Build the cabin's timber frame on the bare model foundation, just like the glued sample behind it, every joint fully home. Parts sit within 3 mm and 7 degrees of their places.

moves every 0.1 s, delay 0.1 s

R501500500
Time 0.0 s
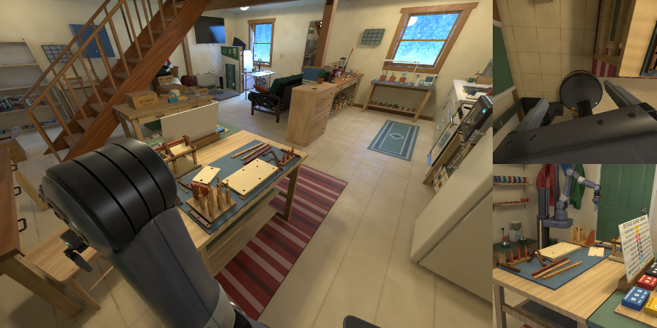C534 R398630326500600500538500592110e464535287 E432534

R501497500
R500490500e500491500
R500482500e500482500
R501478500e500478500
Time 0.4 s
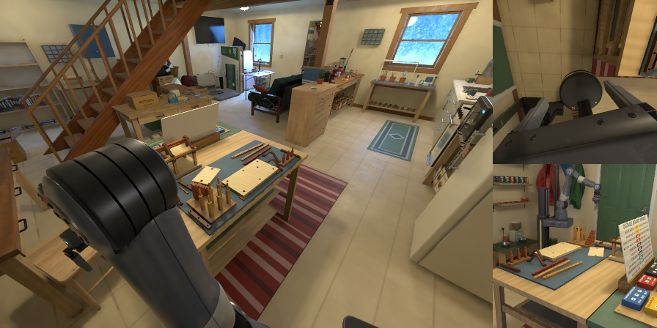C534 R398629326500600500538500592110e464535287 E432534

R501479500e500479500
R501483500e499481501
R500491500e499489501
hold
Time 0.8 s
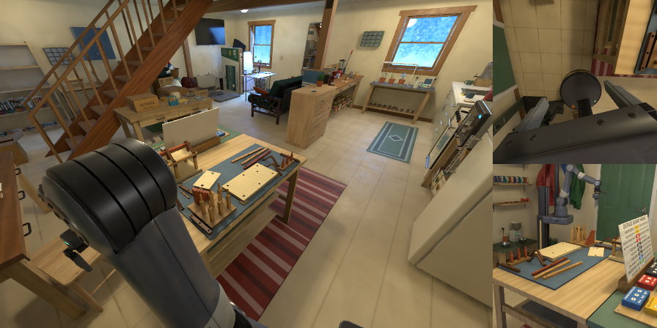C534 R398630326500600500538500592110e463535287 E432534

hold
hold
hold
hold
B500497499
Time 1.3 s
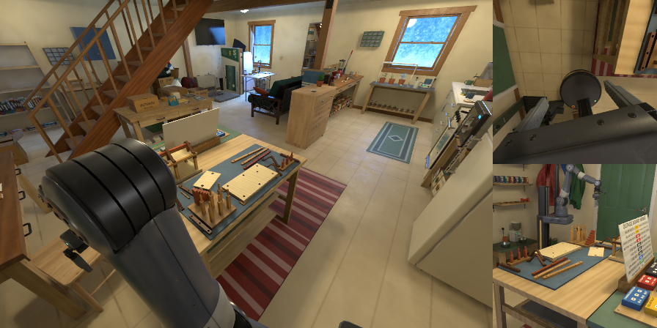C534 R398630326500600500538500592110e463535287 E432534

B501492498
B503485496
R501500502 B504478493
B505472491
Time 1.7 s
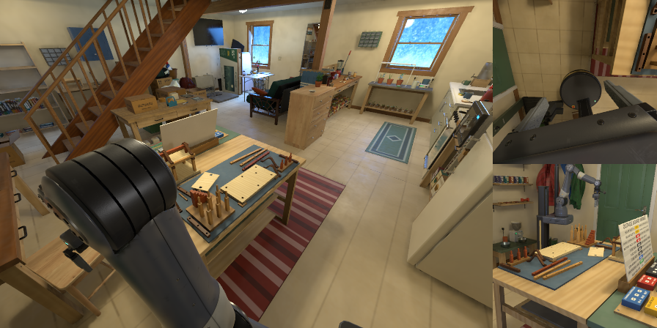C534 R398630326500600500538500592110e464535287 E432534

B505465490
B505458486
B505450483
B509445485
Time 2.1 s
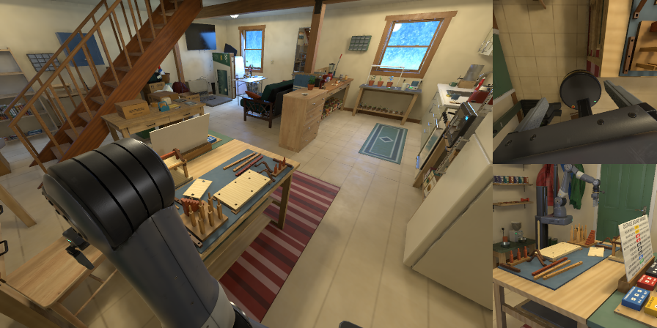C534 R396629331500600500538500592110e460536295 E432534

B510443484
B509443483
B509439482
B510435481
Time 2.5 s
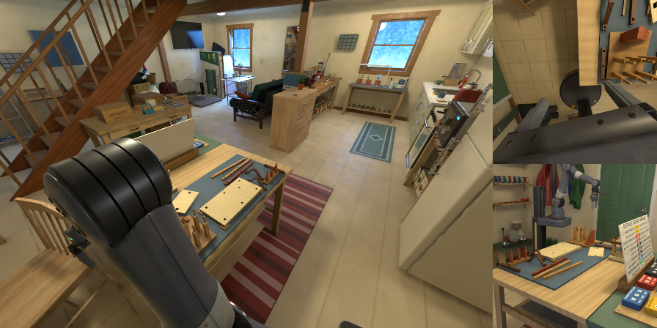C534 R396629331500600500538500592110e459536295 E432534

B510433480
B510431479
B511430479
B511430479
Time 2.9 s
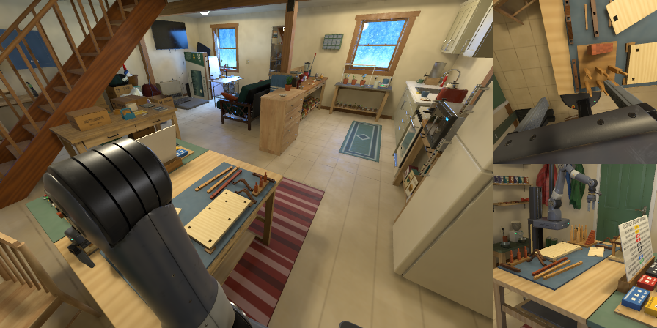C534 R396630331500600500538500592110e459536294 E432534

B510429479
B509430478
B510431479
B511435480
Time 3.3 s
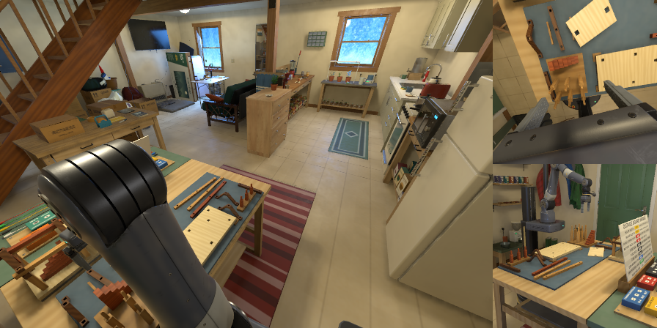C534 R391630328500600500538500592110e451538293 E432534

B510438481
B509443483
B509446484
B508451486
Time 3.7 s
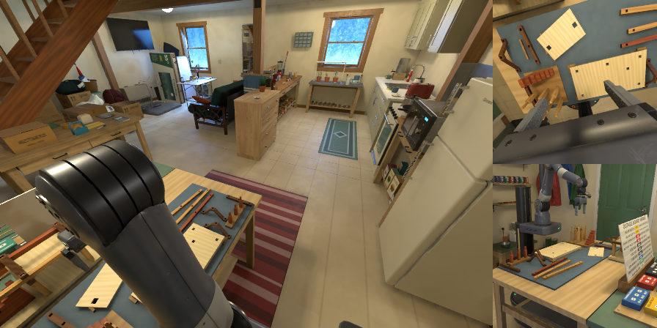C534 R391630328500600500538500592110e451538292 E432534

B507456487
B506461488
B505468490
B504474492
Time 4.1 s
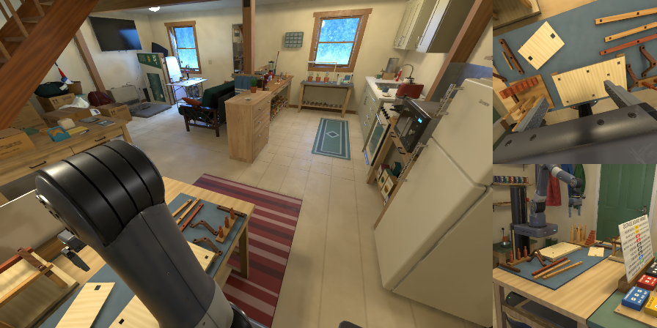C534 R391630328500600500538500592110e451538292 E432534

B503480494
B502487496
B501494498
hold
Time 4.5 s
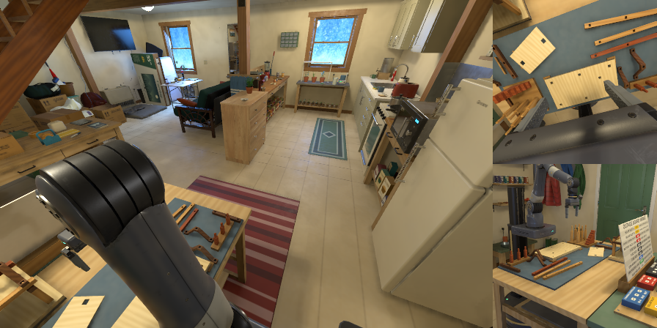C534 R391630328500600500538500592110e451538292 E432534

hold
hold
hold
R498502501 E504501
E522508
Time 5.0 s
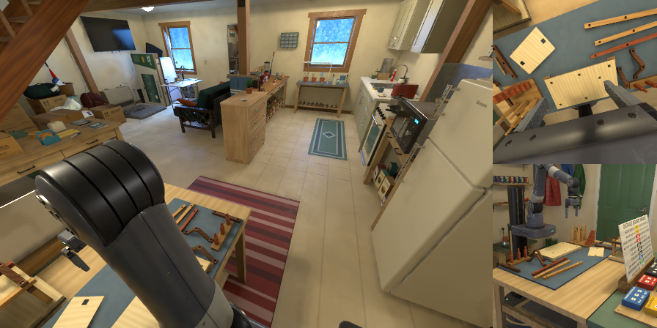C534 R391630329500600500539500592110e451538293 E433534

E553519
E587531
E613540
E624545
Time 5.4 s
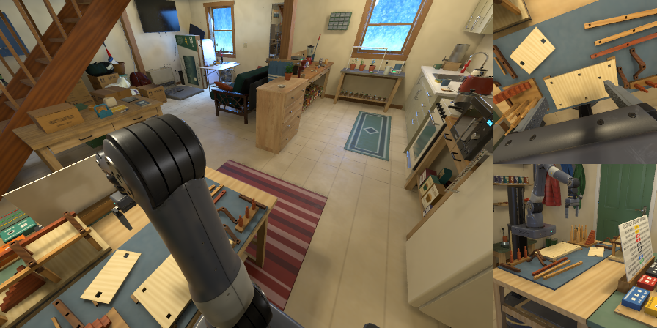C540 R428628358500600500565500576110e474535305 E451541

E620543
E600536
E566524
hold
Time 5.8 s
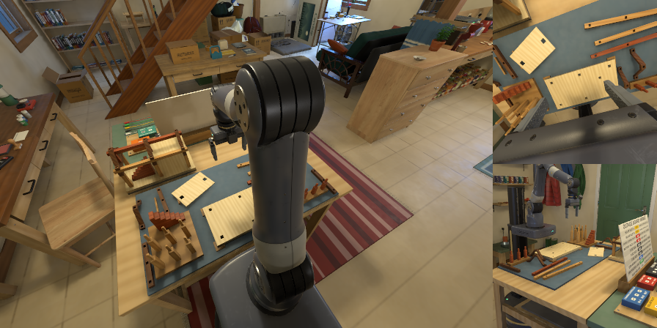C549 R492625377500600500592500539110e510532310 E477550

hold
hold
hold
hold
hold
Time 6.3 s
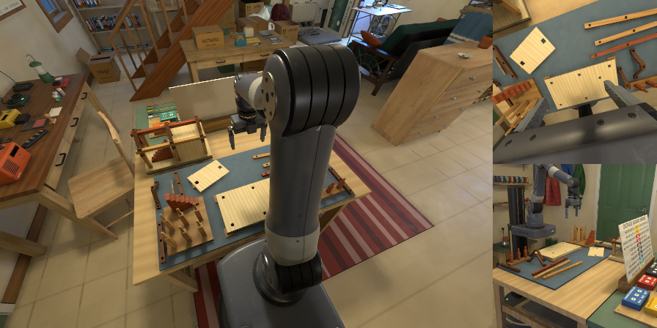C550 R499624378500600500594500535110e514532309 E480551

R488506496500505500460
R475513490500510500460
R461520486500517500460
R453524484500525500460
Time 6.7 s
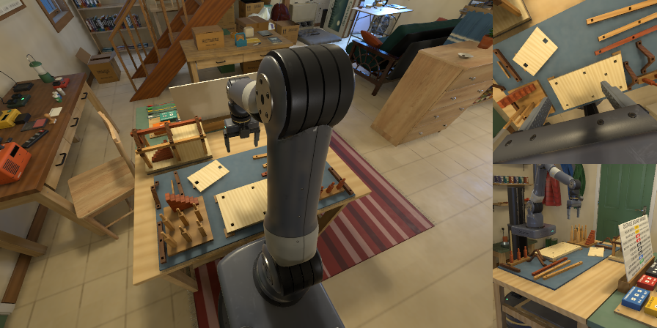C550 R489629373500600500598500520089e510532309 E480551

R449525482500530500463
R447524481500534501500
R447525480500537501500
R449527480500538501500
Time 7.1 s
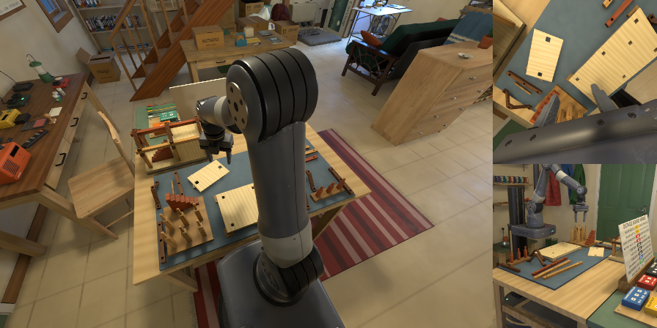C550 R467640364501600500596500471053e501535312 E480551

R447527479500538501500
R447526479499537501500
R446526479499536501500
R447525480500532501500
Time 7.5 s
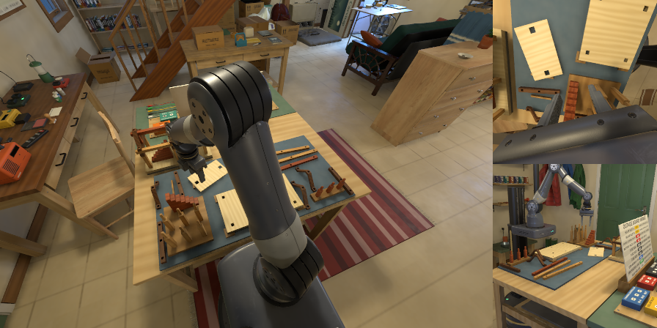C550 R443651354501600500565499424052e486541314 E480551

R450526481500527500500
R455528483500523500500
R470528490500514501500
R485530496500506501500
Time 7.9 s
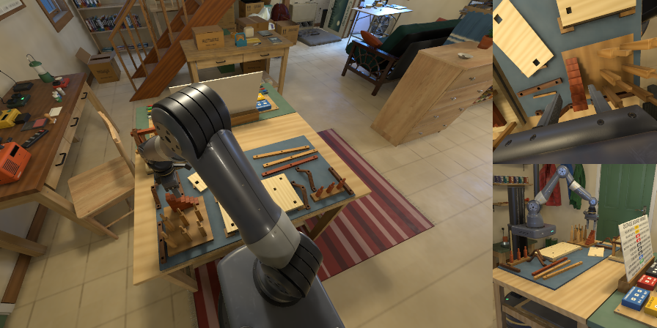C550 R425663346501600500537500407052e473549315 E480551

R495534500
R499538501
R501535501
R502527501
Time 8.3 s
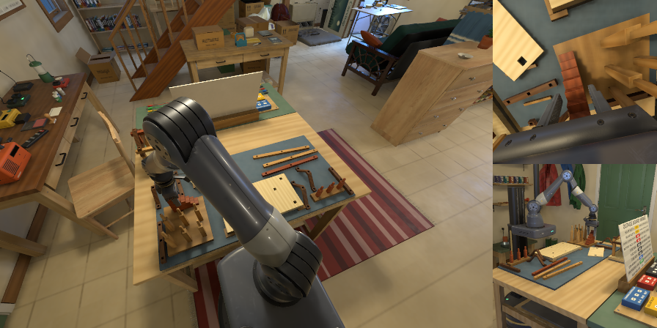C550 R424678346501600500535500406052e466557319 E480551

R502515501
R500505502
hold
hold
R500501502
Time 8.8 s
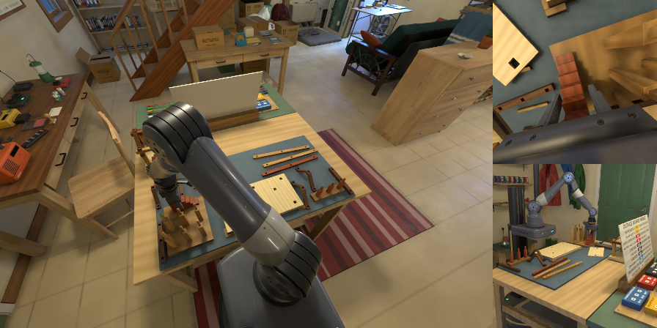C550 R425681346500600500535500406052e465559320 E480551

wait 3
R499502503
hold
R500502503
hold
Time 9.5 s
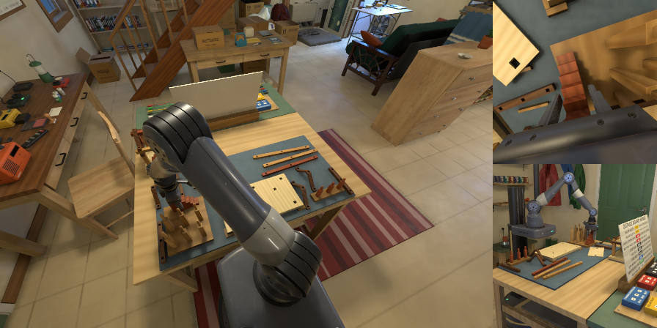C550 R425682346500600500535500406052e465559320 E480551

hold
R500501501500500500460
R500501500500500500460
R500501501500500500460
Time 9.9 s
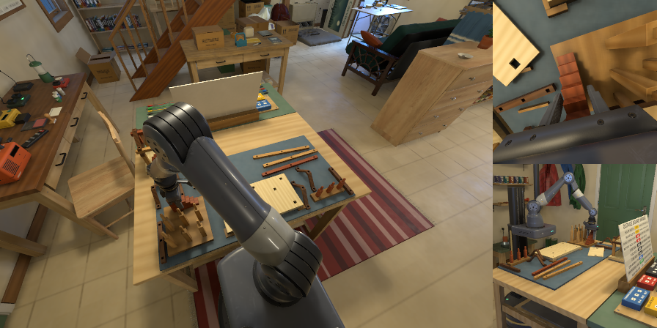C550 R425682346500600500535500406039e465559320 E480551

R499499501500500500461
R500491501
R502482501
R511476503
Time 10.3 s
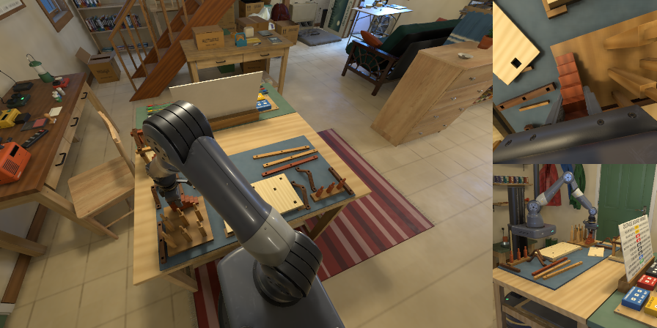C550 R425677346500600500535500406034e467556319 E480551

R523475506
R541483510
R557493512
R562499514
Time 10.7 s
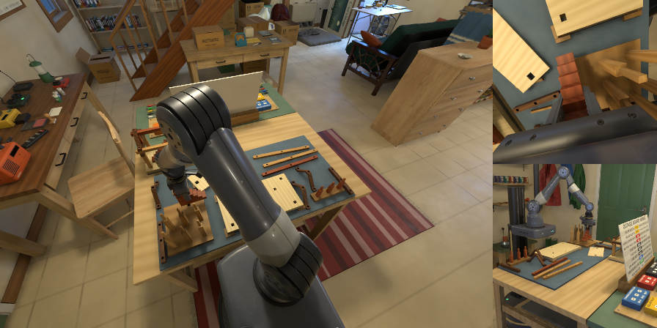C550 R442670349500600500535500406034e479547319 E480551

R560500515
R559501515
R559502515
R561501515
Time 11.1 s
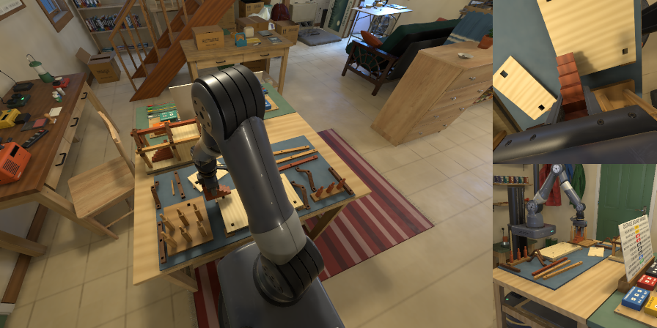C550 R469670355500600500535500406034e492542322 E480551

R563500514
R562501513
R562502513
R563502513
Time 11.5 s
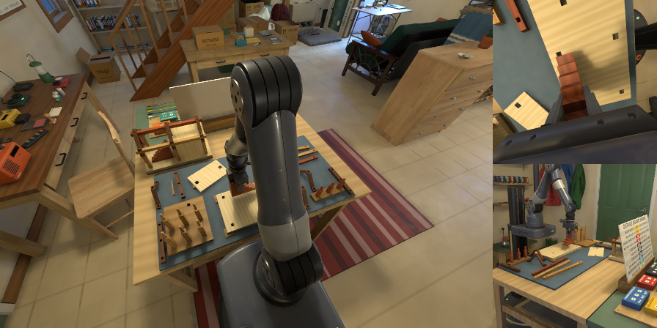C550 R496670360500600500535500406034e507540325 E480551

R562502513
R555502513
R545503511
R530508509
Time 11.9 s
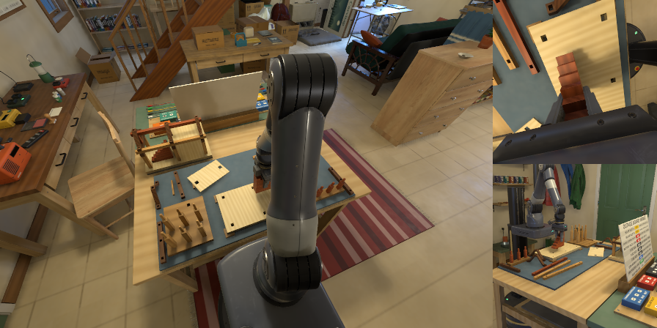C550 R520670364500600500535500406034e520540328 E480551

R518511507
R508508505500500500500
hold
hold
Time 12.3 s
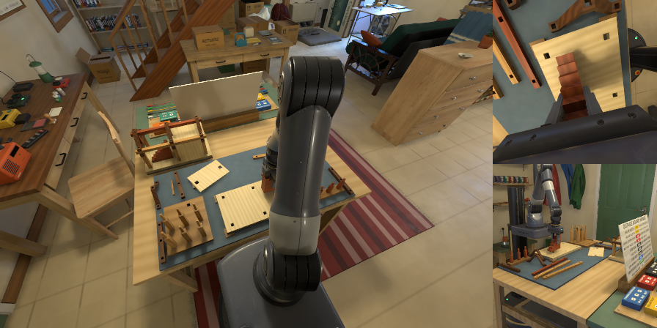C550 R525673365500600500535500406034e523542331 E480551

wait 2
R500502502
R499503501
R499504501500500499500
R500505502
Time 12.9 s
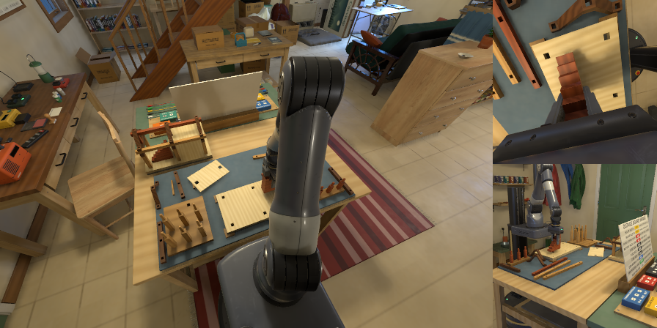C550 R525674365500600500535500406034e522543331 E480551

R500506502
R500507502
R499507501
R499506501
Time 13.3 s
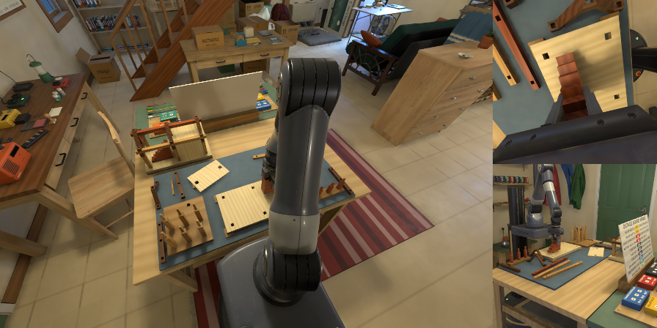C550 R525676365501600500535500406034e522544333 E480551

R499506502
R499507502
R499507502
R499506502
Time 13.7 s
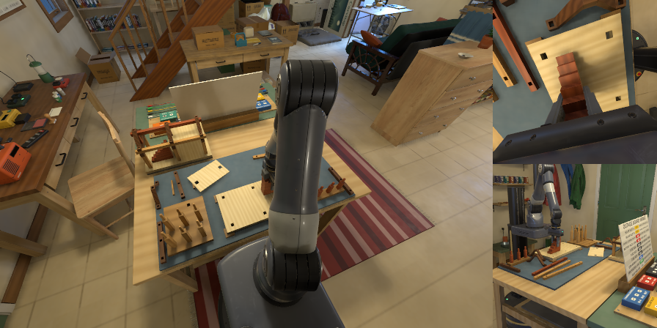C550 R525679365501600500535500406034e522546335 E480551

hold
hold
R499501501
hold
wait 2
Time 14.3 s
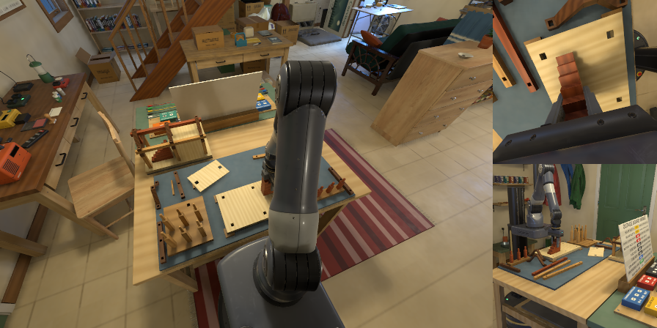C550 R525679365501600500535500406034e522546335 E480551

R499501501500500500500
hold
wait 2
R499502501500500500515
R499502501500500500510
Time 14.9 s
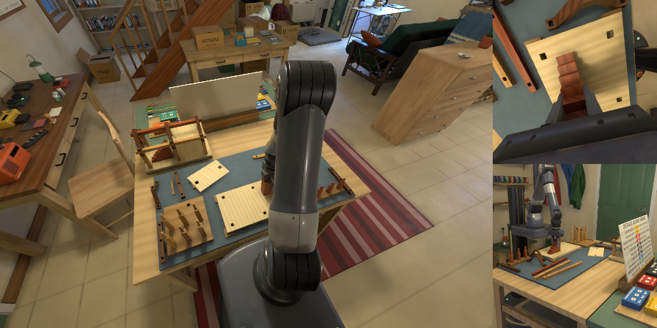C550 R525679365501600501535500406034e522546335 E480551

hold
hold
R500500502
R500488504499500501500
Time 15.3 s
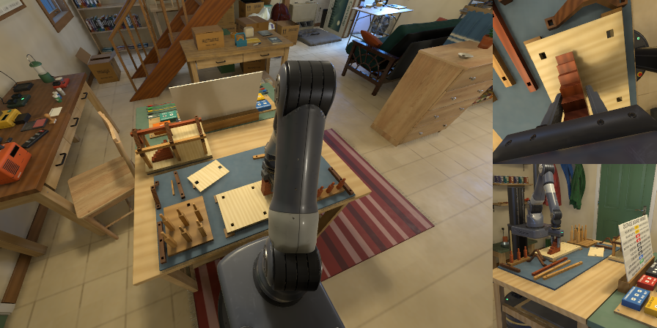C550 R525679365501600501535500406044e522546335 E480551

R501473505
R500460503
R498453500
R488460493
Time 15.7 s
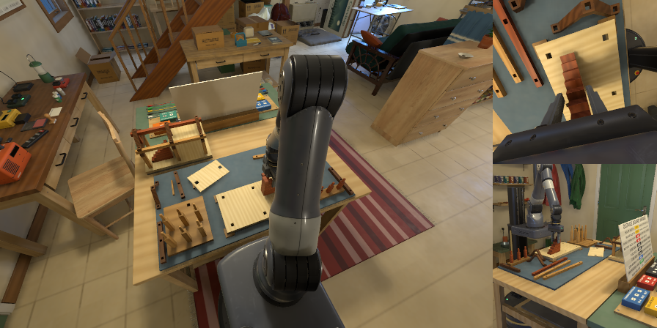C550 R525665365500600500535500406044e522537322 E480551

R475473484
R462486475
R454495469
R451499466
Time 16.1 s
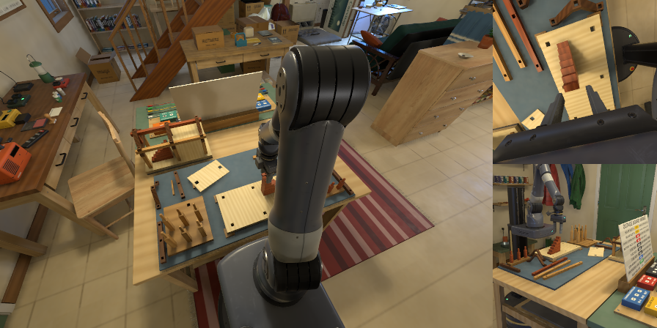C550 R512654356501600500535500406044e516531309 E480551

R452500467
R451501466
R451502466
R450501466
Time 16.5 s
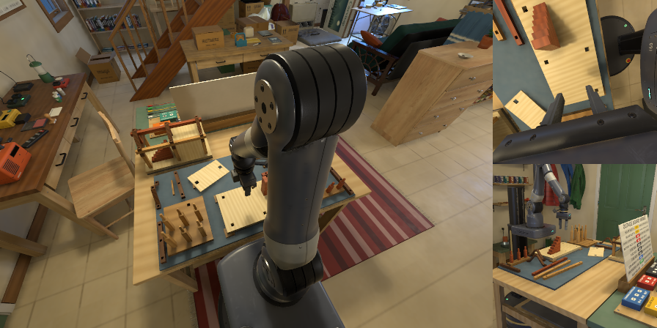C550 R491654341501600501535500406044e509529300 E480551

R449500466
R450499466
R451499466
R453501468
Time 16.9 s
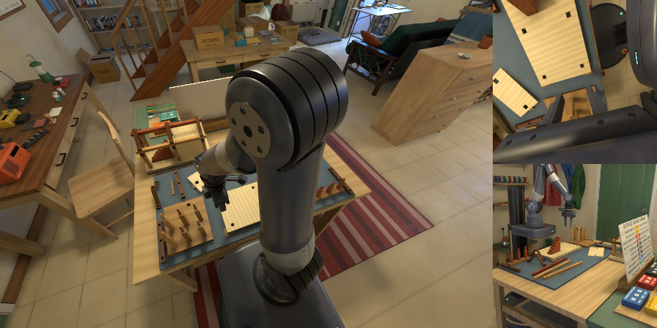C550 R469653325501600501535500406044e503529295 E480551

R458504472
R472513482
R487524493
R495533500
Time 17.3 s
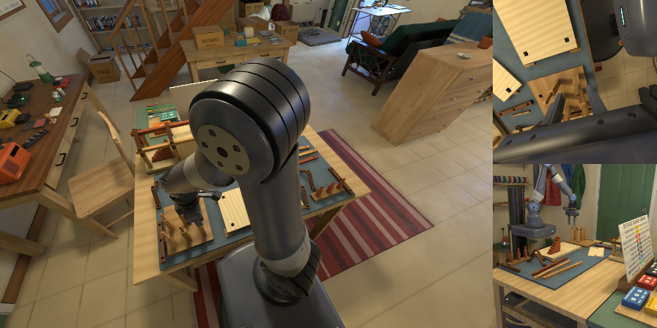C550 R455656315501600501535500406044e493532296 E480551

R498538501499500501500
R499534501
R500526501
R501515501
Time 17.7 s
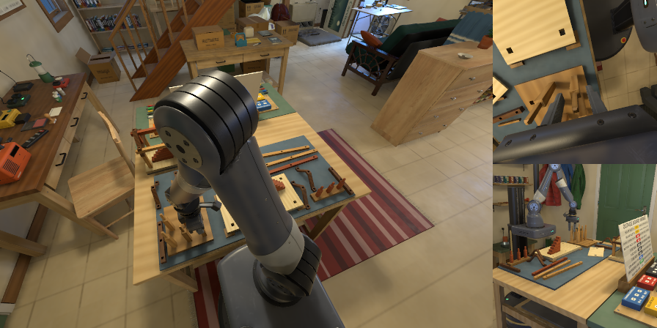C550 R454671314500600500535499406044e482538302 E480551

hold
hold
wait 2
R499501502500500500460
R499501502500500500460
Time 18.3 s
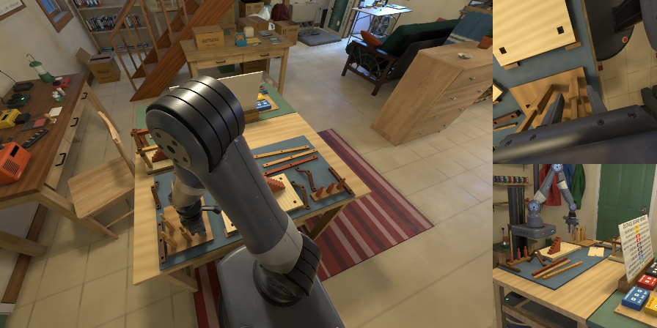C550 R454673314500600500535500406044e481539303 E480551

R500501502500500500460
R501501502500500500466
hold
R500502501
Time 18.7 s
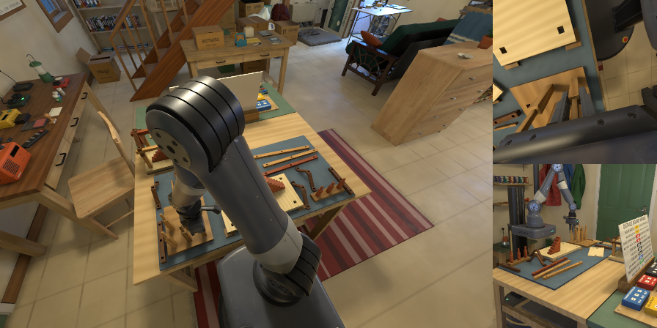C550 R454673314500600500535500406017e481539303 E480551

hold
hold
R499498502
R499490502
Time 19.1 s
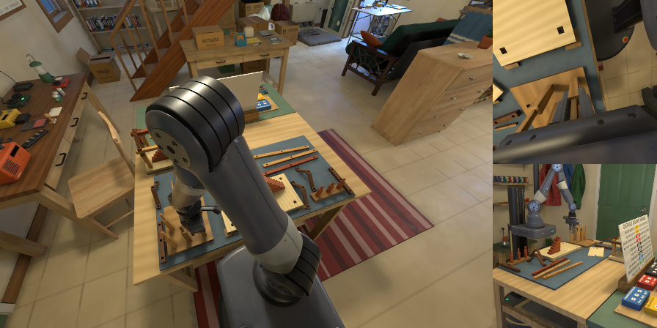C550 R454673314500600500535500406017e481539303 E480551

R503484504
R511484505
R523488509
R538493516
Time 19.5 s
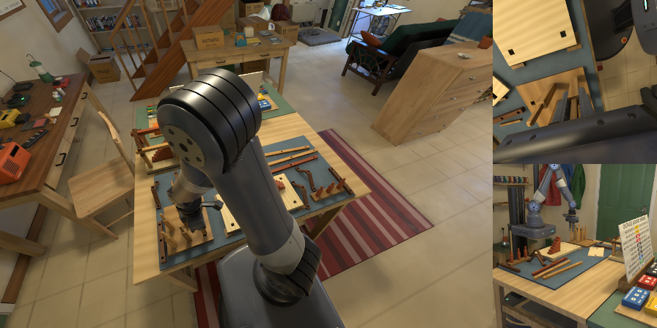C550 R457666316500600500535500406017e490534300 E480551

R550497521
R554499522
R554500521
R555500521
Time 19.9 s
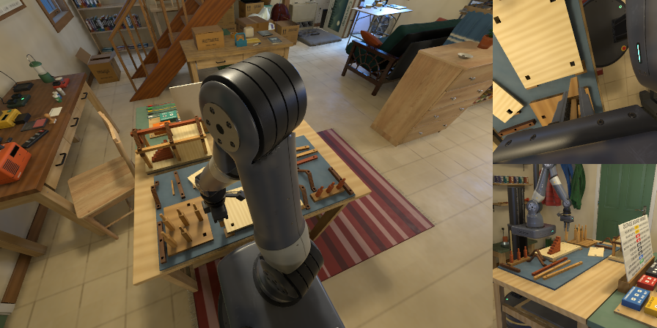C550 R479665324499600499535500406017e502531303 E480551

R555500521
R555500522
R555501523
R555500524
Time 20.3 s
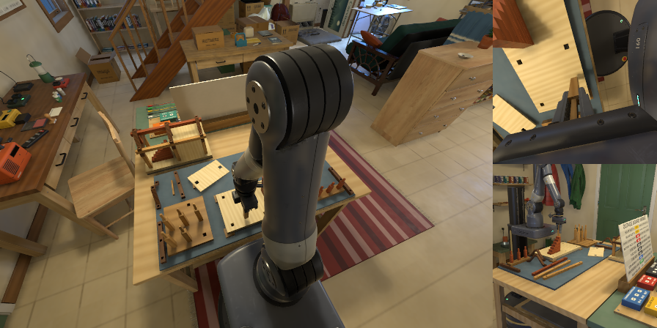C550 R503664332499600500535500406017e514530306 E480551

R554499523
R555498522
R555498522
R555499522
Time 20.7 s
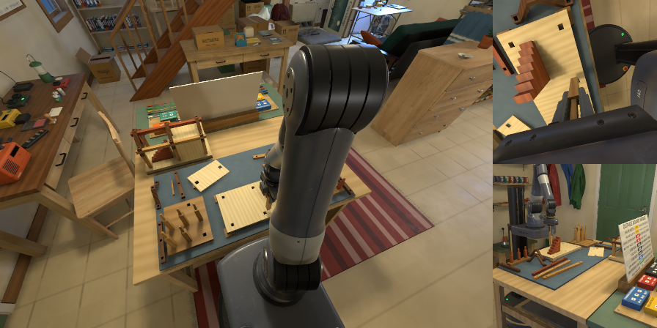C550 R527663341499600500535500406017e524531309 E480551

R553501521
R546502520
R535505516
R521509510
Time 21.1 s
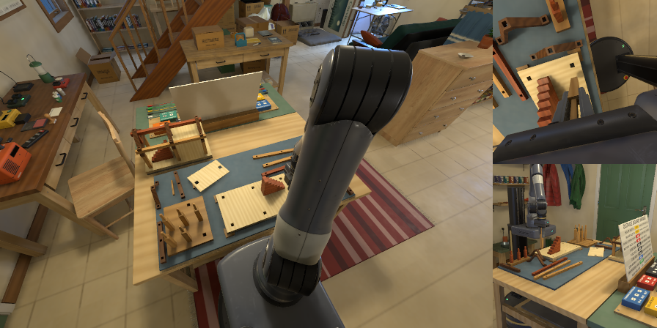C550 R548663349499600500535500406017e533534315 E480551

R511510506
R505506504
hold
hold
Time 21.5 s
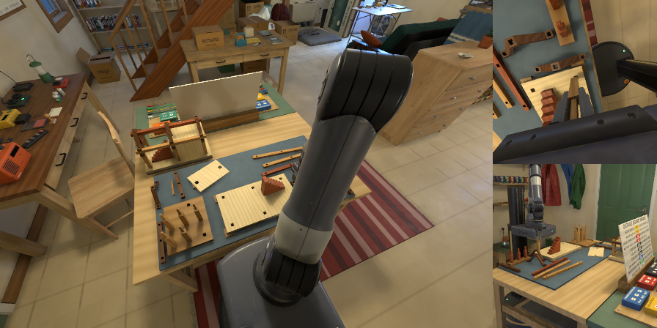C550 R552666351500600500535500406017e535536317 E480551

hold
hold
R500502500
R500503499500501500500
R500504499
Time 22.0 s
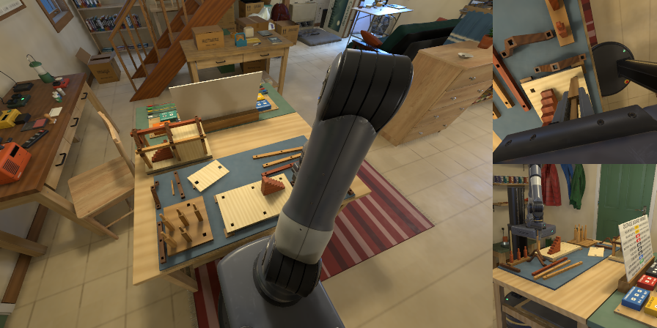C550 R552666350500600500535500406017e536536317 E480551

R499506500
R499507501
R500507502
R500506502
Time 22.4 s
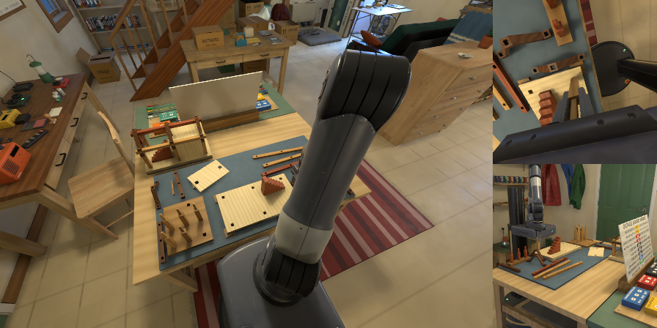C550 R552668350500600500534500406017e536537319 E480551

R500506502
R499507501
R499507501
R499506501
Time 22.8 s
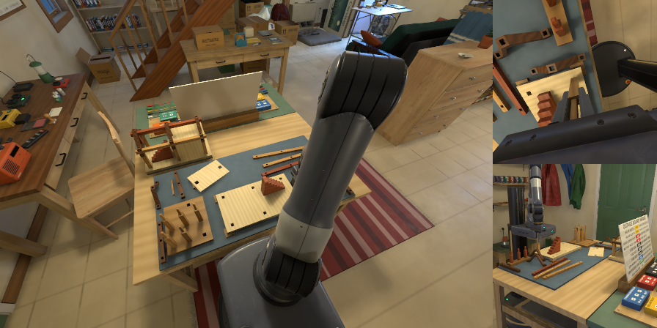C550 R552671350500600500534500406017e537538321 E480551

hold
hold
R499502502
hold
hold
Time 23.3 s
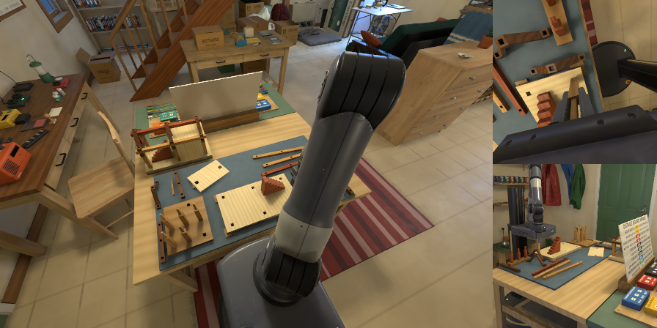C550 R552671350501600500534500406017e537538321 E480551

hold
R499501501500500500500
hold
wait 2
R499502502500500500519
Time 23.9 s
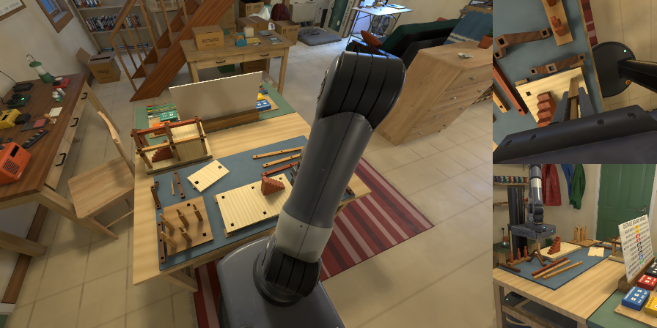C550 R552671350501600500535500406017e537538321 E480551

hold
hold
R500501501
R500499501
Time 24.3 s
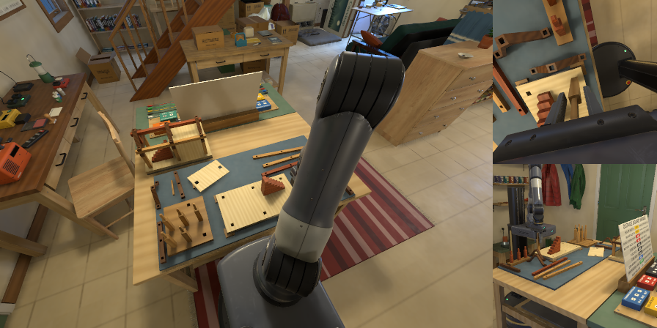C550 R552671350501600500535500406036e537538321 E480551

R500488501499500501500
R500476501
R500466501
R497461501
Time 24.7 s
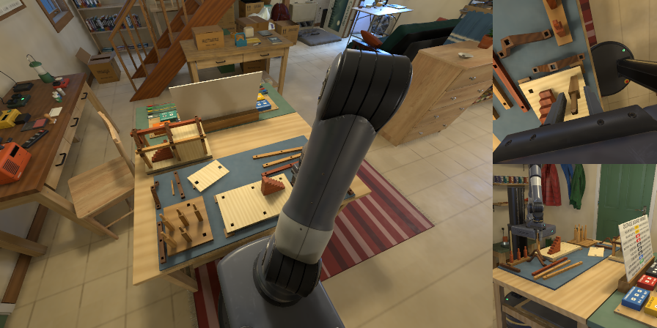C550 R552663349500600500535500406036e534533312 E480551

R484468499
R469480496
R455491495
R446498493
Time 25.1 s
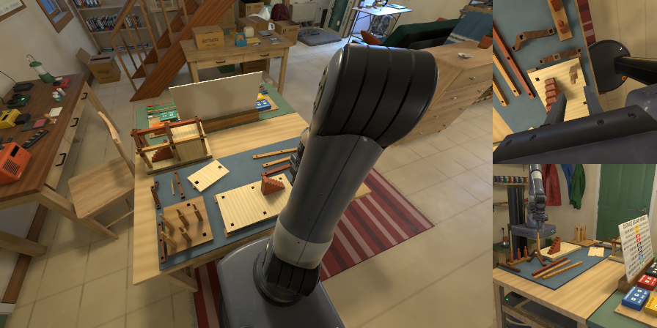C550 R543650348501600500535500406036e526529301 E480551

R443502493
R444503493
R443504491
R442504490
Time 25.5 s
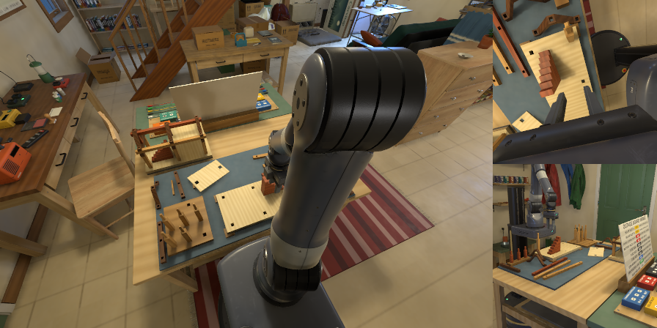C550 R518651344501600500535499406036e519528297 E480551

R442503491
R443502491
R444502492
R443502493
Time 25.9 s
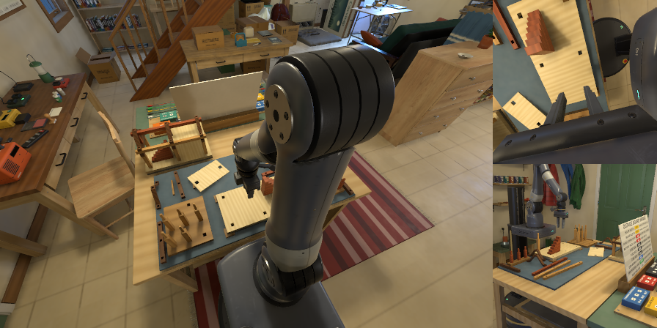C550 R493651339501600500535500406036e511529298 E480551

R442502493
R441503491
R442502492
R444502494
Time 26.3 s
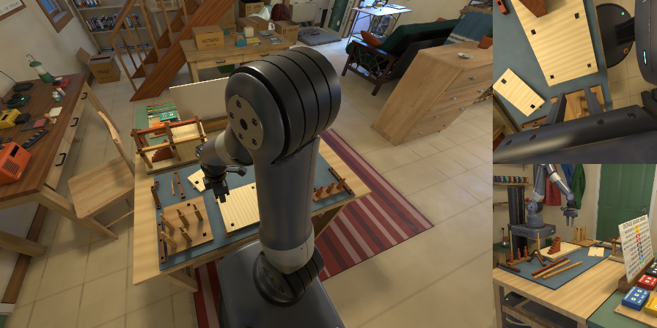C550 R468652335501600500535499406036e500531301 E480551

R451506495
R460512495
R476521497
R490528499
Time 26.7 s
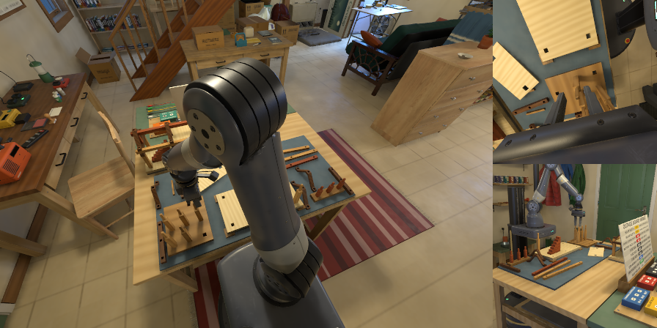C550 R449655332501600500535499406036e489536304 E480551

R498532501
R500534501
R500530502
R499525502
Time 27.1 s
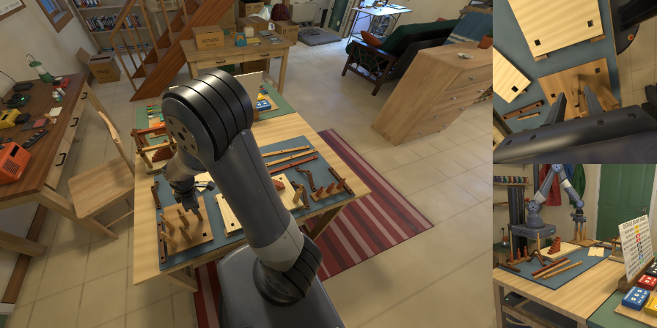C550 R448669331501600499535499406036e481542310 E480551

R500515502
hold
hold
hold
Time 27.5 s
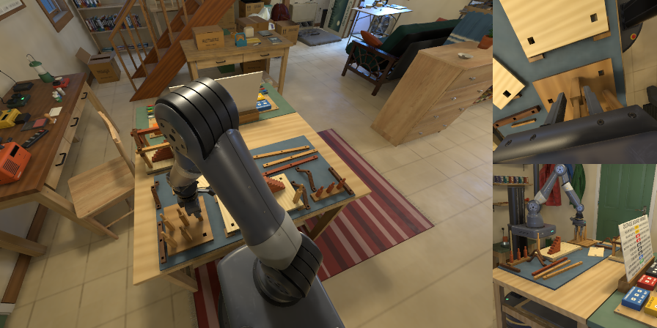C550 R448674331500600500535500406036e479544312 E480551

hold
R500501500500500500464
R501501499
hold
R500500501
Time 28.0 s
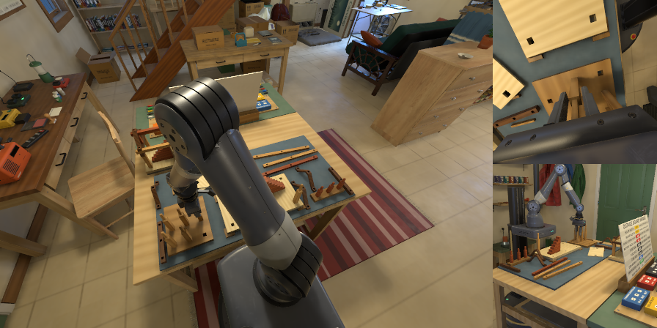C550 R448674331500600500535500406019e479543311 E480551

R499492501
R501483502
R509477507
R520475513
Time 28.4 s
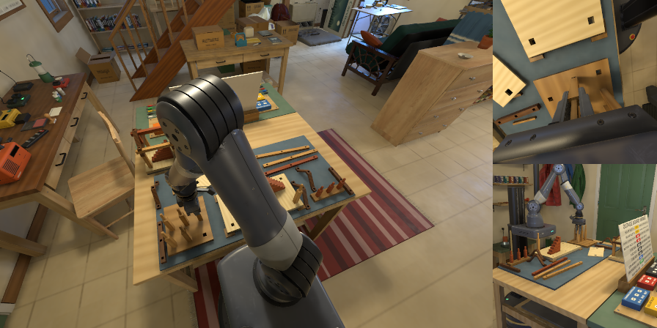C550 R449668331500600500535500406017e484539308 E480551

R534476520
R546478526
R550479529
R549479529
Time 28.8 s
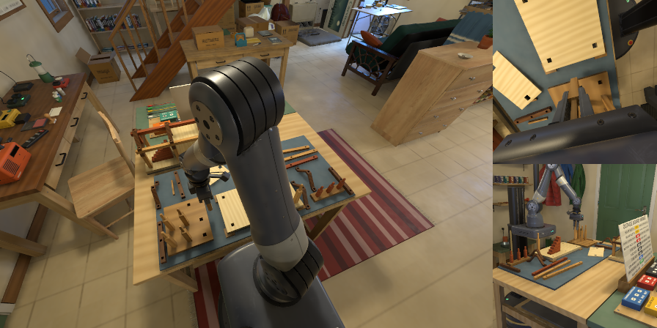C550 R465657340499600500534500406017e499533307 E480551

R549479529
R548479529
R549478530
R549478531
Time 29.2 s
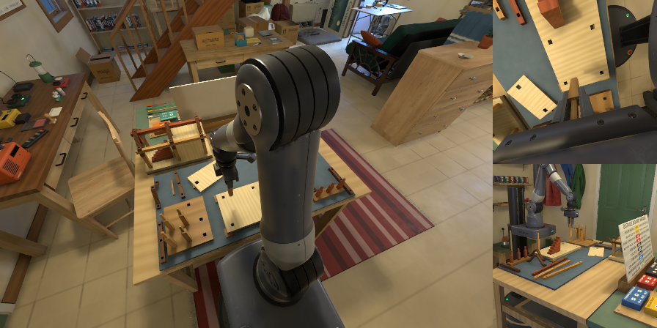C550 R487647352499600500534500406017e511530304 E480551

R549479531
R549478532
R549478533
R549479533
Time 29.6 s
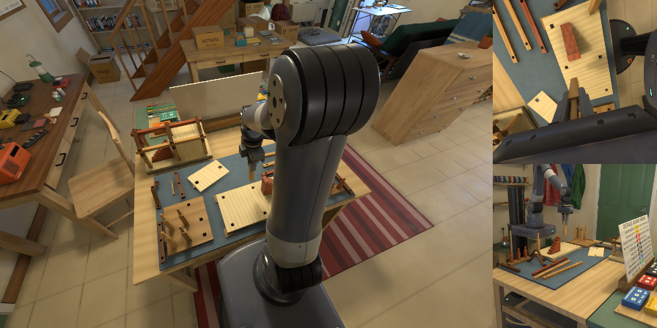C550 R508637364499600500534500406017e518530305 E480551

R548483531
R548490529
R544508526
R538528523
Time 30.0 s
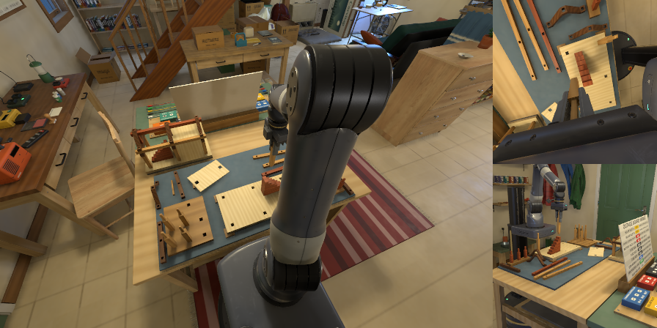C550 R529631376500600500534500406017e524532312 E480551

R526545517
R516554511
R509553506
R504547504
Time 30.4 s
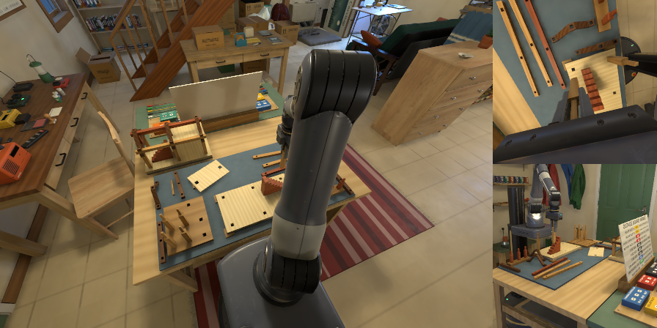C550 R540651382500600499534499406017e528540326 E480551

R501537503
R500526502
R500514501
R500505502
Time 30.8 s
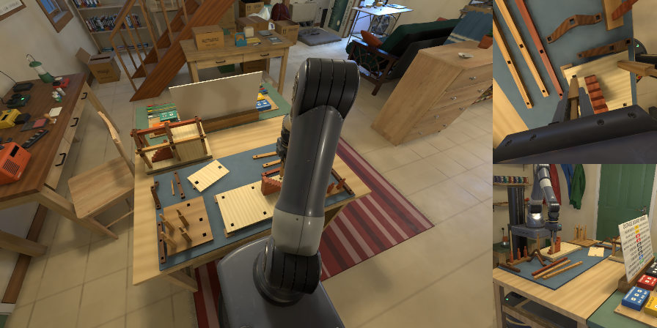C550 R540665382500600500535500406017e530545333 E480551

R500502502
hold
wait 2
R500502502
R500504502
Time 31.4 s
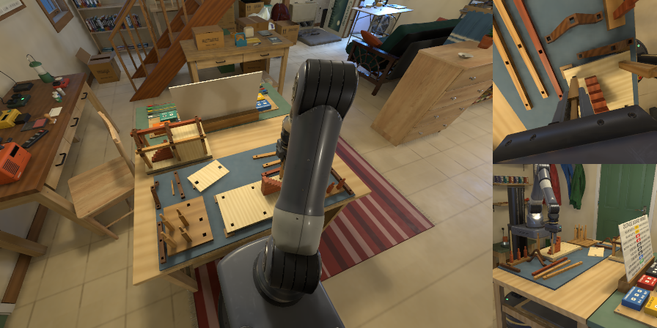C550 R540665382500600500535500406017e530545333 E480551

R500506502
R499507502
R499507502
R500507502
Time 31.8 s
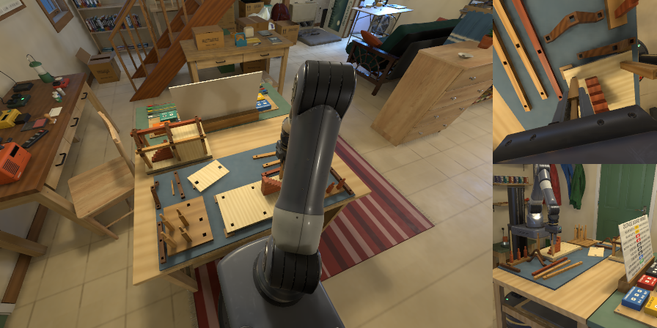C550 R540667382500600500535500406017e530546335 E480551

R500507502
R500507501
R499507501
R499507501
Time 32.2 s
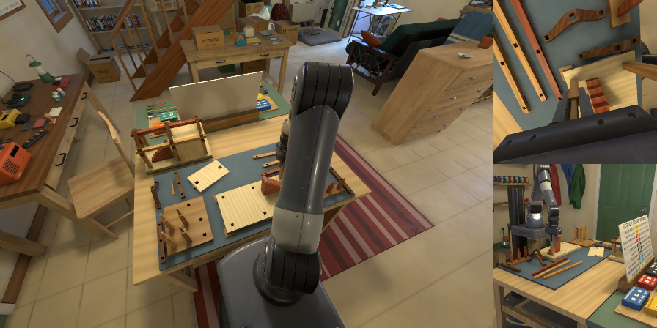C550 R540670382500600500535500406017e530547336 E480551

R499507501
R500506501
hold
hold
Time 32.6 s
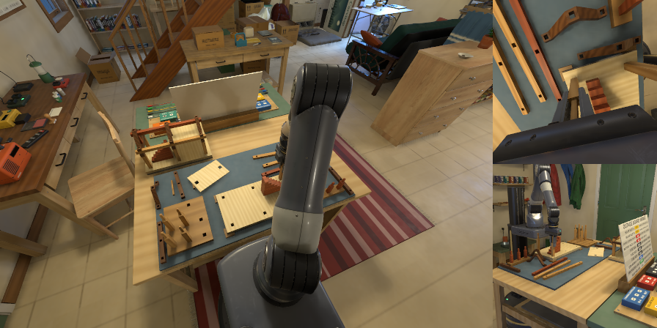C550 R540671382500600500535500406017e530548337 E480551

R499502502
hold
R499502501500500500500
hold
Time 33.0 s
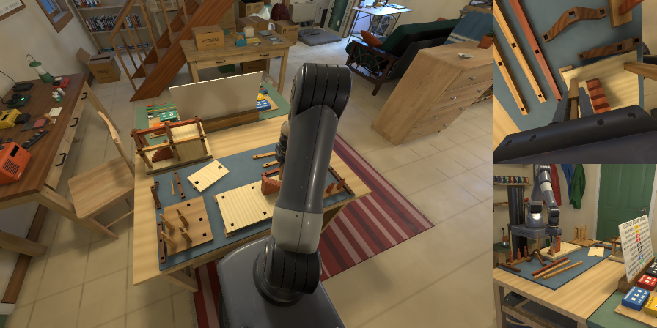C550 R540671382501600500535500406017e530548337 E480551

hold
hold
R499502501500500500500
hold
hold
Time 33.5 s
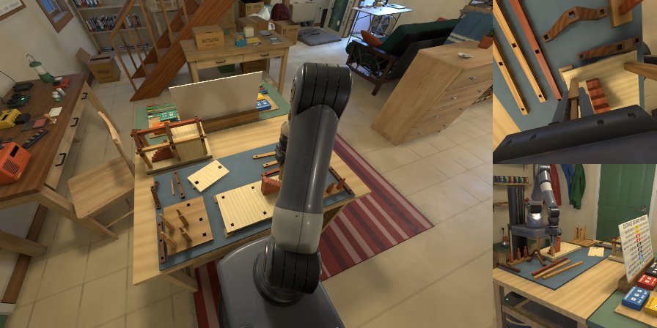C550 R540671382501600501535500406017e530547337 E480551

hold
R499502502499500500519
hold
hold
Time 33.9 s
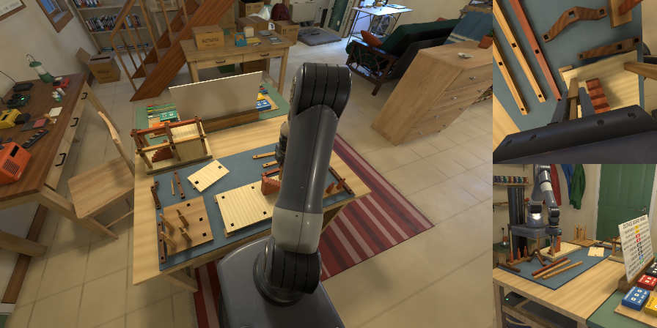C550 R540671382501600500535500406028e530548337 E480551

hold
hold
R501493502
R501480502499500501500
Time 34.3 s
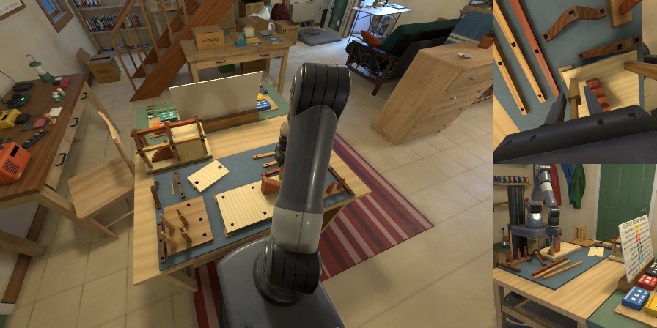C550 R540670382501600500535500406036e530547336 E480551

R500468502
R500460501
R491463495
R477476486
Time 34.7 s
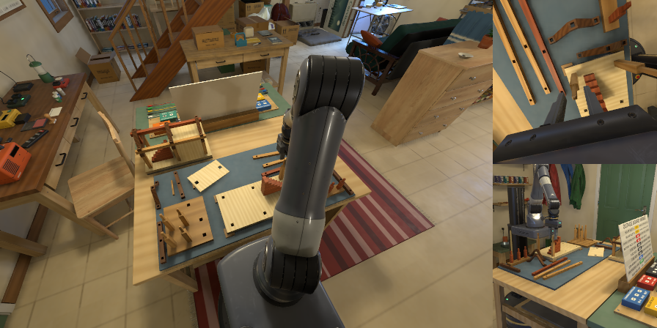C550 R539654381500600500535500406036e528540326 E480551

R464488477
R456496471
R453500468500500500500
R453501467
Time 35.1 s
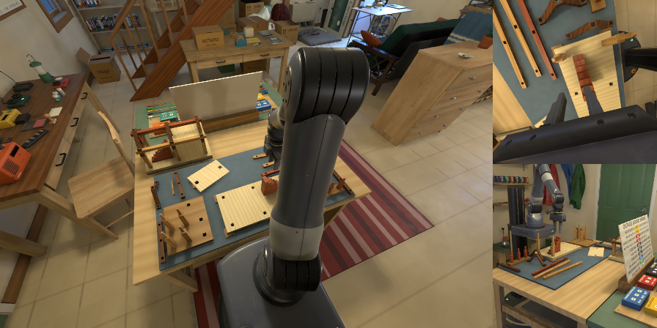C550 R521650369501600500535500406036e520534315 E480551

R452502466
R452502467
R452503467
R452504467
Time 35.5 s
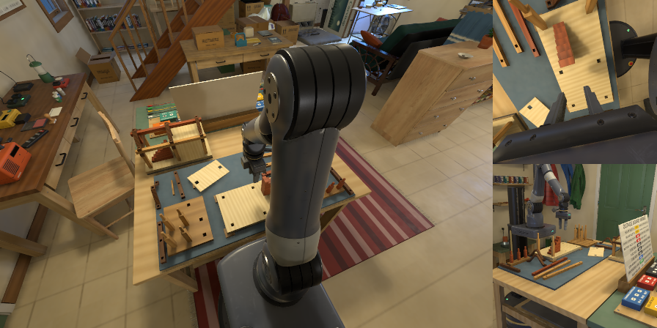C550 R500651353501600500535500406036e513530306 E480551

R451504466
R451503467
R452502467
R453501467
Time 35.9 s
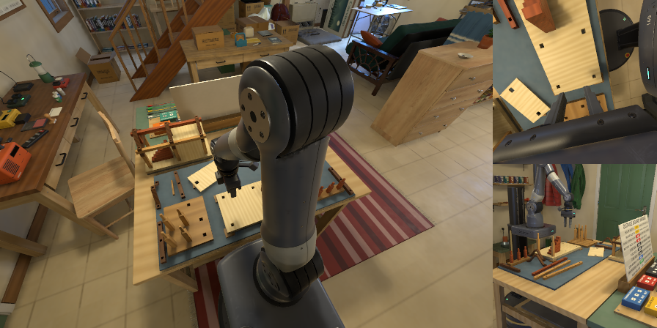C550 R478651337501600500535500406036e506530300 E480551

R453502466
R452503466
R451502466
R452501467
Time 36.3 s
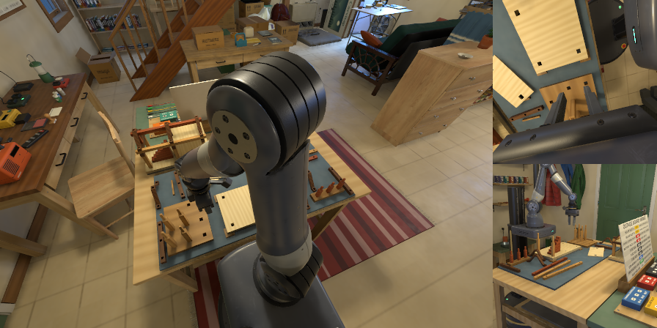C550 R458652322501600500535500406036e499530295 E480551

R454503469
R459507473
R471515482
R485523492
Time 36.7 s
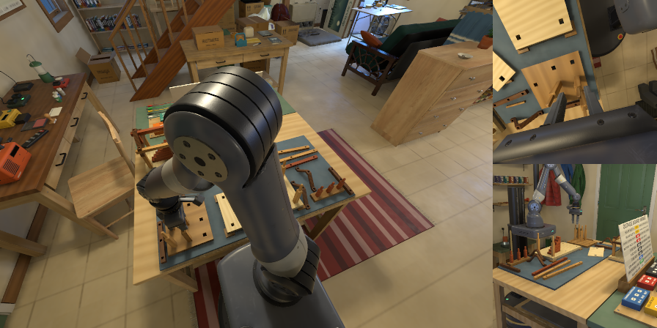C550 R441655310501600500535500406036e488534294 E480551

R494530499
R498536501
R499534501
R500528501
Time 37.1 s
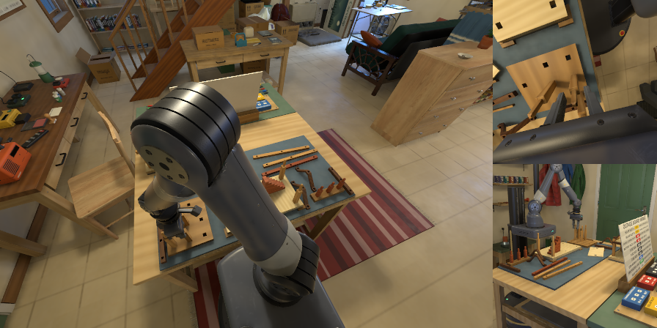C550 R440669309501600500535499406036e477540298 E480551

R500518501
hold
R500502502
hold
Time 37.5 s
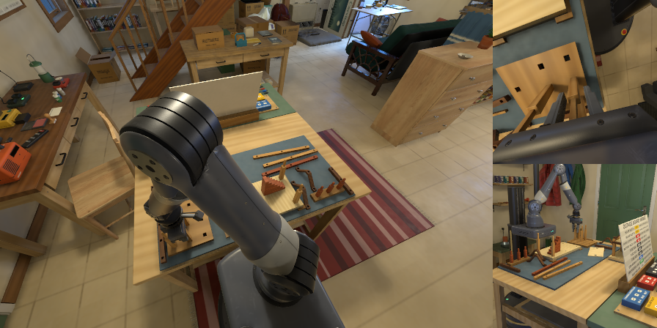C550 R440673309500600500535500406036e474542299 E480551

hold
R500501502500500500464
hold
hold
hold
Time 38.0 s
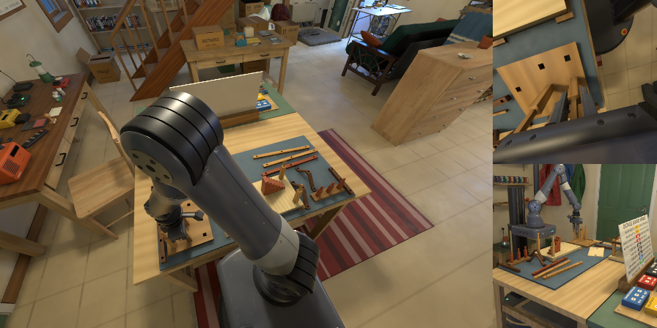C550 R440673309500600500535500406018e474542299 E480551

hold
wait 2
R500496501
R500488501
R505484503
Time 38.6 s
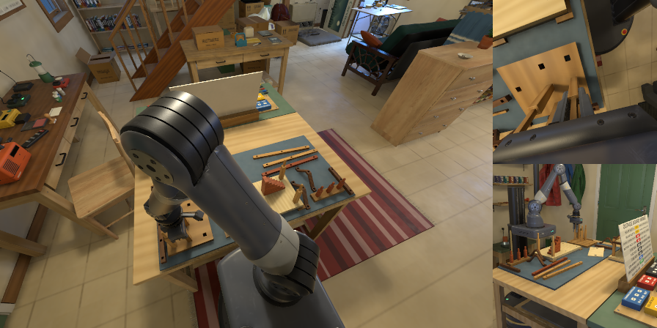C550 R440672309500600500535500406017e476540298 E480551

R513484507
R527488512
R542493517
R551497520
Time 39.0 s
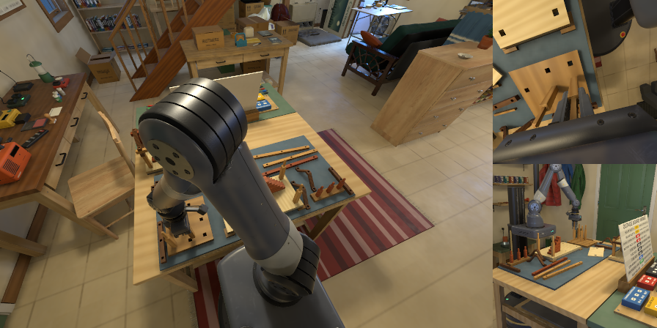C550 R449665312500600500535500406017e487535298 E480551

R554498521
R555499522
R557499522
R558499522
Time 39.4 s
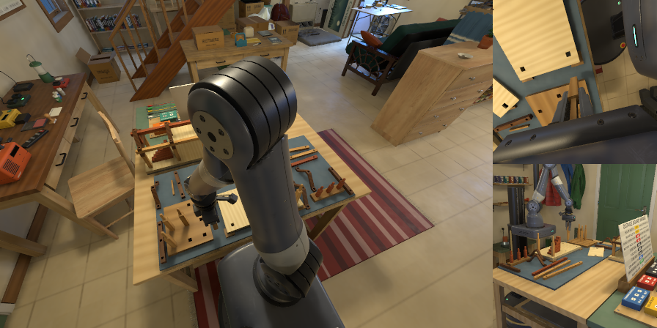C550 R473664321500600499535500406017e500531301 E480551

R558499522
R557498523
R557498523
R551500520
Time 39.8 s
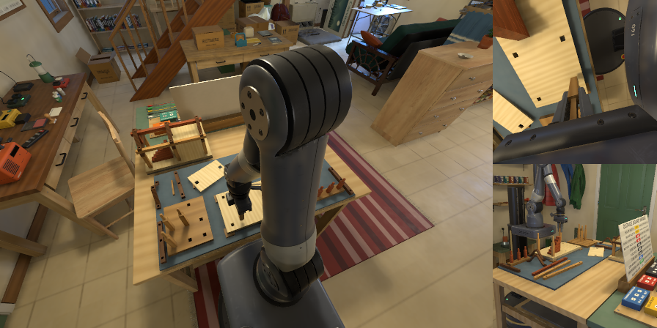C550 R498663330499600499534500406017e512530302 E480551

R545502518
R533506514
R521511511
R510510507
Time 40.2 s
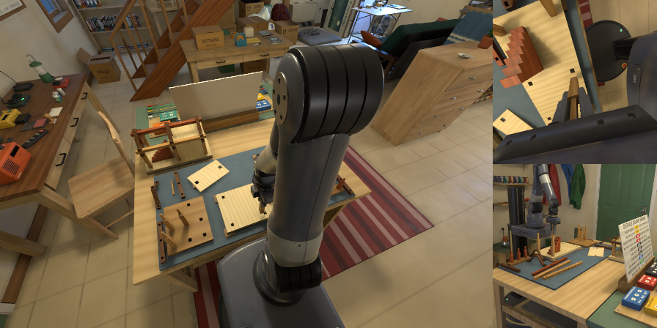C550 R515664336500600500535500406017e518531308 E480551

R504505504
hold
hold
hold
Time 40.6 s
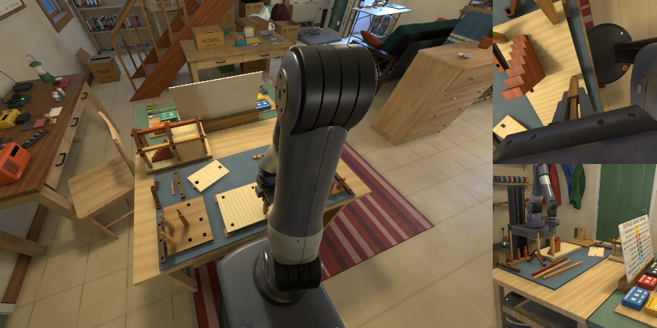C550 R517666336500600500535500406017e518531309 E480551

hold
R499503502
R500505502
R500506502
R500506501
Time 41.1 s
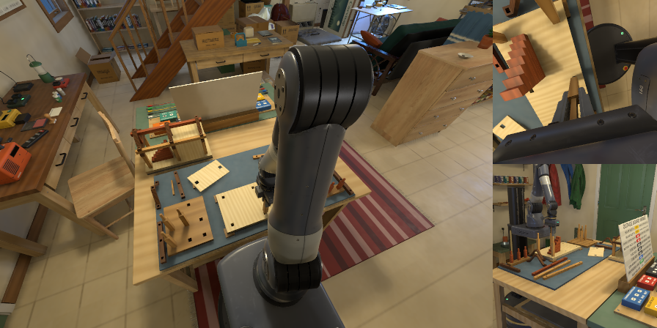C550 R517667337500600500535500406017e518532311 E480551

R500506501
R500507501
R500507501
R500506502
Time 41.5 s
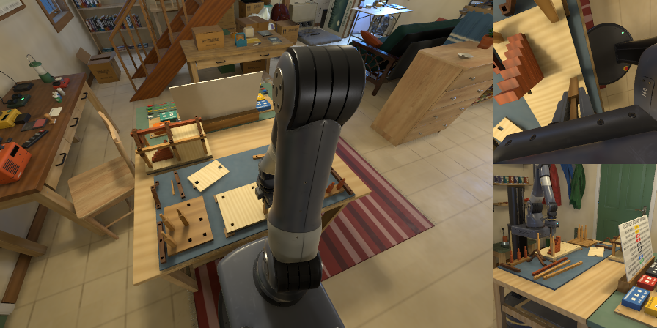C550 R517669336500600500535500406017e518533314 E480551

R500506502
R499507502
R499505501
R499502501
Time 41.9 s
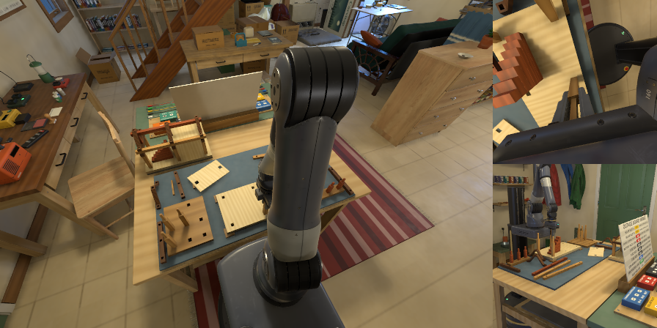C550 R517671336501600500535500406017e517534316 E480551

hold
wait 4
R500502502500500500519
hold
hold
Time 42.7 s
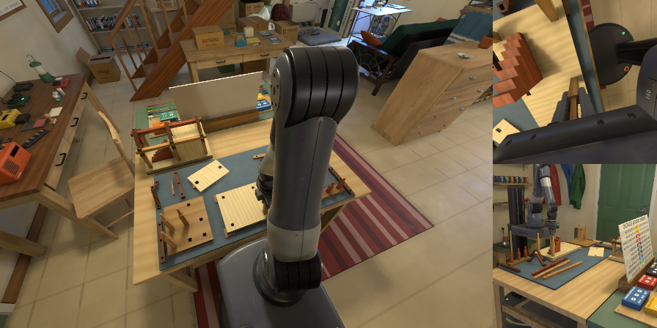C550 R517671336501600500535500406027e517534316 E480551

hold
R499498501
R499487501
R499475501
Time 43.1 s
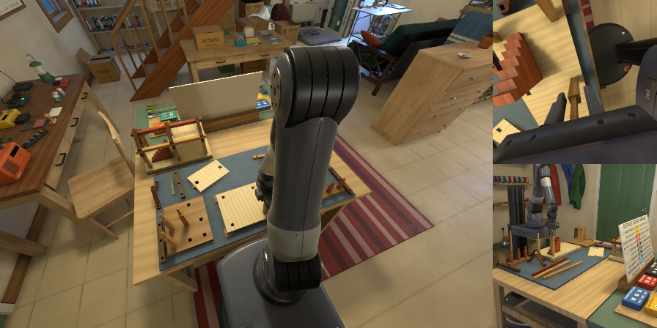C550 R517668336501600500535500406036e518532312 E480551

R499465502
R495461502
R481468499
R466480497
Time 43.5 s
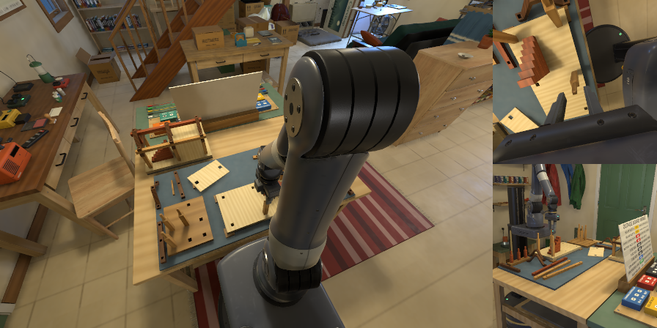C550 R513653336501600501535500406036e519527293 E480551

R453491496499500501500
R446499495499500501500
R441503494
R441504493
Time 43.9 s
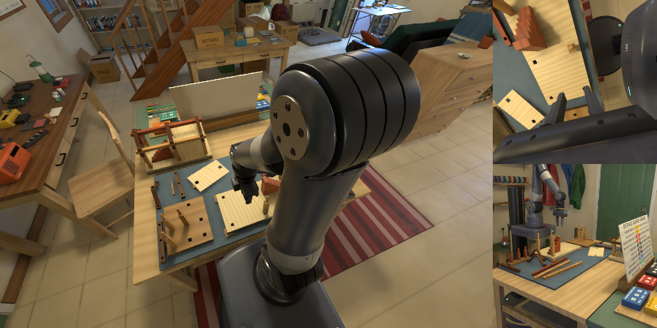C550 R491650333501600500535500406036e513527293 E480551

R443503493
R442503493
R441503494
R440504495
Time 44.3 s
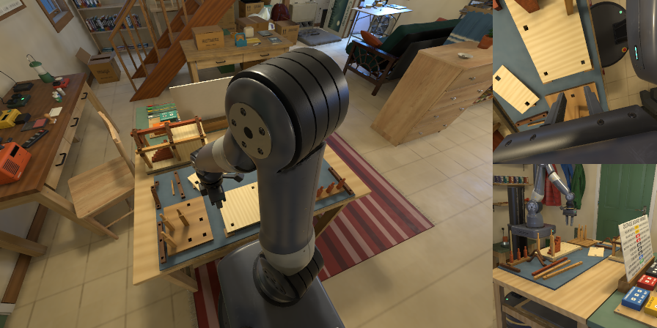C550 R466651329501600500535500406036e502530297 E480551

R439504495
R441504496
R448506496
R457511496
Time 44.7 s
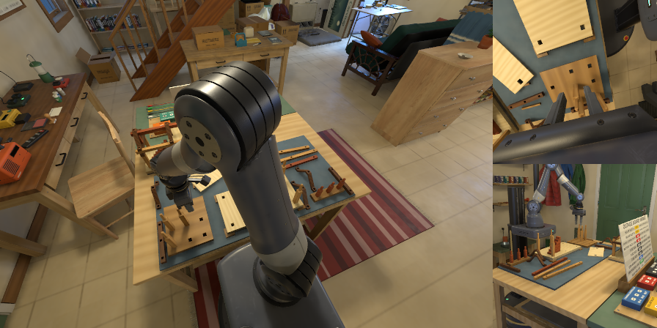C550 R441653327501600500535500406036e488535301 E480551

R474519498
R489528500
R497534502
R500535502
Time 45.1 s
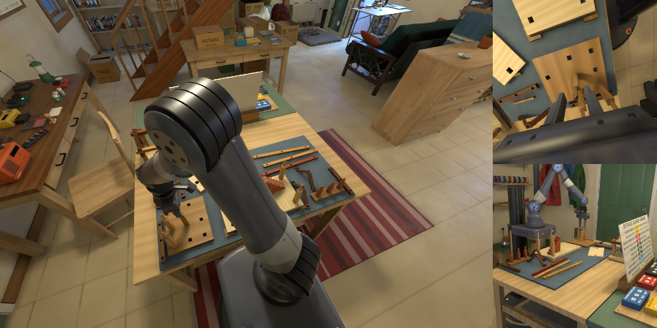C550 R434663326500600500535500406036e478541305 E480551

R500532501
R499526501
R499515501
hold
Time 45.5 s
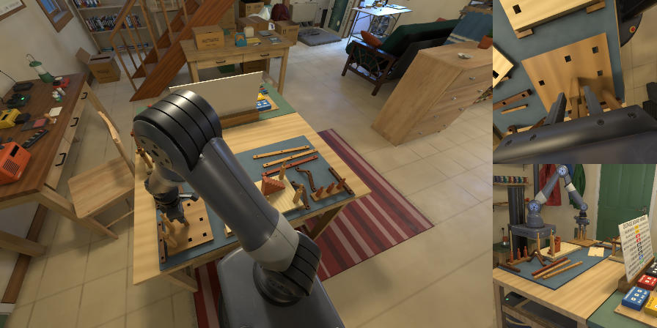C550 R434674326500600500535500406036e472547308 E480551

hold
hold
hold
R500501502500500500464
hold
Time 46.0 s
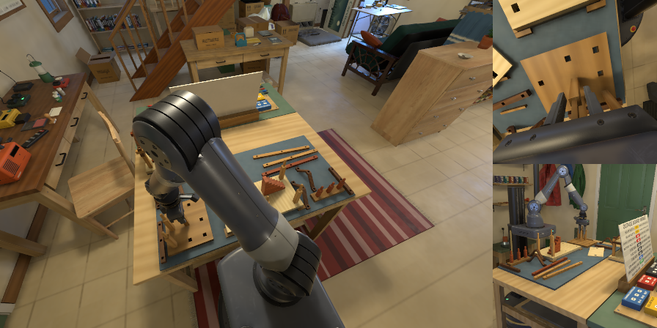C550 R434674326500600500535500406034e472546308 E480551

hold
hold
hold
hold
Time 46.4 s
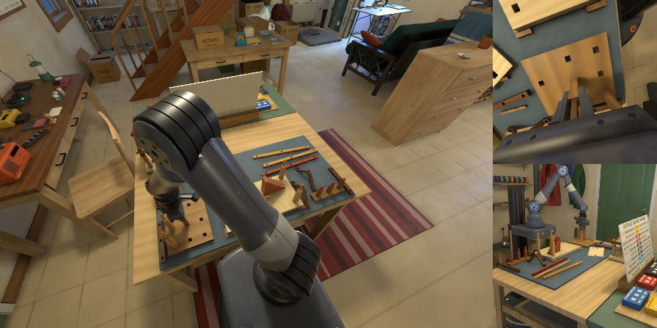C550 R434674326500600500535500406017e472546308 E480551

R500497502
R500488502
R504483504
R512483509
R524488517
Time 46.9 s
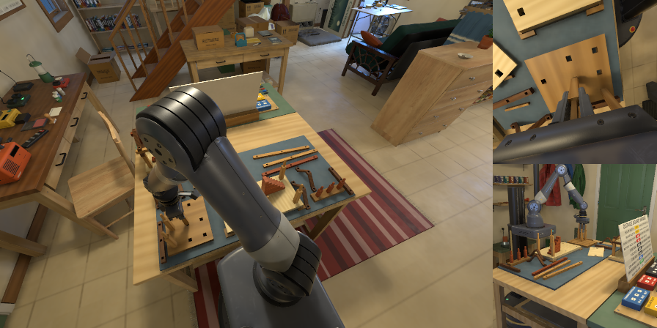C550 R435668327500600500535500406017e477543307 E480551

R538493525
R547496530
R550498531
R551499532
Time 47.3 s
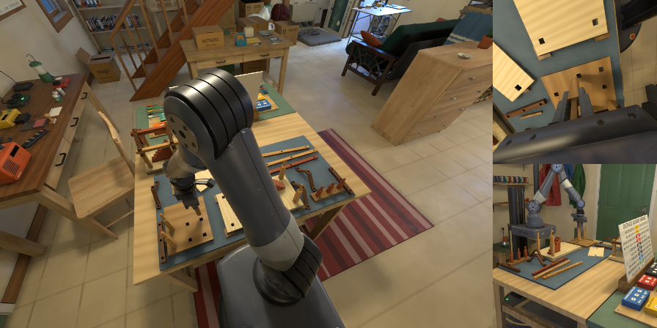C550 R453665337499600500535500406017e488539311 E480551

R552498533
R552498532
R551499533
R550500533
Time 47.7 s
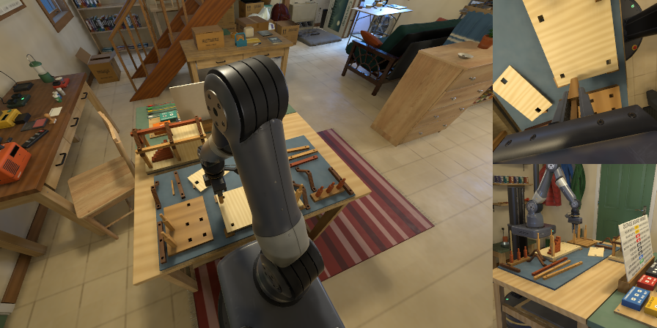C550 R475663350499600500535500406017e500537317 E480551

R551498534
R549499533
R543501530
R532505523
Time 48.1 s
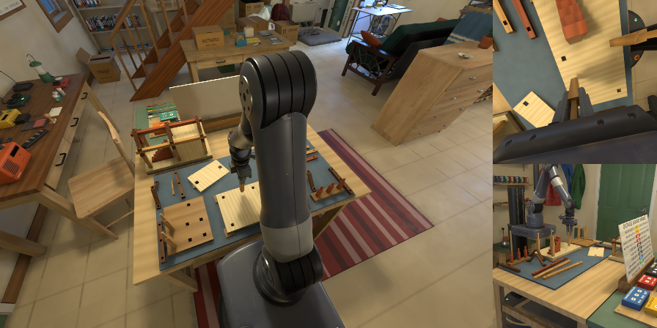C550 R497663363499600500535500406017e510538323 E480551

R521510516
R511510509
hold
R500502502
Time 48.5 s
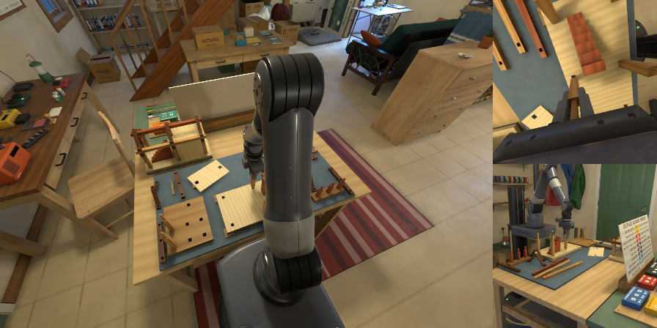C550 R505665369500600500535500406017e512540327 E480551

hold
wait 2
R500502502
R500504503
R500505504
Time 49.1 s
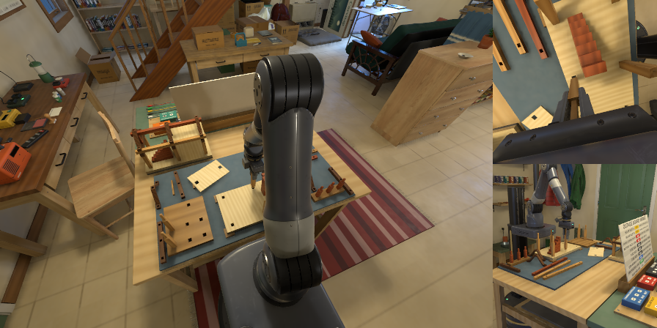C550 R505666369500600500535500406017e512541327 E480551

R500506503
R500506502
R500506502
R500507502
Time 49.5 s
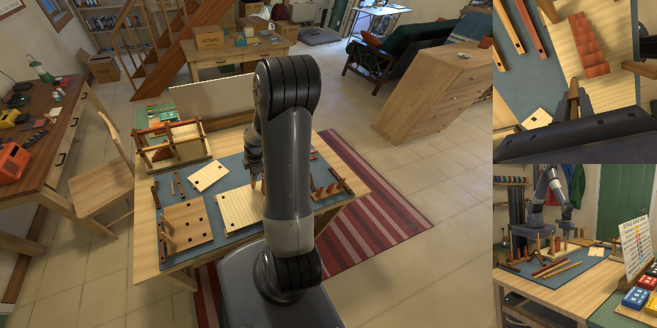C550 R505668369500600500535500406017e512542329 E480551

R500507502
R500507502
R500506502
R500507502
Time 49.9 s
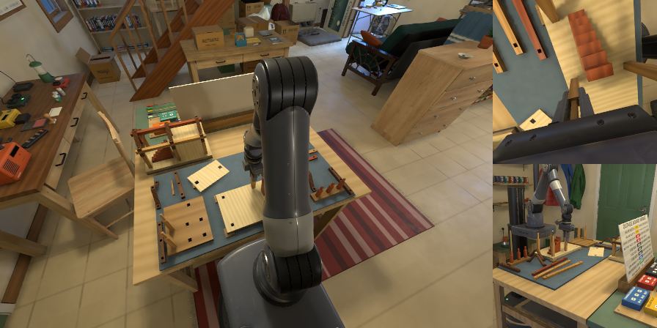C550 R505671369500600500535500406017e512543331 E480551

hold
hold
R499503502500500500519
hold
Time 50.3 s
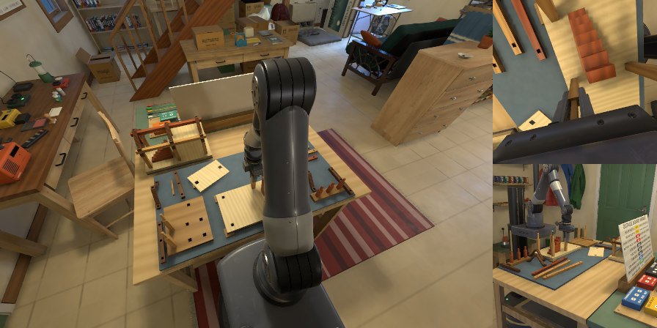C550 R505671369500600500535500406017e511543332 E480551

hold
R500501502
R500500501
R499490501
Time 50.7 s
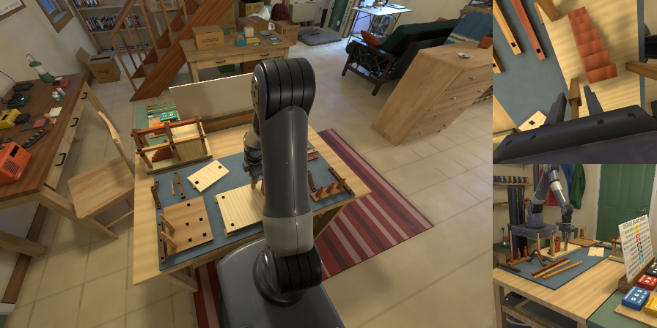C550 R505672369500600500535500406036e511543331 E480551

R499477502
R498463503
R498453502
R491462494
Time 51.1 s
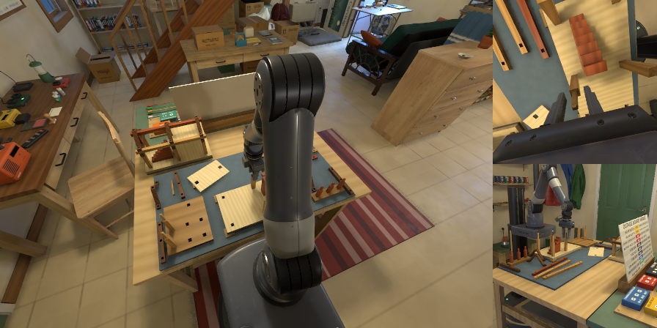C550 R505659369500600500535500406036e513536320 E480551

R481480484
R468494475
R458501468
R455503463
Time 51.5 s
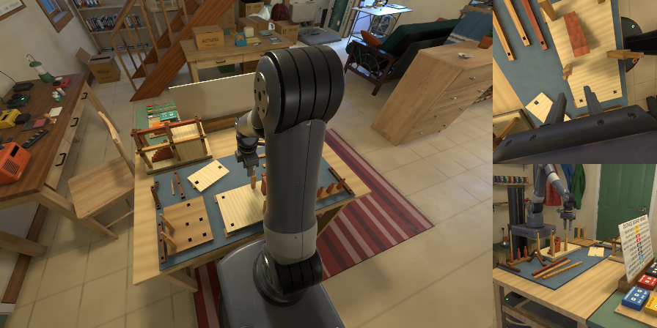C550 R494650360500600500535500406036e509532310 E480551

R455503461
R454503462
R454503464
R453502463
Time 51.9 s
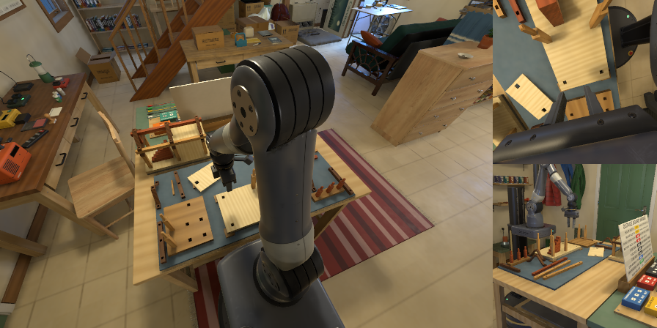C550 R474651343501600501535500406036e503531303 E480551

R453501462
R452501461
R451501461
R450502461
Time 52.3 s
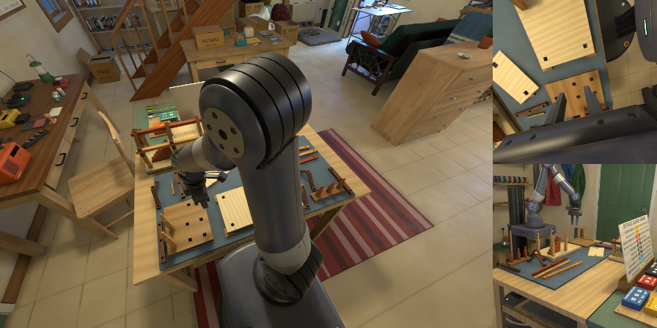C550 R454651326501600501535500406036e495532297 E480551

R450503462
R453503464
R457503467
R469512477
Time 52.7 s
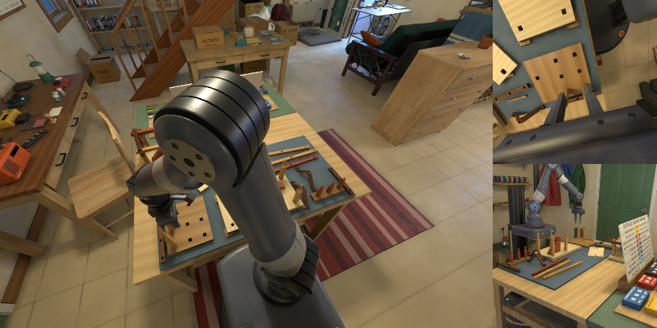C550 R433652309501600501535500406036e484535293 E480551

R484524489
R494534498
R498539501
R499536501
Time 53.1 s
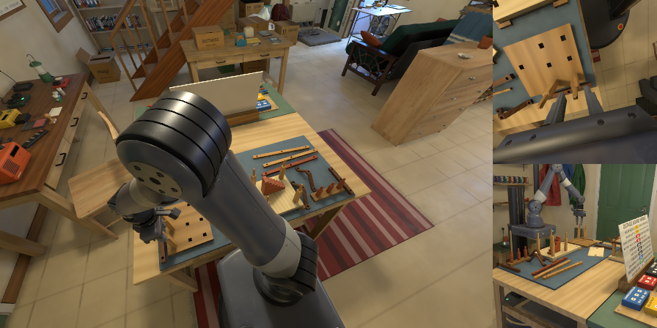C550 R427663304500600500535500406036e473541294 E480551

R499530501
R499519501
R500508501
hold
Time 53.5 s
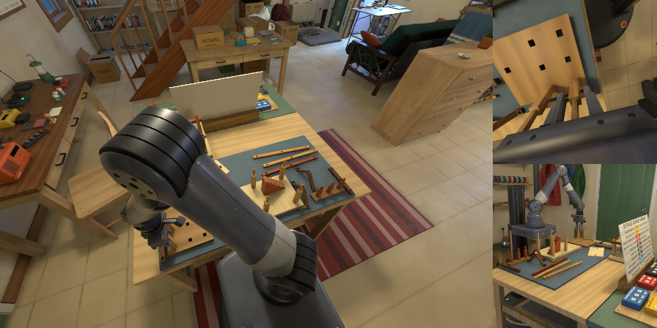C550 R426674304500600500535500406036e468546296 E480551

hold
hold
R500501502499500500464
hold
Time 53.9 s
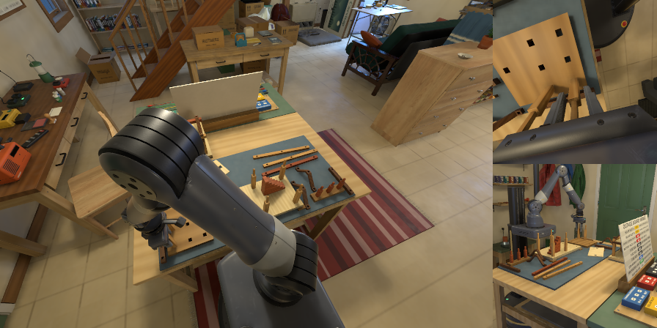C550 R426674304500600500535500406034e468545296 E480551

hold
hold
hold
hold
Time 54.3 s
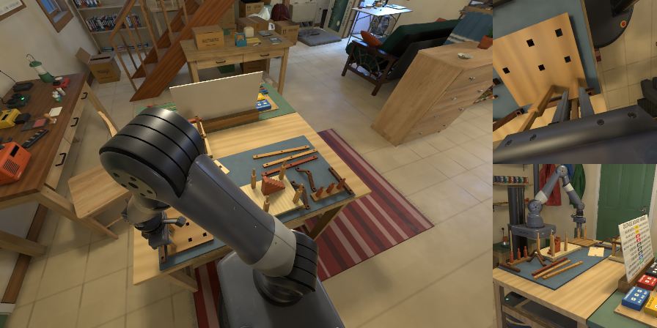C550 R426674304500600499535499406017e468546296 E480551

R500498501
R500490502
R503483503
R512483507
R525487512
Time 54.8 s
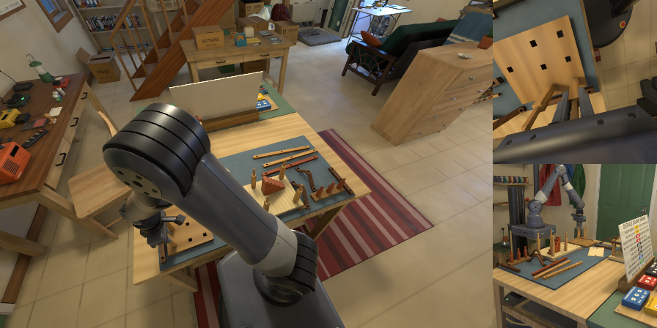C550 R428668304500600499535500406017e473542295 E480551

R541492517
R553495520
R558497522
R558497522
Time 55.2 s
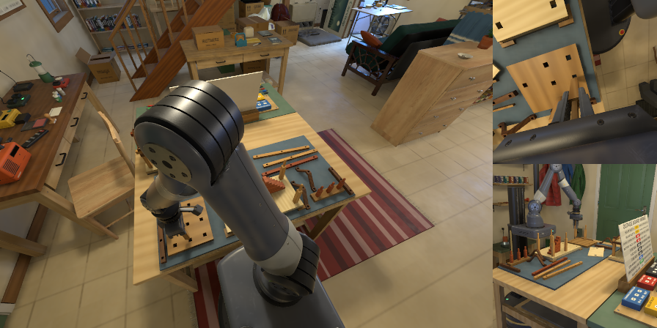C550 R447664311499600499535499406017e486535298 E480551

R558498522
R556499521
R550500519
R543503516
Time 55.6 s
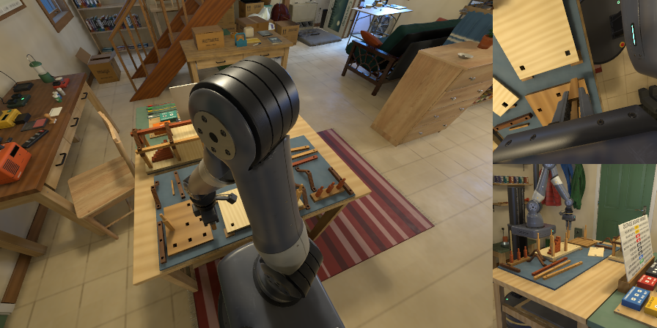C550 R471663320499600499535499406017e500531300 E480551

R530508512
R517510508
R507507505
hold
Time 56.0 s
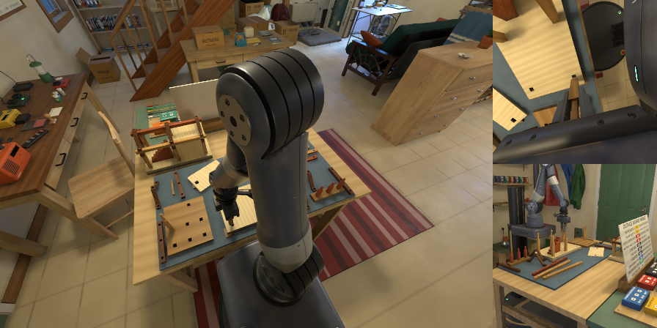C550 R483666324500600499535499406017e502532304 E480551

hold
hold
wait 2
R500502502
R501504502
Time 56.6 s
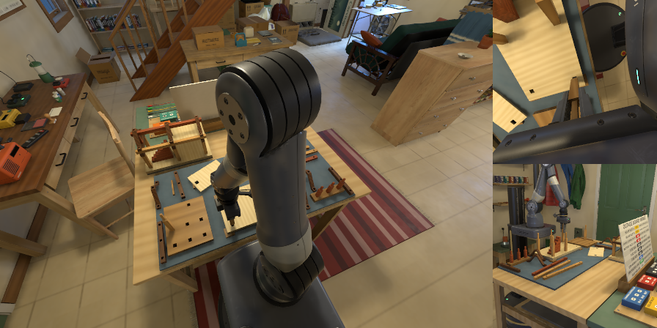C550 R483666324500600499535499406017e501532304 E480551

R500505502
R500506502
R500507502
R500507502
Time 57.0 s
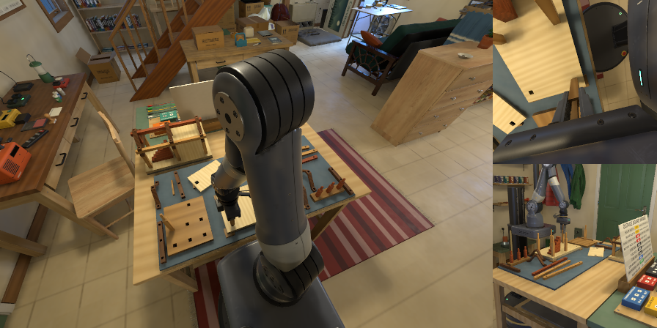C550 R483668324500600499535499406017e500533306 E480551

R500506502
R500506502
R500507502
R500507502
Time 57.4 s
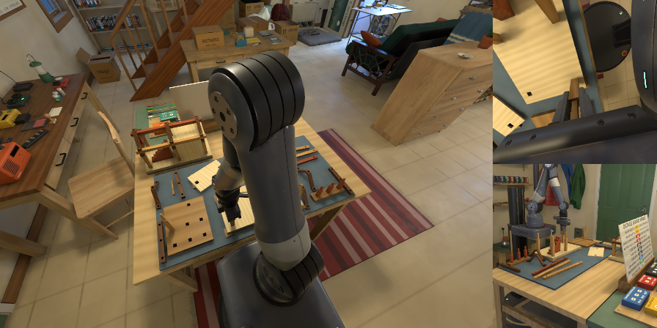C550 R483671324500600499535499406017e498534309 E480551

hold
R500502502
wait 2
R500502502500500500519
hold
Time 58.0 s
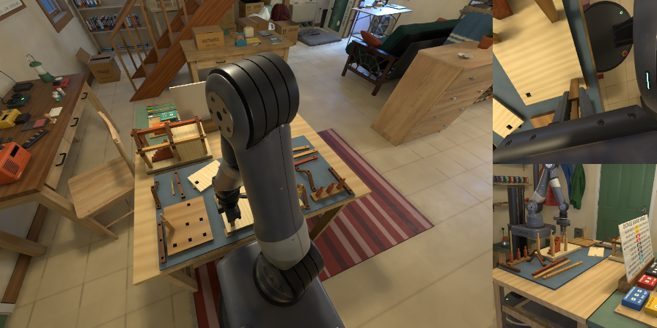C550 R483671324500600499535499406018e497535309 E480551

hold
hold
R500496501
R500482502
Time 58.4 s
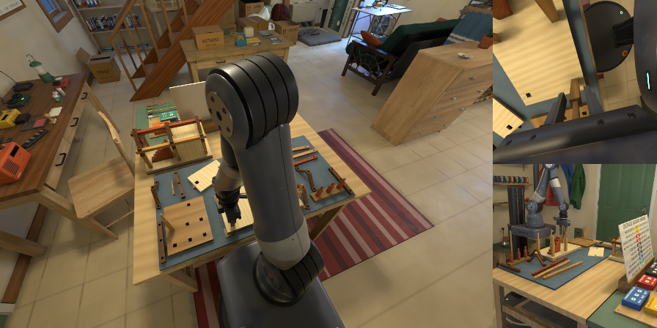C550 R483671324500600499535499406036e498534308 E480551

R500467502
R498455502
R492457501
R479474501
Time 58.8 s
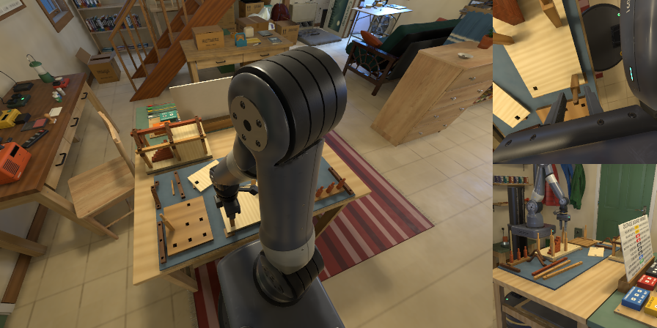C550 R482655324500600500535500406036e510528292 E480551

R464492501
R449501500
R441503499
R439503498
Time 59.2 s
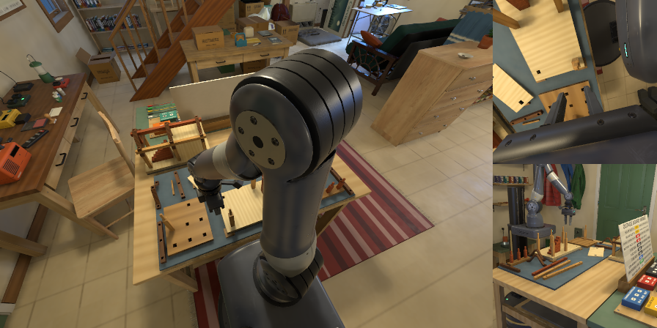C550 R465651323500600499535499406036e501530295 E480551

R438502497
R437502497
R438503497
R442503497
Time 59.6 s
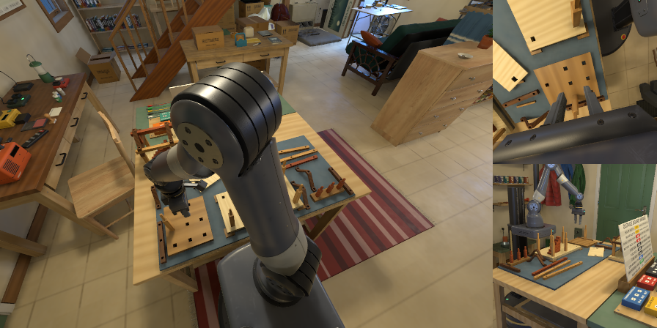C550 R438652322501600499535499406036e485536299 E480551

R451508497
R470519499
R487530501
R496537502
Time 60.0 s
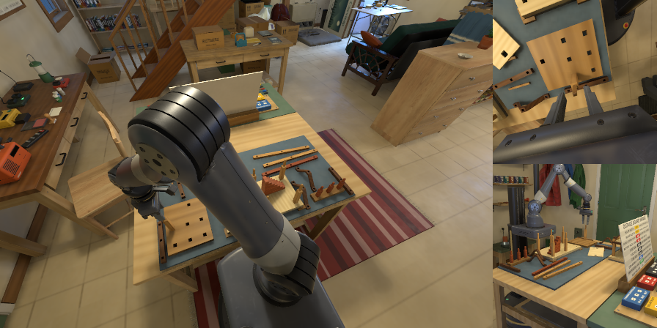C550 R420657320501600499535499406036e473543301 E480551

R500538502
R500532502
R499523502
hold
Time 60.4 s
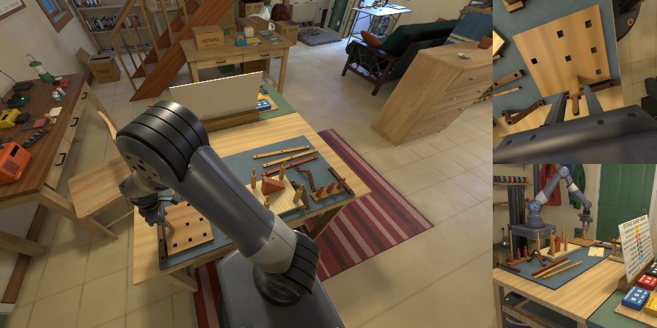C550 R420672320500600499535499406036e465550305 E480551

R500503501
hold
hold
R500501502500500500464
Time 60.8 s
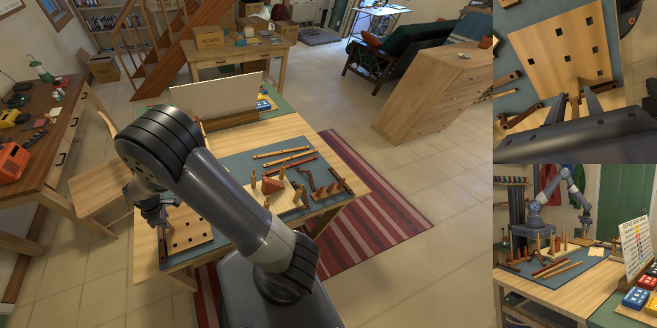C550 R420673320500600499535499406036e465550305 E480551

hold
hold
hold
hold
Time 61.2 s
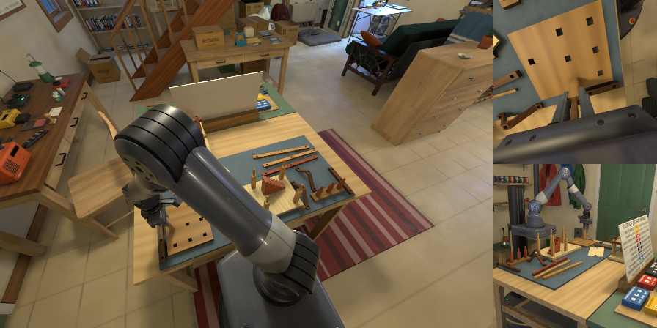C550 R420673320500600499535500406017e465550305 E480551

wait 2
R499495501
R499487501
R504482505
R510482509
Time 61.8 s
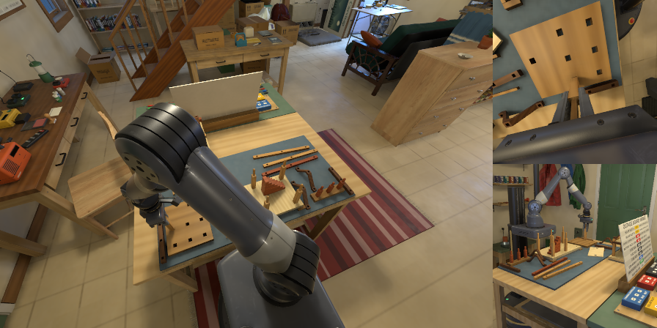C550 R420669320500600500535500406017e468547304 E480551

R522488518
R535494527
R542498532
R543499534
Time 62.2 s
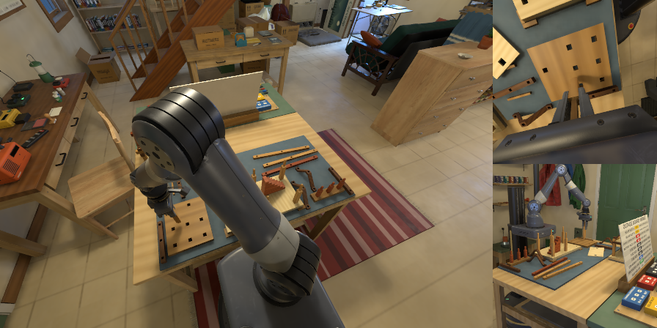C550 R432664329499600499535499406017e478542308 E480551

R544499534
R546498534
R546498533
R546498534
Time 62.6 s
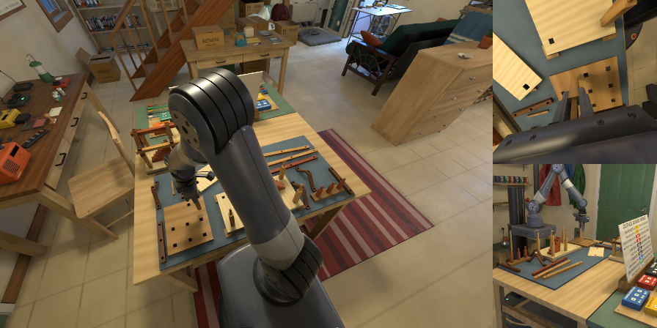C550 R452663343499600499535499406017e488540314 E480551

R541499531
R533501527
R522505519
R511510511
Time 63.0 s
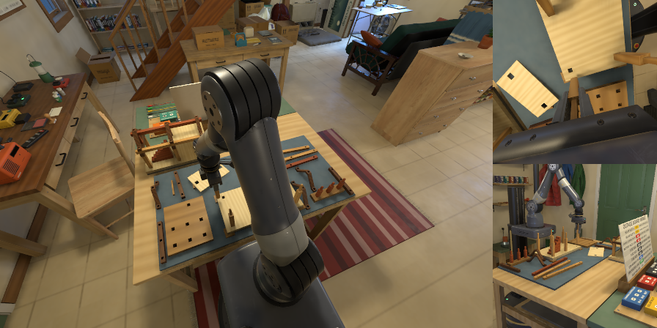C550 R468663355499600499535499406017e495540319 E480551

R505509506
hold
hold
R499501502
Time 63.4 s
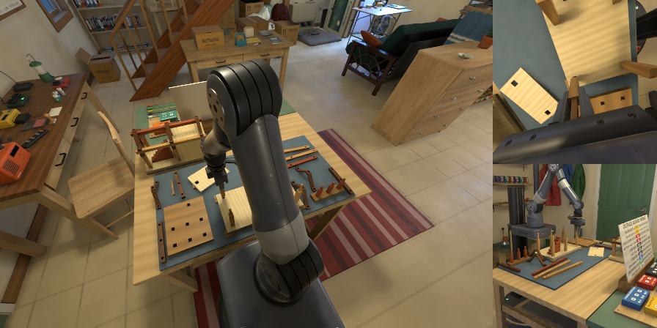C550 R471665357500600499535499406017e495541321 E480551

hold
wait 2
R500503502
R500504501
R500505501
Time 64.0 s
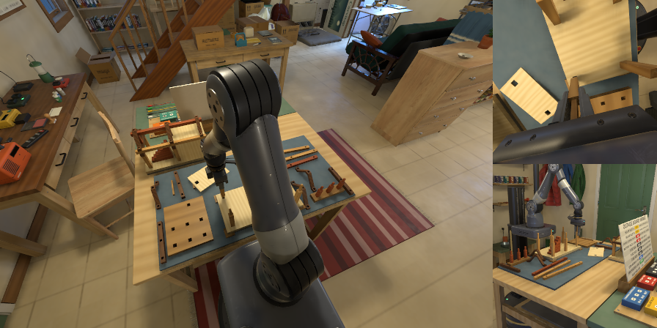C550 R470666357500600499535500406017e495541321 E480551

R500506501
R500507501
R499508501
R499508502
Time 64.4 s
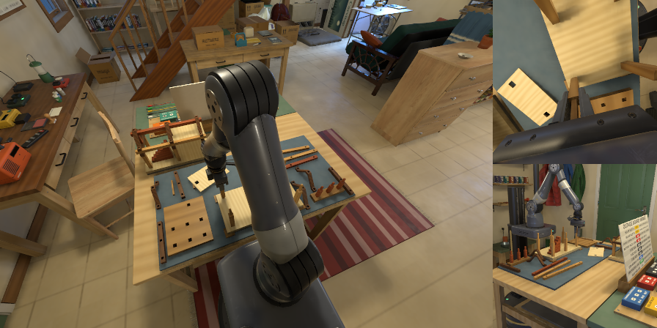C550 R470668356500600499535500406017e494542322 E480551

R500507502
R500506502
R500506502
R500505502
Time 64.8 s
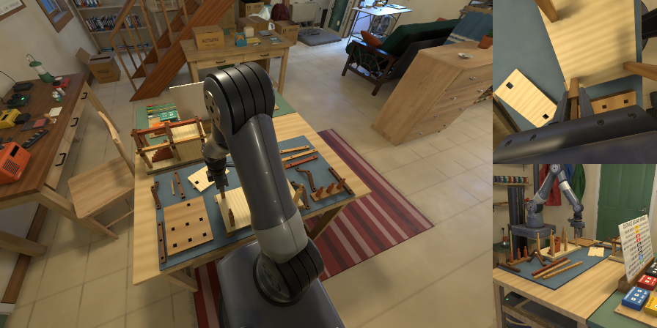C550 R470671356500600499535499406017e493543324 E480551

R500504502
hold
hold
R500502502
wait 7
R500502502500500500514
R500502502500500500511
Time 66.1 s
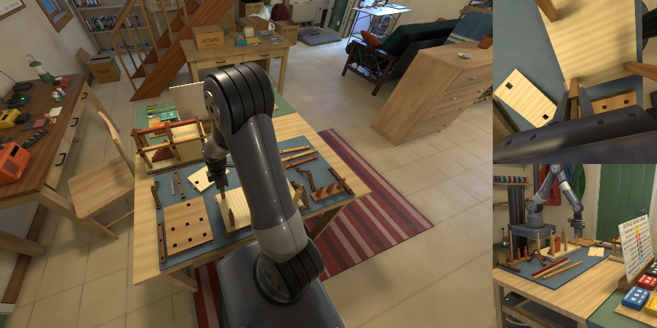C550 R470671356500600499535500406019e493543324 E480551

hold
hold
R500500501
R500491501
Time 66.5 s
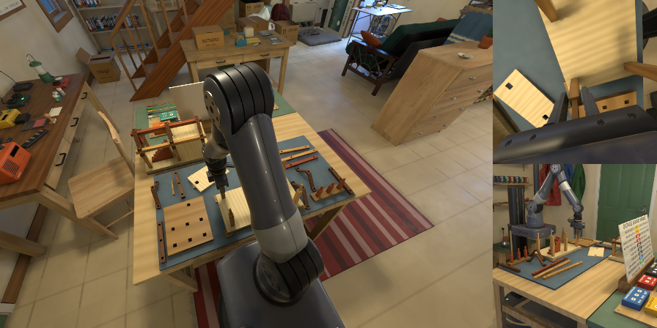C550 R471671356500600499535500406028e493543324 E480551

R499480501
R499466502
R498456502
R493461503500495500500
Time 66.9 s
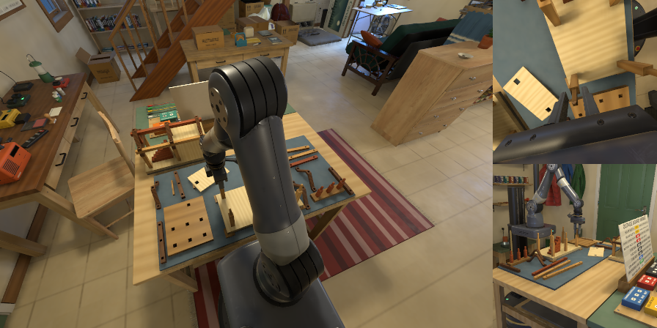C550 R470656356500600500535500406028e498537315 E480551

R487474505500489500500
R475495508500481500500
R464512510499474500500
R459521512499468500500
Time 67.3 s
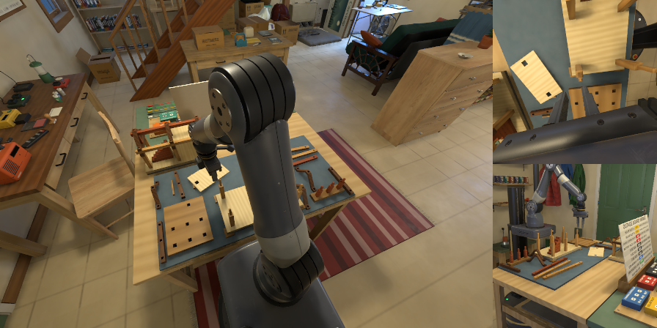C550 R460652359500600499559500419028e494538315 E480551

R460521512500465500500
R462521511500463500500
R464520510500463501500
R464520511500463501500
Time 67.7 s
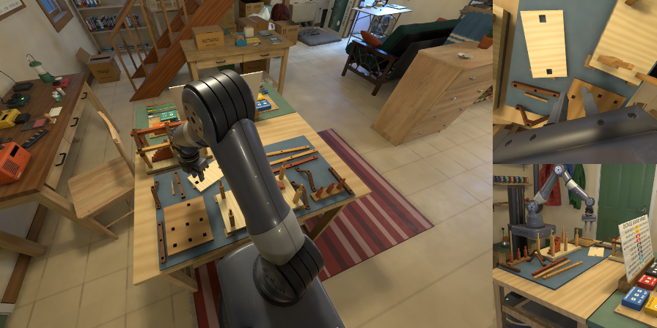C550 R443661363500600499593499462028e482547323 E480551

R464520511500463501500
R462521512500463501500
R459522512500464501500
R463526511500468501500
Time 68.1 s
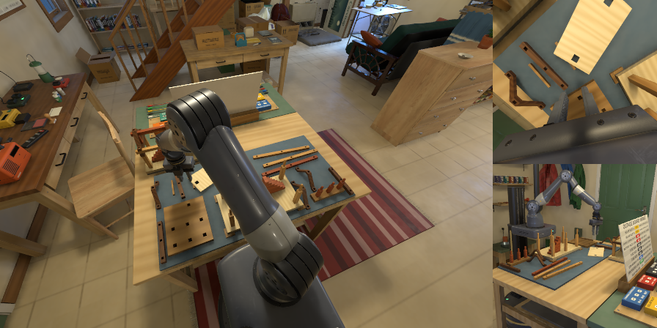C550 R426670367500600499598500518028e471559328 E480551

R470529509500473500500
R480530507501483500500
R491528503501493501500
R497518502500498501500
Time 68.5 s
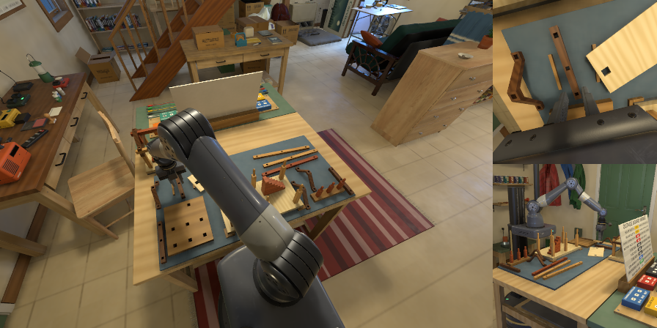C550 R418682369500600500590500544028e463571331 E480551

R499507502
hold
hold
R499516502
R499530501
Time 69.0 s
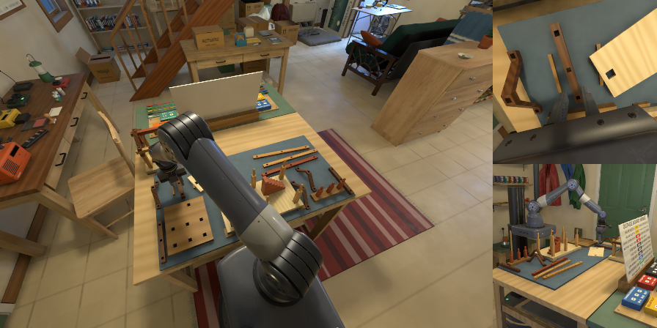C550 R417684369500600500590500544028e462573332 E480551

R499532501
R499524502
R499513502
R499505502
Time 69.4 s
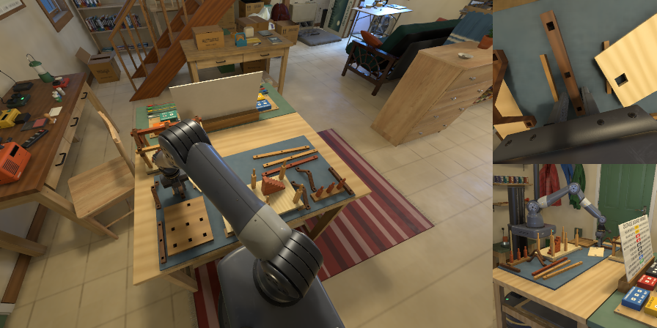C550 R417696369500600499590500544028e460580334 E480551

hold
hold
R499502502500500500472
hold
hold
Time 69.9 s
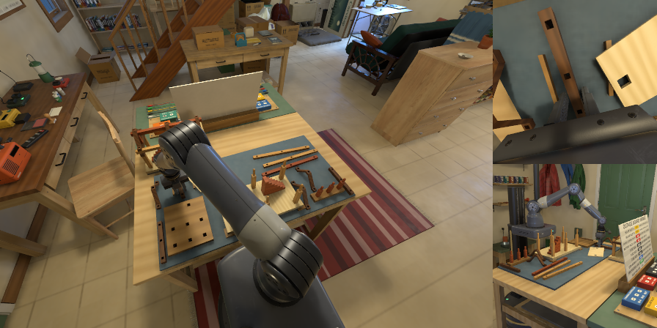C550 R417696369500600500590500544020e459580334 E480551

hold
R500501502
hold
R501496501
R504487499
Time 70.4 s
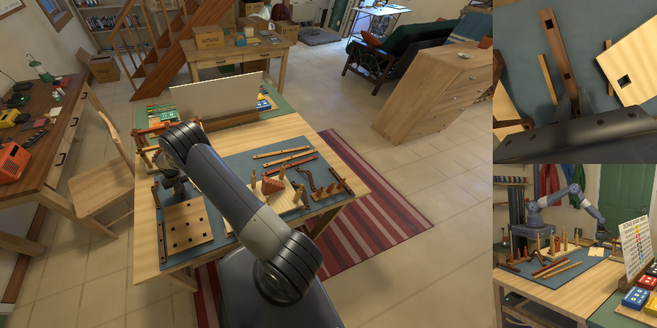C550 R417696368500600500590500544017e460579334 E480551

R513478494500501500500
R526473486
R536469480500501500500
R540469476499502500500
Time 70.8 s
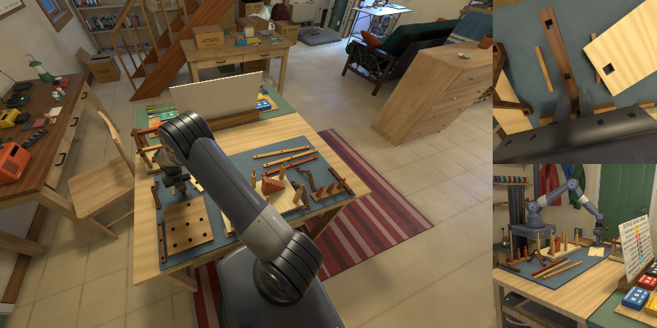C550 R426685363500600500590500543017e467564329 E480551

R539471476499502499500
R540470477499502499500
R541470478499502499500
R541470478500503499500
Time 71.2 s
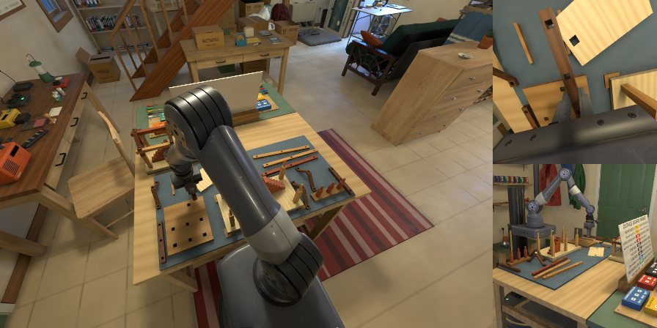C550 R443671352500600500591501541017e481547320 E480551

R541471478
R540472478499502500500
R540472478499502500500
R541471478499502499500
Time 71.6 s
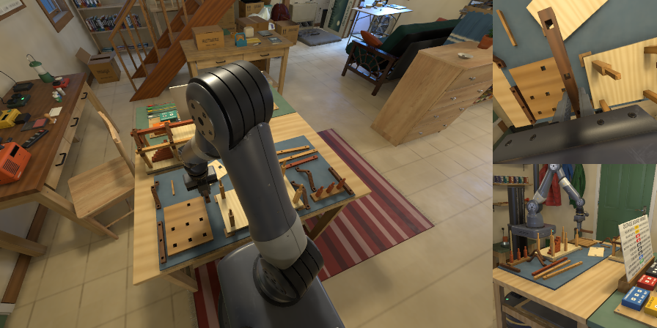C550 R461658342499600500593501537017e497534306 E480551

R538475479499502499500
R533482482
R525494487
R515506493
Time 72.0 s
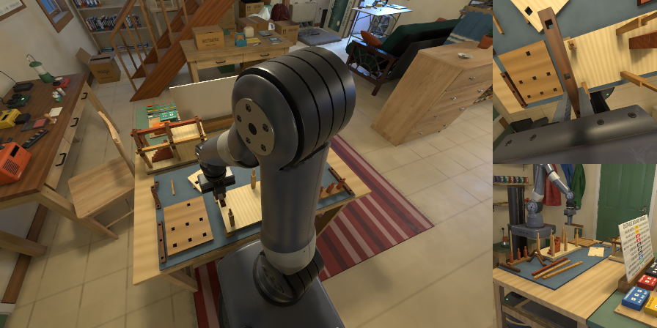C550 R477648333499600500594501535017e510528294 E480551

R506510498
hold
hold
R500501501
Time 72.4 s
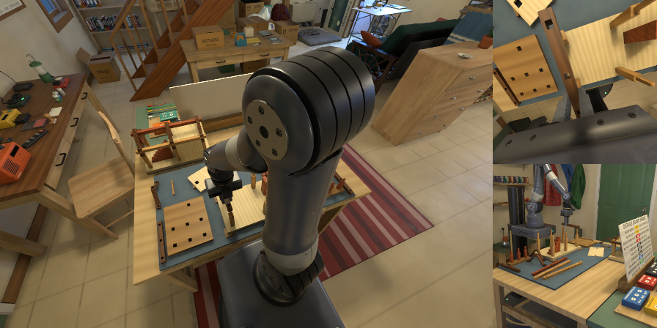C550 R480650331500600499593500535017e509528294 E480551

hold
hold
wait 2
R501502501
R501504501
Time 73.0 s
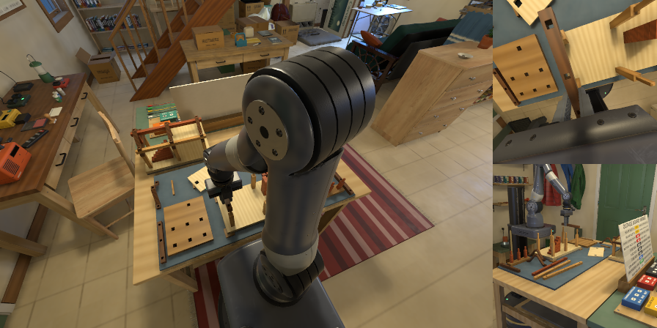C550 R480650331500600499593500535017e509528294 E480551

R500506501
R500507501
R500507501
R500506502
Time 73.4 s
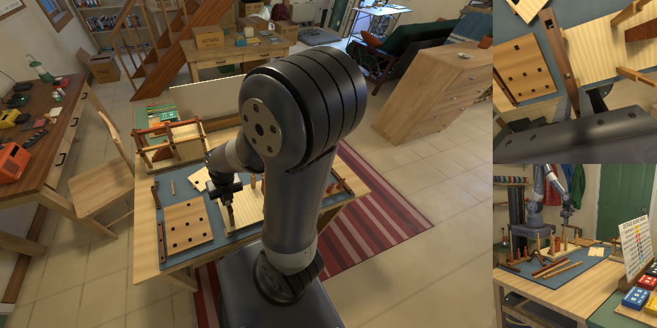C550 R480653330500600499593500535017e508529296 E480551

R499506502
R499507502
R500507502
R500506502
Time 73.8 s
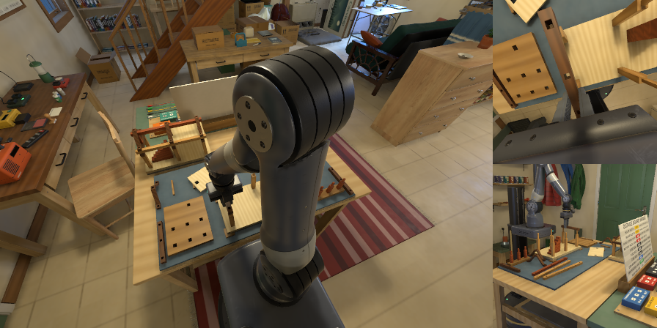C550 R480656330500600499593500536017e507529298 E480551

R500506501
R500507501
R500507502
R499506502
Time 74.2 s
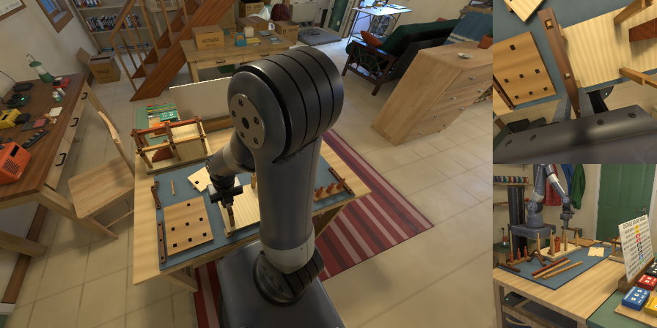C550 R480658330500600499593500535017e505530300 E480551

R499506502
R500507502
R500507502
R500506501
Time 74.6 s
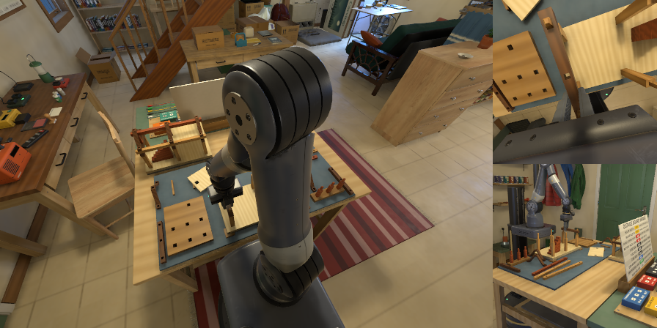C550 R480661330500600499593500535017e503531303 E480551

R500506501
R500506502
R500507502
R500507502
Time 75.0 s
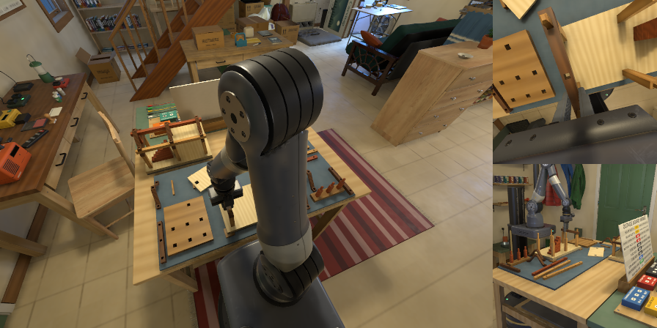C550 R480663330500600499593500535017e502532305 E480551

R500505502
hold
hold
R500501501500500500517
hold
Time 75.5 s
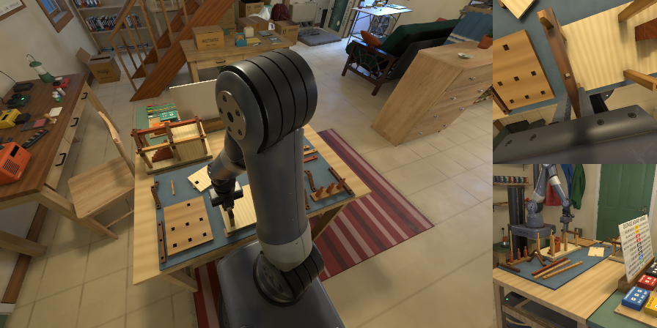C550 R480664330500600500594500535017e501532305 E480551

hold
hold
R500499502
R500488502
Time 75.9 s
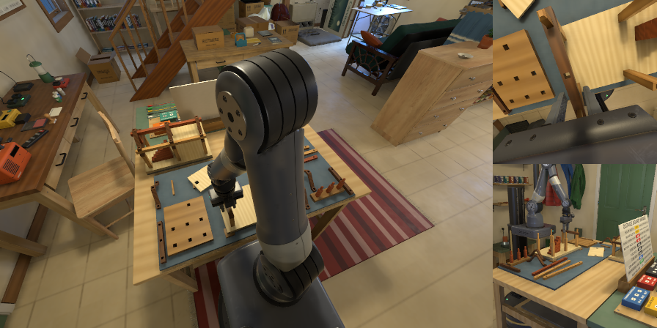C550 R480664330500600500594500535034e502532305 E480551

R498477502
R490480499501499499500
R479491496503499498500
R463504491505499497500
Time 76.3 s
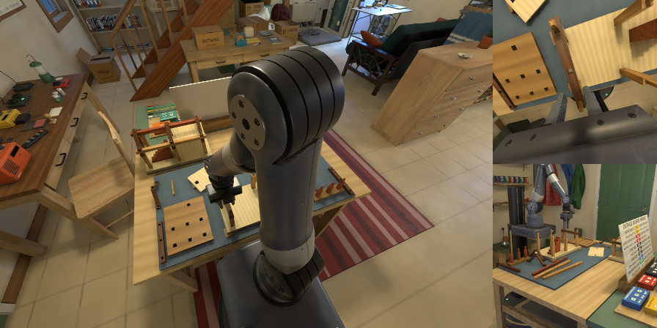C550 R477656329501600501593499536034e504530298 E480551

R452514488507499497500
R447518487510499496500
R445519487511498496500
R444519486512498496500
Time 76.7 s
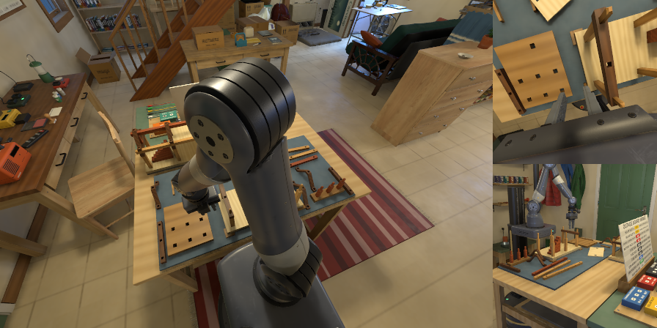C550 R456661324507599514592488537034e486535298 E480551

R444520487512498495500
R444520487511498496500
R444520486511498496500
R449519486509498497500
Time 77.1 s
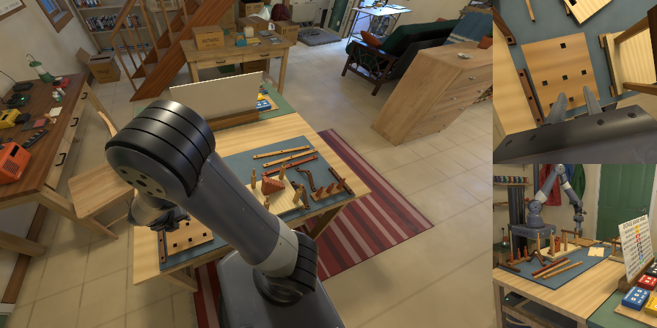C550 R432670317514594532590475536034e464548292 E480551

R458519488507499498500
R472523493504499499500
R486525496502499499500
R496516500
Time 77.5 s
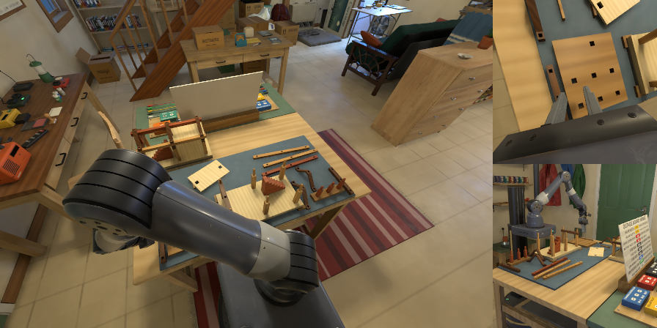C550 R417679313517590541588468535034e452559288 E480551

R499506501
hold
hold
hold
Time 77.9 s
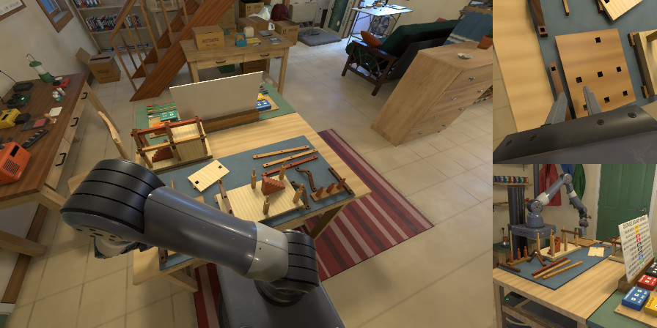C550 R416681312517590541588467535034e451560288 E480551

R499508501
R498516500
R498519500
R499517501
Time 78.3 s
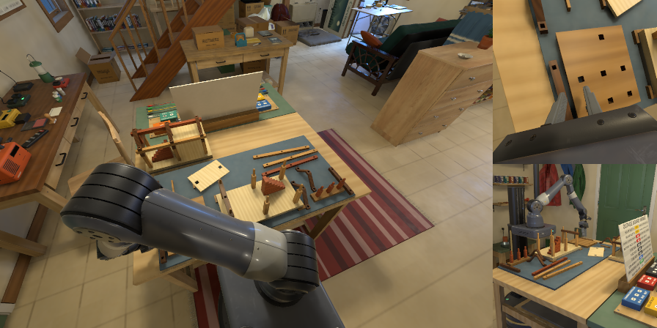C550 R415686312517590541588467535034e448564288 E480551

R499513502
R499508502
R500504501
R500503500
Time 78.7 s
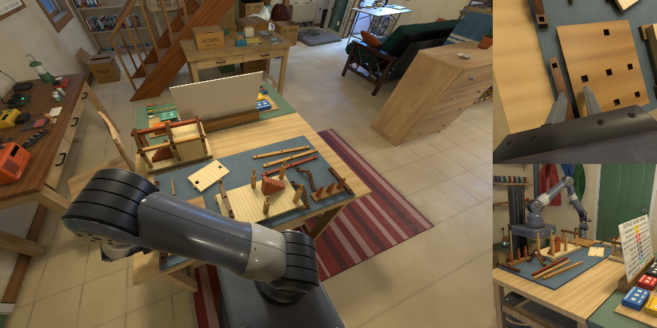C550 R415689312517590541588468535033e446566288 E480551

R502503496
R504503491
R505502489
R505502490
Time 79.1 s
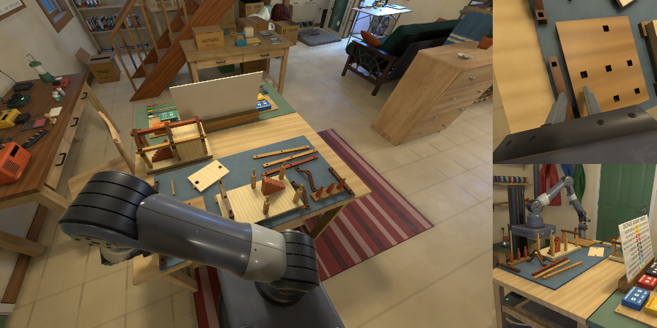C550 R416689309516590541588468535033e447565286 E480551

R505502490
R505502489
R505502490
R505502489
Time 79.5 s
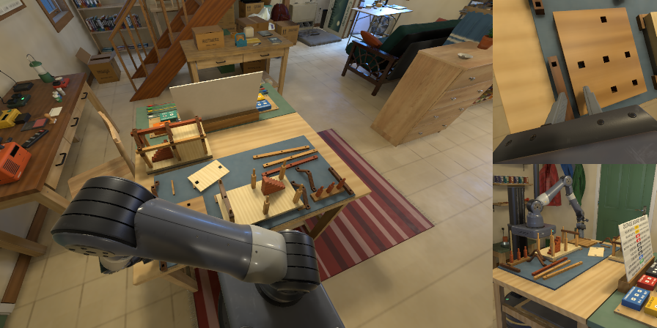C550 R418690304516590541588468535033e447564283 E480551

R505502489
R504502491
R503502495
R501500498
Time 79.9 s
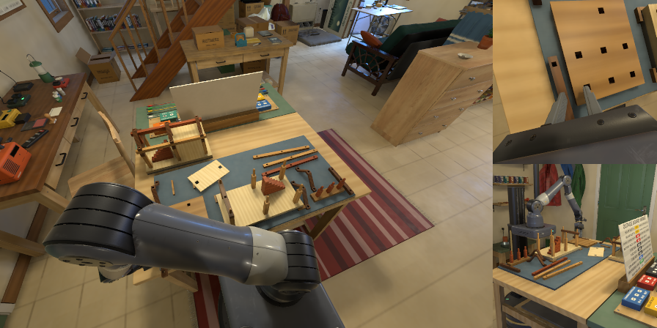C550 R420689300516590541588468535033e448564280 E480551

R500492499497501501500
R500484496492501503500
R500486487483502507500
R500493478475503510500
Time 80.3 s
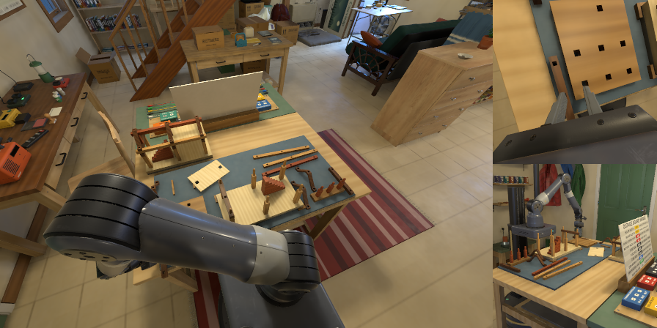C550 R420684297512595529590477537034e453557283 E480551

R498498476475504511500
R497499479480503509500
R498500487488501505500
hold
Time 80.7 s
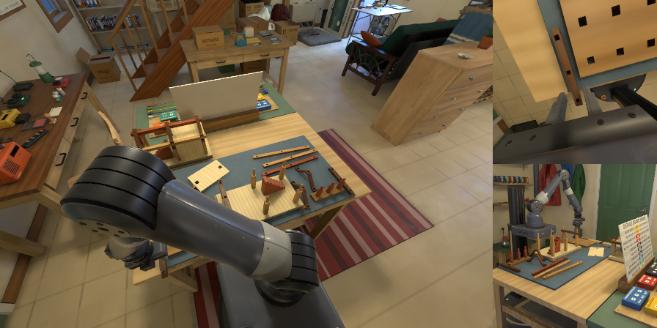C550 R419683288500600501593500537034e458552287 E480551

hold
hold
hold
R499516501
R499530500
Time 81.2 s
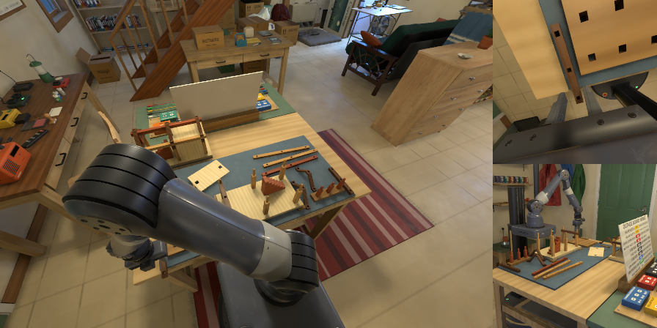C550 R419684288500600500593500537034e456554287 E480551

R499531500
R500522501
R501513501
hold
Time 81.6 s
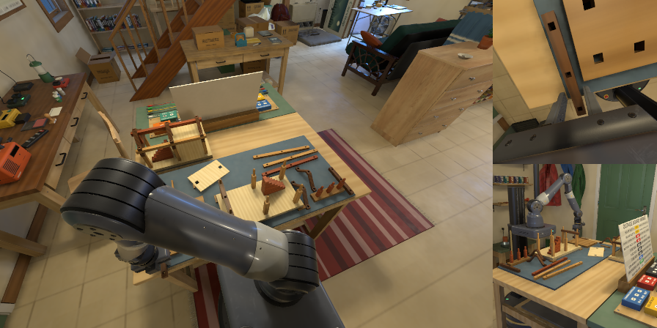C550 R419695287500600500593500537034e450561288 E480551

hold
hold
R500501502499500500466
hold
hold
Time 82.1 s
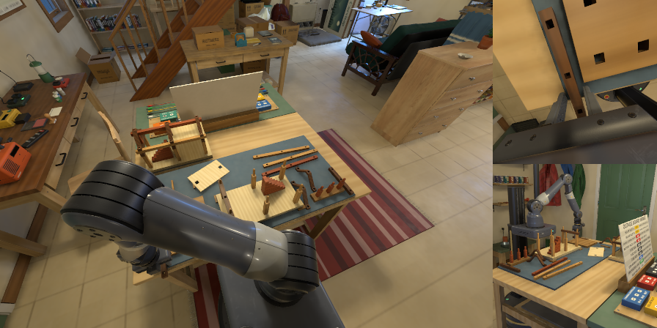C550 R419696287500600499593500537027e450561288 E480551

hold
hold
hold
R501494502
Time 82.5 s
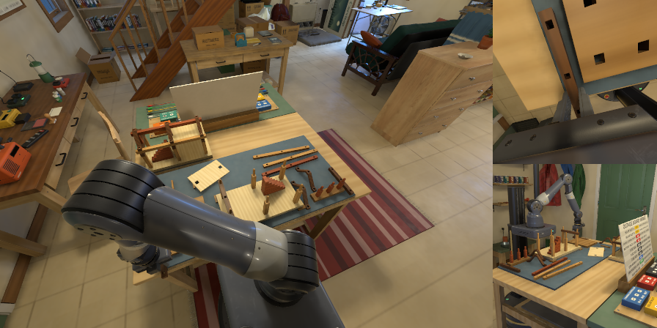C550 R419696287500600499593500537017e450561288 E480551

R502481502
R508468506
R517457512
R527456517
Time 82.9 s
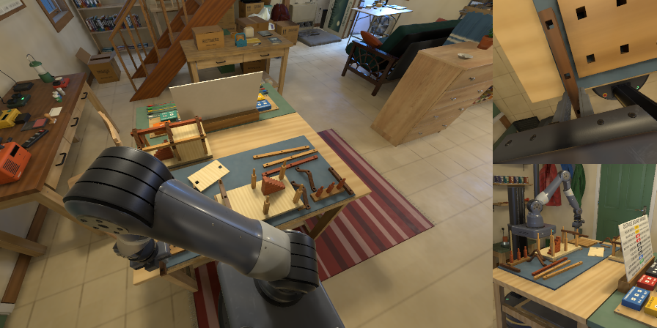C550 R423682289499600499593501537017e460550289 E480551

R536460521
R542468526500501499500
R546472529
R549475531
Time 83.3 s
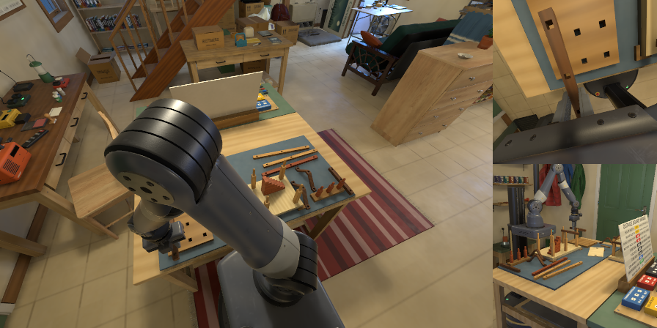C550 R441666299499600499593501536017e480537292 E480551

R548477532
R549477533
R548479532
R548481531
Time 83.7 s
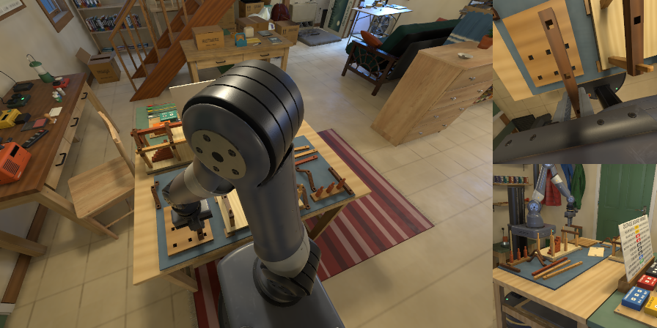C550 R462656312499600499593501536017e500529292 E480551

R548482530
R549481530
R550479530501501499500
R550478530
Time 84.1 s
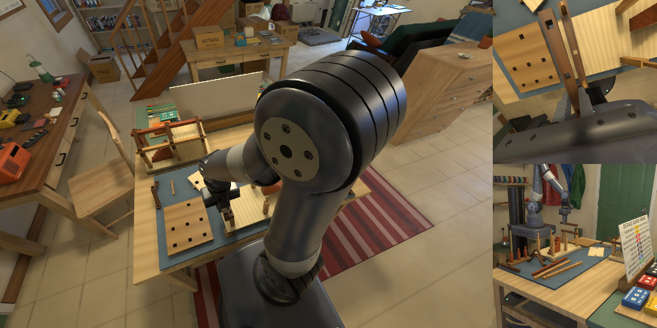C550 R484646325499600499594501535017e516526286 E480551

R548479529
R549484531
R551493533
R545505529
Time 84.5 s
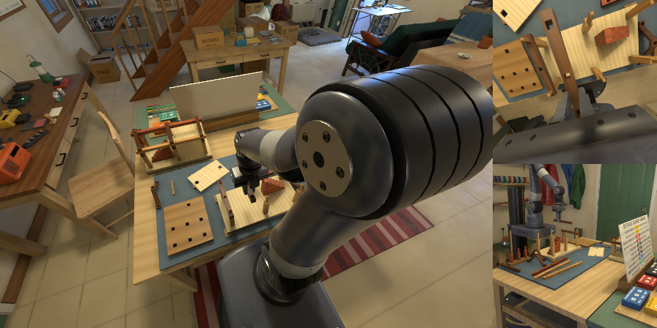C550 R505639337499600500594501535017e520526283 E480551

R533518523
R519525515
R508525508
R503518504
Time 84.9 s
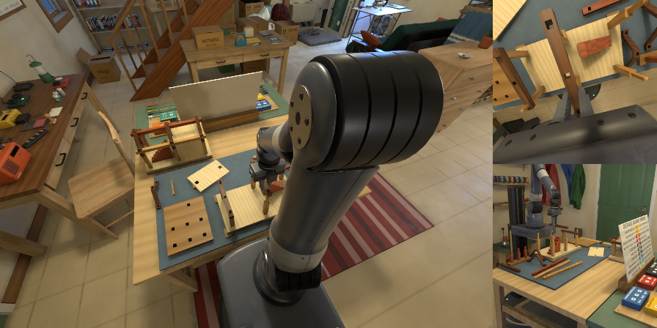C550 R515648343500600499594500535017e519527295 E480551

R501508503
hold
R499501502
hold
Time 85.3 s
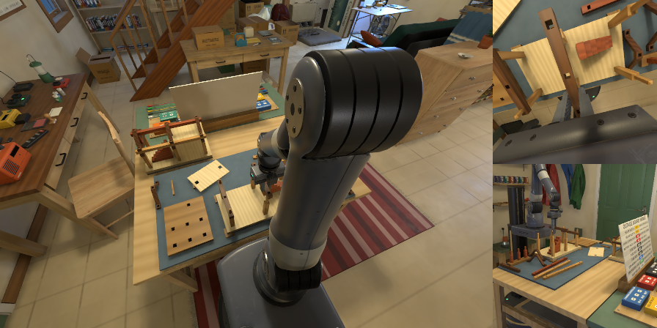C550 R515650343500600500594500535017e519528296 E480551

hold
hold
R500502502
R500503502
R499504502
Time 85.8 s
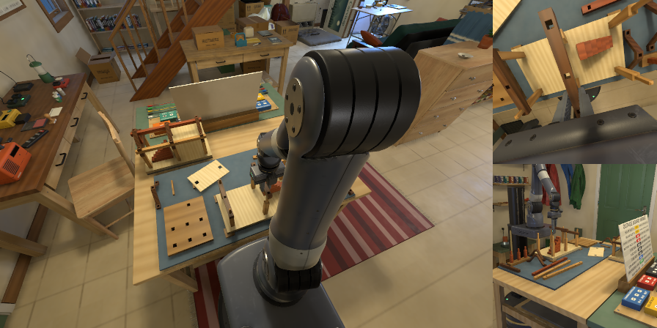C550 R515651343500600500594500535017e519528297 E480551

R499506502
R500507502
R500506502
R500506502
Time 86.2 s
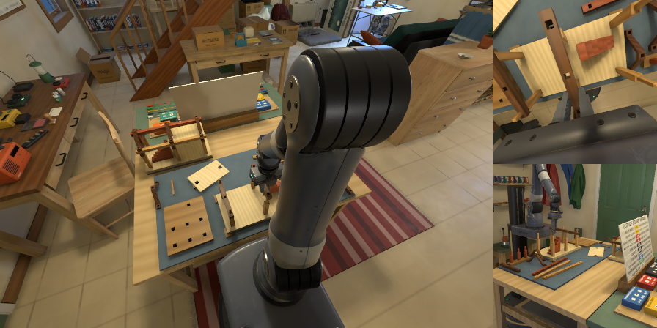C550 R515653343500600500594500535017e519528299 E480551

R500507502
R500507502
R500506502
R500506502
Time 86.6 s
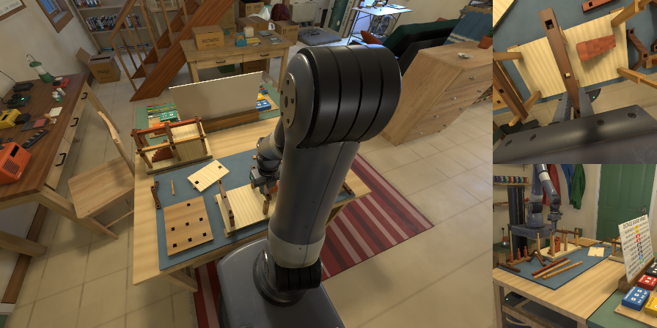C550 R515655343500600500594500535017e518529302 E480551

R500507502
R499507502
R499506502
R500506502
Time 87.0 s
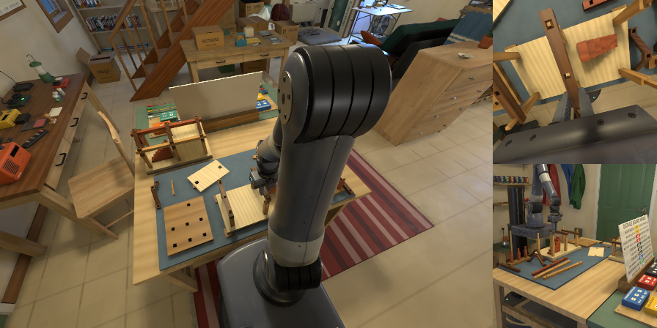C550 R515658344500600500594500535017e518530305 E480551

R500507502
R500507502
R499506502
R499506502
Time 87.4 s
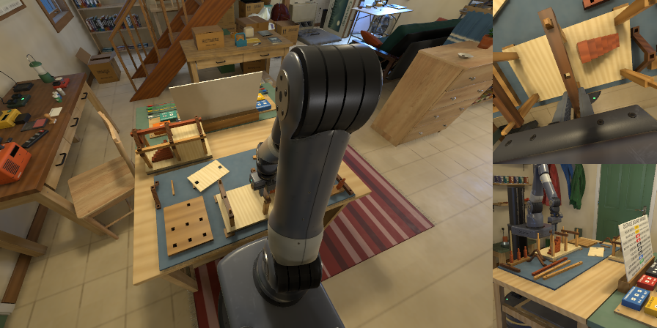C550 R515660344500600500594500535017e518531307 E480551

R500506501
R500506501
R500507502
R500507502
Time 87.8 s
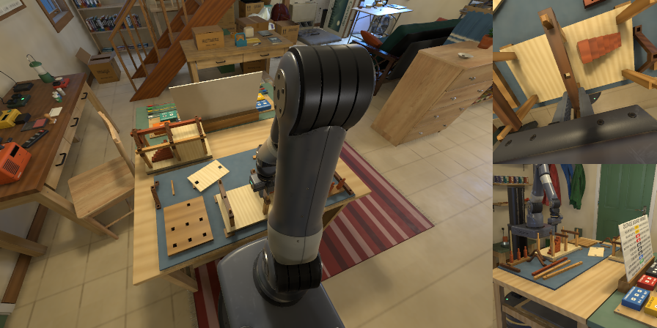C550 R515663344500600500594500535017e518532310 E480551

R500505501
hold
hold
R499502502499500500517
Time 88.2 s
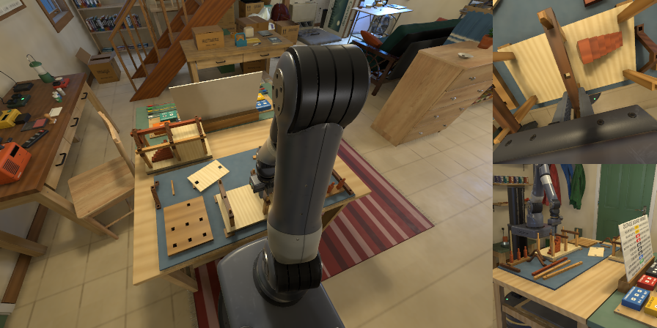C550 R515664343500600500594500535017e517532311 E480551

hold
hold
hold
R500499502
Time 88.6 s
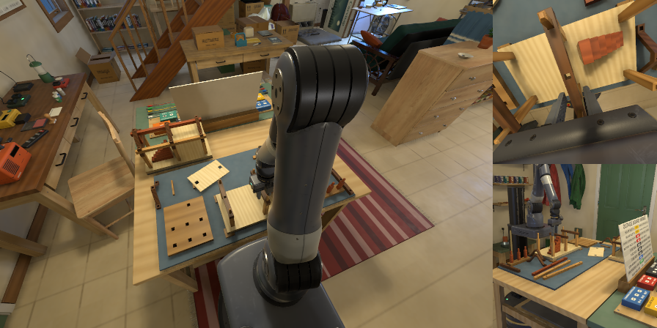C550 R515664343500600499594500535034e517532312 E480551

R501489502
R503480503
R513481508
R525489514
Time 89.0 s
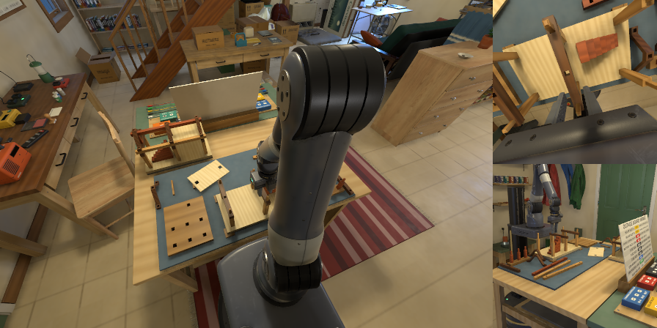C550 R518657345500600499594500535034e519530305 E480551

R538500519
R546509522
R550513524
R552515524
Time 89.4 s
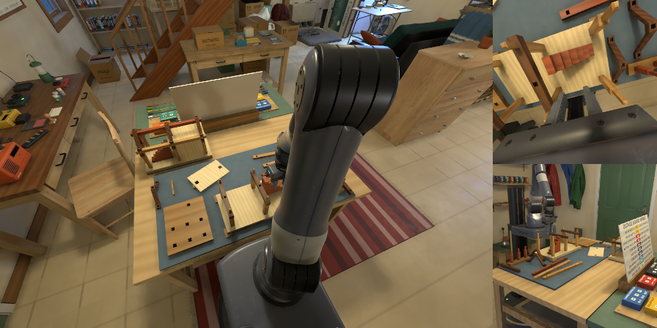C550 R536659353499600499594501535034e527533312 E480551

R551515524
R550515525
R551515526
R553516525501500499500
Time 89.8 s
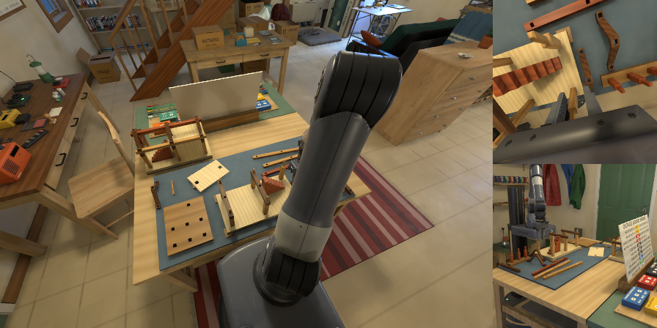C550 R559665363499600499594501535034e539540324 E480551

R552516524
R552515524
R552515525
R551515524
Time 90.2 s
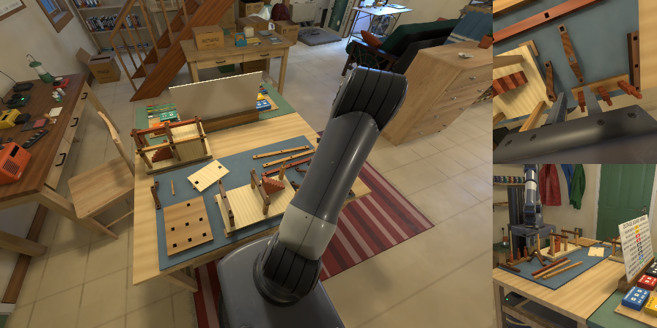C550 R582671373499600499594501535034e552550332 E480551

R551516524
R551516523
R549517523
R545518521
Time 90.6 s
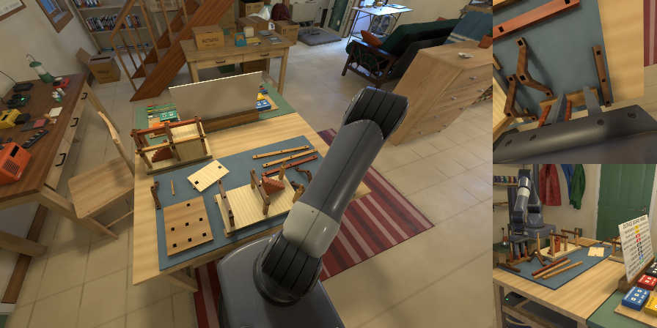C550 R604678382499600499594501535034e565564338 E480551

R534518517
R521516512
R509510507
hold
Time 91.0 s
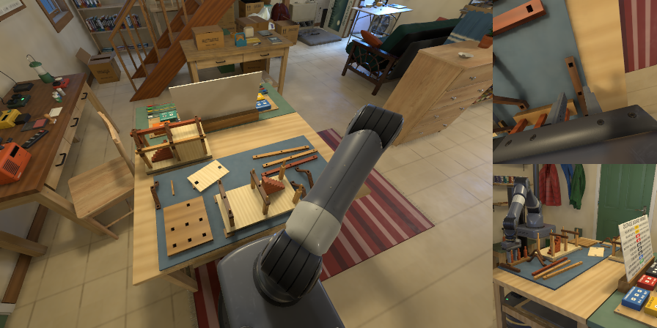C550 R614684387500600499594501535034e571574341 E480551

hold
hold
R500501502
hold
R500503501
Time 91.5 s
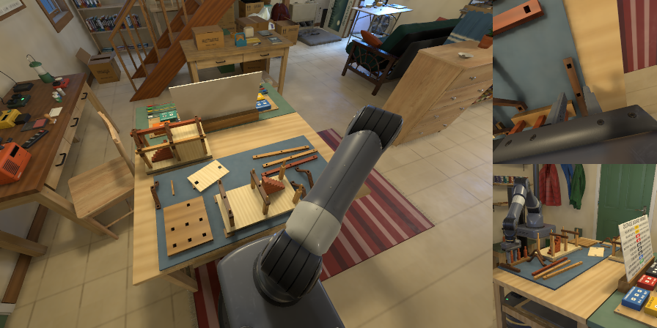C550 R614684387500600500594500535034e571574341 E480551

R502515500
R503527500
R502529501
R501523502
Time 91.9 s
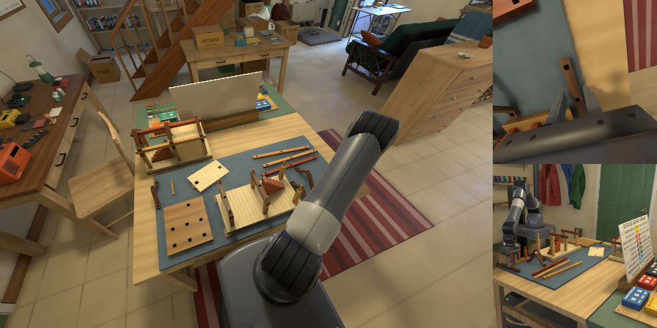C550 R615692387500600500594500535034e573580343 E480551

R500514501
hold
hold
hold
R500501502500500500466
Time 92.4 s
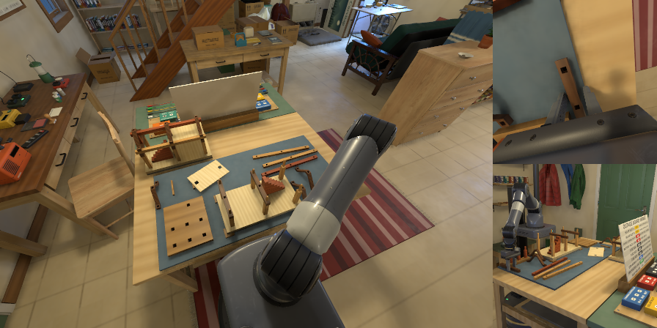C550 R616696387500600500594500535034e574582344 E480551

hold
hold
hold
hold
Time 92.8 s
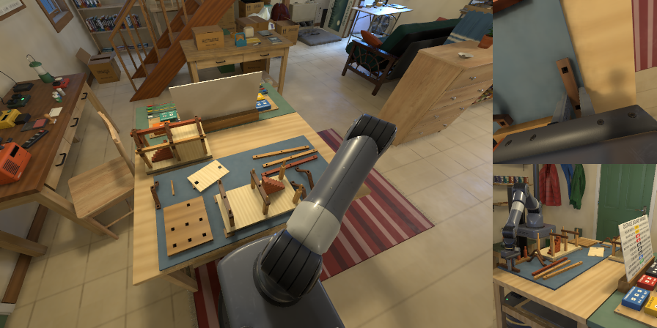C550 R616696387500600500594500535017e574582344 E480551

hold
R499499501
R500487501
R499472502
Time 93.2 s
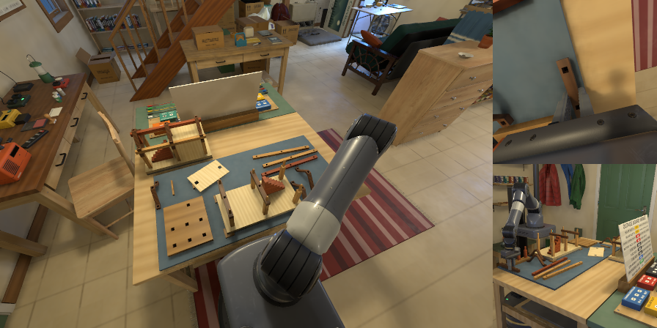C550 R616693387500600500594500535017e574580343 E480551

R496458501
R491448500
R482445498
R471450496
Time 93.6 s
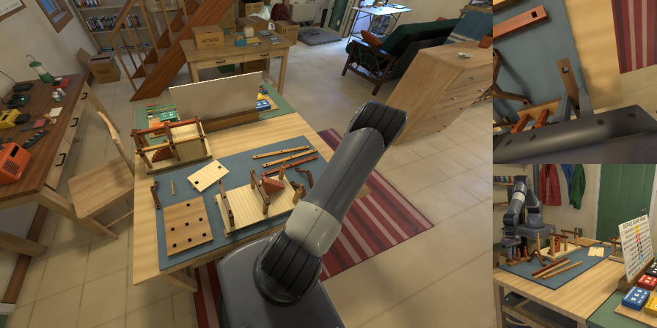C550 R611672386500600500594500535017e567565338 E480551

R459464492
R449476488
R444483487
R442485488
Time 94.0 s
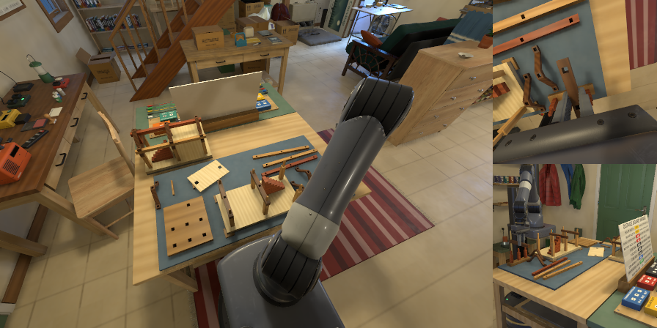C550 R591659381501600500594499535017e553550331 E480551

R441486488
R443486488
R443485489
R443485490
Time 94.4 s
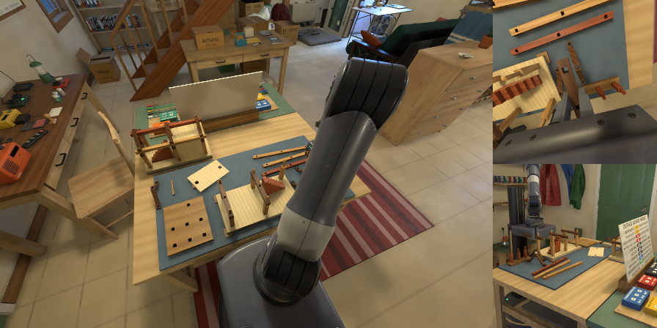C550 R566651376501600500594499535017e539539323 E480551

R448488491
R457492492
R471501495
R482509498
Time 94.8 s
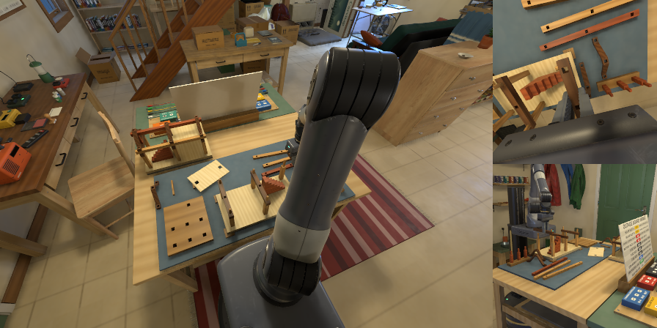C550 R547648372500600500594500535017e530535317 E480551

R492509500
hold
hold
hold
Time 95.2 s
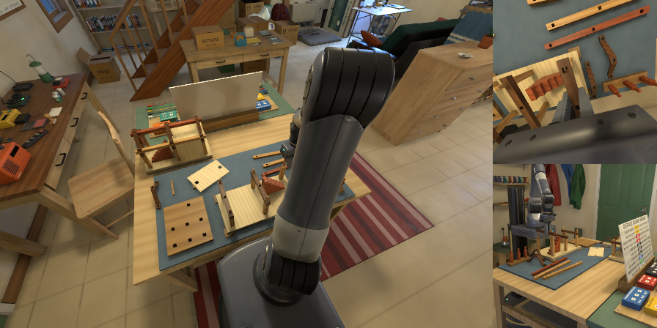C550 R545650371500600500594500535017e530535317 E480551

hold
R499502502
R499503501
R499505501
R500506501
R500507502
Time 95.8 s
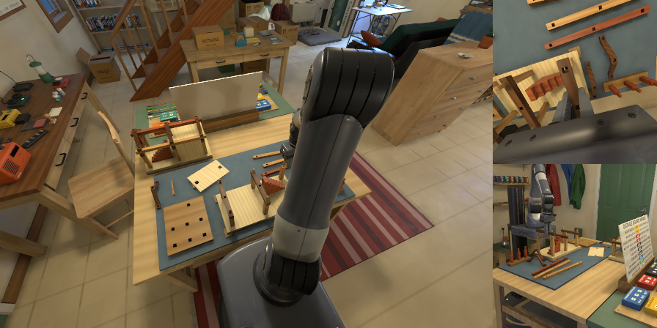C550 R545651371500600500594500535017e530535318 E480551

R500507502
R500507501
R500507501
R499506502
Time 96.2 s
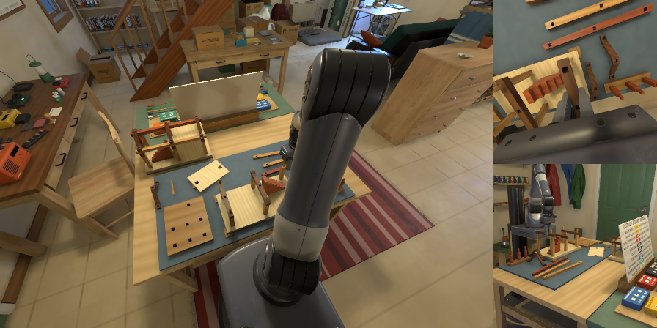C550 R545654371500600500594500535017e530536320 E480551

R499506502
R500507502
R500507501
R500507501
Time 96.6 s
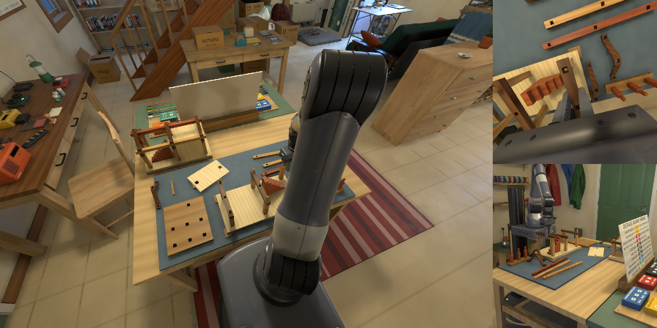C550 R545656371500600500594500535017e530537321 E480551

R500506502
R500506502
R500506502
R500507501
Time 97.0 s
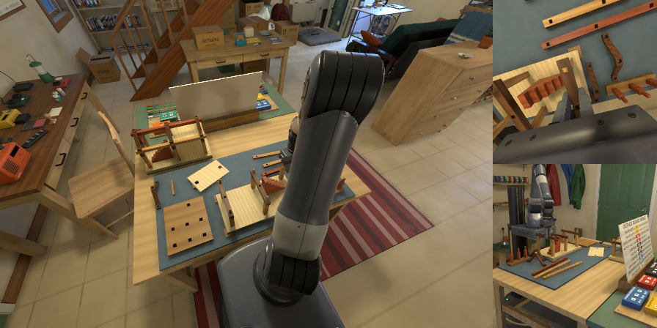C550 R545658371500600500594500535017e531538323 E480551

R500507501
R500507502
R500507502
R500507502
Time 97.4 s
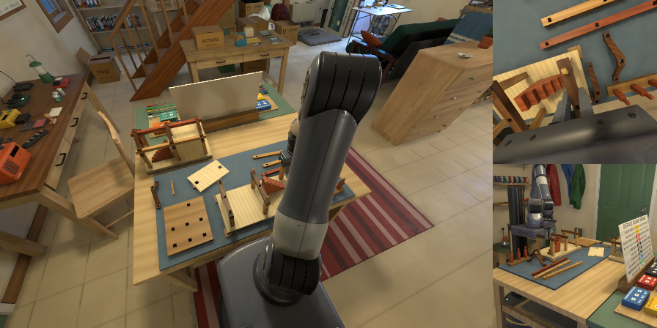C550 R545661371500600500594500535017e531539325 E480551

R500507501
R500507501
R500506502
hold
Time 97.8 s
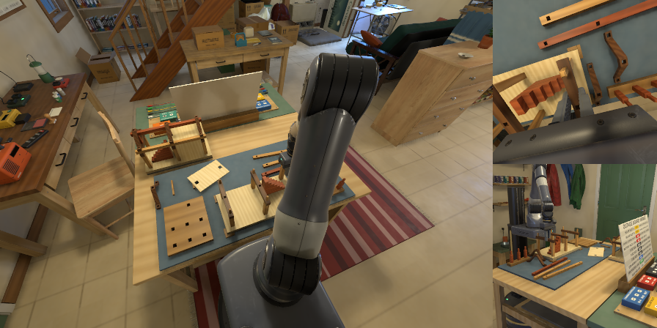C550 R545664371500600500594500535017e532540326 E480551

hold
R499503501499500500515
R499503501499499500511
hold
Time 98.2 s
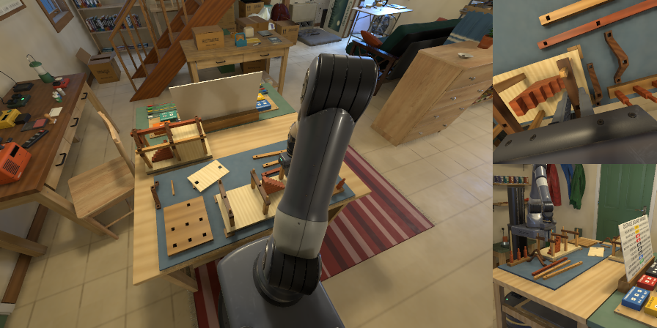C550 R545664371500600499593500536026e532540327 E480551

R500501502500500500500
R500500502
R500491502
R499478502
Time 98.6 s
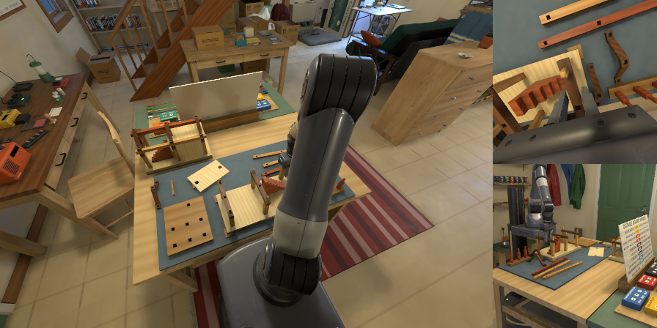C550 R545662371500600499593500536028e531540325 E480551

R492466502
R483459502499499499500
R468466503497497499500
R454480505495496499500
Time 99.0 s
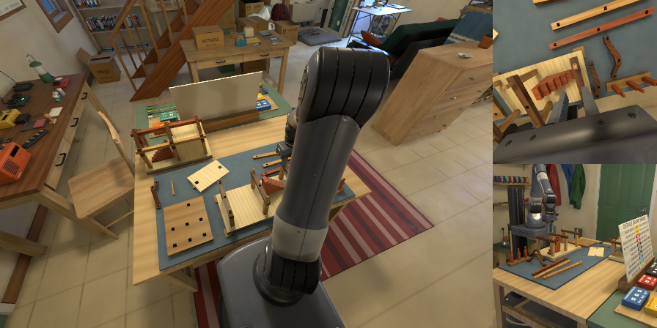C550 R537646371501600498593500538028e526534316 E480551

R445494506494495499500
R442505505493494498500
R444512505492494498500
R444515505492494498500
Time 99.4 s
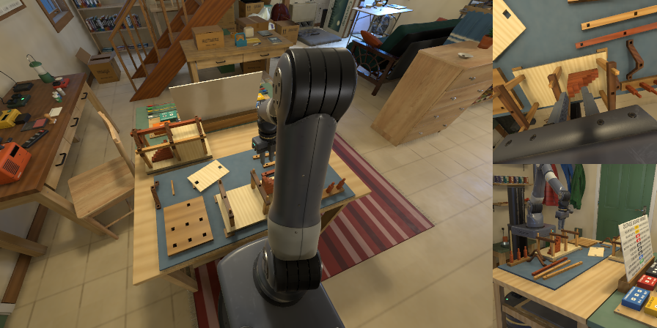C550 R513646373505599488589501545028e516537321 E480551

R444517505492493498500
R445517504493493497500
R445517504493493497500
R444518504492493497500
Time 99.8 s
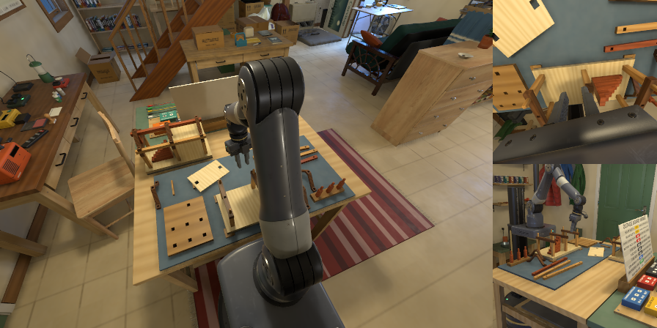C550 R488653374512597478584502554028e502545331 E480551

R444518505492493496500
R444519506493493496500
R445518506493493497500
R444517506493493497500
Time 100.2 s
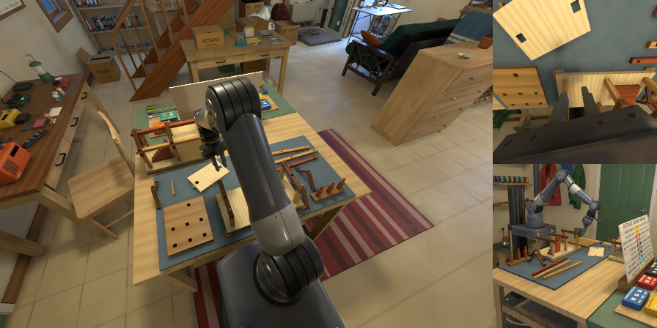C550 R464660375521593469578504563028e485560340 E480551

R445518506494494496500
R446521506495495497500
R450529506496496498500
R456538506497496498500
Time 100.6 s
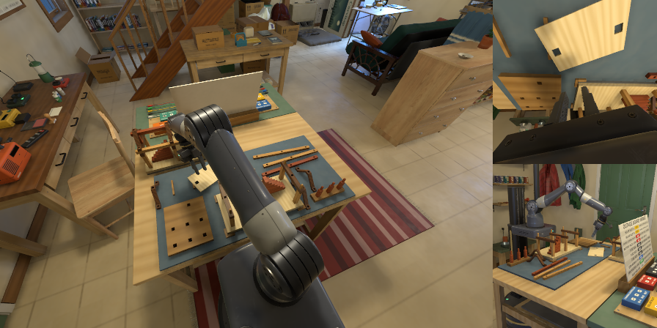C550 R442670376528589464573505569028e469581344 E480551

R469538506498497499500
R483533505499499500500
R493520505
R497509504
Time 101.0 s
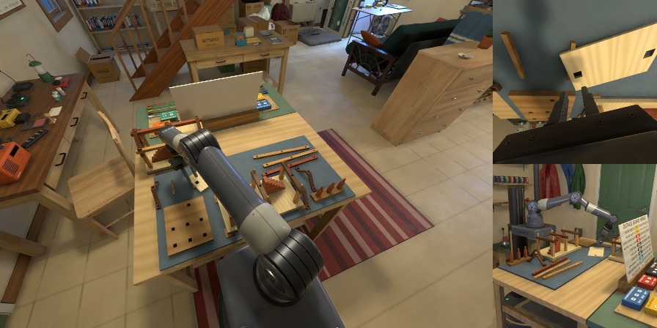C550 R433683377531587463571505570028e463597346 E480551

hold
hold
hold
R499513502500500500490
R500524501
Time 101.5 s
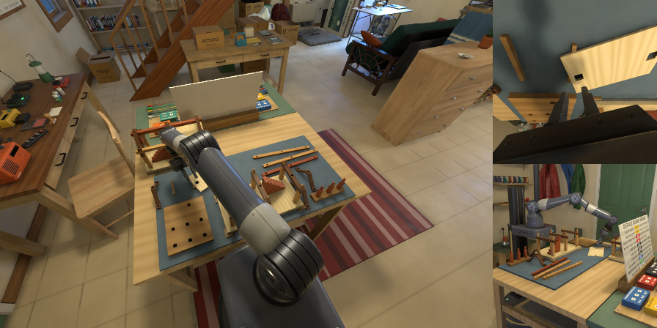C550 R433683377530588463571505570027e463598346 E480551

R500526500
R499520502
R498512502
hold
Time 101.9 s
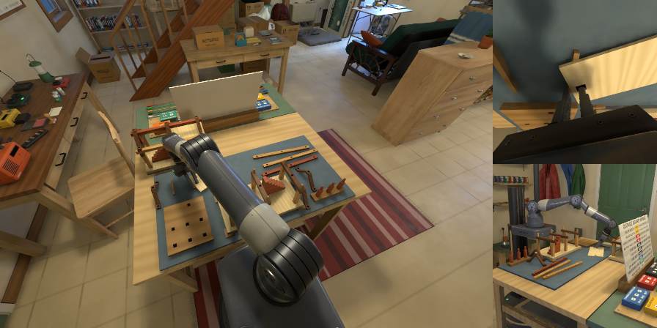C550 R434692375531588463571505570018e462602347 E480551

hold
R498503504500500500482
hold
hold
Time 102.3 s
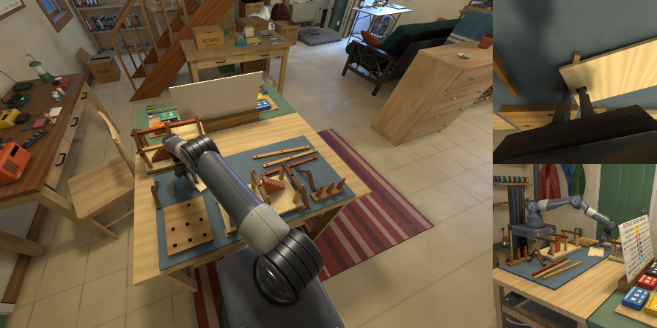C550 R434692375530588463571505570010e462602347 E480551

hold
R499501504
R499490503
R500475502
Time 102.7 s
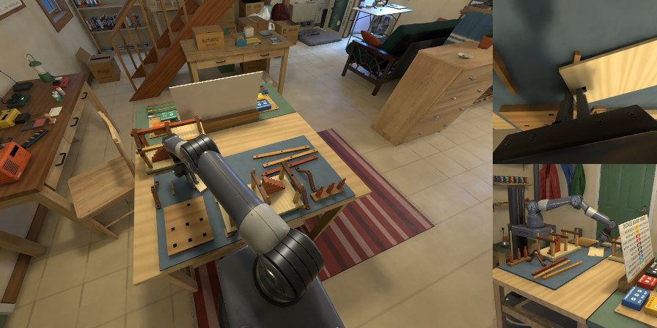C550 R434690375530588463571505570009e463600346 E480551

R501457501500501500500
R503446499500502499500
R508441495500505499500
R513443489499508499500
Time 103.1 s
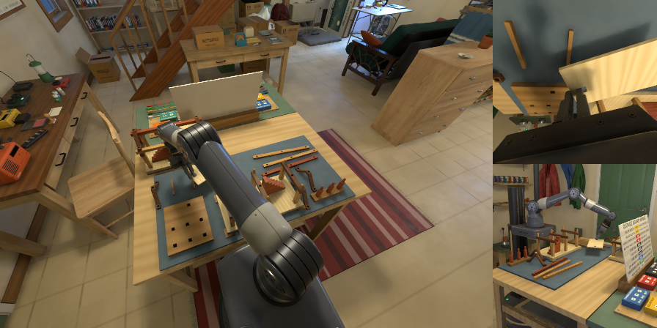C550 R436668373529588462574504567009e467582343 E480551

R522448481499510498500
R530456472500511498500
R537467465500512498500
R542477461499512498500
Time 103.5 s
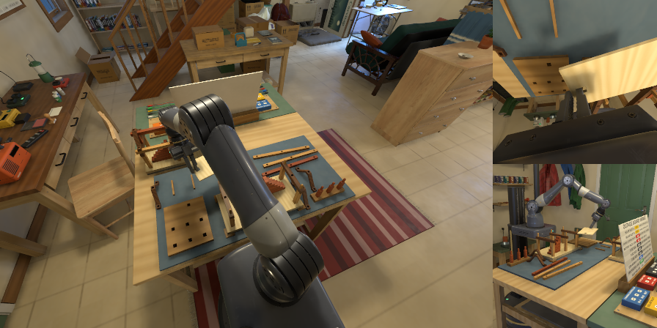C550 R449648361524588458584503554009e478558333 E480551

R543482462499511498500
R543482464500511498500
R539489467500510498500
R532500471499507498500
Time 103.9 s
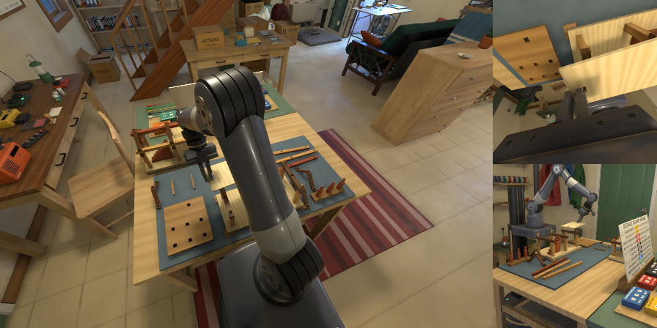C550 R467641344518587455592501540009e492542321 E480551

R522520481499504499500
R513535491499503499500
R507535498
R502525501
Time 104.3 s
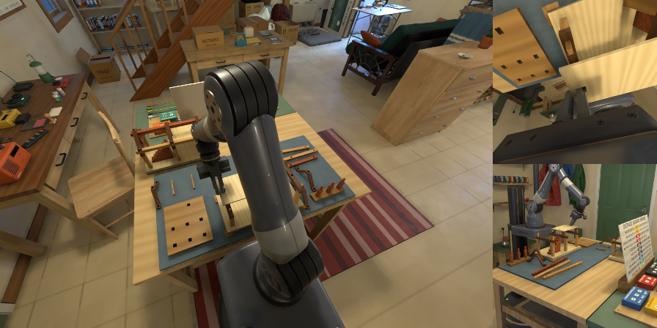C550 R474653338517586452594501535009e493543323 E480551

R500513501501500500500
hold
R500501502
hold
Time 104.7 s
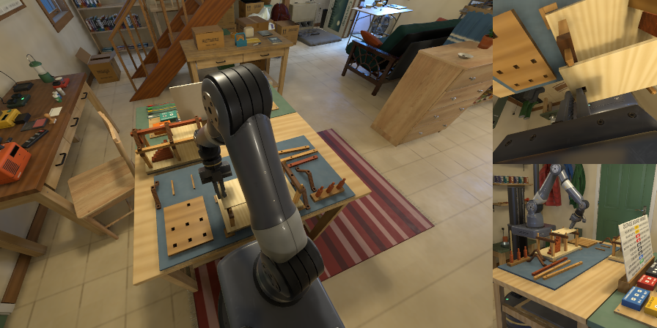C550 R474656337517587453594500535009e492544324 E480551

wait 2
R499502502
R499503502
R499504501
R499506501
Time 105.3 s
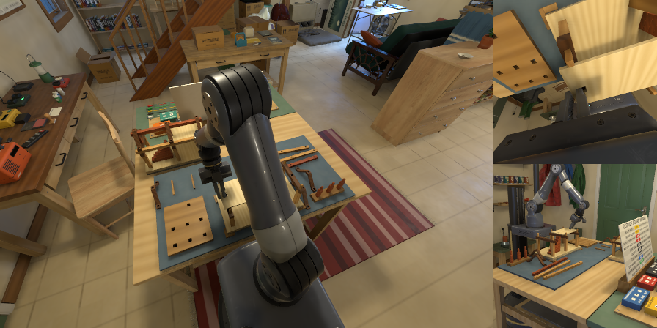C550 R474657337517587453594500535009e492544324 E480551

R500507502
R500505503
R500503502
hold
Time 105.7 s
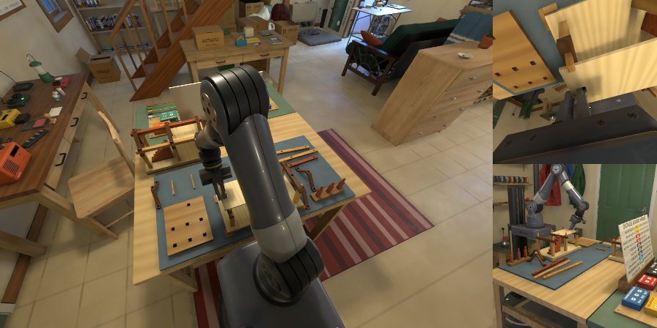C550 R474658337517587453594500535009e491545325 E480551

hold
R500501502500500500514
R500501502500500500508
hold
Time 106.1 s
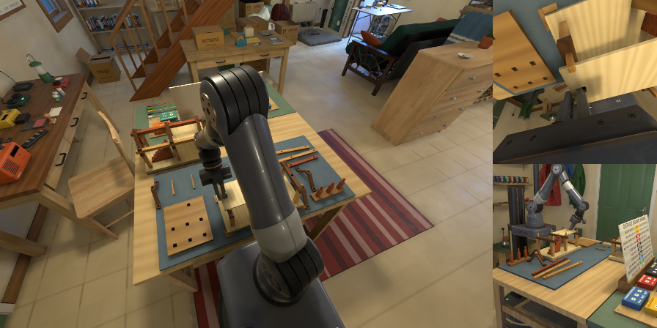C550 R474658337518587453594500535018e491545325 E480551

hold
R500500502
R502491503
R508482504
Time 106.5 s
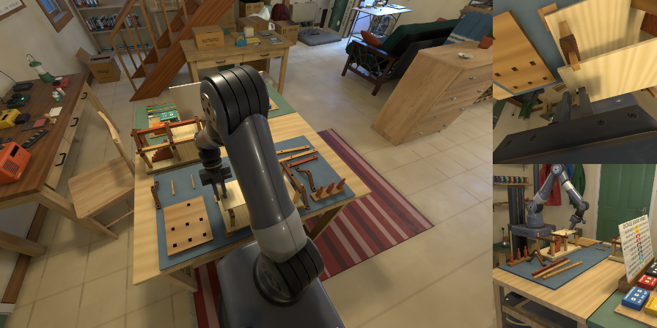C550 R474658337518587453594500535017e492544324 E480551

R525482507502500501500
R542488510504500502500
R551495512505500502500
R555500513506500502500
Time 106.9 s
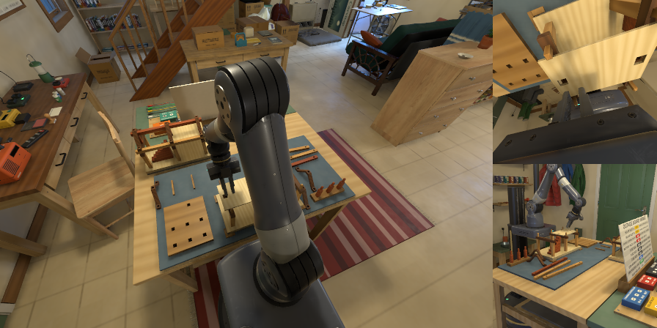C550 R487651340515589457594501535017e503538320 E480551

R555502514507500502500
R554502514508499502500
R554501513509499502500
R555500513509500503500
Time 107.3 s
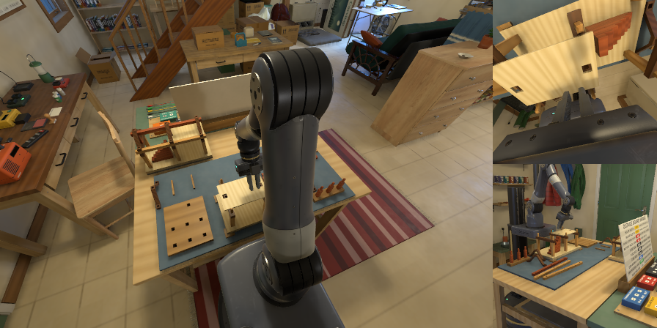C550 R512651345512594467594501535017e515534315 E480551

R556500513509500503500
R556500513509499502500
R556499514509499502500
R558500515509500503500
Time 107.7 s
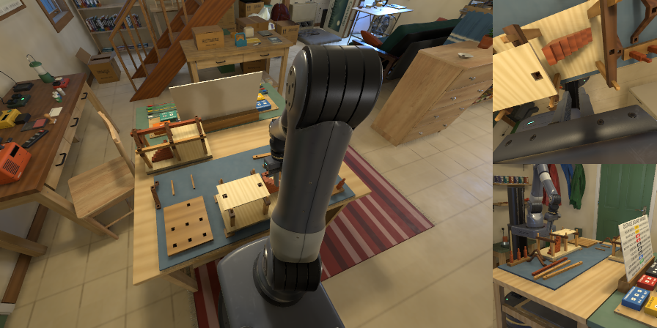C550 R536651350507598480594501535017e526532311 E480551

R557502515509500502500
R556504515508500502500
R554508515507500502500
R553513514507500501500
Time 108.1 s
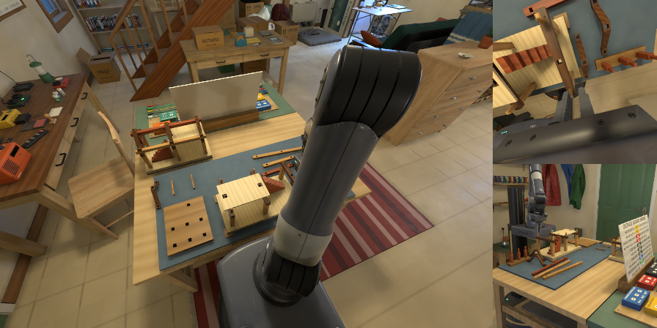C550 R561651355501600492594501535017e537534313 E480551

R547525512506500501500
R539534509504500501500
R523534507
R510529505
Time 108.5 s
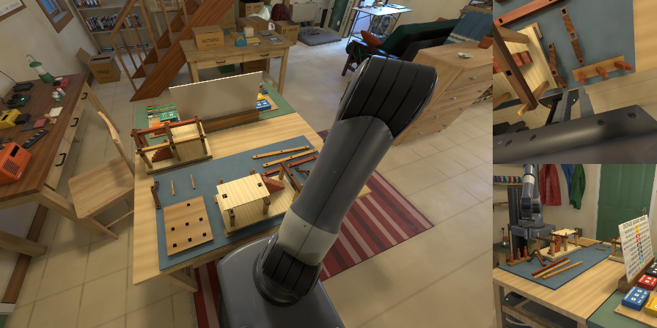C550 R579662359499600499594501535017e549542321 E480551

R503517503
R501507502
hold
hold
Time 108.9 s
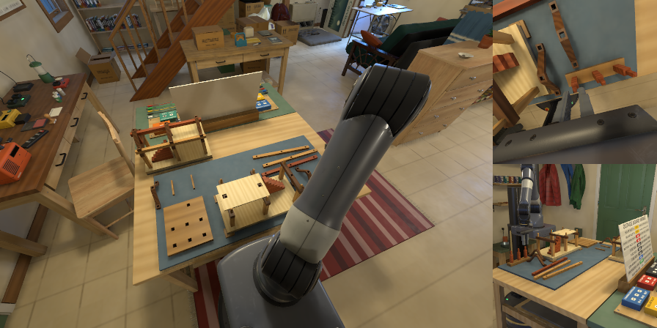C550 R581668360500600500594501535017e551544323 E480551

R499513502500500500517
R500526501
R501533501
R500534500
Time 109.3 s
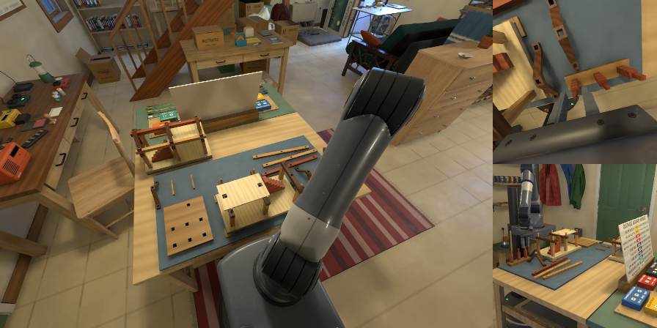C550 R581677359499600500594501535034e555549328 E480551

R499528501
R499519501
R500510501
hold
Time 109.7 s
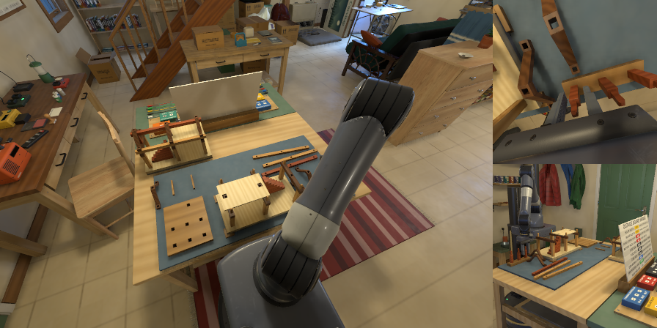C550 R581686359500600500594501535034e558554333 E480551

hold
hold
hold
R499501501500500500466
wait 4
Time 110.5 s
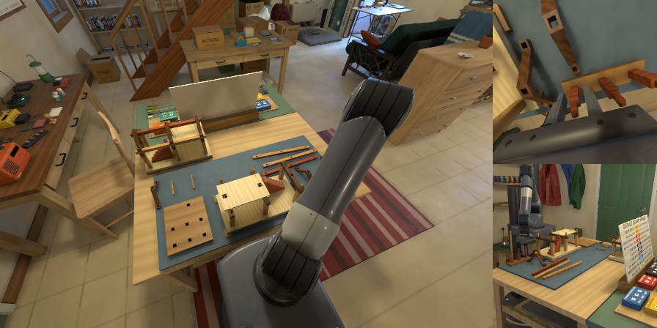C550 R581686359500600500594500535027e558554333 E480551

hold
hold
hold
R500500502
R499493502
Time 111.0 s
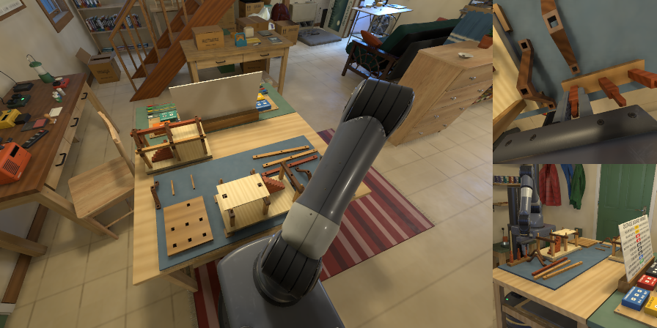C550 R581686359500600500594500535015e558554333 E480551

R499483501
R498473501
R496463502
R494454501
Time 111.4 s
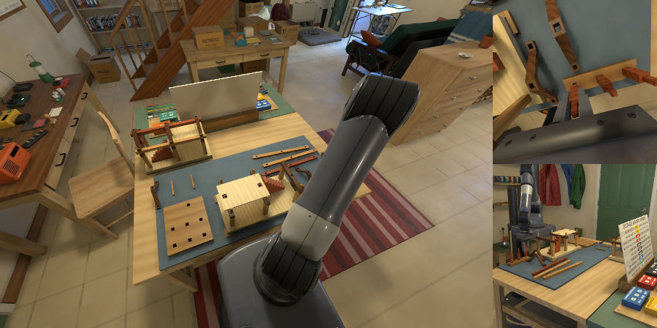C550 R581676359500600500594500535015e553546326 E480551

R492448500
R486445499
R479449499
R468456497
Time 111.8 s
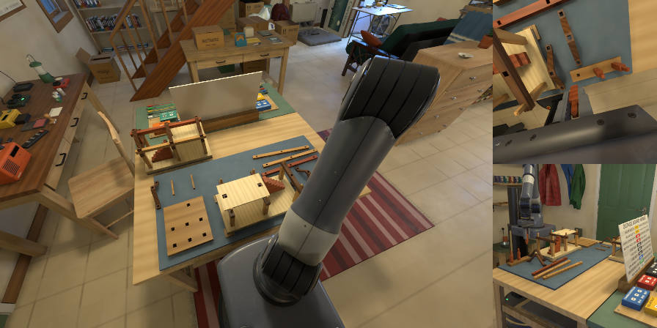C550 R576652359500600500594500535015e541535312 E480551

R459465494
R450479491
R444493491
R442501492
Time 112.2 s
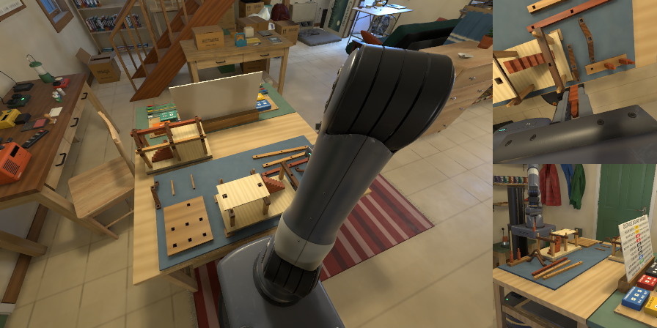C550 R557639355500600500594500535015e528529299 E480551

R442504492
R441505491
R441505491
R442504490
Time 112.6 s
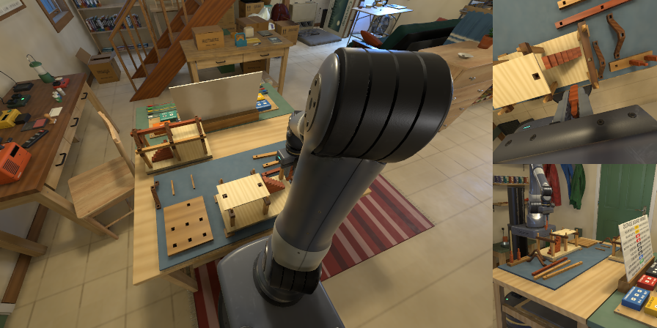C550 R531640351501600500594499535015e522527293 E480551

R442504490
R443505490
R443505490
R443506491
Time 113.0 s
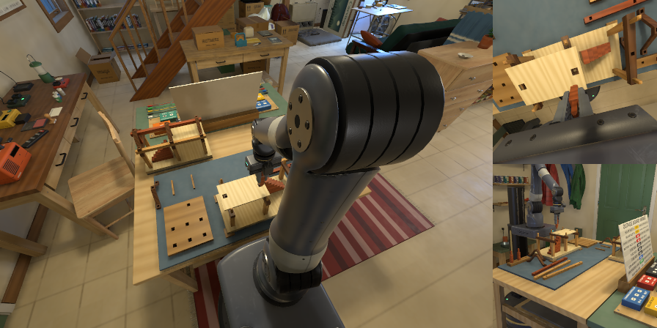C550 R506641345501600500594499535015e517527291 E480551

R443506492
R448505493
R457505495
R470510497
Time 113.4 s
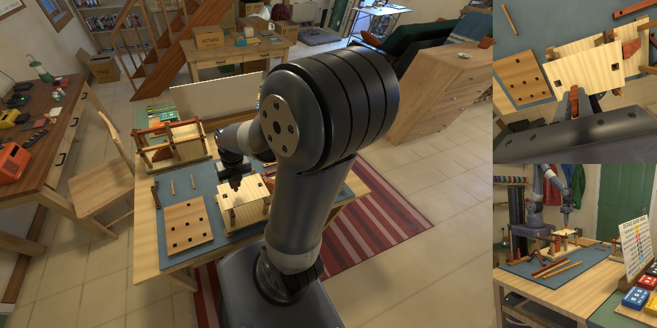C550 R483643341501600500594500535015e511528295 E480551

R484513499
R493510501
hold
hold
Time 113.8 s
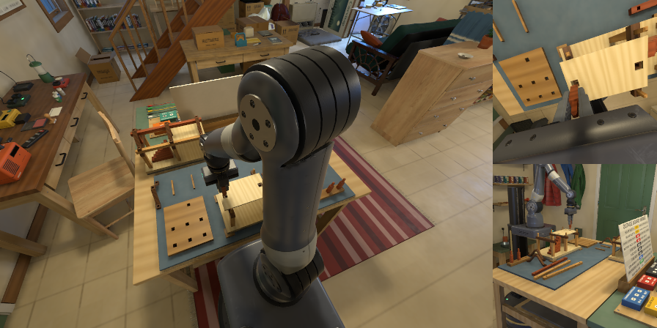C550 R476646340500600500594500535015e508529298 E480551

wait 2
R500502502
R500503503
R500504504
R500506503
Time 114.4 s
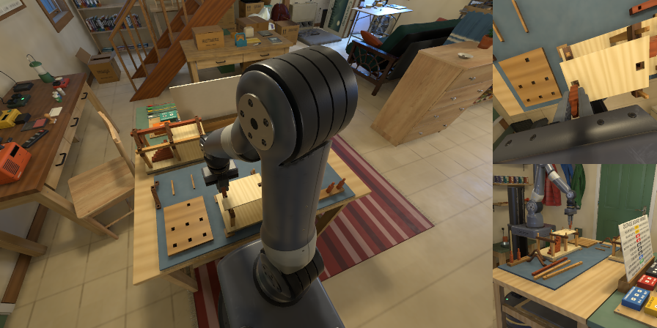C550 R476647340500600500594500535015e507529299 E480551

R500507502
R500507501
R500506502
R500506502
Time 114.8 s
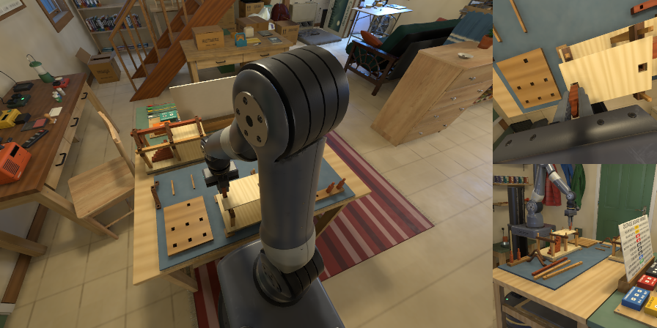C550 R476650340500600500594500535015e506530300 E480551

R500507502
R500510502
R500502502
hold
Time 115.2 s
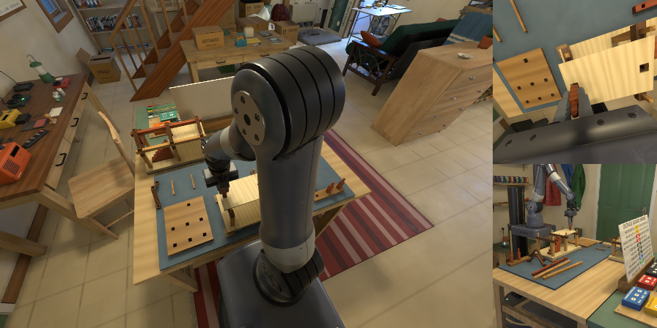C550 R476650341499600499594501535015e506530301 E480551

hold
hold
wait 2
R500499502
R500496502
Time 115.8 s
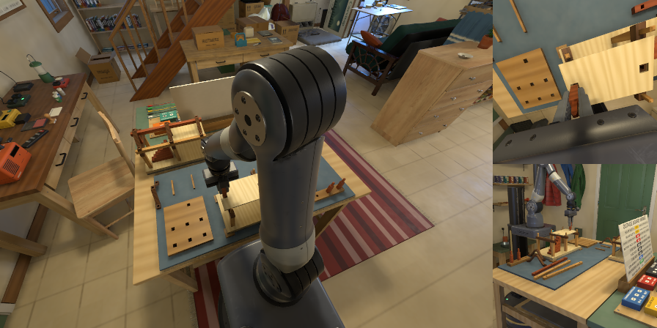C550 R476649340500600500594500535015e506530300 E480551

R499496502
hold
hold
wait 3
R500503502500500499500
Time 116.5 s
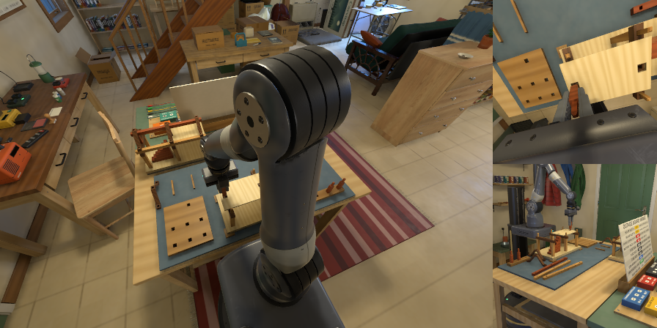C550 R476648340500600500594500535015e507530300 E480551

R500505502
R500506502
R500506501
R500506501
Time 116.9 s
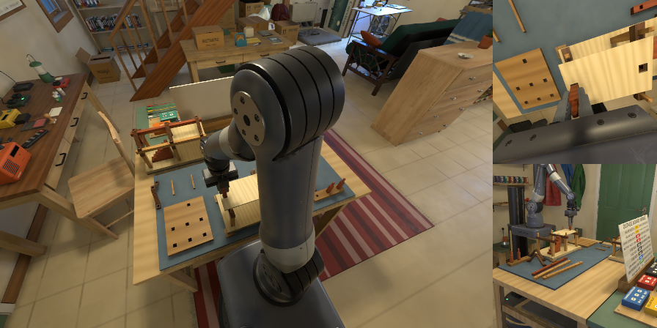C550 R476650341500600500594500535015e506530301 E480551

R500509501
R500502502500500500500
R501502502
hold
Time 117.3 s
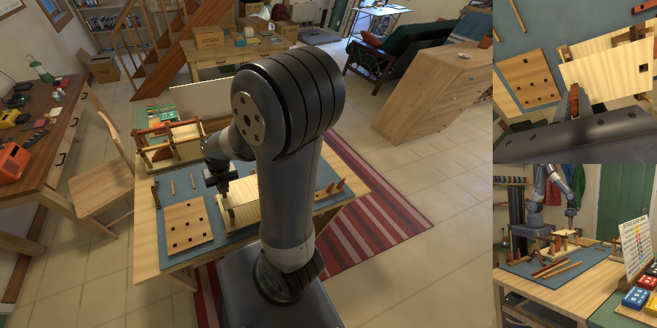C550 R476650341500600500594500535015e506530300 E480551

hold
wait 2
R500497501
R500492501
R500493502
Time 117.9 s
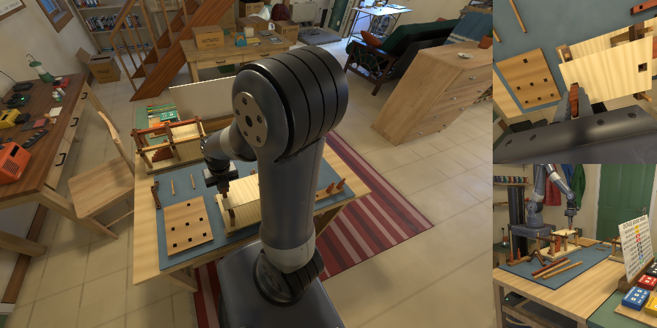C550 R476648340500600500594500535015e507529299 E480551

R500498502
hold
hold
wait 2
R499503502
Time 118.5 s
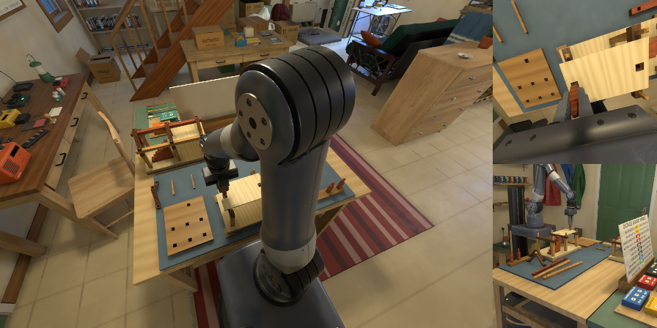C550 R476647340500600500594500535015e507529299 E480551

R499505502
R499506502
R500506502
R500506502
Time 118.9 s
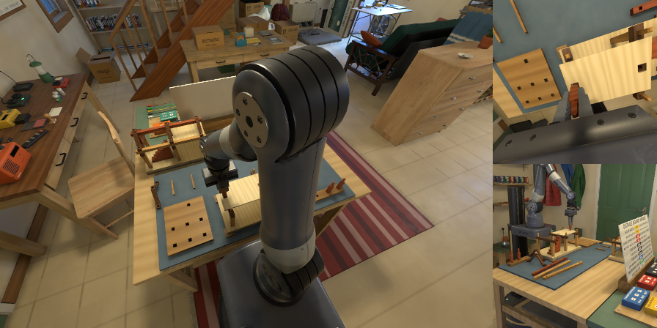C550 R476649340500600500594500535015e506530300 E480551

R500506502
R500507502
R500509502
R500502502
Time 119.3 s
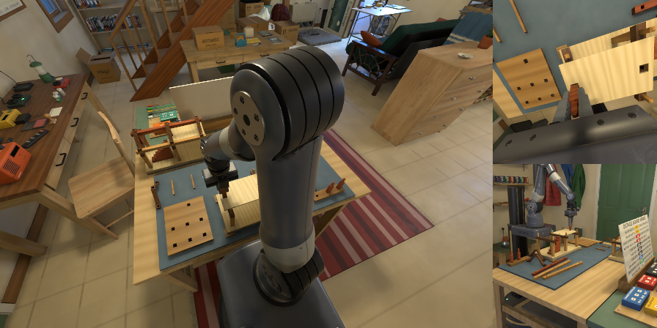C550 R476650341499600500594501535015e506530301 E480551

hold
hold
hold
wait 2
R500498502
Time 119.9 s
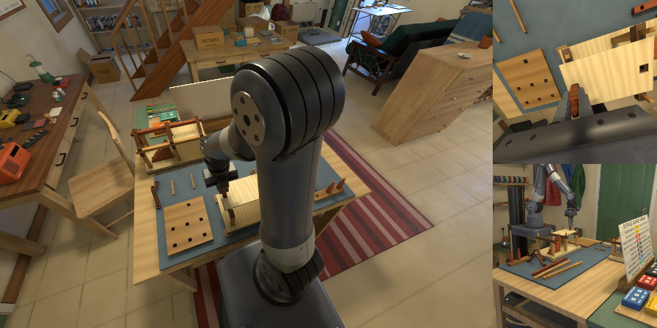C550 R476650341500600500594500535015e506530301 E480551

R501493502
R503490503
R509490505
R520493510
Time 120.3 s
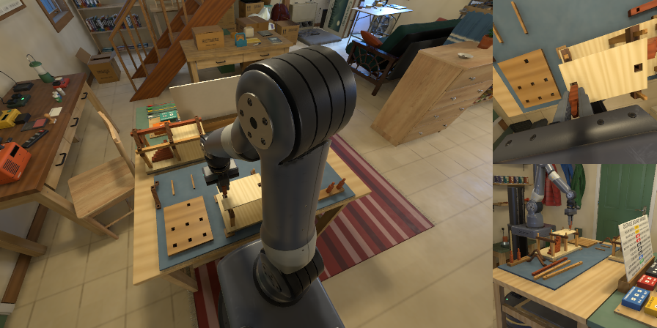C550 R478646341500600500594500535015e509529298 E480551

R533496515
R544498519
R551499522
R555500523
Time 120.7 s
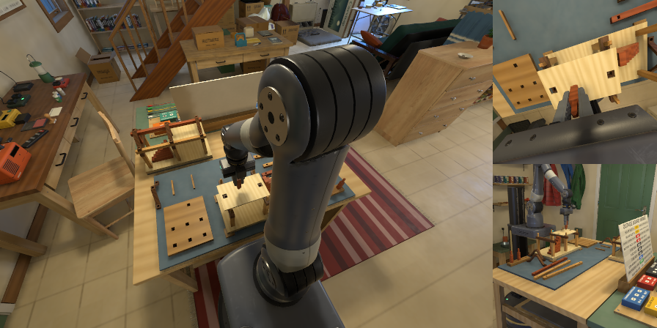C550 R496644348499600500594501535015e514528298 E480551

R556500523
R556500522
R556500522
R556499522
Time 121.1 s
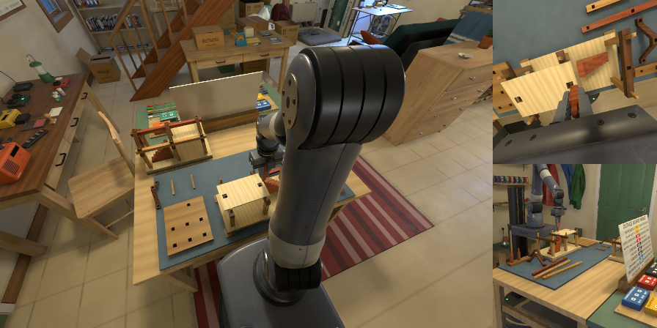C550 R521644357499600500594501535015e520529302 E480551

R555498520
R549500519
R539503517
R527508513
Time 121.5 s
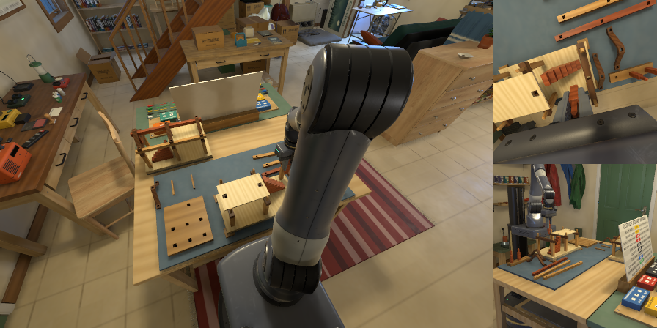C550 R542644364499600500594501535015e527531308 E480551

R516510509
R507507505
hold
R500502502
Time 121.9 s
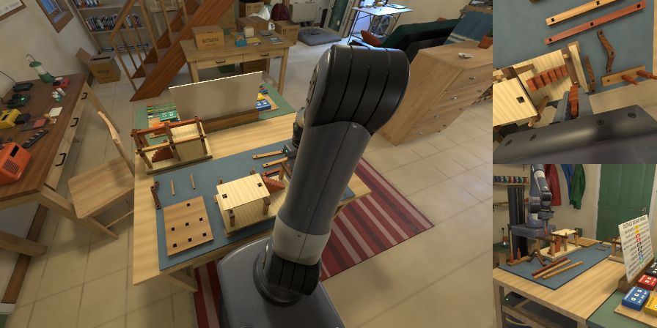C550 R546646366500600500594500535015e529533312 E480551

hold
hold
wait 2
R500502502
R500504502
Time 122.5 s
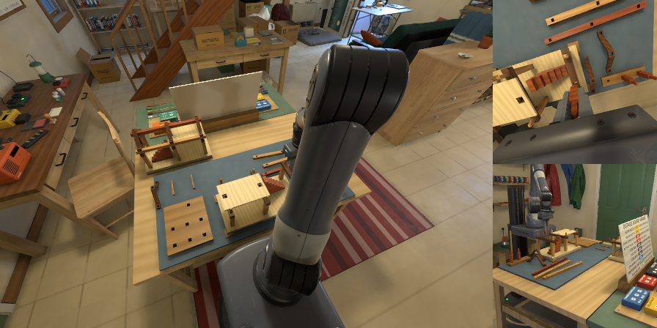C550 R546647366500600500594500535015e529533312 E480551

R500506502
R500506501
R500506501
R501506502
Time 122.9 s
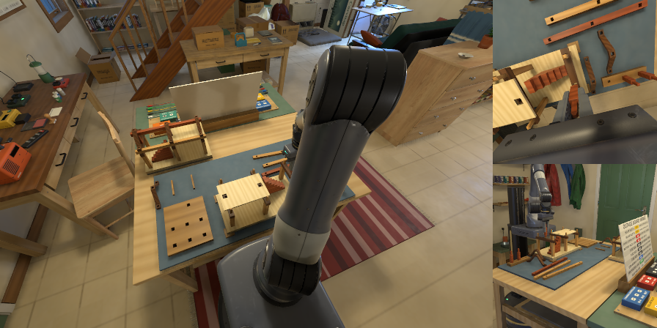C550 R546649366500600500594500535015e529533313 E480551

R501507502
R500507502
R499506502
R499506502
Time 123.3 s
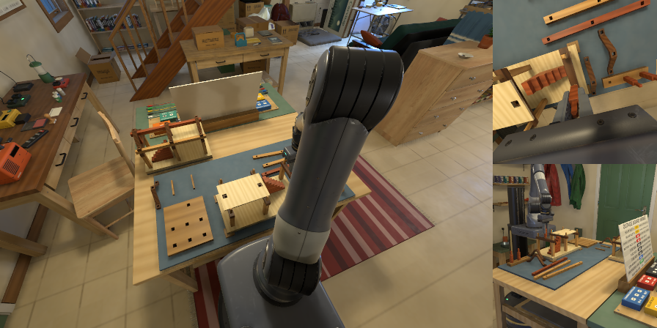C550 R546651366500600500594500535015e530534315 E480551

R500507502
R500507502
R500506502
R499504501
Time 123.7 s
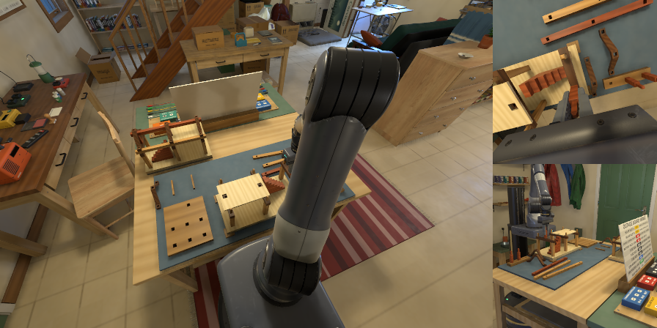C550 R546653367500600500594500535015e530535317 E480551

hold
hold
R500502502
R500502502500500500515
R500502502500500500511
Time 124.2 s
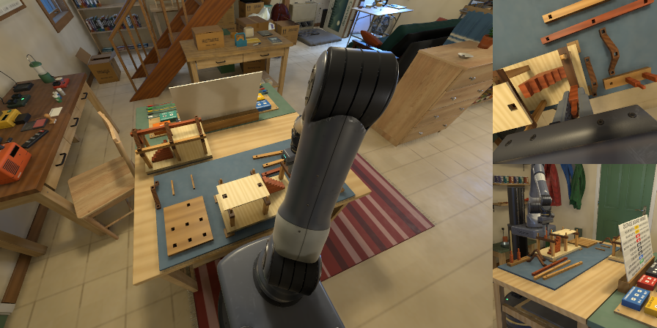C550 R546654367500600500594500535015e530535317 E480551

hold
hold
R500499501
R500488501
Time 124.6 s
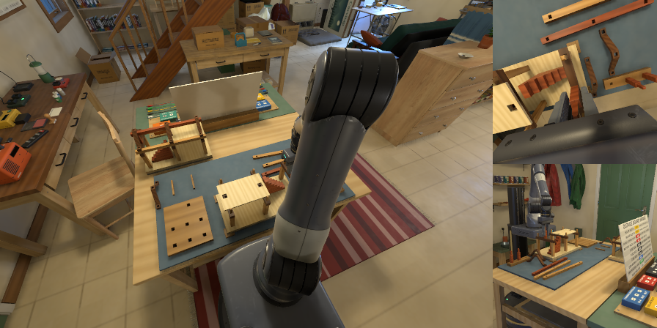C550 R546654367500600500594500535026e530535316 E480551

R500476501
R498462502499500500500
R495454502498500499500
R488461498497500499500
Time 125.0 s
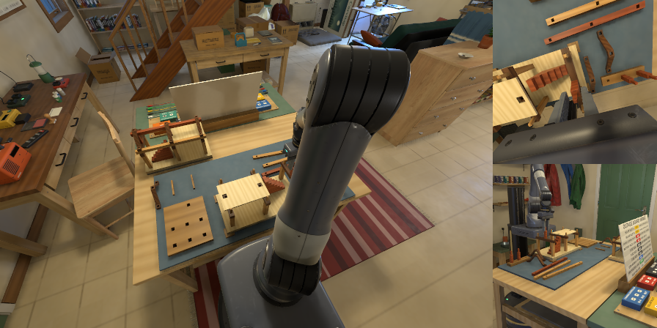C550 R546640366500600500594500535026e527531307 E480551

R478476493496500499500
R465493488494500498500
R455505483491500497500
R451510482490500496500
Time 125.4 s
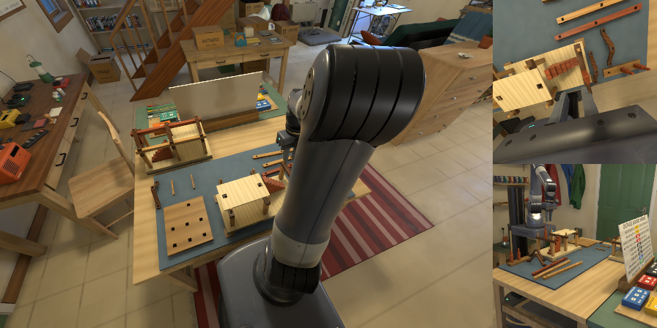C550 R533632362504600493594499535026e522529302 E480551

R450512481489500497500
R449511480488500497500
R448510479487501496500
R449509480488501496500
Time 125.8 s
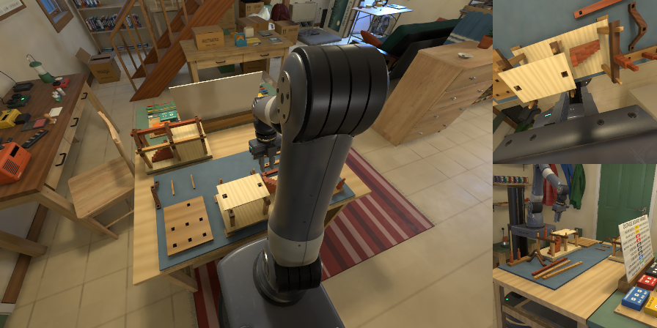C550 R511636352510597476593499536026e515531307 E480551

R449510480489500497500
R448511480489500497500
R446512481489501497500
R452513484492501498500
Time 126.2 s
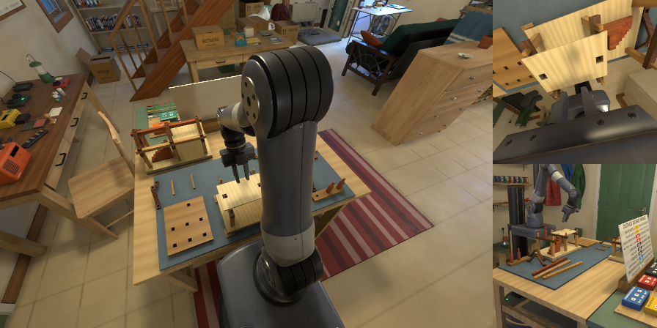C550 R488640343516590461593499535026e503535315 E480551

R460514488494500499500
R474519493496500500500
R487522498
R495515500499501501500
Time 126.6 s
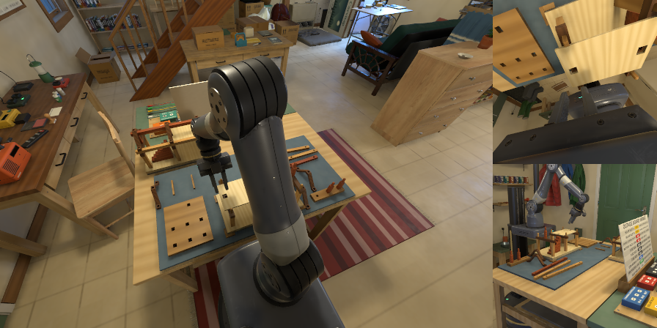C550 R474647337518587454593499536026e494540320 E480551

hold
hold
hold
hold
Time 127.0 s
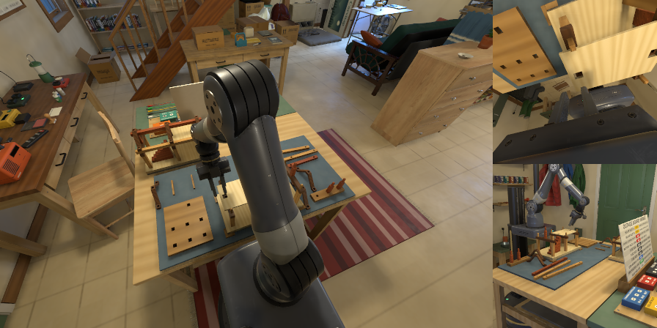C550 R473649337517587453594500535026e494541320 E480551

R500512504500500500491
R500523505
R500524503
R500518502
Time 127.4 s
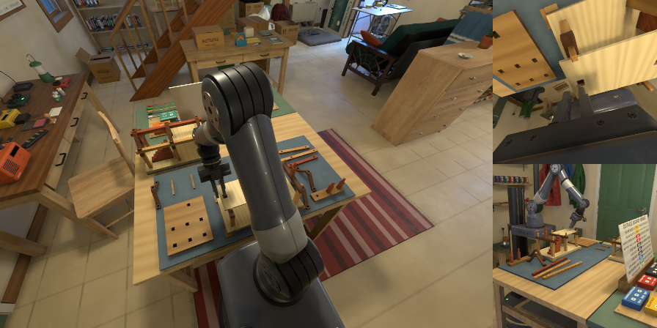C550 R474656338518587453594500535017e492544324 E480551

R499510502
hold
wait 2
R500502502500500500483
hold
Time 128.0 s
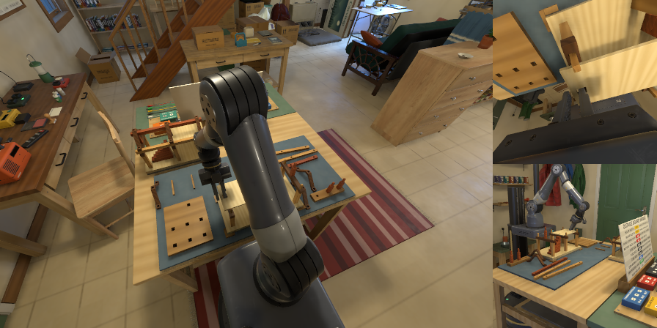C550 R473658338517587453594500535017e491545326 E480551

hold
hold
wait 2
R500500502
R500497502
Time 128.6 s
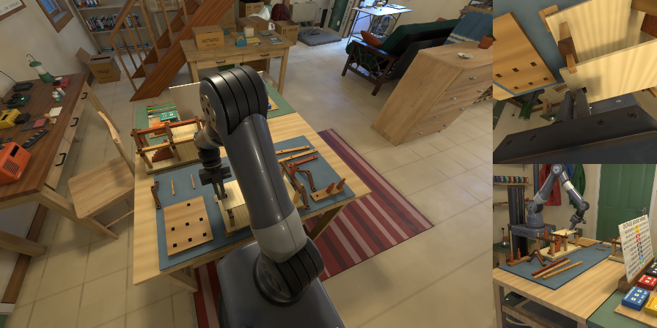C550 R474659338518587453594500535009e491545325 E480551

R500497502
R499499502
R499500502
hold
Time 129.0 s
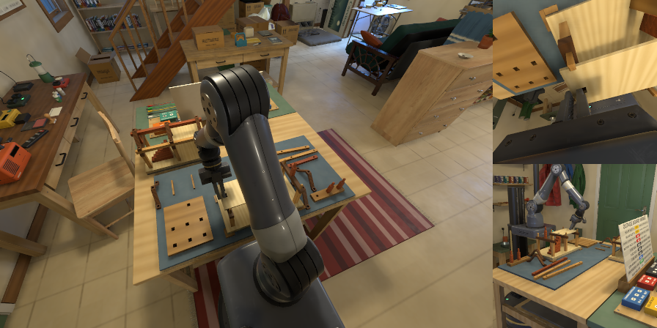C550 R474657338517587453594500535009e491545325 E480551

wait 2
R500502502
R501503502
R501504502
R500504502
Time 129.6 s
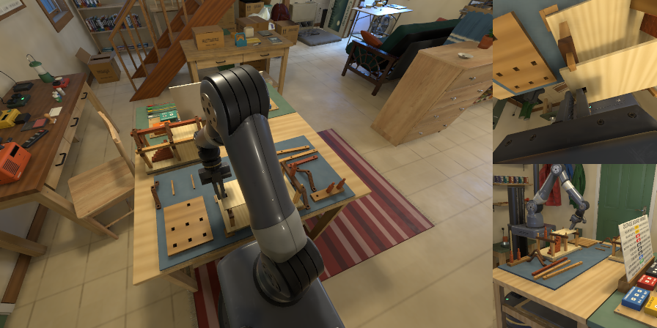C550 R474658338517587453594500535009e491545325 E480551

hold
hold
hold
R500501502
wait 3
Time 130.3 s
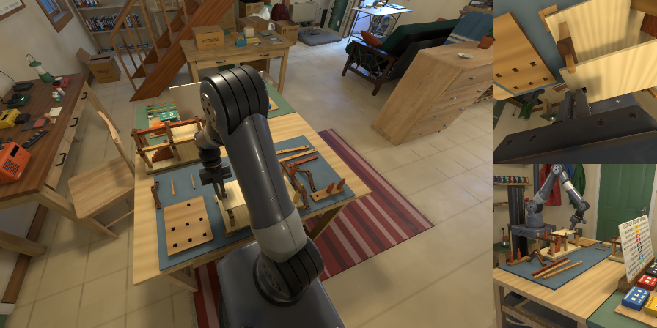C550 R474659338517587453594500535009e491545326 E480551

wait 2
R499501502500500500514
R499501502500500500504
R502495502
R506485503
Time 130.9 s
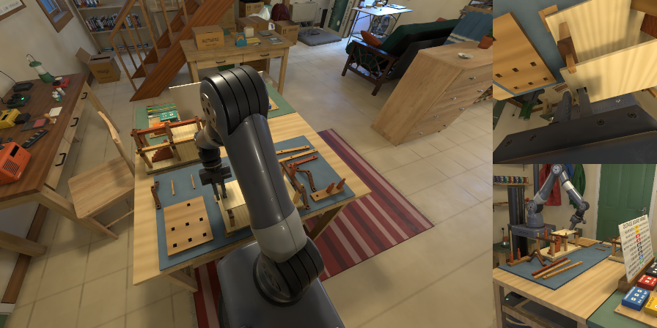C550 R474658338517587454594500535013e491544325 E480551

R519481505501500501500
R536486509503500501500
R548493512504500501500
R554498513505500502500
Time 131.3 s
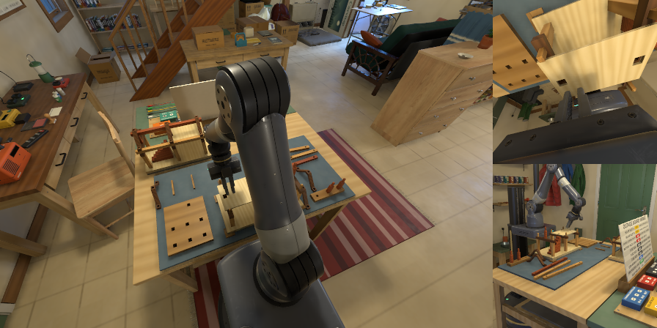C550 R488651341516589457594500535013e501539321 E480551

R556500513506500502500
R558500514506499502500
R557500516507499502500
R555501516507500502500
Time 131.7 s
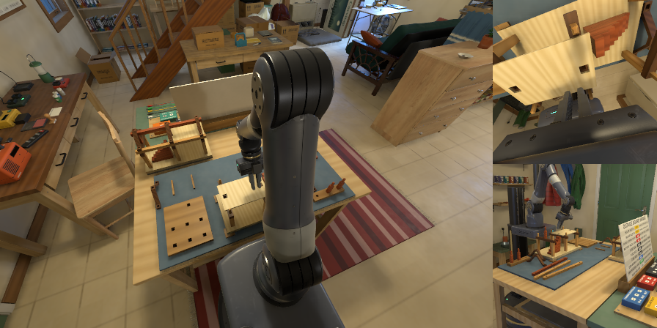C550 R513651346512593466594501535013e514535317 E480551

R555501516508500502500
R557501516508500502500
R557500515508500502500
R557500515508499502500
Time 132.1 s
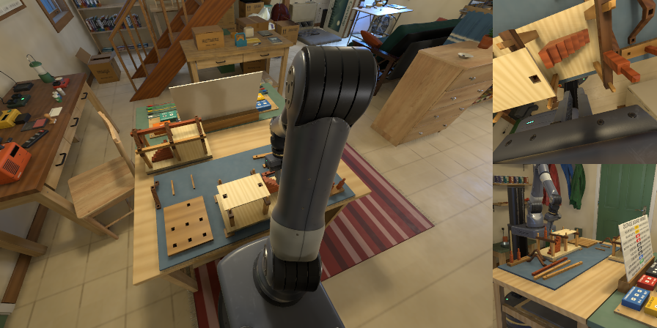C550 R538650352507597477594501534013e525533315 E480551

R556500515508499502500
R555500516508500502500
R555501517508500502500
R556502518508500502500
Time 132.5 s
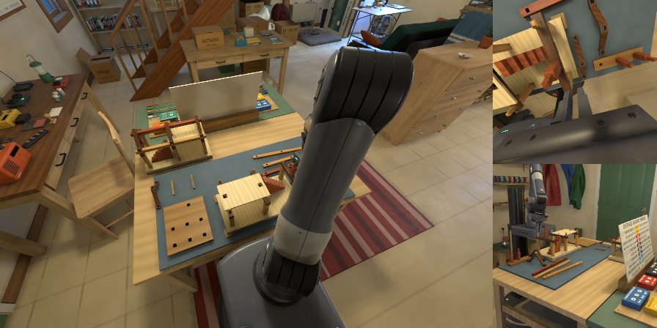C550 R562650358503599489594501535013e536535315 E480551

R556506516507500501500
R556511514506500501500
R551519513505500501500
R543530512504500501500
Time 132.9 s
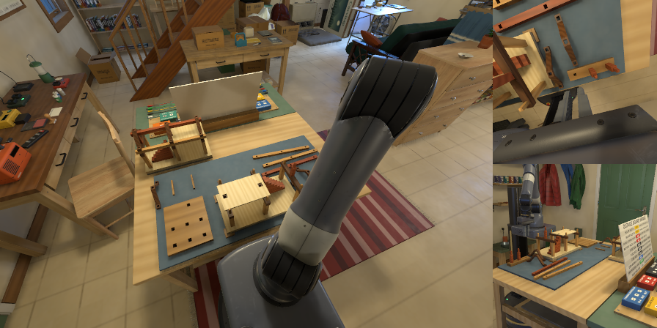C550 R586655363500600498594501535013e549540319 E480551

R531535509
R517532506
R507523503
R501511502
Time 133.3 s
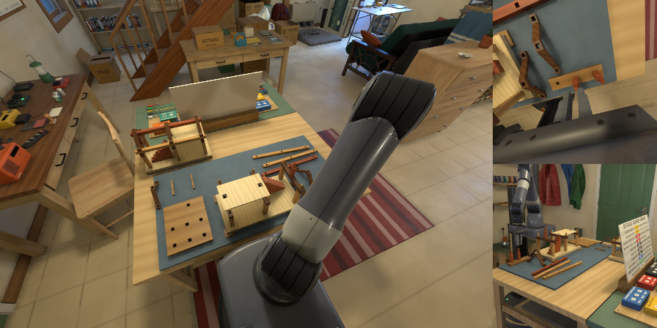C550 R595667365500600499594501535013e558548326 E480551

hold
R499502501
hold
hold
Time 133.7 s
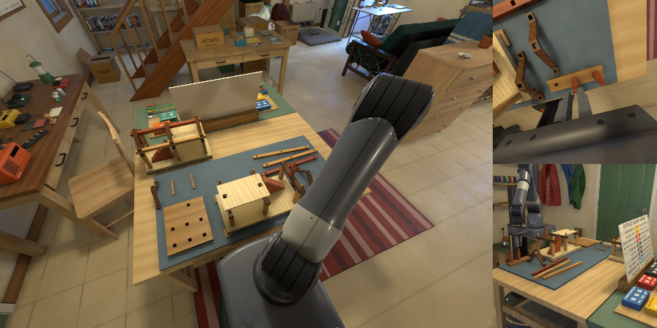C550 R595668365500600499594500535013e558549326 E480551

hold
R500512500500500500521
R501525499
R501532499
R500533500
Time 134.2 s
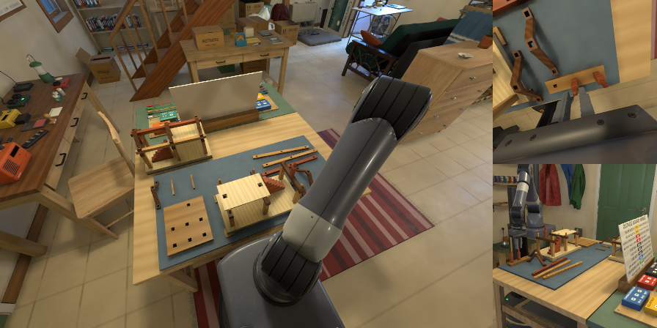C550 R595675365500600499594500535027e561553329 E480551

R500528500
R500520500
R500511501
hold
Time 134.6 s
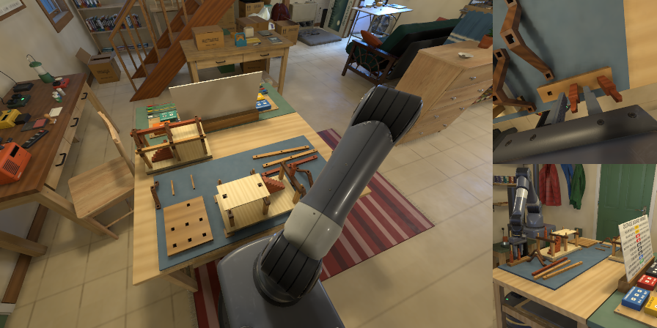C550 R595685364500600499594500535034e564558333 E480551

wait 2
R499501501
hold
R499501500
hold
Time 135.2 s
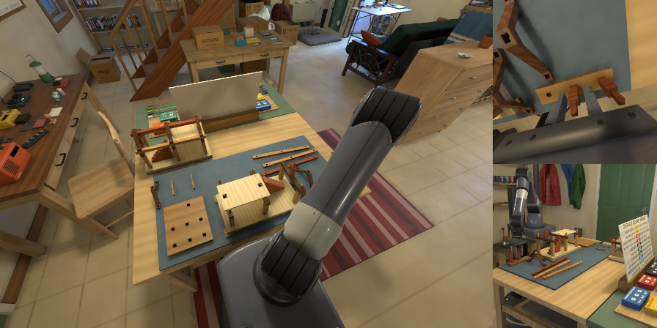C550 R595685364500600500594500535034e564558333 E480551

R499501501
hold
hold
R499501501500500500466
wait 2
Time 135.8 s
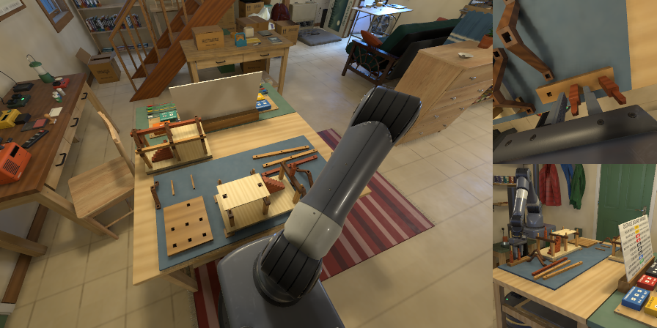C550 R595685364500600500594500535027e564558333 E480551

hold
hold
hold
R500500501
R500493501
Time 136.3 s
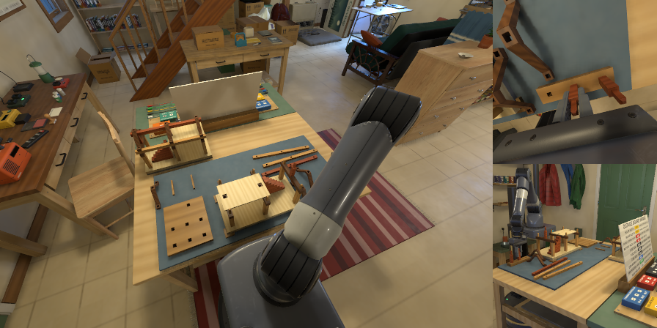C550 R595685364500600500594500535015e564558333 E480551

R499483501
R496470501
R493459501
R484452499
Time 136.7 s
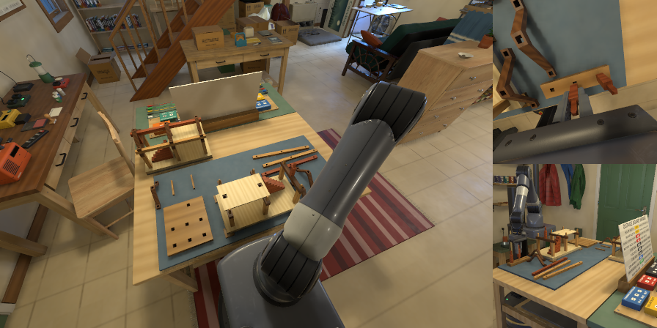C550 R594675364500600500594500535015e559550327 E480551

R473450497
R462454495
R455461493
R449470492
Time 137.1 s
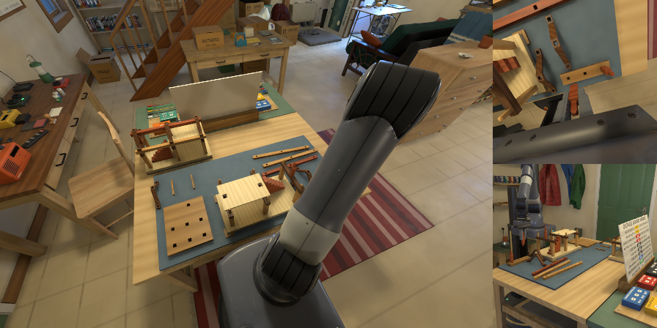C550 R581653362501600500594499535015e543537315 E480551

R446478490
R442483489
R439487488
R438492488
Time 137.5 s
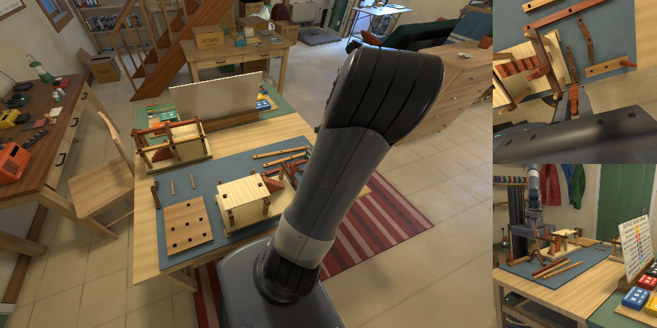C550 R557643357501600500594499535015e530530303 E480551

R440495489
R441497490
R441498490
R440498489
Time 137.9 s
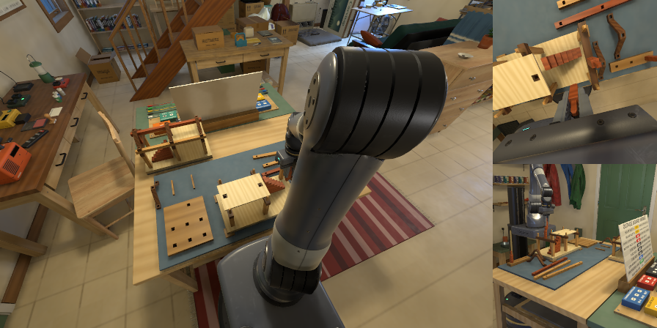C550 R531640351501600500594499535015e522527294 E480551

R439498488
R439498490
R440497492
R440497492
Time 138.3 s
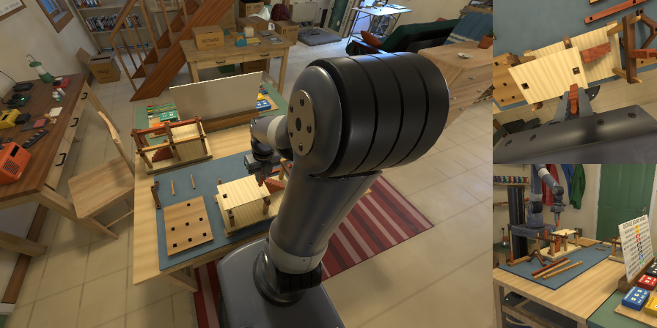C550 R504639346501600500594499535015e517527290 E480551

R442499490
R449507491
R459516494
R475522497
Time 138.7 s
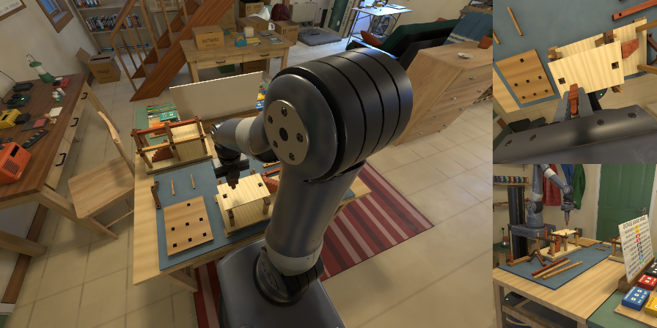C550 R481640341501600500594499535015e511528294 E480551

R489522500
R497514502
hold
hold
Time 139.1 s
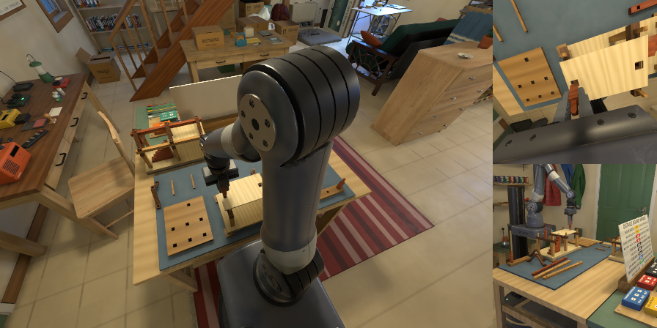C550 R477647340500600500594500535015e508529298 E480551

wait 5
R500501503
hold
hold
hold
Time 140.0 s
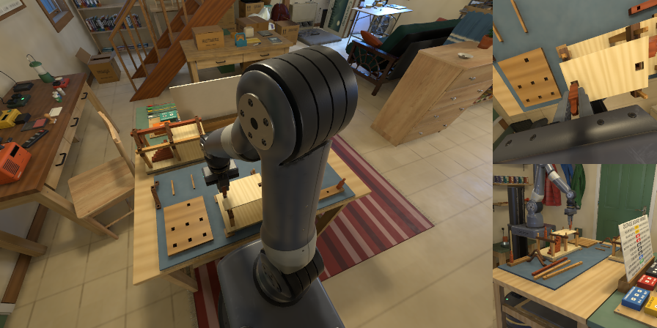C550 R477647340500600500594500535015e508529298 E480551

R500502501500500501500
R501504501499500503500
R501505501498500504500
R501506502498500505500
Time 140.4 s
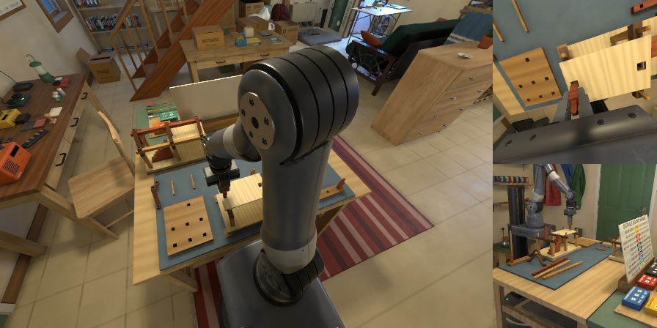C550 R477648340496600498594504535015e508529299 E480551

R500506503498500504500
R500506502499500503500
R500506502
R499506501
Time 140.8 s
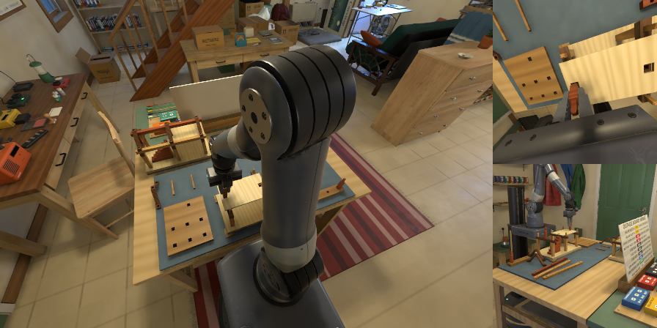C550 R477650340492600497593509535015e508530301 E480551

R499506502
R500505502
R500504502
R500504501500500499500
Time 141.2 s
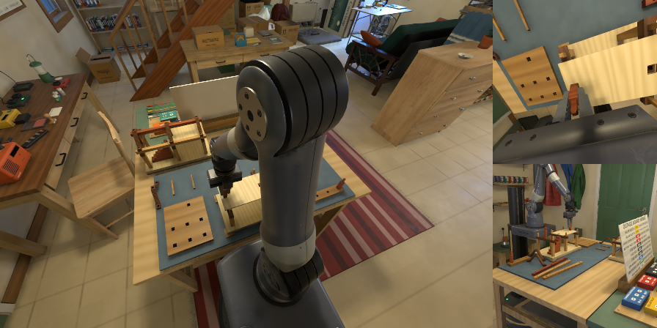C550 R477652340492600497593509535015e507530302 E480551

R498505501501500496500
R497506501502500493500
R500502502500500501500
hold
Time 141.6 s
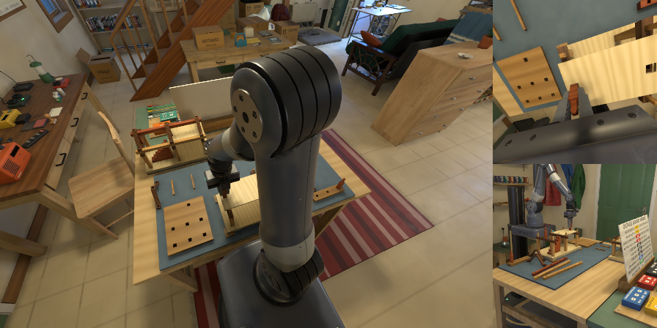C550 R477652340494600498594506535015e507530302 E480551

hold
hold
hold
hold
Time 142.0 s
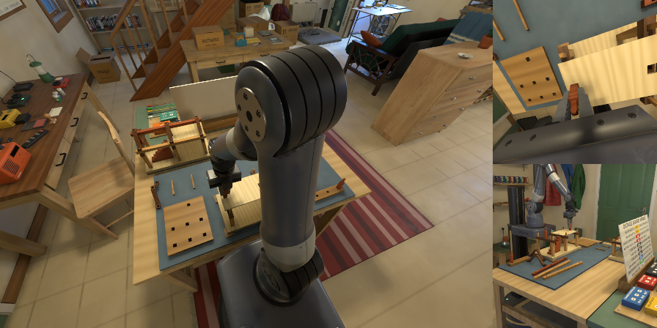C550 R477652340493600497593508535015e507530302 E480551

R500501502
R500500502
R501499502
R502500502
hold
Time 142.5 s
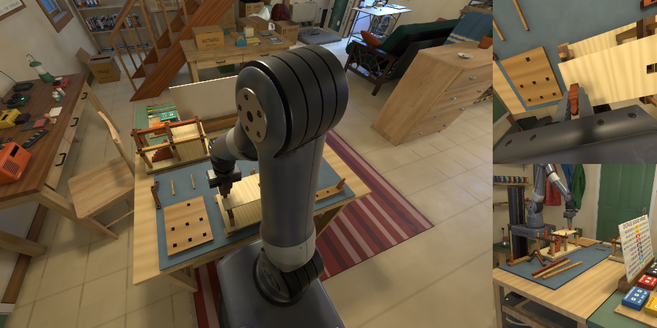C550 R477651340493600498593507535015e507530301 E480551

hold
hold
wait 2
R499501503500500498500
R498500503500500496500
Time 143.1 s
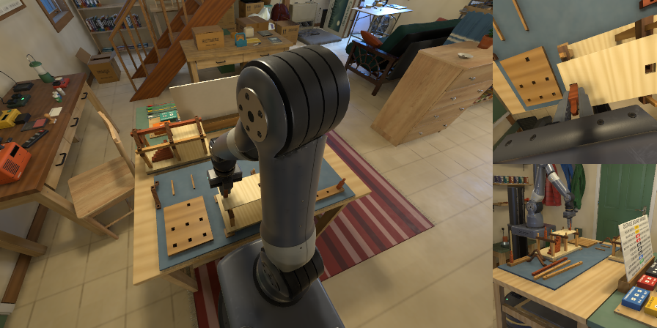C550 R477652340494600498594506535015e507530302 E480551

R498501502501500496500
R499503502501500496500
R499505502501500497500
R499506502
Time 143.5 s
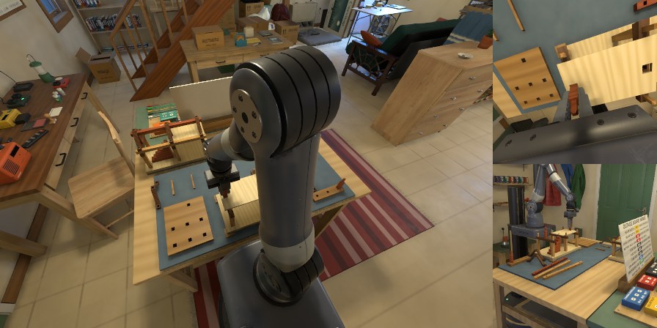C550 R477652340500600499594500535015e505531302 E480551

R499506501500500499500
hold
R500503502
hold
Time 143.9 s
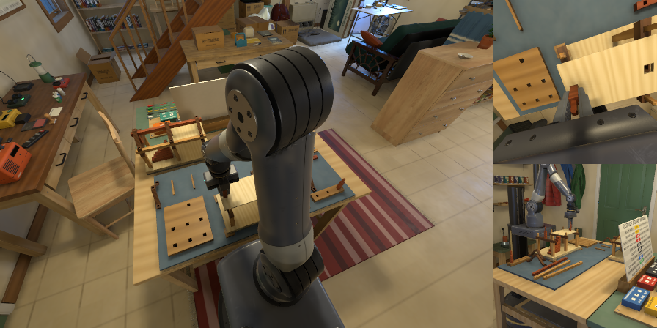C550 R477653340501600499594500535015e504531303 E480551

hold
R500502502
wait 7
R500502502500500500519
hold
hold
hold
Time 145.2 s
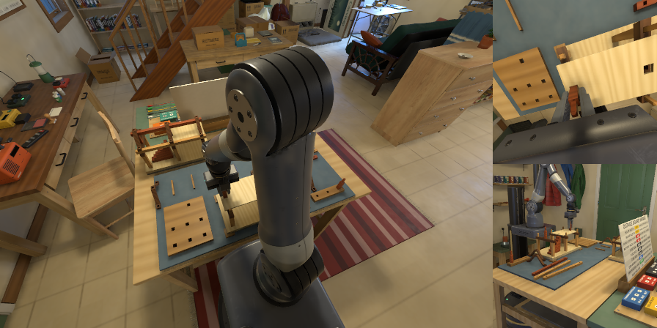C550 R477653340501600499594500535028e504531303 E480551

hold
R500491501
R500478501
R501464501
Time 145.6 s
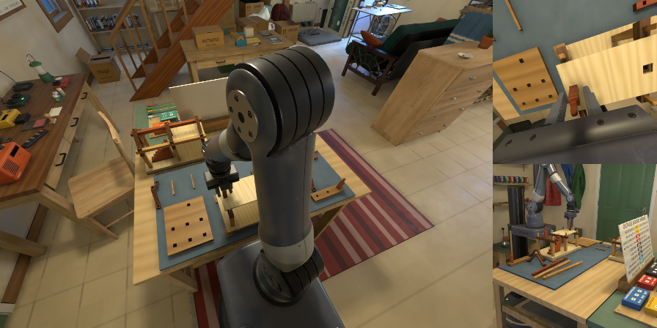C550 R477650340501600499594500535034e507530299 E480551

R502454502
R510461504
R521476507
R535493511
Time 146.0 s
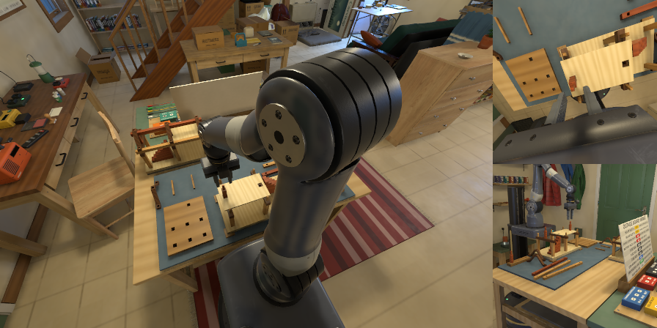C550 R480633341500600500594500535034e515527289 E480551

R546506513
R552513514
R554516514
R554517514
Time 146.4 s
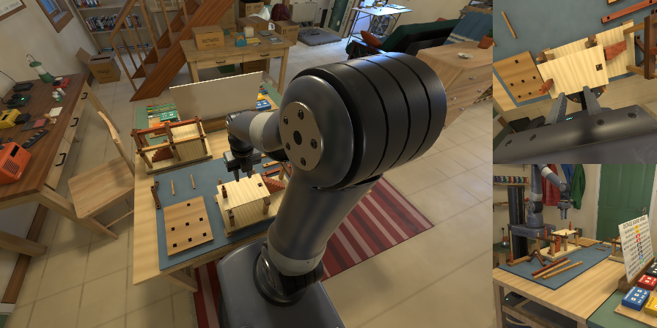C550 R501635346500600499594500535034e518527290 E480551

R554517514
R555517515
R556517515
R557515515
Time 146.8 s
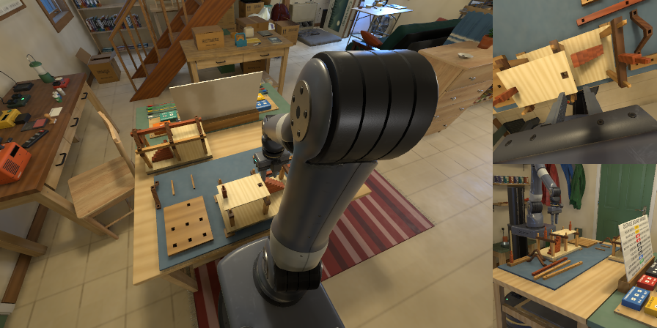C550 R525642351500600499594501535034e522528298 E480551

R558514515
R557515514
R557516515
R557516515
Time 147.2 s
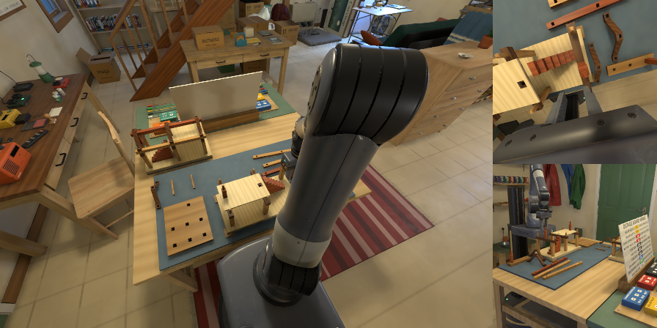C550 R549649356500600499594501535034e531532309 E480551

R557516514
R555516514
R557516515
R557516515
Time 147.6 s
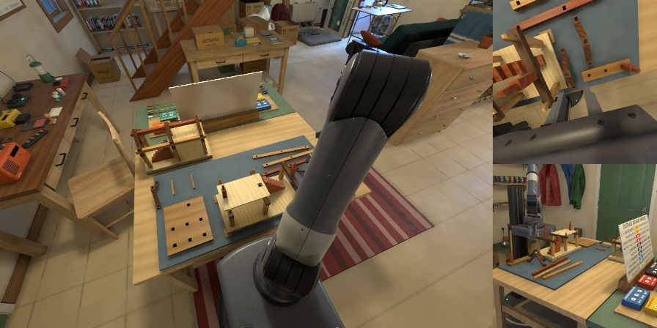C550 R574655362500600499594501535034e545539318 E480551

R557516514
R556516513
R553516512
R542522510
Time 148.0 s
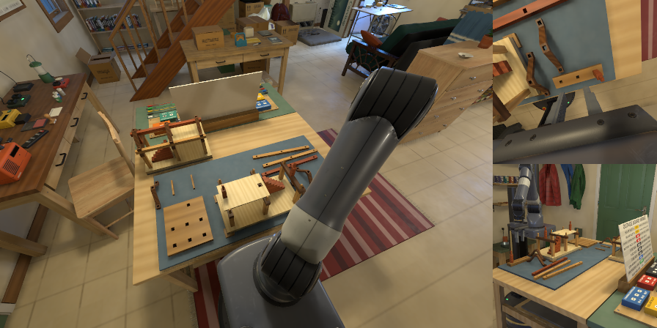C550 R598661367500600499594501535034e559549325 E480551

R528531507
R514536505
R505538504
R500534503
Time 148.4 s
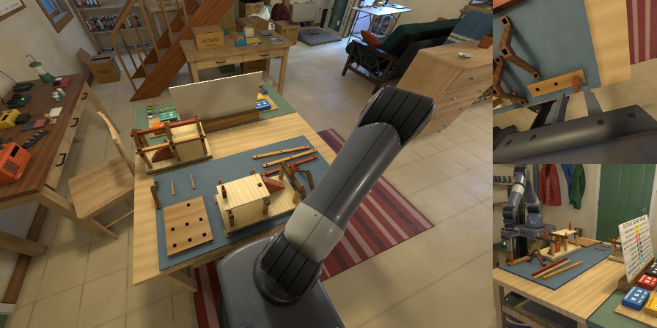C550 R609674369500600499594500535034e568559331 E480551

R499528502
R500518501
hold
R500502501
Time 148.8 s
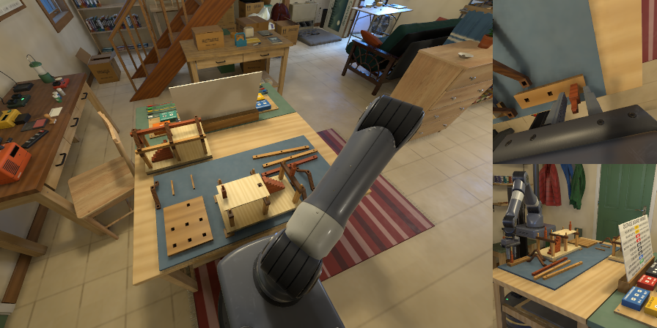C550 R609684369500600499594500535034e570564334 E480551

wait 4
R499501501
hold
hold
R499501500500500500466
R498501500
hold
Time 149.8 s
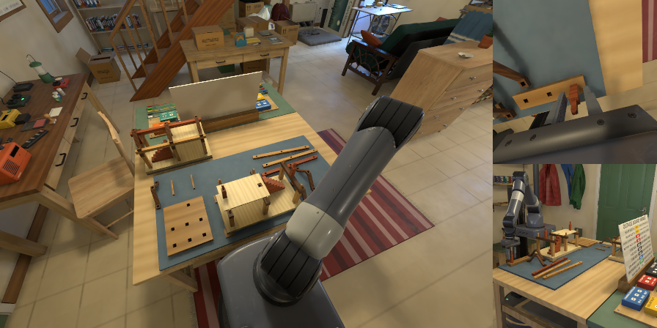C550 R609684369501600499594500535029e570564333 E480551

R499500501
R500493502
R499485502
R497474501
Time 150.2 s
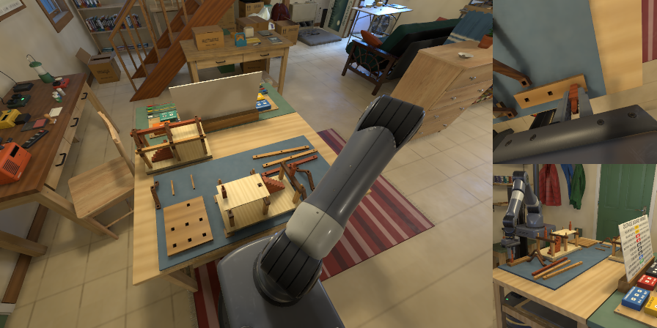C550 R609682369501600499594500535015e569561332 E480551

R493465500
R482457499
R471455498
R461458496
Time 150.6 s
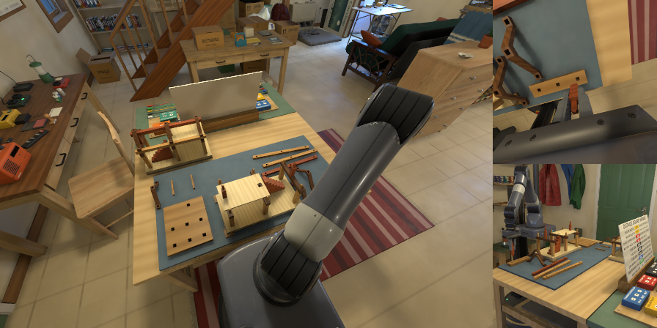C550 R604665369501600500594499535015e559549326 E480551

R454465494
R449471494
R446475493
R445480493
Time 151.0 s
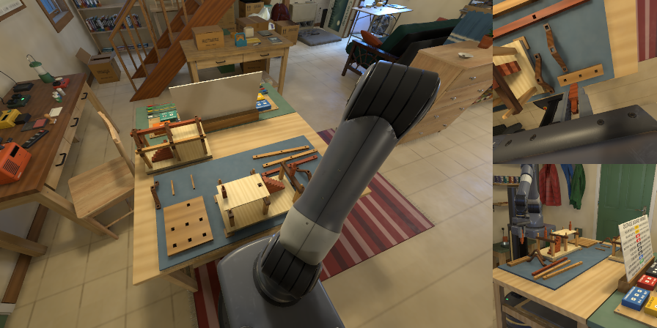C550 R584650366501600500594499535015e544537316 E480551

R443484492
R443486492
R445486492
R445486492
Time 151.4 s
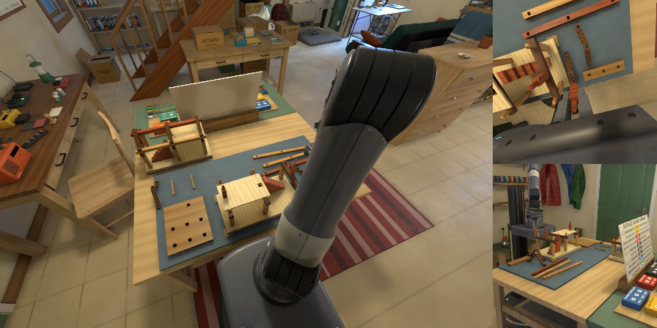C550 R559642362501600500594499535015e531531306 E480551

R444486492
R443487493
R442488493
R443495493
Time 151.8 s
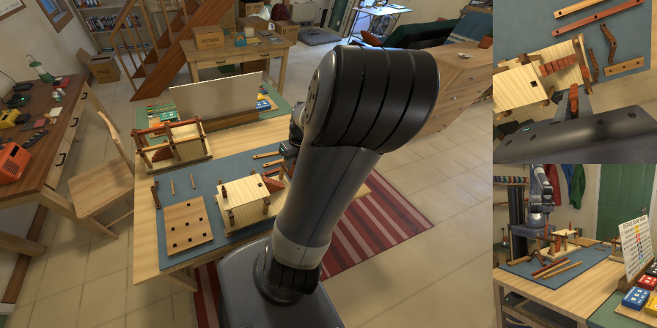C550 R534635357502600500594499535015e522528296 E480551

R445504493
R457518495
R472528498
R486529500
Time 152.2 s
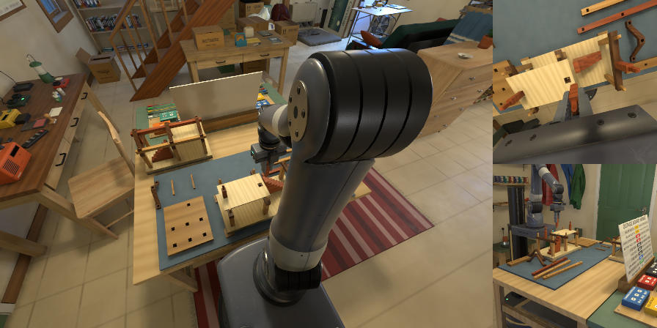C550 R514639354501600499594499535015e518528298 E480551

R495523501
R499513502
hold
hold
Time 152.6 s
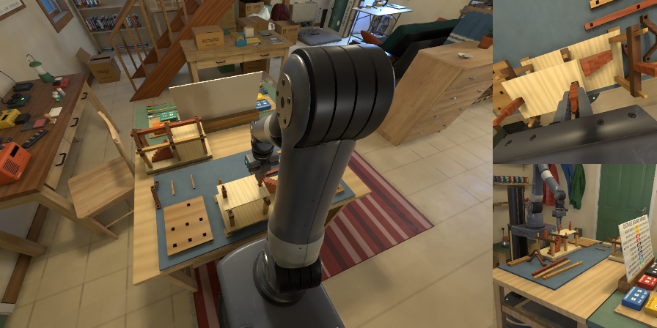C550 R511647354501600499594500535015e517529302 E480551

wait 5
R500501503
hold
R500501502
hold
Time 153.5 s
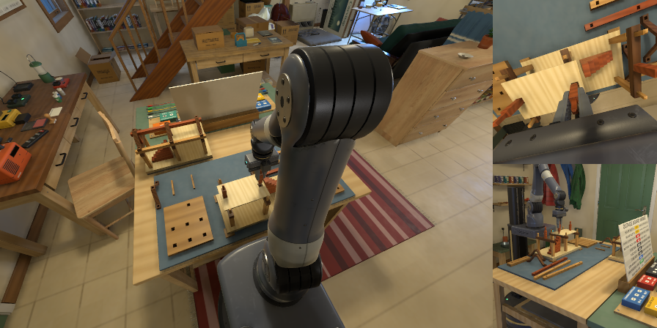C550 R511647354501600499594500535015e517529302 E480551

hold
R501503501
R501505500
R501506499501500500500
R501506500
R500506501
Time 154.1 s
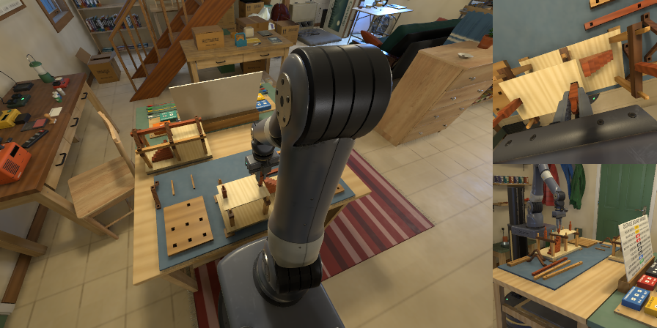C550 R512648353501600500594499535015e518529303 E480551

R500507502
R500507502
R500506501
R500506501
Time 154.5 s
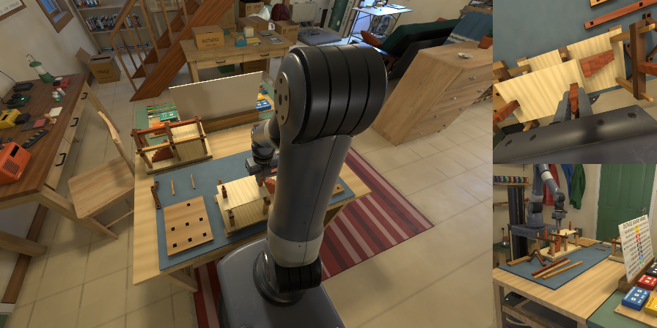C550 R512651353501600500594499535015e517530305 E480551

R500506502
R501506502
R501506501
hold
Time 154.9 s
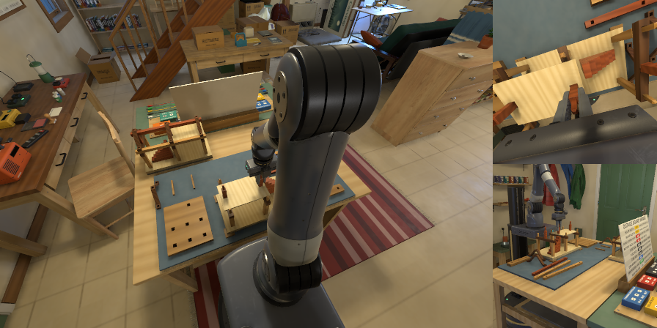C550 R512652353500600500594500535015e517530306 E480551

R500502502
hold
hold
hold
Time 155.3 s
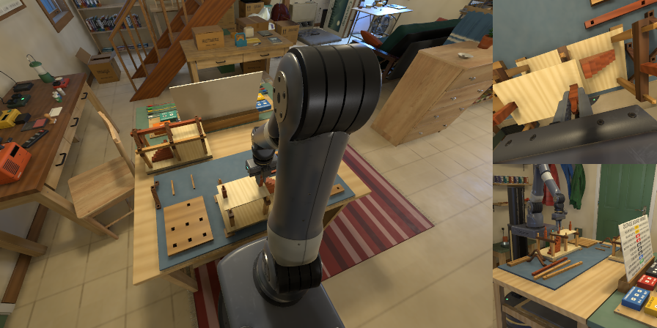C550 R512652353500600500594499535015e517530306 E480551

hold
hold
R500502502500500500519
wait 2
R500502501
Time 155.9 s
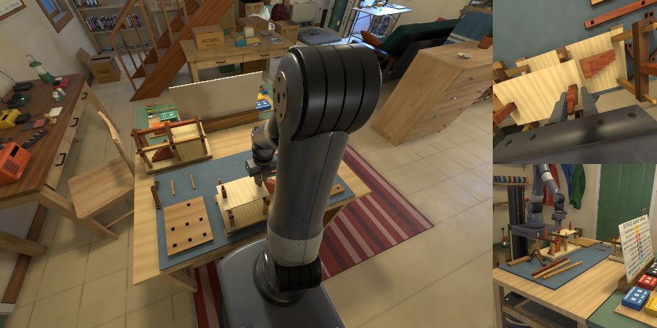C550 R512652353500600500594500535034e517530306 E480551

R500499501
R500487501
R501472502
R502459504500498500500
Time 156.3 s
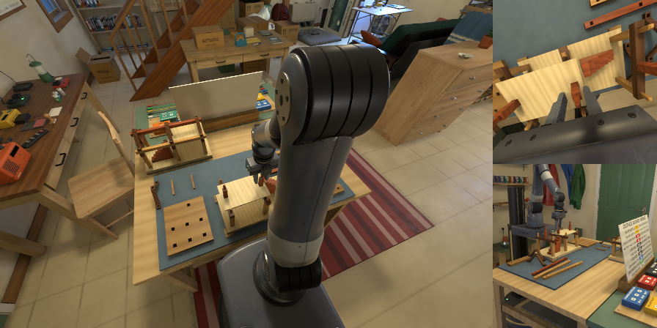C550 R512646353500600501594499535034e518529300 E480551

R503455509499496500500
R508471517499494500500
R513493526500491500500
R519512536500486500500
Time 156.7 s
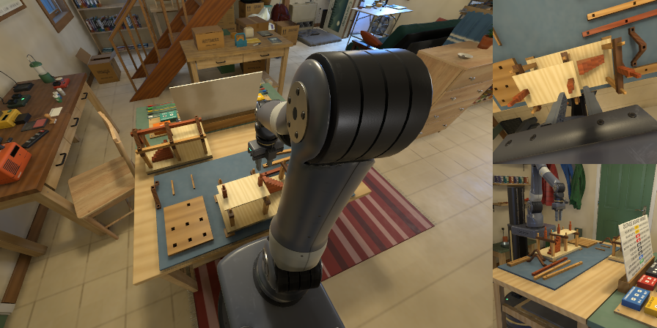C550 R516633359500600500590500543034e519528297 E480551

R523524543500481500500
R525529546500477500500
R526530548500475500500
R527532549500473499500
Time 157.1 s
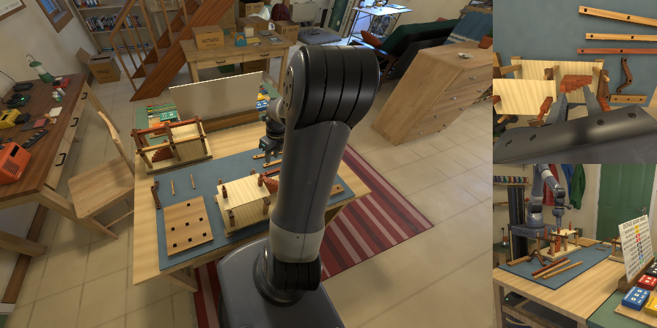C550 R526644378500600500571501570034e522535318 E480551

R527534549500472499500
R526533550501471500500
R525532551501471500500
R526532551501471500500
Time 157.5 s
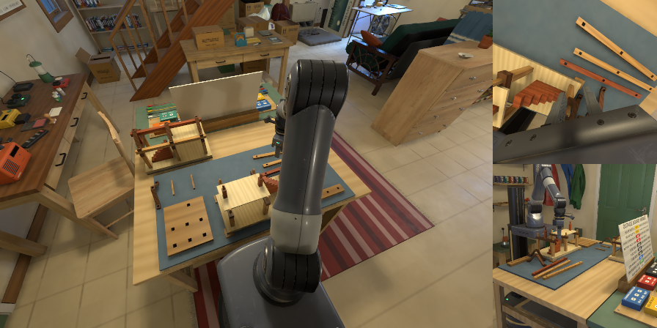C550 R538658398500600499535501594034e528549339 E480551

R527532550501472500500
R527532550501474500500
R525532551500476499500
R525531551500478499500
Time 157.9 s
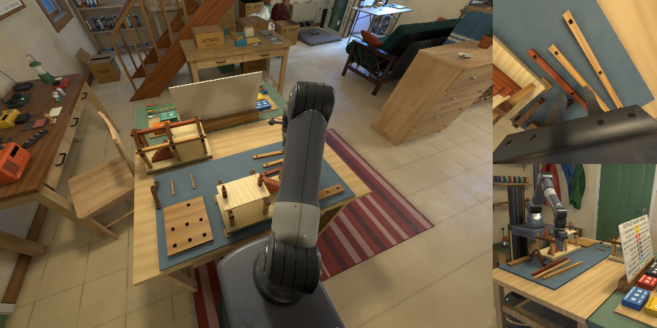C550 R549672419500600499496501600034e535570355 E480551

R524530548501482500500
R519529537501487500500
R511525523501493500500
R504515513
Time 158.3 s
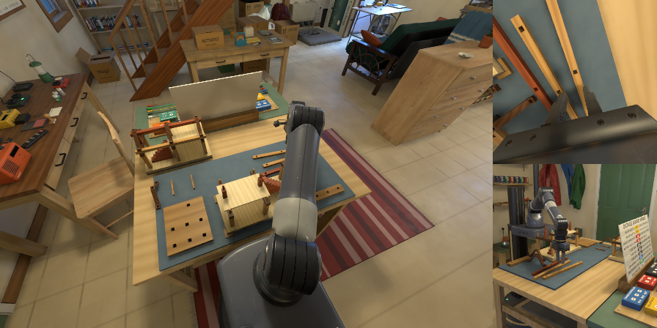C550 R557683433500600499476501597034e539591364 E480551

R501506507
hold
hold
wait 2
R499502504
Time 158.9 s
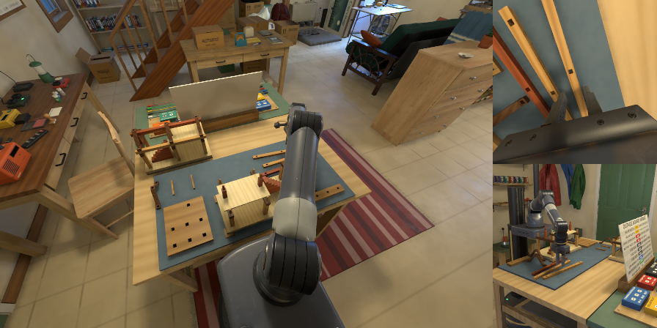C550 R557684434500600500476500597034e539592364 E480551

hold
hold
hold
R500515504500499500500
R500527505
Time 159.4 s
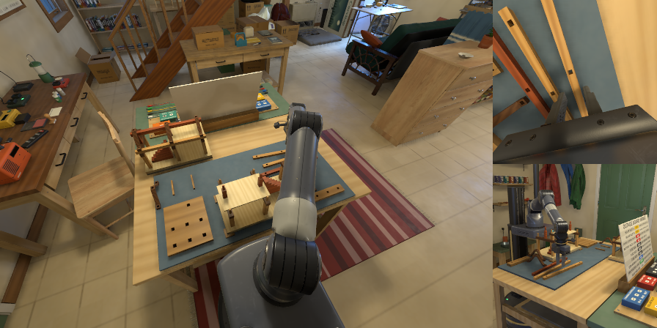C550 R557686434500600500475500597034e539594365 E480551

R500528505
R501523505
R501514504
hold
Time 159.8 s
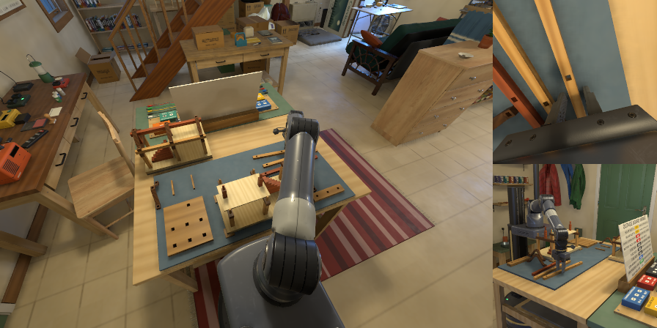C550 R557696434500600500475500597034e540600366 E480551

hold
R500502504500500500466
hold
hold
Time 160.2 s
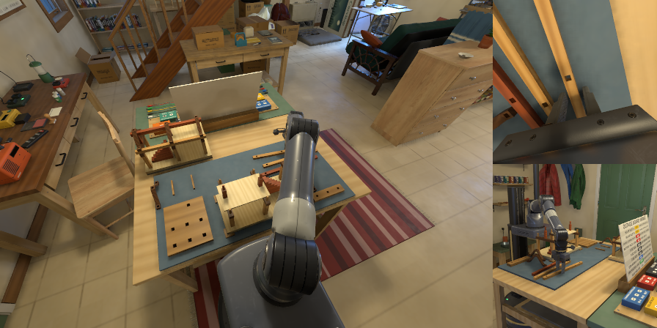C550 R557696434500600500475500597022e540600366 E480551

hold
hold
hold
R499500503
R497491500
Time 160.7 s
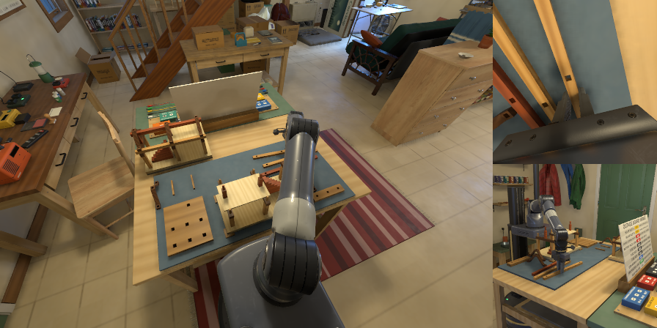C550 R557696434500600500475500597017e540600366 E480551

R494481495
R486473482500499500500
R478470468499498500500
R473467461499498500500
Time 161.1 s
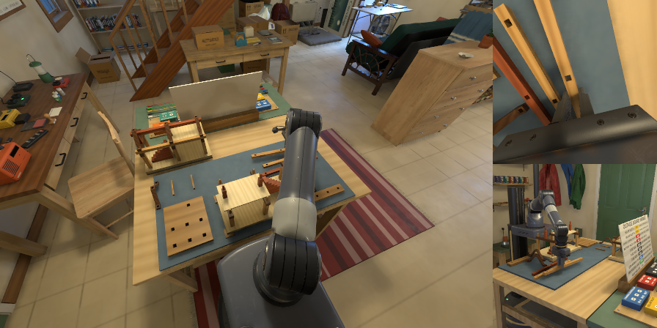C550 R553686428500600501474499597017e536581361 E480551

R471467459499498500500
R470466459499498500500
R470467460499498500500
R470468461499497500500
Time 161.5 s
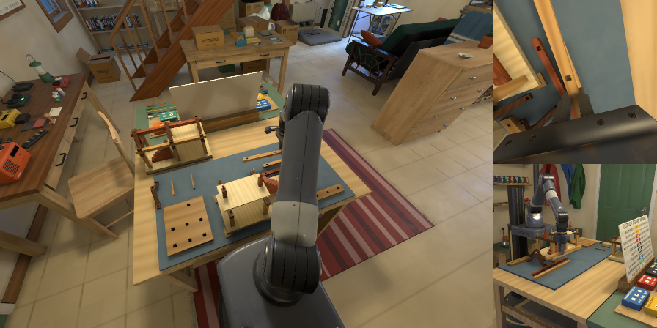C550 R540671409501600501472499596017e529558348 E480551

R471468462499497500500
R472469461499498501500
R472469460498498501500
R472469461498497500500
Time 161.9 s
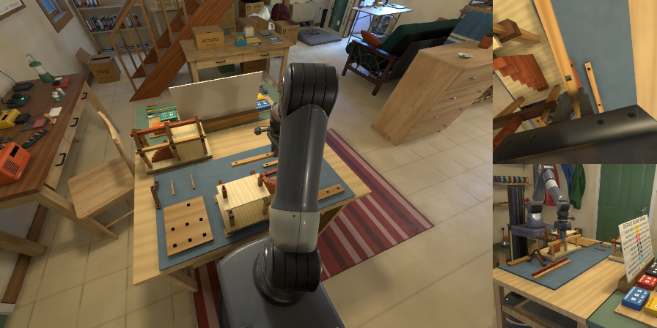C550 R528656391500600501468499595017e522542331 E480551

R473471463
R476482468499499500500
R479495474499499501500
R487508486
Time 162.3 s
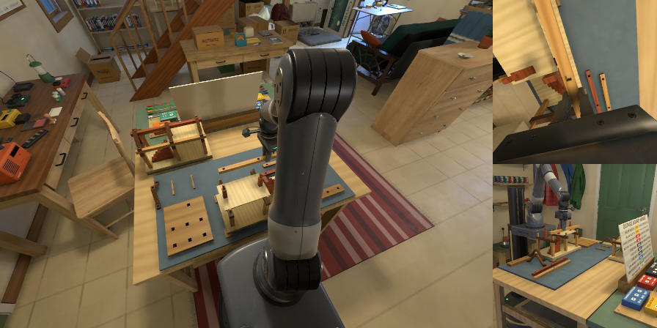C550 R516646375501600500465500594017e518534316 E480551

R494515495
R498512500500500500500
hold
hold
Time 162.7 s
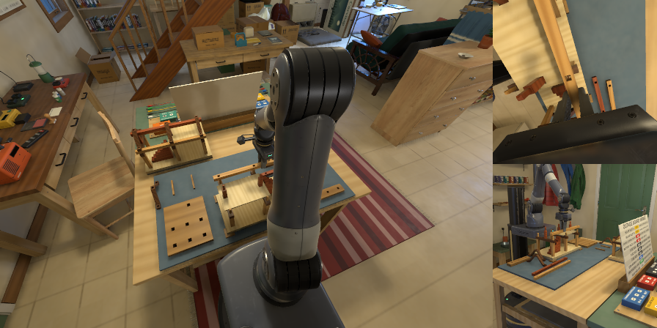C550 R514650372500600500465500594017e517535317 E480551

hold
hold
R500502502
R500503503
R500504503
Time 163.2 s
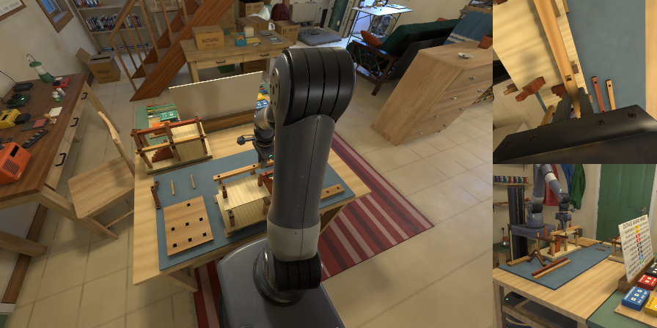C550 R514650372500600500465500594017e517535318 E480551

R500505503
R500506502
R500507502
R500507502
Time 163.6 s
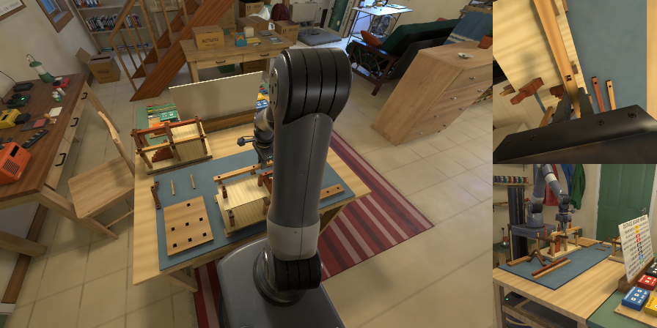C550 R514653372500600500465500594017e517536320 E480551

R500506502
R500506502
R500506502
R500507502
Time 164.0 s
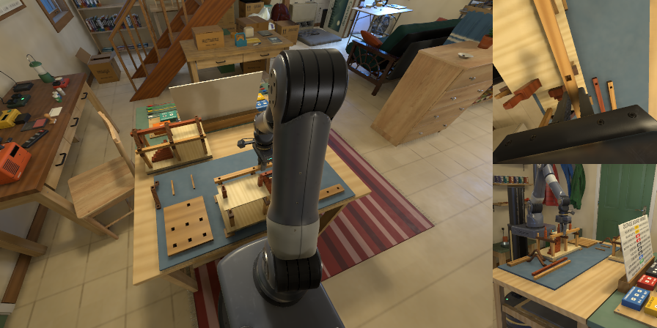C550 R514655372500600500465500594017e517537321 E480551

R500507502
R500506502
R500506502
R499507502
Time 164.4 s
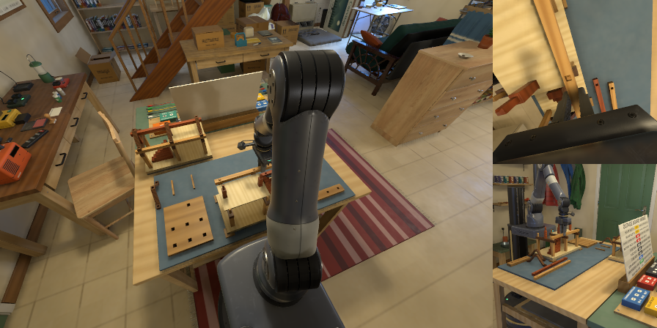C550 R514658372500600500465500594017e517538323 E480551

R499507502
R500505502
hold
hold
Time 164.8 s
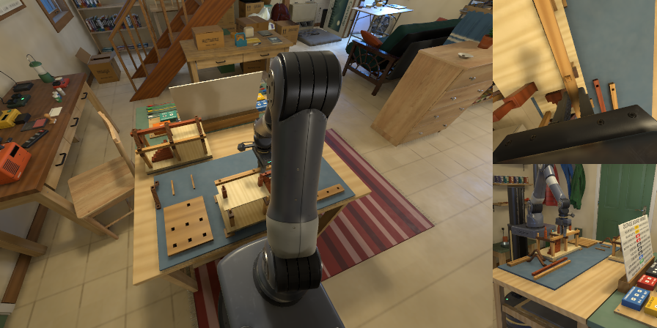C550 R514659373500600500465500594017e517538324 E480551

R500502502499500500517
hold
R499502502500500500500
hold
R500499502
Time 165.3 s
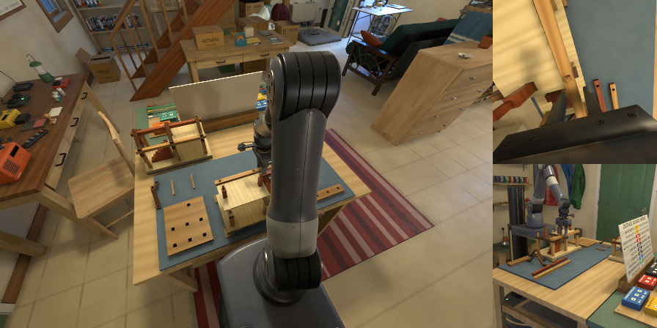C550 R514659372500600500465500594034e517538324 E480551

R501488503
R503476505
R511474513
R521481522
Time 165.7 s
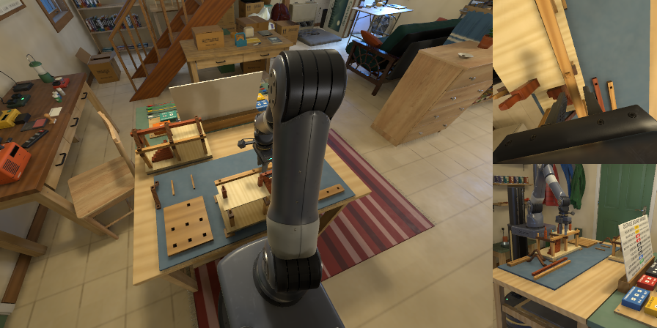C550 R515652374500600500465500594034e518536320 E480551

R531493533
R538505539
R541511541
R542513541
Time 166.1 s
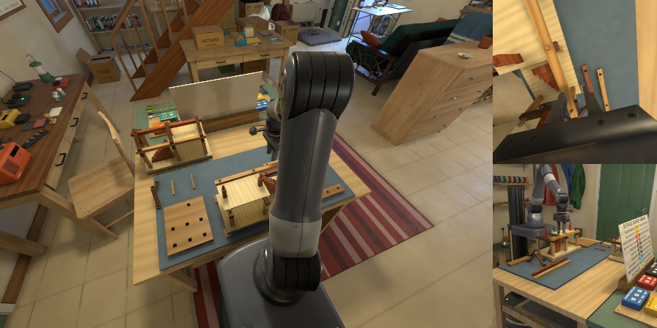C550 R529650387500600499465500594034e525542330 E480551

R543514540
R542514539
R541517539
R539522540
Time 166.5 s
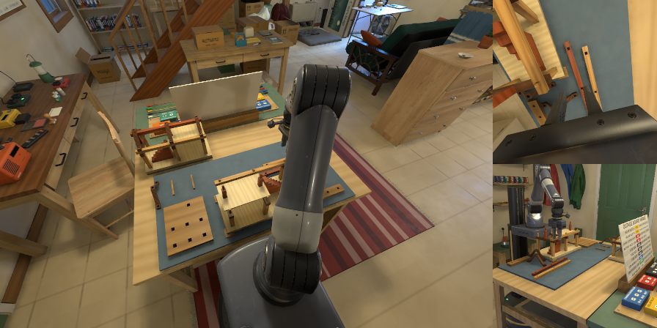C550 R548655404500600499465501594034e534554343 E480551

R537529539
R533534536
R528542531
R522547525
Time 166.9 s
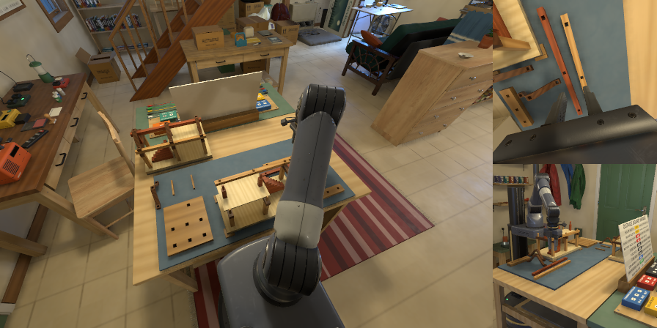C550 R564668419500600499465501594034e543573355 E480551

R513541515
R506532508
R502517505
R500507503
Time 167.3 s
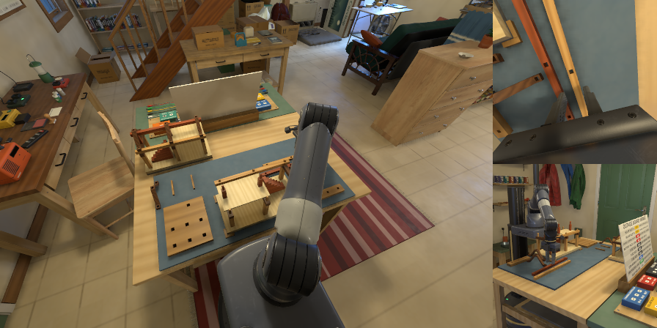C550 R569684424500600499465501594034e546585360 E480551

hold
hold
hold
R500515504500499500500
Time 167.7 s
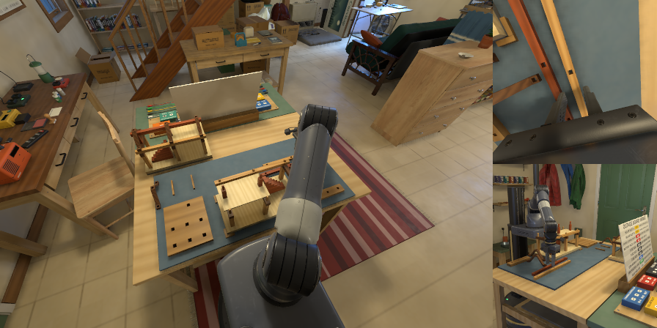C550 R569684424500600500465500594034e546584360 E480551

R500528505
R500529505
R500522503
R501513503
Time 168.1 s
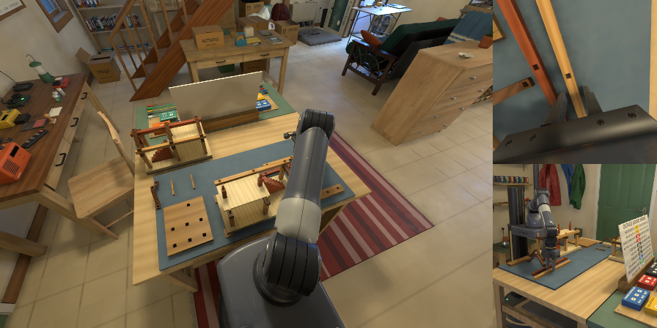C550 R569694424500600500464500593034e546592362 E480551

hold
R500502503
hold
R500501502500500500466
R500501503
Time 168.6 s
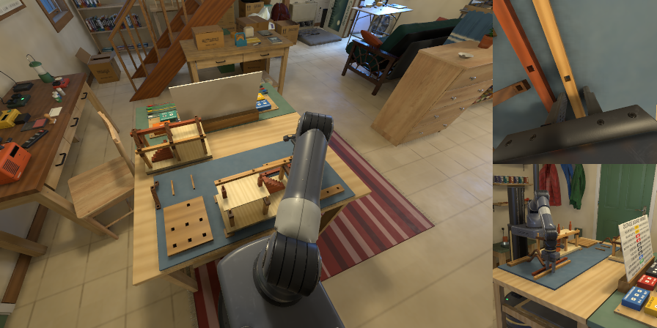C550 R569696424500600500464500593033e547592362 E480551

hold
hold
hold
hold
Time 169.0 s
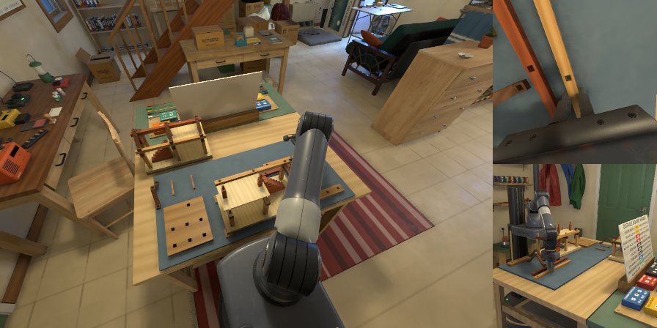C550 R569696425500600500464500593017e547593362 E480551

R500500502
R500488502
R500473502
R498457499
R496446495
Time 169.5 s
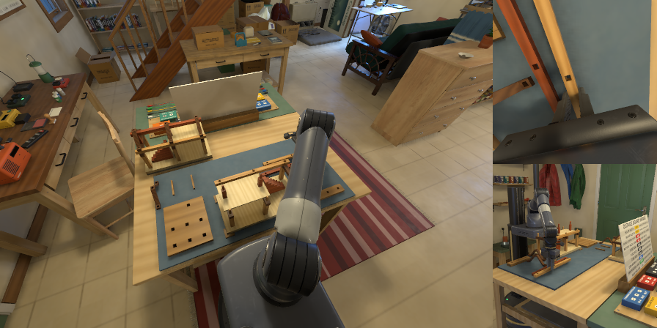C550 R569687424500600500464500593017e546584360 E480551

R493441490
R491441485
R488445479
R486448473
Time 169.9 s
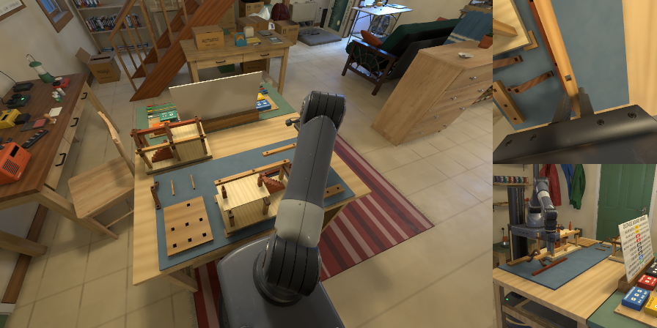C550 R566661418500600501464499593017e542564349 E480551

R481455465
R477461460
R474469455
R473476451
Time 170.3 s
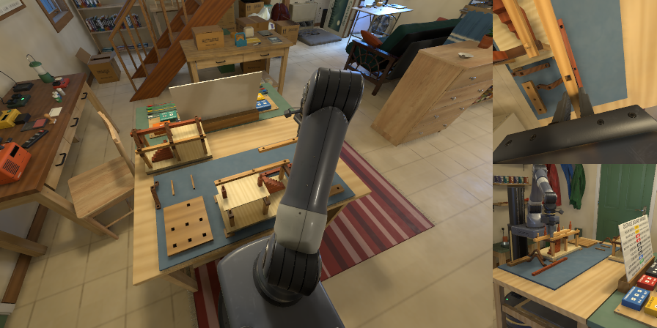C550 R557642402500600501464499593017e535545332 E480551

R473483450
R473488449
R472490447
R471491447
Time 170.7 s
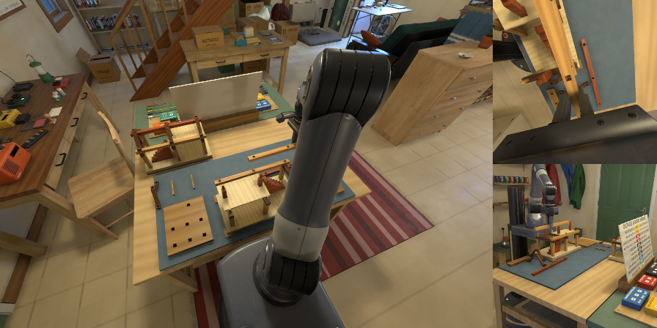C550 R546634379500600501464499593017e527532311 E480551

R471495448
R471500448
R472509449499501500500
R474519452
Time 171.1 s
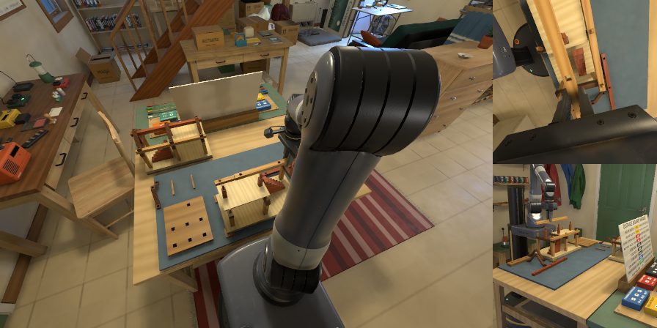C550 R533632355501600501464499593017e522527290 E480551

R481529464
R488536477499500501500
R495533490
R499524498
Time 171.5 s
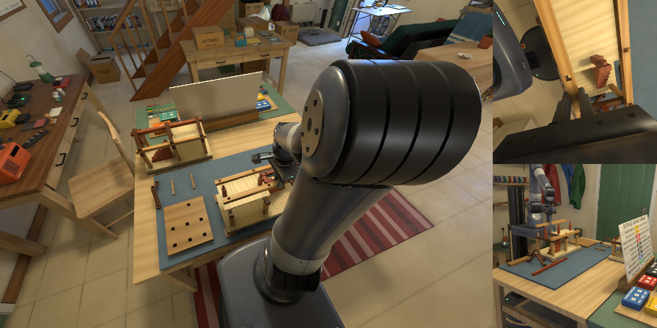C550 R526645341500600500465500594017e521527290 E480551

R500513500
R500504502
hold
hold
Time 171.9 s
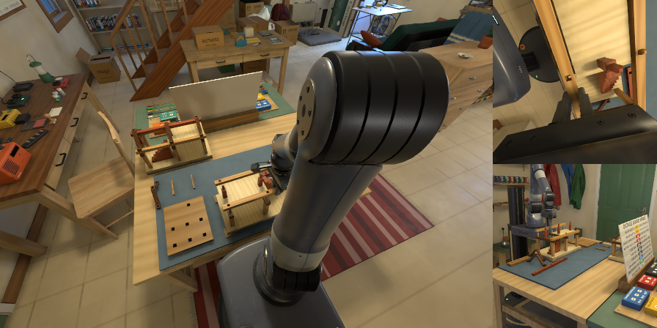C550 R526650340500600500465500594017e522527293 E480551

hold
R500502501
R501503500
R502505500
R501506501
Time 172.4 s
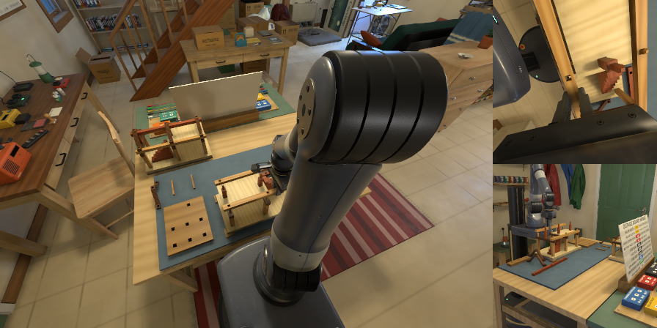C550 R526651340500600500465500594017e522527294 E480551

R500506502
R500506502
R500507502
R500507503
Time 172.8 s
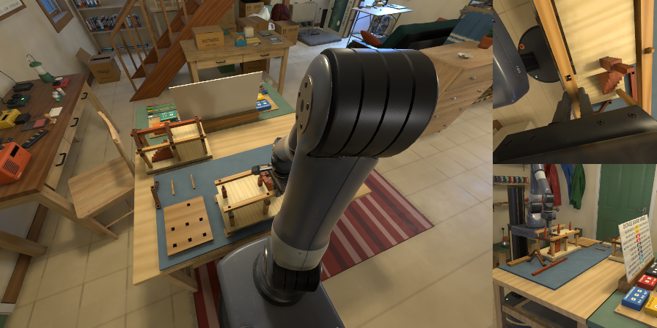C550 R526653340500600500465500594017e522528297 E480551

R500506503
R500506502
R500507501
R500507501
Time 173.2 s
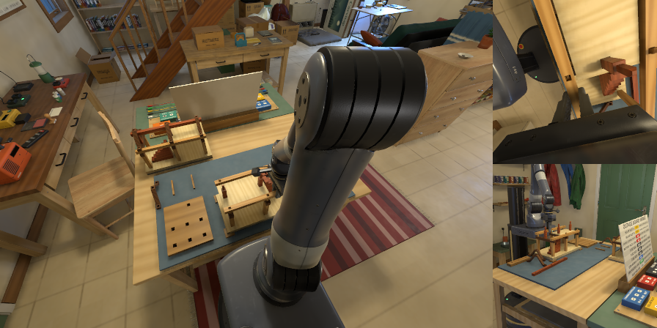C550 R526656340500600500465500594017e522528300 E480551

R500506502
R500506502
R500507501
R500507501
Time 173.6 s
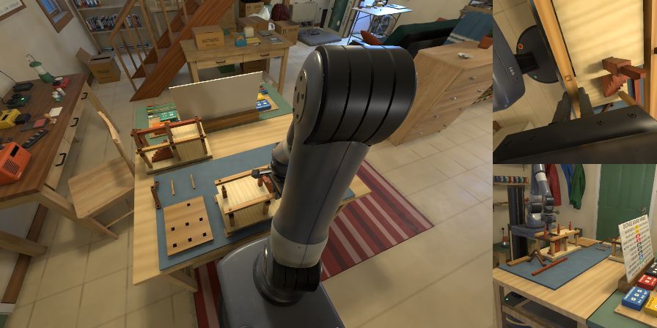C550 R526658340500600500465500594017e522529302 E480551

R500506502
R500504502
hold
hold
R499502502
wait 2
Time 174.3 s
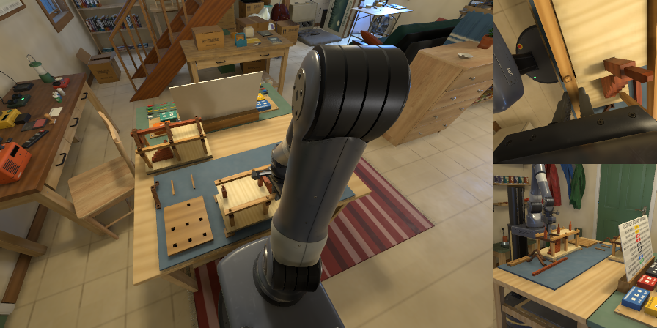C550 R526659340500600500465500594017e522529304 E480551

hold
R499502501
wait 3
R499502502500500500517
hold
hold
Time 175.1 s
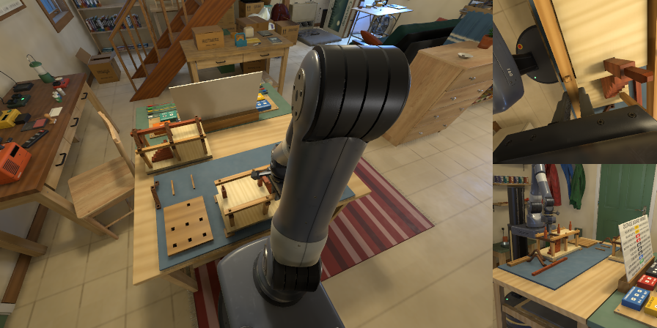C550 R526659340500600500465500594026e522529304 E480551

hold
hold
R501492502
R502479503
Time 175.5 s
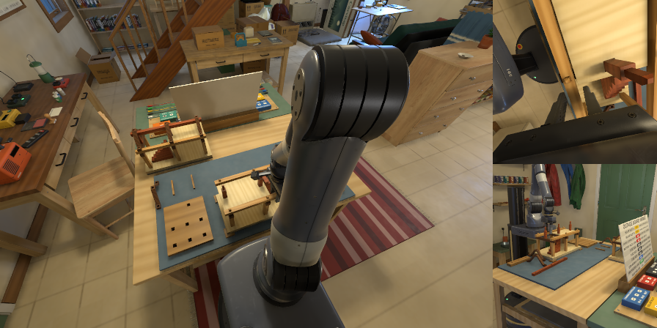C550 R526659340500600500465500594034e522529302 E480551

R504466511
R507458521
R513460535499499500500
R518470547
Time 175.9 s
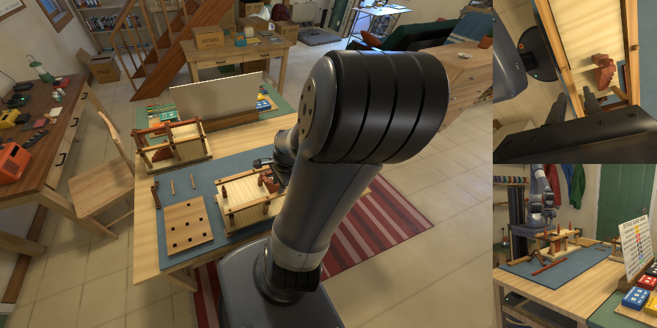C550 R529643346500600500465500594034e522527293 E480551

R519482549
R518491544
R515497535
R511500528
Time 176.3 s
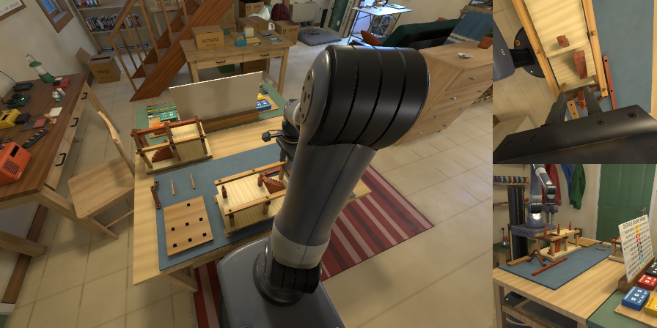C550 R536635365500600499464501593034e525530305 E480551

R512503532501499500500
R516506543
R519514550500499500500
R521522552
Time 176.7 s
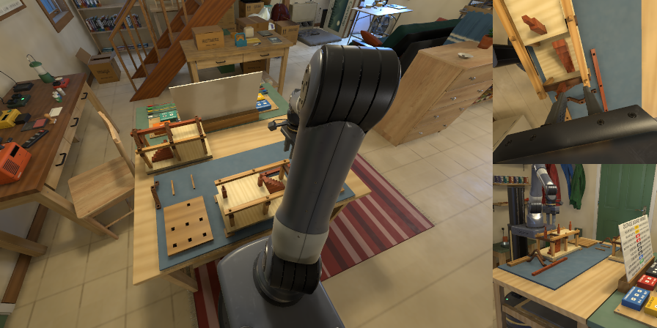C550 R543637380500600500463500593034e529536320 E480551

R519533547
R516544541
R512552533
R509556524
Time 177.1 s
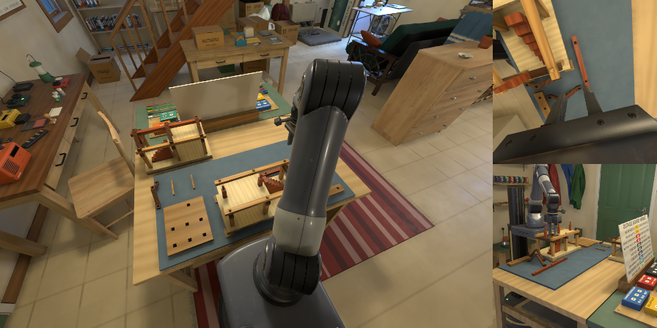C550 R550653399500600499463501593034e534550339 E480551

R507560517
R505560512
R502551508
R500539503
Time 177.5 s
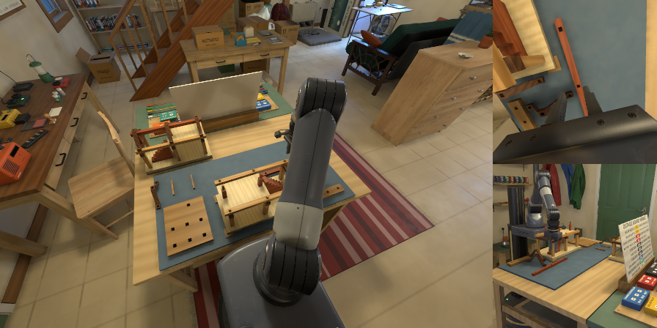C550 R553677405500600499463501593034e538565351 E480551

R500522501
R500509501
hold
hold
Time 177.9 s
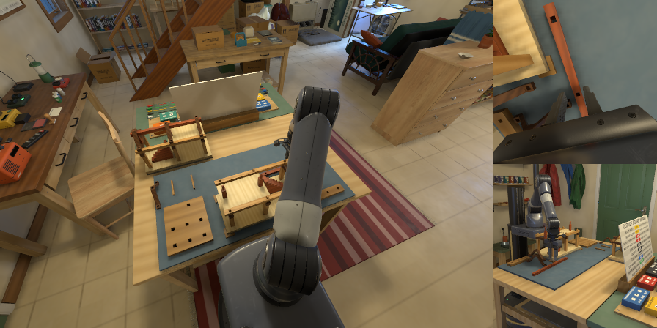C550 R553685405500600500463500593034e538568353 E480551

R498514503500499500500
R497526504
R498527504
R500521502
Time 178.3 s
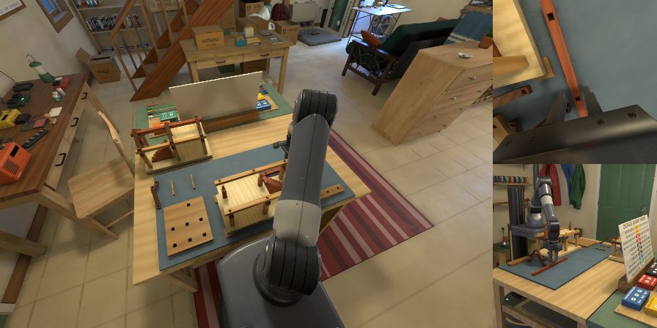C550 R553692405500600500462500592034e539573356 E480551

R500512501
hold
hold
R500502502500500500466
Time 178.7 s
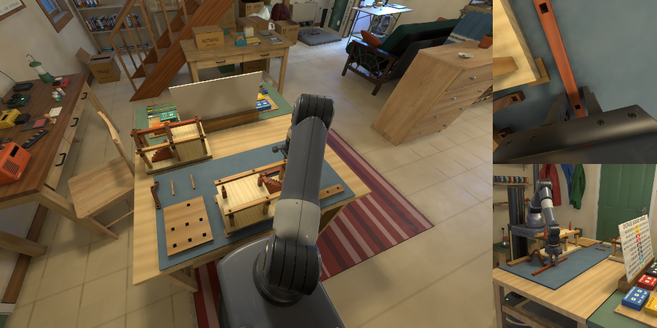C550 R553696405500600500462500592034e539575357 E480551

hold
hold
hold
hold
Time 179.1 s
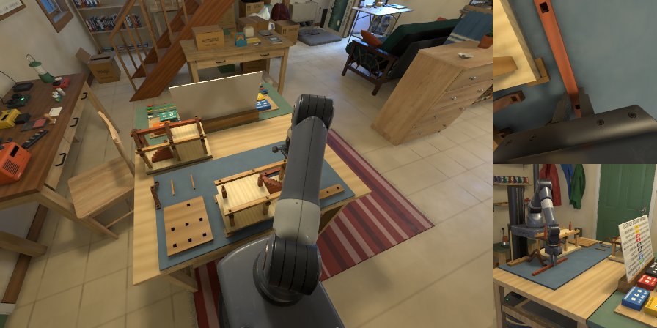C550 R553696405500600500462500592017e539575357 E480551

hold
R499499502
R499488502
R498474501
R496460499
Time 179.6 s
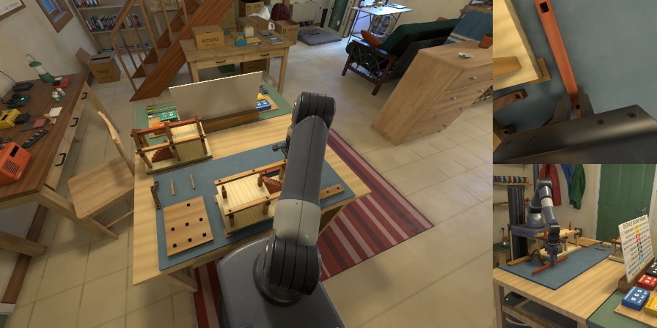C550 R552690405500600500462500592017e538571355 E480551

R494450497
R491446494
R488446489
R483450482
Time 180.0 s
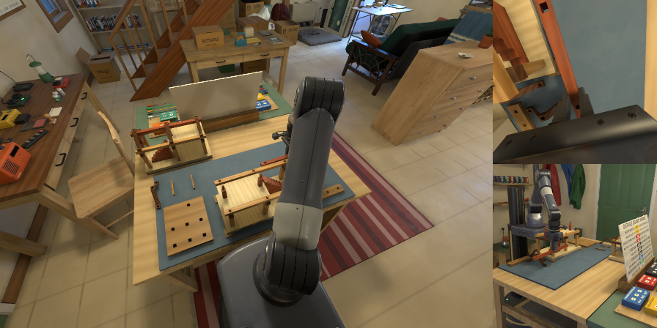C550 R549666402500600501462499593017e534555344 E480551

R479454476499501500500
R475459472
R471463469
R468470464
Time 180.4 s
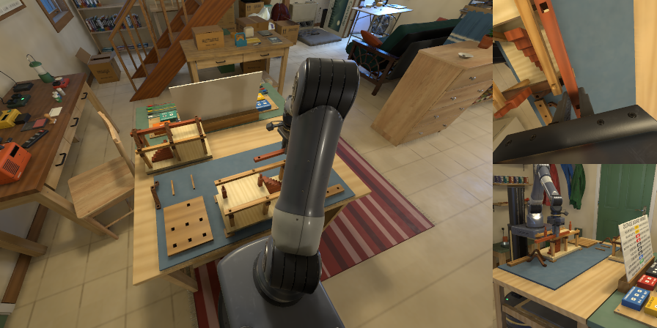C550 R538647389500600500463500593017e527541328 E480551

R466477460499501500500
R464482458
R463483457499501500500
R464484457
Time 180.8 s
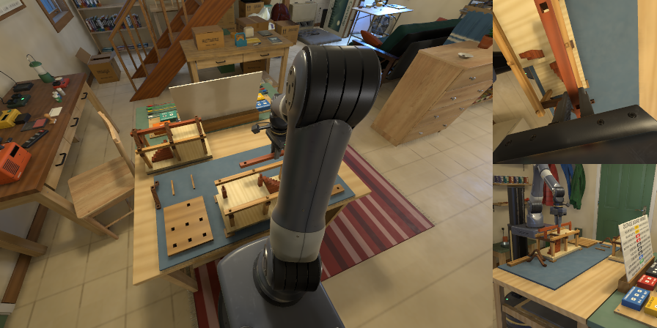C550 R523637370501600500464500593017e521531308 E480551

R466486458
R469491463
R474497471
R482507482
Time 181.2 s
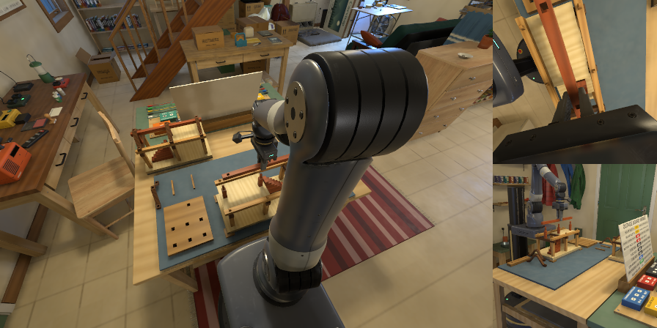C550 R509633354501600500464500593017e519527292 E480551

R490514492
R496511498
hold
hold
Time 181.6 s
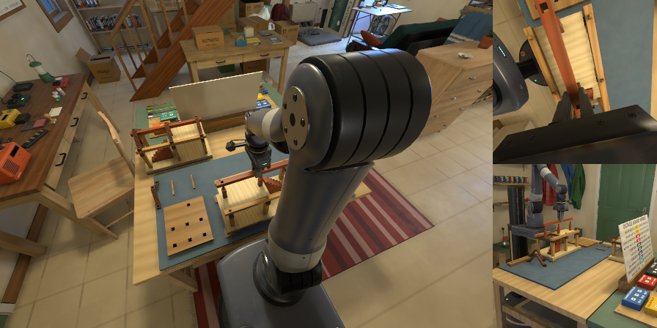C550 R507637351500600500464500593017e518527293 E480551

R500501502500501500500
hold
R500501502500500500500
R500500502
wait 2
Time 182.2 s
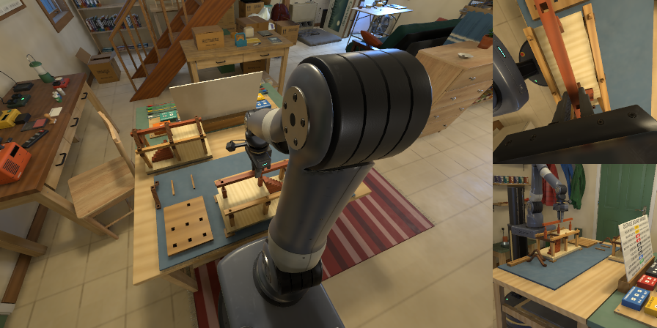C550 R507636351500600500465500594017e518527293 E480551

hold
R500502502
R499503503
R499505503
R500506503
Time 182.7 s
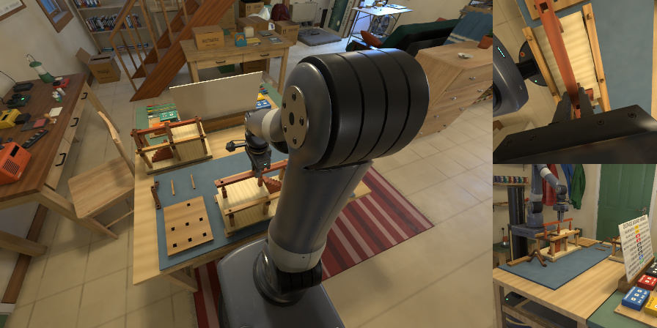C550 R507638351500600500465500594017e518527294 E480551

R501506502
R501506502
R500506502
R500506503
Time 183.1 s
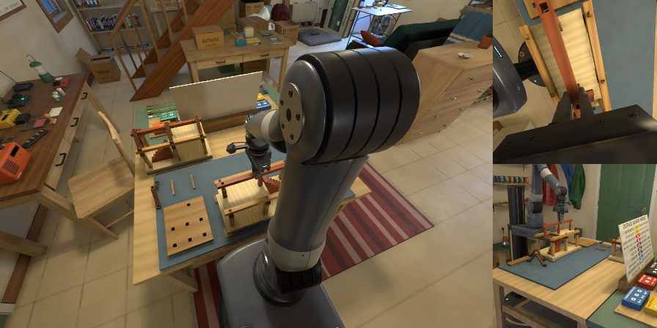C550 R507640351500600500465500594017e518528295 E480551

R500506502
R500507502
R500507502
R500506502
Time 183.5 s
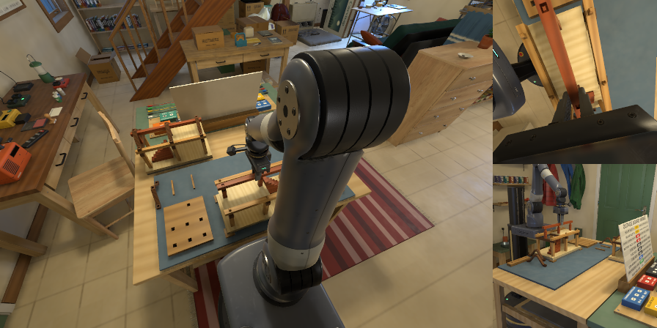C550 R507643352500600500465500594017e517528298 E480551

R500506502
R499507502
R499507502
R500506502
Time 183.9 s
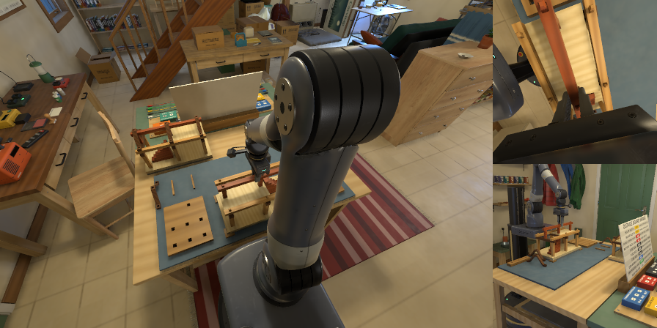C550 R507645352500600500465500594017e517529300 E480551

R500504502
hold
hold
R500502502
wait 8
R500502502500500500517
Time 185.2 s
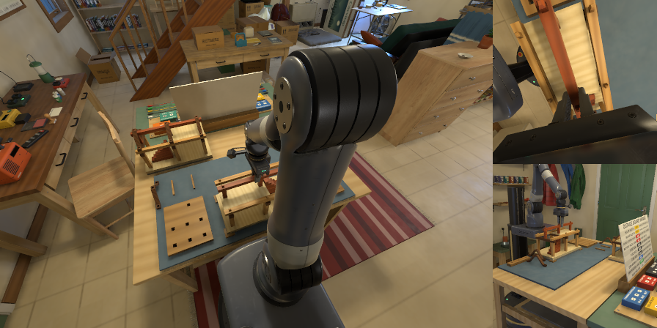C550 R507645352500600500465500594017e517529300 E480551

hold
hold
hold
R500494501
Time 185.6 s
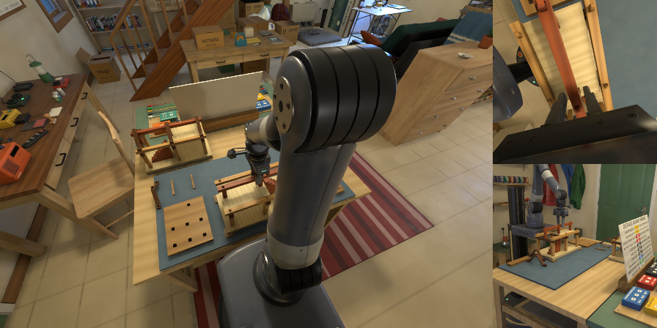C550 R507646352500600500465500594034e517529300 E480551

R500482502
R506477505500503500500
R515481510500507500500
R527487517500514500500
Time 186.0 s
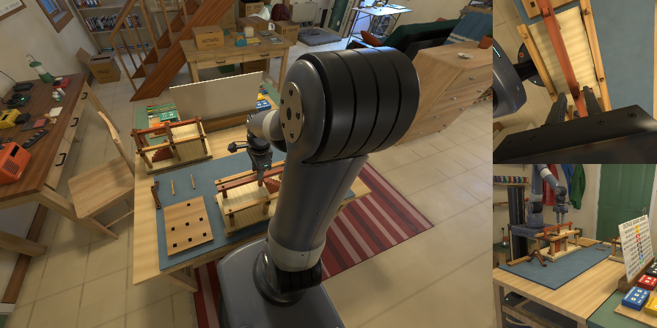C550 R510637353500600500470500595034e518527295 E480551

R540496523500521500500
R548501528499526500500
R551503530499531499500
R552504529500534499500
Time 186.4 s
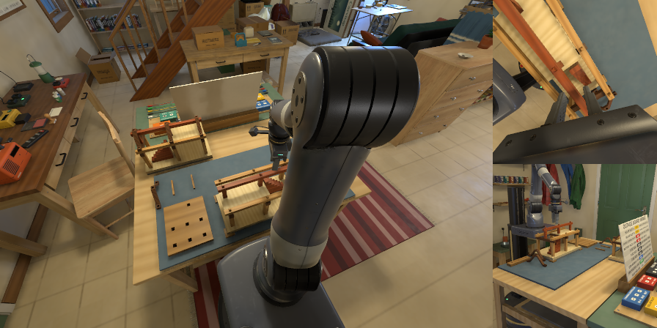C550 R530636364500600499508501600034e523529303 E480551

R552503527500535499500
R552502528500537499500
R550502528501536499500
R549507527501535499500
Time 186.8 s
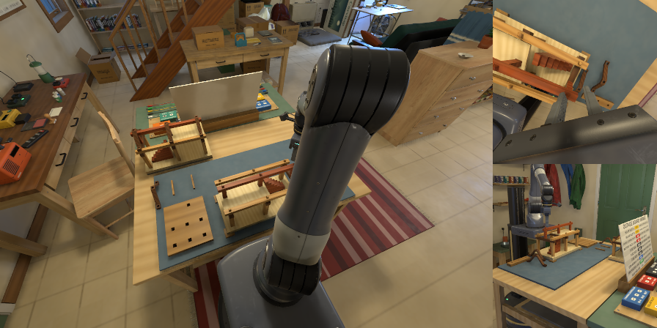C550 R552637375500600500558501581034e531533313 E480551

R547516526500533499500
R539529522500529500500
R530542516500525500500
R521551511500518499500
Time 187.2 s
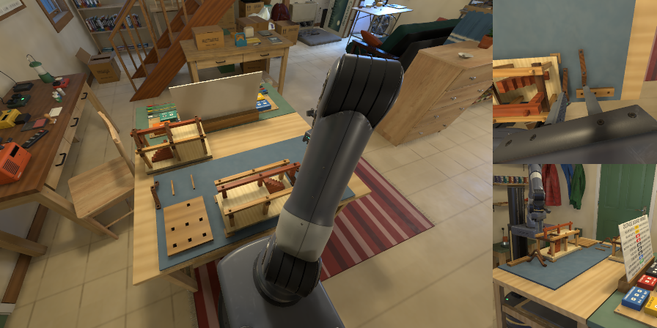C550 R569648383499600499588501548034e541542327 E480551

R512554509500508499500
R506549506
R502538503
R500524502
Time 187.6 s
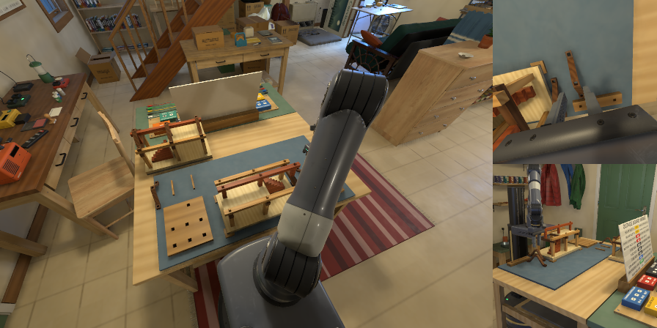C550 R573669385500600499591501541034e547552337 E480551

R500511502
hold
R499501501
hold
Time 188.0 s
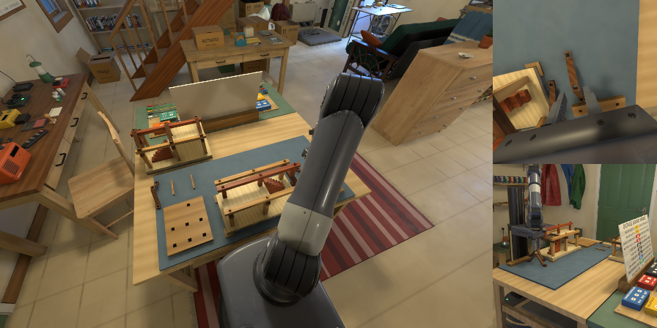C550 R573671385500600499591500542034e547553338 E480551

hold
R500501502500501500500
hold
R500501502500500500500
hold
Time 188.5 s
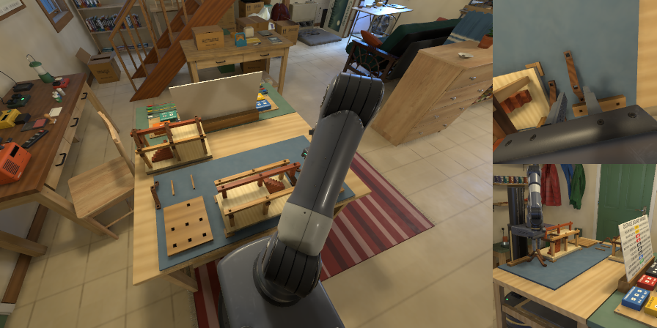C550 R573671386500600500591500541034e547553338 E480551

R500504501
R501515501
R502526501
R502527501
R501520501
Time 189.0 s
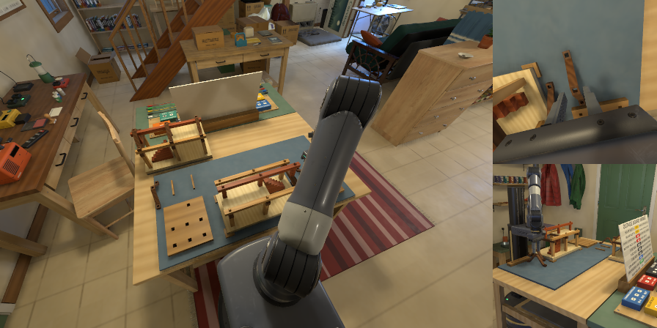C550 R573678385500600500591500541034e550558342 E480551

R500512501
hold
hold
hold
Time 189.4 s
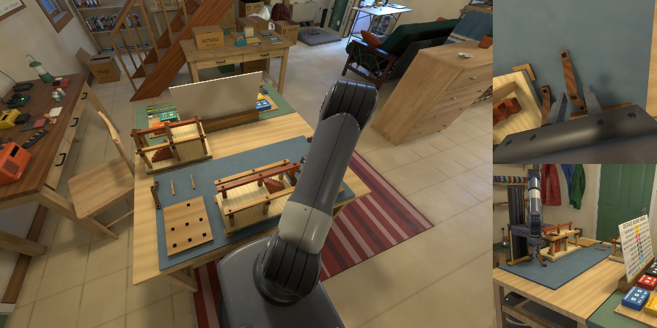C550 R574682385500600500591500541034e550560343 E480551

hold
R499501502500500500466
hold
hold
hold
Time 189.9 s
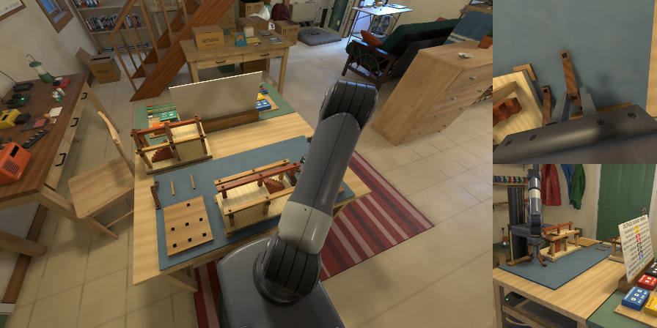C550 R573682385500600500591500541018e550559343 E480551

hold
hold
R500500501
R501493501
R500482501
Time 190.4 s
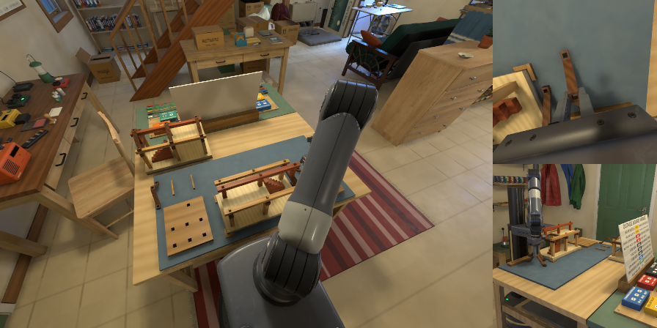C550 R574681385500600500591500541017e550559342 E480551

R498468500
R495456499
R490449495500501500500
R485446491
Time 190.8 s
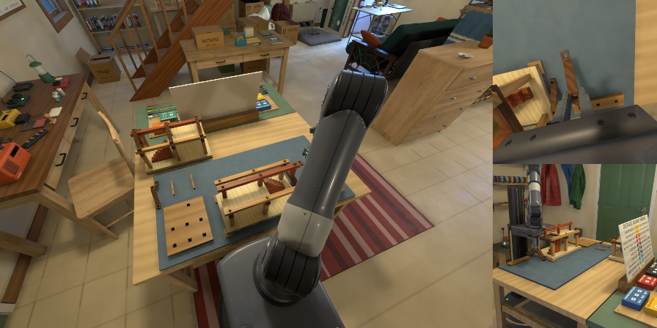C550 R572662384500600500591500541017e545548333 E480551

R478448486499502500500
R471452483499503500500
R465456478499503500500
R462462475499503501500
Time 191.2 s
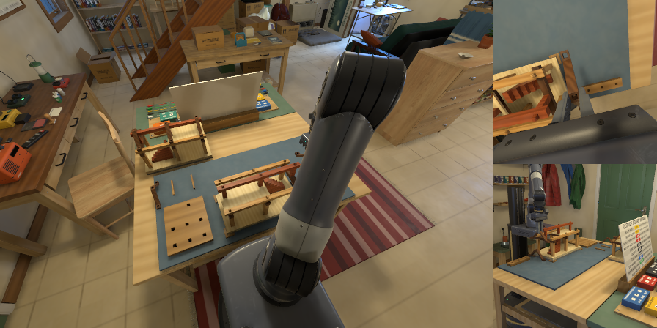C550 R560640376501600500593499537017e534535316 E480551

R465475477
R470489481
R480505488
R491515495500501500500
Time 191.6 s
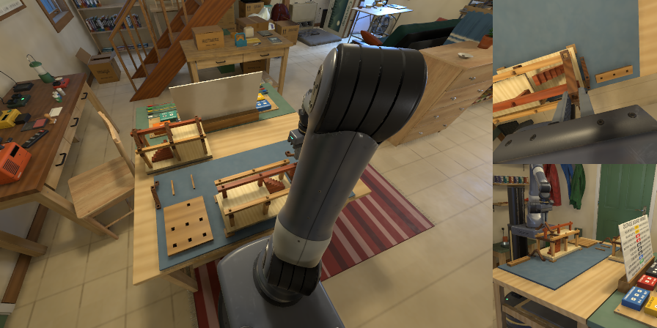C550 R547634367500600500593500536017e528530305 E480551

R498513500
hold
hold
hold
hold
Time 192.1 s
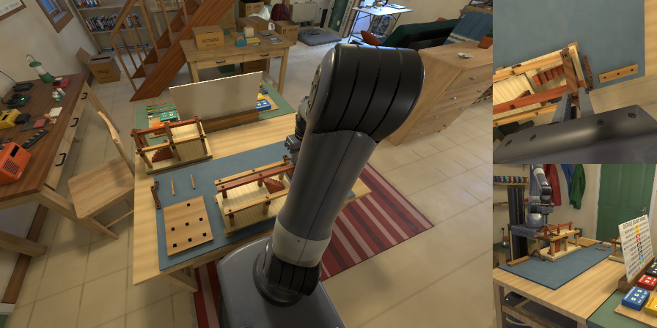C550 R547637366500600500594500535017e528530306 E480551

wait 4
R500502502
R500503502499499500500
R500505502
R500506502
R500507501
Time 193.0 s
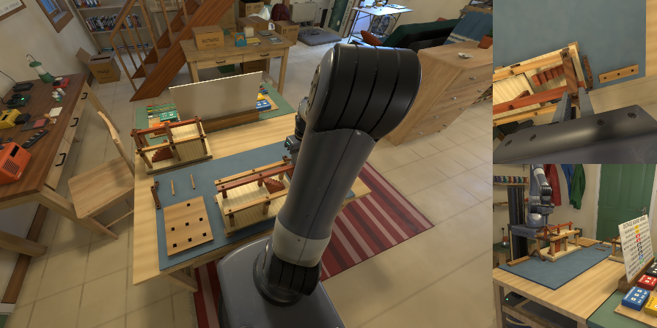C550 R547638366500600499593500536017e528531307 E480551

R500507501
R500507501
R499507502
R499507502
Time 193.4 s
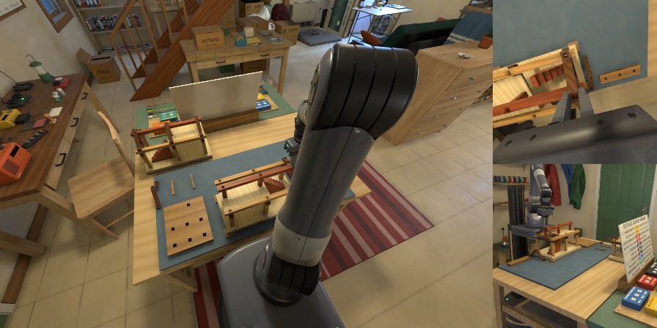C550 R546641366500600499593500536017e528531309 E480551

R500506501
R500504501
R500504501500500500500
hold
hold
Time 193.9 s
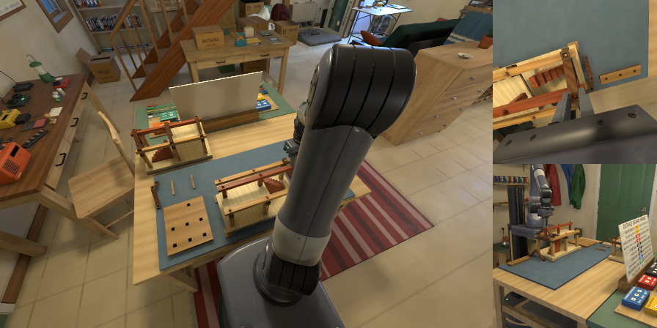C550 R546642366501600500593500535017e528531309 E480551

R499502502
hold
hold
hold
R499502502500500500500
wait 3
R499502501500500500514
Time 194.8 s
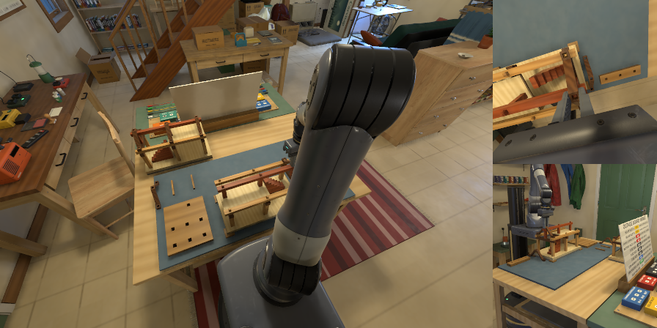C550 R546642366501600500593499536017e528531309 E480551

R499502501500500500509
hold
hold
hold
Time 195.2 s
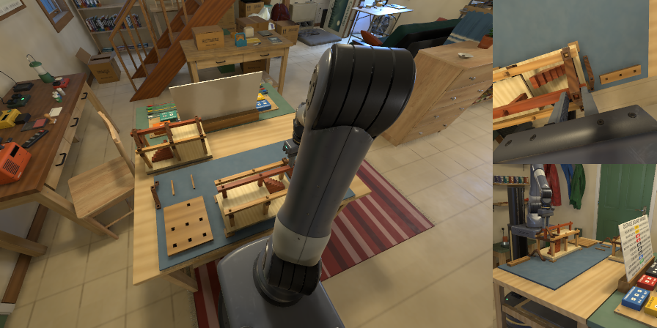C550 R546642366501600500593499536026e528531309 E480551

R502492502
R505481503500500501500
R515480503499500503500
R527487502497500506500
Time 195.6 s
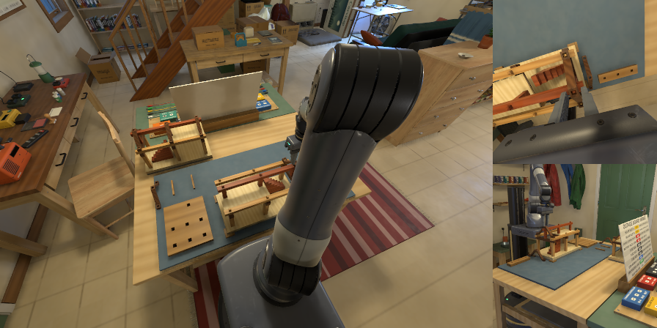C550 R549635366499600500593501536026e529531306 E480551

R530495502497501507500
R525502501497501507500
R524512500497501508500
R526522500496501511500
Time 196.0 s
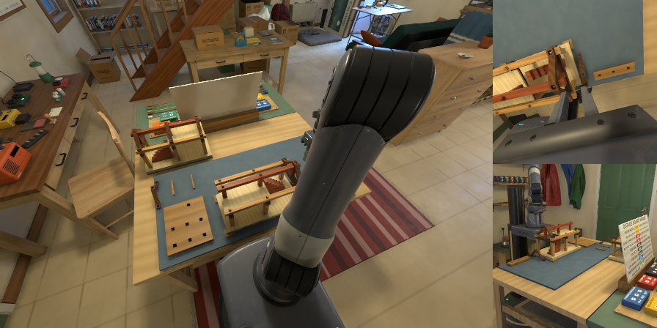C550 R561636366487599495593514534026e536533311 E480551

R524535501495501513500
R519547502495502514500
R513555501496502510500
R508557501
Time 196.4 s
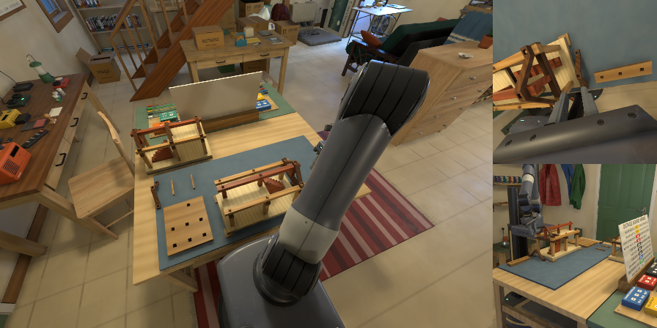C550 R569655366468594489589534530026e551545325 E480551

R504549501500500501500
R502538501
R502522501
R500509501
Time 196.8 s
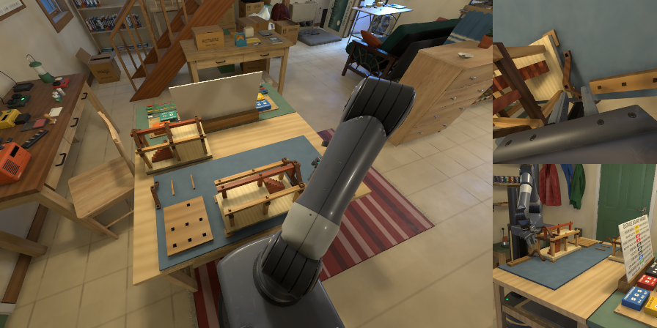C550 R571671365467594489589535530026e558554332 E480551

hold
hold
hold
R500501501500500499540
R500501501500500500540
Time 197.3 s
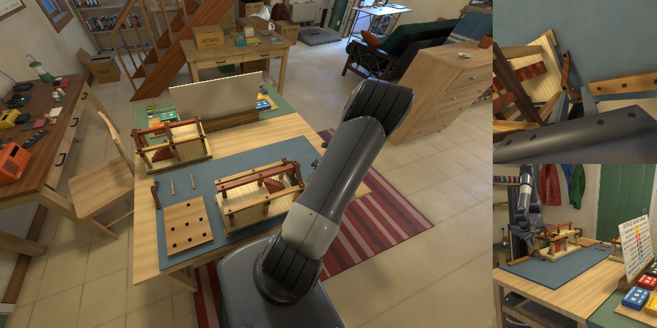C550 R571672365467594489589534530026e557553333 E480551

R500501502500500500540
R500501502500500500534
hold
hold
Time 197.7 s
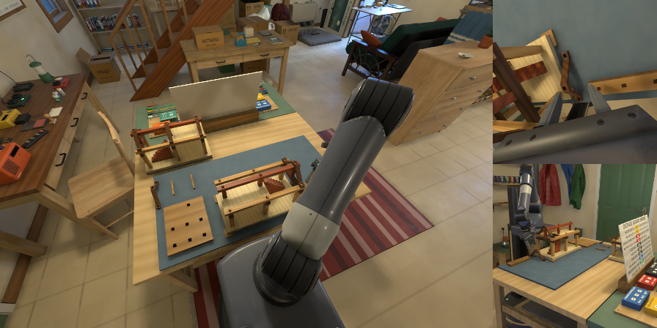C550 R571672366467594489589534530060e558554333 E480551

hold
hold
R498505500
R493516498
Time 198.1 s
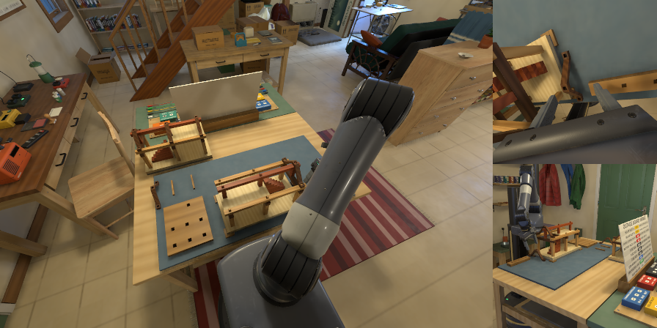C550 R571672366467594489589534530072e558554333 E480551

R488525497
R489525499
R493519500
R497511500
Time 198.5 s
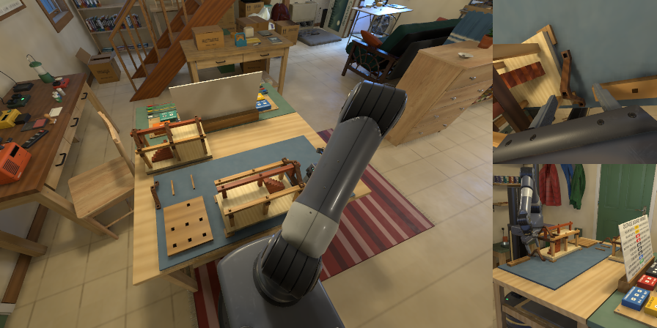C550 R567681364467594489589535530072e558558337 E480551

hold
hold
R500501502500500500460
R500501502500500500460
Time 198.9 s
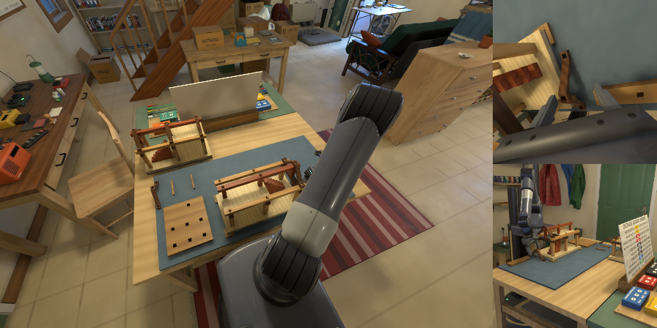C550 R566682364467594489589534530072e559558337 E480551

R499501501500500500460
R499501501499500500460
R500501501499500500460
R500501501500500500460
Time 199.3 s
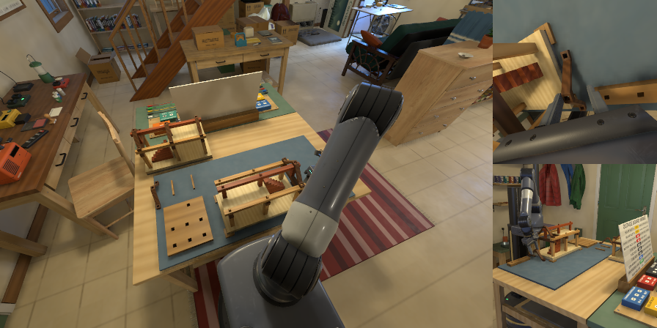C550 R566682364467594489589535530038e559558337 E480551

R500501501500500500466
hold
hold
hold
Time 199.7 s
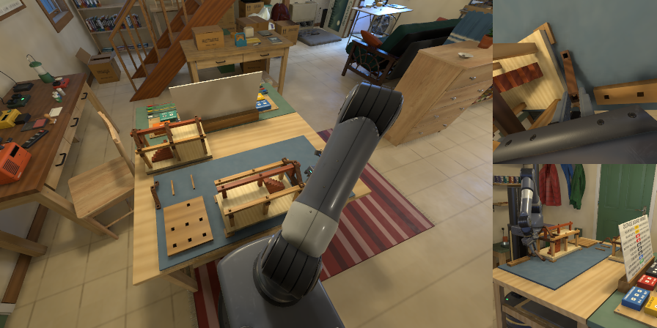C550 R566682364467594489589535530017e559558337 E480551

hold
R500496502
R500487502
R500474501
R499462501
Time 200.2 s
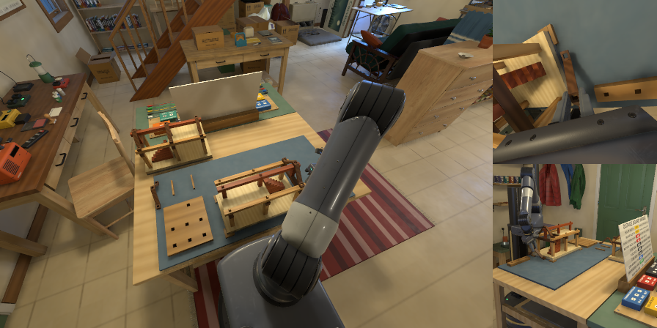C550 R566675364467594489589535530017e556554334 E480551

R498451501
R497443500
R495440499500499499500
R494440500500499498500
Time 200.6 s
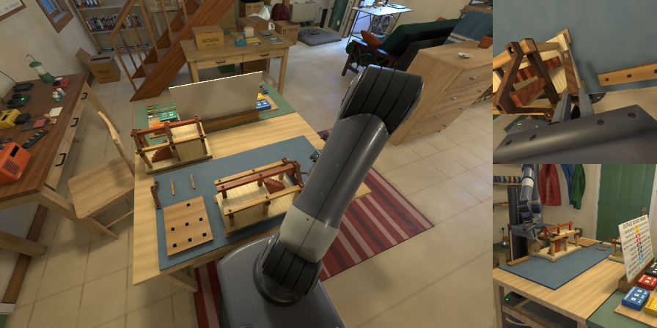C550 R565651364468594489589533531017e548542322 E480551

R491442500501500497500
R489443500502500495500
R482446499502499494500
R474449498502499493500
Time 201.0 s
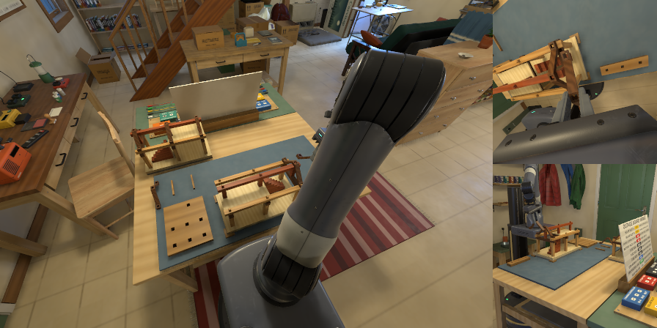C550 R560625363476597492591526532017e536532307 E480551

R462463496502499492500
R451481493502499492500
R445500492502499492500
R444516491503499493500
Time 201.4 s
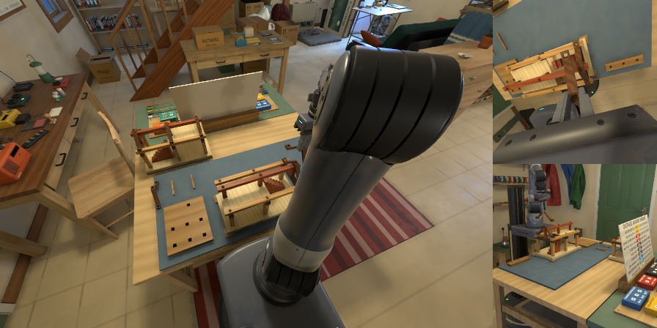C550 R540615359489599495593512534017e525527293 E480551

R446525491503500494500
R447527491502500494500
R455529493502500495500
R466531495502500497500
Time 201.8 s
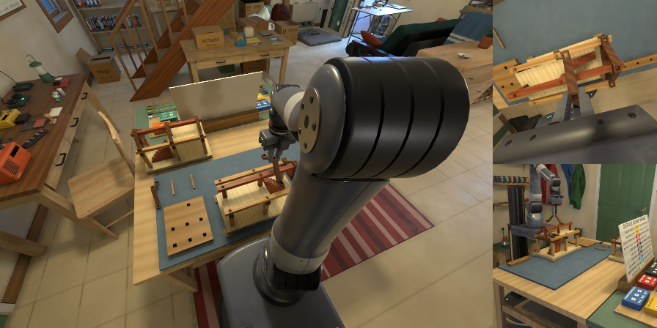C550 R517626355499600499594501535017e520527289 E480551

R480529497
R491526500
R498516501
R499507501
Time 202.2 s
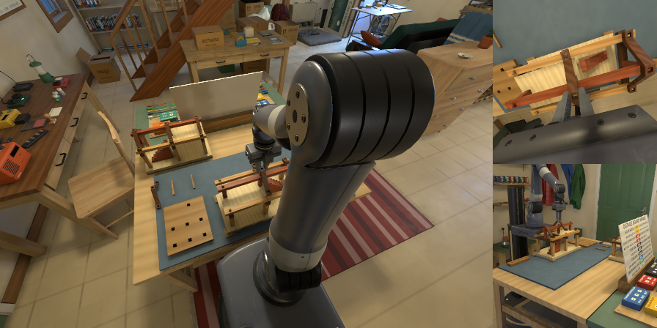C550 R512636353500600500594500535017e519527294 E480551

hold
hold
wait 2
R500503501
R500504501
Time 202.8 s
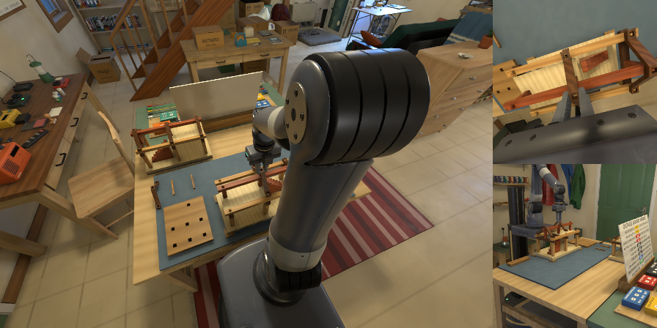C550 R512637353500600500594500535017e519527294 E480551

R500505501
R500506501
R500507502
R500507502
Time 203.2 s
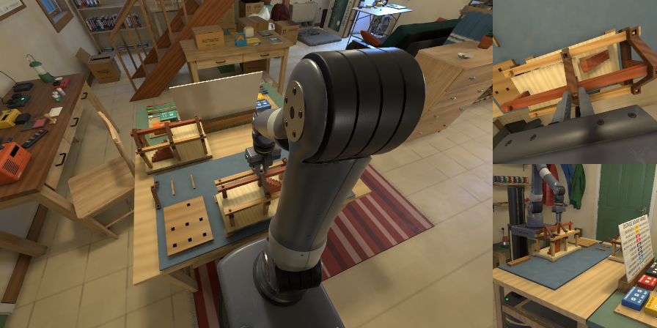C550 R512639353500600500594500535017e519528296 E480551

R500506501
R500506501
R500506502
R500505502
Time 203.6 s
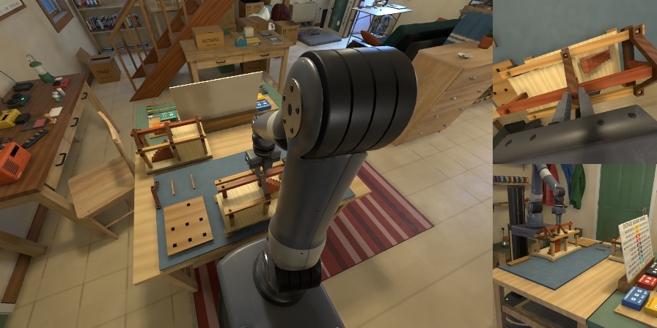C550 R512642353500600500594500535017e518528297 E480551

hold
hold
R499502502
hold
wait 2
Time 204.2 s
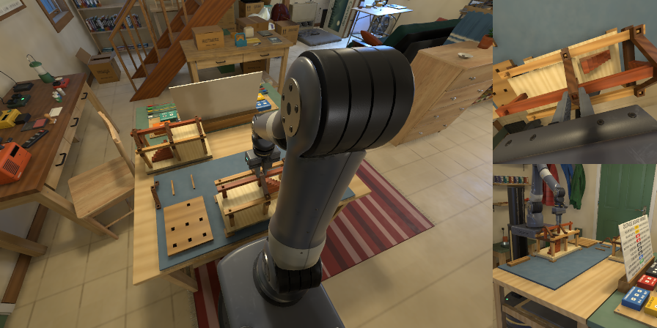C550 R511642353500600500594500535017e518528297 E480551

R500502502500500500514
R500502502500500500509
hold
hold
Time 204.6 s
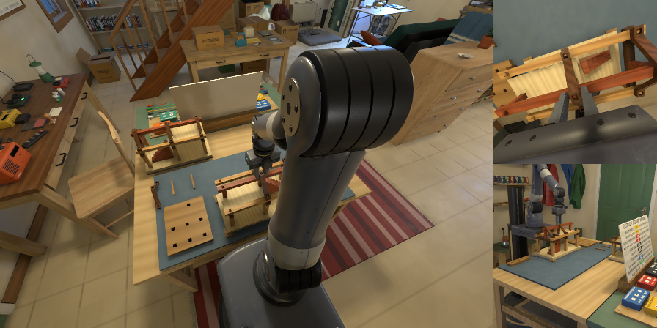C550 R511642353500600500594500535026e518528297 E480551

R500500501
R499490501
R496480502
R485483503
R471493504499499500500
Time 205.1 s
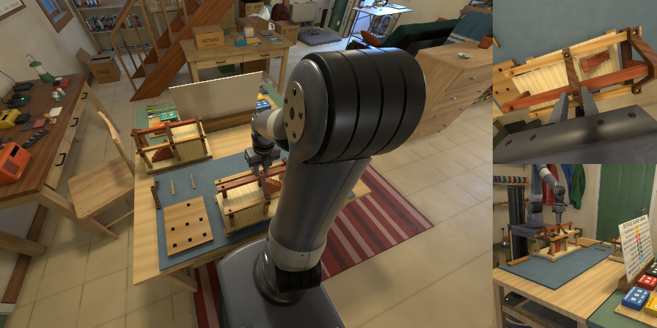C550 R510636353500600501594500535026e518527293 E480551

R457504506
R448512507
R444515507
R443517506
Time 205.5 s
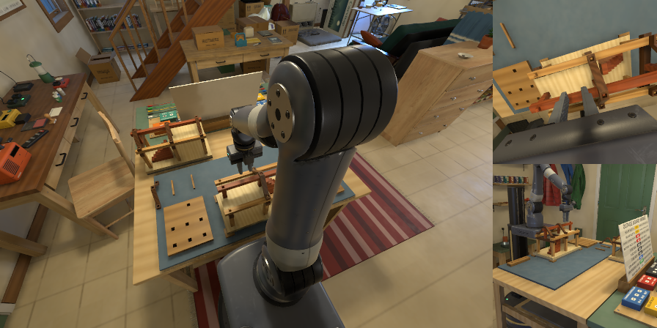C550 R490638355501600500593500536026e511529301 E480551

R443518506
R444518506
R445518506
R447518507
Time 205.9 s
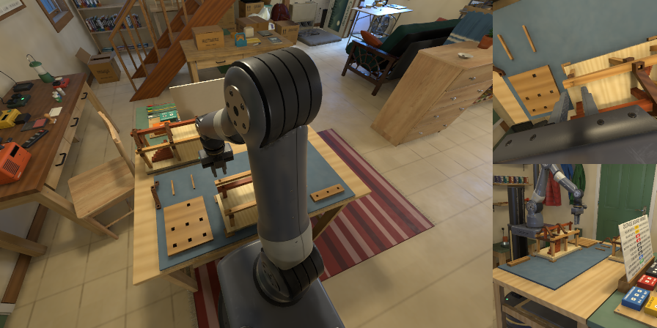C550 R466646356501600500593499536026e498535311 E480551

R446519508
R445519508
R446519507
R445519507
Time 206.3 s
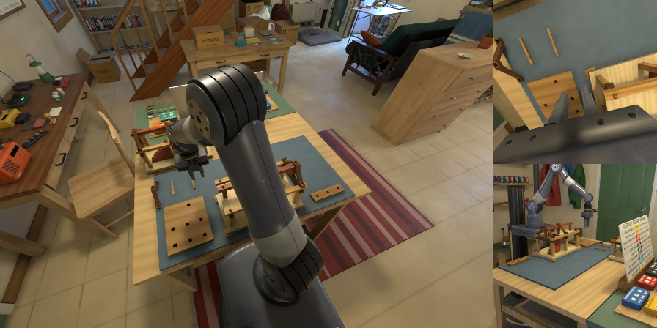C550 R443653359501600499593500536026e483545318 E480551

R444518506
R443518505
R443518506
R442518507
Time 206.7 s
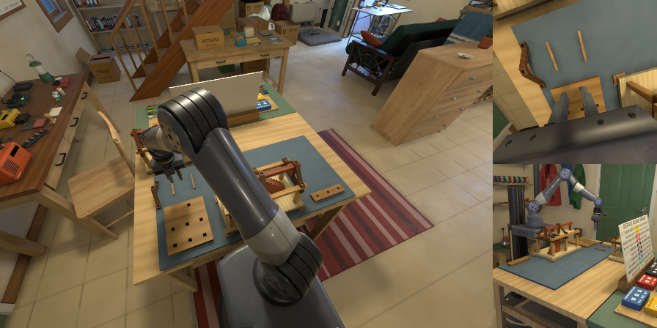C550 R418661360501600499593500536026e467558323 E480551

R443517507
R447517507
R459518507
R472517506
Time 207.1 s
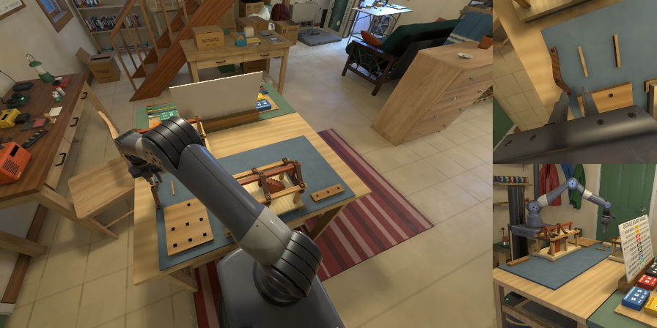C550 R395668362501600499593500536026e454576325 E480551

R485511505
hold
hold
hold
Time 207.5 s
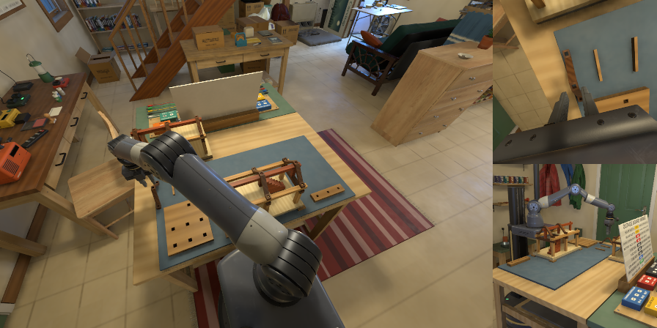C550 R390671363500600500593500536026e452580325 E480551

hold
R498514504500501500508
R497526505
R497528505
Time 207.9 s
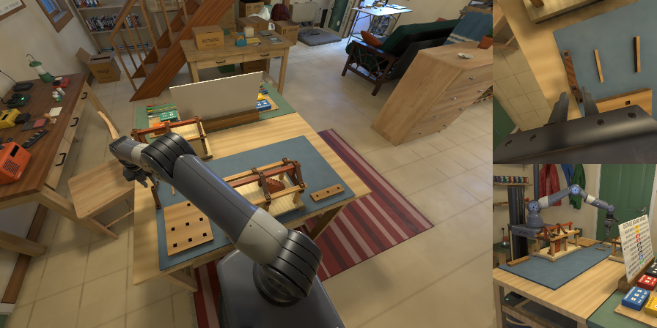C550 R390677364500600500594500535034e451584326 E480551

R498521503
R499512502
hold
hold
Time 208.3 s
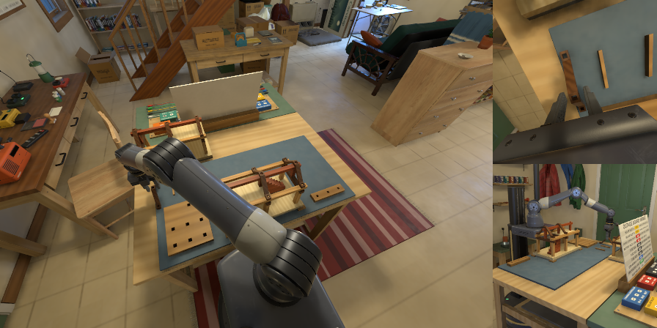C550 R390682364500600500594500535034e450587327 E480551

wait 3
R497501503
hold
R498502502
hold
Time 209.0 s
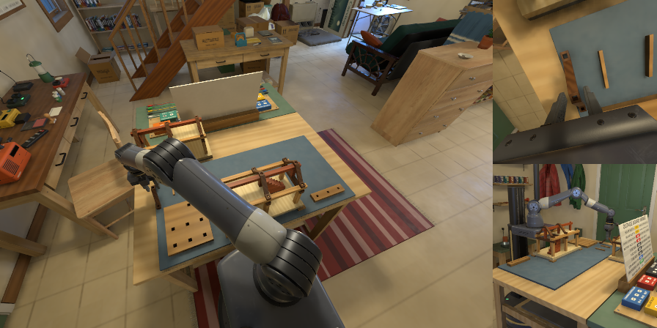C550 R390682364500600500594500535034e450587327 E480551

hold
R498501502500500500466
hold
R499501503
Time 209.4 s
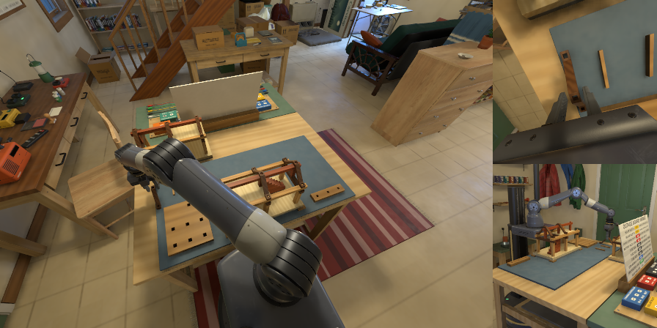C550 R390682364500600500594500535023e450587327 E480551

R499501503
hold
hold
R499499502
R502490501
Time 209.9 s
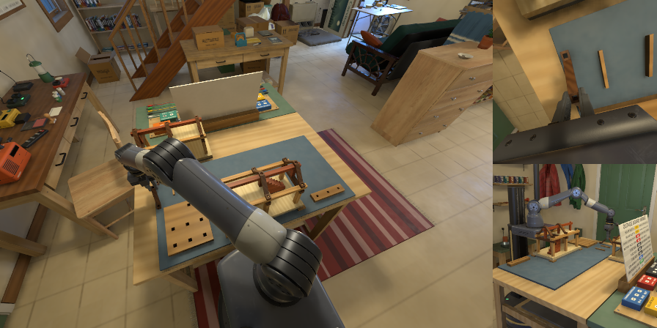C550 R390682364500600500594500535017e450587327 E480551

R508479499
R523473496
R538471492
R546470490
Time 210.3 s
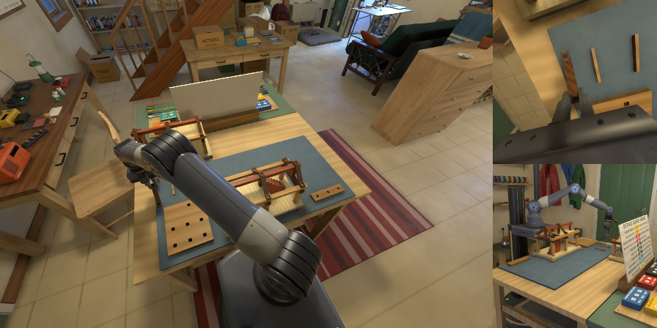C550 R398672362500600500594500535017e458571324 E480551

R548470489
R548471489
R549471488
R549470488
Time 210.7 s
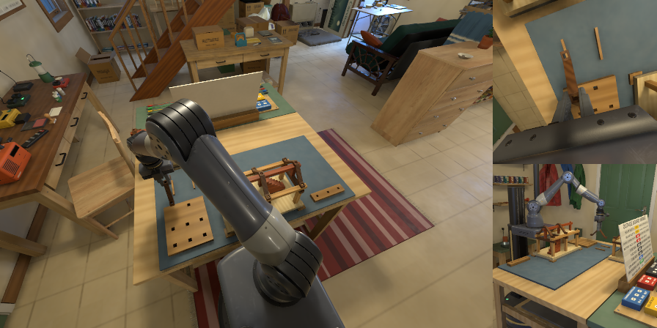C550 R418659356499600500594501535017e473551318 E480551

R549470488
R548470488
R548470488
R549471489
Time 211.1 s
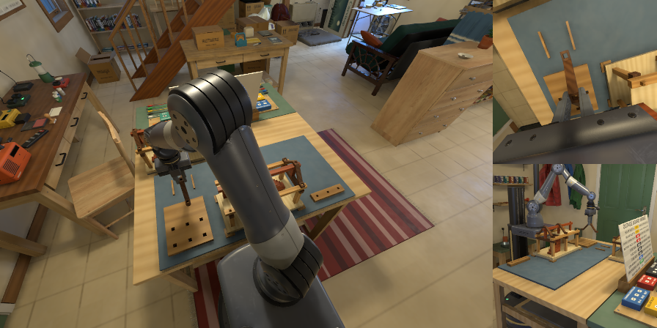C550 R440645350499600500594501535017e490537308 E480551

R549472490
R547472490
R546472489
R541477491
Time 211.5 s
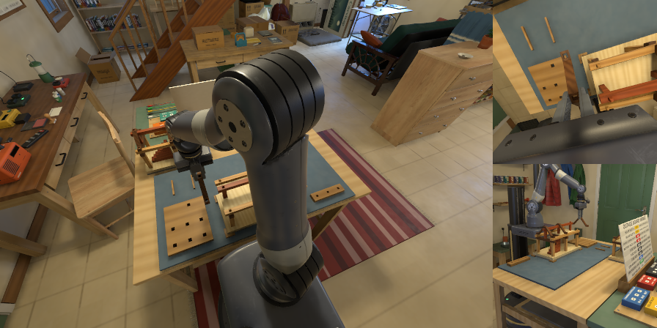C550 R461632344499600500594501535017e508528295 E480551

R536486493
R525504496
R516519498
R508524500
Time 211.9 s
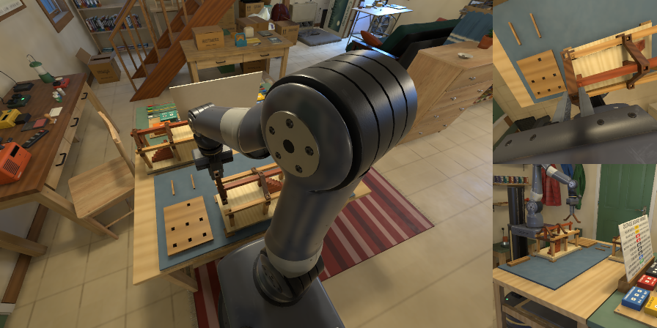C550 R475629340500600500594500535017e513527290 E480551

R504521501
R501513502
hold
hold
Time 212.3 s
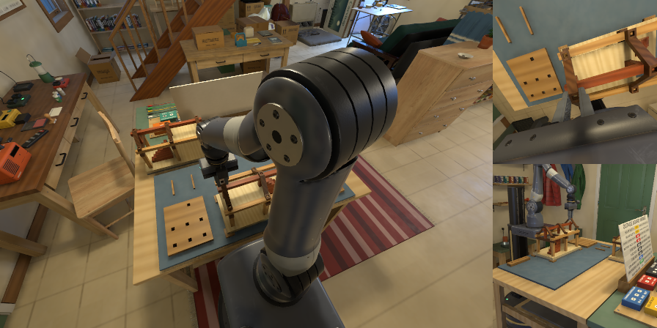C550 R477637340500600500594500535017e512527292 E480551

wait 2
R499501502
R499503503
R500504503
R500506502
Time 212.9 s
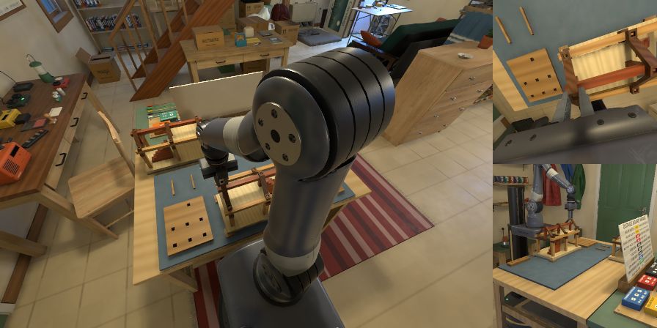C550 R476637340500600500594500535017e512528293 E480551

R500507501
R499506502
R500506502
R500506501
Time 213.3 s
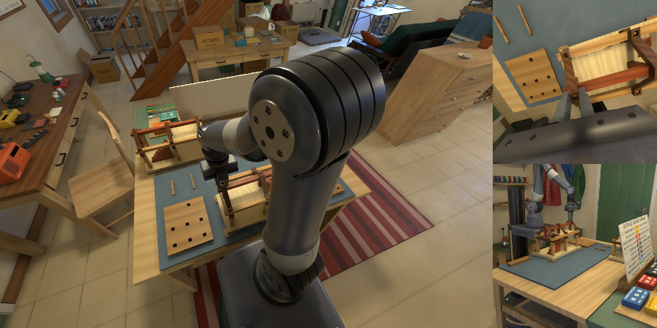C550 R476640340500600500594500535017e511528294 E480551

R500507501
R500507502
R500505502
hold
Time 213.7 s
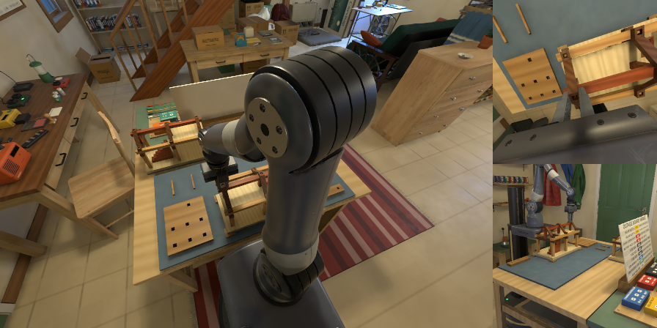C550 R476642340500600500594500535017e510528295 E480551

hold
R500502502500500500535
hold
hold
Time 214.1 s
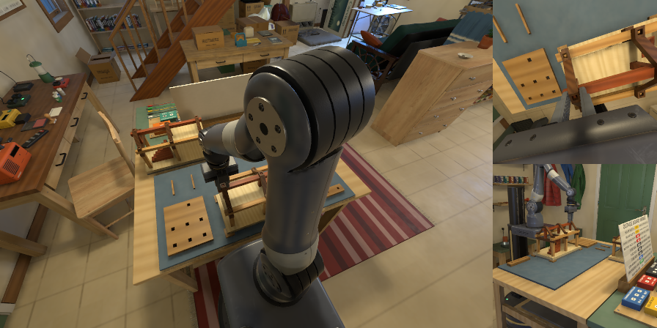C550 R477642340500600500594500535029e510528295 E480551

hold
hold
hold
R500497502
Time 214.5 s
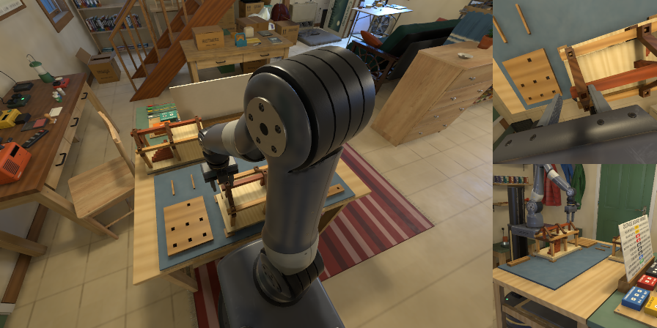C550 R476642340500600500594500535052e510528295 E480551

R499486502
R498473498
R496462492
R495458484
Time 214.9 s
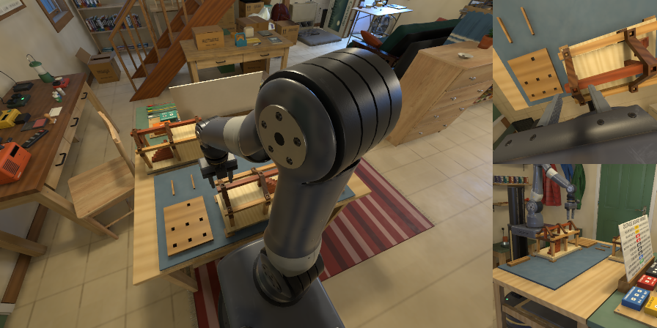C550 R476631338500600500594500535052e515527288 E480551

R495462476
R496472475
R496482480
R497490487
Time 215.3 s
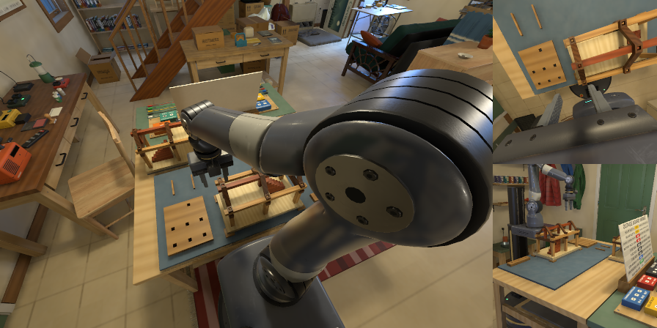C550 R474617328500600501594500535052e523526277 E480551

hold
hold
hold
R499500501
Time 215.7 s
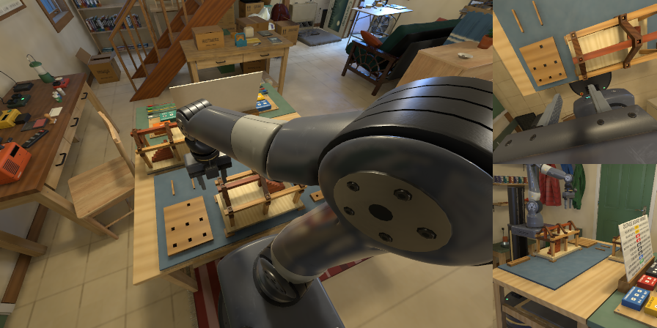C550 R473616326500600500594500535052e524526276 E480551

hold
hold
R500501502
hold
hold
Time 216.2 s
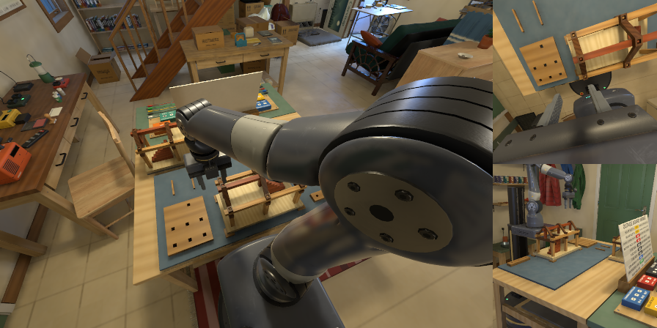C550 R473616326500600500594500535052e524526276 E480551

hold
hold
hold
hold
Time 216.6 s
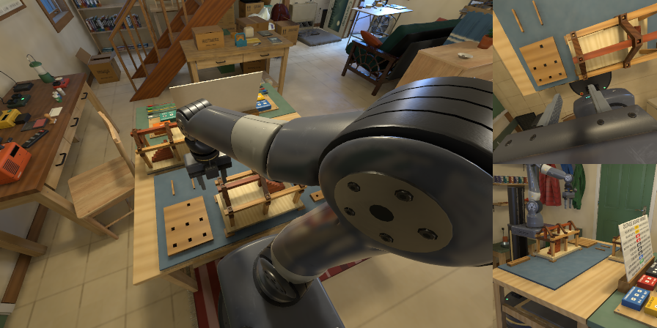C550 R473616326500600500594500535052e524526276 E480551

done
